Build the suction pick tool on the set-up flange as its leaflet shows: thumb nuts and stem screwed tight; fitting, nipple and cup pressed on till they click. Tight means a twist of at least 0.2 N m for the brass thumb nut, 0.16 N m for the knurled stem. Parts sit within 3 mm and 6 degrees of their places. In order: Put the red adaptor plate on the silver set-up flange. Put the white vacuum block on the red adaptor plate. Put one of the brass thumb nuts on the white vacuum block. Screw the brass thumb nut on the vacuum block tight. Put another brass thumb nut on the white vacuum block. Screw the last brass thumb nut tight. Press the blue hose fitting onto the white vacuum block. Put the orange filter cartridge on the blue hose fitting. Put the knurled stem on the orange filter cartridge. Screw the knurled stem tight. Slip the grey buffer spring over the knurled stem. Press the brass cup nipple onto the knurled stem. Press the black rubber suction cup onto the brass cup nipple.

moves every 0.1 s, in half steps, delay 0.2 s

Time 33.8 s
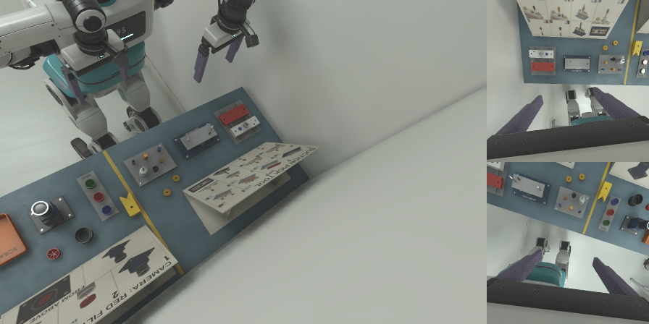C562 R455686370500600500432500427128e393632330 L530669394500600500432500427128e523617468

hold
R499500482
R497498454
R498496426
R495496405
R495496396
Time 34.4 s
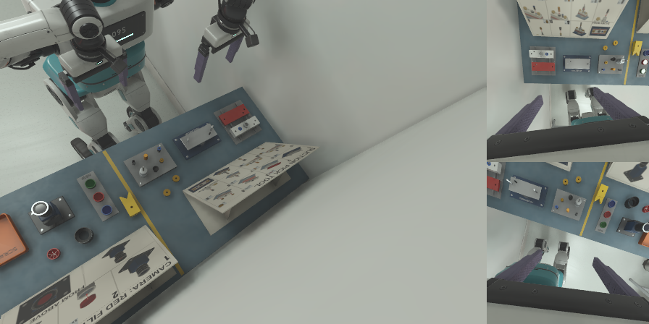C562 R455686363500600500432500427128e391634328 L530669394500600500432500427128e523617468

R495494394e473518493
R496494393e474502505
R496494393e481494510
R495494394e490498504
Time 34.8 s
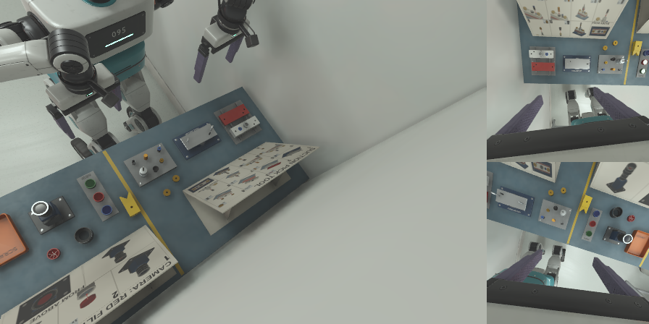C562 R454685340500600501432501427128e385640325 L530669394500600500432500427128e523617468

R495494396
R496498410
R498504426
R499508450
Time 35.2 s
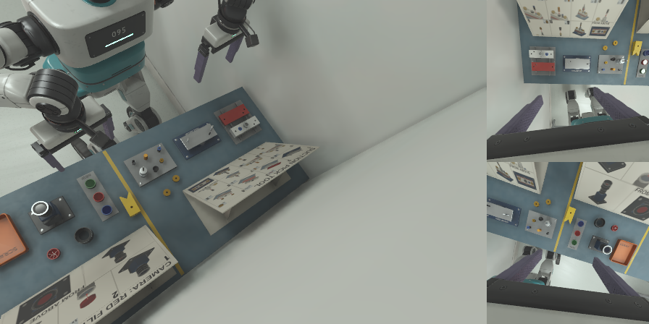C562 R453684318500600501432501427128e383641325 L530669394500600500432500427128e523617468

R501512472
R501510487
hold
R500502500
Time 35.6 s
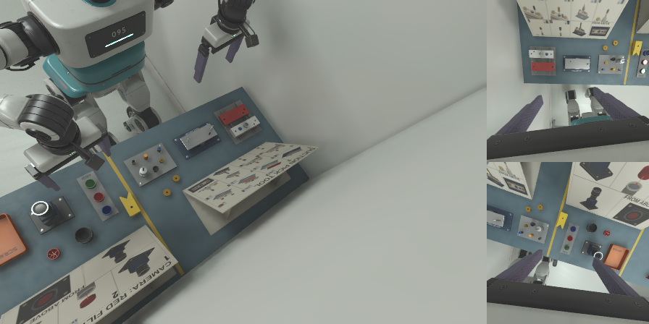C562 R453686308500600501432500427128e384642324 L530669394500600500432500427128e523617468

hold
hold
B500500498
B500500492
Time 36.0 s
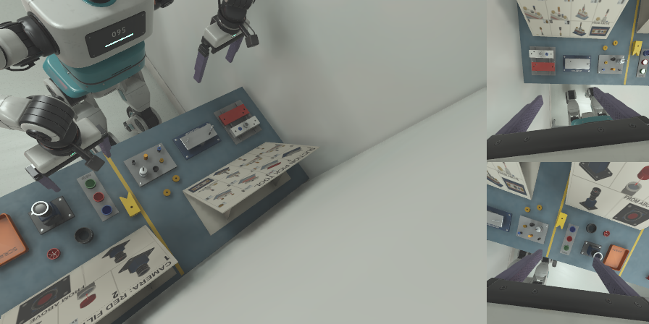C562 R453686308500600500432500427128e384643324 L530669394500600500432500427128e523617468

B500500483
B500500475
R498500499 B500500467
L498500499 B500500460
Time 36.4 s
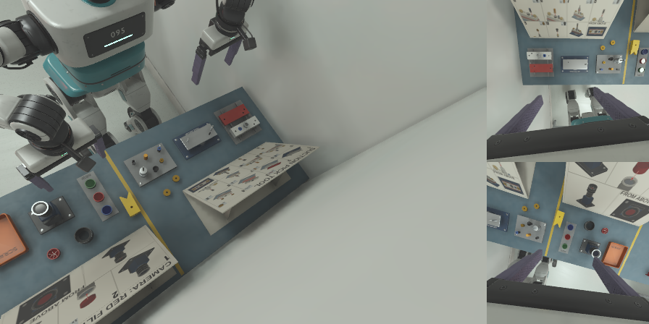C562 R449686308500600500429500429128e381642325 L529669391500600500429500429128e524617465

B500500453
R497500501 L499500497 B500500446
B500500440
B500500435
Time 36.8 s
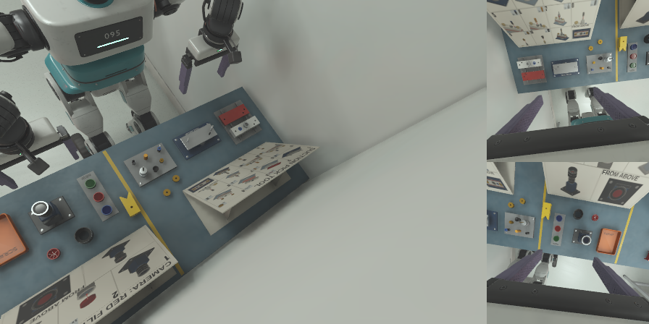C562 R431686306500600500421500439128e367643332 L521669378500600500421500439128e526617454

B500500430
B500500426
R498500499 B500500423
B500500420
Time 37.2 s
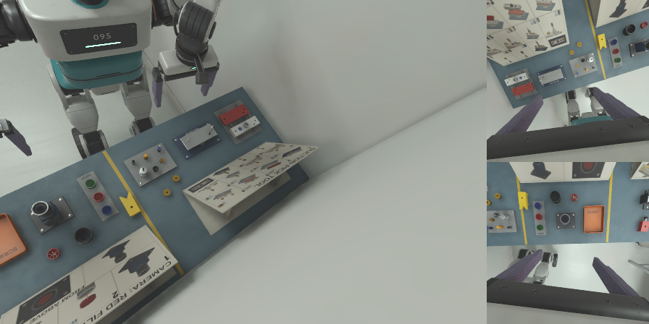C562 R403686309500600500410500457128e346643347 L506670361500600500410500457128e526617435

B500500419
B500500418
B500500418
B500500420
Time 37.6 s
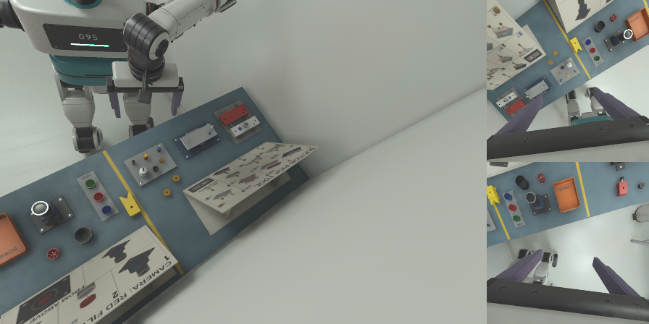C562 R371686320500600500402500480128e326643370 L484669345500600500402500480128e522617412

B500500422
B500500424
B500500427
B500500432
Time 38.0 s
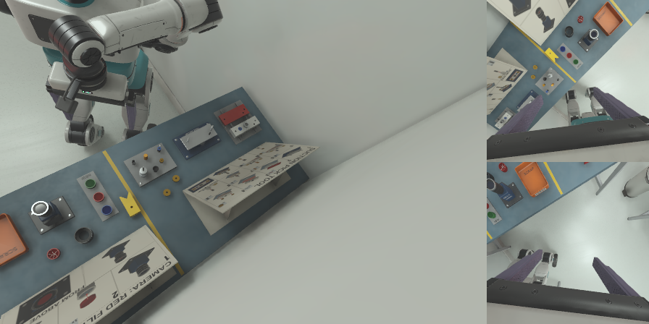C562 R343686338500600500400500504128e312643398 L459669335500600500400500504128e512617391

B500500437
B500500443
B500500449
R503500499 B500500456
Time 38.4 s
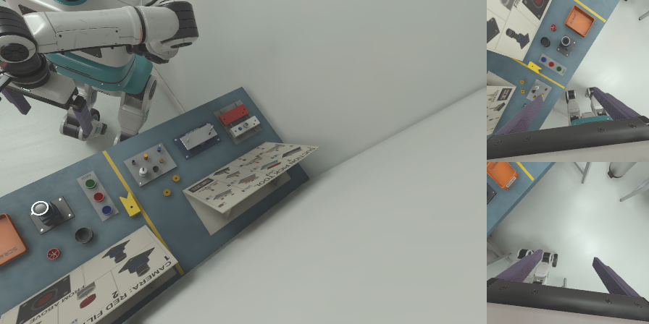C562 R324686359500600500403500525128e305643424 L437669332500600500403500524128e499617375

B500500463
B500500470
L502500501 B500500478
R501500498 B500500487
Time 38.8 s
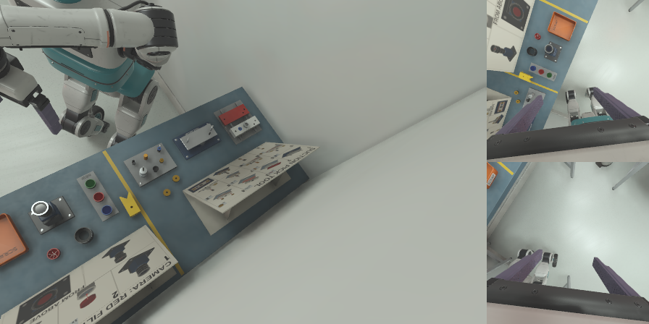C562 R315686373500600500407500537128e304643442 L422669332500600500407500537128e489617366

L503500499 B501500495
B508500499
B521500500
B535500500
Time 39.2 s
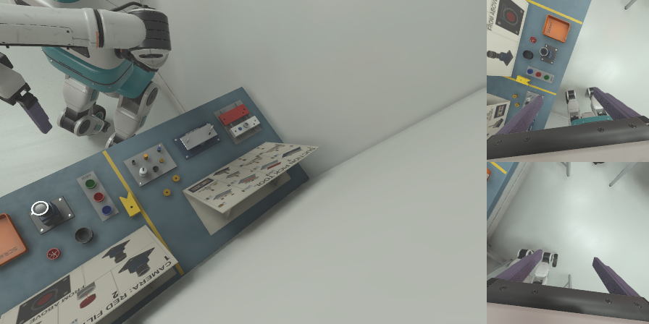C562 R312686376500600500408500540128e304643447 L419669332500600500408500540128e486617363

B547500500
B555500500
B558500500
B556500500
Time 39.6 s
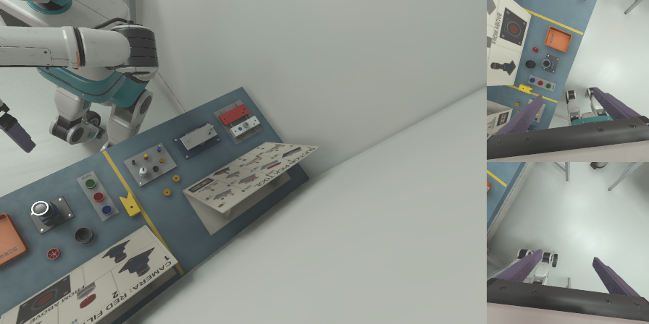C562 R306686361500600500408500540128e299642435 L412669317500600500408500540128e480617351

B550500500
B541500500
B528500500
B513500500
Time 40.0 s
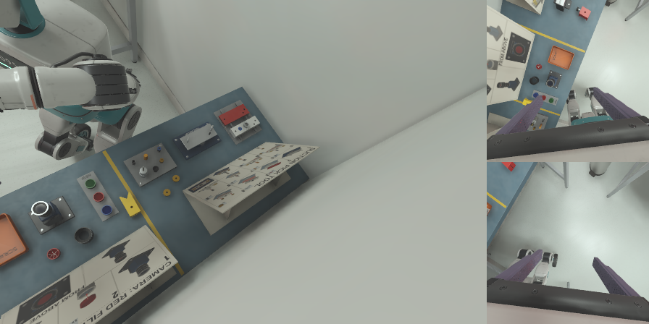C562 R296686339500600500408500540128e289642412 L403670295500600500408500540128e471617328

B502500502
B499500508
B499500516
B500500524
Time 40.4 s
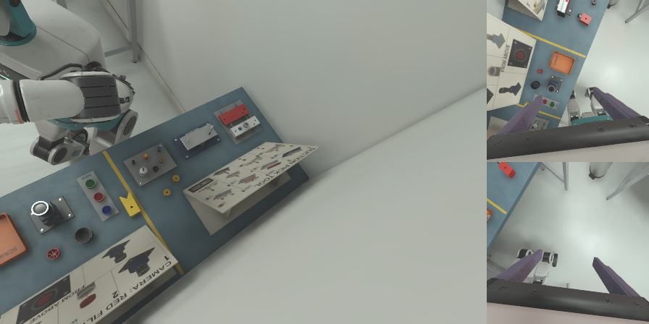C562 R294686334500600500408500540128e286642405 L401669290500600500408500539128e467617321

R502500496 B501500531
L502498501 B501500538
B500500545
B500500551
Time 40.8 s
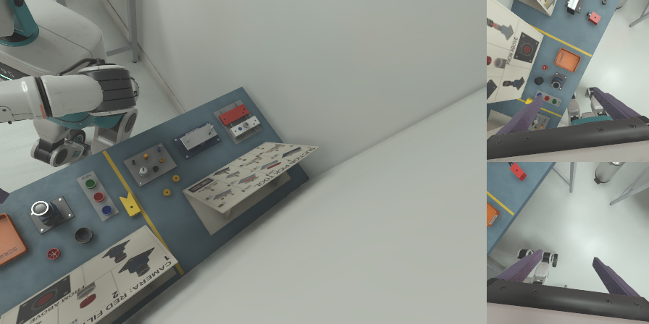C562 R300686324500600500405500532128e286642396 L410669290500600500405500532128e473617325

L502500501 B500500557
B500500562
R501500498 B500500567
L502500501 B500500571
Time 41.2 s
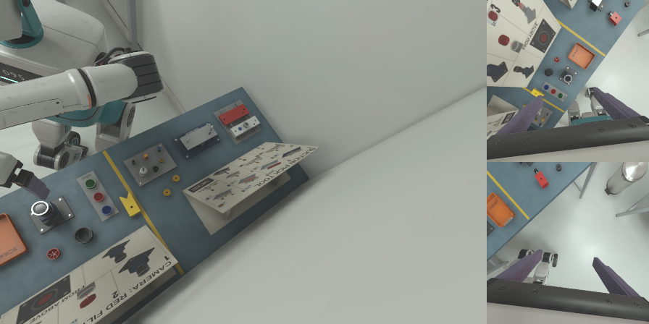C562 R314686307500600500401500516128e288642377 L428669291500600500401500516128e484617336

B500500575
B500500578
B500500580
B500500582
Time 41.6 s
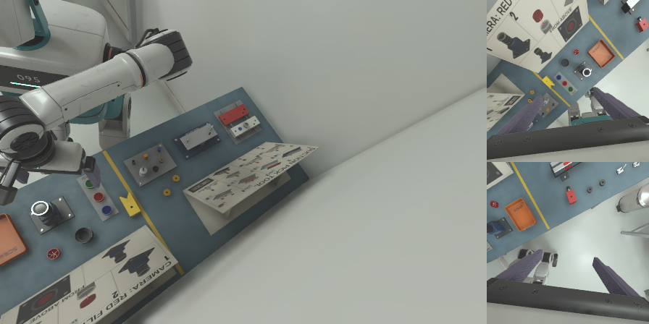C562 R337686287500600500400500494128e296642350 L452669297500600500400500494128e496617352

B500500583
B500500583
B500500582
B500500580
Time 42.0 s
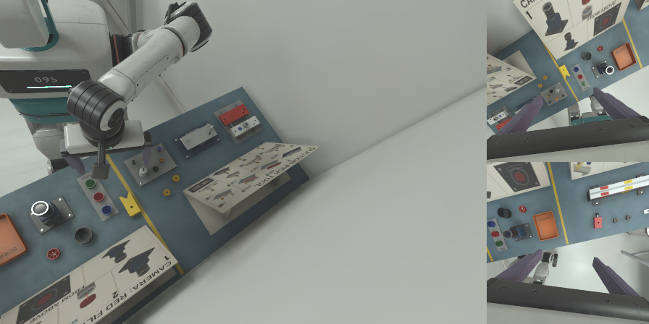C562 R368686272500600500405500469128e312642323 L477669310500600500405500469128e505617375

B500500578
B500500576
B500500573
B500500568
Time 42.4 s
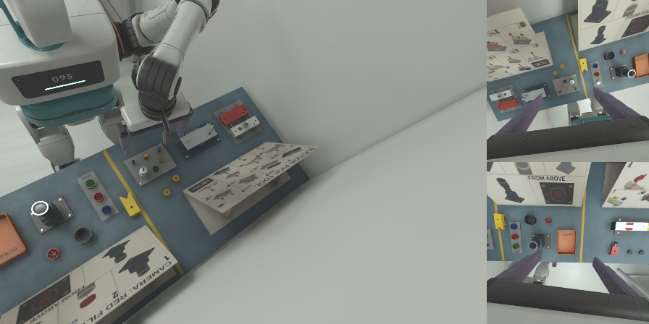C562 R400686265500600500415500447128e334642300 L497669328500600500415500447128e509617398

B500500563
B500500558
B500500553
B500500547
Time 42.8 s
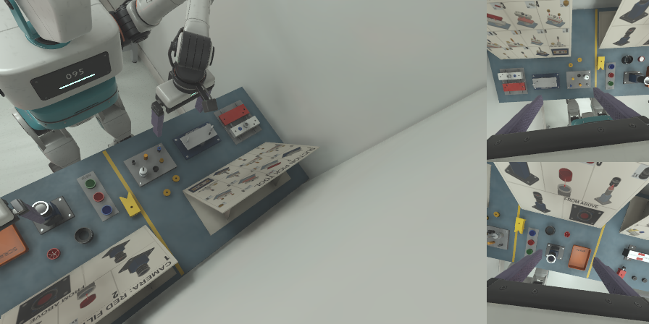C562 R428686265500600500428500431128e357642286 L509669347500600500428500431128e507617419

L498500499 B500500540
R498500499 B500500533
L499500497 B500500526
R498500499 B500500518
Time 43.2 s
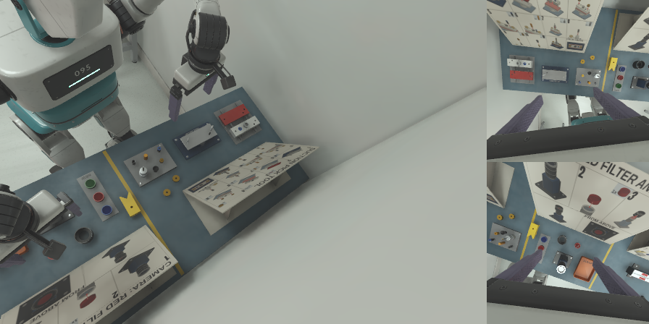C562 R446686269500600500438500422128e374642279 L516669361500600500438500421128e503617432

B500500511
R498500499
hold
hold
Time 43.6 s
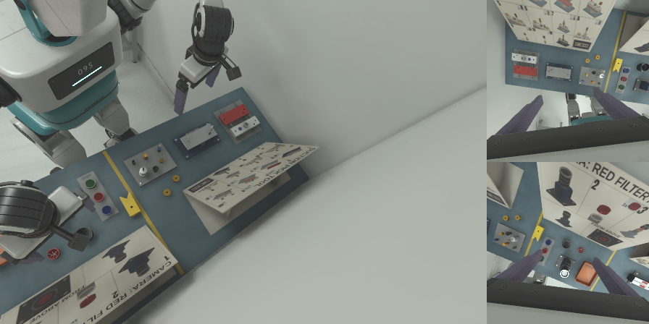C562 R452686270500600500442500419128e381642277 L517669366500600500442500418128e501617437

hold
L500500500
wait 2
L517518511500494500460e523514514
L533540524500486500460e536524528
L548558535500472500460e541532538
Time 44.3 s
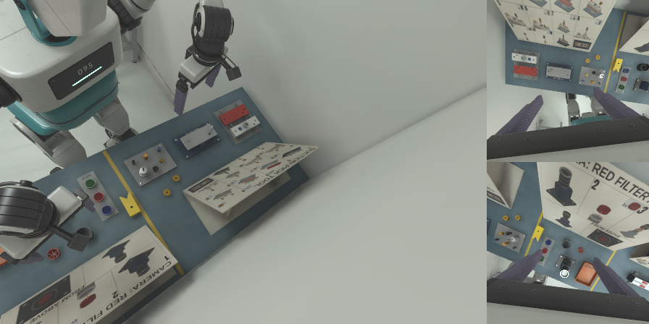C562 R452686270500600500442500419128e381642277 L517669366500600500442500419128e501617437

L555564540500462500500e541536543
L558568543500456500460e543540543
L560570544500454500476e539542542
L560570544500456500500e538546539
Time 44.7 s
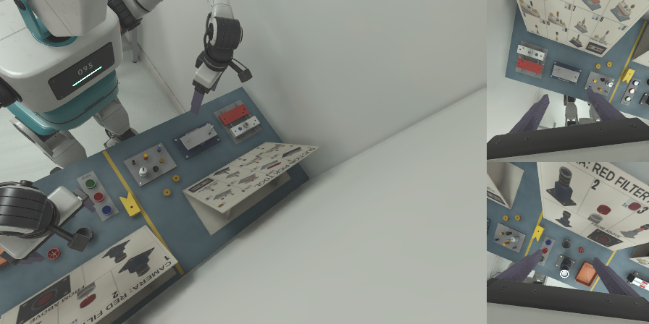C562 R452686270500600500442500419128e381642277 L527681373500600500459500409088e509624445

L558570543500456500500e536550538
L559570541500454500500e535554536
L560570544501454498500e529552534
L560570544501456498500e526552532
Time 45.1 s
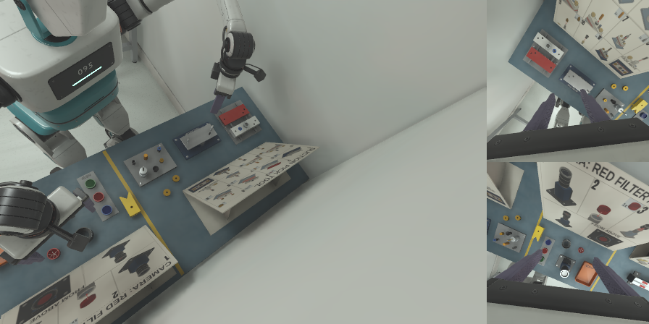C562 R452686270500600500442500419128e381642277 L540696382500600500492500400064e518634454

L560570544500456500500e523550529
L559570541500456500500e521554528
L559568541501456498500e516548524
L557566540501458498500e513546521
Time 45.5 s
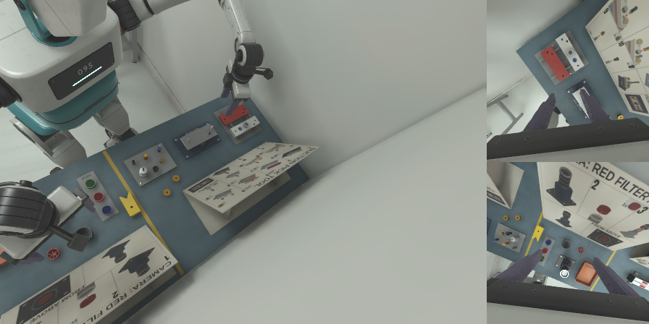C562 R452686270500600500442500419128e381642277 L553712392499600500527500404064e524646461

L551564538500462500500e512544518
L542556530500472500500
L532546522501484498500
L519532512
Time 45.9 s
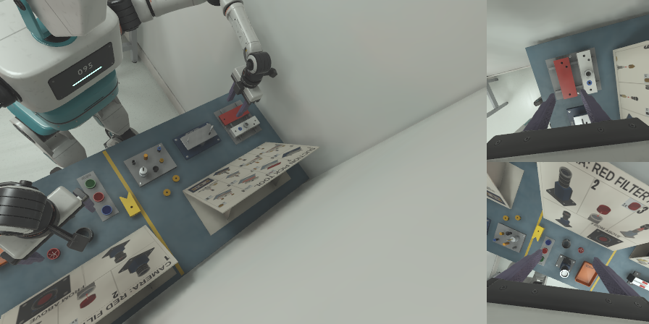C562 R452686270500600500442500419128e381642277 L565727401499600500556500417064e527656466

L507520505
L501510503
hold
hold
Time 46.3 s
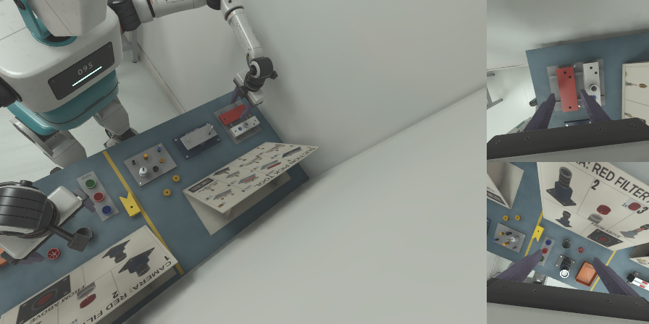C562 R452686270500600500442500419128e381642277 L569734404500600500562500421064e528660467

hold
L500518500
L500536500500502500500
L500542500
L500536500
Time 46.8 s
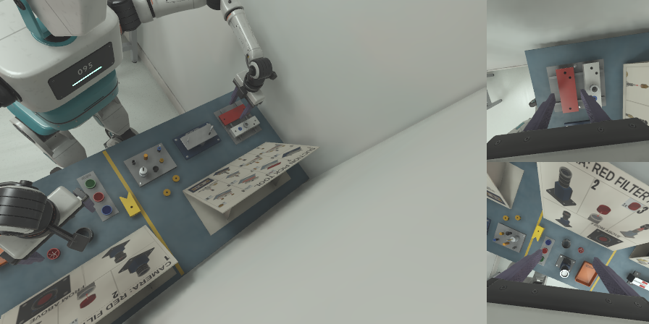C562 R452686270500600500442500419128e381642277 L569736404500600500561500421064e528660467

L500526500
L500516500
L500508500
hold
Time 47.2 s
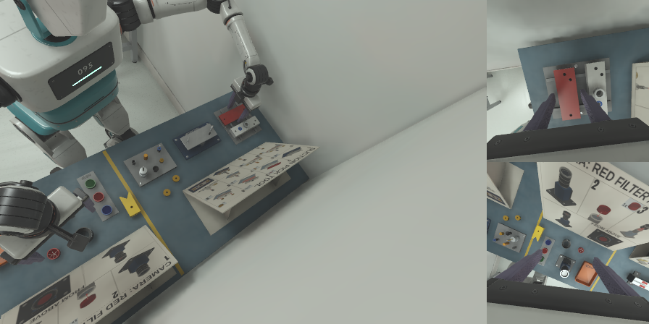C562 R452686270500600500442500419128e381642277 L569744405500600500561500421064e529663466

hold
L498500499498500499473
hold
hold
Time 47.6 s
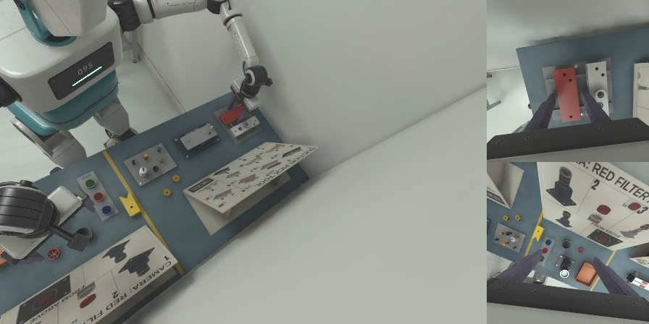C562 R452686270500600500442500419128e381642277 L569745405500600500561500421064e529664466

hold
hold
hold
hold
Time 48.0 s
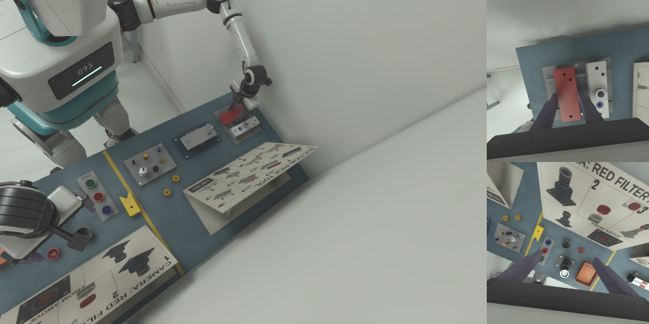C562 R452686270500600500442500419128e381642277 L569745404500600500561500421050e529664467

hold
L497470497
L491438490
L474420474
L455420458
L436436444
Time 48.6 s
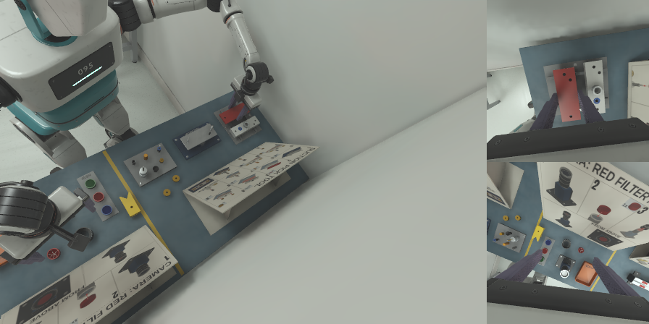C562 R452686270500600500442500419128e381642277 L568739404500600499561499421050e529662467

L427454436
L423470430
L422478427e500470448
L420484426e497470445
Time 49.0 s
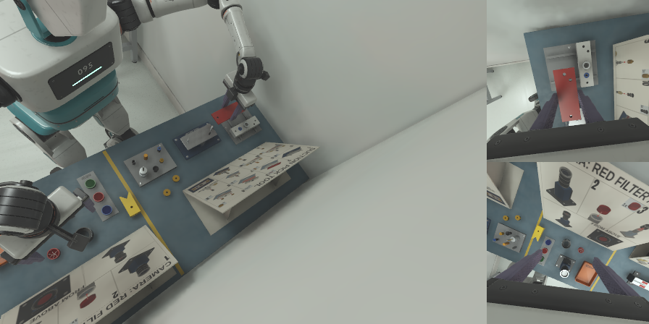C562 R452686270500600500442500419128e381642277 L556725392501600500561499421050e528655462

L424488432e497476445
L438504445e500488452
L455518458e501496461
L475524477e503502477
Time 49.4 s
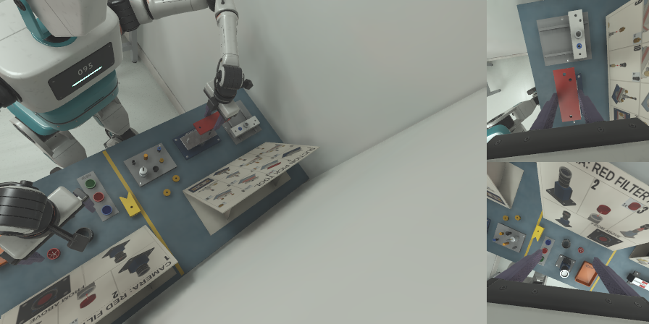C562 R452686270500600500442500419128e381642277 L539721376501600500561500421050e528649450

L489520491
L496512498
hold
hold
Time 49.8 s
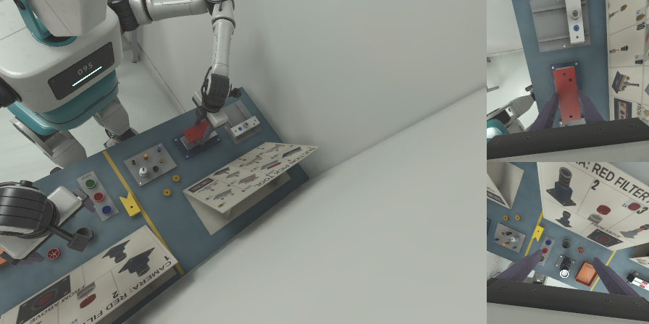C562 R452686270500600500442500419128e381642277 L532725370500600500561500421050e528649444

hold
L502500501
L503506499
L503510499
L500510500
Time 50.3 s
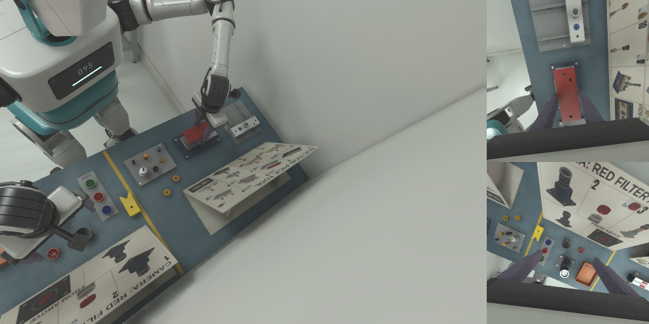C562 R452686270500600500442500419128e381642277 L532726370500600500561499421050e528649444

L500510500
L500512500
L500512500
L500510500
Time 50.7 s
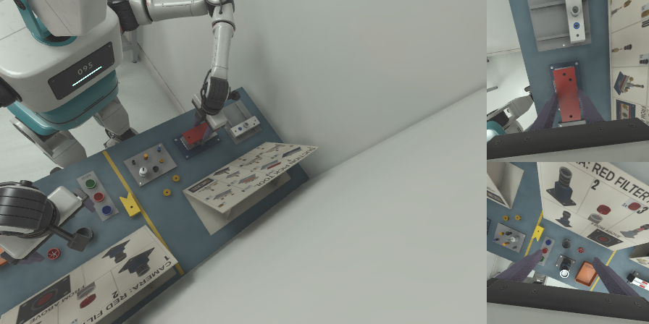C562 R452686270500600500442500419128e381642277 L533729370500600500561500421050e529650444

L500508500
L500510500
L500510500
L500510500
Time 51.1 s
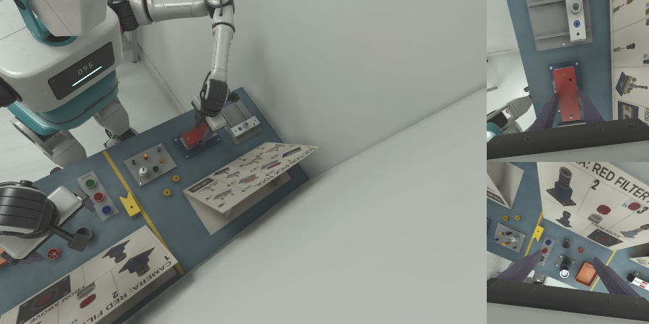C562 R452686270500600500442500419128e381642277 L533731370500600500561499421050e529651444

L498510499
L498512499
L500512500
L499510502
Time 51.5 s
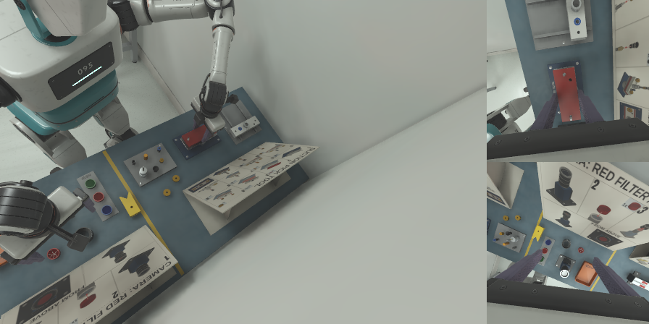C562 R452686270500600500442500419128e381642277 L533734370500600500561500421050e530652444

L499510502
L500510500
L500510500
L500510500
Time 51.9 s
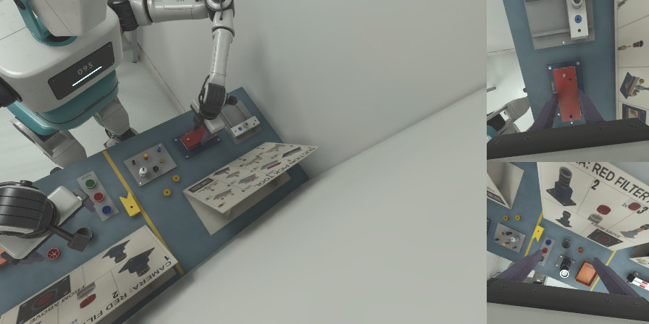C562 R452686270500600500442500419128e381642277 L532736370500600500561500421050e530653444

L500508500
hold
hold
L500502500500500500511
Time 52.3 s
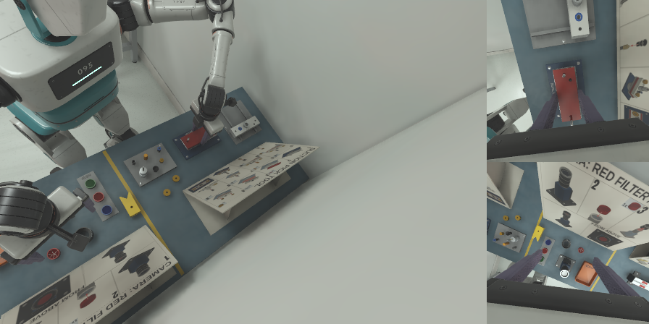C562 R452686270500600500442500419128e381642277 L532738370500600500561500421050e531654443

hold
hold
hold
hold
hold
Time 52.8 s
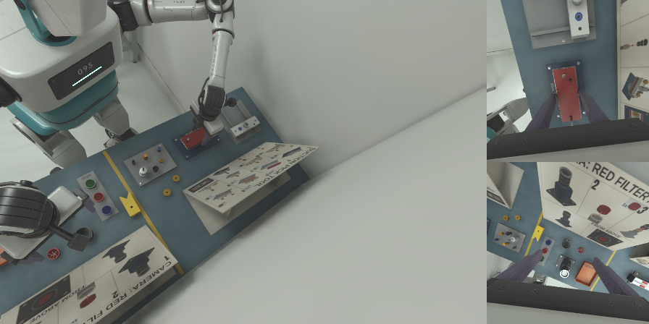C562 R452686270500600500442500419128e381642277 L532738370500600500561500421061e531655443

L504470502
L511440505500500500494e490476509
L535430514e489476517
L565438526e493488523
L587464535e500504526
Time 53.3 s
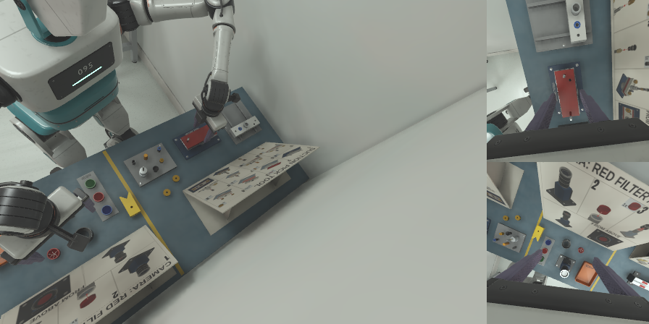C562 R452686270500600500442500419128e381642277 L534730371500600500561500420061e530652444

L596492541e504514521
L599512543e507520514
L599520543
L597522542
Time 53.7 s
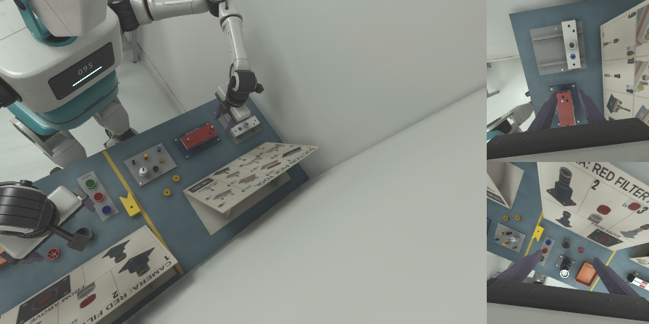C562 R452686270500600500442500419128e381642277 L553724379500600499561500421055e529652450

L592522540
L578522532
L561522525
L538520513
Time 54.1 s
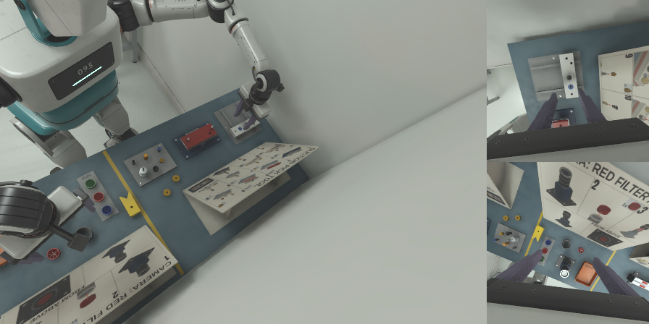C562 R452686270500600500442500419128e381642277 L574729388499600500561500421055e531658450

L517518505
L506510502
hold
hold
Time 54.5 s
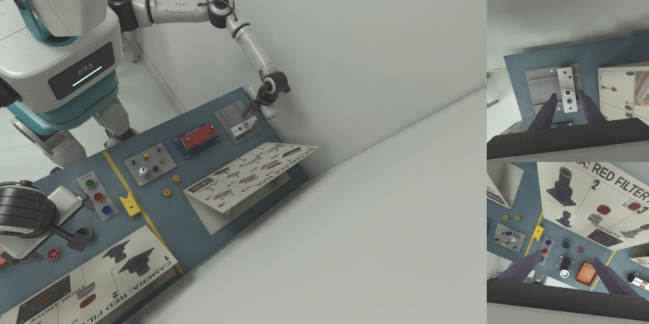C562 R452686270500600500442500419128e381642277 L581733391500600500561500420055e533661448

hold
L501518498
L501536498
L500544500
L502540501
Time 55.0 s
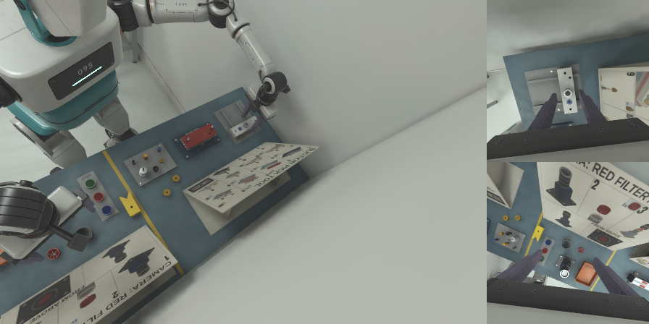C562 R452686270500600500442500419128e381642277 L581734391500600500561500421055e533662449

L502530501
L500520500e502500496
hold
hold
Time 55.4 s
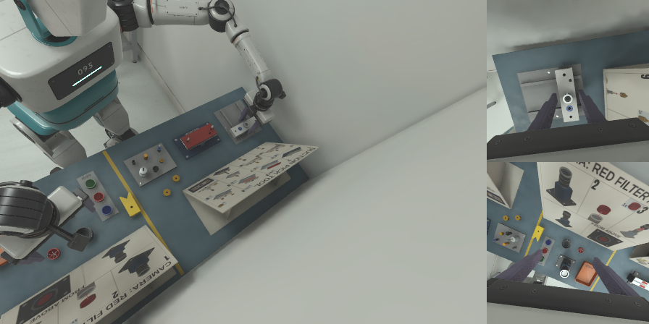C562 R452686270500600500442500419128e381642277 L581743391500600500561500421055e534666448

L500500500
L500500500500500500473
hold
L500500500
hold
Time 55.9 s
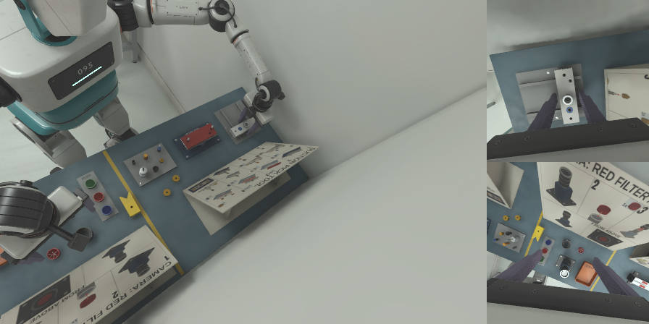C562 R452686270500600500442500419128e381642277 L581744391500600500561500421055e533665448

hold
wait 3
L494472498
L483442493
L458426481
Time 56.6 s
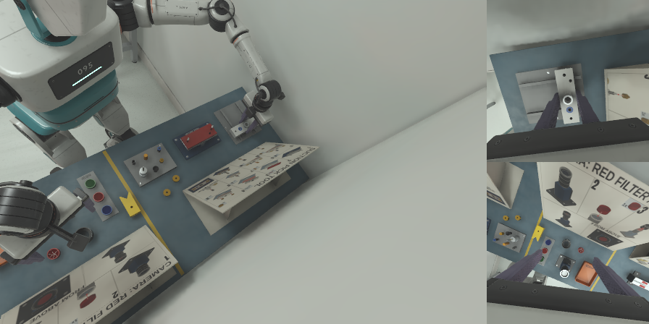C562 R452686270500600500442500419128e381642277 L581744391500600500561500420040e533665448

L432428470
L415442465
L406458462
L403468458e490470494
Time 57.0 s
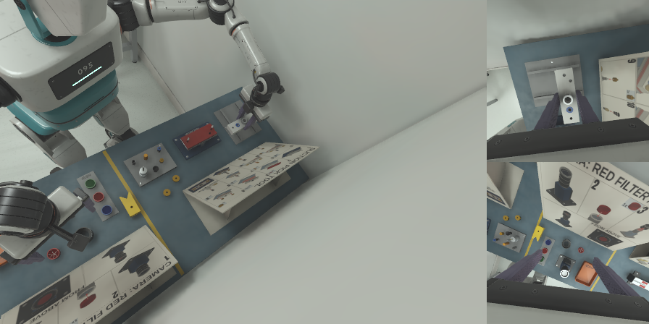C562 R452686270500600500442500419128e381642277 L572730387501600500561499421040e532658450

L401474457e488468487
L400478459
L406482462
L423496466
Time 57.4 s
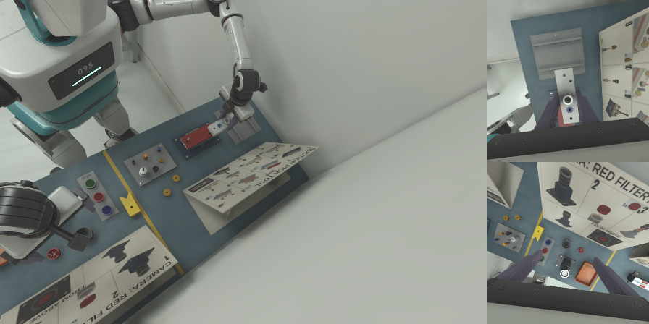C562 R452686270500600500442500419128e381642277 L552723378501600500561500421040e529651450

L441514474
L467522486
L487520495
L496512498
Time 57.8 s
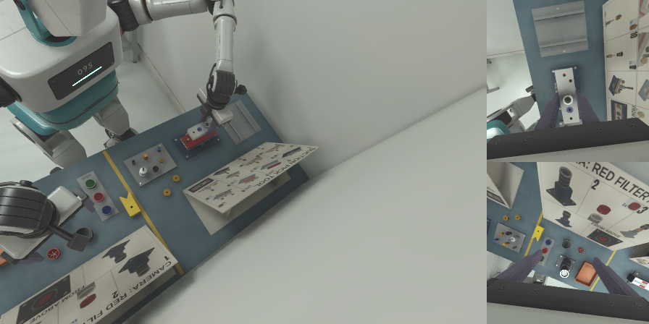C562 R452686270500600500442500419128e381642277 L534722370501600500561500421040e528648445

hold
hold
hold
L500500500
L500504500
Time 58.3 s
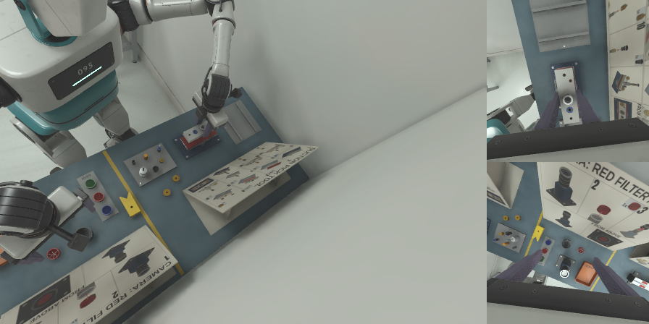C562 R452686270500600500442500419128e381642277 L533725370500600500561500421040e528649444

L500510500
L502510501
L500510500
L500510500
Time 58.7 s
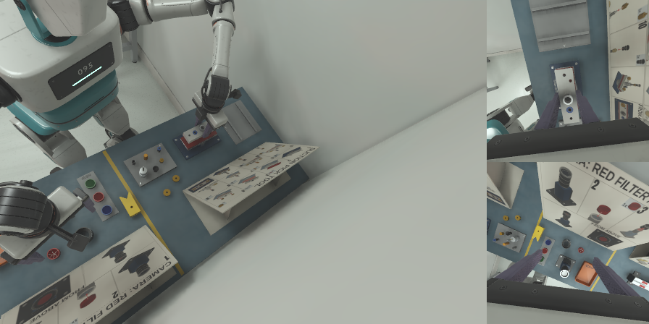C562 R452686270500600500442500419128e381642277 L533726370500600500561500421040e529650444

L500510500
L500510500
L500510500e499498497
L500510500e499498497
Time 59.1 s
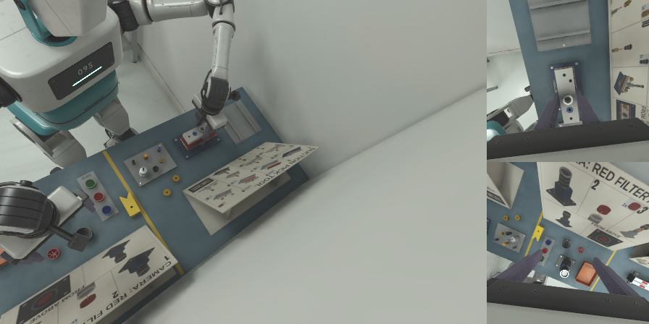C562 R452686270500600500442500419128e381642277 L533729370500600500561500421040e529651444

L500508500e501500498
L500510500
L500510500
L500510500
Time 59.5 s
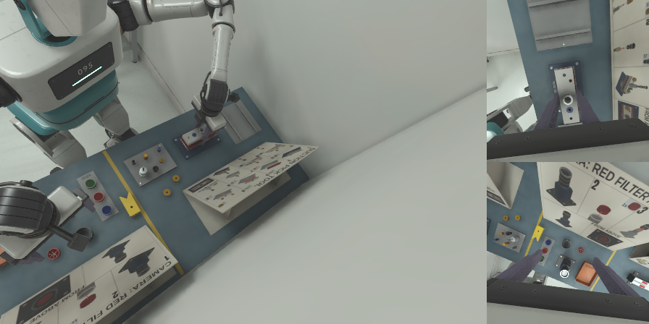C562 R452686270500600500442500419128e381642277 L533731370500600500561500420040e529651444

L500508500
L500508500
L500510500
L499510502
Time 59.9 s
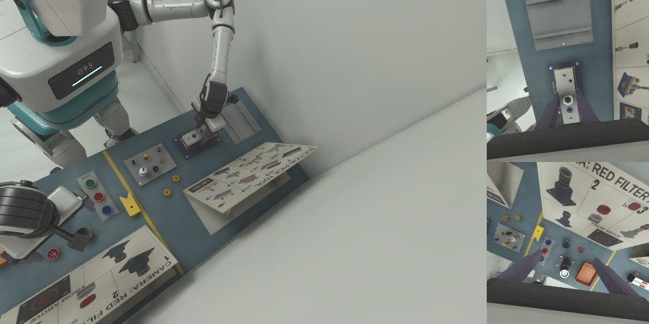C562 R452686270500600500442500419128e381642277 L533733370500600500561500421040e530652443

L499508502
hold
L500502500
hold
hold
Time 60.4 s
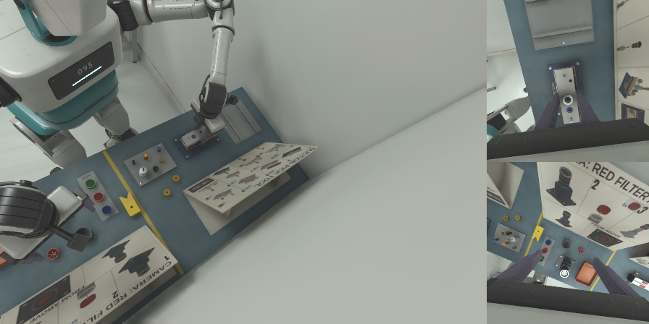C562 R452686270500600500442500419128e381642277 L533735370500600500561500421040e530653443

L500500500
hold
hold
hold
L500500500500500500511
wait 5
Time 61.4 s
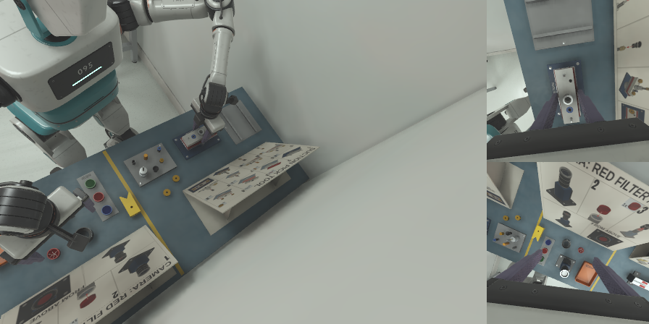C562 R452686270500600500442500419128e381642277 L533735370500600500561500421051e530653443

L500474500
L499444497500500500492
L496420490500498500500
L490414477500488500500
L480438453502458501500e479460455
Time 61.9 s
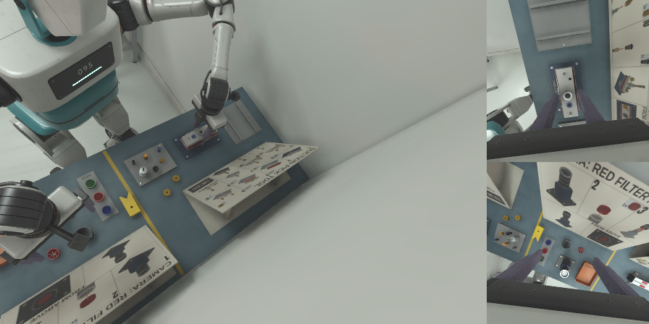C562 R452686270500600500442500419128e381642277 L532727369500600500561500421051e529651444

L470472431502430501500e475464429
L466508419500416500500e477478419
L465534417500412500500e478492416
L466548419500410500500e476502415
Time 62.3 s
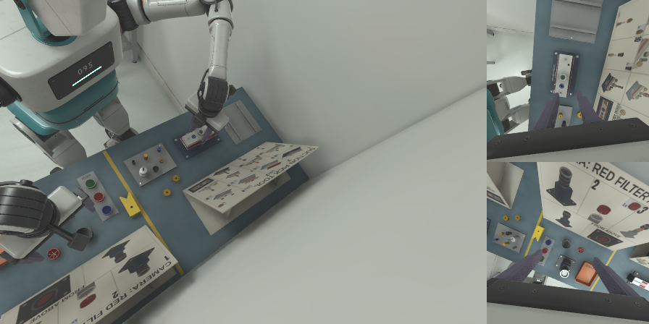C562 R452686270500600500442500419128e381642277 L528716358500600501586500449043e525643434

L466554419498412499500e474508416
L467556422498416499500
L467554426498422499500
L475548440498438499500
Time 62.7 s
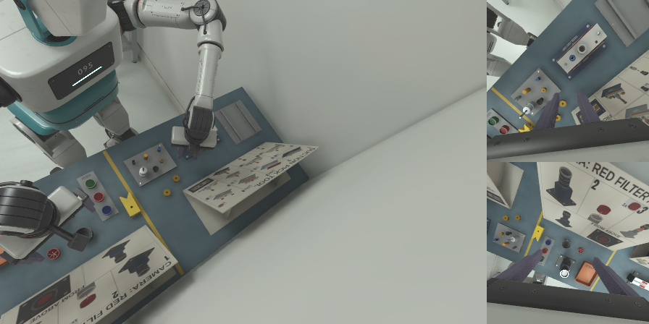C562 R452686270500600500442500419128e381642277 L520726340500600501599500513043e520643415

L481540456498460499500
L488530476498480499500
L496520490
L500510496
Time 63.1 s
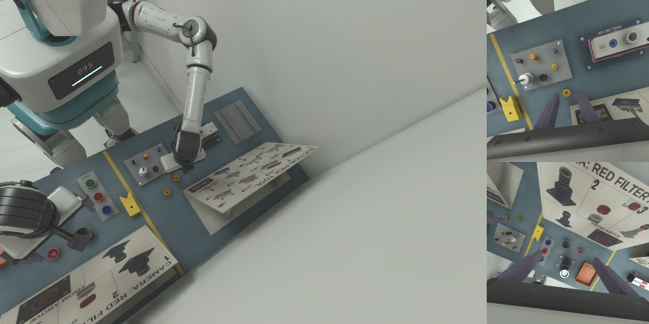C562 R452686270500600500442500419128e381642277 L515736328500600501586500551043e514648400

L501504498
hold
hold
L500516500
L500532500
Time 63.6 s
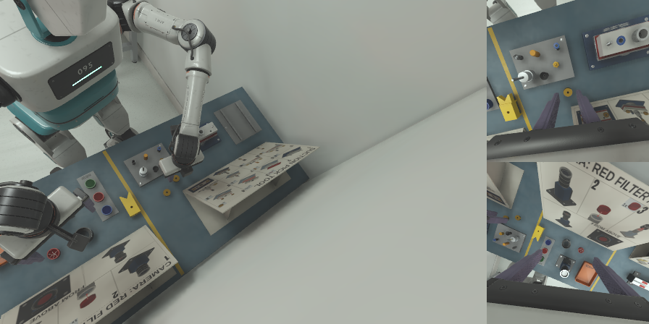C562 R452686270500600500442500419128e381642277 L515738327500600500585500552043e514649399

L500538500
L500534500
L500526500
L500516500
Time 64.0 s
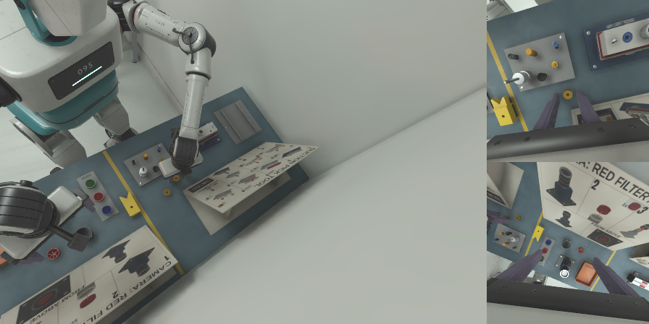C562 R452686270500600500442500419128e381642277 L515744327500600500585500552043e515652398

L500508500
hold
hold
L500500500500500500470
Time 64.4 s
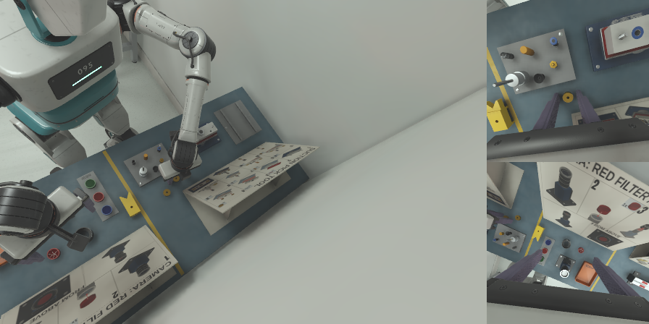C562 R452686270500600500442500419128e381642277 L515748327500600500585500552043e515654397

hold
hold
hold
hold
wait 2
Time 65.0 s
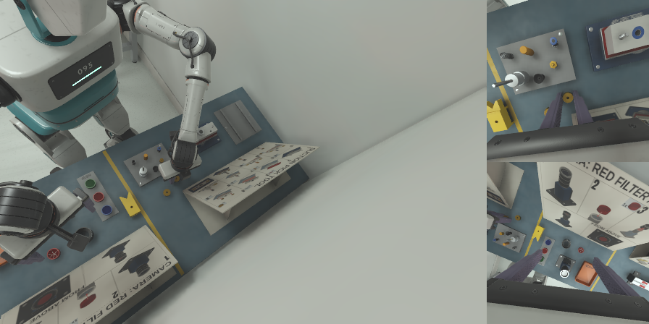C562 R452686270500600500442500419128e381642277 L515748327500600500585500552025e515654397

hold
L502474505500498500500
L503448514500492500500
L507440531500462500500e496448535
L509446547500430500500e493442543
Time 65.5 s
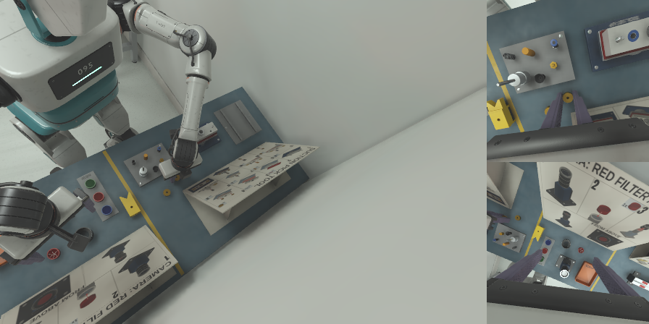C562 R452686270500600500442500419128e381642277 L515744328500600500585500553025e515652398

L511456552500416500500e499452549
L511466552502414501500e508468549
L511472552502414501500e508474549
L511476552502414501500e509478551
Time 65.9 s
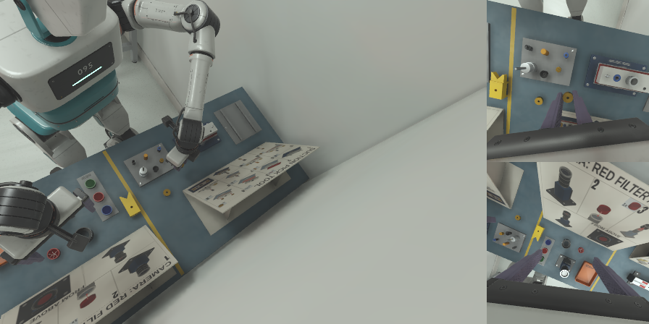C562 R452686270500600500442500419128e381642277 L517733338500600499547501588025e515641408

L510476554502414501500e513486553
L511476552502414501500e511486552
L510480549502418501500e511492552
L509484547500424500500e512498550
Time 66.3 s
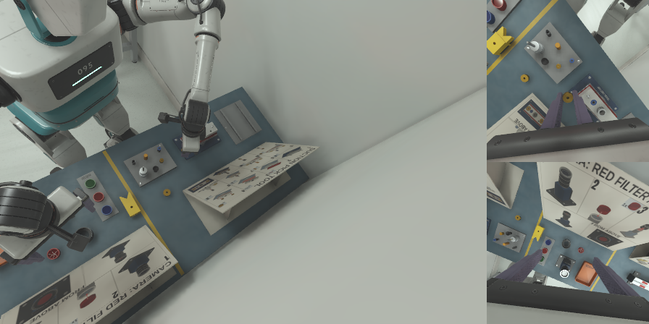C562 R452686270500600500442500419128e381642277 L519728349500600500484500599025e517636419

L508490540500436500500e511500541
L507494531502450501500e503496529
L504502521502472501500
L503508514
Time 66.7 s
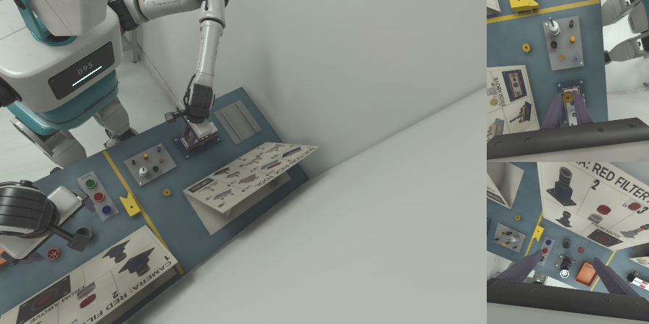C562 R452686270500600500442500419128e381642277 L521725359500600499436501577025e519635430

hold
hold
hold
L500502500
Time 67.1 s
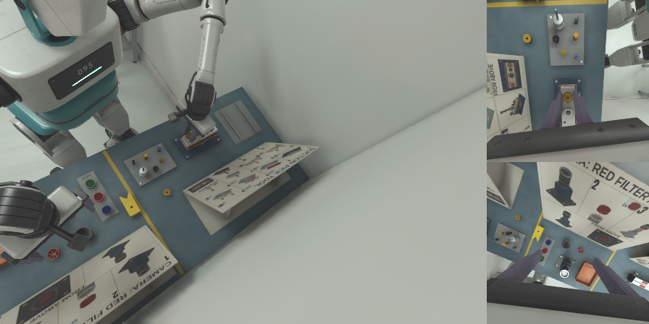C562 R452686270500600500442500419128e381642277 L522726361500600500430500572025e519635433

L500506500
L500508500
L500510500
L498510499
L498510499
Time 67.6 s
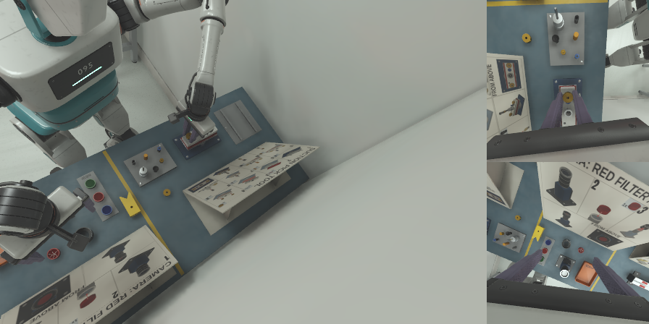C562 R452686270500600500442500419128e381642277 L522727361500600500430500572025e520635433

L500510500
L500512500
L500510500
L500506500
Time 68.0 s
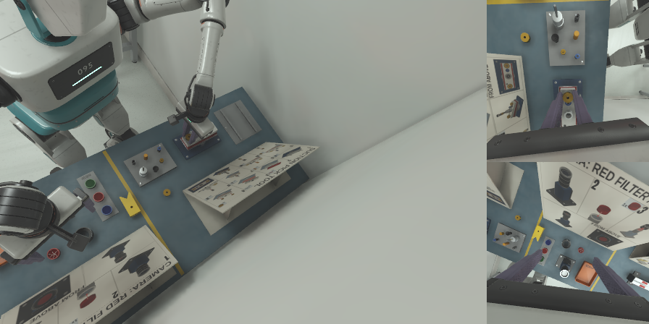C562 R452686270500600500442500419128e381642277 L522729361500600500430500572025e520636432

hold
hold
L500504500500548500500
L500504500500594500500
L500504500500612500500
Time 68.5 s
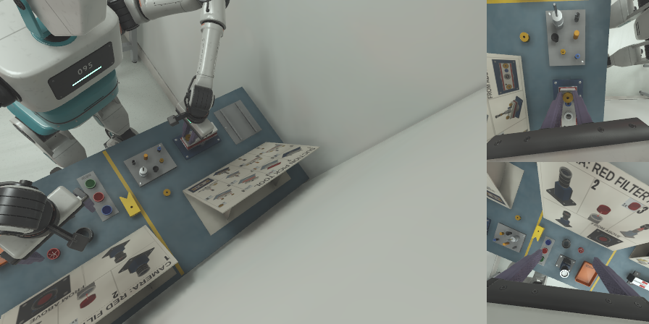C562 R452686270500600500442500419128e381642277 L522730361500600500430500572025e520636432

L500504500500614500500
L500504500500614500500e517524507
L500504500500614500500
L501504498500614500500
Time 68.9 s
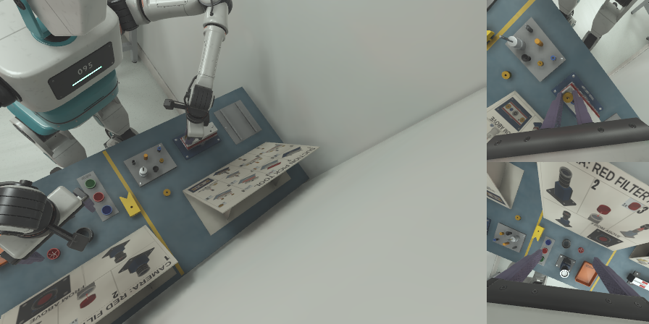C562 R452686270500600500442500419128e381642277 L522730361500600500500500600025e524642434

L501504498500614500500
L501504498500614500500e510522502
L501504498500614500500
L501504498500614500500
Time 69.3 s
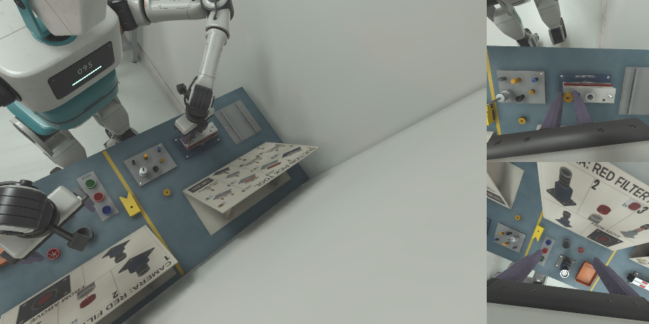C562 R452686270500600500442500419128e381642277 L522730361500600500575500566025e528648435

L501504498500614500500
L499504497500616500500e507518499
L499504497500616500500
L499504497500614500500
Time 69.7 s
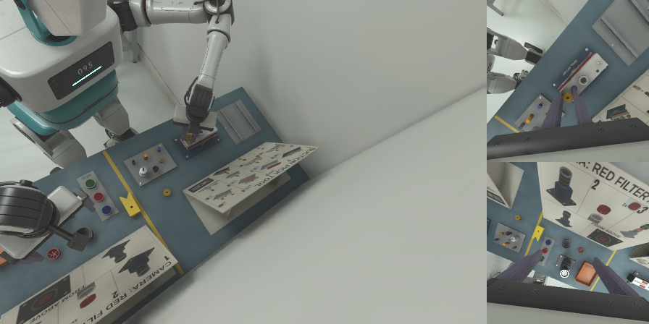C562 R452686270500600500442500419128e381642277 L522730362500600500599500486025e530652435

L499504497499614502500e506518500
L498504499499614502500
L498504499500614500500
L498504499500614500500
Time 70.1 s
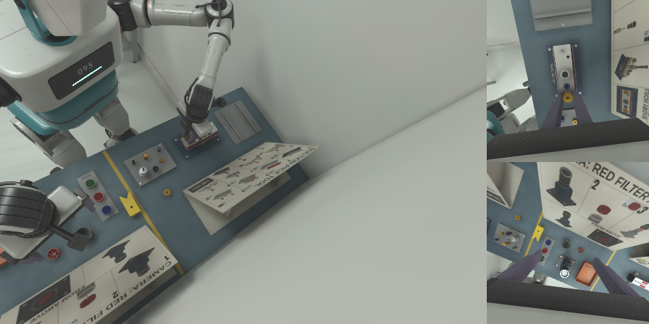C562 R452686270500600500442500419128e381642277 L522730361500600500554500416025e531656436

L498504499500614500500e504514500
L498504499500614500500
L498504499500616500500
L498504499500616500500e503514497
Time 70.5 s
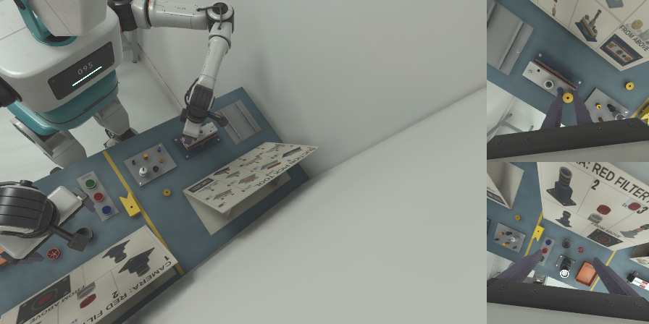C562 R452686270500600500442500419128e381642277 L522730361500600500473500404025e532660436

L498504499500606500500
L500504500500566500500
L499504502500524500500
hold
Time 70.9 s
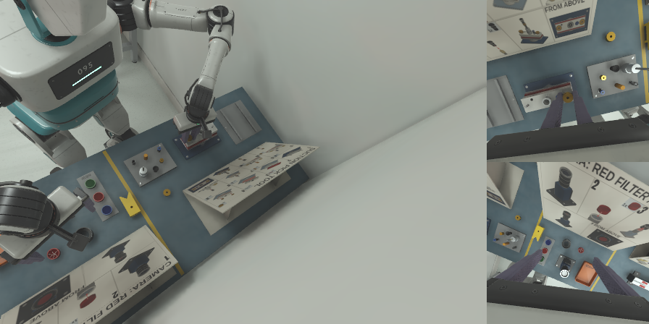C562 R452686270500600500442500419128e381642277 L522730361500600500410500456025e533662436

hold
L500500500
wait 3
L500500500500500500511
hold
hold
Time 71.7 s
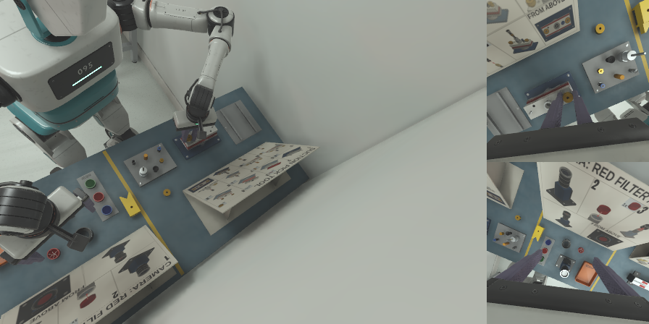C562 R452686270500600500442500419128e381642277 L522730361500600499406500466025e533663436

hold
L500500500500482500500
L500502500502440501500
L500504500502404501500
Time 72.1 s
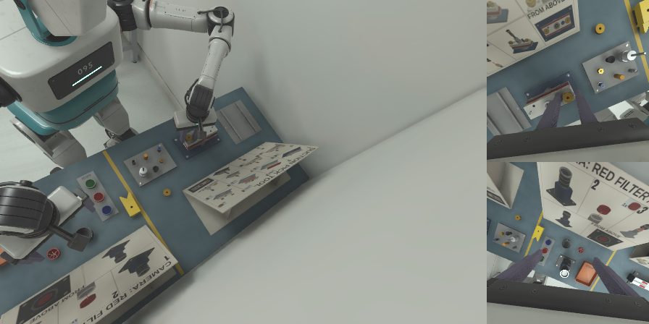C562 R452686270500600500442500419128e381642277 L522730361500600499406500466036e533663436

L500504500500390500500e497486503
L499500502500386500500
L499498502500386500500
L500500500500388500500e496484500
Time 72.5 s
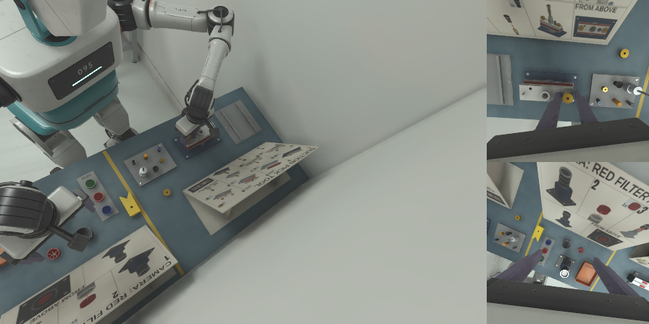C562 R452686270500600500442500419128e381642277 L522731361500600500444500417036e533661436

L500500500500388500500
L498500499500386500500
L500500500500386500500e494482500
L500500500500388500500
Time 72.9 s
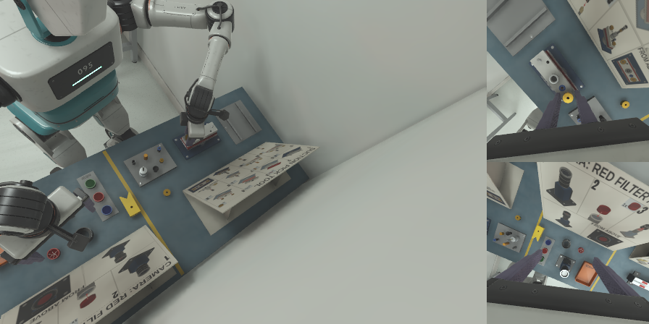C562 R452686270500600500442500419128e381642277 L522731361500600500526500403036e532658436

L500500500500388500500
L500500500500388500500
L500500500498388499500e491478501
L500500500498388499500
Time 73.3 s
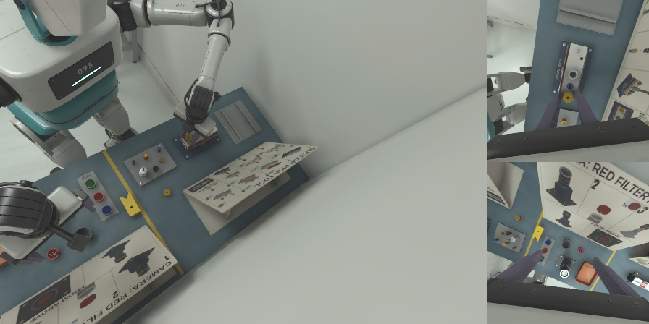C562 R452686270500600500442500419128e381642277 L522731361500600501590500457036e530655435

L500500500500386500500
L500500500500386500500
L501500498500388500500e489476495
L500500500500388500500
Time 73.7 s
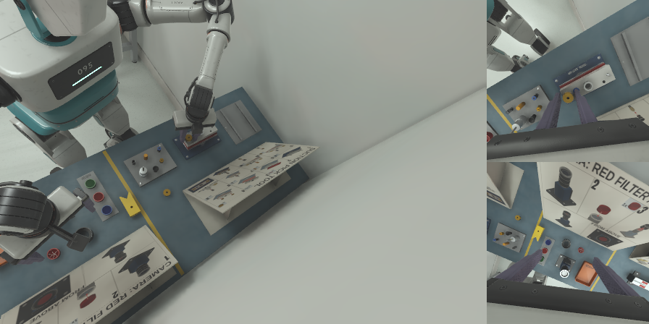C562 R452686270500600500442500419128e381642277 L522731361500600500592500540036e529651435

L500498500500388500500
L500500500500388500500e485474494
L500500500500388500500
L500500500500404500478
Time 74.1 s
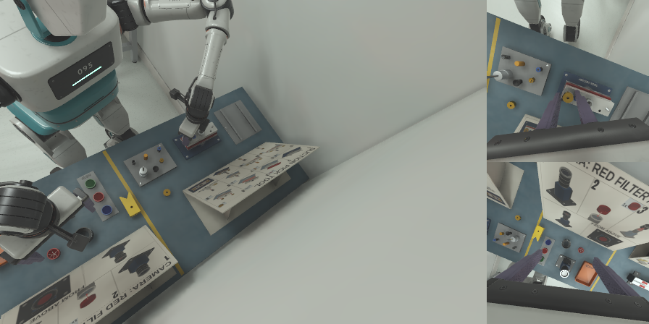C562 R452686270500600500442500419128e381642277 L522731361500600500530500595036e526646434

L500500500500448500500
hold
hold
hold
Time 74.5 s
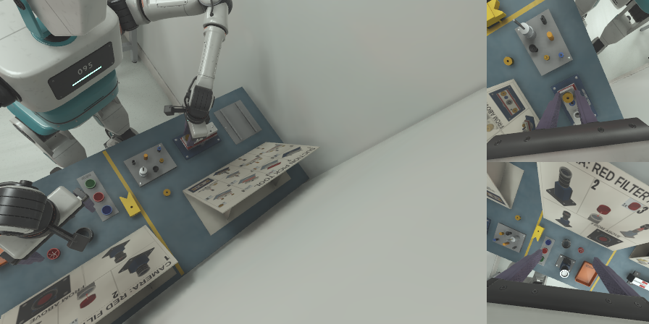C562 R452686270500600500442500419128e381642277 L522731361500600500466500594036e524641433

L500500500500500500500
hold
hold
L500500500500548500500
L500500500500596500500
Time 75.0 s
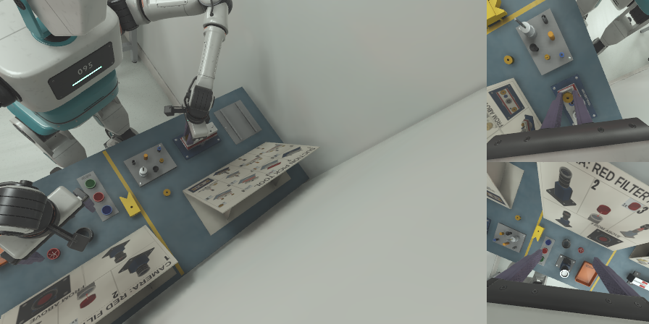C562 R452686270500600500442500419128e381642277 L522731361500600500466500594025e524641433

L500500500500614500500e513522505
L500500500500614500500
L500500500500614500500
L500500500500614500500
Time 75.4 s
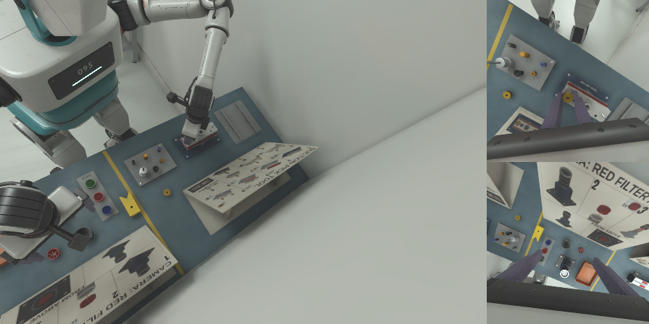C562 R452686270500600500442500419128e381642277 L522731361500600500533500594025e526645434

L500500500500614500500e508518501
L500500500500614500500
L500500500500614500500
L500500500500614500500
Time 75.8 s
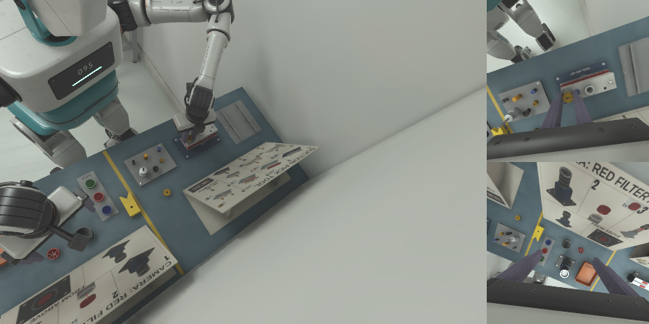C562 R452686270500600500442500419128e381642277 L522731361500600500593500536025e529650435

L500500500500614500500e506516500
L500500500500614500500
L500500500500614500500
L500500500500614500500e504514500
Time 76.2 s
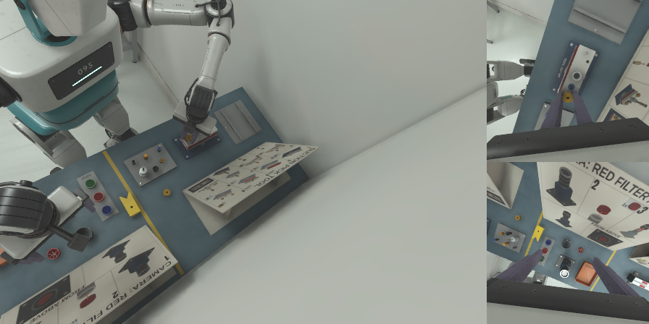C562 R452686270500600500442500419128e381642277 L522731361500600500588500453025e530655435

L500500500500614500500
L500500500500614500500
L500500500500614500500
L500500500500616500500e504510502
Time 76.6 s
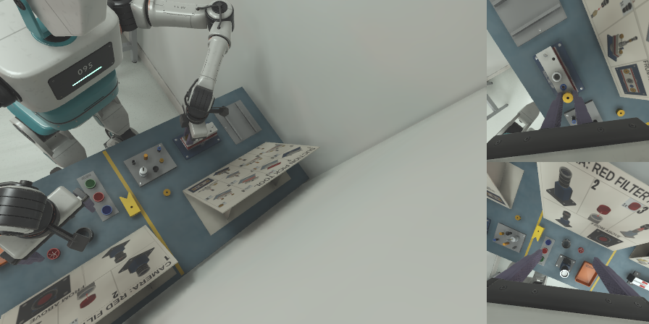C562 R452686270500600500442500419128e381642277 L522731361500600500521500402025e532658436

L500500500500616500500
L500500500500614500500
L500500500500614500500
L500500500500606500500e502508501
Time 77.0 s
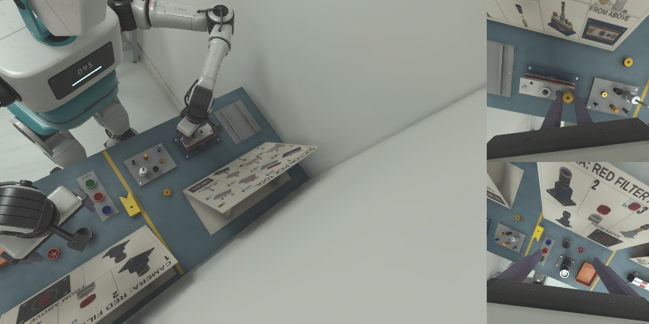C562 R452686270500600500442500419128e381642277 L522731361500600500439500421025e533661436

L500500500500566500500
hold
L500500500500504500500
hold
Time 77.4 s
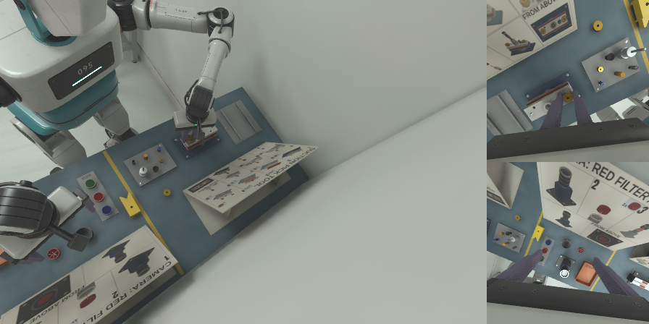C562 R452686270500600500442500419128e381642277 L522731361500600500404500471025e533664436

hold
L500500500500500500511
hold
hold
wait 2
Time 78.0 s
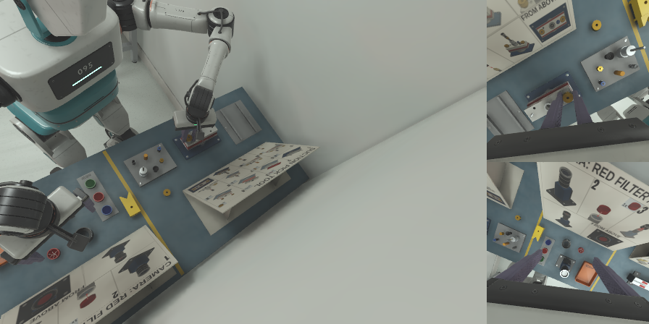C562 R452686270500600500442500419128e381642277 L522731361500600500404500472025e533664436

hold
L500500500500492500500
L500500500500452500500
L500500500500410500500
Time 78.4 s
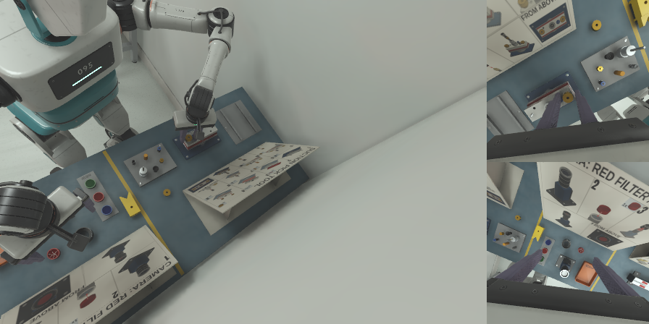C562 R452686270500600500442500419128e381642277 L522731361500600500404500471036e533664436

L500500500500390500500e496486498
L500500500500388500500
L500500500500388500500
L498500499500386500500e496484500
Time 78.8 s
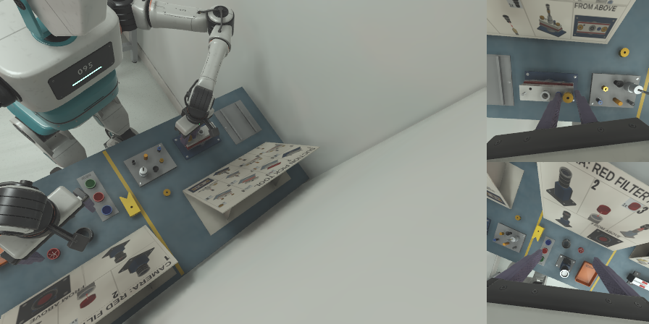C562 R452686270500600500442500419128e381642277 L522731361500600500443500418036e533662435

L498500499500386500500
L500500500500388500500
L500500500500388500500e495484502
L500500500498388499500
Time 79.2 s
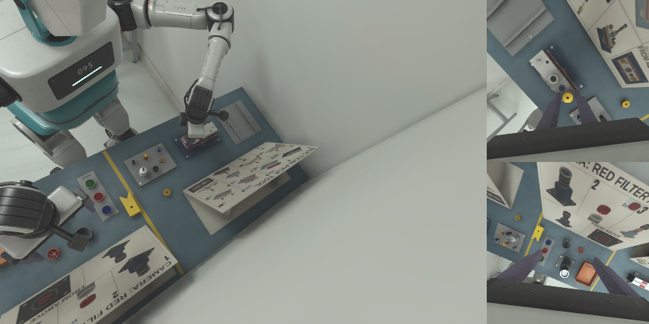C562 R452686270500600500442500419128e381642277 L522731361500600501525501403036e532659435

L500500500498388499500
L500500500500386500500e494480500
L500500500500386500500
L501500498500388500500
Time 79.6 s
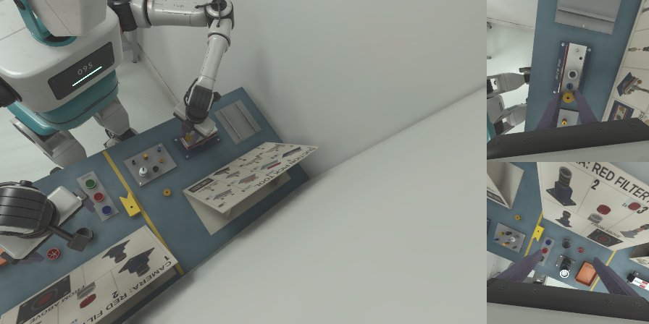C562 R452686270500600500442500419128e381642277 L522731361500600500589500455036e531656436

L500500500499388502500e492480499
L500500500500388500500
L500498500500388500500
L500500500500388500500
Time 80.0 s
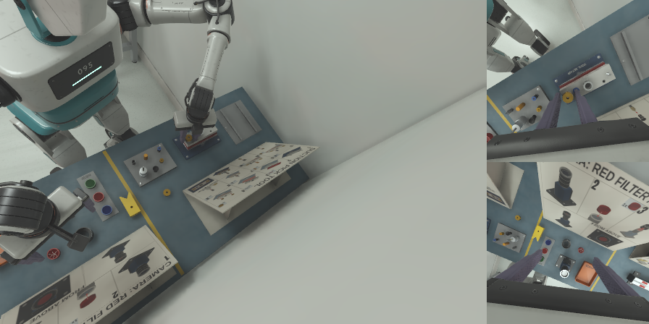C562 R452686270500600500442500419128e381642277 L522731361500600500592500538036e529651435

L500500500500386500500e486474497
L500500500500386500500
L500500500500388500500
L499500502500396500478
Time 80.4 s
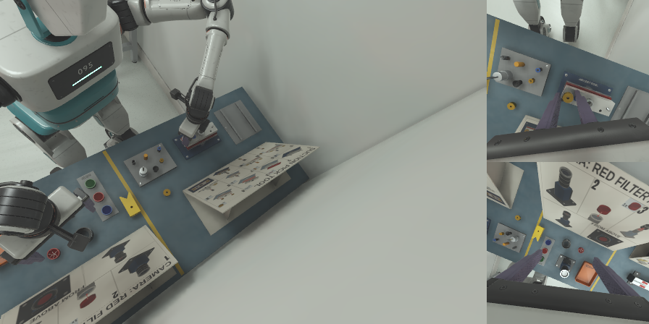C562 R452686270500600500442500419128e381642277 L522731361500600500531500595036e527647434

L500500500500434500500
L500500500
hold
hold
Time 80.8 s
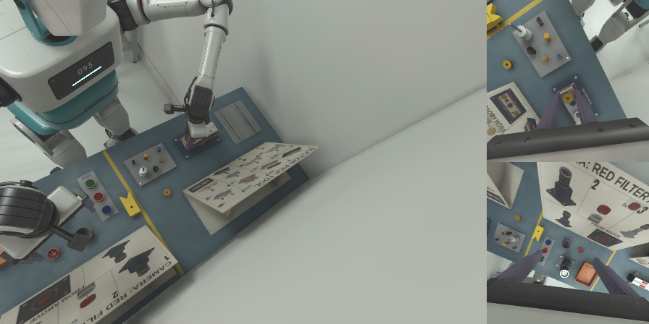C562 R452686270500600500442500419128e381642277 L522731361500600500471500596036e525643434

hold
hold
hold
hold
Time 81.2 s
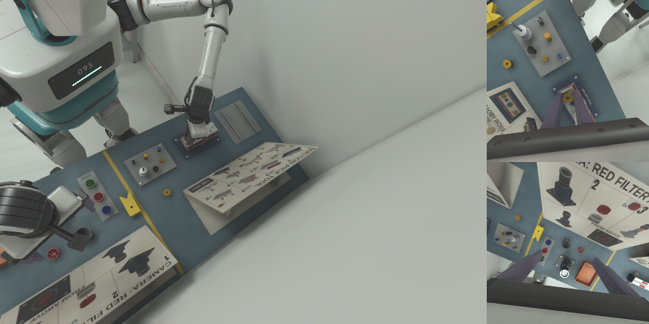C562 R452686270500600500442500419128e381642277 L522731361500600500471500596025e525643434

hold
L500500500500546500500
L500500500500594500500e508516501
L500500500500612500500
L500500500501614498500
L500500500500614500500
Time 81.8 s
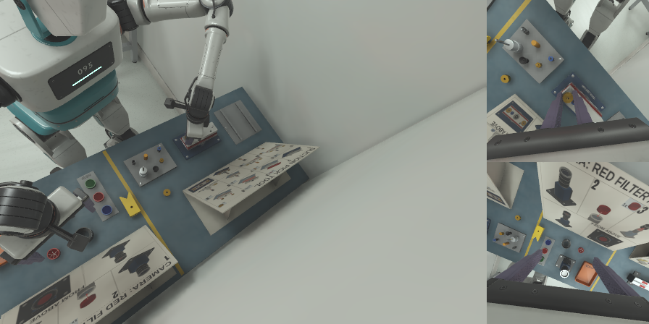C562 R452686270500600500442500419128e381642277 L522731361500600500506500600025e526644434

L500500500500612500500
L500500500500612500500e508516501
L500500500500612500500
L500500500500614500500
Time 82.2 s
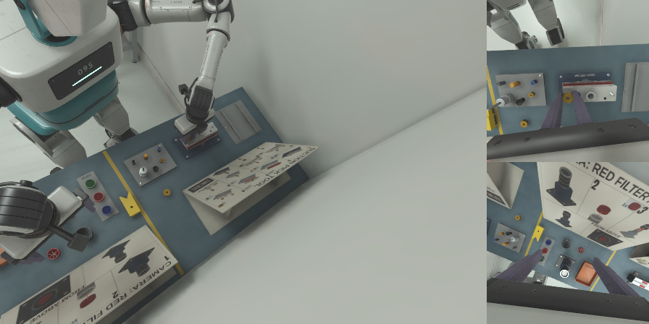C562 R452686270500600500442500419128e381642277 L522731361500600500579500561025e529650435

L500500500500614500500
L500500500500612500500e506516502
L500500500500612500500
L500500500500614500500
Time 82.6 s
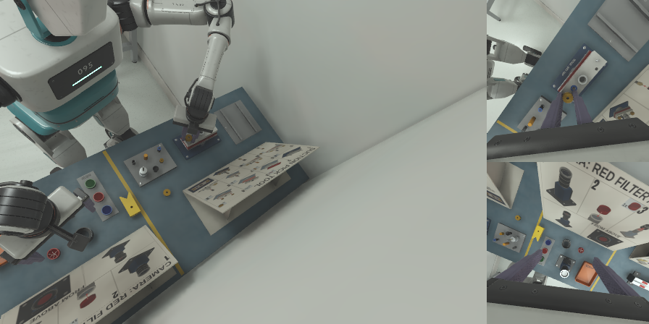C562 R452686270500600500442500419128e381642277 L522731361500600500598500479025e530654435

L500500500500614500500e506514502
L498500499500612500500
L498500499500612500500
L500500500500614500500e505514504
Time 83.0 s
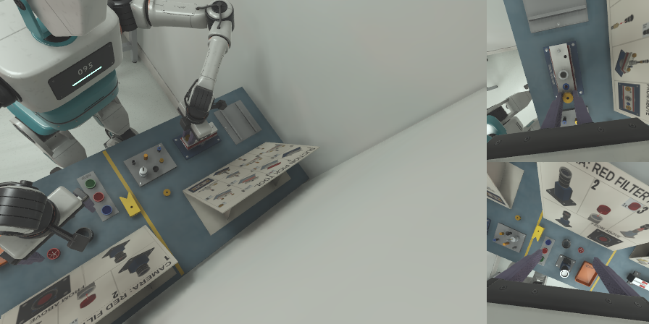C562 R452686270500600500442500419128e381642277 L522731361500600500549500413025e532658436

L500500500500614500500
L500500500500612500500
L500500500500612500500e503510499
L500500500500614500500
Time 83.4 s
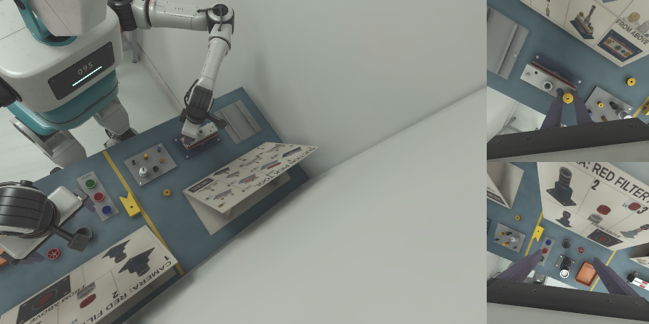C562 R452686270500600500442500419128e381642277 L522731361500600500466500406025e533661436

L500500500500606500500
L500500500500564500500
L500500500500522500500
hold
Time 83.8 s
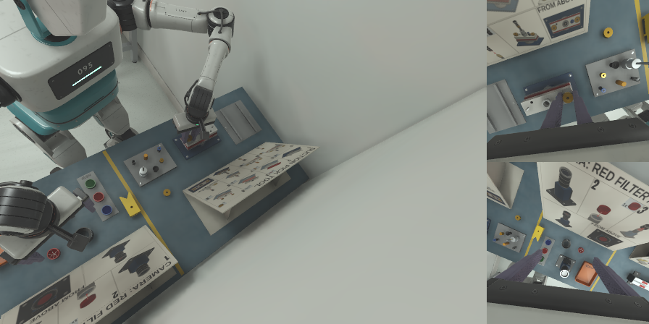C562 R452686270500600500442500419128e381642277 L522731361500600500407500462025e533664436

hold
L500500500500500500511
hold
hold
hold
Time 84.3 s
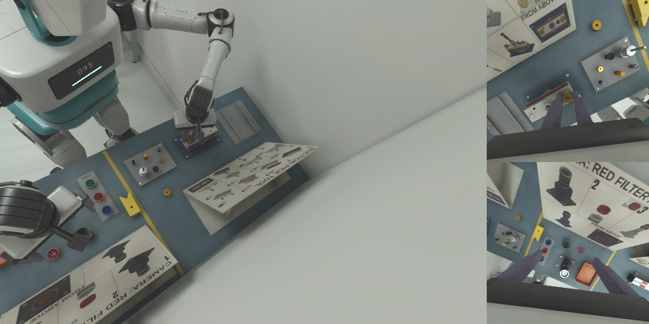C562 R452686270500600500442500419128e381642277 L522731361500600500404500472025e533664436

L500500500500492500500
L500500500500452500500
L500500500500410500500e496486498
L498500499500392500500
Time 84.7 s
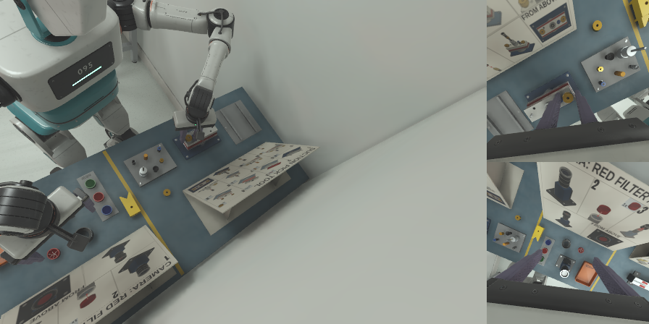C562 R452686270500600500442500419128e381642277 L522731361500600500405500470036e533664436

L500500500500388500500
L500500500499386502500e496484500
L500500500499386502500
L500500500500388500500
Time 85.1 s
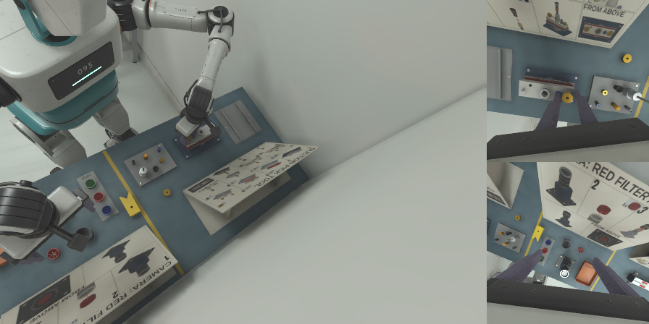C562 R452686270500600500442500419128e381642277 L522731361500600500451500413036e533662435

L500500500500388500500
L500500500500388500500e494480500
L500500500500388500500
L500498500500386500500
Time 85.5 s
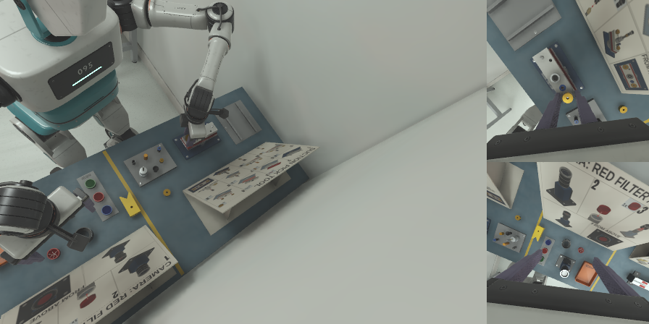C562 R452686270500600500442500419128e381642277 L522731361500600500534500406036e532659436

L498500499500386500500
L500500500500388500500e492480499
L500500500500388500500
L500500500500388500500
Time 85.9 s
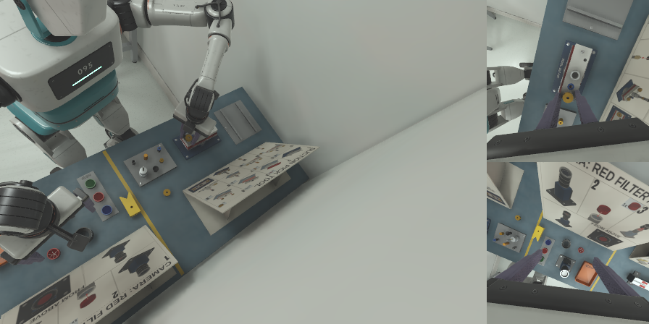C562 R452686270500600500442500419128e381642277 L522731361500600500594500465036e531655435

L500500500500388500500
L500498500500386500500e490476498
L500500500500386500500
L500500500500388500500
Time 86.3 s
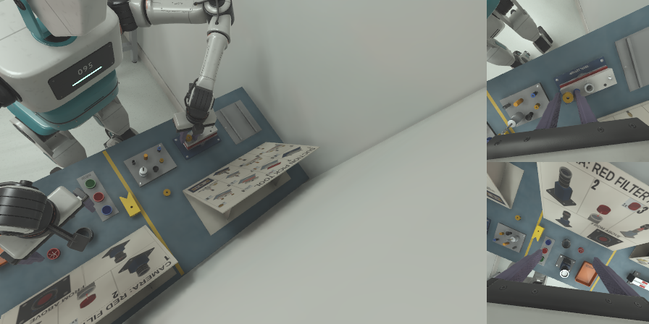C562 R452686270500600500442500419128e381642277 L522731361500600500588500547036e529651435

L500500500500388500500
L500500500501388498500e485472494
L500500500501396498478
L500500500500434500500
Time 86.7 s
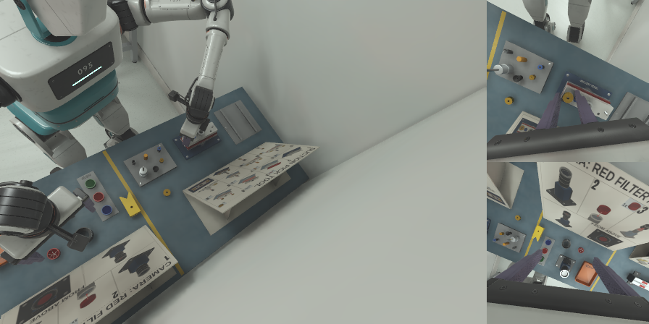C562 R452686270500600500442500419128e381642277 L522731361499600500522500598036e527647434

hold
hold
L500500500500500500500
hold
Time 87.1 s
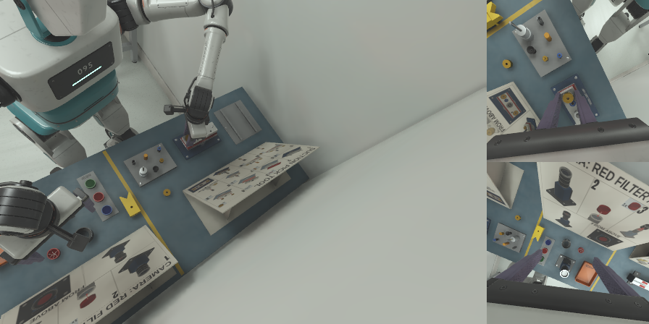C562 R452686270500600500442500419128e381642277 L522731361500600500472500596025e525643433

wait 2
L500500500500548500500
L500500500500596500500
L500500500500612500500e511520505
L500500500500612500500
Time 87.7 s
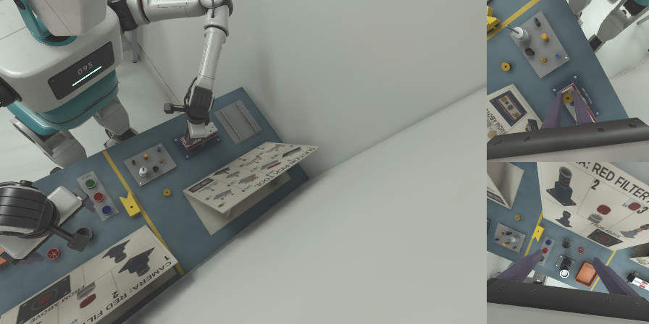C562 R452686270500600500442500419128e381642277 L522731361500600500485500599025e525644434

L500500500500612500500
L500500500500614500500
L500500500500614500500e508518501
L500500500500614500500
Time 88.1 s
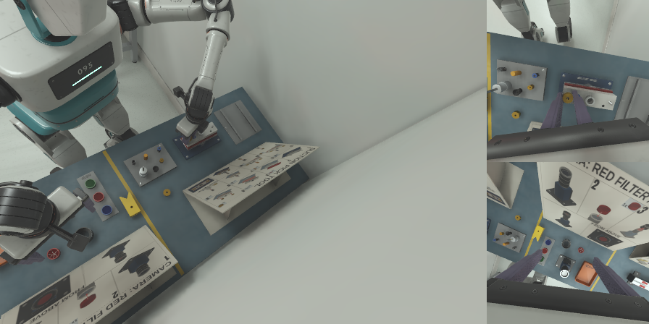C562 R452686270500600500442500419128e381642277 L522731361500600500565500576025e528649435

L500500500500612500500
L500500500500612500500
L500500500500614500500e504514500
L500500500500614500500
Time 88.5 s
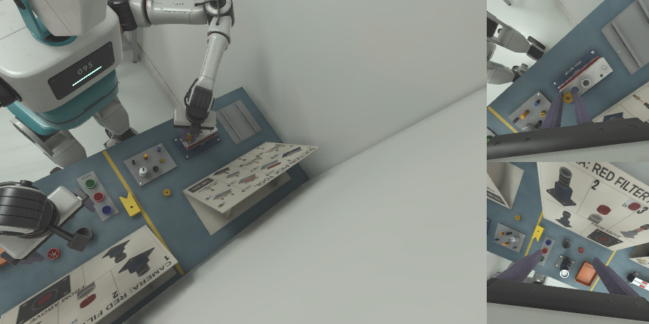C562 R452686270500600500442500419128e381642277 L522731361500600500600500501025e530654435

L498500499500612500500
L498500499500612500500
L498500499500614500500e504512500
L498500499500614500500
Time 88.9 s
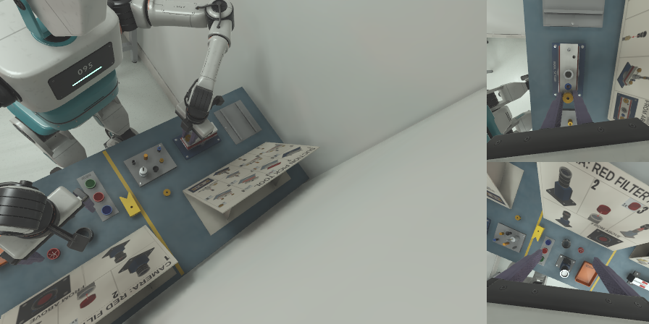C562 R452686270500600500442500419128e381642277 L522731361500600500566500425025e531657436

L498500499500614500500
L498500499500614500500e503512499
L500500500500612500500
L500500500500612500500
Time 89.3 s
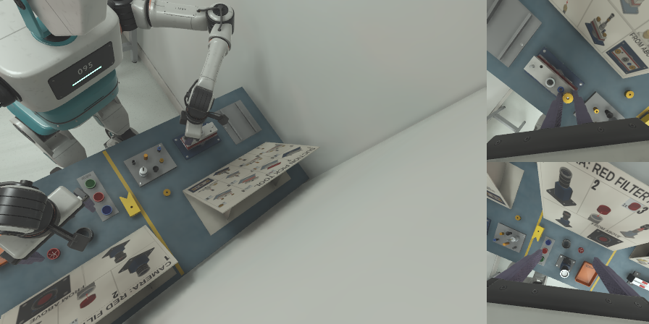C562 R452686270500600500442500419128e381642277 L522731361500600500486500401025e533661436

L500500500500614500500
L500500500500606500500e502508496
L500500500500566500500
hold
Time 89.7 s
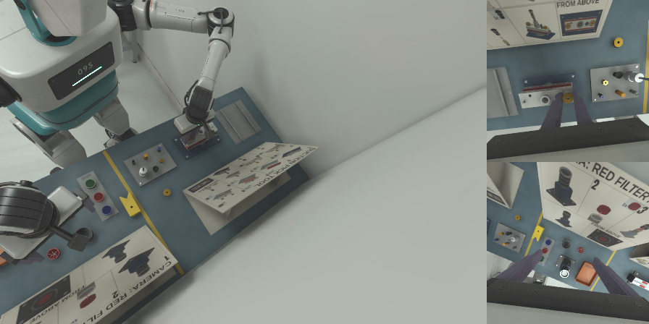C562 R452686270500600500442500419128e381642277 L522731361500600500416500446025e533664436

hold
L500500500500500500500
L500500500500500500511
hold
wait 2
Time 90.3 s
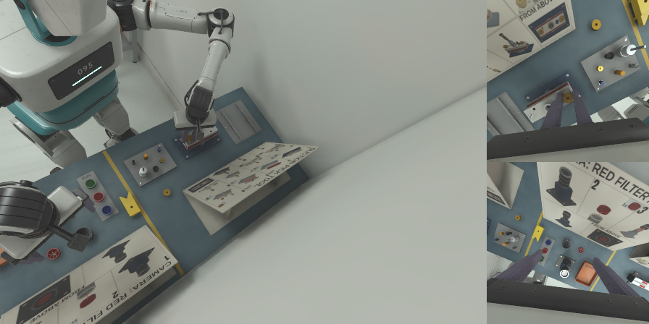C562 R452686270500600500442500419128e381642277 L522731361500600500404500473025e533664436

hold
hold
L500500500500492500500
L500500500500452500500
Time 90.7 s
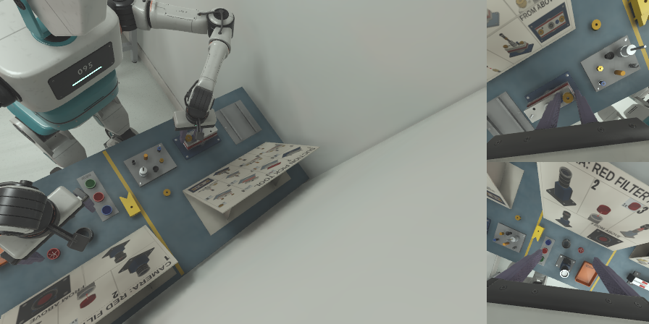C562 R452686270500600500442500419128e381642277 L522731361500600500404500473036e533664436

L500500500500410500500
L500500500500392500500e496482500
L500500500500388500500
L500500500500386500500
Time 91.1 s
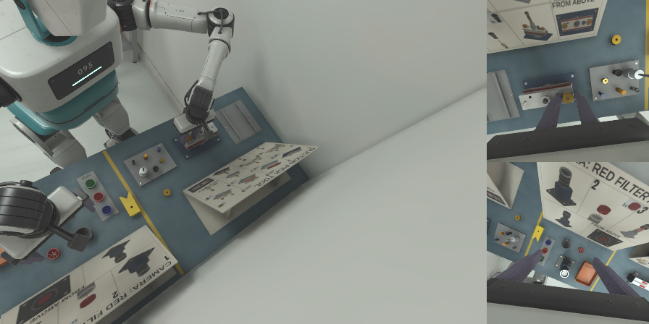C562 R452686270500600500442500419128e381642277 L522731361500600500426500433036e533664436

L500500500500386500500
L500500500500388500500
L500500500500388500500e495482502
L500500500500388500500
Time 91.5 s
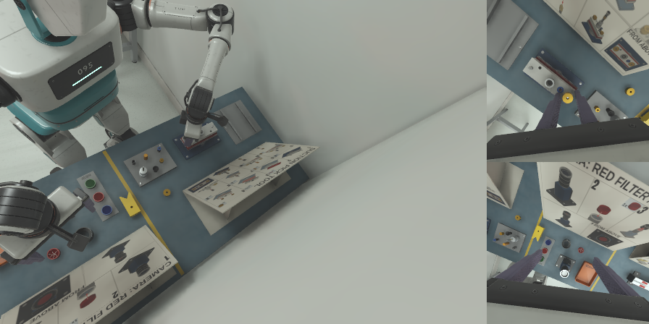C562 R452686270500600500442500419128e381642277 L522731361500600500502500400036e532661435

L498500499500388500500
L500500500498386499500e495482502
L500500500498386499500
L500500500499388502500
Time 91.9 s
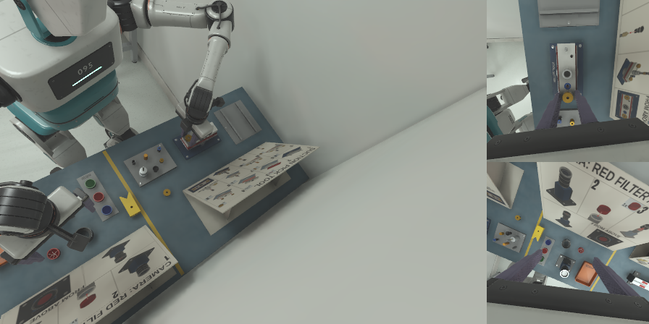C562 R452686270500600500442500419128e381642277 L522731361500600500577500436036e531657435

L500500500499388502500e492482499
L500500500500388500500
L499500502500388500500
L500500500500386500500
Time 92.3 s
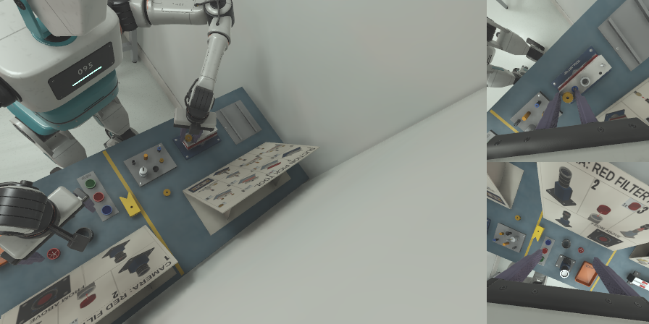C562 R452686270500600500442500419128e381642277 L522731361500600500599500516036e530653435

L500500500500386500500e490476494
L501500498500388500500
L500500500500388500500
L500500500500388500500e485476494
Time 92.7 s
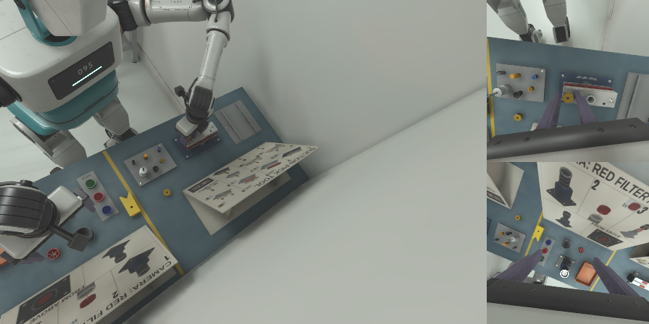C562 R452686270500600500442500419128e381642277 L522731361500600500552500585036e528649435

L500500500500396500478
L500500500500434500500
L500500500500476500500
hold
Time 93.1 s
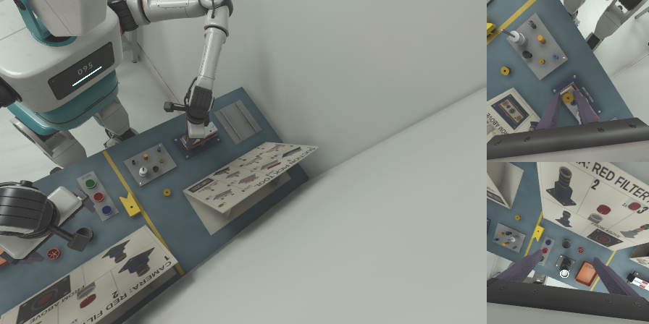C562 R452686270500600500442500419128e381642277 L522731361500600500477500597036e525644434

hold
hold
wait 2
L500500500500548500500
L500500500500596500500
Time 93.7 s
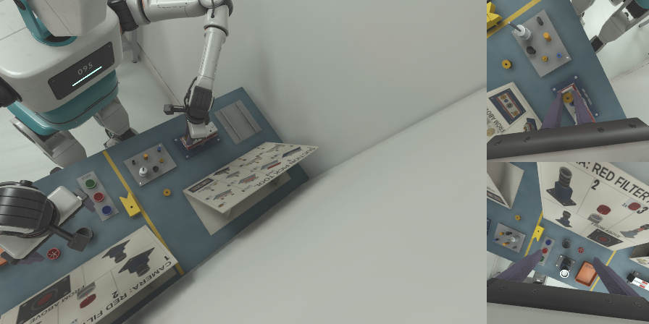C562 R452686270500600500442500419128e381642277 L522731361500600500472500596025e525643434

L500500500500612500500
L500500500500612500500e510518502
L500500500500612500500
L500500500500614500500
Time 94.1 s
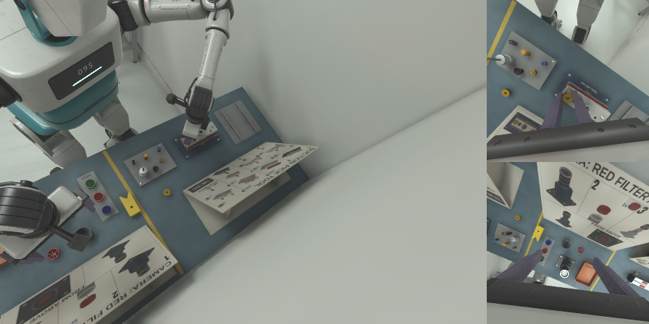C562 R452686270500600500442500419128e381642277 L522731361500600500528500596025e527647434

L500500500500614500500
L500500500500612500500e506516500
L500500500500612500500
L500500500500614500500
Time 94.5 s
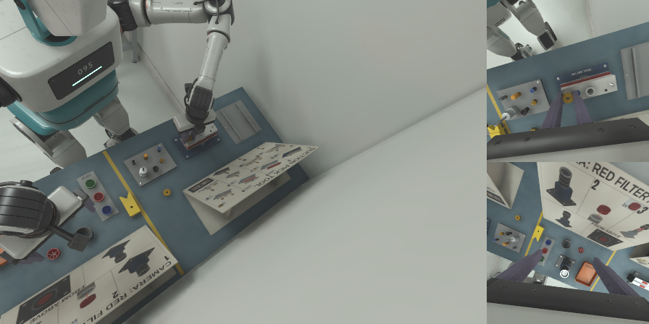C562 R452686270500600500442500419128e381642277 L522731361500600500591500541025e529652435

L500502500500614500500
L500502500500612500500e504512500
L500502500500612500500
L498502499500614500500
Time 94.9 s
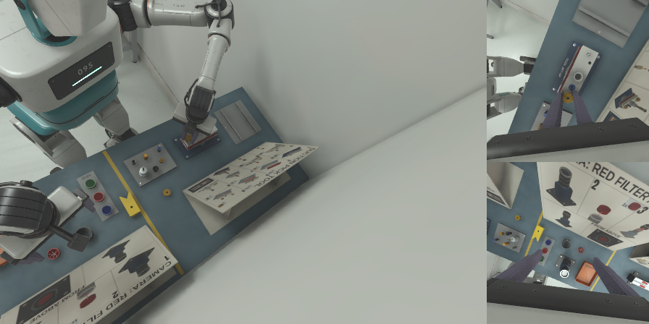C562 R452686270500600500442500419128e381642277 L522731361500600500591500458025e531656436

L498502499500614500500
L498502499500612500500
L500502500500612500500e503510499
L500502500500614500500
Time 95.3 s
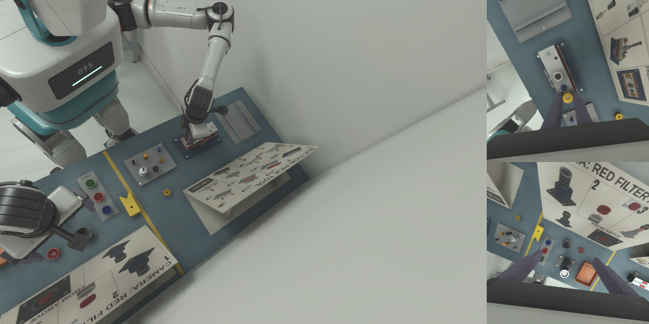C562 R452686270500600500442500419128e381642277 L522731361500600500528500404025e532659436

L500502500500614500500
L500502500500612500500
L500502500500612500500e503510499
L500502500500606500500
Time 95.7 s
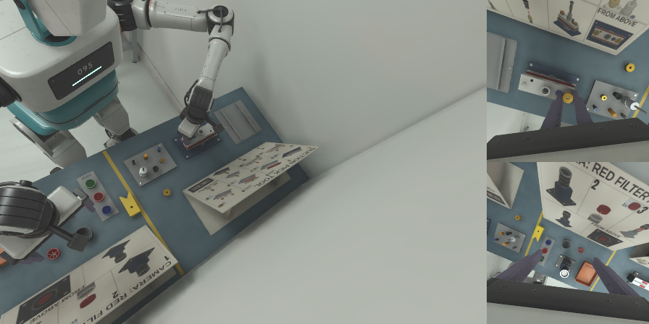C562 R452686270500600500442500419128e381642277 L522731361500600500446500416025e533662436

L500502500500566500500
L500502500500522500500
hold
L500502500500500500500
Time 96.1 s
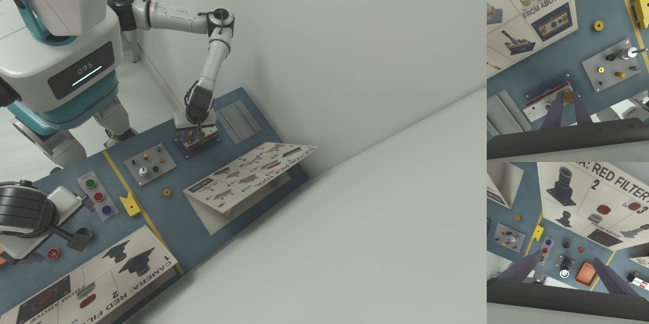C562 R452686270500600500442500419128e381642277 L522731361500600500404500471025e533665436

L500502500500500500512
hold
hold
hold
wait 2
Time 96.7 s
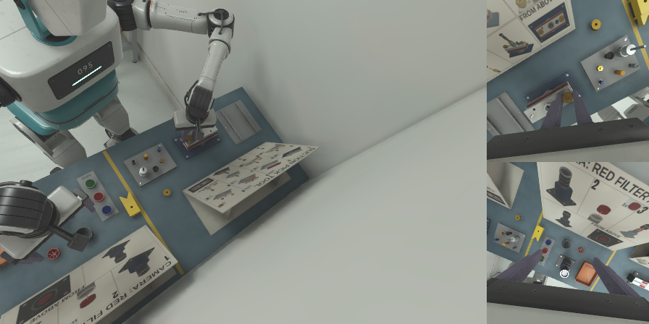C562 R452686270500600500442500419128e381642277 L522731361500600500404500473035e534665436

L500502500500492500500
L500502500500456500500
L500502500500418500500e497488501
L499502502499400502500
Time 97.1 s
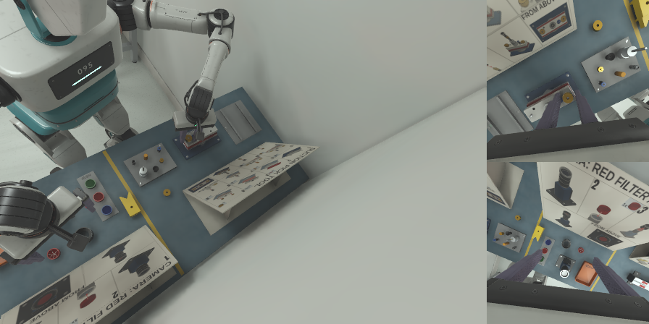C562 R452686270500600500442500419128e381642277 L522731361500600500406500467037e533665436

L497502501499396502500
L500502500500396500500
L498502499500396500500e496484500
L498502499500396500500
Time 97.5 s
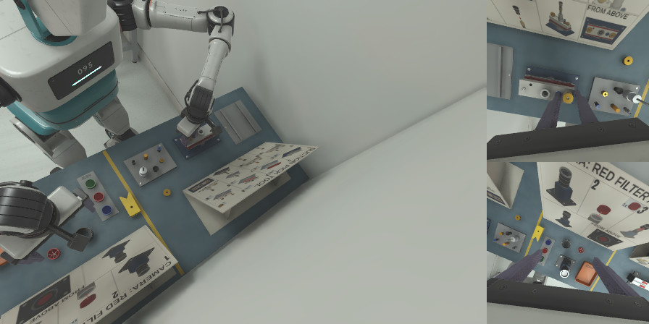C562 R452686270500600500442500419128e381642277 L522731361500600500454500411037e533663436

L500502500500398500500
L500502500499398502500
L502502501500396500500e495484502
L502502501500396500500
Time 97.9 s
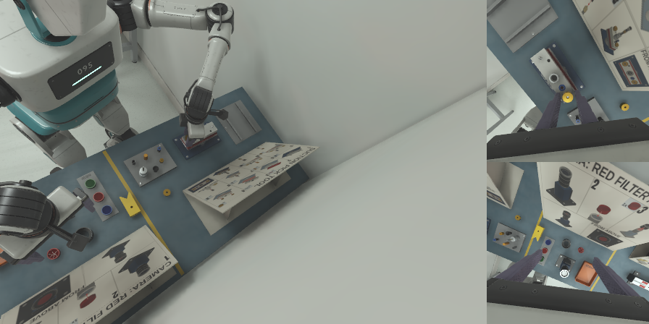C562 R452686270500600500442500419128e381642277 L521731361500600500529500404037e532660435

L502502501500396500500
L500502500500396500500
L500502500500396500500e494480500
L501502498500396500500
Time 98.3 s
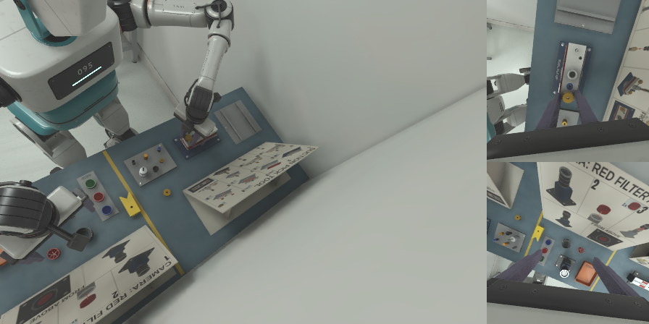C562 R452686270500600500442500419128e381642277 L522731361500600500589500453037e531657435

L500502500500404500500
L500502500500440500500
L500502500500478500500
hold
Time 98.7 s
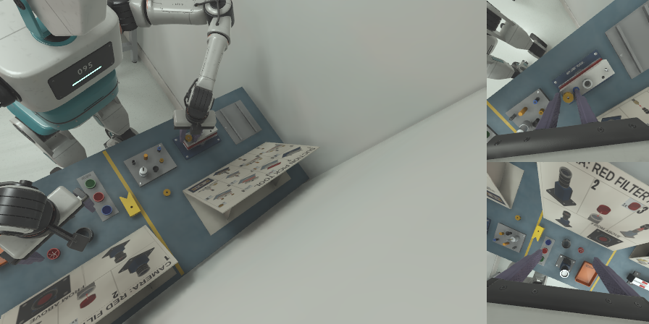C562 R452686270500600500442500419128e381642277 L522731361500600500597500523036e530653435

L501502503500502500478
hold
hold
L500502500
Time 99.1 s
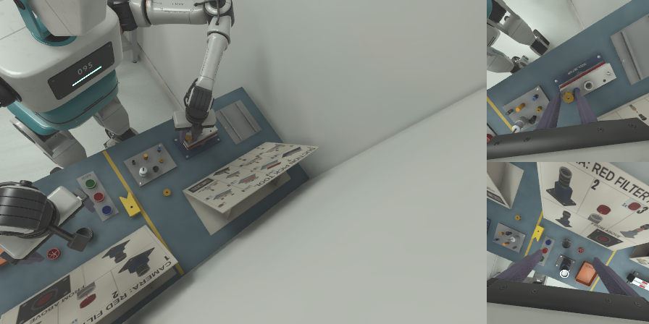C562 R452686270500600500442500419128e381642277 L522731361500600500596500527036e530653435

L500502500500500500500
hold
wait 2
L500502500500546500500
L500502500500590500500e504512500
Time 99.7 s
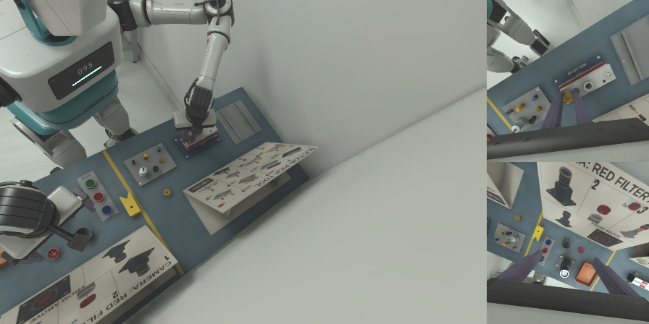C562 R452686270500600500442500419128e381642277 L522731361500600500596500528025e530653435

L500502500500606500500
L500502500500606500500
L498502499500588500500
L498502499500566500500
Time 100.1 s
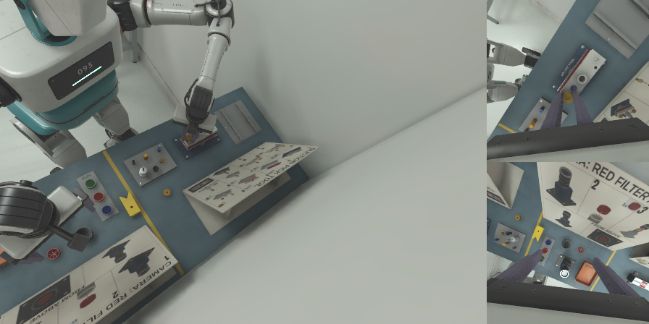C562 R452686270500600500442500419128e381642277 L522731361500600500597500476025e531655435

L498502499500558500500e502504501
L498502499500558500500
L498502499500558500500
L498502499500554500500
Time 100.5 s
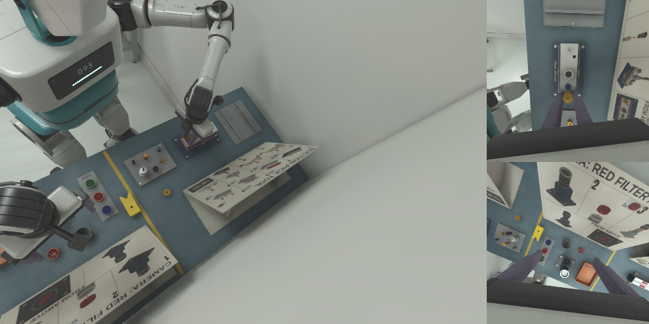C562 R452686270500600500442500419128e381642277 L522731361500600500570500429024e532657436

L498502499500542500500
L498502499500530500500
L500500500500500500500
hold
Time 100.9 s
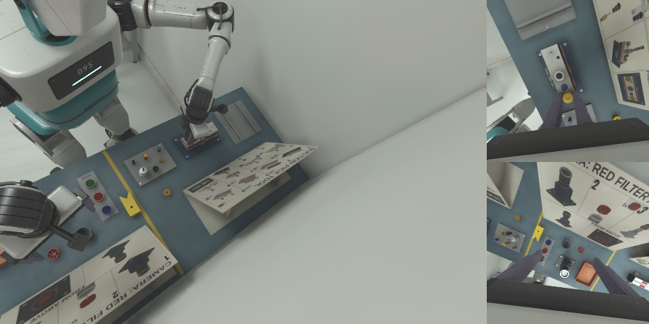C562 R452686270500600500442500419128e381642277 L522731361500600500541500409024e532659436

hold
hold
hold
L500500500500506500500
L500500500500532500500
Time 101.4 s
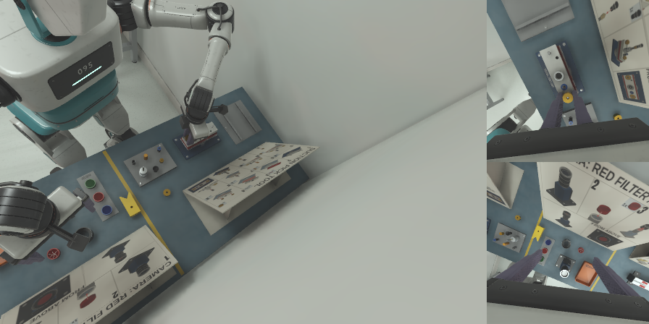C562 R452686270500600500442500419128e381642277 L522731361500600500541500409024e532659436

L500500500500562500500
L500500500500576500500
L500500500500576500500
L500500500500576500500e501504498
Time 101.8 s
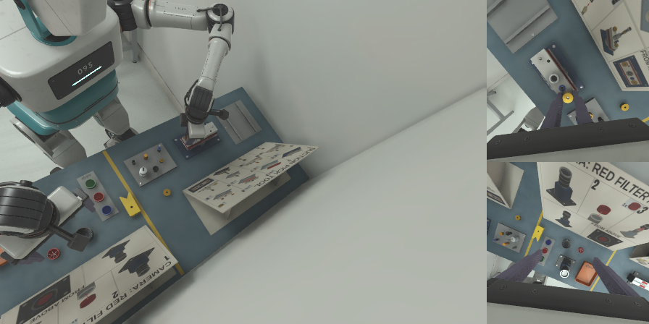C562 R452686270500600500442500419128e381642277 L522731361500600500512500401026e532660436

L500500500500576500500
L500500500500574500500
L500500500500574500500
L500500500500576500500
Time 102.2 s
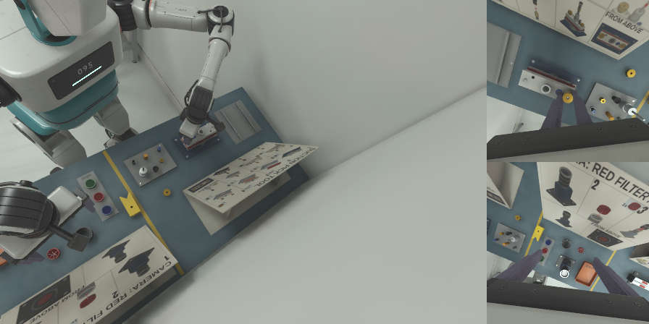C562 R452686270500600500442500419128e381642277 L522731361500600500457500410024e533662436

L500500500500572500500e500500500
L500500500500546500500
L500500500501518498500
hold
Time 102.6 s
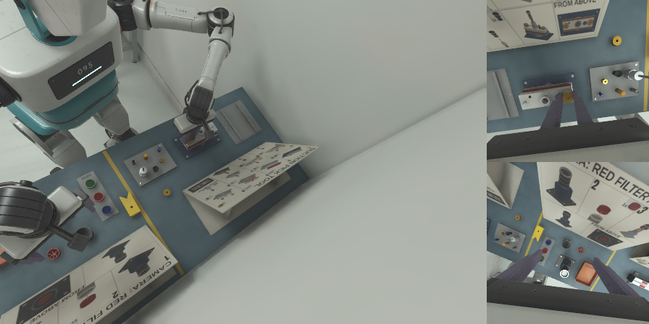C562 R452686270500600500442500419128e381642277 L522731361500600500418500443025e533664436

hold
L500500500500500500513
hold
hold
hold
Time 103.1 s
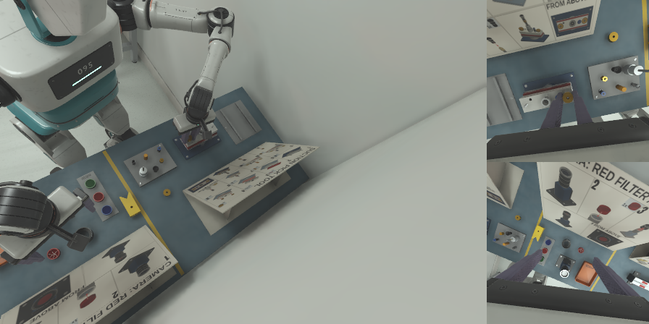C562 R452686270500600500442500419128e381642277 L522731361500600500416500446025e533663436

hold
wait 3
L501474498
L499446493500496500504
L491440475500474500500
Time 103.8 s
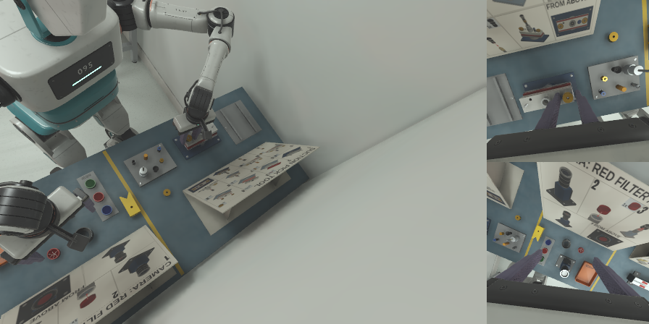C562 R452686270500600500442500419128e381642277 L522731361500600500416500446038e533663435

L486452455500448500500
L484472444500428500500
L484490439500418500500
L481502440500414500500e478484443
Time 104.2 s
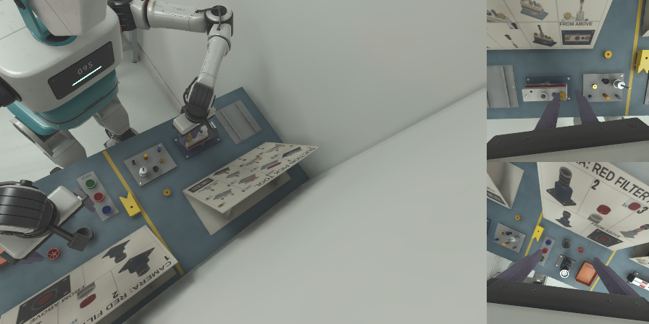C562 R452686270500600500442500419128e381642277 L520719354500600500434500425042e531658430

L483508441500412500500e476484447
L483512441498412499500
L483516441498412499500
L483518441498412499500
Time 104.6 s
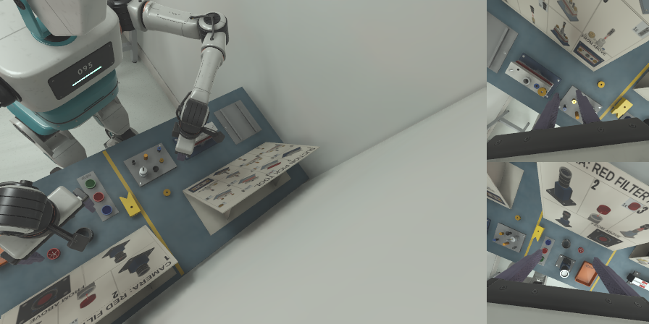C562 R452686270500600500442500419128e381642277 L516720341500600501493501400042e526654417

L482516439498410499500
L481520440498410499500
L483524441498412499500
L484532444498416499500
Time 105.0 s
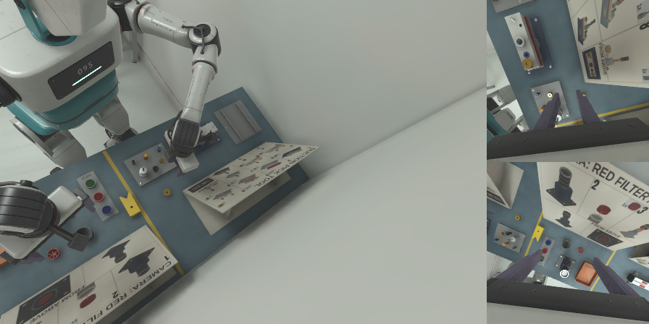C562 R452686270500600500442500419128e381642277 L512724328500600501558501418042e520654404

L485538446498424499500e464516451
L489544459498448499500e473518461
L492544471498474499500
L495536485
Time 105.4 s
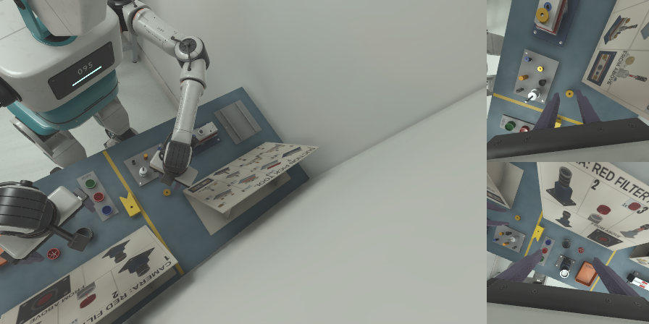C562 R452686270500600500442500419128e381642277 L509731316500600501594500465042e512658392

L498524495
L501510498
hold
hold
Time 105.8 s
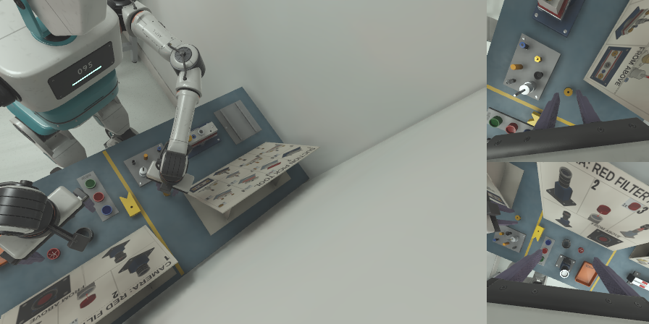C562 R452686270500600500442500419128e381642277 L508738313500600500596500471042e510662388

L500500500
L500502500
L500516500
L500532500
L500538500
L500536500
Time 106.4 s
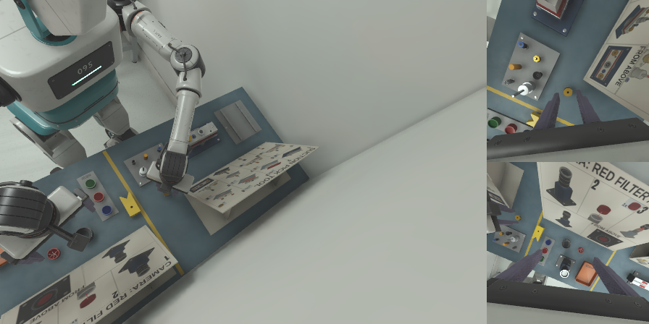C562 R452686270500600500442500419128e381642277 L508739313500600500596500471042e510662388

L500526500
L499516502
hold
L500502500
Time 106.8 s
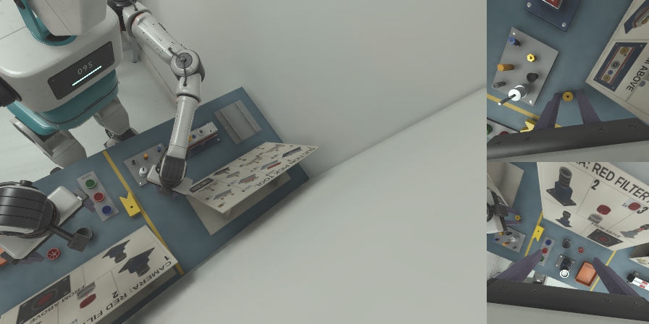C562 R452686270500600500442500419128e381642277 L508747313500600500596500471042e511666387

hold
L501500498500498500470
hold
hold
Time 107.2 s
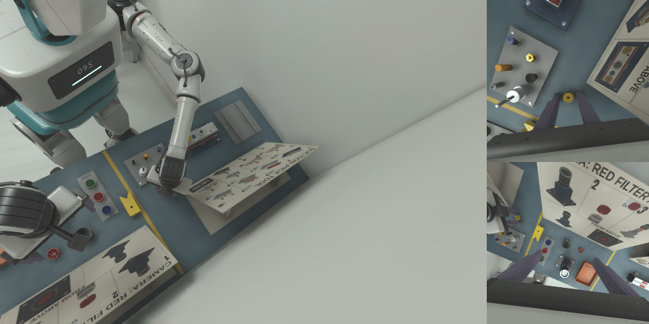C562 R452686270500600500442500419128e381642277 L508748313500600500596500471042e511667387

hold
hold
hold
hold
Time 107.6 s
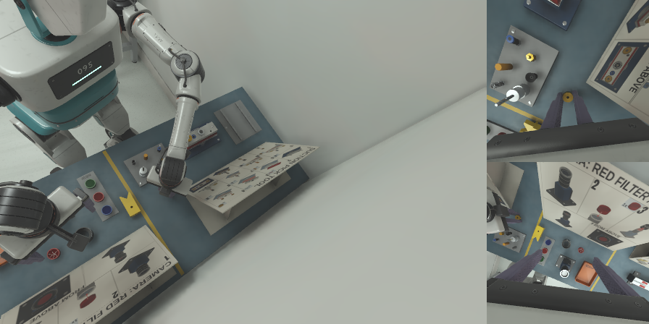C562 R452686270500600500442500419128e381642277 L508748313500600500596500472025e511667387

hold
L504472506
L508444516500496500500
L520434536499470502500
L530442553499442502500
L535454562502424501500
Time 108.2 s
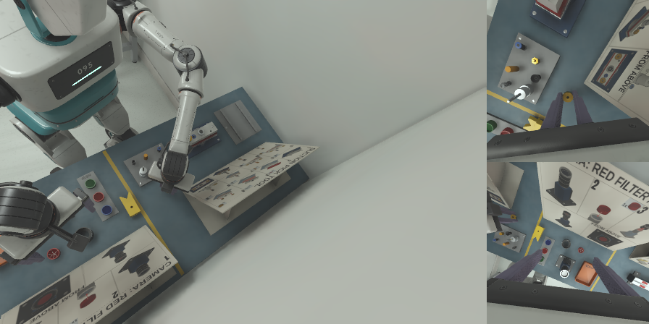C562 R452686270500600500442500419128e381642277 L510740316500600500597499476025e512663389

L536468566502414501500e523456559
L537480567502410501500e520458562
L537484567502408501500
L537486567502408501500
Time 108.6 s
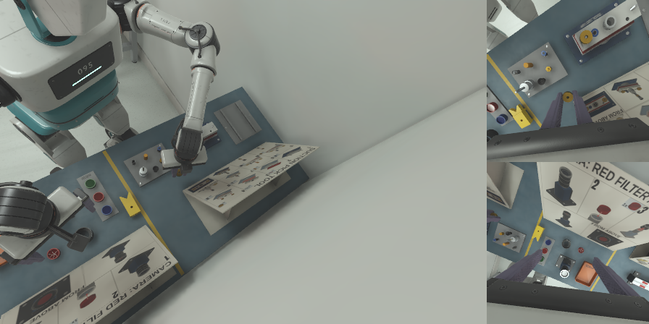C562 R452686270500600500442500419128e381642277 L517731329500600499594500534025e519653402

L537488567502410501500
L536488566502410501500
L536488564500410500500
L538488565500408500500e500470558
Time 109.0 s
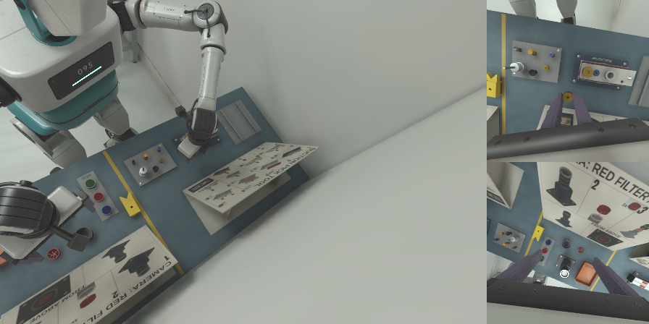C562 R452686270500600500442500419128e381642277 L525728344500600500550500586025e522646416

L537488567502408501500e499474556
L537488567502410501500e508494559
L536490566502410501500e517514565
L536490564502412501500e515518564
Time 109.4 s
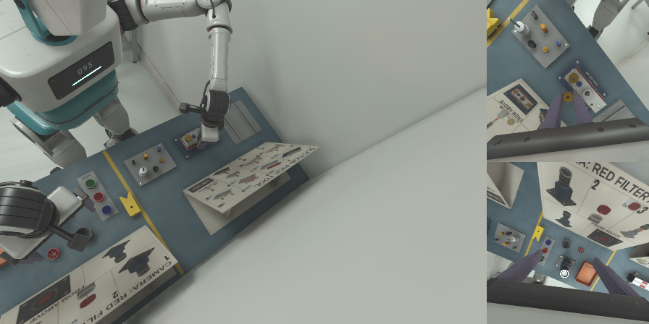C562 R452686270500600500442500419128e381642277 L533725359500600499483501599025e523640430

L533492561502418501500e511516558
L531494551501436498500e505510547
L524500542503456499500
L515508528502478501500
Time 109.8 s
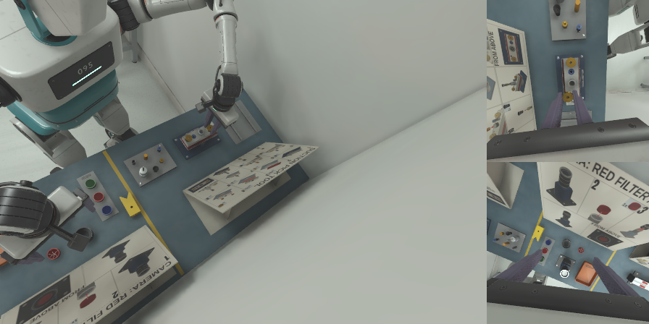C562 R452686270500600500442500419128e381642277 L541724373500600499428500569025e526643444

L509512515e505512513
L504508506e506512507
L501504503500500500500
hold
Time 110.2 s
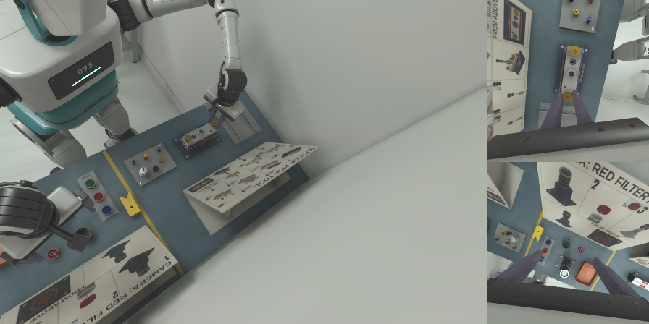C562 R452686270500600500442500419128e381642277 L544725378500600500419500558025e526645450

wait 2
L498504499
L498508499
L500510500
L501510498
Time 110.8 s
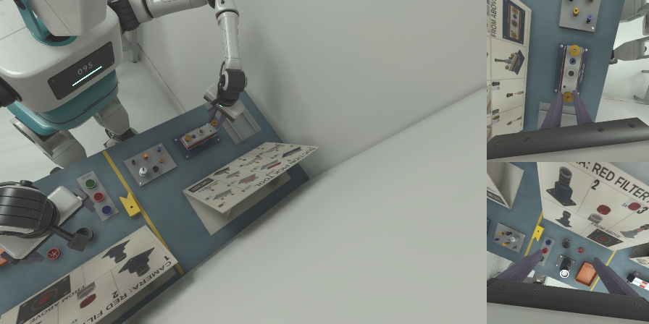C562 R452686270500600500442500419128e381642277 L544726378500600500419500558025e527646450

L500510500
L500510500
L500510500
L500510500
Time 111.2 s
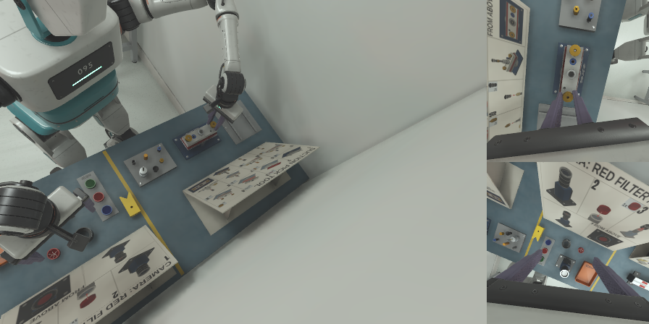C562 R452686270500600500442500419128e381642277 L543728378500600500419500558025e527647450

L500506500
hold
hold
L500502500500546500500
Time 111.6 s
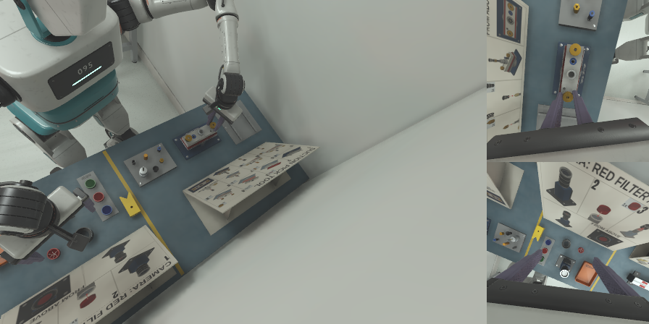C562 R452686270500600500442500419128e381642277 L544730378500600500419500558025e527647450

L500504500500594500500
L500504500500612500500
L500504500500614500500e507514505
L500504500500614500500
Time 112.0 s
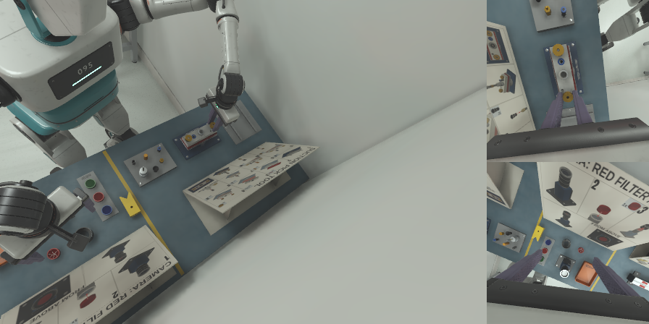C562 R452686270500600500442500419128e381642277 L544730378500600500452500588025e528649450

L500504500500614500500
L500504500500614500500
L500504500500612500500e505514504
L500504500500612500500
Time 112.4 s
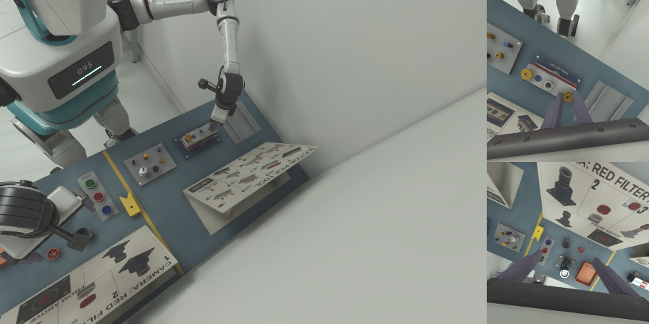C562 R452686270500600500442500419128e381642277 L544730378500600500535500594025e530653451

L500504500500614500500
L500504500500614500500e503512503
L500504500500614500500
L500504500500614500500
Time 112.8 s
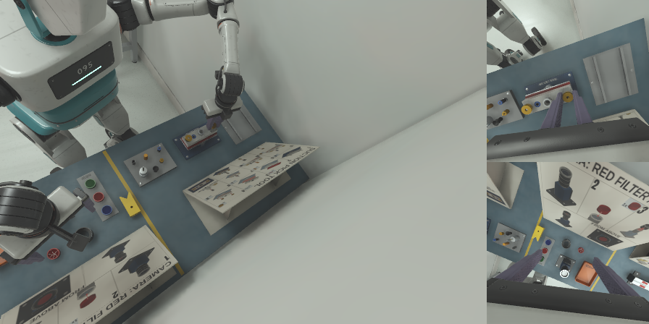C562 R452686270500600500442500419128e381642277 L544730378500600500593500536025e531656452

L500504500500614500500
L500504500500614500500e504512502
L500504500500614500500
L500504500500614500500
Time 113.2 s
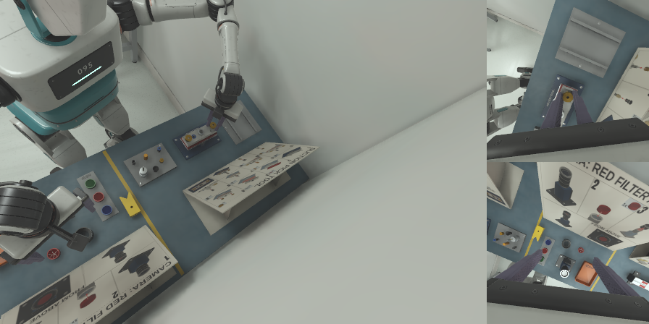C562 R452686270500600500442500419128e381642277 L543730378500600500588500453025e532659452

L500504500500614500500e502508501
L500504500500614500500
L500504500500612500500
L500504500500612500500
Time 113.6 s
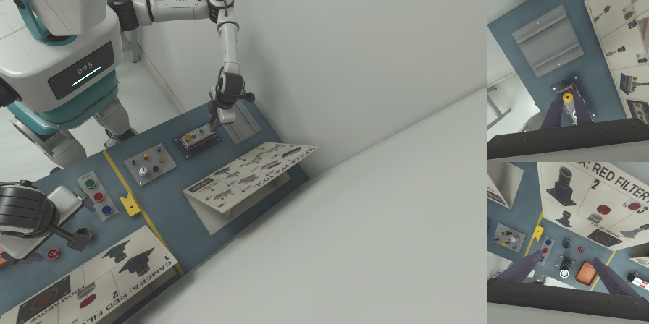C562 R452686270500600500442500419128e381642277 L543730378500600500523500403025e532661452

L500504500500614500500e502506501
L500504500500614500500
L500504500500606500500
L500504500500566500500
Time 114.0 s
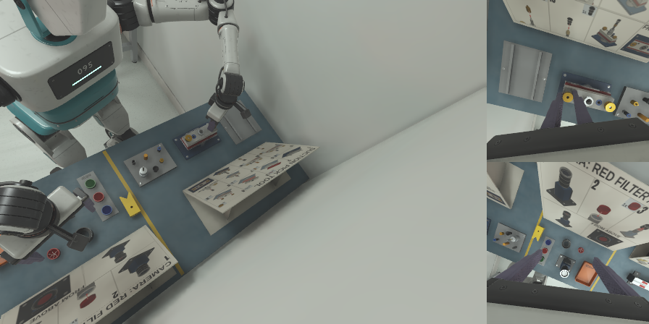C562 R452686270500600500442500419128e381642277 L543730378500600500442500418025e533663453

L500504500500524500500
hold
hold
L500500500
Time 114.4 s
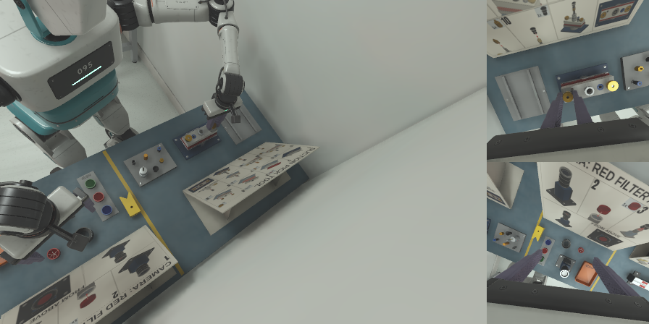C562 R452686270500600500442500419128e381642277 L543730378500600500415500448025e533665452

hold
hold
hold
L500500500500500500511
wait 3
L500500500500498500500
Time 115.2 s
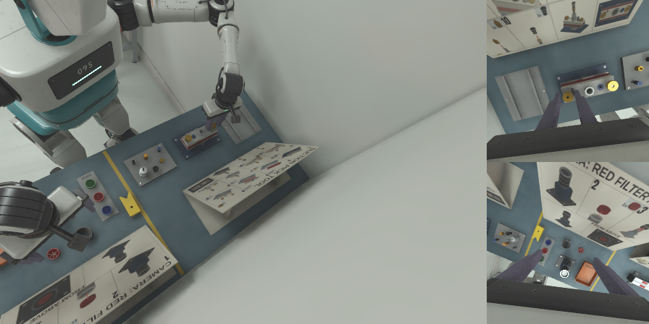C562 R452686270500600500442500419128e381642277 L543730378500600500415500448036e533665453

L500502500500462500500
L500504500500418500500
L500502500500394500500
L500500500500390500500e497490501
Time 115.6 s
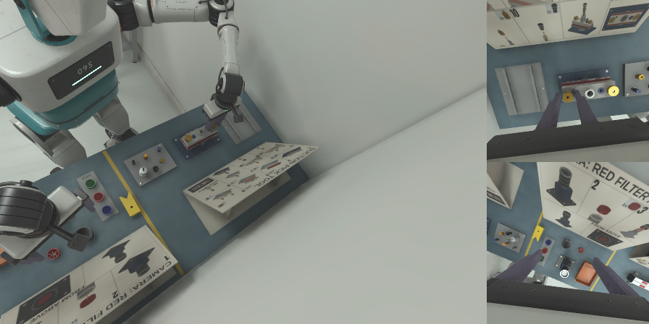C562 R452686270500600500442500419128e381642277 L543730378500600500427500431036e533665453

L500500500500388500500
L500500500500388500500
L500500500500390500500e497490501
L500500500500390500500
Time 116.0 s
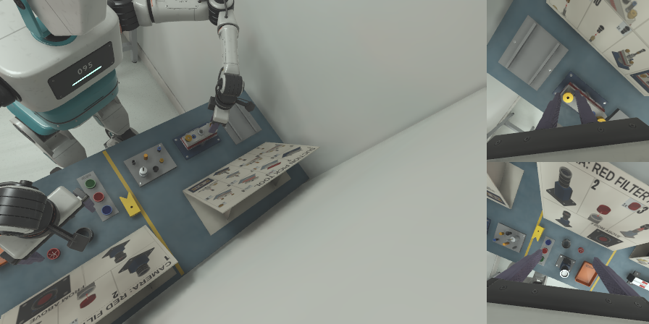C562 R452686270500600500442500419128e381642277 L543730378500600500503500400036e533663452

L500500500500388500500e496484500
L500500500500388500500
L500500500500388500500
L500500500498388499500
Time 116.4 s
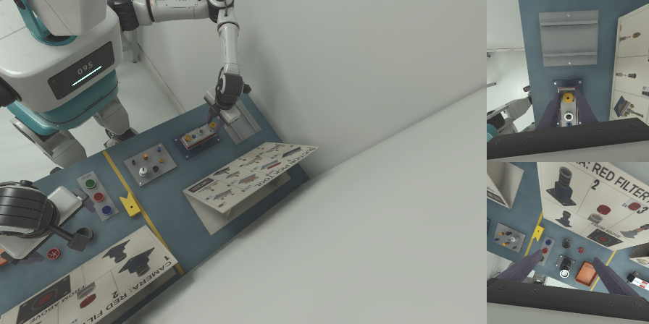C562 R452686270500600500442500419128e381642277 L544730378500600500576500435036e532661452

L500500500498390499500
L500500500500390500500e496486498
L500500500500388500500
L501500498500388500500
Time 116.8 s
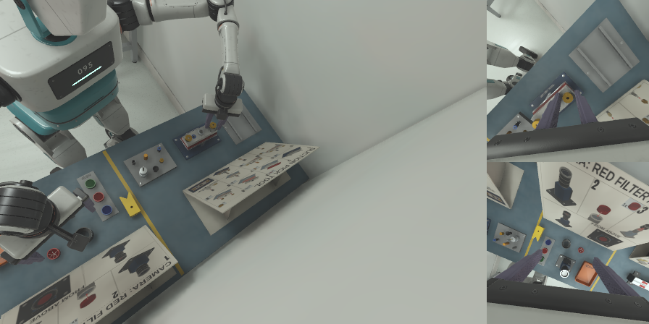C562 R452686270500600500442500419128e381642277 L544730378500600500599500514036e532659452

L500500500500390500500e494484498
L500500500500390500500
L500500500500388500500
L500500500500388500500
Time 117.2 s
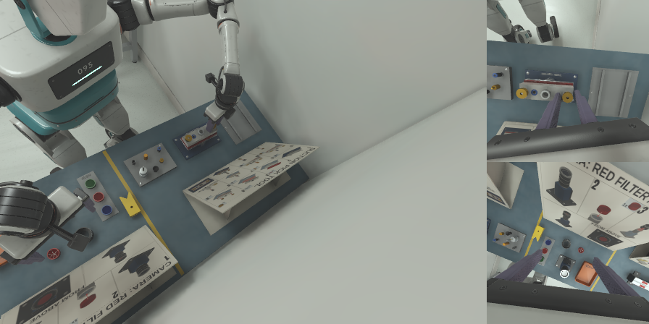C562 R452686270500600500442500419128e381642277 L544730378500600500555500583036e531656452

L500498500500388500500e494484498
L500500500500388500500
L500500500500390500500
L500500500500390500500e493482497
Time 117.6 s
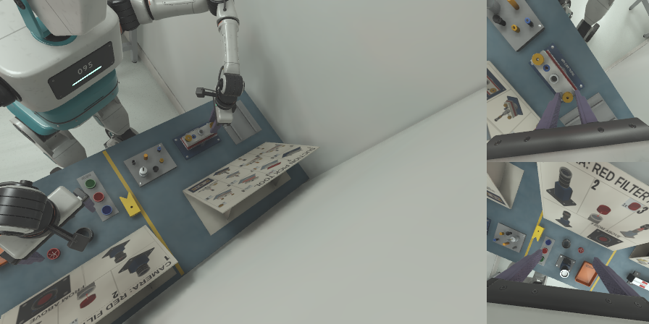C562 R452686270500600500442500419128e381642277 L544730378500600500474500596036e530653451

L500500500500388500500
L500500500500392500478
L498500499500428500500
L500500500500472500500
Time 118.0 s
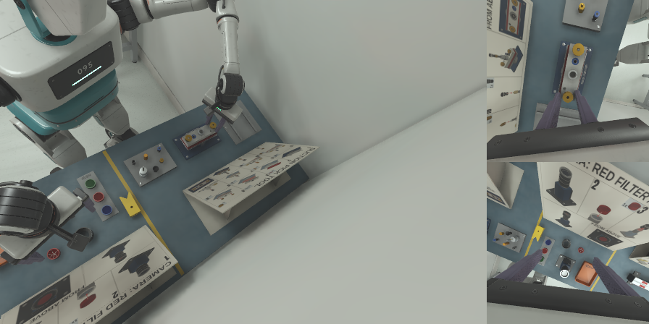C562 R452686270500600500442500419128e381642277 L544730378500600500410500545036e528649451

L500500500500494500500
hold
hold
hold
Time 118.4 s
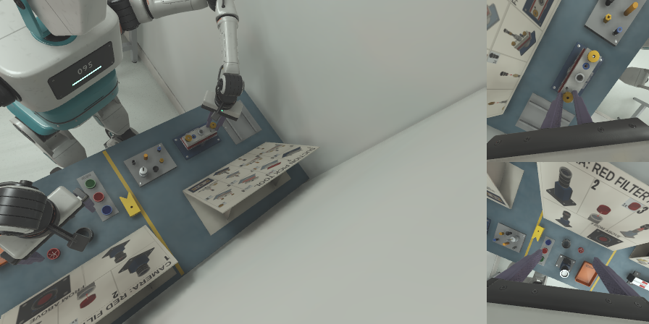C562 R452686270500600500442500419128e381642277 L544730378500600500403500523025e528648450

hold
L500500500500548500500
L500500500500594500500e506512502
L500500500500610500500
L500500500500612500500
L500500500500612500500
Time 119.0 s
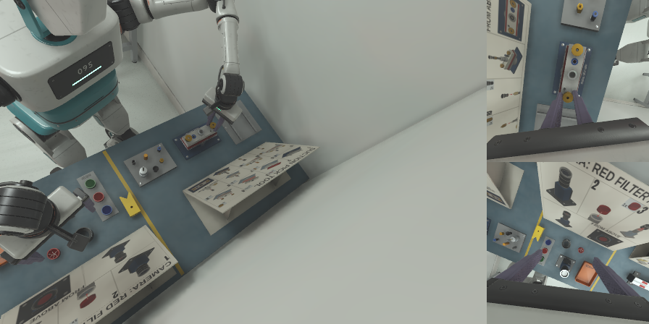C562 R452686270500600500442500419128e381642277 L543730378500600500423500563025e528650451

L500500500500612500500e503510503
L500500500500612500500
L500500500500612500500
L500500500500612500500
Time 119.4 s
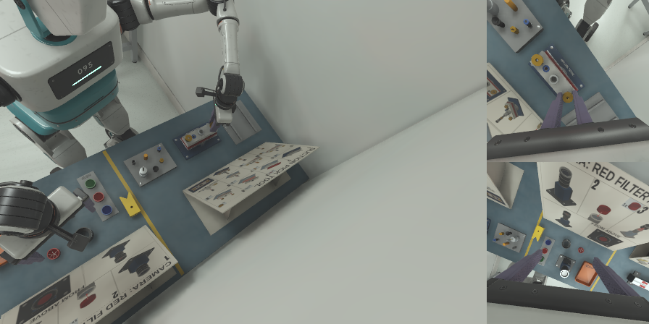C562 R452686270500600500442500419128e381642277 L543730378500600500497500600025e530653451

L500500500500610500500e504510502
L500500500500610500500
L500500500500612500500
L500500500500612500500
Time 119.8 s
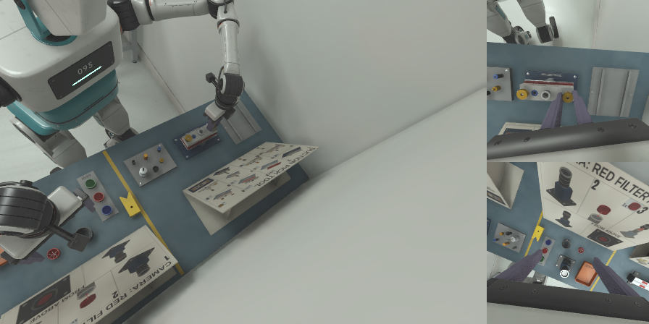C562 R452686270500600500442500419128e381642277 L543730378500600500572500569025e531656452

L500500500500612500500e502508501
L500500500500612500500
L500500500500612500500
L500500500500612500500
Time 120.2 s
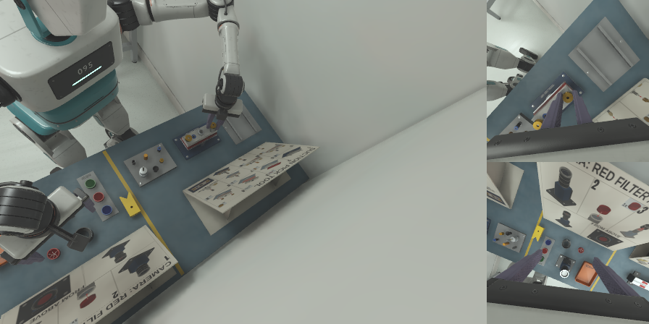C562 R452686270500600500442500419128e381642277 L544731378500600500600500491025e532659452

L500500500500612500500e502506501
L500500500500612500500
L500500500500612500500
L500500500500612500500
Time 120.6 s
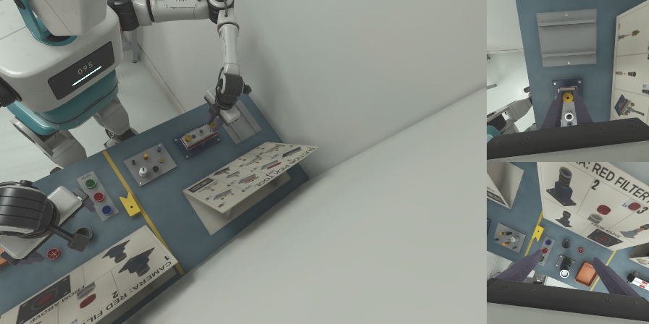C562 R452686270500600500442500419128e381642277 L544731378500600500559500419025e532661452

L500500500500612500500e501504503
L500500500500610500500
L500500500500610500500
L500500500500612500500
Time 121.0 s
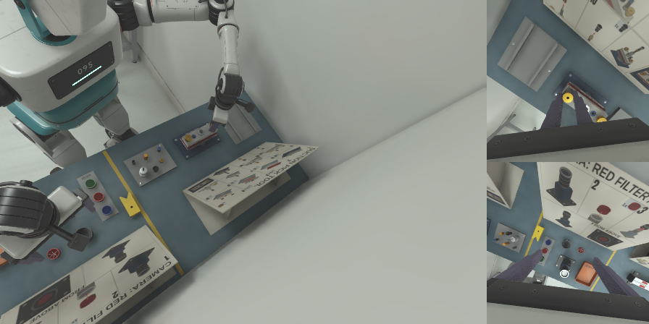C562 R452686270500600500442500419128e381642277 L544731378500600500478500402025e533663452

L500500500500604500500e501504498
L500500500500564500500
L500500500500524500500
hold
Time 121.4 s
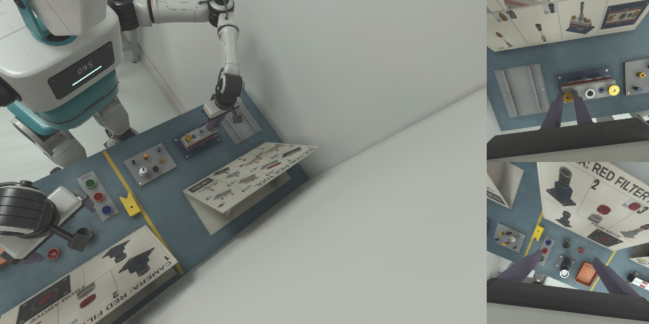C562 R452686270500600500442500419128e381642277 L544731378500600500416500445025e533665452

hold
L500500500500498500511
hold
L500500500500500500500
hold
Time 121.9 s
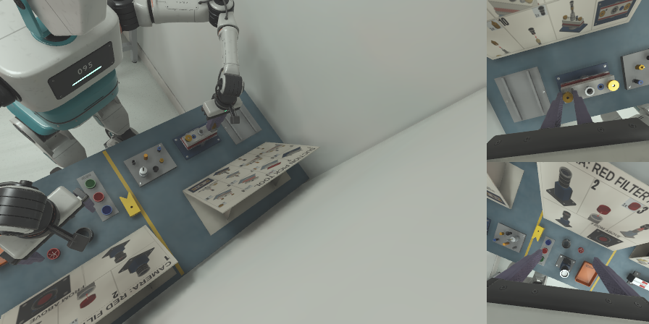C562 R452686270500600500442500419128e381642277 L544731378500600500414500449025e533665452

hold
hold
L500500500500492500500
L500500500500454500500
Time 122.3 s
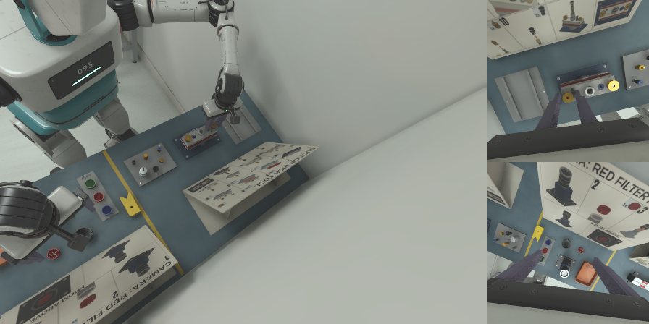C562 R452686270500600500442500419128e381642277 L544731378500600500414500449036e533665452

L500500500500412500500
L500500500500392500500e497490501
L500500500500388500500
L500500500500388500500
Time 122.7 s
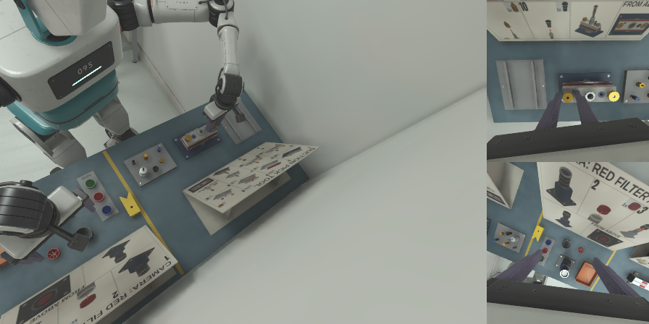C562 R452686270500600500442500419128e381642277 L544731378500600500436500423036e533665452

L500500500500388500500e497490501
L500500500500390500500
L500500500498390499500
L500500500498388499500e497488503
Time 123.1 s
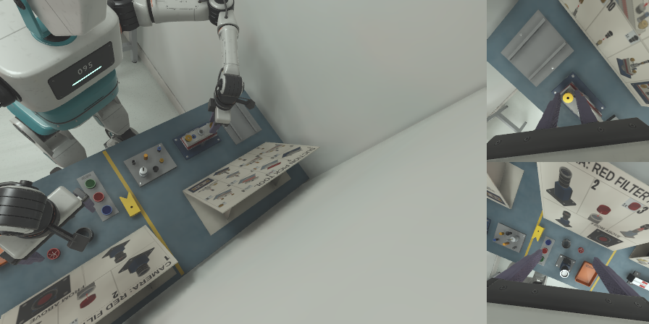C562 R452686270500600500442500419128e381642277 L544731378500600501516500401036e532662452

L500500500499388502500
L498500499499388502500
L500500500500390500500
L500500500500390500500e496486498
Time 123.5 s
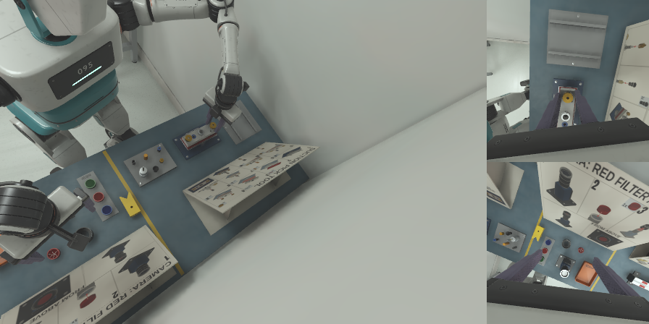C562 R452686270500600500442500419128e381642277 L544731378500600500584500446036e532660452

L500500500500388500500
L500500500500388500500
L500500500500388500500
L500500500500390500500e494484498
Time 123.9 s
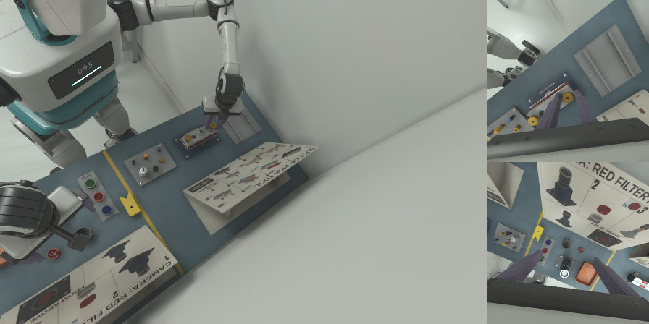C562 R452686270500600500442500419128e381642277 L544731378500600500596500528036e531658452

L500500500500390500500
L500498500500388500500
L500500500500388500500
L500500500500388500500e493480495
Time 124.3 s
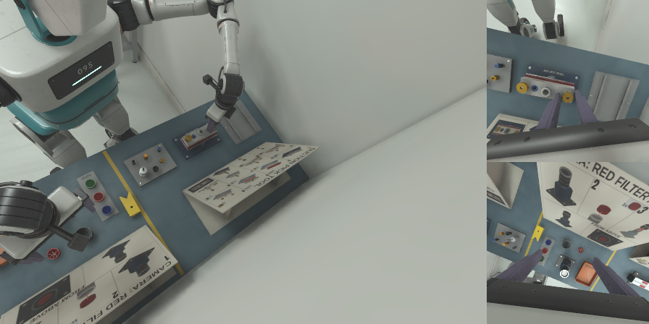C562 R452686270500600500442500419128e381642277 L544731378500600500543500590036e530655452

L500500500500390500500
L500500500500390500500
L500500500500388500500
L500500500502388501500
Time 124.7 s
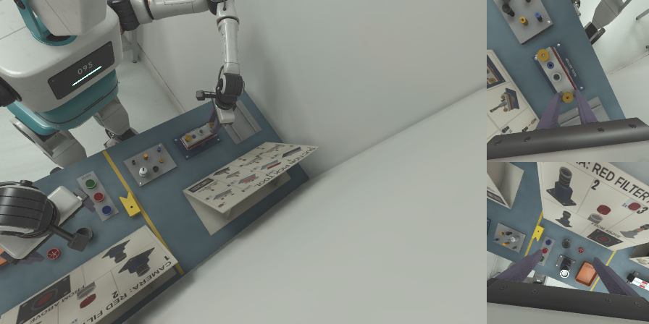C562 R452686270500600500442500419128e381642277 L544731378500600500461500592036e529652451

L500500500500396500478e492480493
L500500500500436500500
L500498500500478500500
L500500500
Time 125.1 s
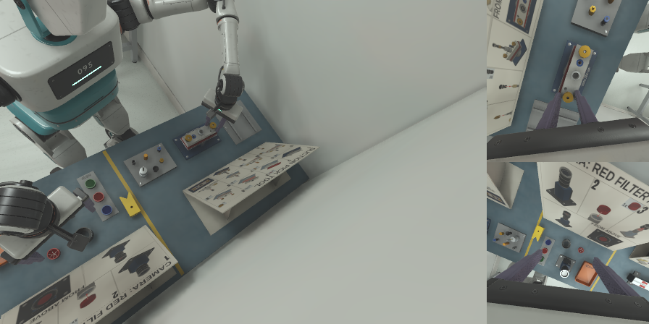C562 R452686270500600500442500419128e381642277 L544731378500600500406500534036e528649450

hold
hold
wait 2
L500500500500548500500
L500500500500594500500
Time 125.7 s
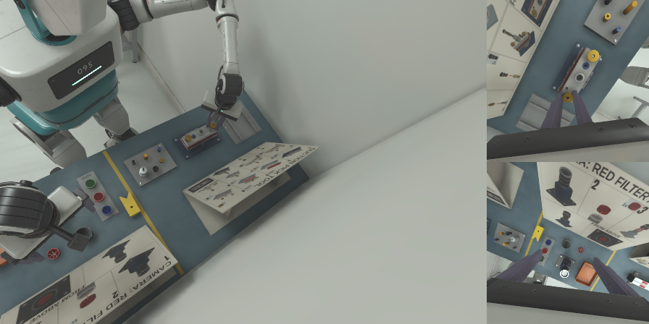C562 R452686270500600500442500419128e381642277 L544731378500600500403500525025e528648450

L500500500500610500500
L500500500500610500500
L500500500500612500500e504510502
L500502500500612500500
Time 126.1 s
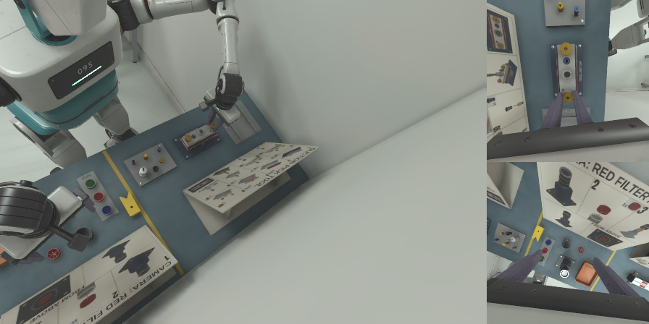C562 R452686270500600500442500419128e381642277 L544731378500600500439500579025e529651451

L500502500500612500500
L500502500500612500500
L500502500500610500500
L500502500500610500500e504510502
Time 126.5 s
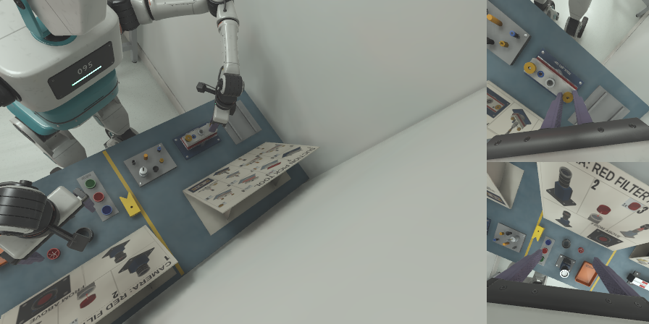C562 R452686270500600500442500419128e381642277 L543731378500600500519500598025e530654452

L500502500500612500500
L500502500500612500500
L500502500500612500500
L500502500500612500500e502508501
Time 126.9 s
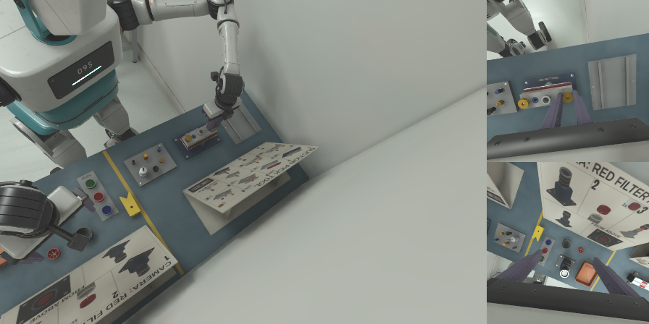C562 R452686270500600500442500419128e381642277 L543731378500600500586500551025e531657452

L500502500500612500500
L500502500500610500500
L500502500500610500500
L500502500500612500500e502506501
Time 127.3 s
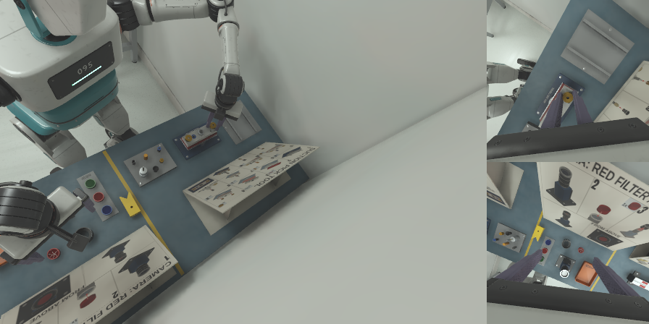C562 R452686270500600500442500419128e381642277 L544731378500600500595500470025e532660452

L500502500500612500500
L500502500500612500500
L500502500500612500500
L500502500500612500500e501506503
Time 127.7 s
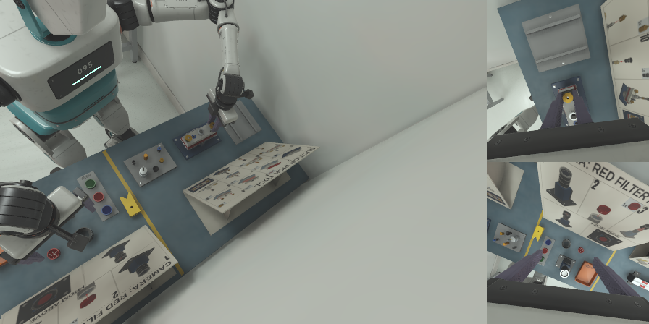C562 R452686270500600500442500419128e381642277 L544731378500600500541500409025e532662452

L500502500500612500500
L500502500500610500500
L500502500500610500500
L500502500500604500500e500504504
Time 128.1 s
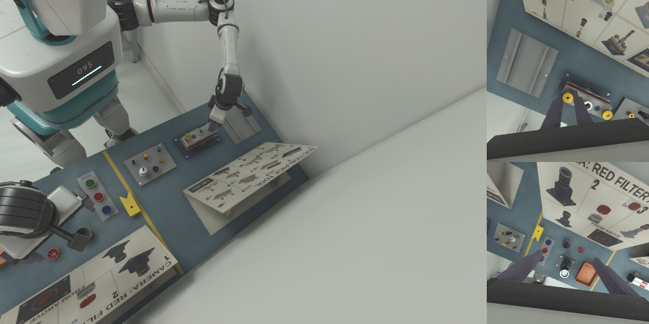C562 R452686270500600500442500419128e381642277 L544731378500600500458500409025e533664452

L500502500500566500500
hold
hold
L500502500500500500500
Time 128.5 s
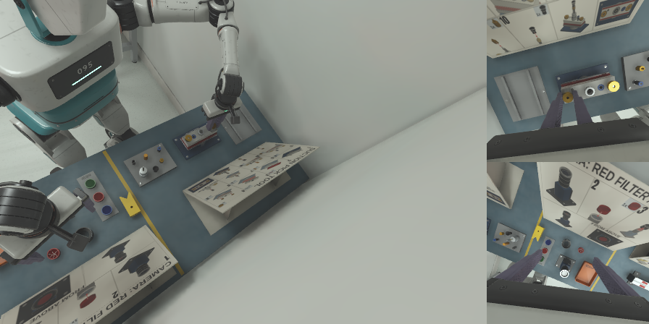C562 R452686270500600500442500419128e381642277 L544731378500600500414500449025e533665452

hold
L500502500500500500511
hold
hold
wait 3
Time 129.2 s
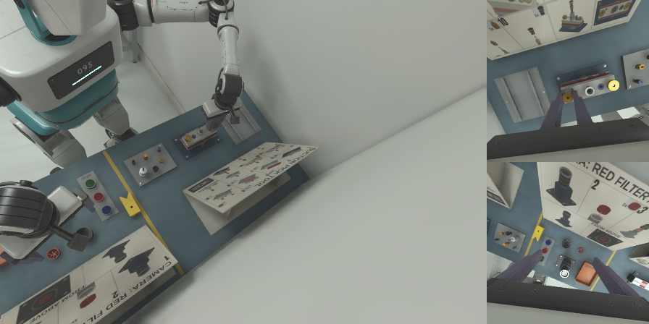C562 R452686270500600500442500419128e381642277 L543731378500600500414500450033e533665452

L500498500500490500500
L500500500500452500500
L500500500500412500500
L500500500500392500500
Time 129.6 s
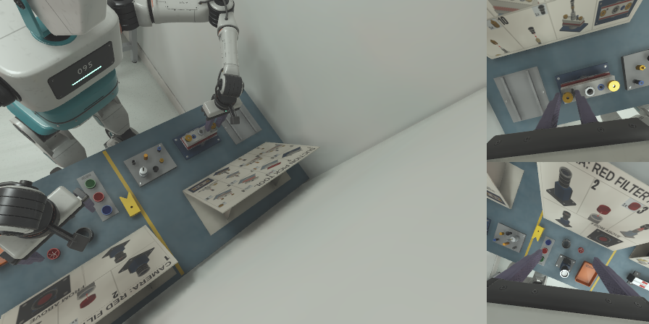C562 R452686270500600500442500419128e381642277 L543731378500600500415500447036e533665452

L500500500500388500500e497488501
L500500500500388500500
L500498500500390500500
L500500500498390499500
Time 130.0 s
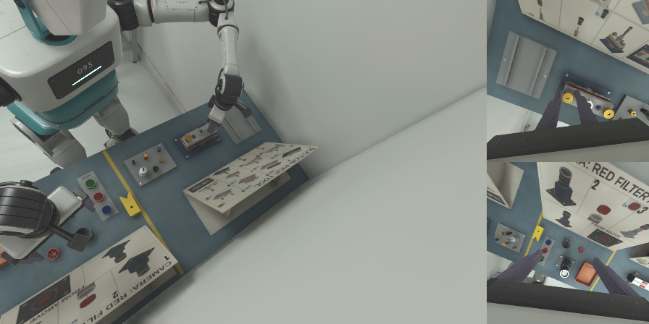C562 R452686270500600500442500419128e381642277 L544731378500600500474500403036e533664452

L500500500498388499500e497488503
L500500500500388500500
L500500500500388500500
L500500500500388500500e496488500
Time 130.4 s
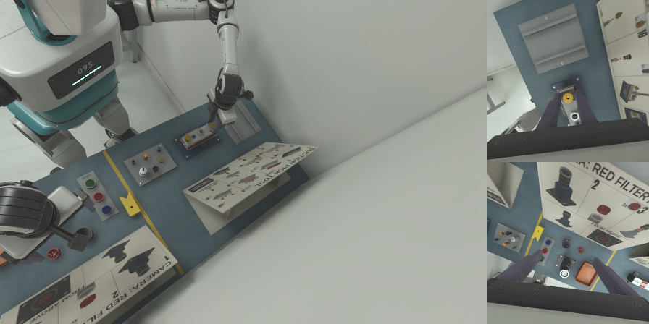C562 R452686270500600500442500419128e381642277 L544731378500600500555500416036e532662453

L500500500499390502500
L500498500500390500500
L500500500500388500500
L500500500500388500500e496484498
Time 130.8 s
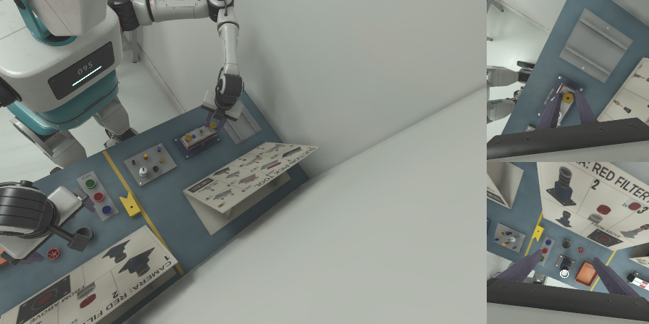C562 R452686270500600500442500419128e381642277 L544731378500600500599500485036e532660452

L500500500500388500500
L500500500500390500500
L500502500500390500500
L500500500500388500500e494484498
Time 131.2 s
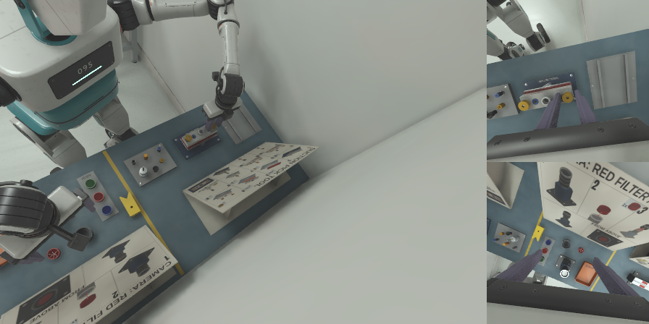C562 R452686270500600500442500419128e381642277 L544731378500600500576500565036e531657452

L500498500500388500500
L500500500501390498500
L500500500500390500500
L500500500500388500500e493482495
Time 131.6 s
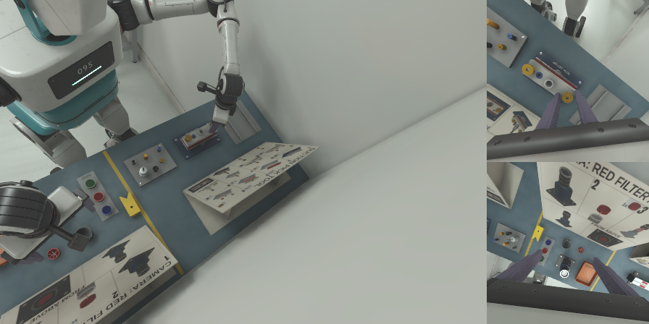C562 R452686270500600500442500419128e381642277 L544731378500600500502500600036e530654452

L500500500500388500500
L498500499500388500500
L500500500500396500478
L500500500500436500500e494486493
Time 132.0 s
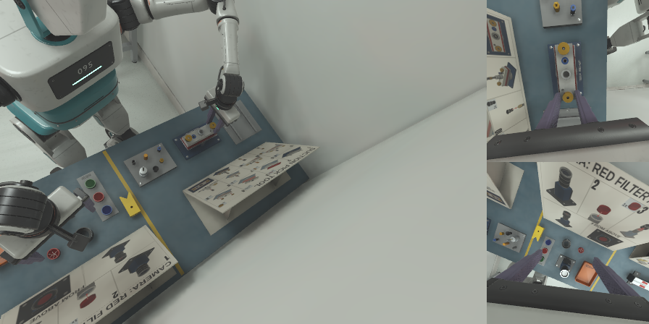C562 R452686270500600500442500419128e381642277 L544731378500600500427500568036e529651451

hold
hold
L500500500
hold
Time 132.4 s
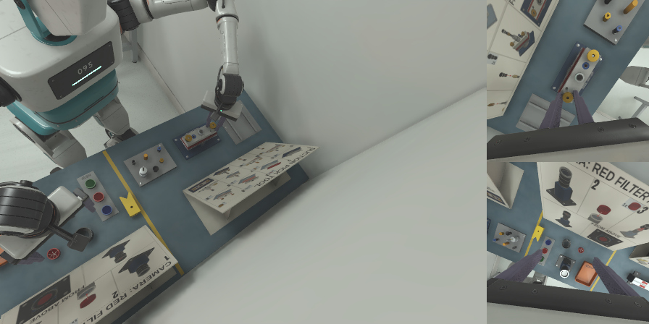C562 R452686270500600500442500419128e381642277 L544731378500600500403500525025e528648450

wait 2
L500500500500546500500
L500500500500592500500
L500500500500610500500
L500500500500612500500
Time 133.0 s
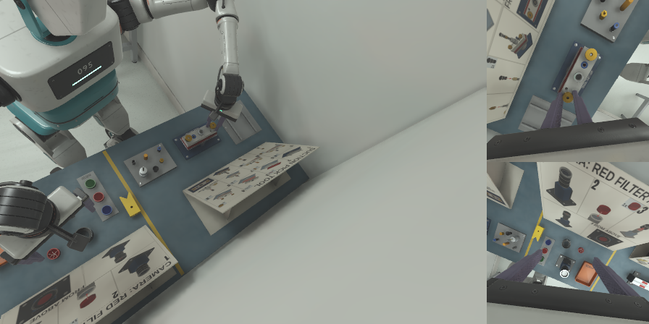C562 R452686270500600500442500419128e381642277 L544731378500600500408500538025e528649450

L500500500500612500500e504510500
L500500500500610500500
L500500500500610500500
L500500500500612500500
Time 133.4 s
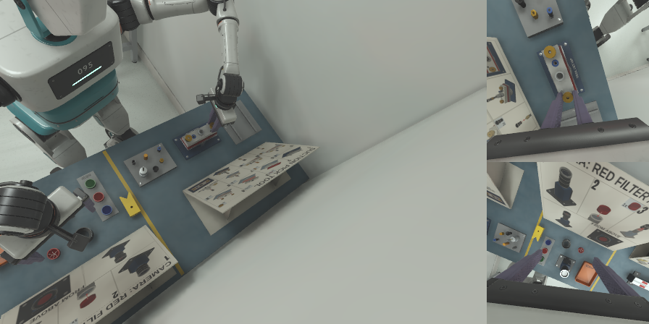C562 R452686270500600500442500419128e381642277 L544731378500600500467500594025e530653451

L500500500500612500500
L500500500500612500500e503508499
L500500500501612498500
L500500500501612498500
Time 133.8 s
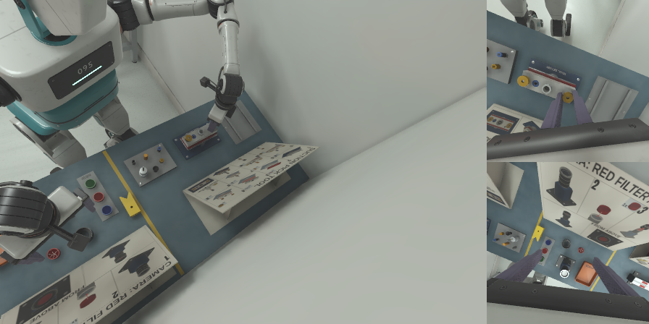C562 R452686270500600500442500419128e381642277 L544731378500600500548500588025e531657452

L500500500500610500500
L500500500500610500500e502508501
L500500500500612500500
L500500500500612500500
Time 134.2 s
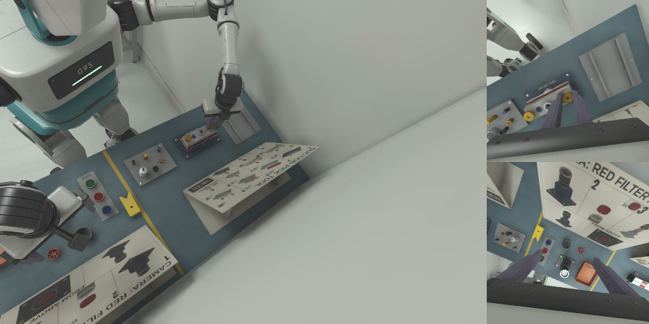C562 R452686270500600500442500419128e381642277 L544731378500600500598500522025e532659452

L500500500500612500500
L500500500500612500500e502506501
L500500500500612500500
L500500500500612500500
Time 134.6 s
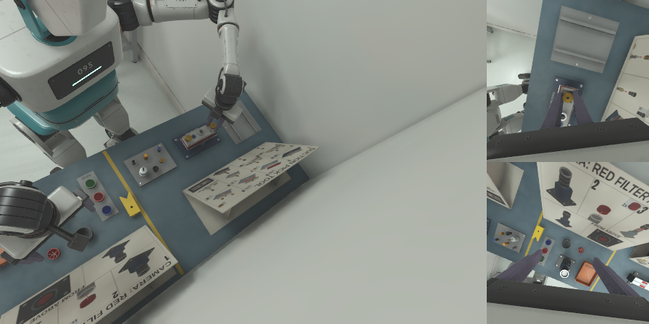C562 R452686270500600500442500419128e381642277 L543731378500600500581500441025e532662452

L500500500500610500500
L500500500500610500500e501506503
L500500500500612500500
L500500500500612500500
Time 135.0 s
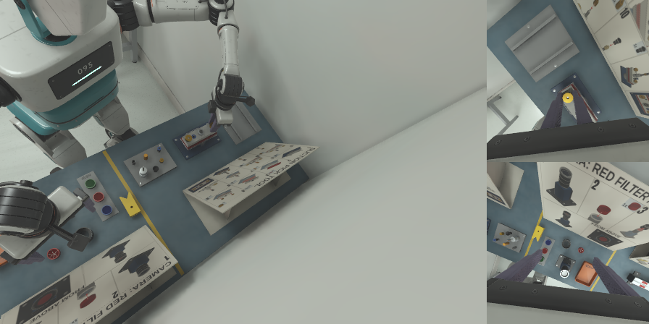C562 R452686270500600500442500419128e381642277 L543731378500600500510500400025e533664452

L500500500500612500500e501506503
L500500500500604500500
L500500500500564500500
L500500500500522500500
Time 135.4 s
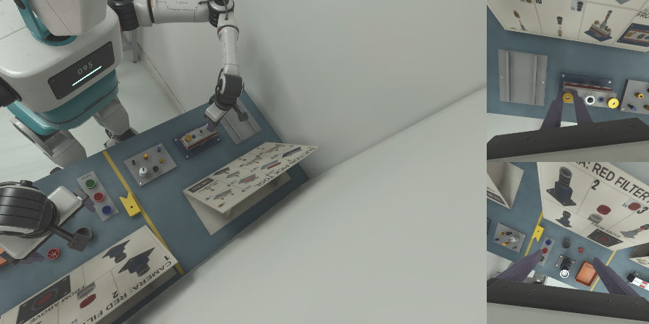C562 R452686270500600500442500419128e381642277 L543731378500600500432500427025e533665452

hold
hold
L500500500500500500511
hold
hold
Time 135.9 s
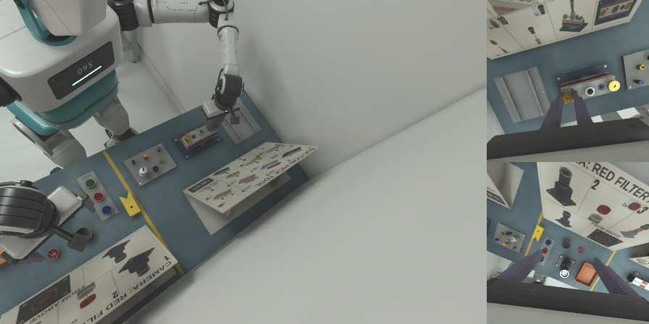C562 R452686270500600500442500419128e381642277 L543731378500600500414500449025e533666452

hold
L500500500500492500500
L500500500500452500500
L500500500500412500500e497490501
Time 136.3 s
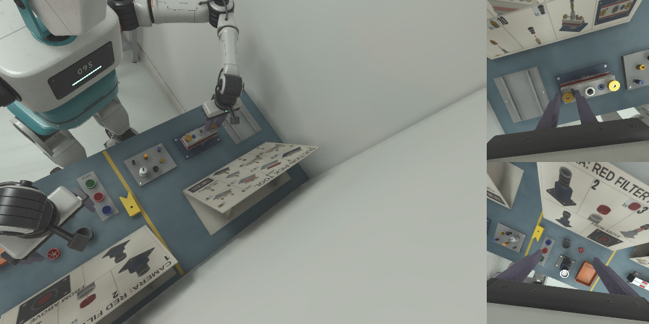C562 R452686270500600500442500419128e381642277 L544731378500600500414500449036e533666452

L500500500500392500500
L500500500500388500500
L500500500500388500500
L500500500500390500500e497488501
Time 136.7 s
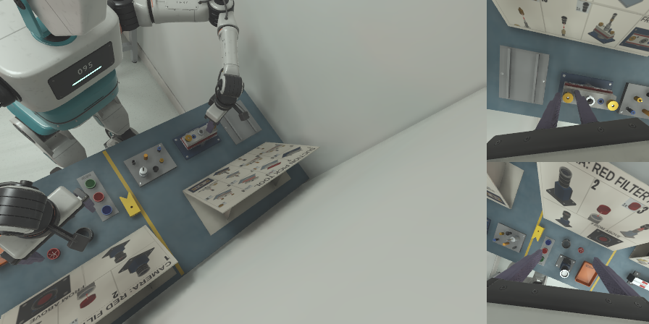C562 R452686270500600500442500419128e381642277 L544731378500600500454500411036e533664452

L500500500500390500500
L500500500498388499500
L500502500500388500500e497490501
L500500500500390500500
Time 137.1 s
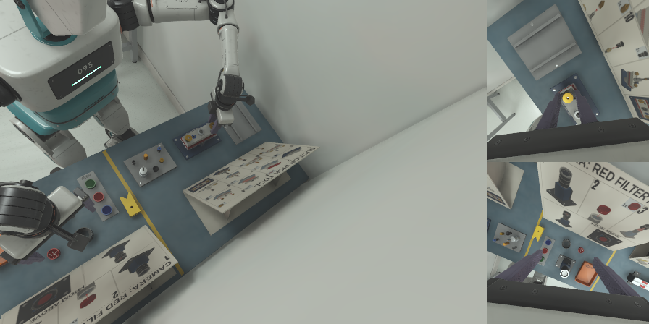C562 R452686270500600500442500419128e381642277 L544731378500600500536500407036e533662452

L500500500500390500500
L500500500500388500500e496486500
L500500500500388500500
L500500500500388500500
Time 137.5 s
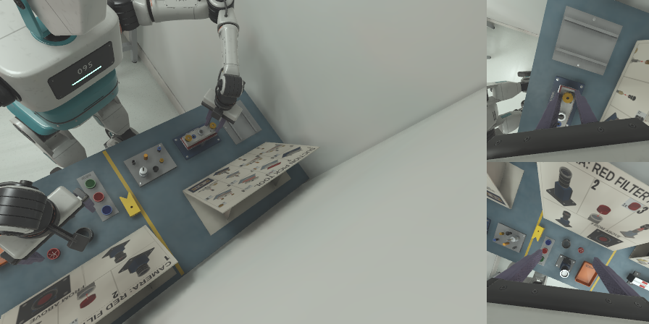C562 R452686270500600500442500419128e381642277 L544731378500600500594500465036e532661452

L500500500500388500500
L500500500500390500500
L500500500500390500500e496486500
L500500500500388500500
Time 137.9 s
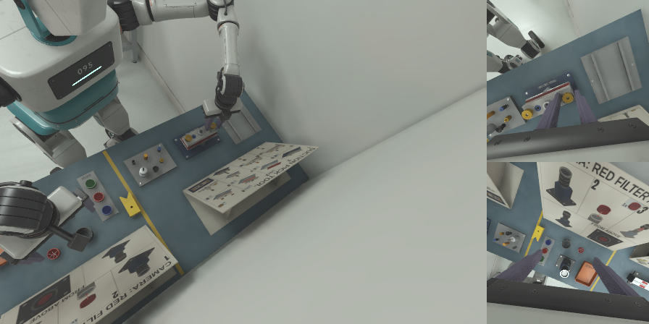C562 R452686270500600500442500419128e381642277 L544731378500600500588500547036e531658452

L500500500500388500500
L500500500500388500500e494484498
L500500500500390500500
L500500500500390500500
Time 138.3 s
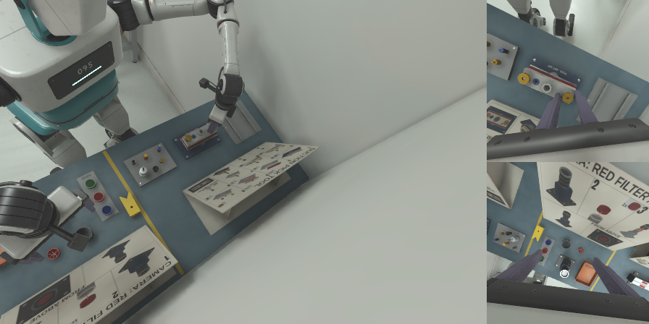C562 R452686270500600500442500419128e381642277 L544731378500600500523500597036e531656452

L500500500502388501500
L500500500502388501500e492480493
L500500500500390500500
L500500500500396500478
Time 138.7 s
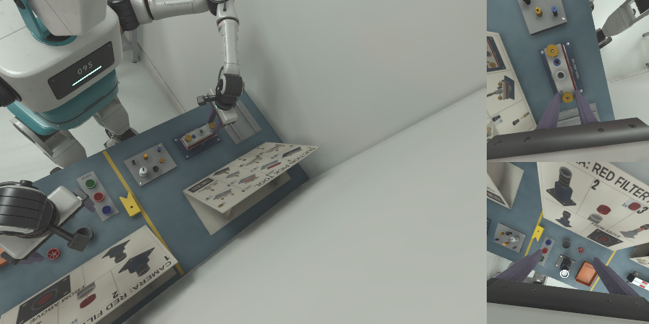C562 R452686270500600500442500419128e381642277 L544731378500600500443500582036e530653451

L500500500500436500500
L500500500500478500500
hold
L500500500
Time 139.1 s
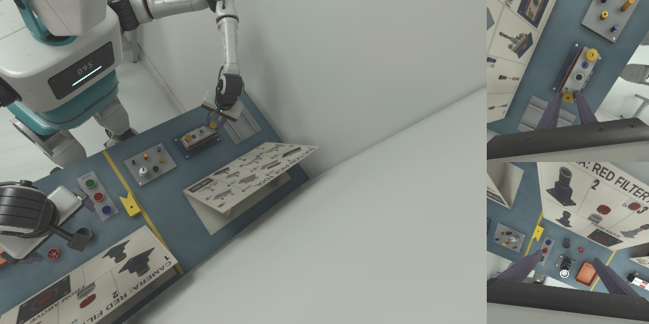C562 R452686270500600500442500419128e381642277 L544731378500600500403500526035e528649450

hold
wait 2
L500500500500544500500
L500500500500590500500
L500500500500606500500e506510502
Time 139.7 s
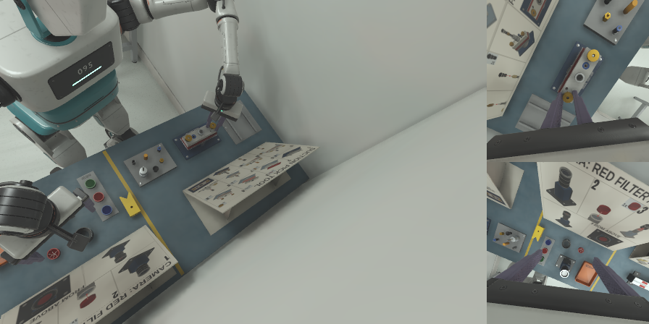C562 R452686270500600500442500419128e381642277 L544731378500600500403500525025e528649450

L500500500500606500500
L500500500500606500500
L500500500500602500500
L500500500500578500500
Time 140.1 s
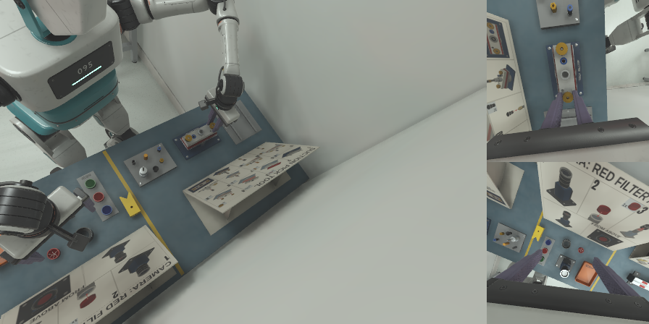C562 R452686270500600500442500419128e381642277 L544731378500600500445500583025e529652451

L500500500500550500500
L500500500500538500500
L500500500500536500500
L500500500500534500500
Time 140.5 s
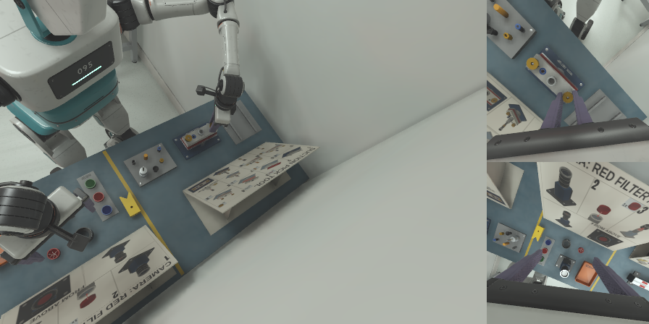C562 R452686270500600500442500419128e381642277 L544731378500600500501500600025e530655451

L500500500500540500500e499500502
L500500500498566499500
L500500500498586499500
L500500500500574500500
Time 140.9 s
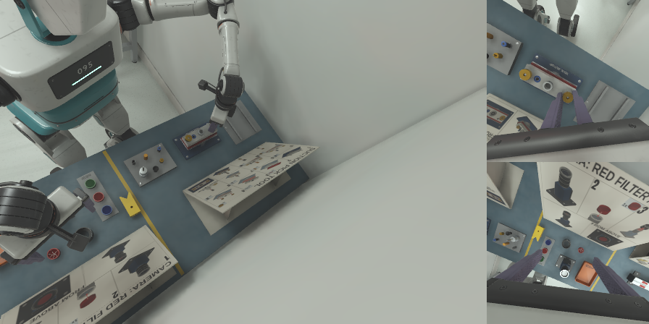C562 R452686270500600500442500419128e381642277 L544731378500600500529500596025e531656451

L500500500500550500500
L500500500500538500500
L500500500500536500500e499498502
L500500500500534500500
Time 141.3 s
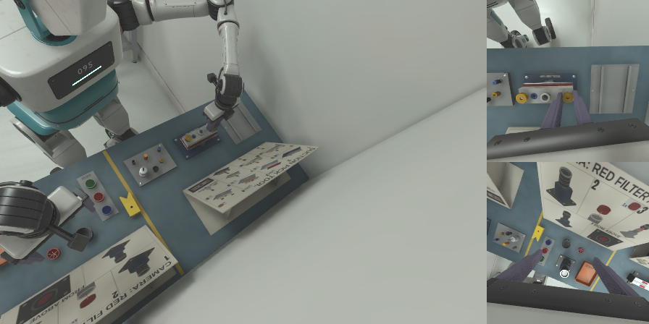C562 R452686270500600500442500419128e381642277 L544731378500600500573500568025e531658452

L500500500500534500500
L500500500500536500500
L500500500500536500500
L500500500500534500500
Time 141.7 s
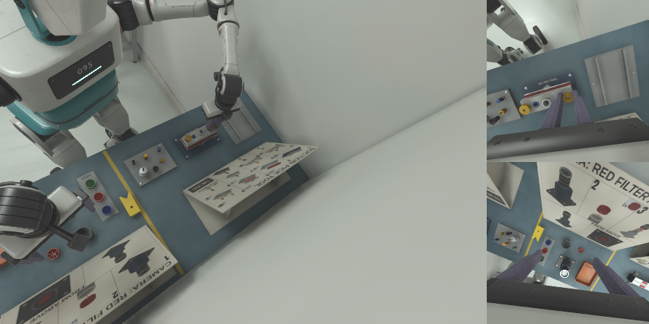C562 R452686270500600500442500419128e381642277 L544731378500600500589500546025e531658452

L500500500500534500500
L500500500500536500500
L500500500500540500500
L500500500500564500500e500500500
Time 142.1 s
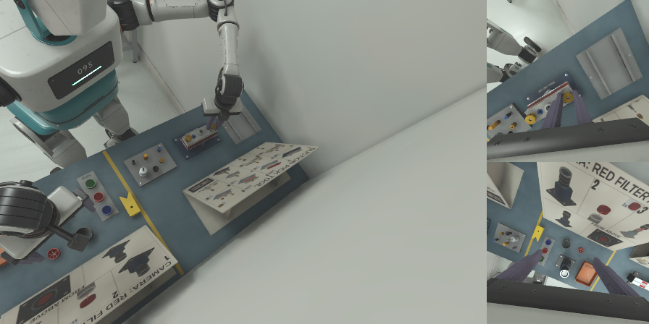C562 R452686270500600500442500419128e381642277 L544731378500600500598500521025e532659452

L500500500500588500500
L500500500500582500500
L500500500500562500500
L500500500500540500500
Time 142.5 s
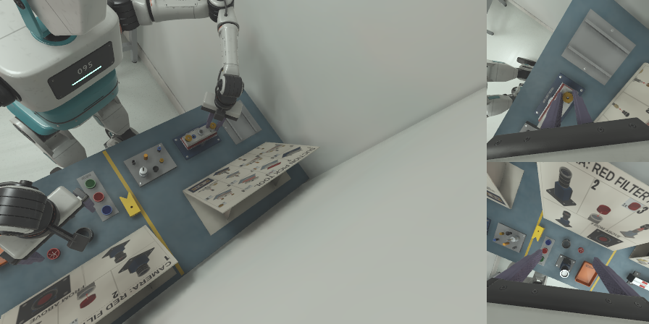C562 R452686270500600500442500419128e381642277 L543731378500600500596500473025e532660452

L500500500500524500500
L500500500500518500500
L500500500500518500500
L500500500500518500500
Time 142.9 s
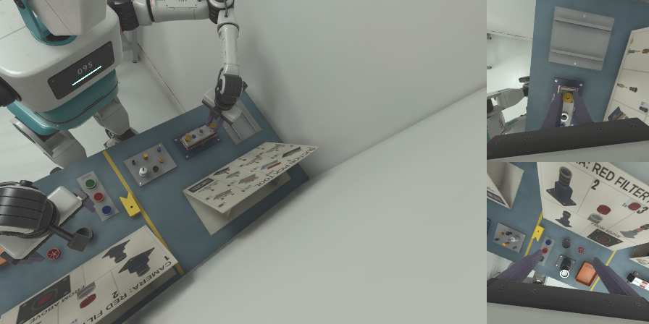C562 R452686270500600500442500419128e381642277 L543731378500600500582500443025e532661452

L500500500500520500500
L500500500500532500500
L500500500500498500500
hold
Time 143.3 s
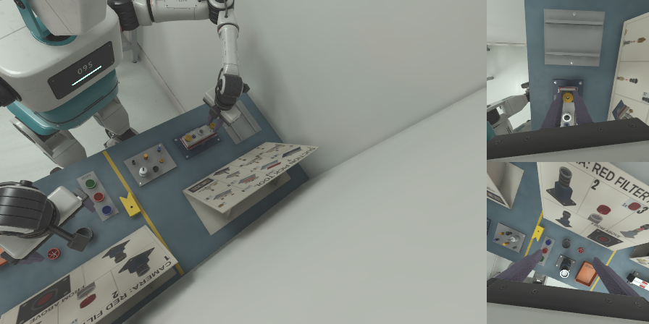C562 R452686270500600500442500419128e381642277 L543731378500600500573500432025e532662452

hold
hold
hold
L500500500500530500500
L500500500500560500500
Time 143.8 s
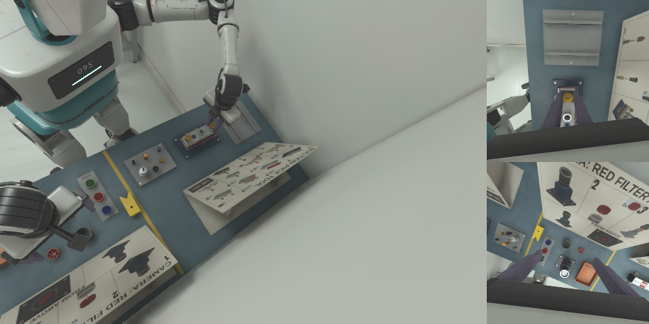C562 R452686270500600500442500419128e381642277 L543731378500600500573500432025e533662452

L500500500500572500500
L500500500500574500500e500500500
L500500500500574500500
L500500500500574500500
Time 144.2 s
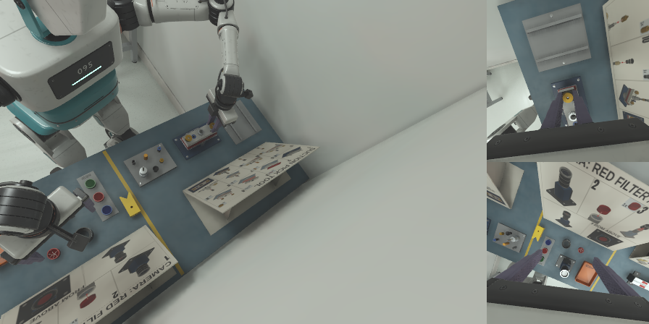C562 R452686270500600500442500419128e381642277 L543731378500600500546500411025e533664452

L500500500500574500500
L500500500500572500500
L500500500500574500500
L500500500500576500500
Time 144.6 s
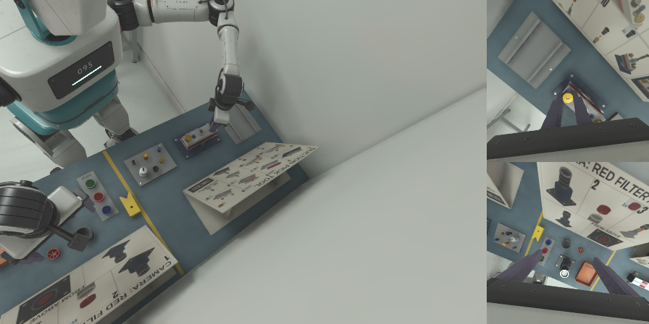C562 R452686270500600500442500419128e381642277 L544731378500600500492500400024e533664453

L500500500500576500500e500500500
L500500500500572500500
L500500500500546500500
hold
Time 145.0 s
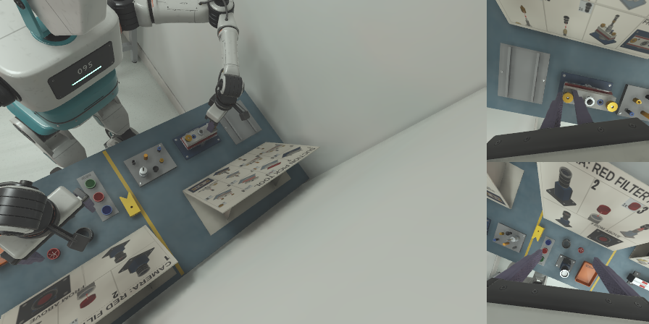C562 R452686270500600500442500419128e381642277 L544731378500600500442500419026e533666453

hold
L500500500500500500514
hold
hold
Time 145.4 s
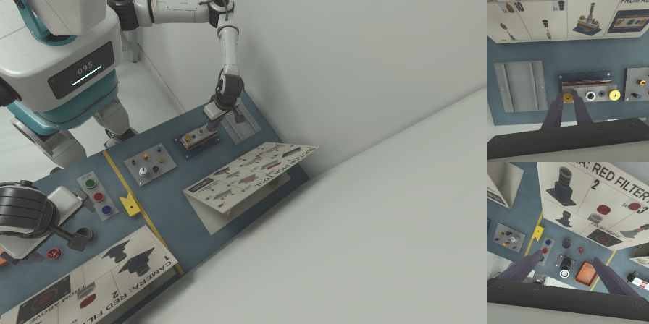C562 R452686270500600500442500419128e381642277 L543731378500600500426500432024e533666452

hold
hold
hold
L498474499
L494446498500498500490
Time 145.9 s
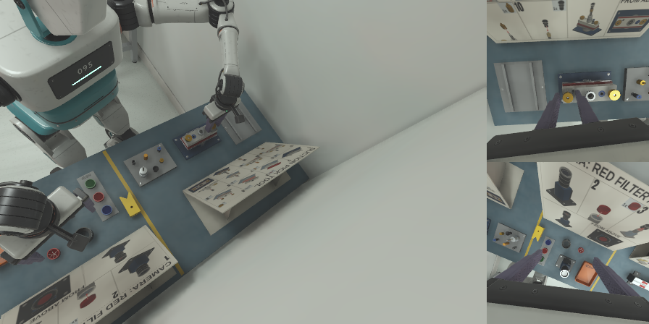C562 R452686270500600500442500419128e381642277 L543731378500600500426500432038e533666452

L477432486500486500500
L456436476500472500500
L434462465500450500500e492464467
L420494457500432500500e492468460
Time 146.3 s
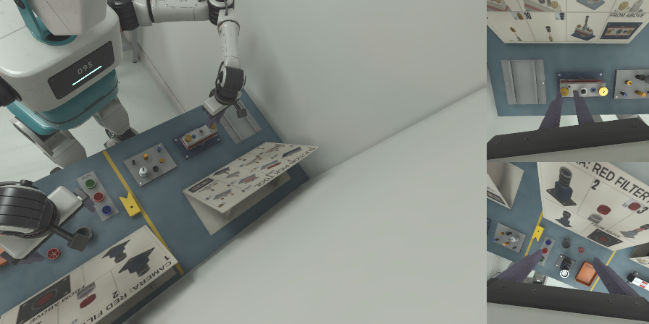C562 R452686270500600500442500419128e381642277 L540720376500600500432499427028e533662451

L415516455502426501500
L417528455500426500500
L417534455499426502500
L419536456499428502500
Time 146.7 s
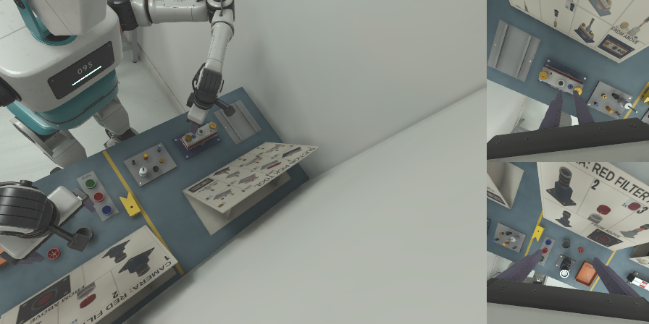C562 R452686270500600500442500419128e381642277 L523719366501600500475501403028e531656442

L422534458499430502500
L428532460497436501500e484486444
L441532470497452501500
L457528478499470502500
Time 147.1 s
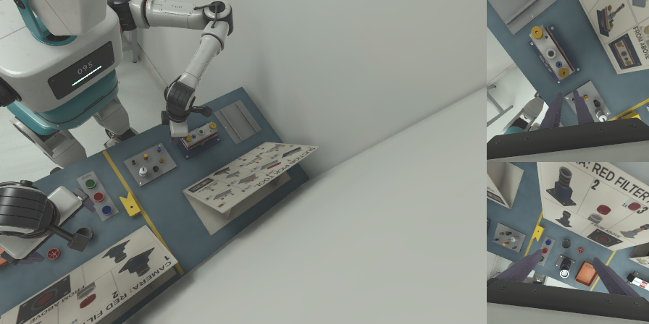C562 R452686270500600500442500419128e381642277 L506727357500600501527501404028e529654429

L476524486499484502500
L489516491
L494508498
hold
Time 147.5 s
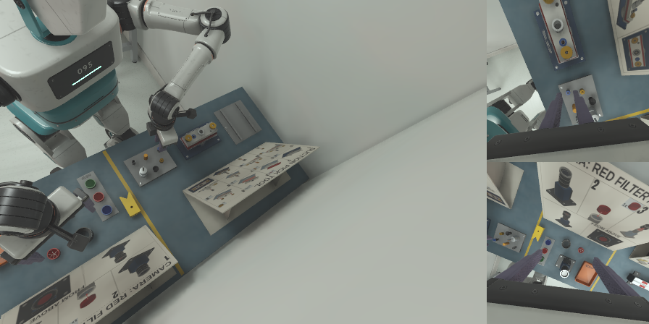C562 R452686270500600500442500419128e381642277 L498733352500600500547500412028e527653420

L502500501
hold
hold
hold
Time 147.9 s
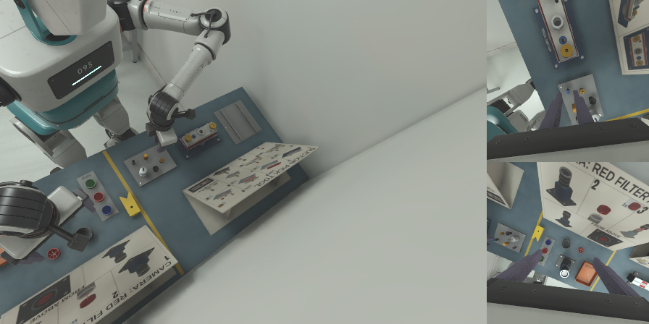C562 R452686270500600500442500419128e381642277 L497733352500600500546500411028e527653420

L500514500
L501530498
L498534499
L498530499
L500520500
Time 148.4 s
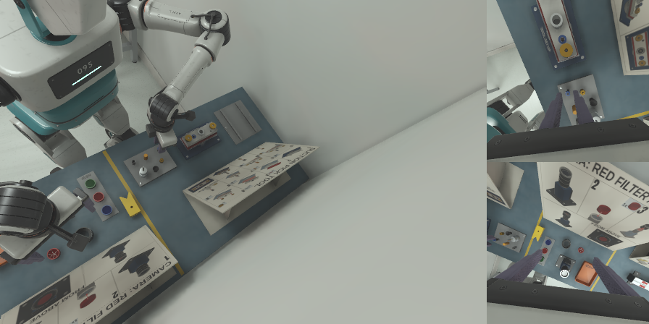C562 R452686270500600500442500419128e381642277 L497737352500600500546500411028e528655420

L500512500
L500506500
hold
hold
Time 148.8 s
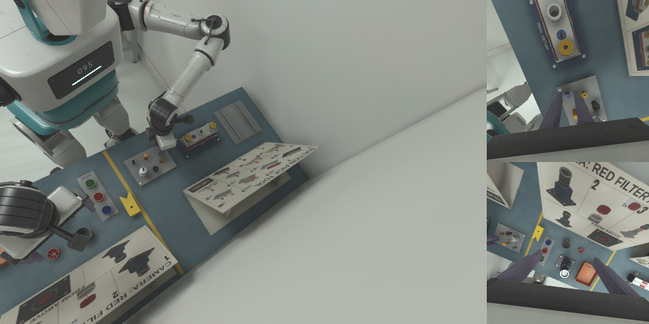C562 R452686270500600500442500419128e381642277 L497741352500600500546500411028e528657419

L500500500500500500472
hold
hold
hold
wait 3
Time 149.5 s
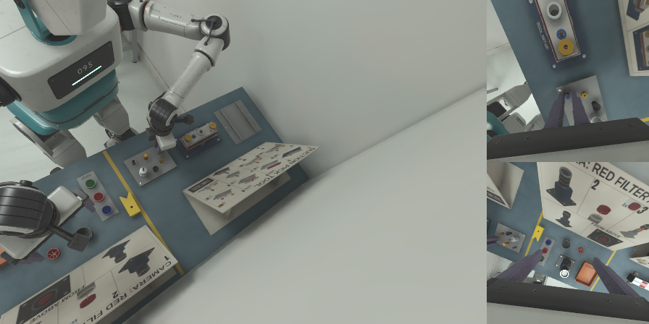C562 R452686270500600500442500419128e381642277 L497742352500600500546500411013e528657419

hold
L506470502
L513438505
L530418512501496498500e495462533
L546414519501492498500e495462543
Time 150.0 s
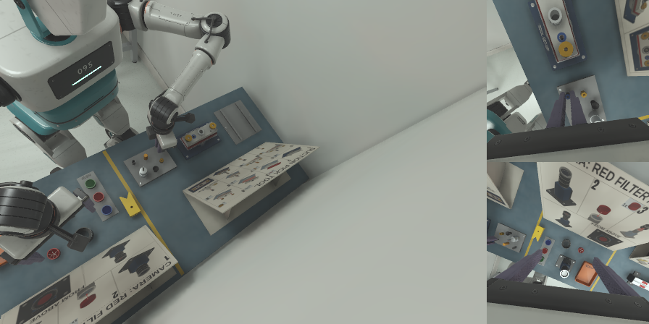C562 R452686270500600500442500419128e381642277 L498737352500600500546500411012e528656419

L557414523500488500500e499470549
L564418528502488501500e499476549
L571422531502488501500
L573438532500486500500
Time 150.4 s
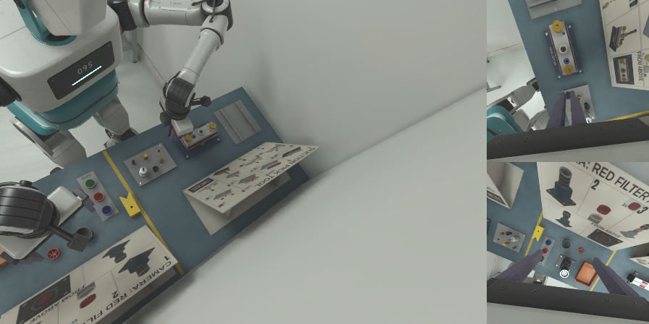C562 R452686270500600500442500419128e381642277 L509718357500600499552499415012e527649429

L568488530501488498500
L556538523503490499500
L534562512
L513562505
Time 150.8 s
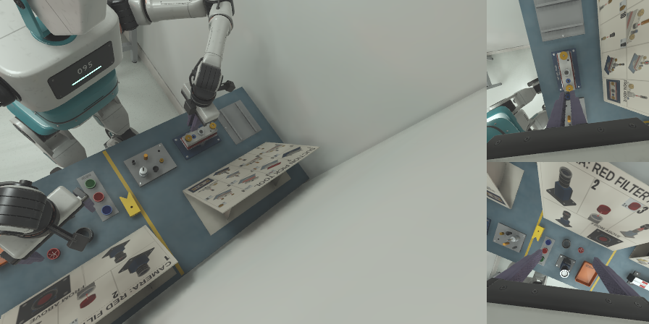C562 R452686270500600500442500419128e381642277 L523711364500600500560500420012e528648438

L502548501
L500528500
L500512500
hold
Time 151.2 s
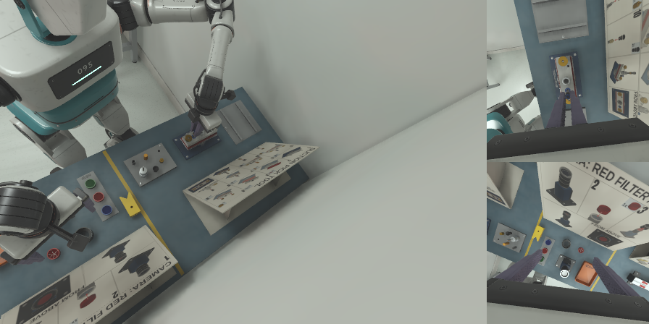C562 R452686270500600500442500419128e381642277 L526722365500600500561501421012e530653440

hold
hold
L500504500e497494501
L500508500
L500510500
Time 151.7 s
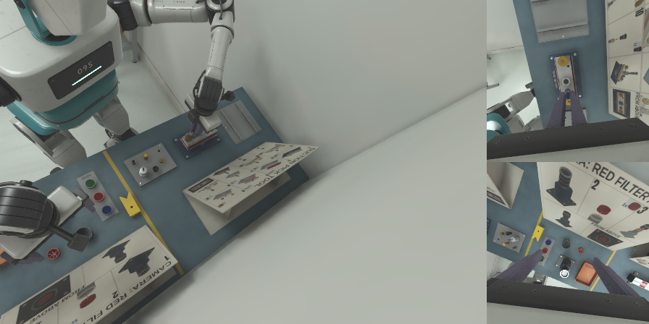C562 R452686270500600500442500419128e381642277 L526723365500600500561500421012e531654440

L500510500
L500510500
L500510500
L500510500
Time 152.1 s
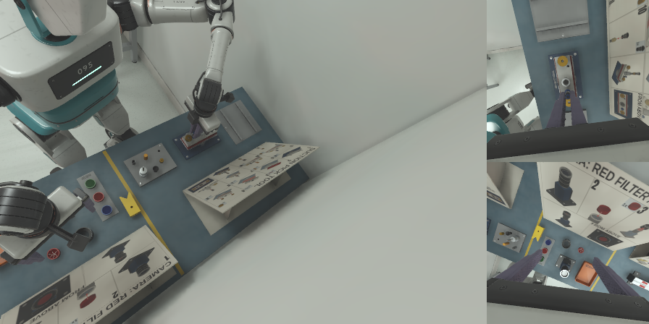C562 R452686270500600500442500419128e381642277 L526726365500600500561500421012e531654440

L500510500
L500506500498500499500
hold
hold
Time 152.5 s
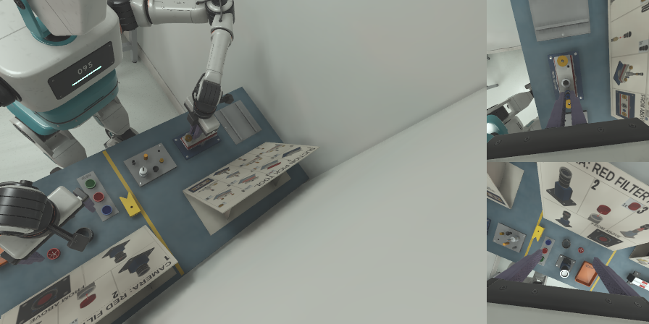C562 R452686270500600500442500419128e381642277 L526727365500600500561500421012e531655439

L500508500
L500512500
L500516500
L500520500
L500526500
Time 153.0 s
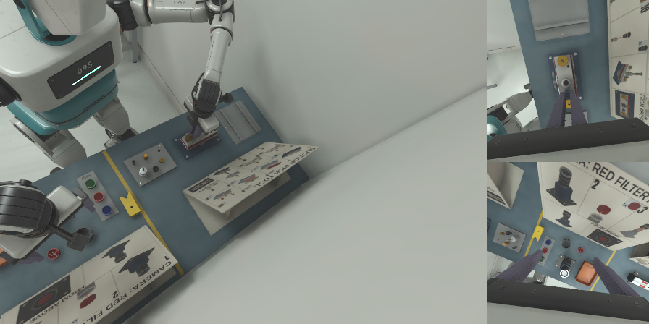C562 R452686270500600500442500419128e381642277 L526727365501600500561499421012e531655440

L500528500
L499528502
hold
hold
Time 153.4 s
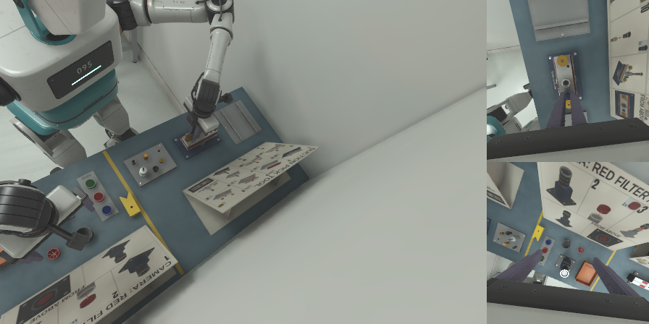C562 R452686270500600500442500419128e381642277 L526728365501600499561499421012e531655440

hold
L500516500
L500506500
L500500500
L500494500
hold
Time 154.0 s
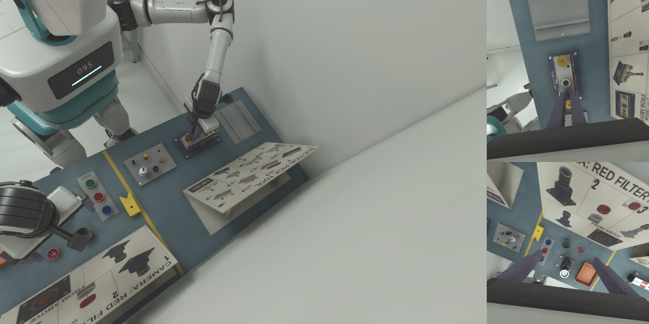C562 R452686270500600500442500419128e381642277 L526728365500600500561499421012e531656440

L500492500
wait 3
L500498500
L500502500500500500512
hold
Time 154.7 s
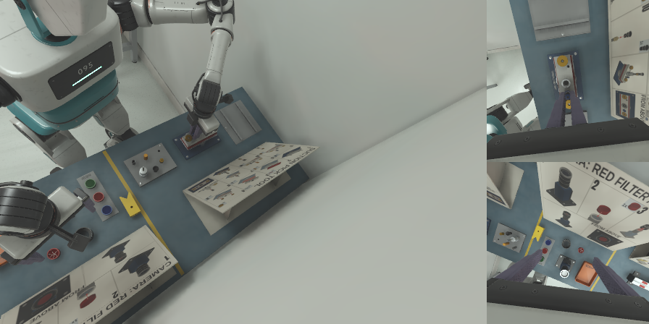C562 R452686270500600500442500419128e381642277 L526728365500600500561500421012e531656440

hold
hold
hold
hold
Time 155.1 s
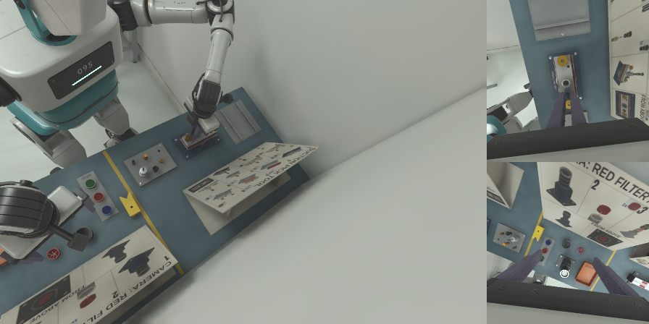C562 R452686270500600500442500419128e381642277 L526728365500600500561500421018e531656440

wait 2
L498474499
L493446497500500500504
L470436483
L445446471e482462465
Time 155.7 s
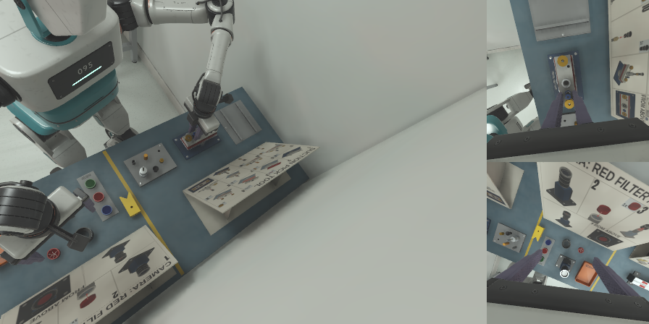C562 R452686270500600500442500419128e381642277 L526726365500600500561500421024e531655440

L426476459e482468449
L415508455
L415530455
L417540455
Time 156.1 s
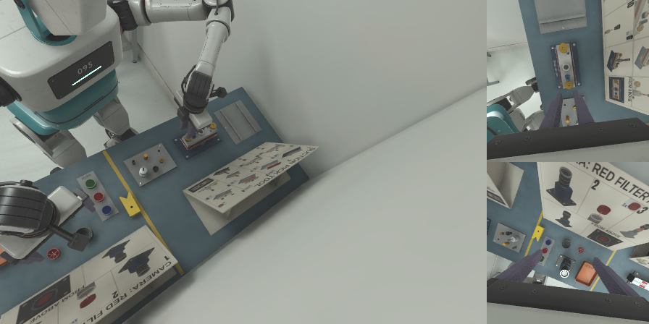C562 R452686270500600500442500419128e381642277 L516715359500600500561499421028e528648433

L420542457
L426540459
L440536467e479504446
L453534477
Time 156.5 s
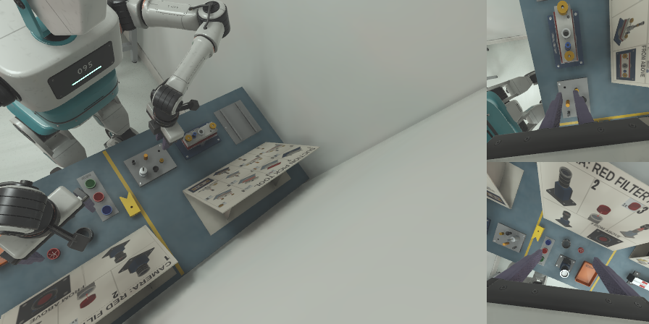C562 R452686270500600500442500419128e381642277 L498723349500600500561500421028e524648418

L473526487
L488520493
L497510497
hold
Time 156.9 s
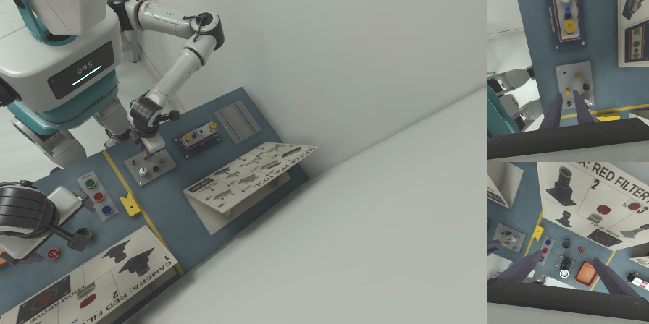C562 R452686270500600500442500419128e381642277 L487730343500600500561500421028e521650409

hold
L499516502
L499532502
L502536501
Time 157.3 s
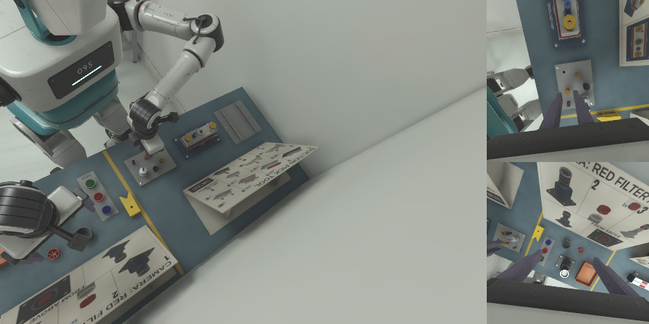C562 R452686270500600500442500419128e381642277 L487732343500600500561500421028e521650408

L501532498
L500526500
L500516500
L500506500
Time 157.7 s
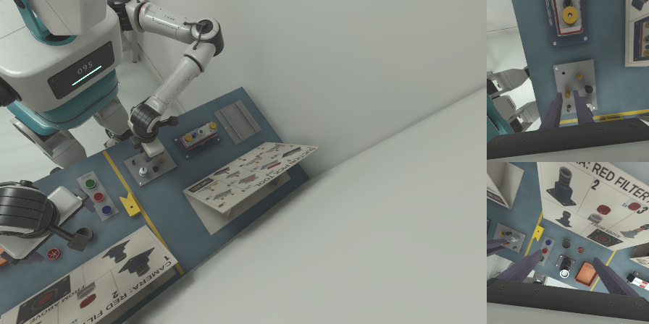C562 R452686270500600500442500419128e381642277 L487739343500600500561500421028e522654407

hold
L500500500500500500472
hold
hold
hold
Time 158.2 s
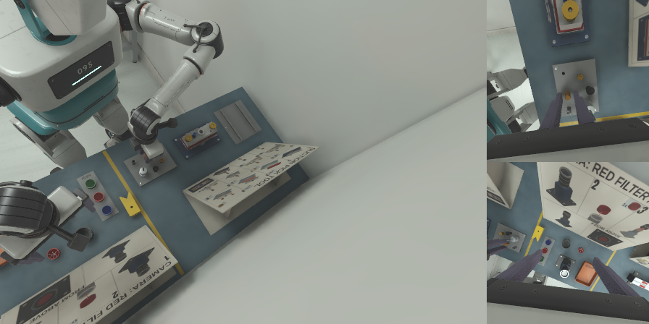C562 R452686270500600500442500419128e381642277 L487741343500600500561500421028e522655407

hold
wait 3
L507476505
L515452510
L535440521
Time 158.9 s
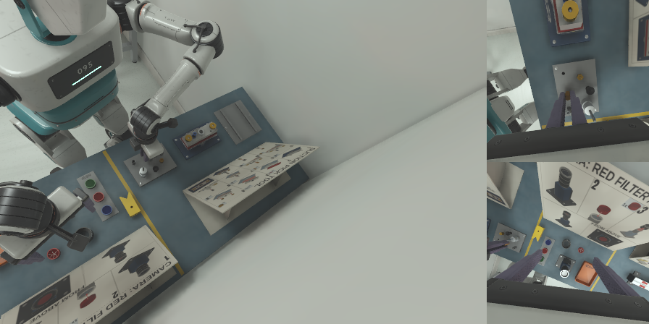C562 R452686270500600500442500419128e381642277 L487741343500600500561500421013e522655407

L554442531
L568448539502500501500e516482562
L575458544e515486564
L580464543
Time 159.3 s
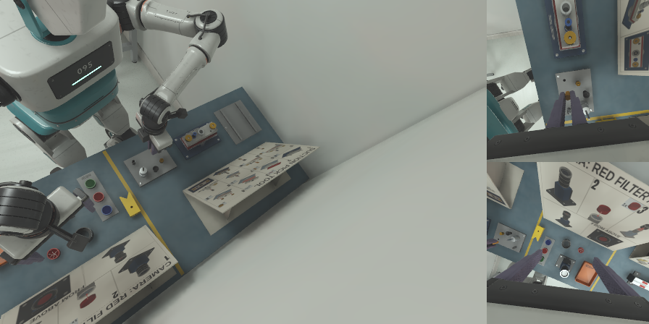C562 R452686270500600500442500419128e381642277 L494729347500600499561499421013e525650416

L580466543
L581468546
L581470546
L577480544
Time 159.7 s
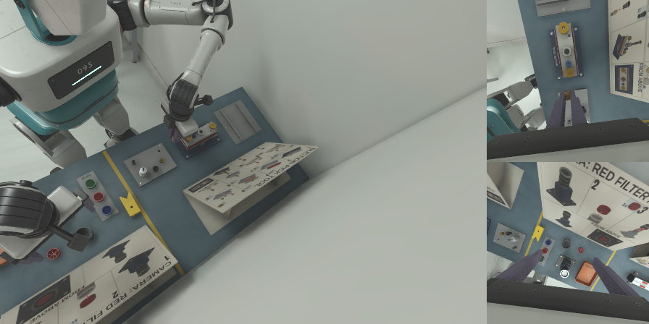C562 R452686270500600500442500419128e381642277 L511721357499600499561500421013e528649431

L570494539
L554514531e504510532
L537526520
L518526509
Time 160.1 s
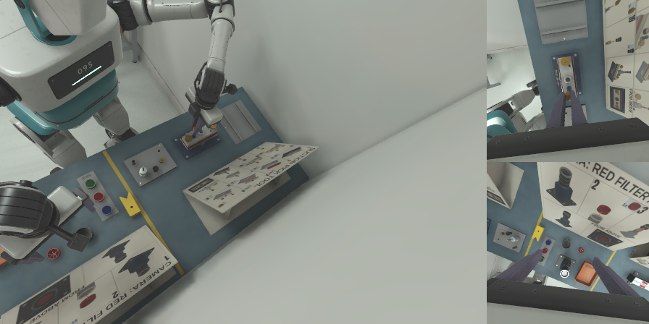C562 R452686270500600500442500419128e381642277 L528716367499600500561500421013e530652442

L506520502
L500510500
hold
L500500500
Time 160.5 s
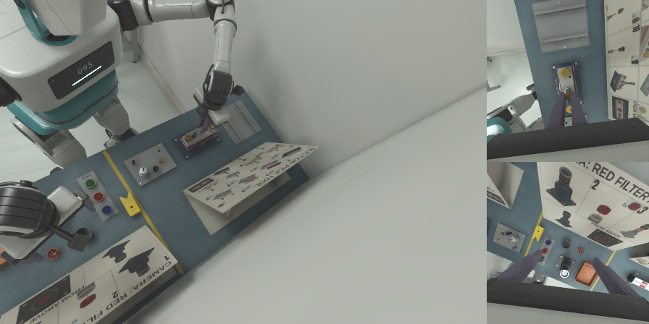C562 R452686270500600500442500419128e381642277 L533721370500600500561500421013e531654445

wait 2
L500504500
L500508500
L500512500
L500510500
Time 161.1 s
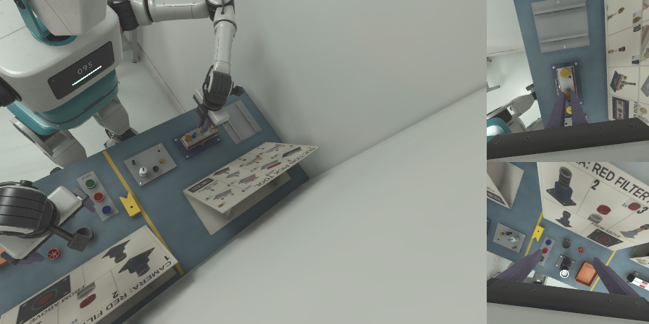C562 R452686270500600500442500419128e381642277 L533722370500600500561500421013e531654445

L500510500
L500510500
L500510500
L500510500
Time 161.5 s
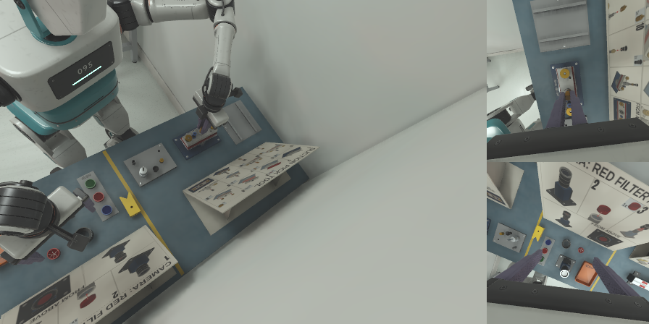C562 R452686270500600500442500419128e381642277 L533724370500600500561500421013e531655445

L500510500
L500510500
hold
hold
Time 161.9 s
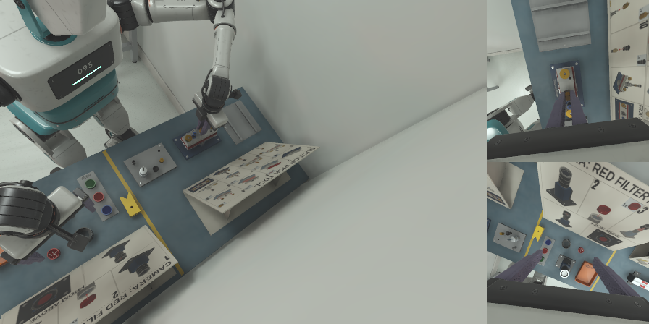C562 R452686270500600500442500419128e381642277 L533727370500600500561500421013e531656445

L500502500500500500511
hold
hold
hold
hold
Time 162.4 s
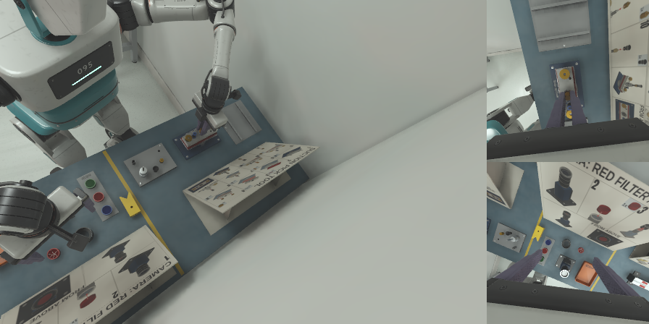C562 R452686270500600500442500419128e381642277 L533727370500600500561500421019e531656445

hold
L498470499
L495440496500498500516
L476426479500486500500
L456430460500468500500e480452459
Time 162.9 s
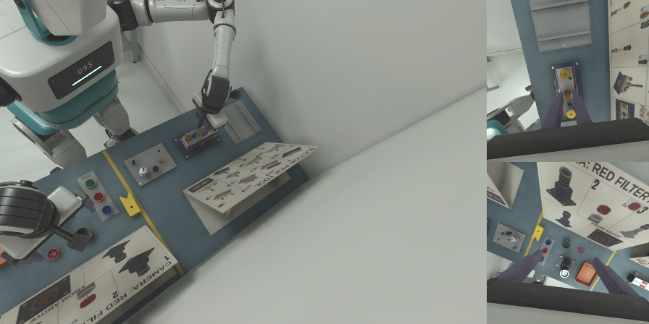C562 R452686270500600500442500419128e381642277 L533725370500600500561500421024e531655445

L436456444500448500500
L424486432500432500500
L418510430500426500500
L419520428500424500500
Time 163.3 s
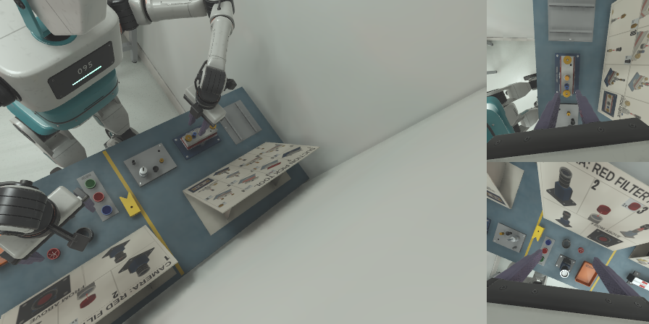C562 R452686270500600500442500419128e381642277 L524711362500600500578500437040e527646437

L420524431500424500500e463476422
L420526431497424501500e456478424
L424526432497426501500
L427524436497430501500
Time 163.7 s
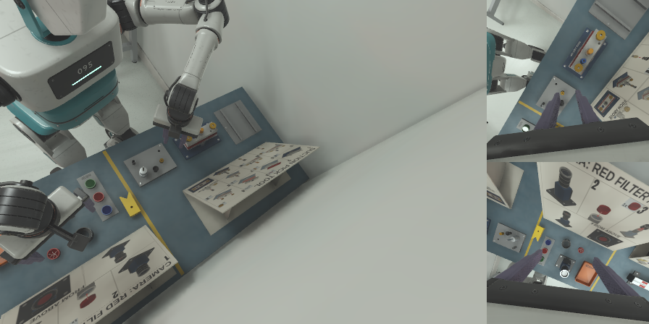C562 R452686270500600500442500419128e381642277 L506715346500600501599500489040e521641419

L438524445498446499500
L452524459500462500500
L471522475499480502500
L487518488
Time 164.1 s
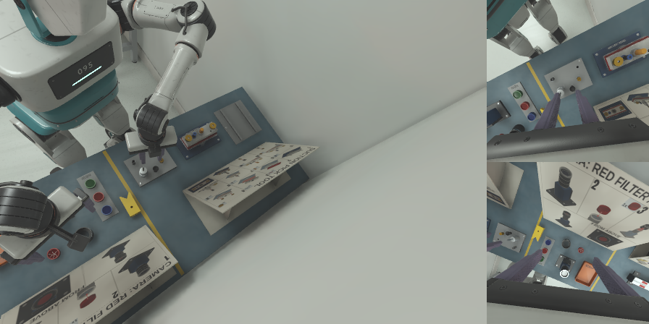C562 R452686270500600500442500419128e381642277 L491720332500600500592499538040e511639403

L497510497
hold
L500500500
hold
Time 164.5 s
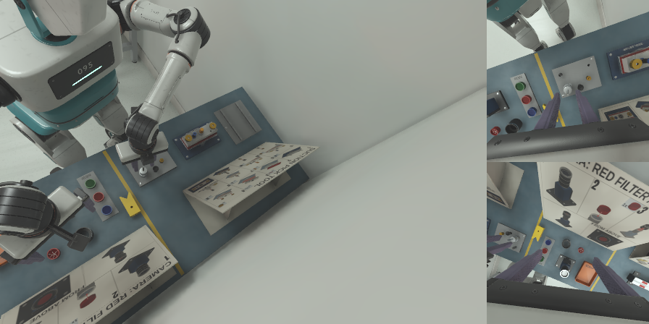C562 R452686270500600500442500419128e381642277 L487724328500600500589500546040e508641399

L500504500
L500518500
L500534500
L501542498
L500542500
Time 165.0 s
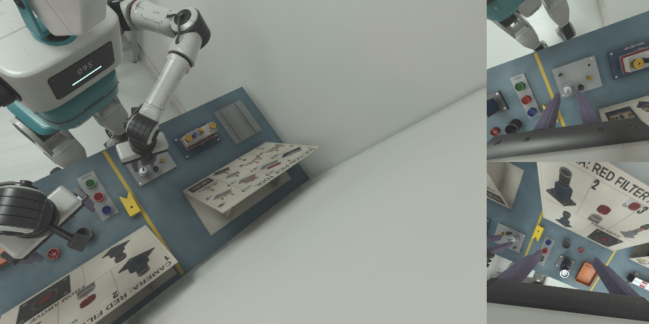C562 R452686270500600500442500419128e381642277 L487726328500600500589500546040e509641398

L500540500
L500536500
L500526500
L500516500
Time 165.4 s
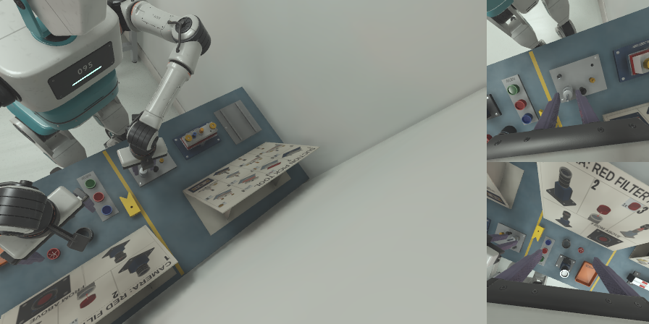C562 R452686270500600500442500419128e381642277 L487735328500600500589500546040e510645396

L500508500
hold
hold
L500500500500500500472
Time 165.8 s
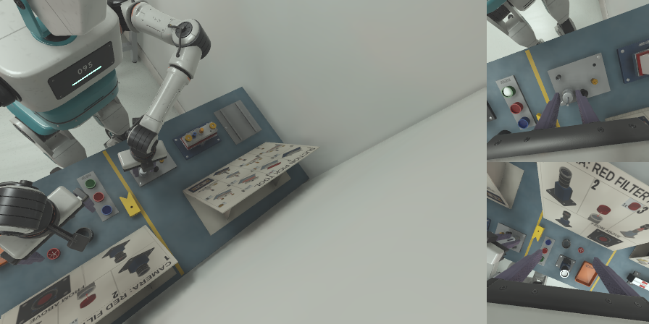C562 R452686270500600500442500419128e381642277 L487739328500600500589500546040e510647395

hold
hold
hold
hold
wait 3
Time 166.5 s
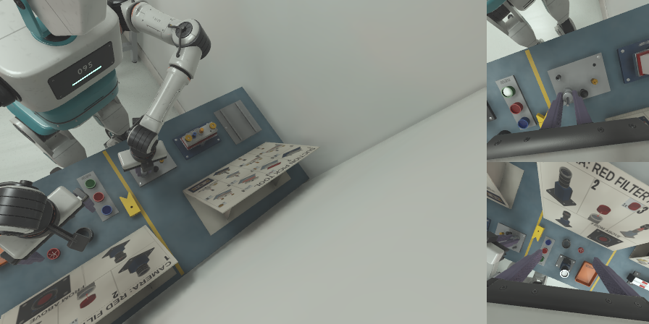C562 R452686270500600500442500419128e381642277 L487739328500600500589500546024e510647395

L503470503
L510440508500496500500
L527426524500480500500e502454542
L546426540500462500500
L562438554500444500500
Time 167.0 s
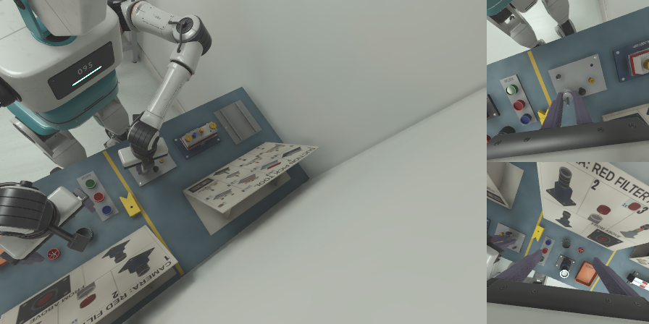C562 R452686270500600500442500419128e381642277 L488733329500600500588500547024e510644398

L569456563502430501500
L576470568502422501500
L580478569503418499500
L580482569503418499500
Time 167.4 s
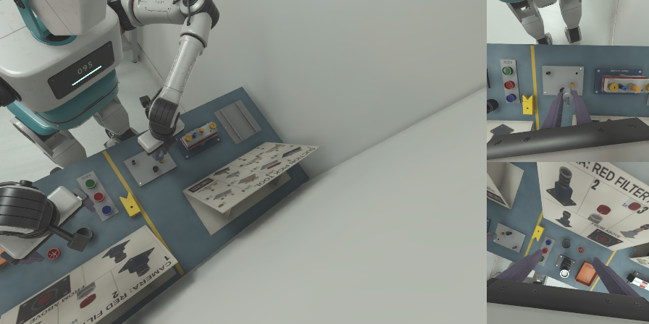C562 R452686270500600500442500419128e381642277 L500719340500600499563501578024e513635413

L578484568503420499500
L576484568500420500500e511496567
L573486564500424500500e520512567
L564492556502440501500e523522555
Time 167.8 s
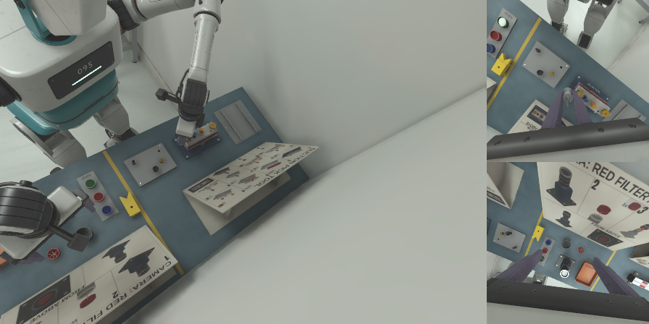C562 R452686270500600500442500419128e381642277 L517715356500600500506500600024e516631429

L549500544503456499500e521524539
L531506525503476499500e516520524
L514510512e513518512
L507508505
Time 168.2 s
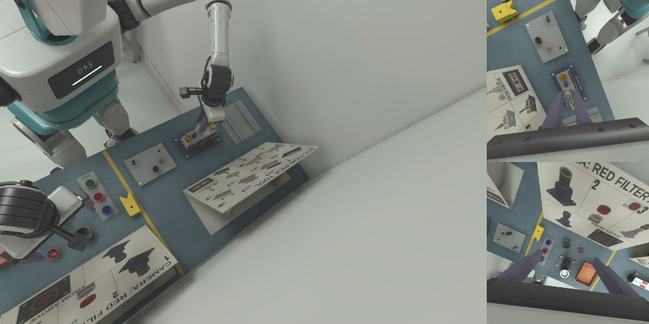C562 R452686270500600500442500419128e381642277 L531713368500600500459500591024e520634442

hold
hold
hold
L498504499
L498510499
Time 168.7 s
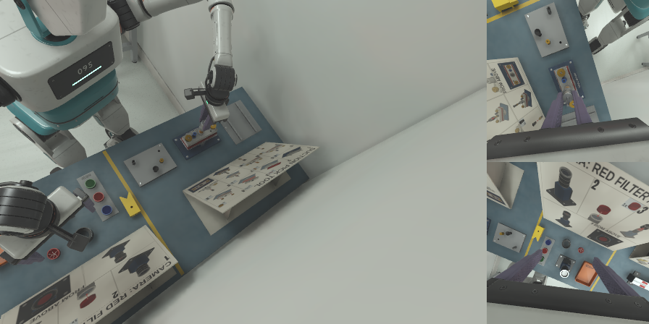C562 R452686270500600500442500419128e381642277 L533715370500600500457500590024e522637443

L500512500
L500510500
L499510502498500499500
L499510502
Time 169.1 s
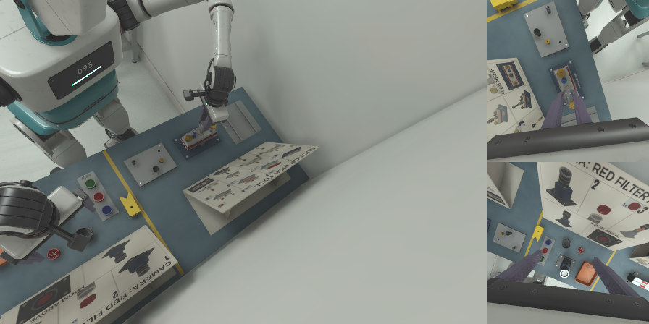C562 R452686270500600500442500419128e381642277 L533716370500600500457500590024e522637443

L500510500
L501510498
L500510500
L500510500
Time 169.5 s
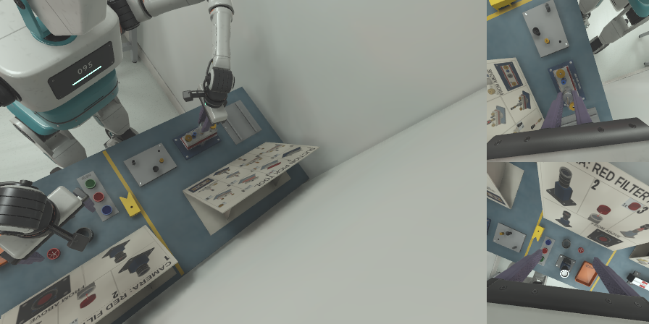C562 R452686270500600500442500419128e381642277 L532719370500600499457501590024e523638444

L502510501
L500510500
L500510500
L500510500
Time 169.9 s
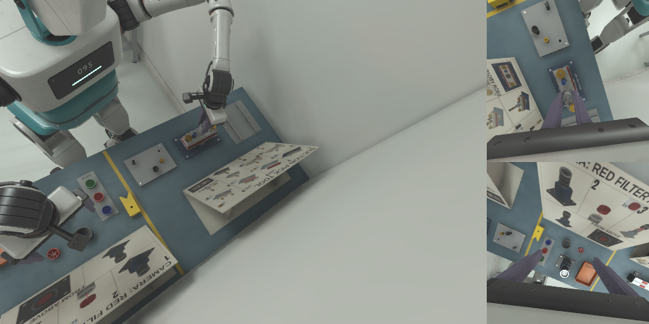C562 R452686270500600500442500419128e381642277 L533721370500600500457500590024e523639443

L500510500
L500510500
hold
L499504502
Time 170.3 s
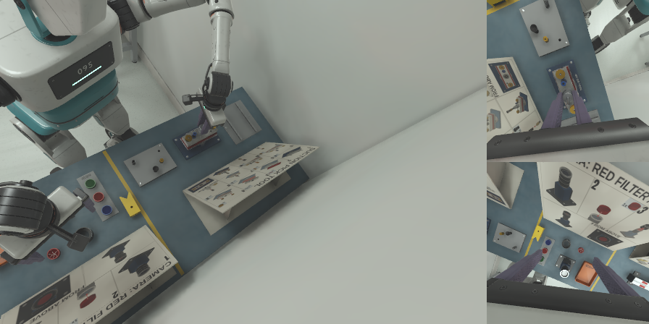C562 R452686270500600500442500419128e381642277 L533723370500600499457500590024e524640443

hold
hold
L499504502500548500500
L499504502501596498500
L499504502501612498500
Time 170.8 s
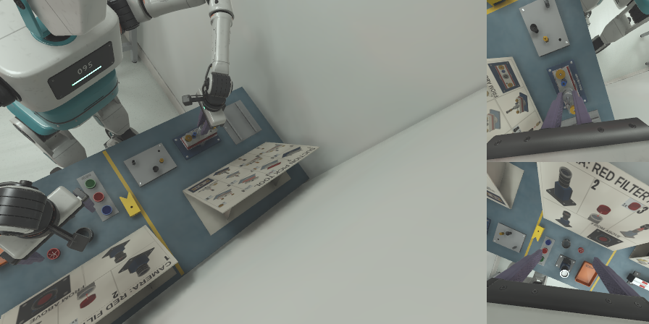C562 R452686270500600500442500419128e381642277 L533723370500600499461501592024e524640443

L499504502502614501500e512520503
L499504502502614501500
L499504502500614500500
L499504502500614500500
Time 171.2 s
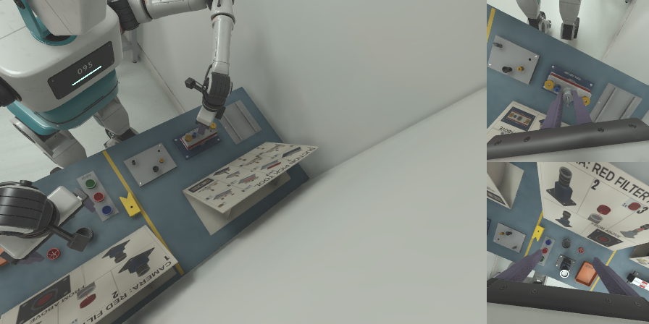C562 R452686270500600500442500419128e381642277 L533724370500600500542500591024e526644444

L499504502502614501500e508518501
L499504502502614501500
L499504502501616498500
L499504502501616498500e506516500
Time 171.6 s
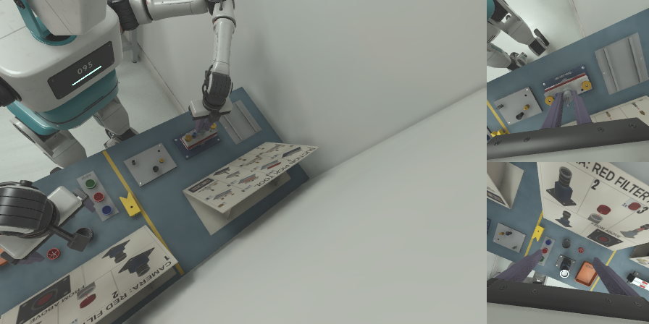C562 R452686270500600500442500419128e381642277 L533724370500600500596500528024e529649445

L499504502502614501500
L499504502502614501500
L499504502500614500500e506514502
L499504502502614501500
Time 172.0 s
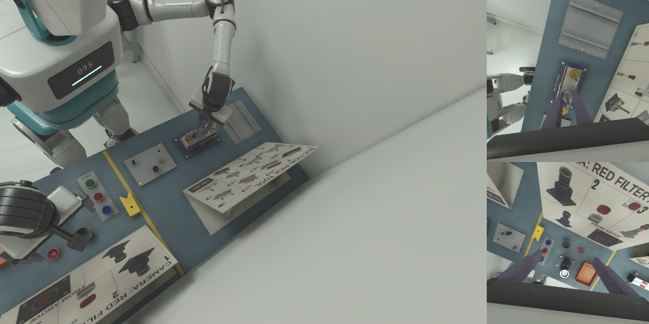C562 R452686270500600500442500419128e381642277 L533724370500600500584500446024e530653445

L499504502503614499500
L499504502500614500500
L499504502500616500500e504514500
L499504502502616501500
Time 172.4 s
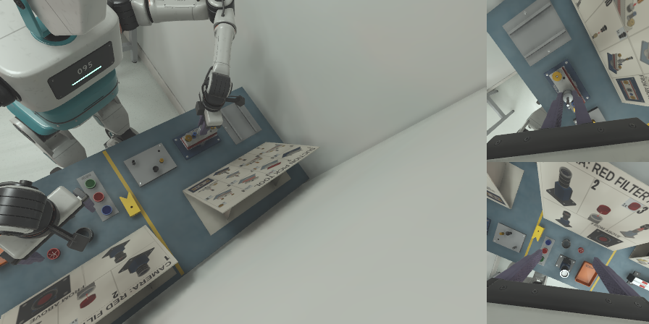C562 R452686270500600500442500419128e381642277 L533724370500600500514499401024e531656445

L499504502501614498500
L499504502501614498500e503512497
L499504502502606501500
L499504502502568501500
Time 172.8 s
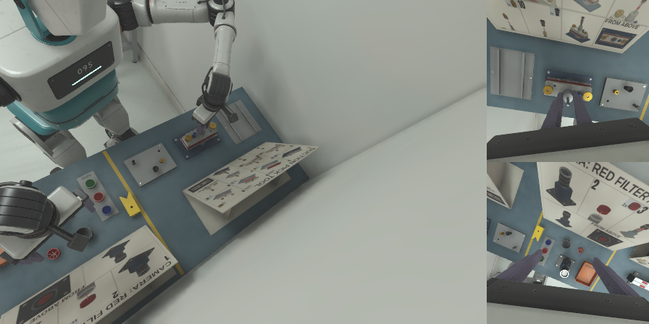C562 R452686270500600500442500419128e381642277 L533724370501600499434500424024e532659445

hold
hold
hold
L500500500500500500500
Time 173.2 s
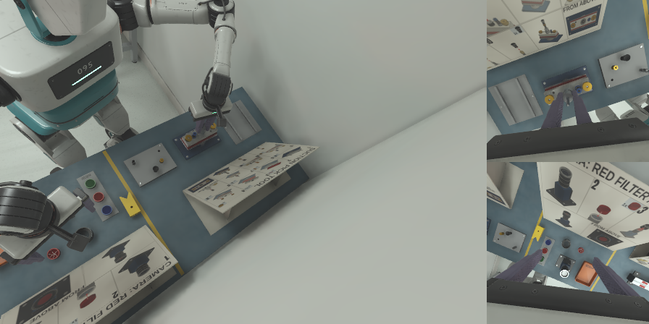C562 R452686270500600500442500419128e381642277 L533724370500600499410500456024e533661445

hold
hold
hold
L500500500500500500512
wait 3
L500500500500484500500
L499502502502440501500
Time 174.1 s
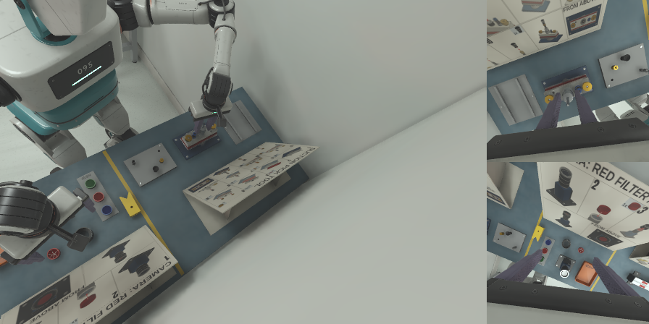C562 R452686270500600500442500419128e381642277 L533724370500600499410500456036e533661445

L499504502502402501500
L500502500500388500500e496486500
L500500500500388500500
L500498500500388500500
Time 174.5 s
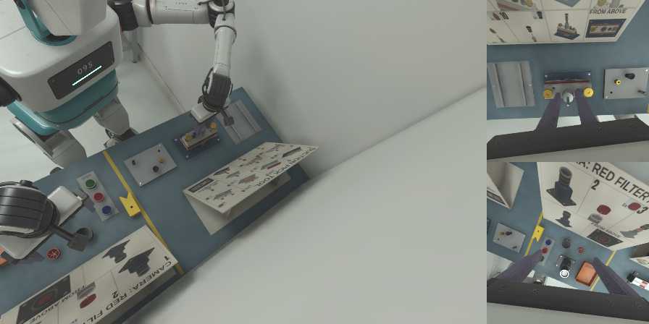C562 R452686270500600500442500419128e381642277 L533724370500600500435500424036e533660445

L500500500500388500500e496484500
L500500500500386500500
L498500499500386500500
L500502500500388500500
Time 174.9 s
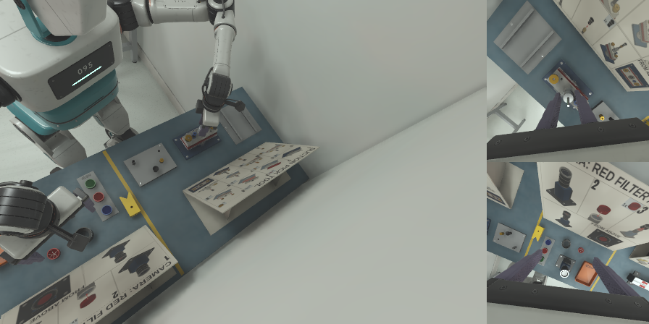C562 R452686270500600500442500419128e381642277 L533724370500600500515500401036e532657445

L500500500498388499500e493482501
L500498500498388499500
L500498500500388500500
L500500500500386500500e494482500
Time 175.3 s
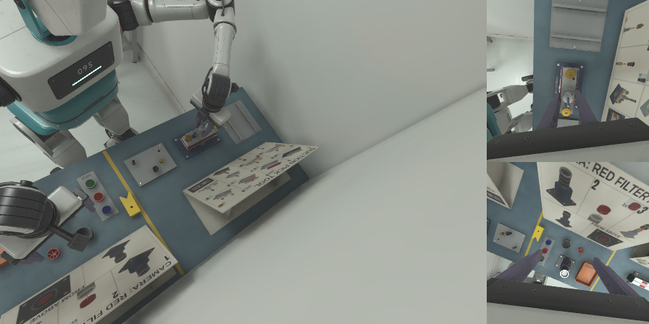C562 R452686270500600500442500419128e381642277 L533724370500600500584500446036e531654445

L500500500500386500500
L500500500500388500500
L500500500498388499500e490480498
L500500500498388499500
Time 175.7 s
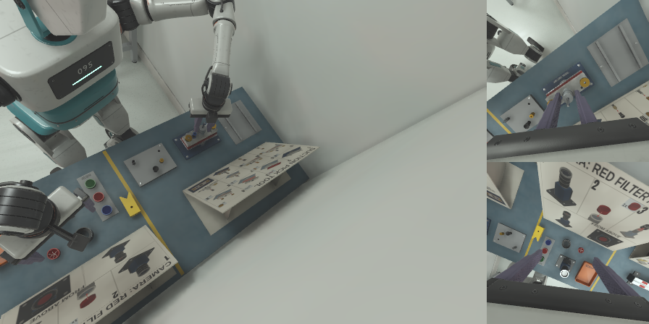C562 R452686270500600500442500419128e381642277 L533724370500600500596500529036e529650445

L500500500500388500500
L500500500500386500500e489478495
L500500500500386500500
L500500500500388500500
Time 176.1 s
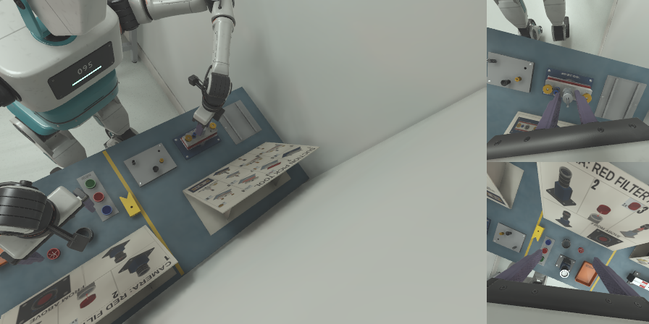C562 R452686270500600500442500419128e381642277 L533724370500600500541500591036e527646444

L500500500500406500477
L500500500500448500500
hold
hold
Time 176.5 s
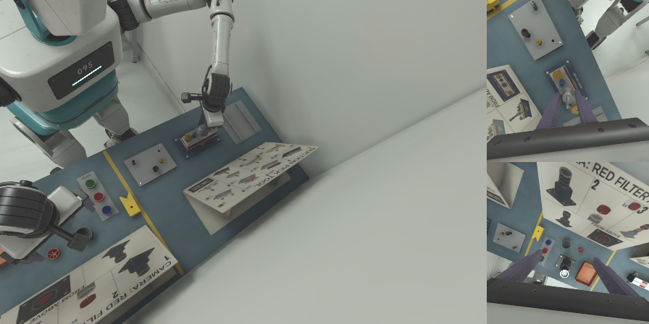C562 R452686270500600500442500419128e381642277 L533724370500600500463500593036e525642443

hold
hold
hold
hold
L499500502500548500500e504504502
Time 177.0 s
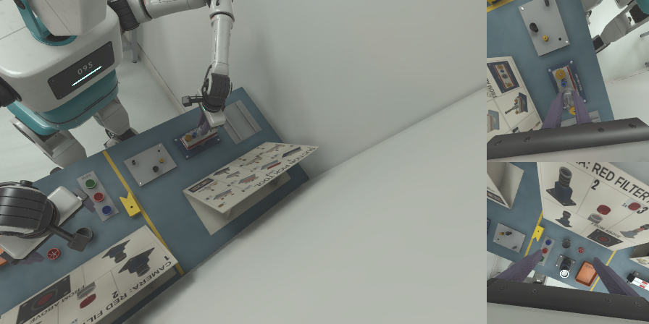C562 R452686270500600500442500419128e381642277 L533724370500600500456500590024e525642443

L499500502500596500500
L499500502500612500500
L499500502500614500500
L499500502500614500500e507518503
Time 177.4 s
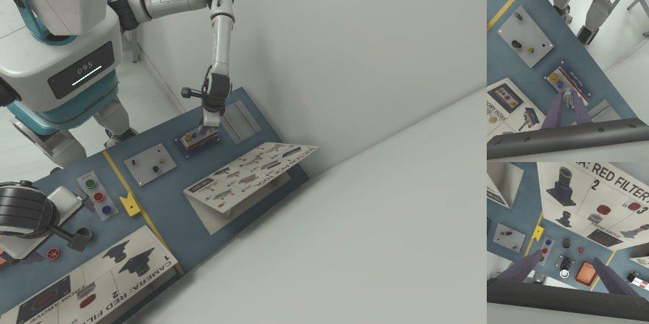C562 R452686270500600500442500419128e381642277 L533724370500600500501500600024e526643444

L499500502500614500500
L499500502500614500500
L499500502500614500500
L499500502500612500500e506514500
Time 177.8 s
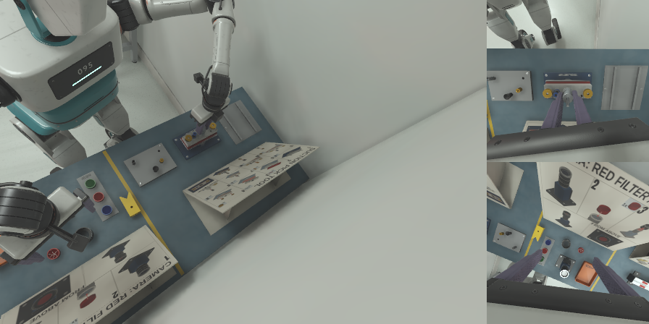C562 R452686270500600500442500419128e381642277 L533724370500600500577500564024e528648445

L499500502501612498500
L499500502501614498500
L499500502502614501500
L499500502502614501500e506516500
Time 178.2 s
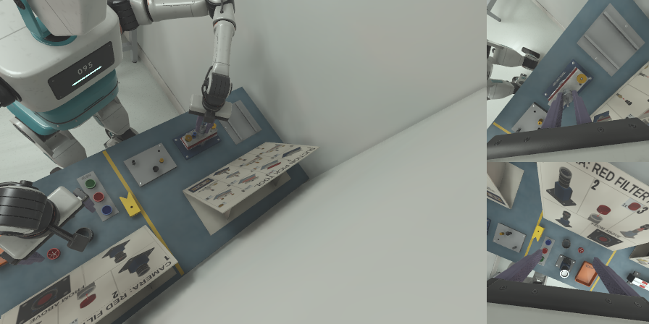C562 R452686270500600500442500419128e381642277 L533724370500600499599499484024e530652445

L499500502500614500500
L499500502500614500500e504510502
L499500502500612500500
L499500502501612498500
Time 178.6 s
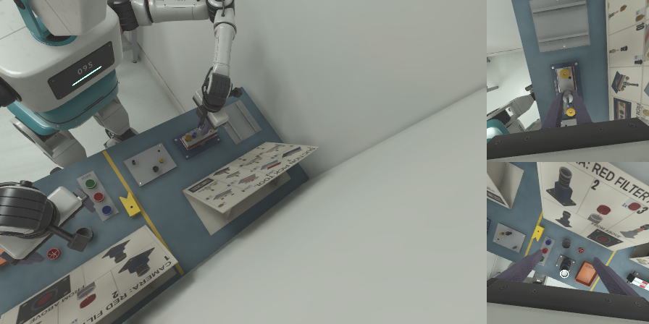C562 R452686270500600500442500419128e381642277 L533724370500600500552500414024e531656445

L499500502501614498500
L499500502500614500500e503510499
L499500502502614501500
L499500502502614501500
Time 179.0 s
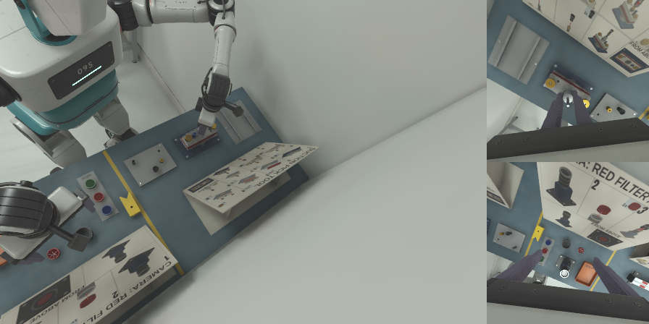C562 R452686270500600500442500419128e381642277 L533724370500600499469500405024e532659445

L499500502500606500500
L499500502500566500500
hold
hold
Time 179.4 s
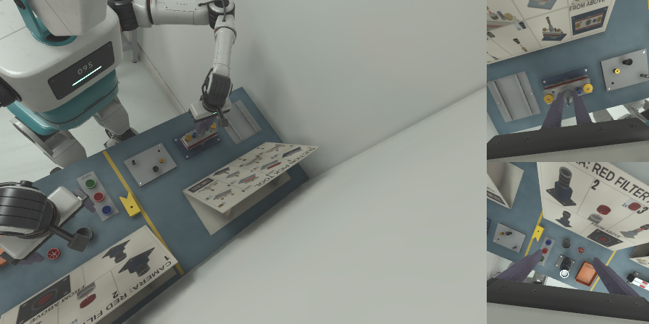C562 R452686270500600500442500419128e381642277 L533725370500600499411500455024e533662445

hold
L499500502502500501512
hold
hold
L499500502500498500500
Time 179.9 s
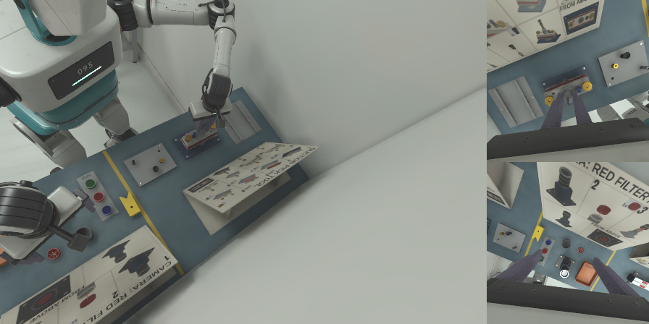C562 R452686270500600500442500419128e381642277 L533725370500600500409500460024e533662445

hold
hold
L500500500500474500500e497488497
L500500500500428500500
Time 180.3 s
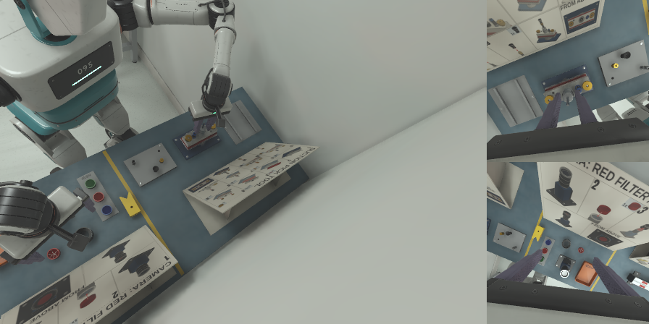C562 R452686270500600500442500419128e381642277 L533725370500600500409500459036e533662445

L500500500500398500500
L500500500500390500500
L500500500500388500500e496484500
L500500500500386500500
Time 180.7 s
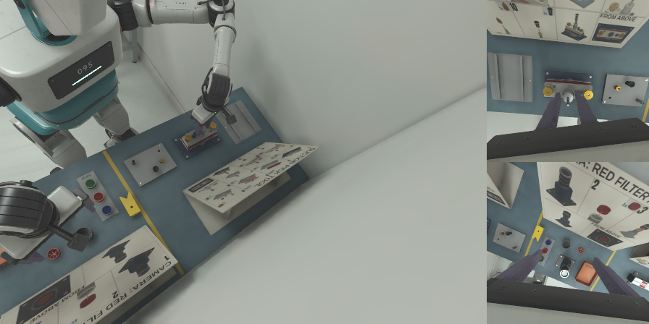C562 R452686270500600500442500419128e381642277 L533725370500600500445500417036e533660445

L500498500500386500500
L500500500500388500500e496486500
L501500498500388500500
L498500499498388499500
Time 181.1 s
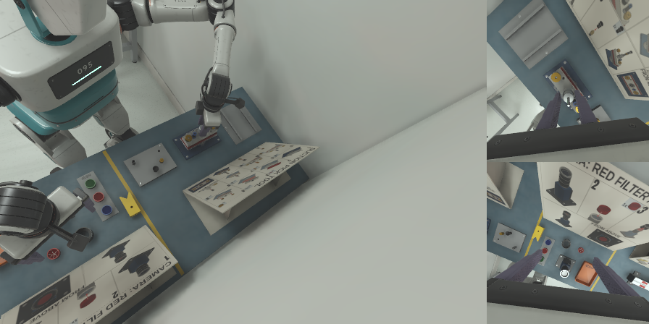C562 R452686270500600500442500419128e381642277 L533724370500600500527500404036e532658445

L500500500498386499500e493482501
L500500500499386502500
L500498500499388502500
L500500500500388500500
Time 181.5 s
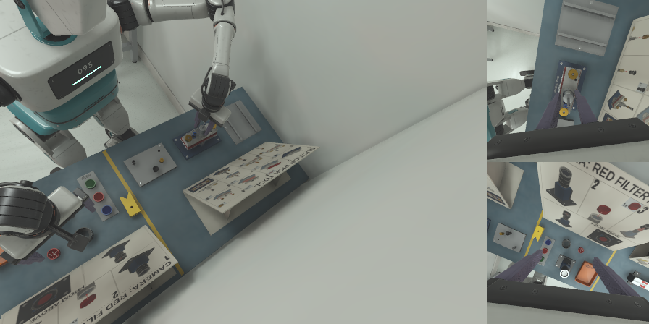C562 R452686270500600500442500419128e381642277 L533725370501600500591500458036e531654445

L500500500500388500500e492478499
L500500500500388500500
L500500500500386500500
L500500500500386500500
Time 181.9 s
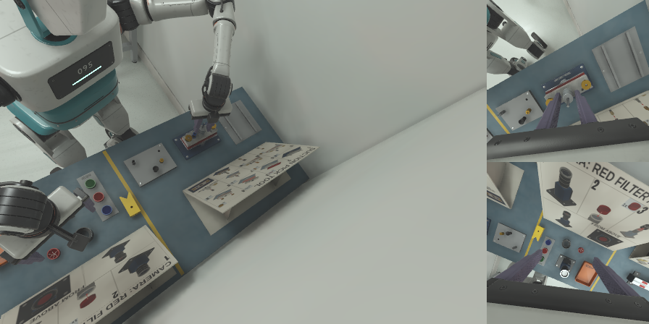C562 R452686270500600500442500419128e381642277 L533724370500600500591500540036e529651445

L500500500500388500500e488476497
L500500500500388500500
L500500500500388500500
L500500500500388500500
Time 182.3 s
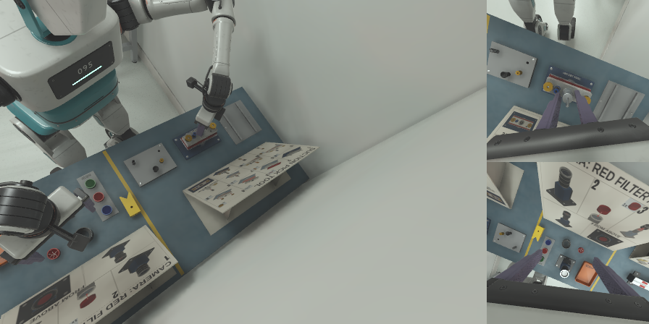C562 R452686270500600500442500419128e381642277 L533725370500600500529500596036e527646444

L500500500500412500477
L500500500500458500500
hold
L500500500
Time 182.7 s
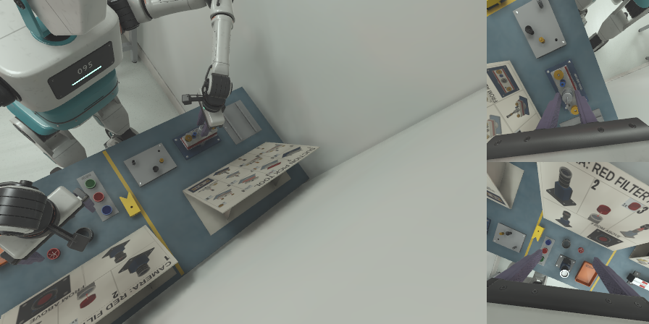C562 R452686270500600500442500419128e381642277 L533725370500600500460500592036e525643444

hold
hold
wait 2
L499500502502548501500e503504499
L499500502503594499500
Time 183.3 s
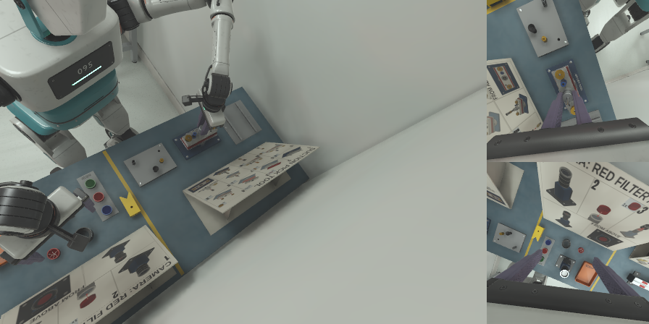C562 R452686270500600500442500419128e381642277 L533725370500600499459501591024e525642444

L499500502501610498500
L499500502500612500500
L499500502502614501500e509520504
L499500502502614501500
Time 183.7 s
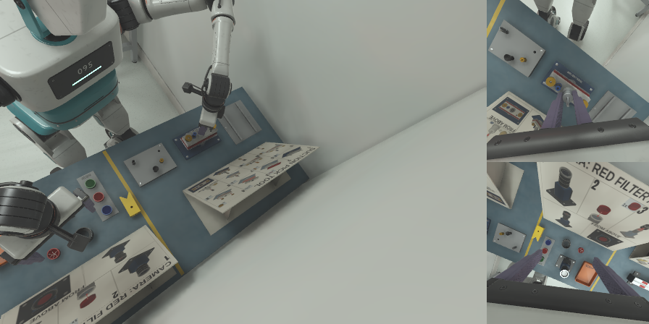C562 R452686270500600500442500419128e381642277 L533725370501600500524500597024e527645444

L499500502500612500500
L499500502500612500500e507516503
L499500502502614501500
L499500502502614501500
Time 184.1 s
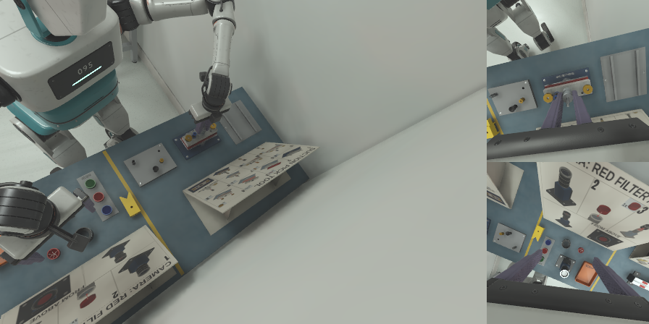C562 R452686270500600500442500419128e381642277 L533725370500600499589500545024e529650445

L499500502500612500500
L499500502500612500500e504512502
L499500502500612500500
L499500502501614498500
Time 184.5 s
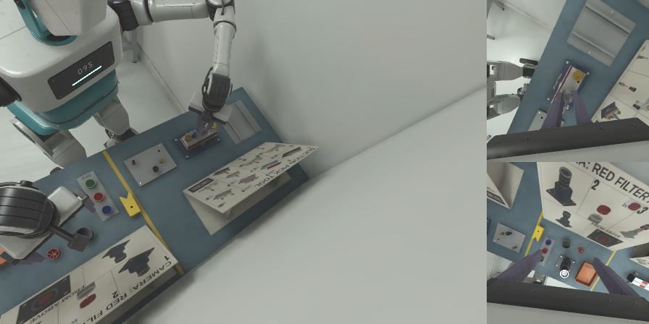C562 R452686270500600500442500419128e381642277 L533725370500600500593500462024e531654445

L499500502501614498500
L499500502500612500500e504510502
L499500502500612500500
L499500502500614500500
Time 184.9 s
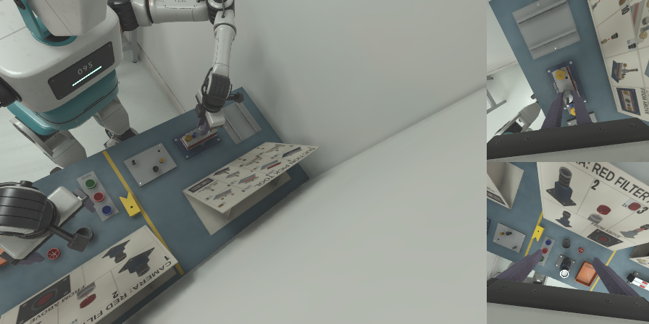C562 R452686270500600500442500419128e381642277 L533725370500600500532500405024e532657445

L499500502500614500500
L499500502501612498500e503508499
L499500502501612498500
L499500502500606500500
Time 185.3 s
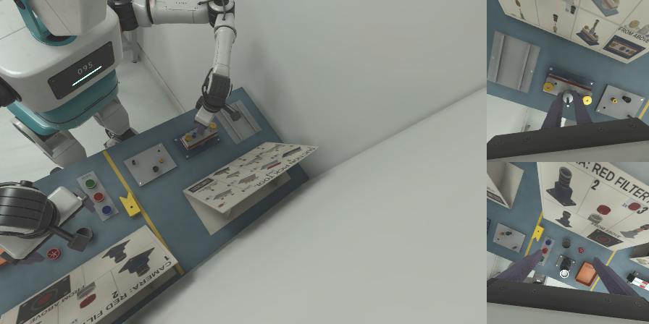C562 R452686270500600500442500419128e381642277 L533725370500600500449500414024e533660445

L499500502502566501500
hold
L499500502500504500500
L499500502500500500500
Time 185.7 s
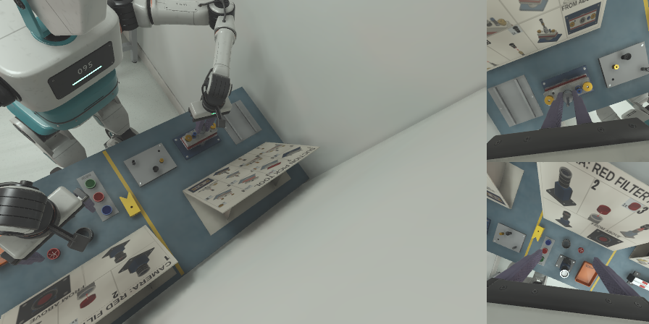C562 R452686270500600500442500419128e381642277 L533725370500600500409500459024e533662445

L499500502500498500512
hold
hold
hold
hold
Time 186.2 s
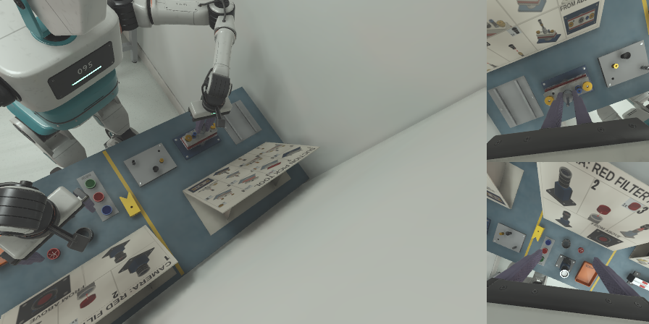C562 R452686270500600500442500419128e381642277 L533725370500600499409500459024e533662445

hold
L501500498500492500500
L501498498500452500500e497488497
L500498500500410500500
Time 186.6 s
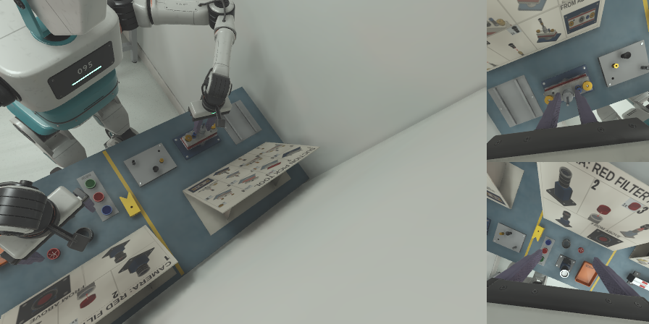C562 R452686270500600500442500419128e381642277 L533725370500600500409500458036e533662446

L500500500500392500500
L500502500500388500500e496486500
L500500500500386500500
L500498500499388502500
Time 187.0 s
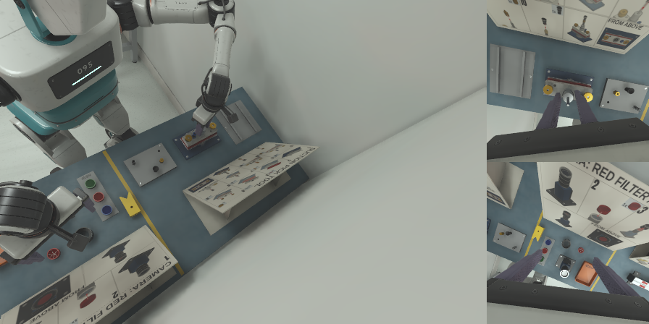C562 R452686270500600500442500419128e381642277 L533725370500600500454500411036e533660445

L500500500499388502500e496486500
L500502500500386500500
L498500499500386500500
L499500502500388500500
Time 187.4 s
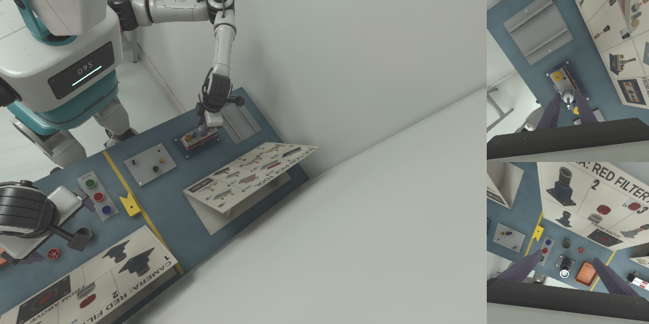C562 R452686270500600500442500419128e381642277 L533725370500600500537500407036e532657445

L500498500500388500500e493480501
L500500500500388500500
L500500500498388499500
L500500500498388499500
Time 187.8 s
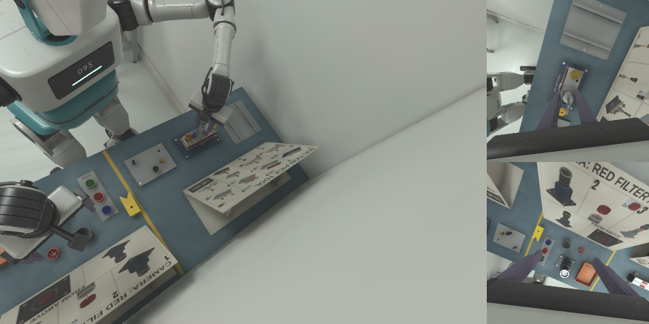C562 R452686270500600500442500419128e381642277 L533725370500600500595500468036e531654445

L500500500500386500500e492480499
L501500498500386500500
L501500498500388500500
L500500500500388500500e490478498
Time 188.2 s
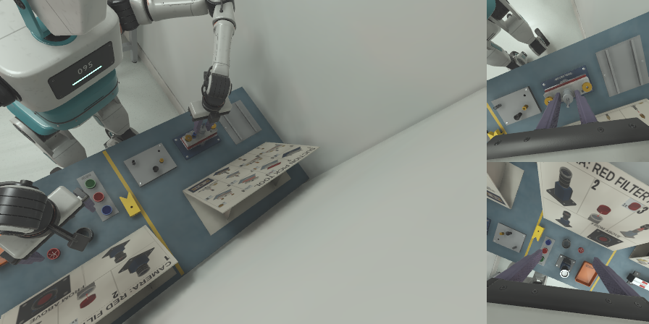C562 R452686270500600500442500419128e381642277 L533725370500600500586500550036e529651445

L500500500500388500500
L499500502500388500500
L500500500500386500500
L500500500500394500477e487476495
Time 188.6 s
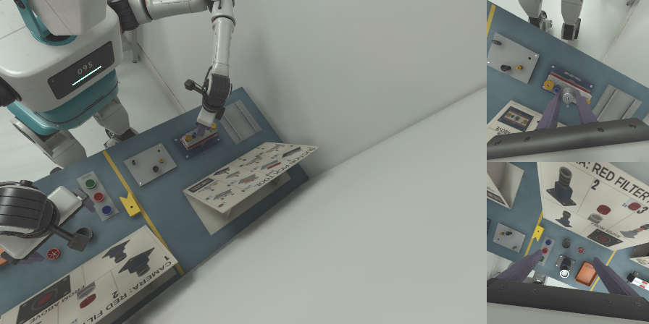C562 R452686270500600500442500419128e381642277 L533725370500600500519500598036e527646444

L500498500500436500500
L500498500500478500500
hold
L500502500
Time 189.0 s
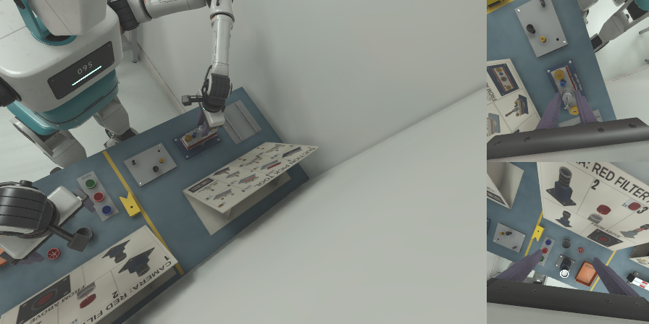C562 R452686270500600500442500419128e381642277 L533725370500600500459500591036e525642443

hold
hold
hold
L499502502500548500500
L499502502500596500500
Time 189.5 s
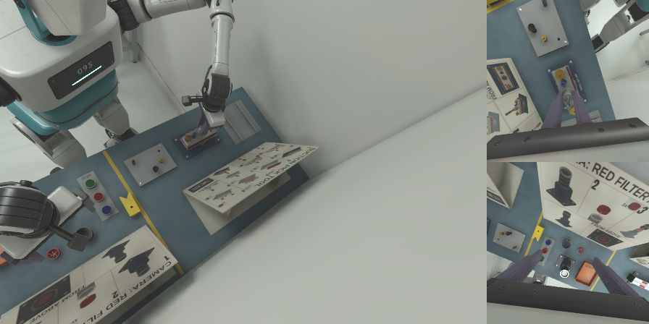C562 R452686270500600500442500419128e381642277 L533725370500600500459500591024e525642443

L499502502500612500500
L499502502500612500500e509518504
L499502502500614500500
L499502502500614500500
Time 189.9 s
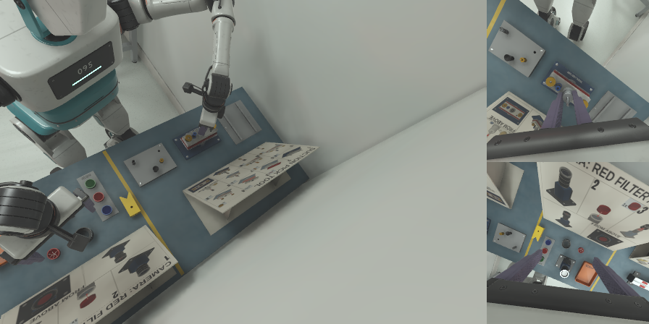C562 R452686270500600500442500419128e381642277 L533725370500600500524500597024e527646444

L499502502500614500500
L499502502500614500500e507518503
L499502502500614500500
L499502502500614500500
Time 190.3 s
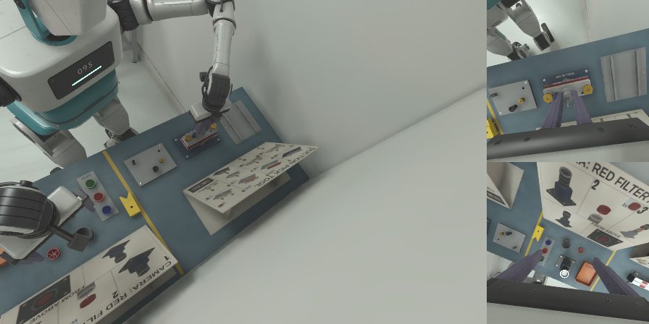C562 R452686270500600500442500419128e381642277 L533725370500600500589500545024e529650445

L499502502500614500500e506516500
L499502502501614498500
L499502502501612498500
L499502502500612500500e504512500
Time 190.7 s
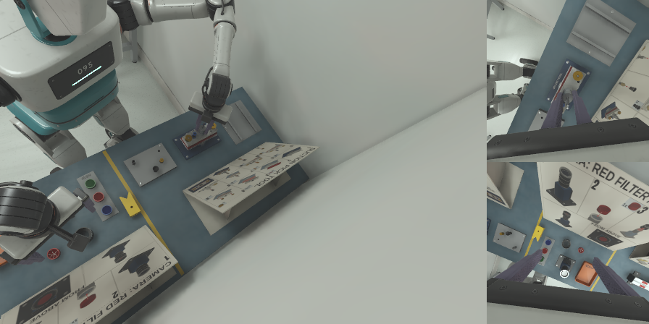C562 R452686270500600500442500419128e381642277 L533725370500600500592500462024e531654445

L499502502500614500500
L499502502500614500500
L499502502500612500500
L499502502501612498500e503510499
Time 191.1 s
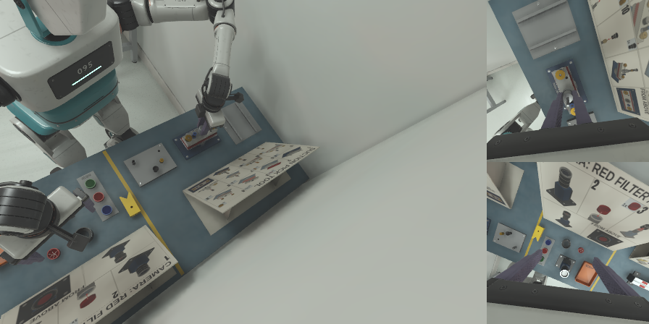C562 R452686270500600500442500419128e381642277 L533725370500600499532499405024e532657445

L499502502501614498500
L499502502502614501500
L499502502502612501500e503510497
L499502502500606500500
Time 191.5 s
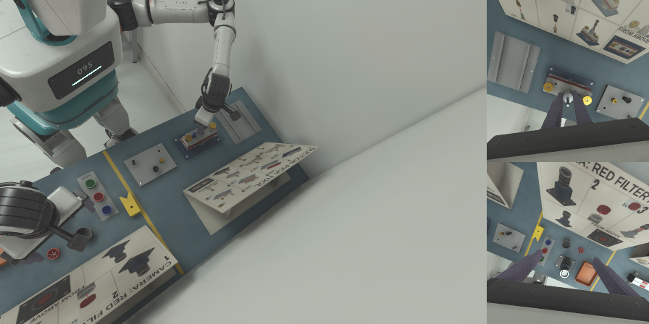C562 R452686270500600500442500419128e381642277 L533725370500600499449500414024e532660445

L499502502500566500500
hold
L499502502500504500500
hold
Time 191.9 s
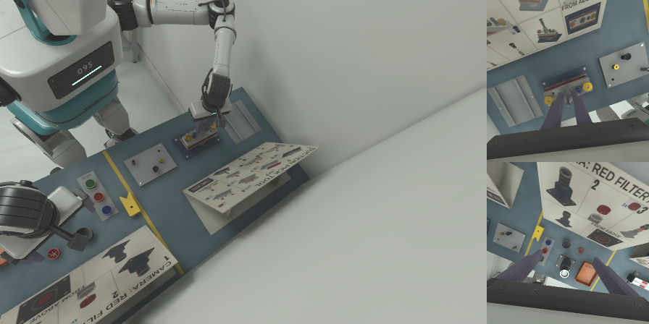C562 R452686270500600500442500419128e381642277 L533725370500600499409500458024e533662445

hold
L499502502502498501512
hold
hold
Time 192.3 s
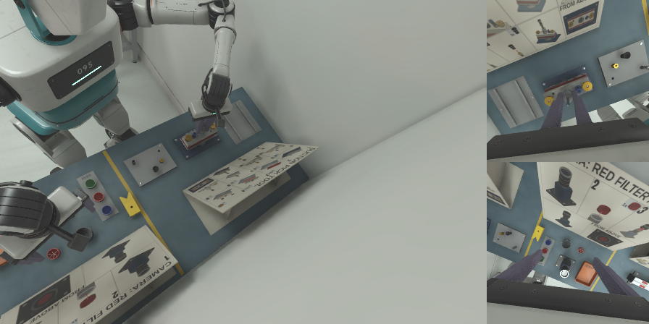C562 R452686270500600500442500419128e381642277 L533725370500600499409500459024e533662445

hold
L501498498500492500500
L501498498500452500500
L500500500500410500500
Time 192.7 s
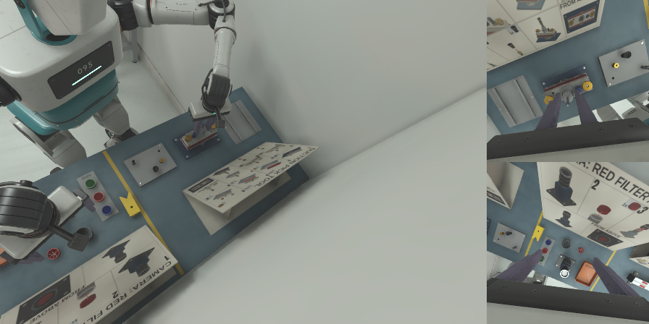C562 R452686270500600500442500419128e381642277 L532725370500600500409500458036e533662445

L500500500500392500500e495484502
L500500500500390500500
L500498500500388500500
L500500500500388500500
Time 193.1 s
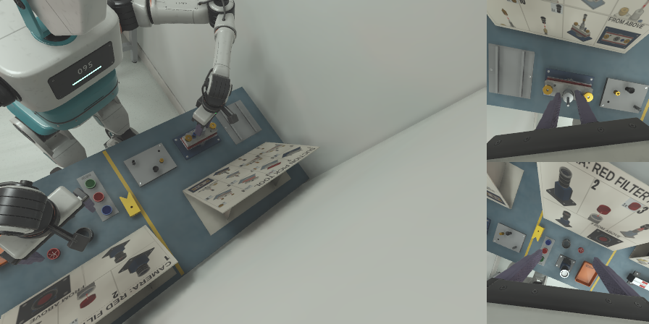C562 R452686270500600500442500419128e381642277 L533725370500600500454500411036e533660445

L500500500500390500500e496482500
L500500500500390500500
L500500500500388500500
L500500500500388500500
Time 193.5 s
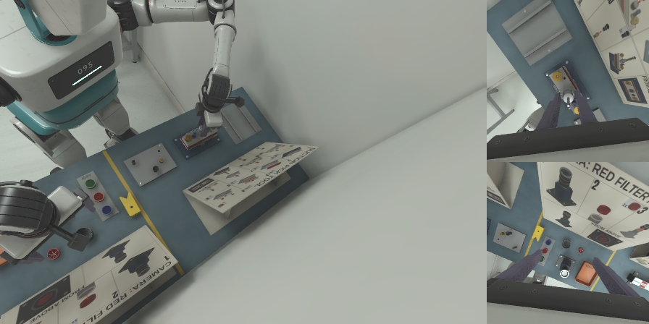C562 R452686270500600500442500419128e381642277 L533725370500600500535500406036e532658445

L500500500500388500500e494482500
L500500500498390499500
L500500500498390499500
L500500500500388500500e492482499
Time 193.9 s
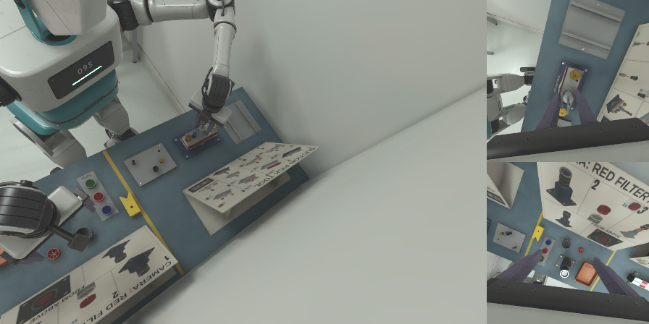C562 R452686270500600500442500419128e381642277 L533725370500600500594500465036e531654445

L500500500500388500500
L501498498500388500500
L500500500500390500500
L500500500500390500500e490478498
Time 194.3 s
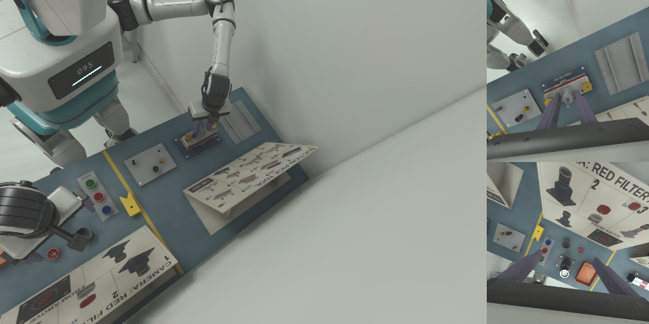C562 R452686270500600500442500419128e381642277 L532725370500600500588500547036e529651445

L500500500500388500500
L500498500500388500500
L500500500500390500500
L500500500500390500500e487476495
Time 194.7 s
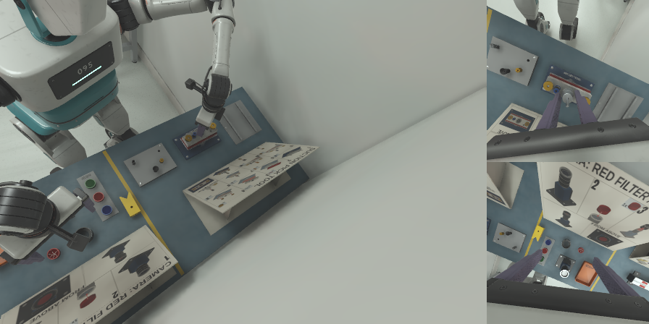C562 R452686270500600500442500419128e381642277 L533725370500600500524500597036e527647444

L500500500500388500500
L500500500500388500500
L500500500500390500500
L500500500500398500477
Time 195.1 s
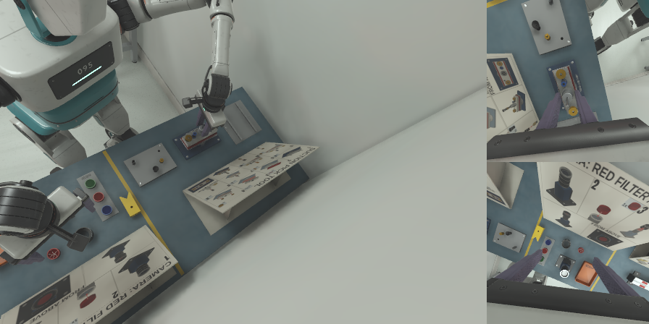C562 R452686270500600500442500419128e381642277 L533725370500600500443500582036e525642443

L500500500500436500500e488480493
L500500500500476500500
hold
hold
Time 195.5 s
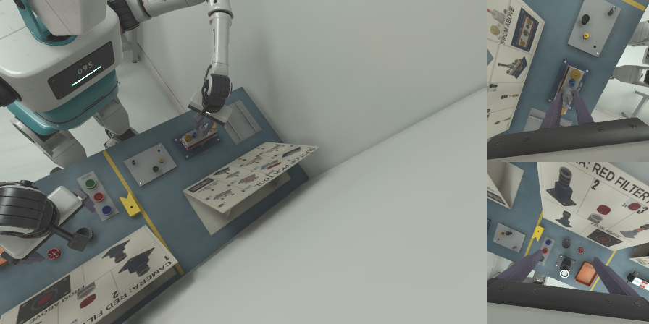C562 R452686270500600500442500419128e381642277 L533725370500600500407500536024e522638442

hold
L498500499500548500500
L498500499500594500500
L498500499500608500500
L497500501500610500500
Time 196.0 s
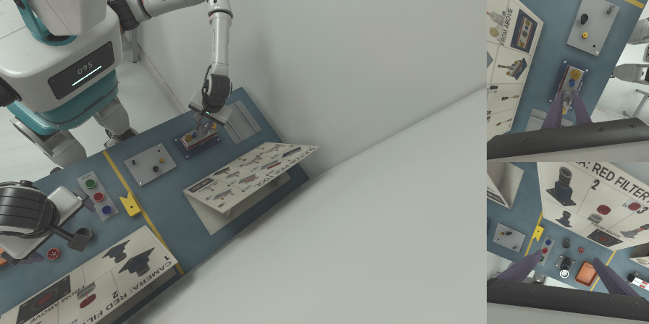C562 R452686270500600500442500419128e381642277 L533725370500600500412500548024e523638442

L497500501500610500500
L497500501500610500500e509518504
L497500501500610500500
L497500501500610500500
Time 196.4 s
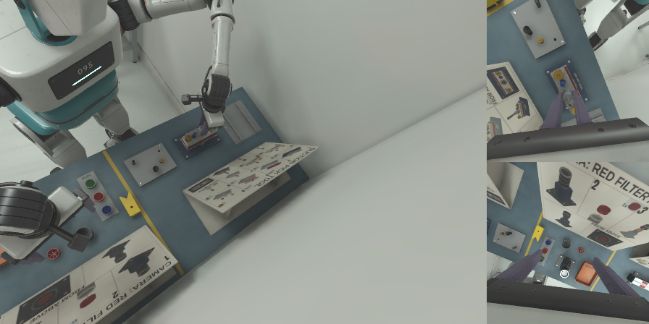C562 R452686270500600500442500419128e381642277 L533725370500600500475500597024e526644444

L497500501500610500500
L497500501502610501500
L498500504502610501500e506514500
L498500504500610500500
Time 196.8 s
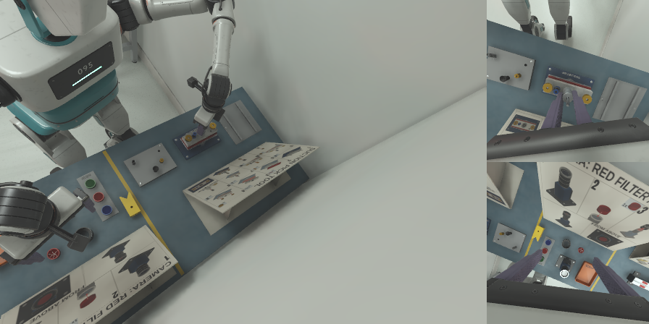C562 R452686270500600500442500419128e381642277 L533725370501600500554500584024e528648445

L498500504500610500500
L498500504502610501500
L498500504503610499500e505512498
L498500504503610499500
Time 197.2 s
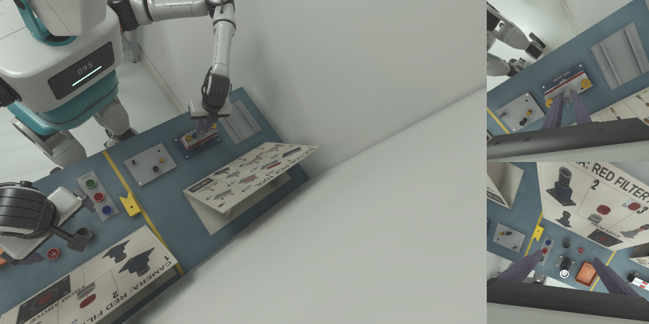C562 R452686270500600500442500419128e381642277 L533725370500600499599500517024e530652445

L501500503502610501500
L501500503500610500500e504512502
L501500503500610500500
L501500503501610498500
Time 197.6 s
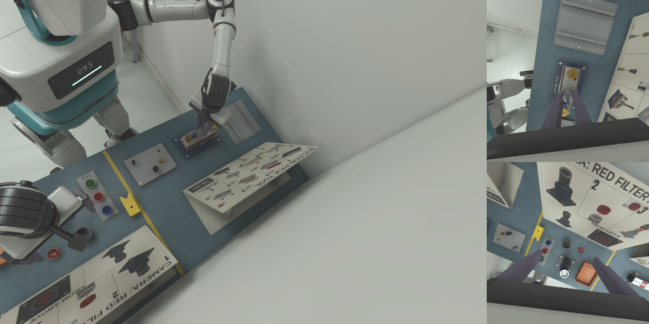C562 R452686270500600500442500419128e381642277 L533725370500600500579500438024e531656445

L501500503501608498500
L501500503501608498500e503510499
L501500503502610501500
L501500503502610501500
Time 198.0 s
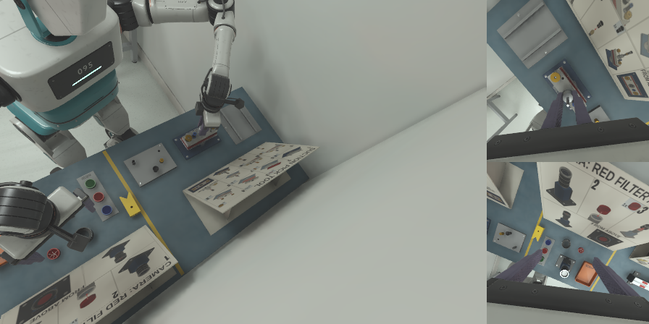C562 R452686270500600500442500419128e381642277 L532725370500600499508499400024e532659445

L502500501501608498500e503508499
L502500501501602498500
L500500500501564498500
L500500500501522498500
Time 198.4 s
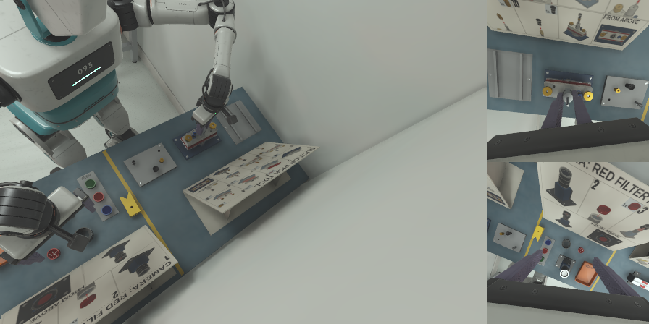C562 R452686270500600500442500419128e381642277 L533725370500600500432499427024e533661445

hold
hold
L500500500500500500512
hold
hold
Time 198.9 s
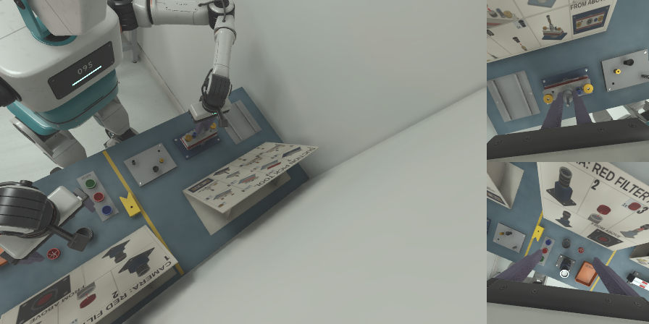C562 R452686270500600500442500419128e381642277 L533725370500600500414500449024e533662445

hold
hold
hold
L500500500500476500500
L500500500500436500500
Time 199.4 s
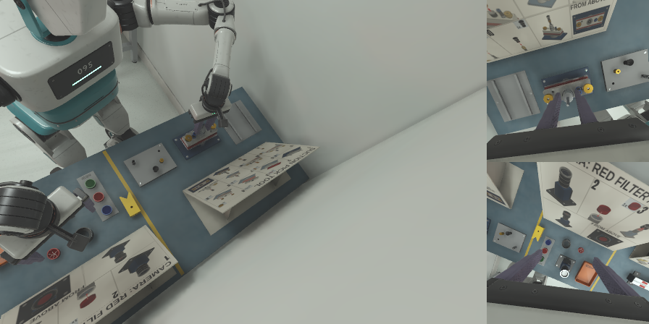C562 R452686270500600500442500419128e381642277 L533725370500600500414500449035e533662445

L500500500500406500500e496486498
L500500500500398500500
L500500500500396500500
L500500500500396500500e496486500
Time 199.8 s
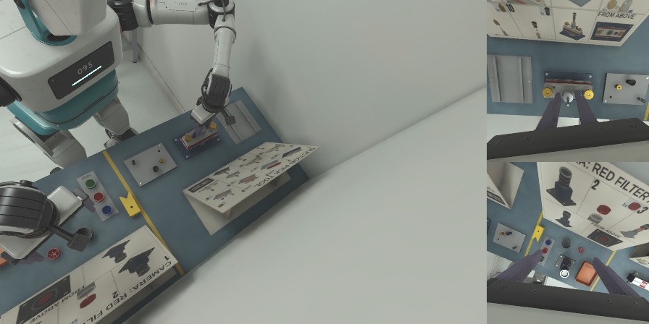C562 R452686270500600500442500419128e381642277 L532725370500600500442500418036e533661445

L500500500500398500500
L500500500500398500500
L500500500500396500500
L501500498498396499500e496484500
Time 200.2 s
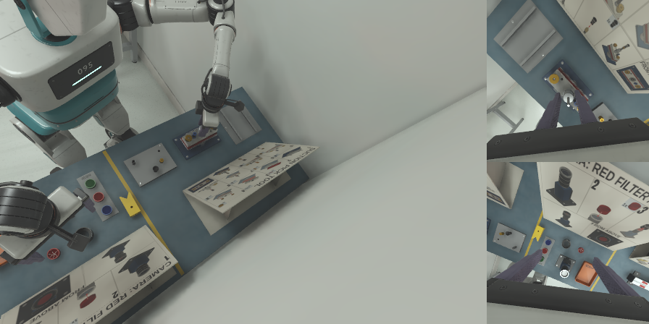C562 R452686270500600500442500419128e381642277 L532725370500600500516500401036e532658445

L500500500498396499500
L500500500500396500500
L500500500499420502500
L500500500500462500500
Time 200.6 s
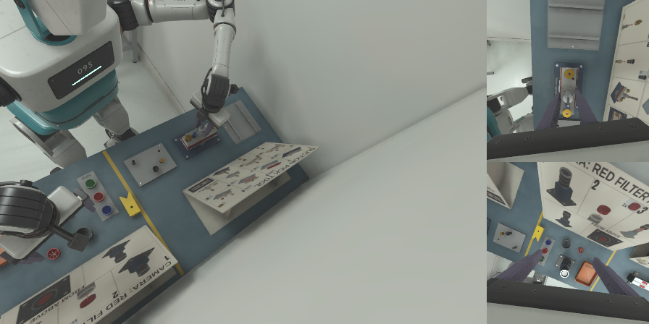C562 R452686270500600500442500419128e381642277 L533725370501600500582499442036e531655445

hold
hold
L500500500500502500477
hold
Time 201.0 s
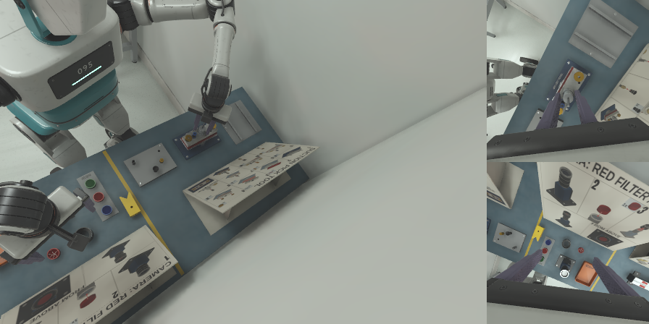C562 R452686270500600500442500419128e381642277 L533725370500600500597500476036e531654445

hold
hold
hold
hold
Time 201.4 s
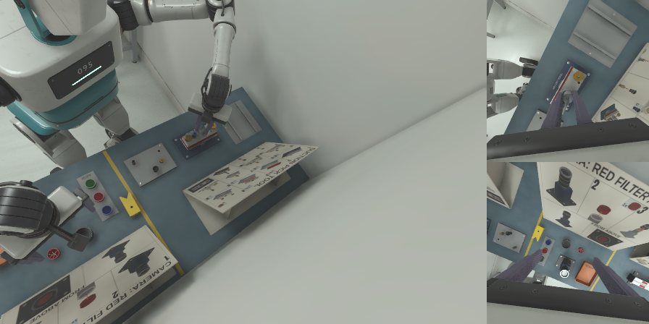C562 R452686270500600500442500419128e381642277 L533725370500600500597500475024e531654445

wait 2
L500500500499510502500
L500500500499522502500e499498502
L500500500500536500500
L500500500500548500500
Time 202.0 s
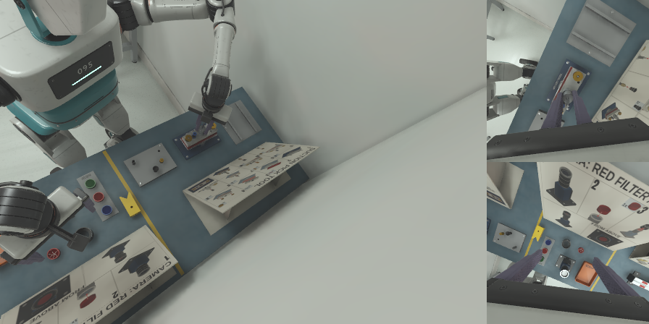C562 R452686270500600500442500419128e381642277 L533725370500600500595500470024e531655445

L499500502500552500500
L499500502500554500500
L499500502500554500500
L500500500500554500500
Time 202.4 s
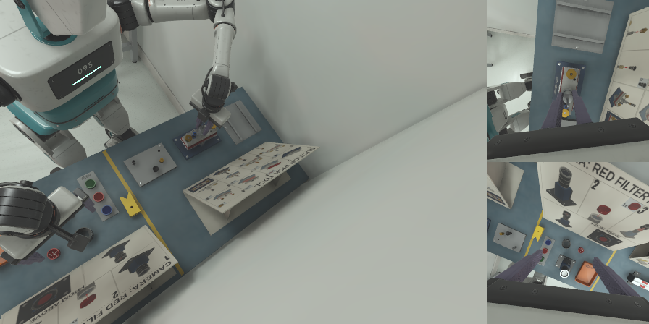C562 R452686270500600500442500419128e381642277 L533725370500600500579500438024e531656445

L497500501500554500500
L497500501500556500500e500500496
L497500501502556501500
L500500500500500500500
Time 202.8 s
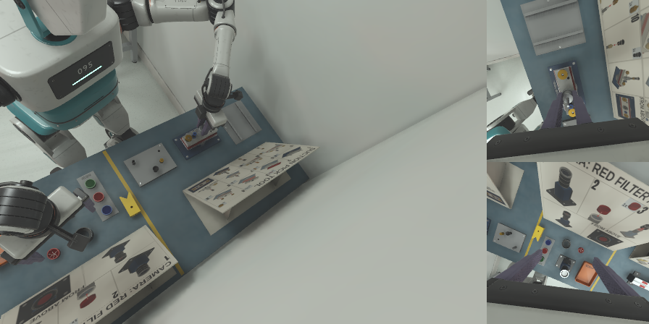C562 R452686270500600500442500419128e381642277 L533725370500600499548499412023e532658446

hold
hold
hold
hold
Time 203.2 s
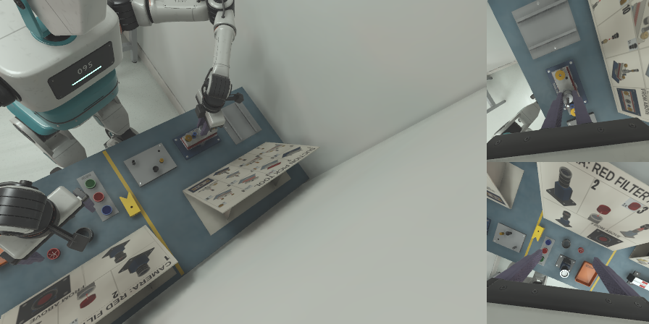C562 R452686270500600500442500419128e381642277 L533725370500600499542499409023e532657445

L500500500500504500500
L500500500500532500500
L500500500500566500500
L500500500500582500500
L500500500501584498500
L499500502501584498500e502506501
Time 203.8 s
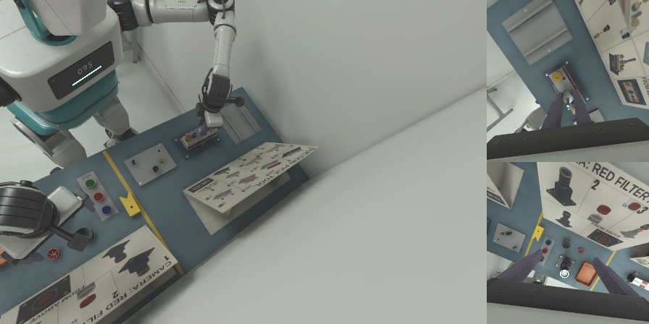C562 R452686270500600500442500419128e381642277 L533725370500600499520499402024e532659445

L499500502500584500500
L500500500500582500500
L499500502500578500500e501504503
L499500502501550498500
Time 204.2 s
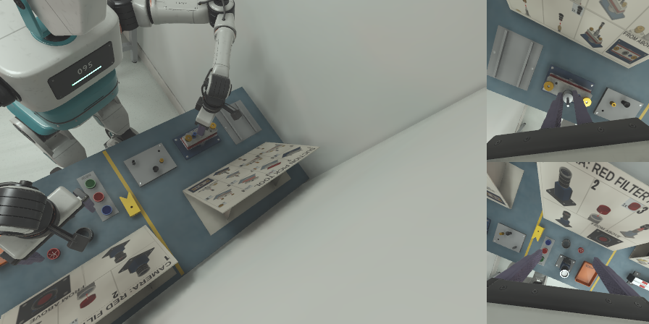C562 R452686270500600500442500419128e381642277 L533725370500600499458499409024e533661445

hold
L500500500500504500500
hold
L500500500500502500512
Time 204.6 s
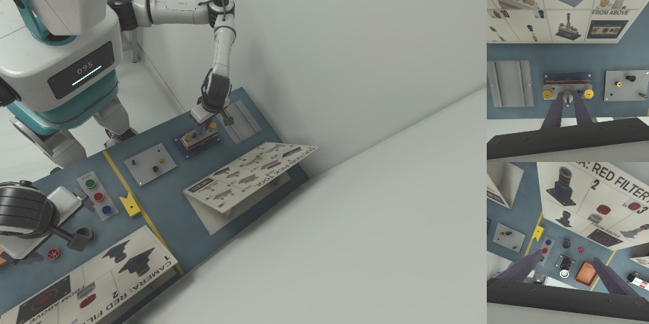C562 R452686270500600500442500419128e381642277 L533725370500600499429500430024e533661446

hold
hold
hold
hold
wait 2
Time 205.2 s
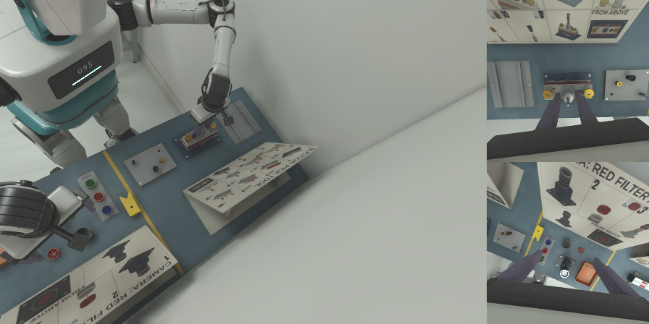C562 R452686270500600500442500419128e381642277 L533725370500600499429500430036e533661446

hold
L500474500
L500444500502500501500
L500418500
L494408498500500500492
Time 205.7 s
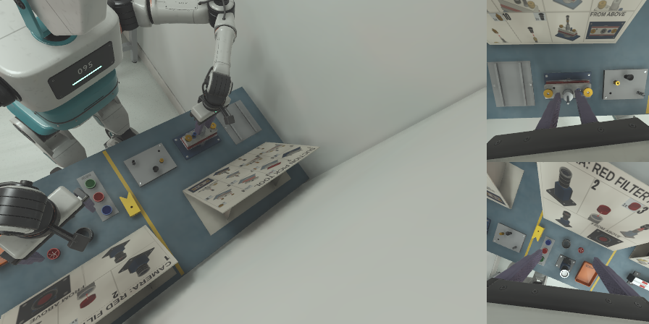C562 R452686270500600500442500419128e381642277 L533721370500600499428500430036e533661445

L479408489
L462420478e481454468
L439452464e481460456
L422486453e486476449
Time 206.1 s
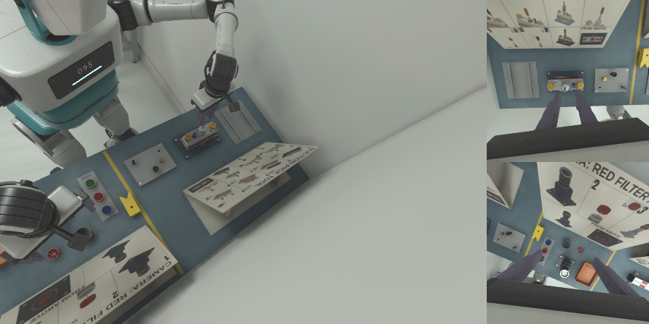C562 R452686270500600500442500419128e381642277 L530702368500600499428500430035e530653443

L416516451e490488446
L417532453e490496446
L419540454e488500443
L420540452e486502440
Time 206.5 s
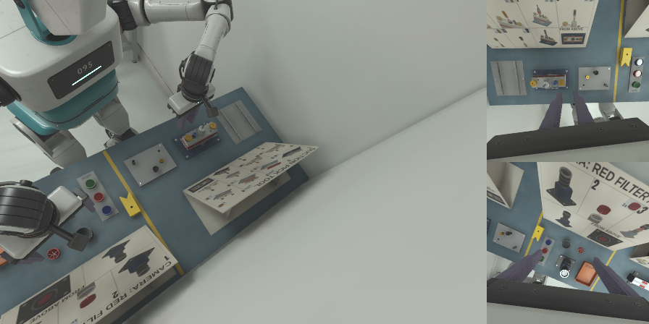C562 R452686270500600500442500419128e381642277 L513700358501600500428500430028e527647432

L422542453e482502439
L422546453e478504437
L425552456
L430556461
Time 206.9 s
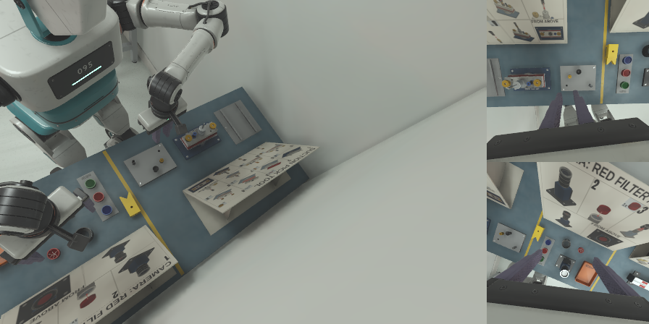C562 R452686270500600500442500419128e381642277 L496709348501600500428501430028e524647419

L439564464
L451568471
L467562480
L483554489
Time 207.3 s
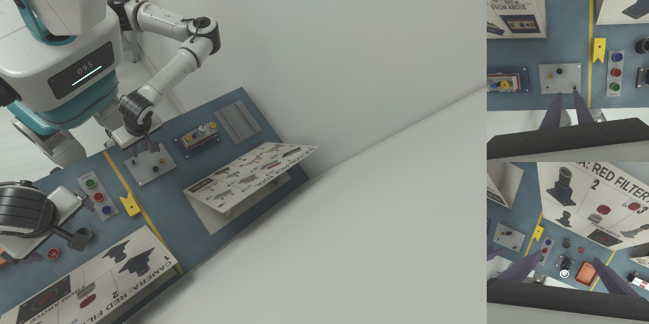C562 R452686270500600500442500419128e381642277 L481723339501600500428501430028e519650405

L491538494
L498524499
hold
L500502500
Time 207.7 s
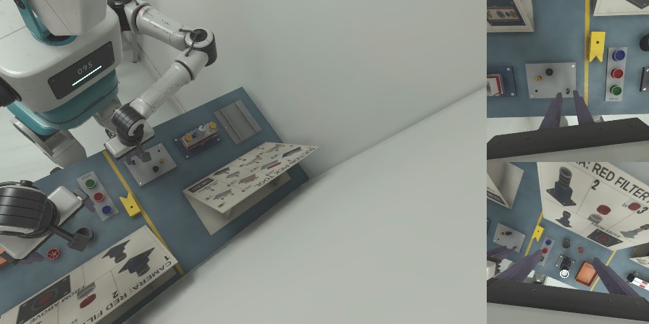C562 R452686270500600500442500419128e381642277 L478733337500600500428500430028e518655399

hold
hold
L500514500
L501530498
L501534498e500512494
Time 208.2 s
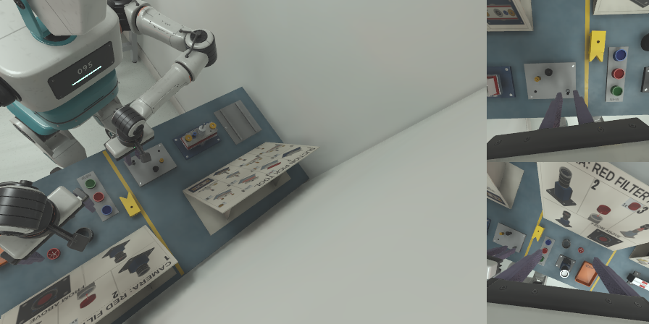C562 R452686270500600500442500419128e381642277 L478734337500600499428500430028e518656399

L500530500e500508496
L500522500e500508496
L500514500e501506498
L502506501
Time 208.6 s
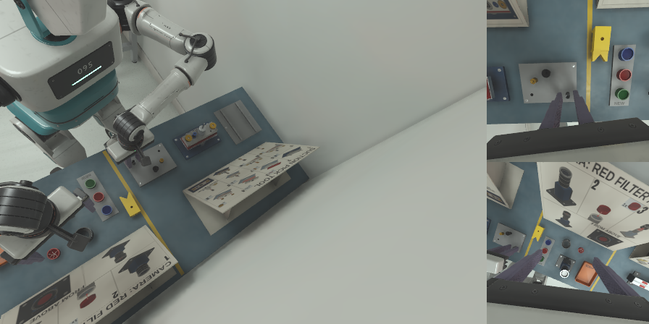C562 R452686270500600500442500419128e381642277 L478741336500600500428500430028e518659398

L500502500
hold
L500500500502500501472
hold
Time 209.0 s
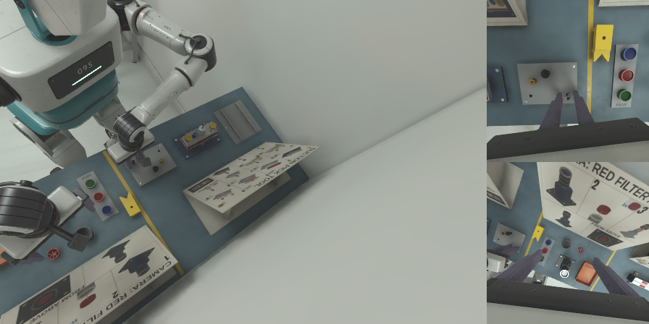C562 R452686270500600500442500419128e381642277 L478742336500600499428500430028e518660398

hold
hold
hold
hold
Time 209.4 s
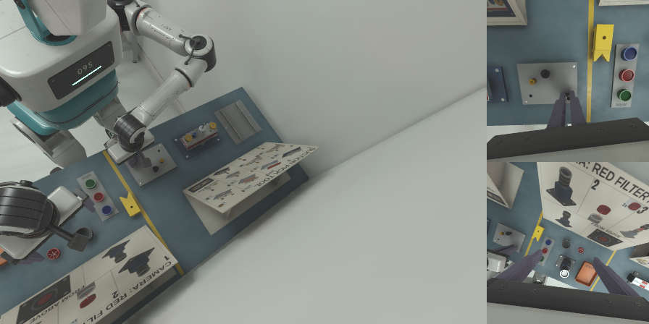C562 R452686270500600500442500419128e381642277 L478742336500600500428500430011e518660398

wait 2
L502472501
L506444502
L524428514
L545426527
L564432539
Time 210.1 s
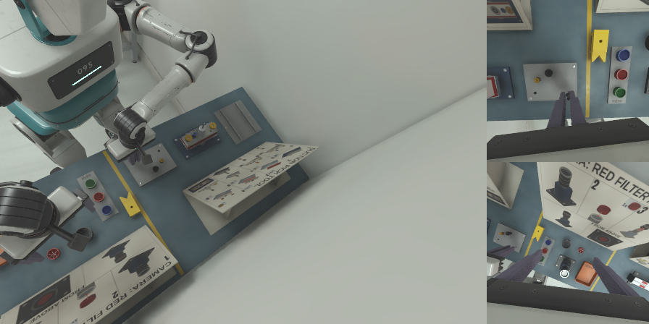C562 R452686270500600500442500419128e381642277 L479734337500600500428500430011e518657399

L574444545e528478570
L578454547e525484571
L580458548e522492567
L583460547e520496568
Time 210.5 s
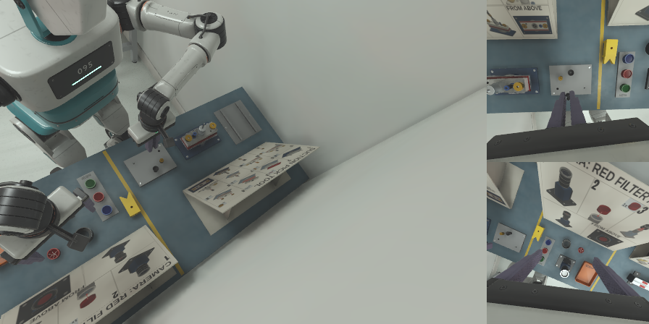C562 R452686270500600500442500419128e381642277 L493720346500600499428499430011e524651413

L584460547e515496564
L582460548e512498561
L580460548e509498558
L581462546
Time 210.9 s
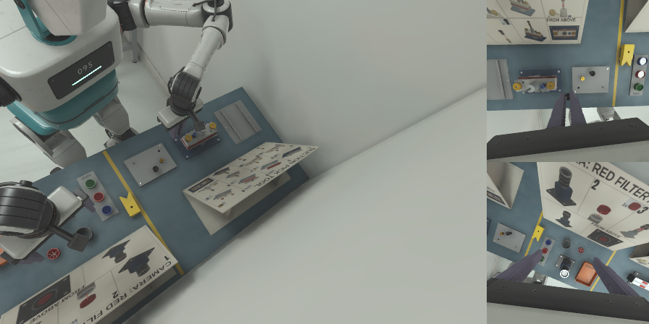C562 R452686270500600500442500419128e381642277 L511711357499600500428499430011e528650428

L577468544501500498500
L563486536
L547504528
L528516516
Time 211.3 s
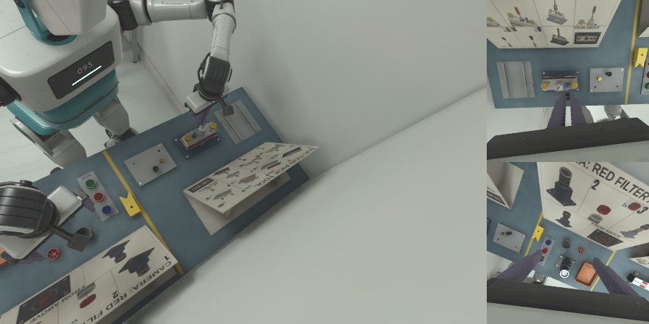C562 R452686270500600500442500419128e381642277 L528704367500600499428499430011e529651440

L511518505
L502512501
L500504500
hold
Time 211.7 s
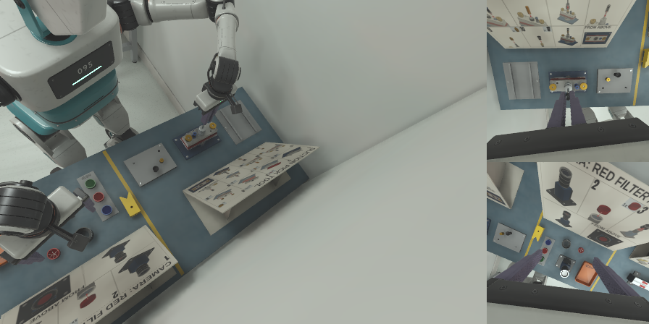C562 R452686270500600500442500419128e381642277 L533707370500600500428500430011e530653444

hold
L500502500
L501506498
L501510498
L498510499
L500510500
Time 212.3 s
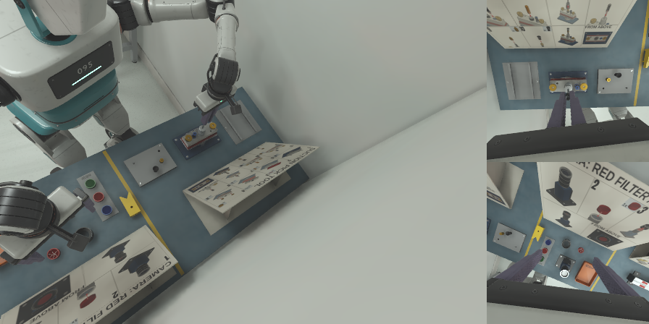C562 R452686270500600500442500419128e381642277 L533708370500600500428500430011e531654444

L500510500
L500512500
L500510500
L500510500
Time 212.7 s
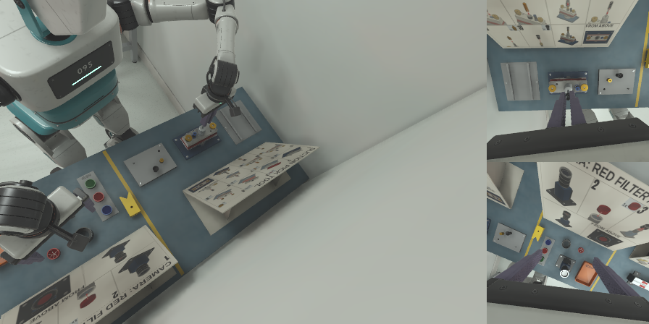C562 R452686270500600500442500419128e381642277 L533710370500600500428500430011e531655444

L500510500
L500510500
L500510500
L500510500
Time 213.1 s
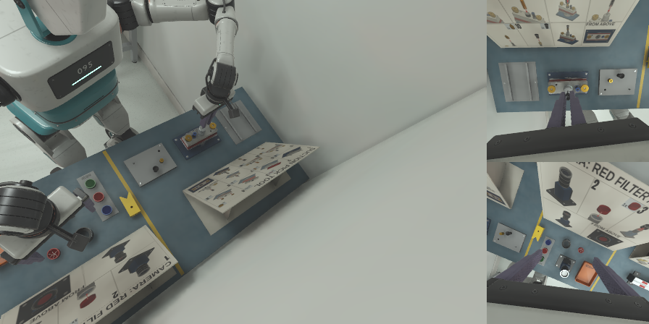C562 R452686270500600500442500419128e381642277 L533712370500600500428500430011e531656444

L500510500
L500510500e499498502
L500510500
L500510500
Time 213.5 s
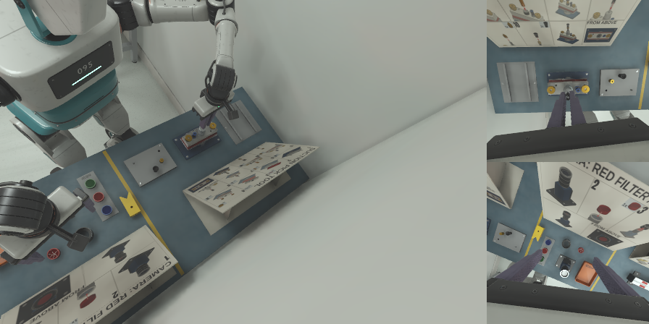C562 R452686270500600500442500419128e381642277 L533714370500600500428500430011e532657444

L500512500
L500510500
L500510500
L500508500
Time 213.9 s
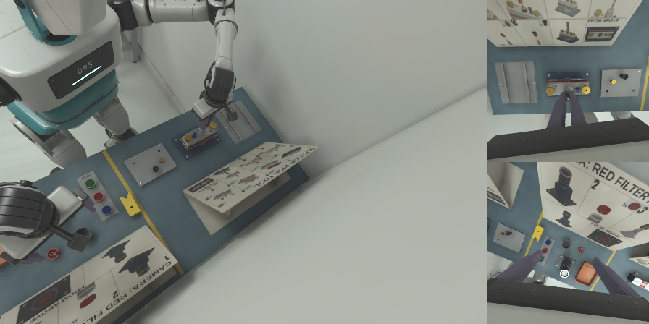C562 R452686270500600500442500419128e381642277 L533717370500600500428500430011e532657444

hold
hold
L500502500500500500514
hold
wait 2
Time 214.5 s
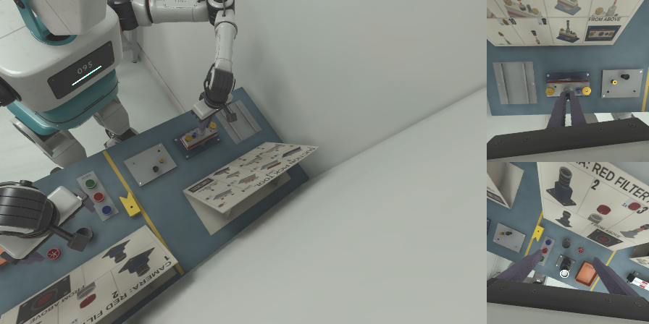C562 R452686270500600500442500419128e381642277 L533718370500600500428500430011e532658445

hold
hold
L500498500
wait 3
L500472500
L498442499
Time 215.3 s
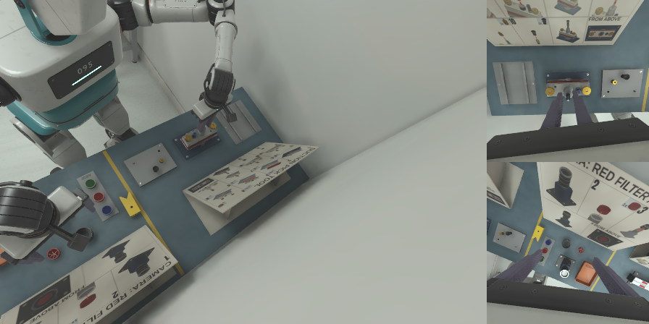C562 R452686270500600500442500419128e381642277 L533718370500600500428500430025e532658445

L490418492500498500500
L478418480500496500500e483456474
L455458462500486500500
L437508448500476500500
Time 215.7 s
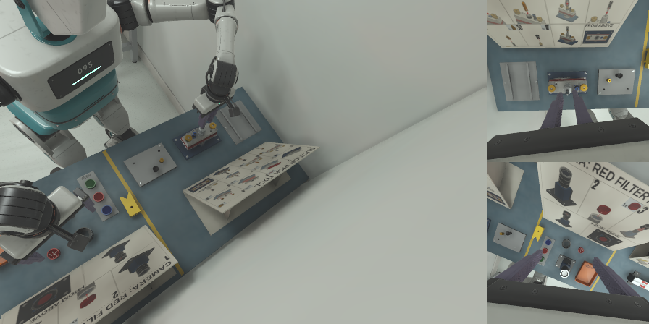C562 R452686270500600500442500419128e381642277 L532707369500600500429500430025e531654443

L434546445500474500500
L439566449500476500500
L442574451499476502500
L442572451499478502500e492512445
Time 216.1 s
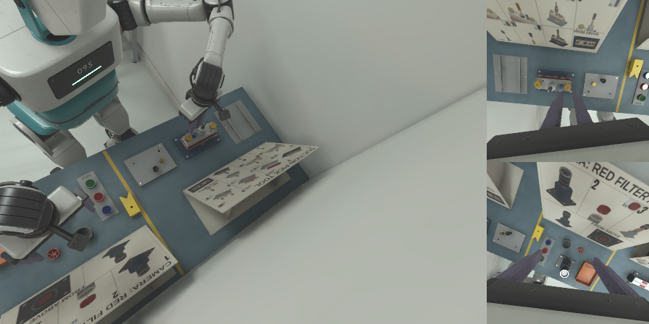C562 R452686270500600500442500419128e381642277 L521706359501600500440500420025e528649433

L443570453500478500500
L446566457498480499500
L458560466497486501500
L471548475497490501500
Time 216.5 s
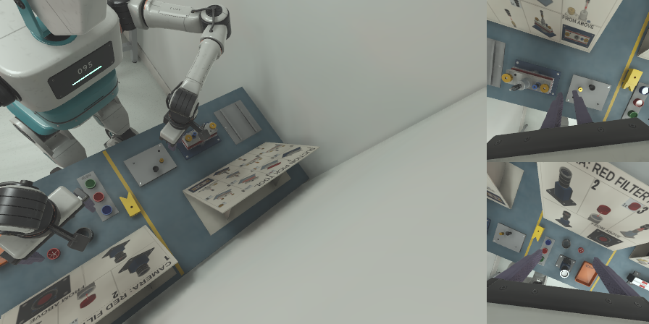C562 R452686270500600500442500419128e381642277 L508722348500600501455501411025e527652420

L484534485
L492522493
L496510498
hold
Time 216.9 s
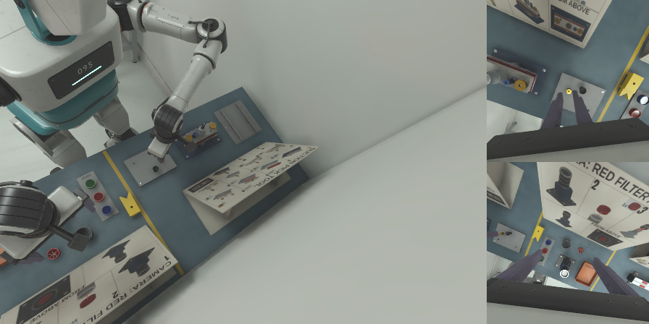C562 R452686270500600500442500419128e381642277 L501733342500600500462500407025e526656413

L500500500
hold
L500504500500500500488
L502518501
L503534499
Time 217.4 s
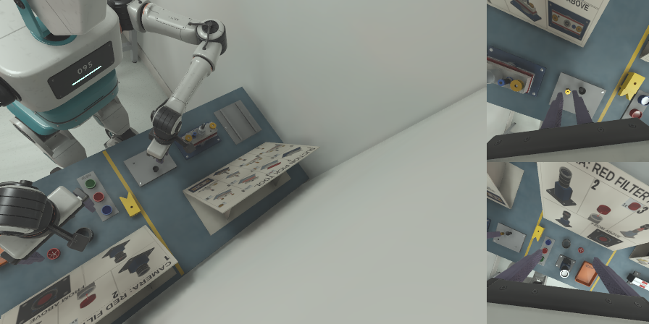C562 R452686270500600500442500419128e381642277 L501734342500600499462500407025e526657412

L501534498
L500524500
L500512500
hold
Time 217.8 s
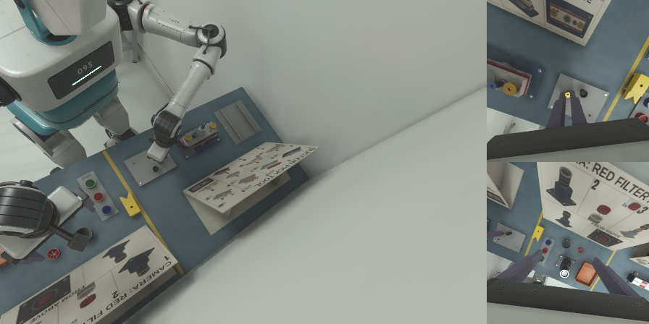C562 R452686270500600500442500419128e381642277 L501740342500600500462500407013e526660411

hold
L500498500502500501487
hold
L500500500500500500500
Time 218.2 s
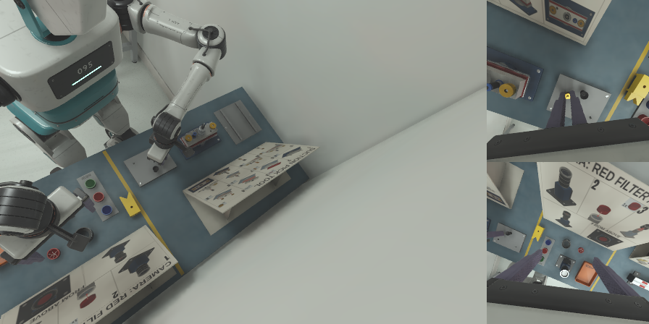C562 R452686270500600500442500419128e381642277 L501742342500600500462500407013e526661411

hold
hold
hold
hold
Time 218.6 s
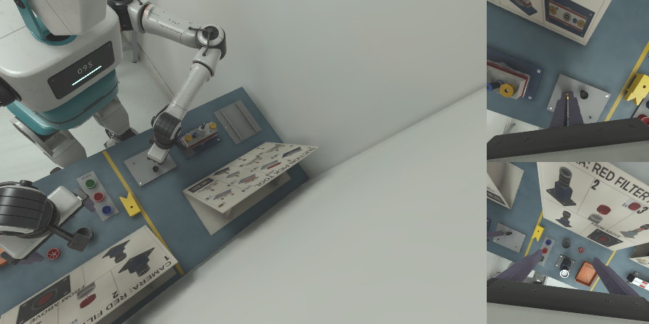C562 R452686270500600500442500419128e381642277 L501741342500600500462500407005e526661411

hold
L503474503
L510444508e497468518
L524426521
L540422534
L551426545
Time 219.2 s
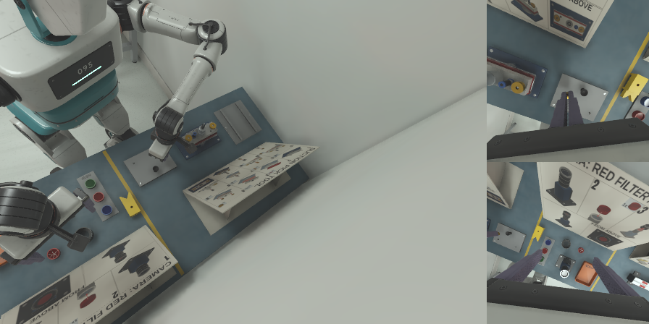C562 R452686270500600500442500419128e381642277 L503733343500600500462500407005e526657413

L559432550
L564440554
L565446557e505484562
L566450555
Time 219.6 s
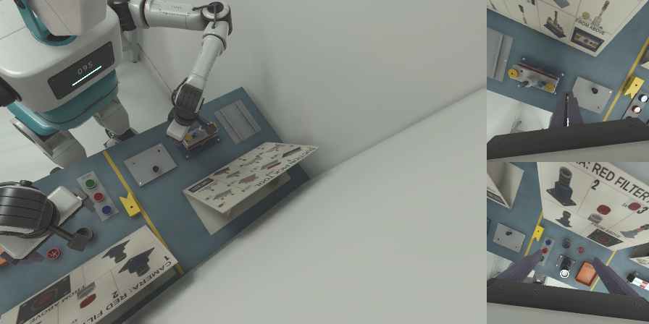C562 R452686270500600500442500419128e381642277 L514718353500600499462499407005e528652426

L561454553
L553466545
L541478536
L528492522
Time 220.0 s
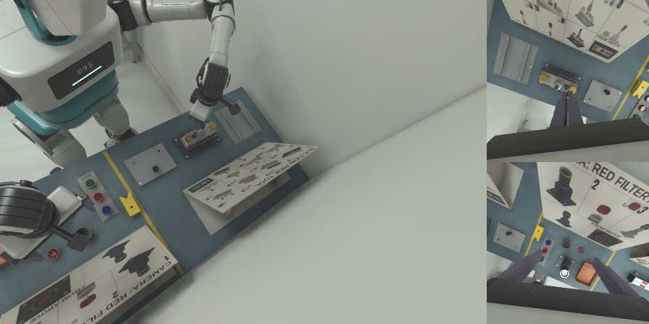C562 R452686270500600500442500419128e381642277 L528707365499600499462499407005e529650439

L515502510
L507506505
hold
hold
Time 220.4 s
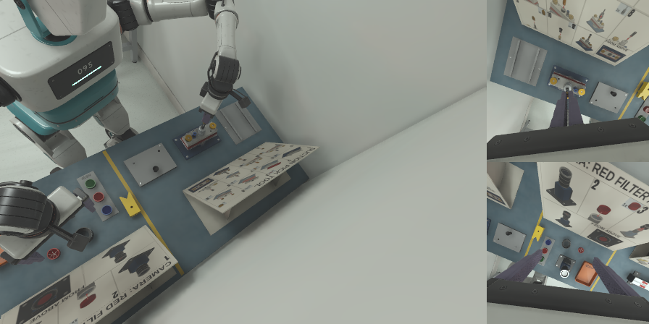C562 R452686270500600500442500419128e381642277 L533706370500600500462500407005e529651444

hold
L498502499
L498508499
L501510498
L503510499
L500512500
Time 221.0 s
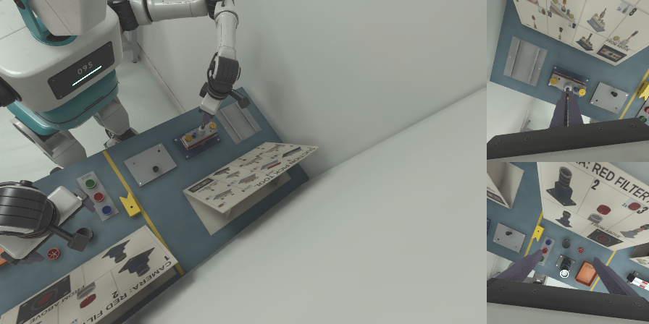C562 R452686270500600500442500419128e381642277 L533707370500600500462500407005e529651444

L499512502
L500512500
L500512500
L500508500
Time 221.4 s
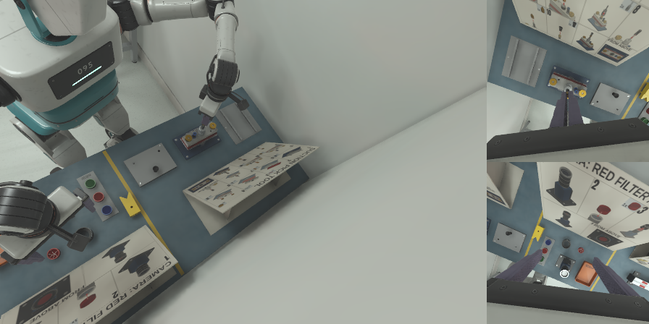C562 R452686270500600500442500419128e381642277 L533709370500600500462500407005e530652444

hold
L500502500
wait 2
L500506500
L500510500
L500516500
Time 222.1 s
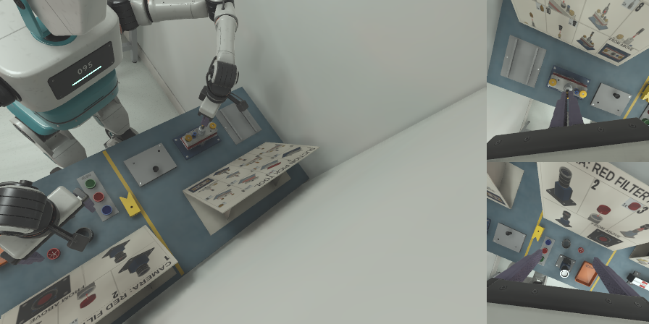C562 R452686270500600500442500419128e381642277 L533711370500600500462500407005e530653444

L500520500
L500524500
L499528502e501504503
hold
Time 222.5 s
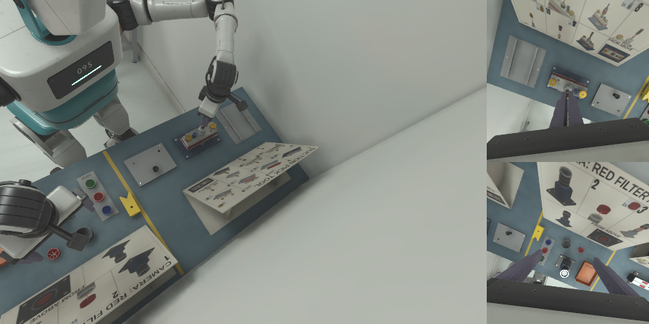C562 R452686270500600500442500419128e381642277 L533711370501600500462500407005e530653444

hold
hold
L500516500
L500506500
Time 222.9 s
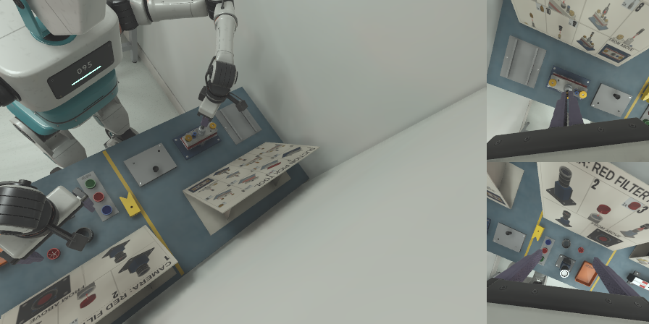C562 R452686270500600500442500419128e381642277 L533711370501600499462500407005e530652445

L500498500
L499494502
L500492500
hold
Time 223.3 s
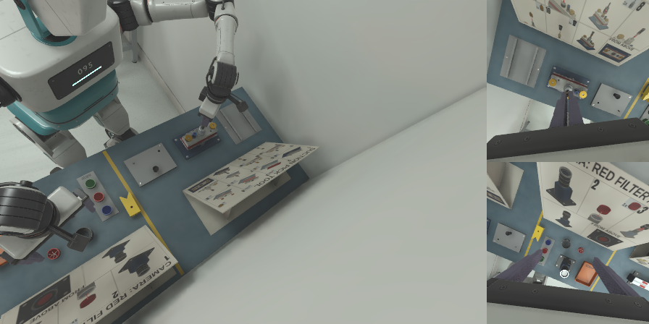C562 R452686270500600500442500419128e381642277 L533711370500600500462500407005e530652444

hold
hold
hold
L500496500
L500500500500500500517
L500502500
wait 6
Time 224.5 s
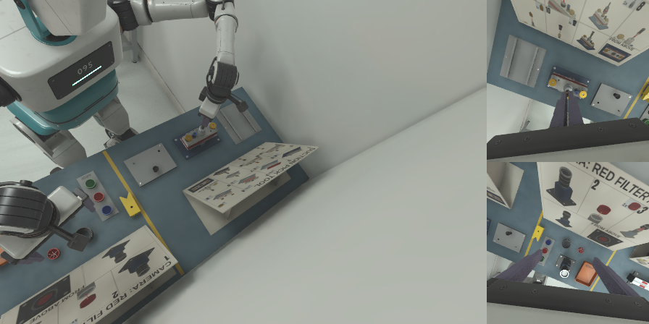C562 R452686270500600500442500419128e381642277 L533711370500600500462500407005e530653444

hold
hold
L496474498
L489452491500500500515
L468462467
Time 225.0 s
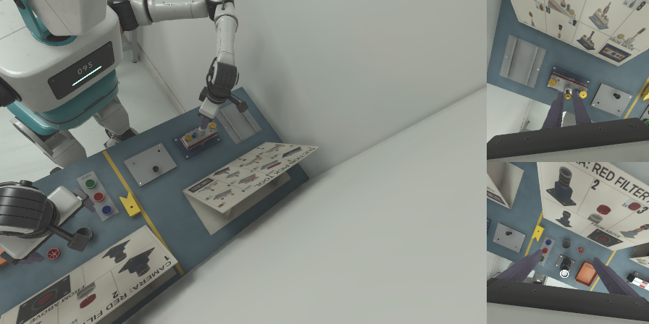C562 R452686270500600500442500419128e381642277 L533711370500600500462500407022e530653444

L448490447
L437520438e489486442
L437542438
L441552439
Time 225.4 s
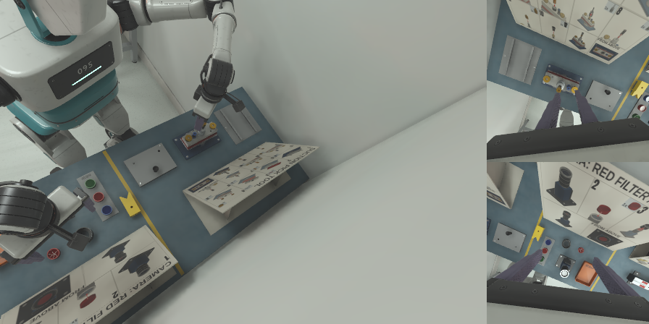C562 R452686270500600500442500419128e381642277 L527705363500600500462500407037e528649437

L442556442
L442556442
L440556441
L444554442
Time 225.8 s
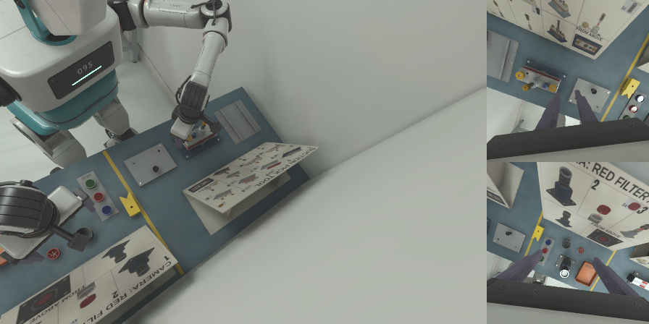C562 R452686270500600500442500419128e381642277 L513715350500600501462501407037e527650423

L449552449
L458546459e482514454
L470538468
L483530482
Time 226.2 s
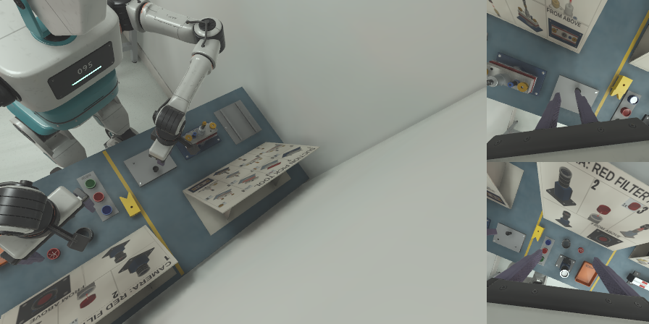C562 R452686270500600500442500419128e381642277 L501727337500600501462501407037e523655408

L492520493
L497508497
hold
L500500500
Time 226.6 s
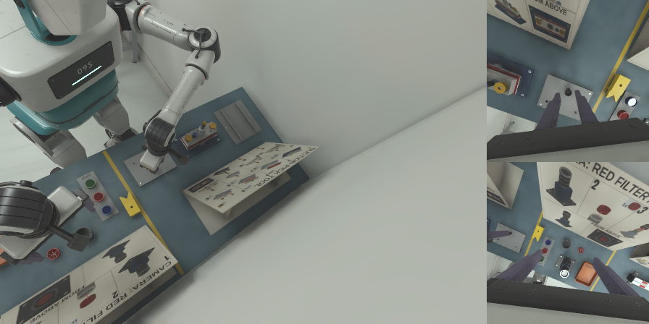C562 R452686270500600500442500419128e381642277 L497734333500600501462500407037e521657403

hold
L500502500
L500516500
L500530500
L499534502
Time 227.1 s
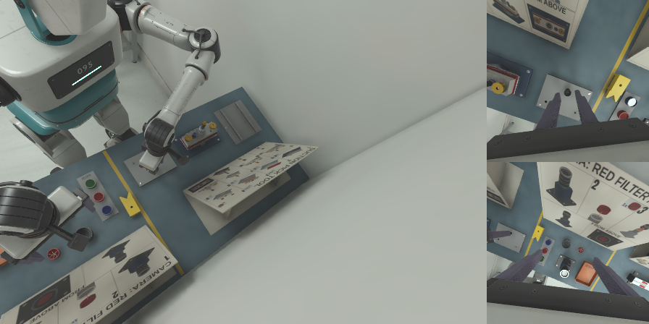C562 R452686270500600500442500419128e381642277 L497735332500600500462500407037e521657403

L500530500
L500524500
L500516500
hold
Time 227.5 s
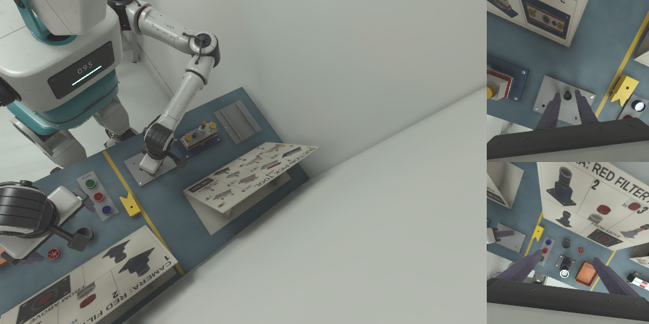C562 R452686270500600500442500419128e381642277 L497742332500600500462500407037e522660402

hold
L500500500500500500470
hold
hold
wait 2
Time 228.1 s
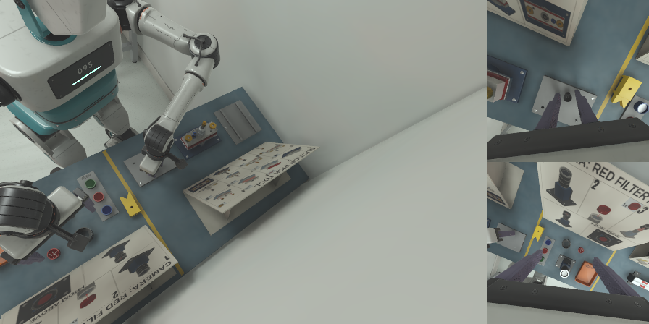C562 R452686270500600500442500419128e381642277 L497743332500600500462500407037e522662402

hold
hold
hold
L505474504
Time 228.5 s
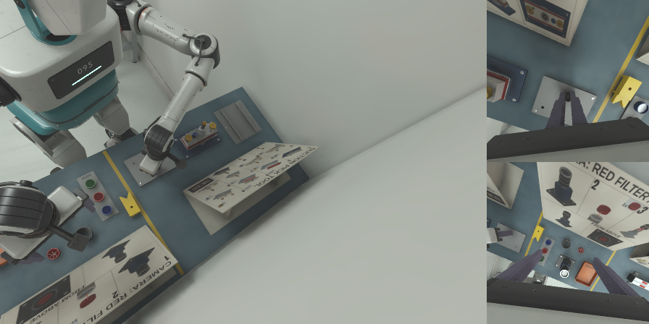C562 R452686270500600500442500419128e381642277 L497743332500600500462500407013e522662402

L509446510
L523428522
L537424537
L548428547500500500500e516464561
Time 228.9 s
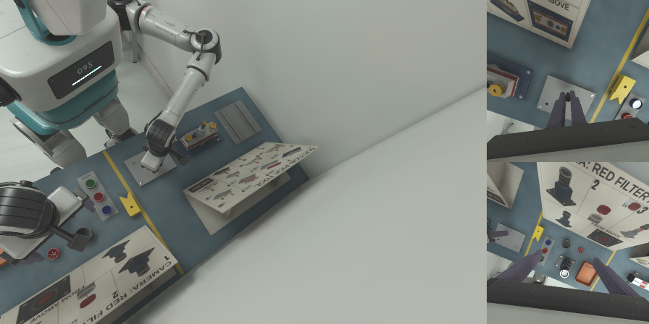C562 R452686270500600500442500419128e381642277 L498735334500600500462500407012e522659404

L554438554e516468567
L558444560
L561448562
L563452562
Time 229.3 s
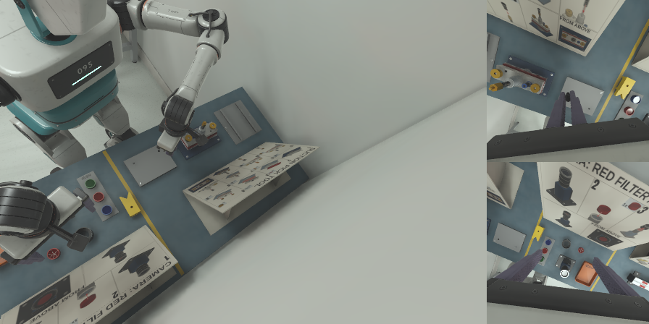C562 R452686270500600500442500419128e381642277 L509720345500600499462499408012e525652417

L563454562
L559456561
L555458557e500488554
L548468547
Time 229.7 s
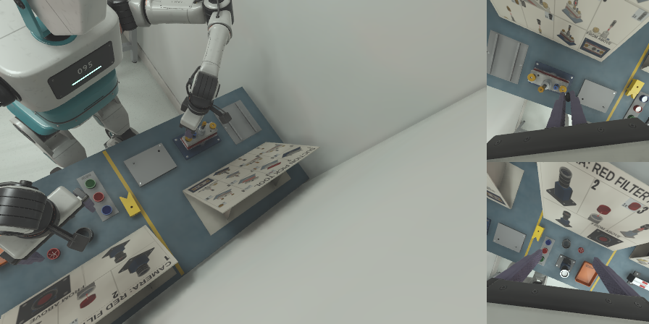C562 R452686270500600500442500419128e381642277 L522710359500600499462499408012e528650432

L539480537
L527496524
L514506512
hold
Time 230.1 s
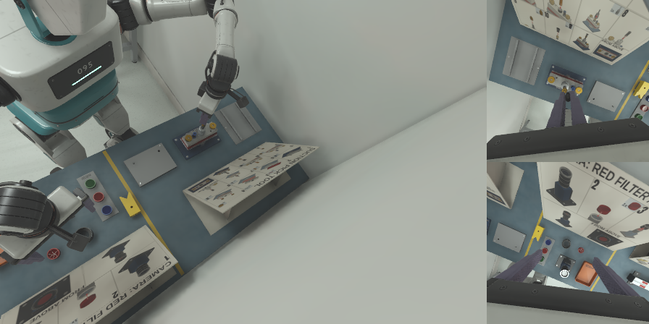C562 R452686270500600500442500419128e381642277 L532704369500600500462499407013e529649442

hold
L500500500
hold
hold
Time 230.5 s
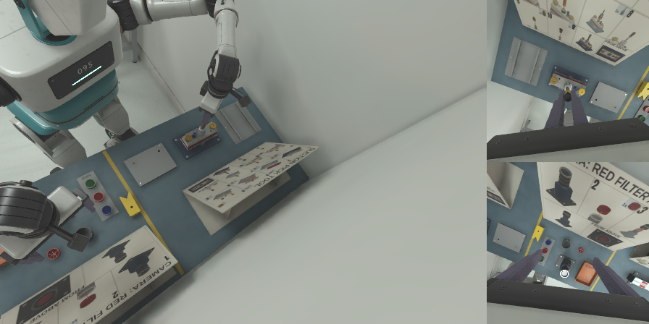C562 R452686270500600500442500419128e381642277 L533704370500600500462500408016e529649444

L500504500
L500508500
L500510500
L500510500
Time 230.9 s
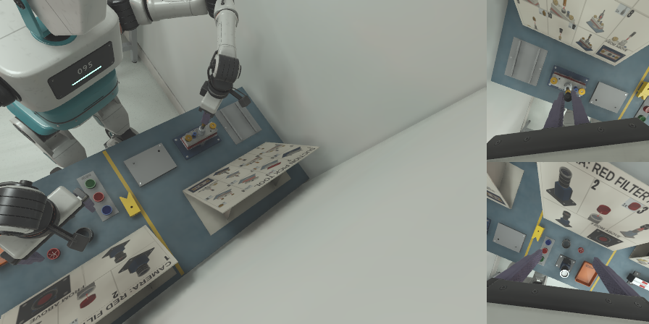C562 R452686270500600500442500419128e381642277 L533705370500600500462500408018e529650444

L500510500
L500510500
L500510500
L500508500
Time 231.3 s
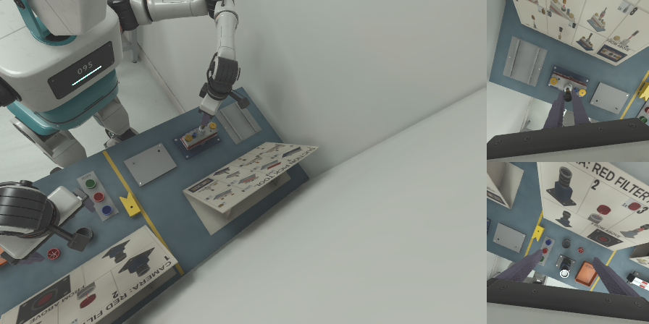C562 R452686270500600500442500419128e381642277 L533707370500600500462500407019e529651444

L500504500
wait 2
L500508500
L500512500
L500516500
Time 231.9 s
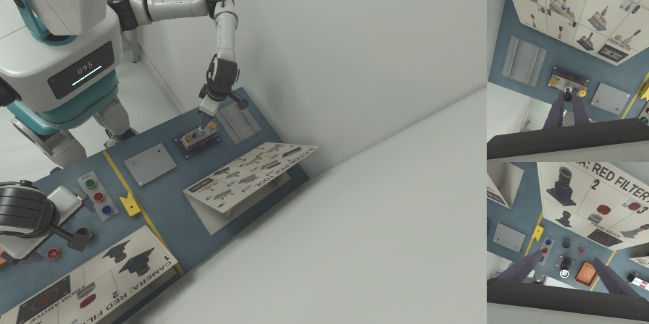C562 R452686270500600500442500419128e381642277 L533708370500600500462500407019e530651444

L500520500
hold
hold
hold
L500510500
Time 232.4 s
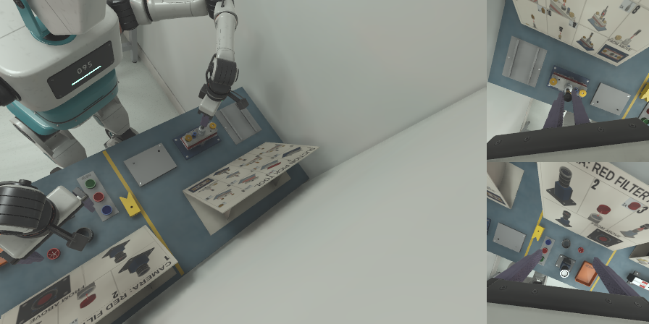C562 R452686270500600500442500419128e381642277 L533709370501600500462500407019e530651444

L500504500
L498498499
L498494499
hold
hold
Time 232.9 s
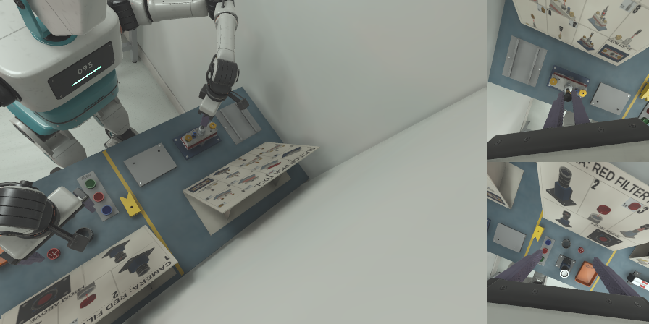C562 R452686270500600500442500419128e381642277 L533709370500600500462500407019e530651444

hold
hold
hold
L500498500
L500502500500500500514
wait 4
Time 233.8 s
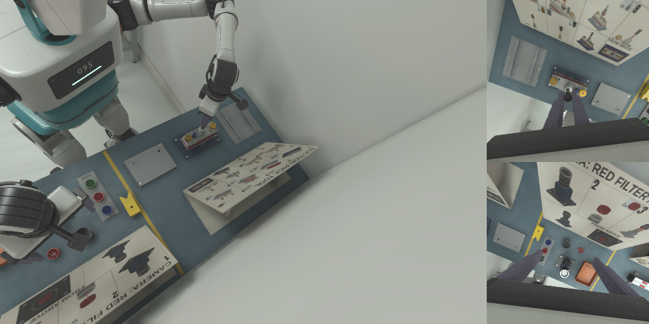C562 R452686270500600500442500419128e381642277 L533709370500600500462501407019e530651444

hold
hold
hold
L497476501
L494452504500500500540
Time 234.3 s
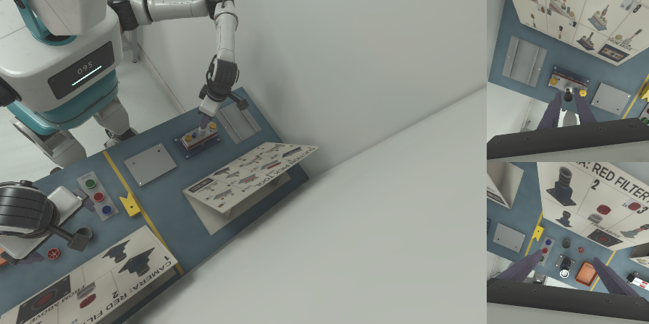C562 R452686270500600500442500419128e381642277 L533709370500600500462500407033e530652444

L481436514500500500540
L467434528500500500540e485468522
L457442536500500500540e483470532
L452456539500500500523
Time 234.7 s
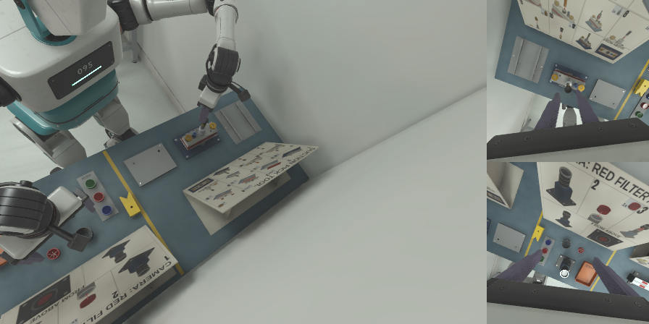C562 R452686270500600500442500419128e381642277 L530698372500600500462500408050e528648445

L457472536
L465482529
L477496519
L488504508
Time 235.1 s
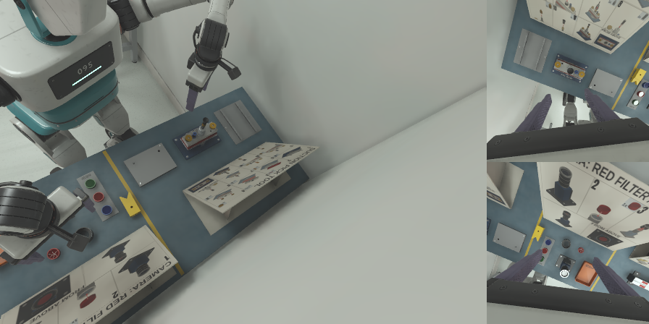C562 R452686270500600500442500419128e381642277 L520690380501600500462500408084e525644451

L497506503
hold
hold
hold
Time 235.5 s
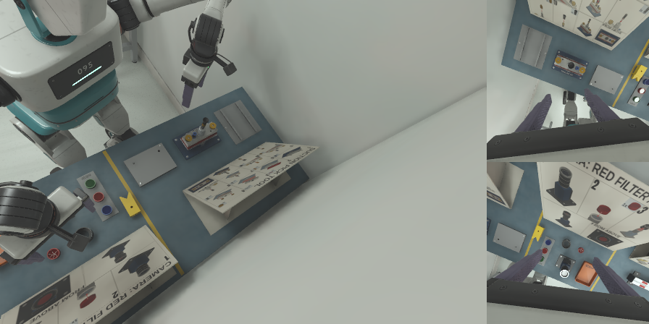C562 R452686270500600500442500419128e381642277 L518690382501600500462500408084e525644453

hold
hold
hold
hold
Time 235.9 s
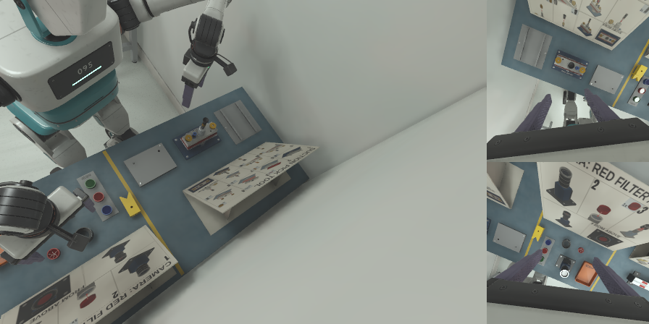C562 R452686270500600500442500419128e381642277 L518690382500600500462500408084e525644453

hold
hold
hold
hold
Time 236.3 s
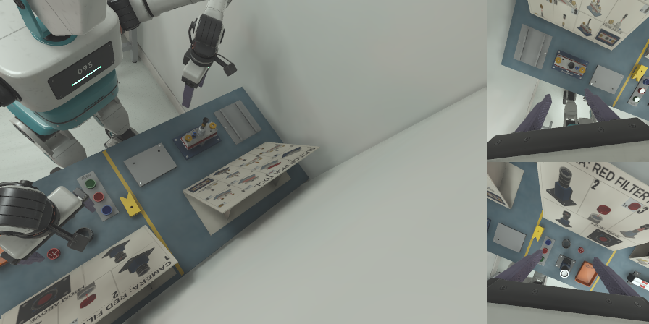C562 R452686270500600500442500419128e381642277 L518690382500600500462500408084e525644453

done
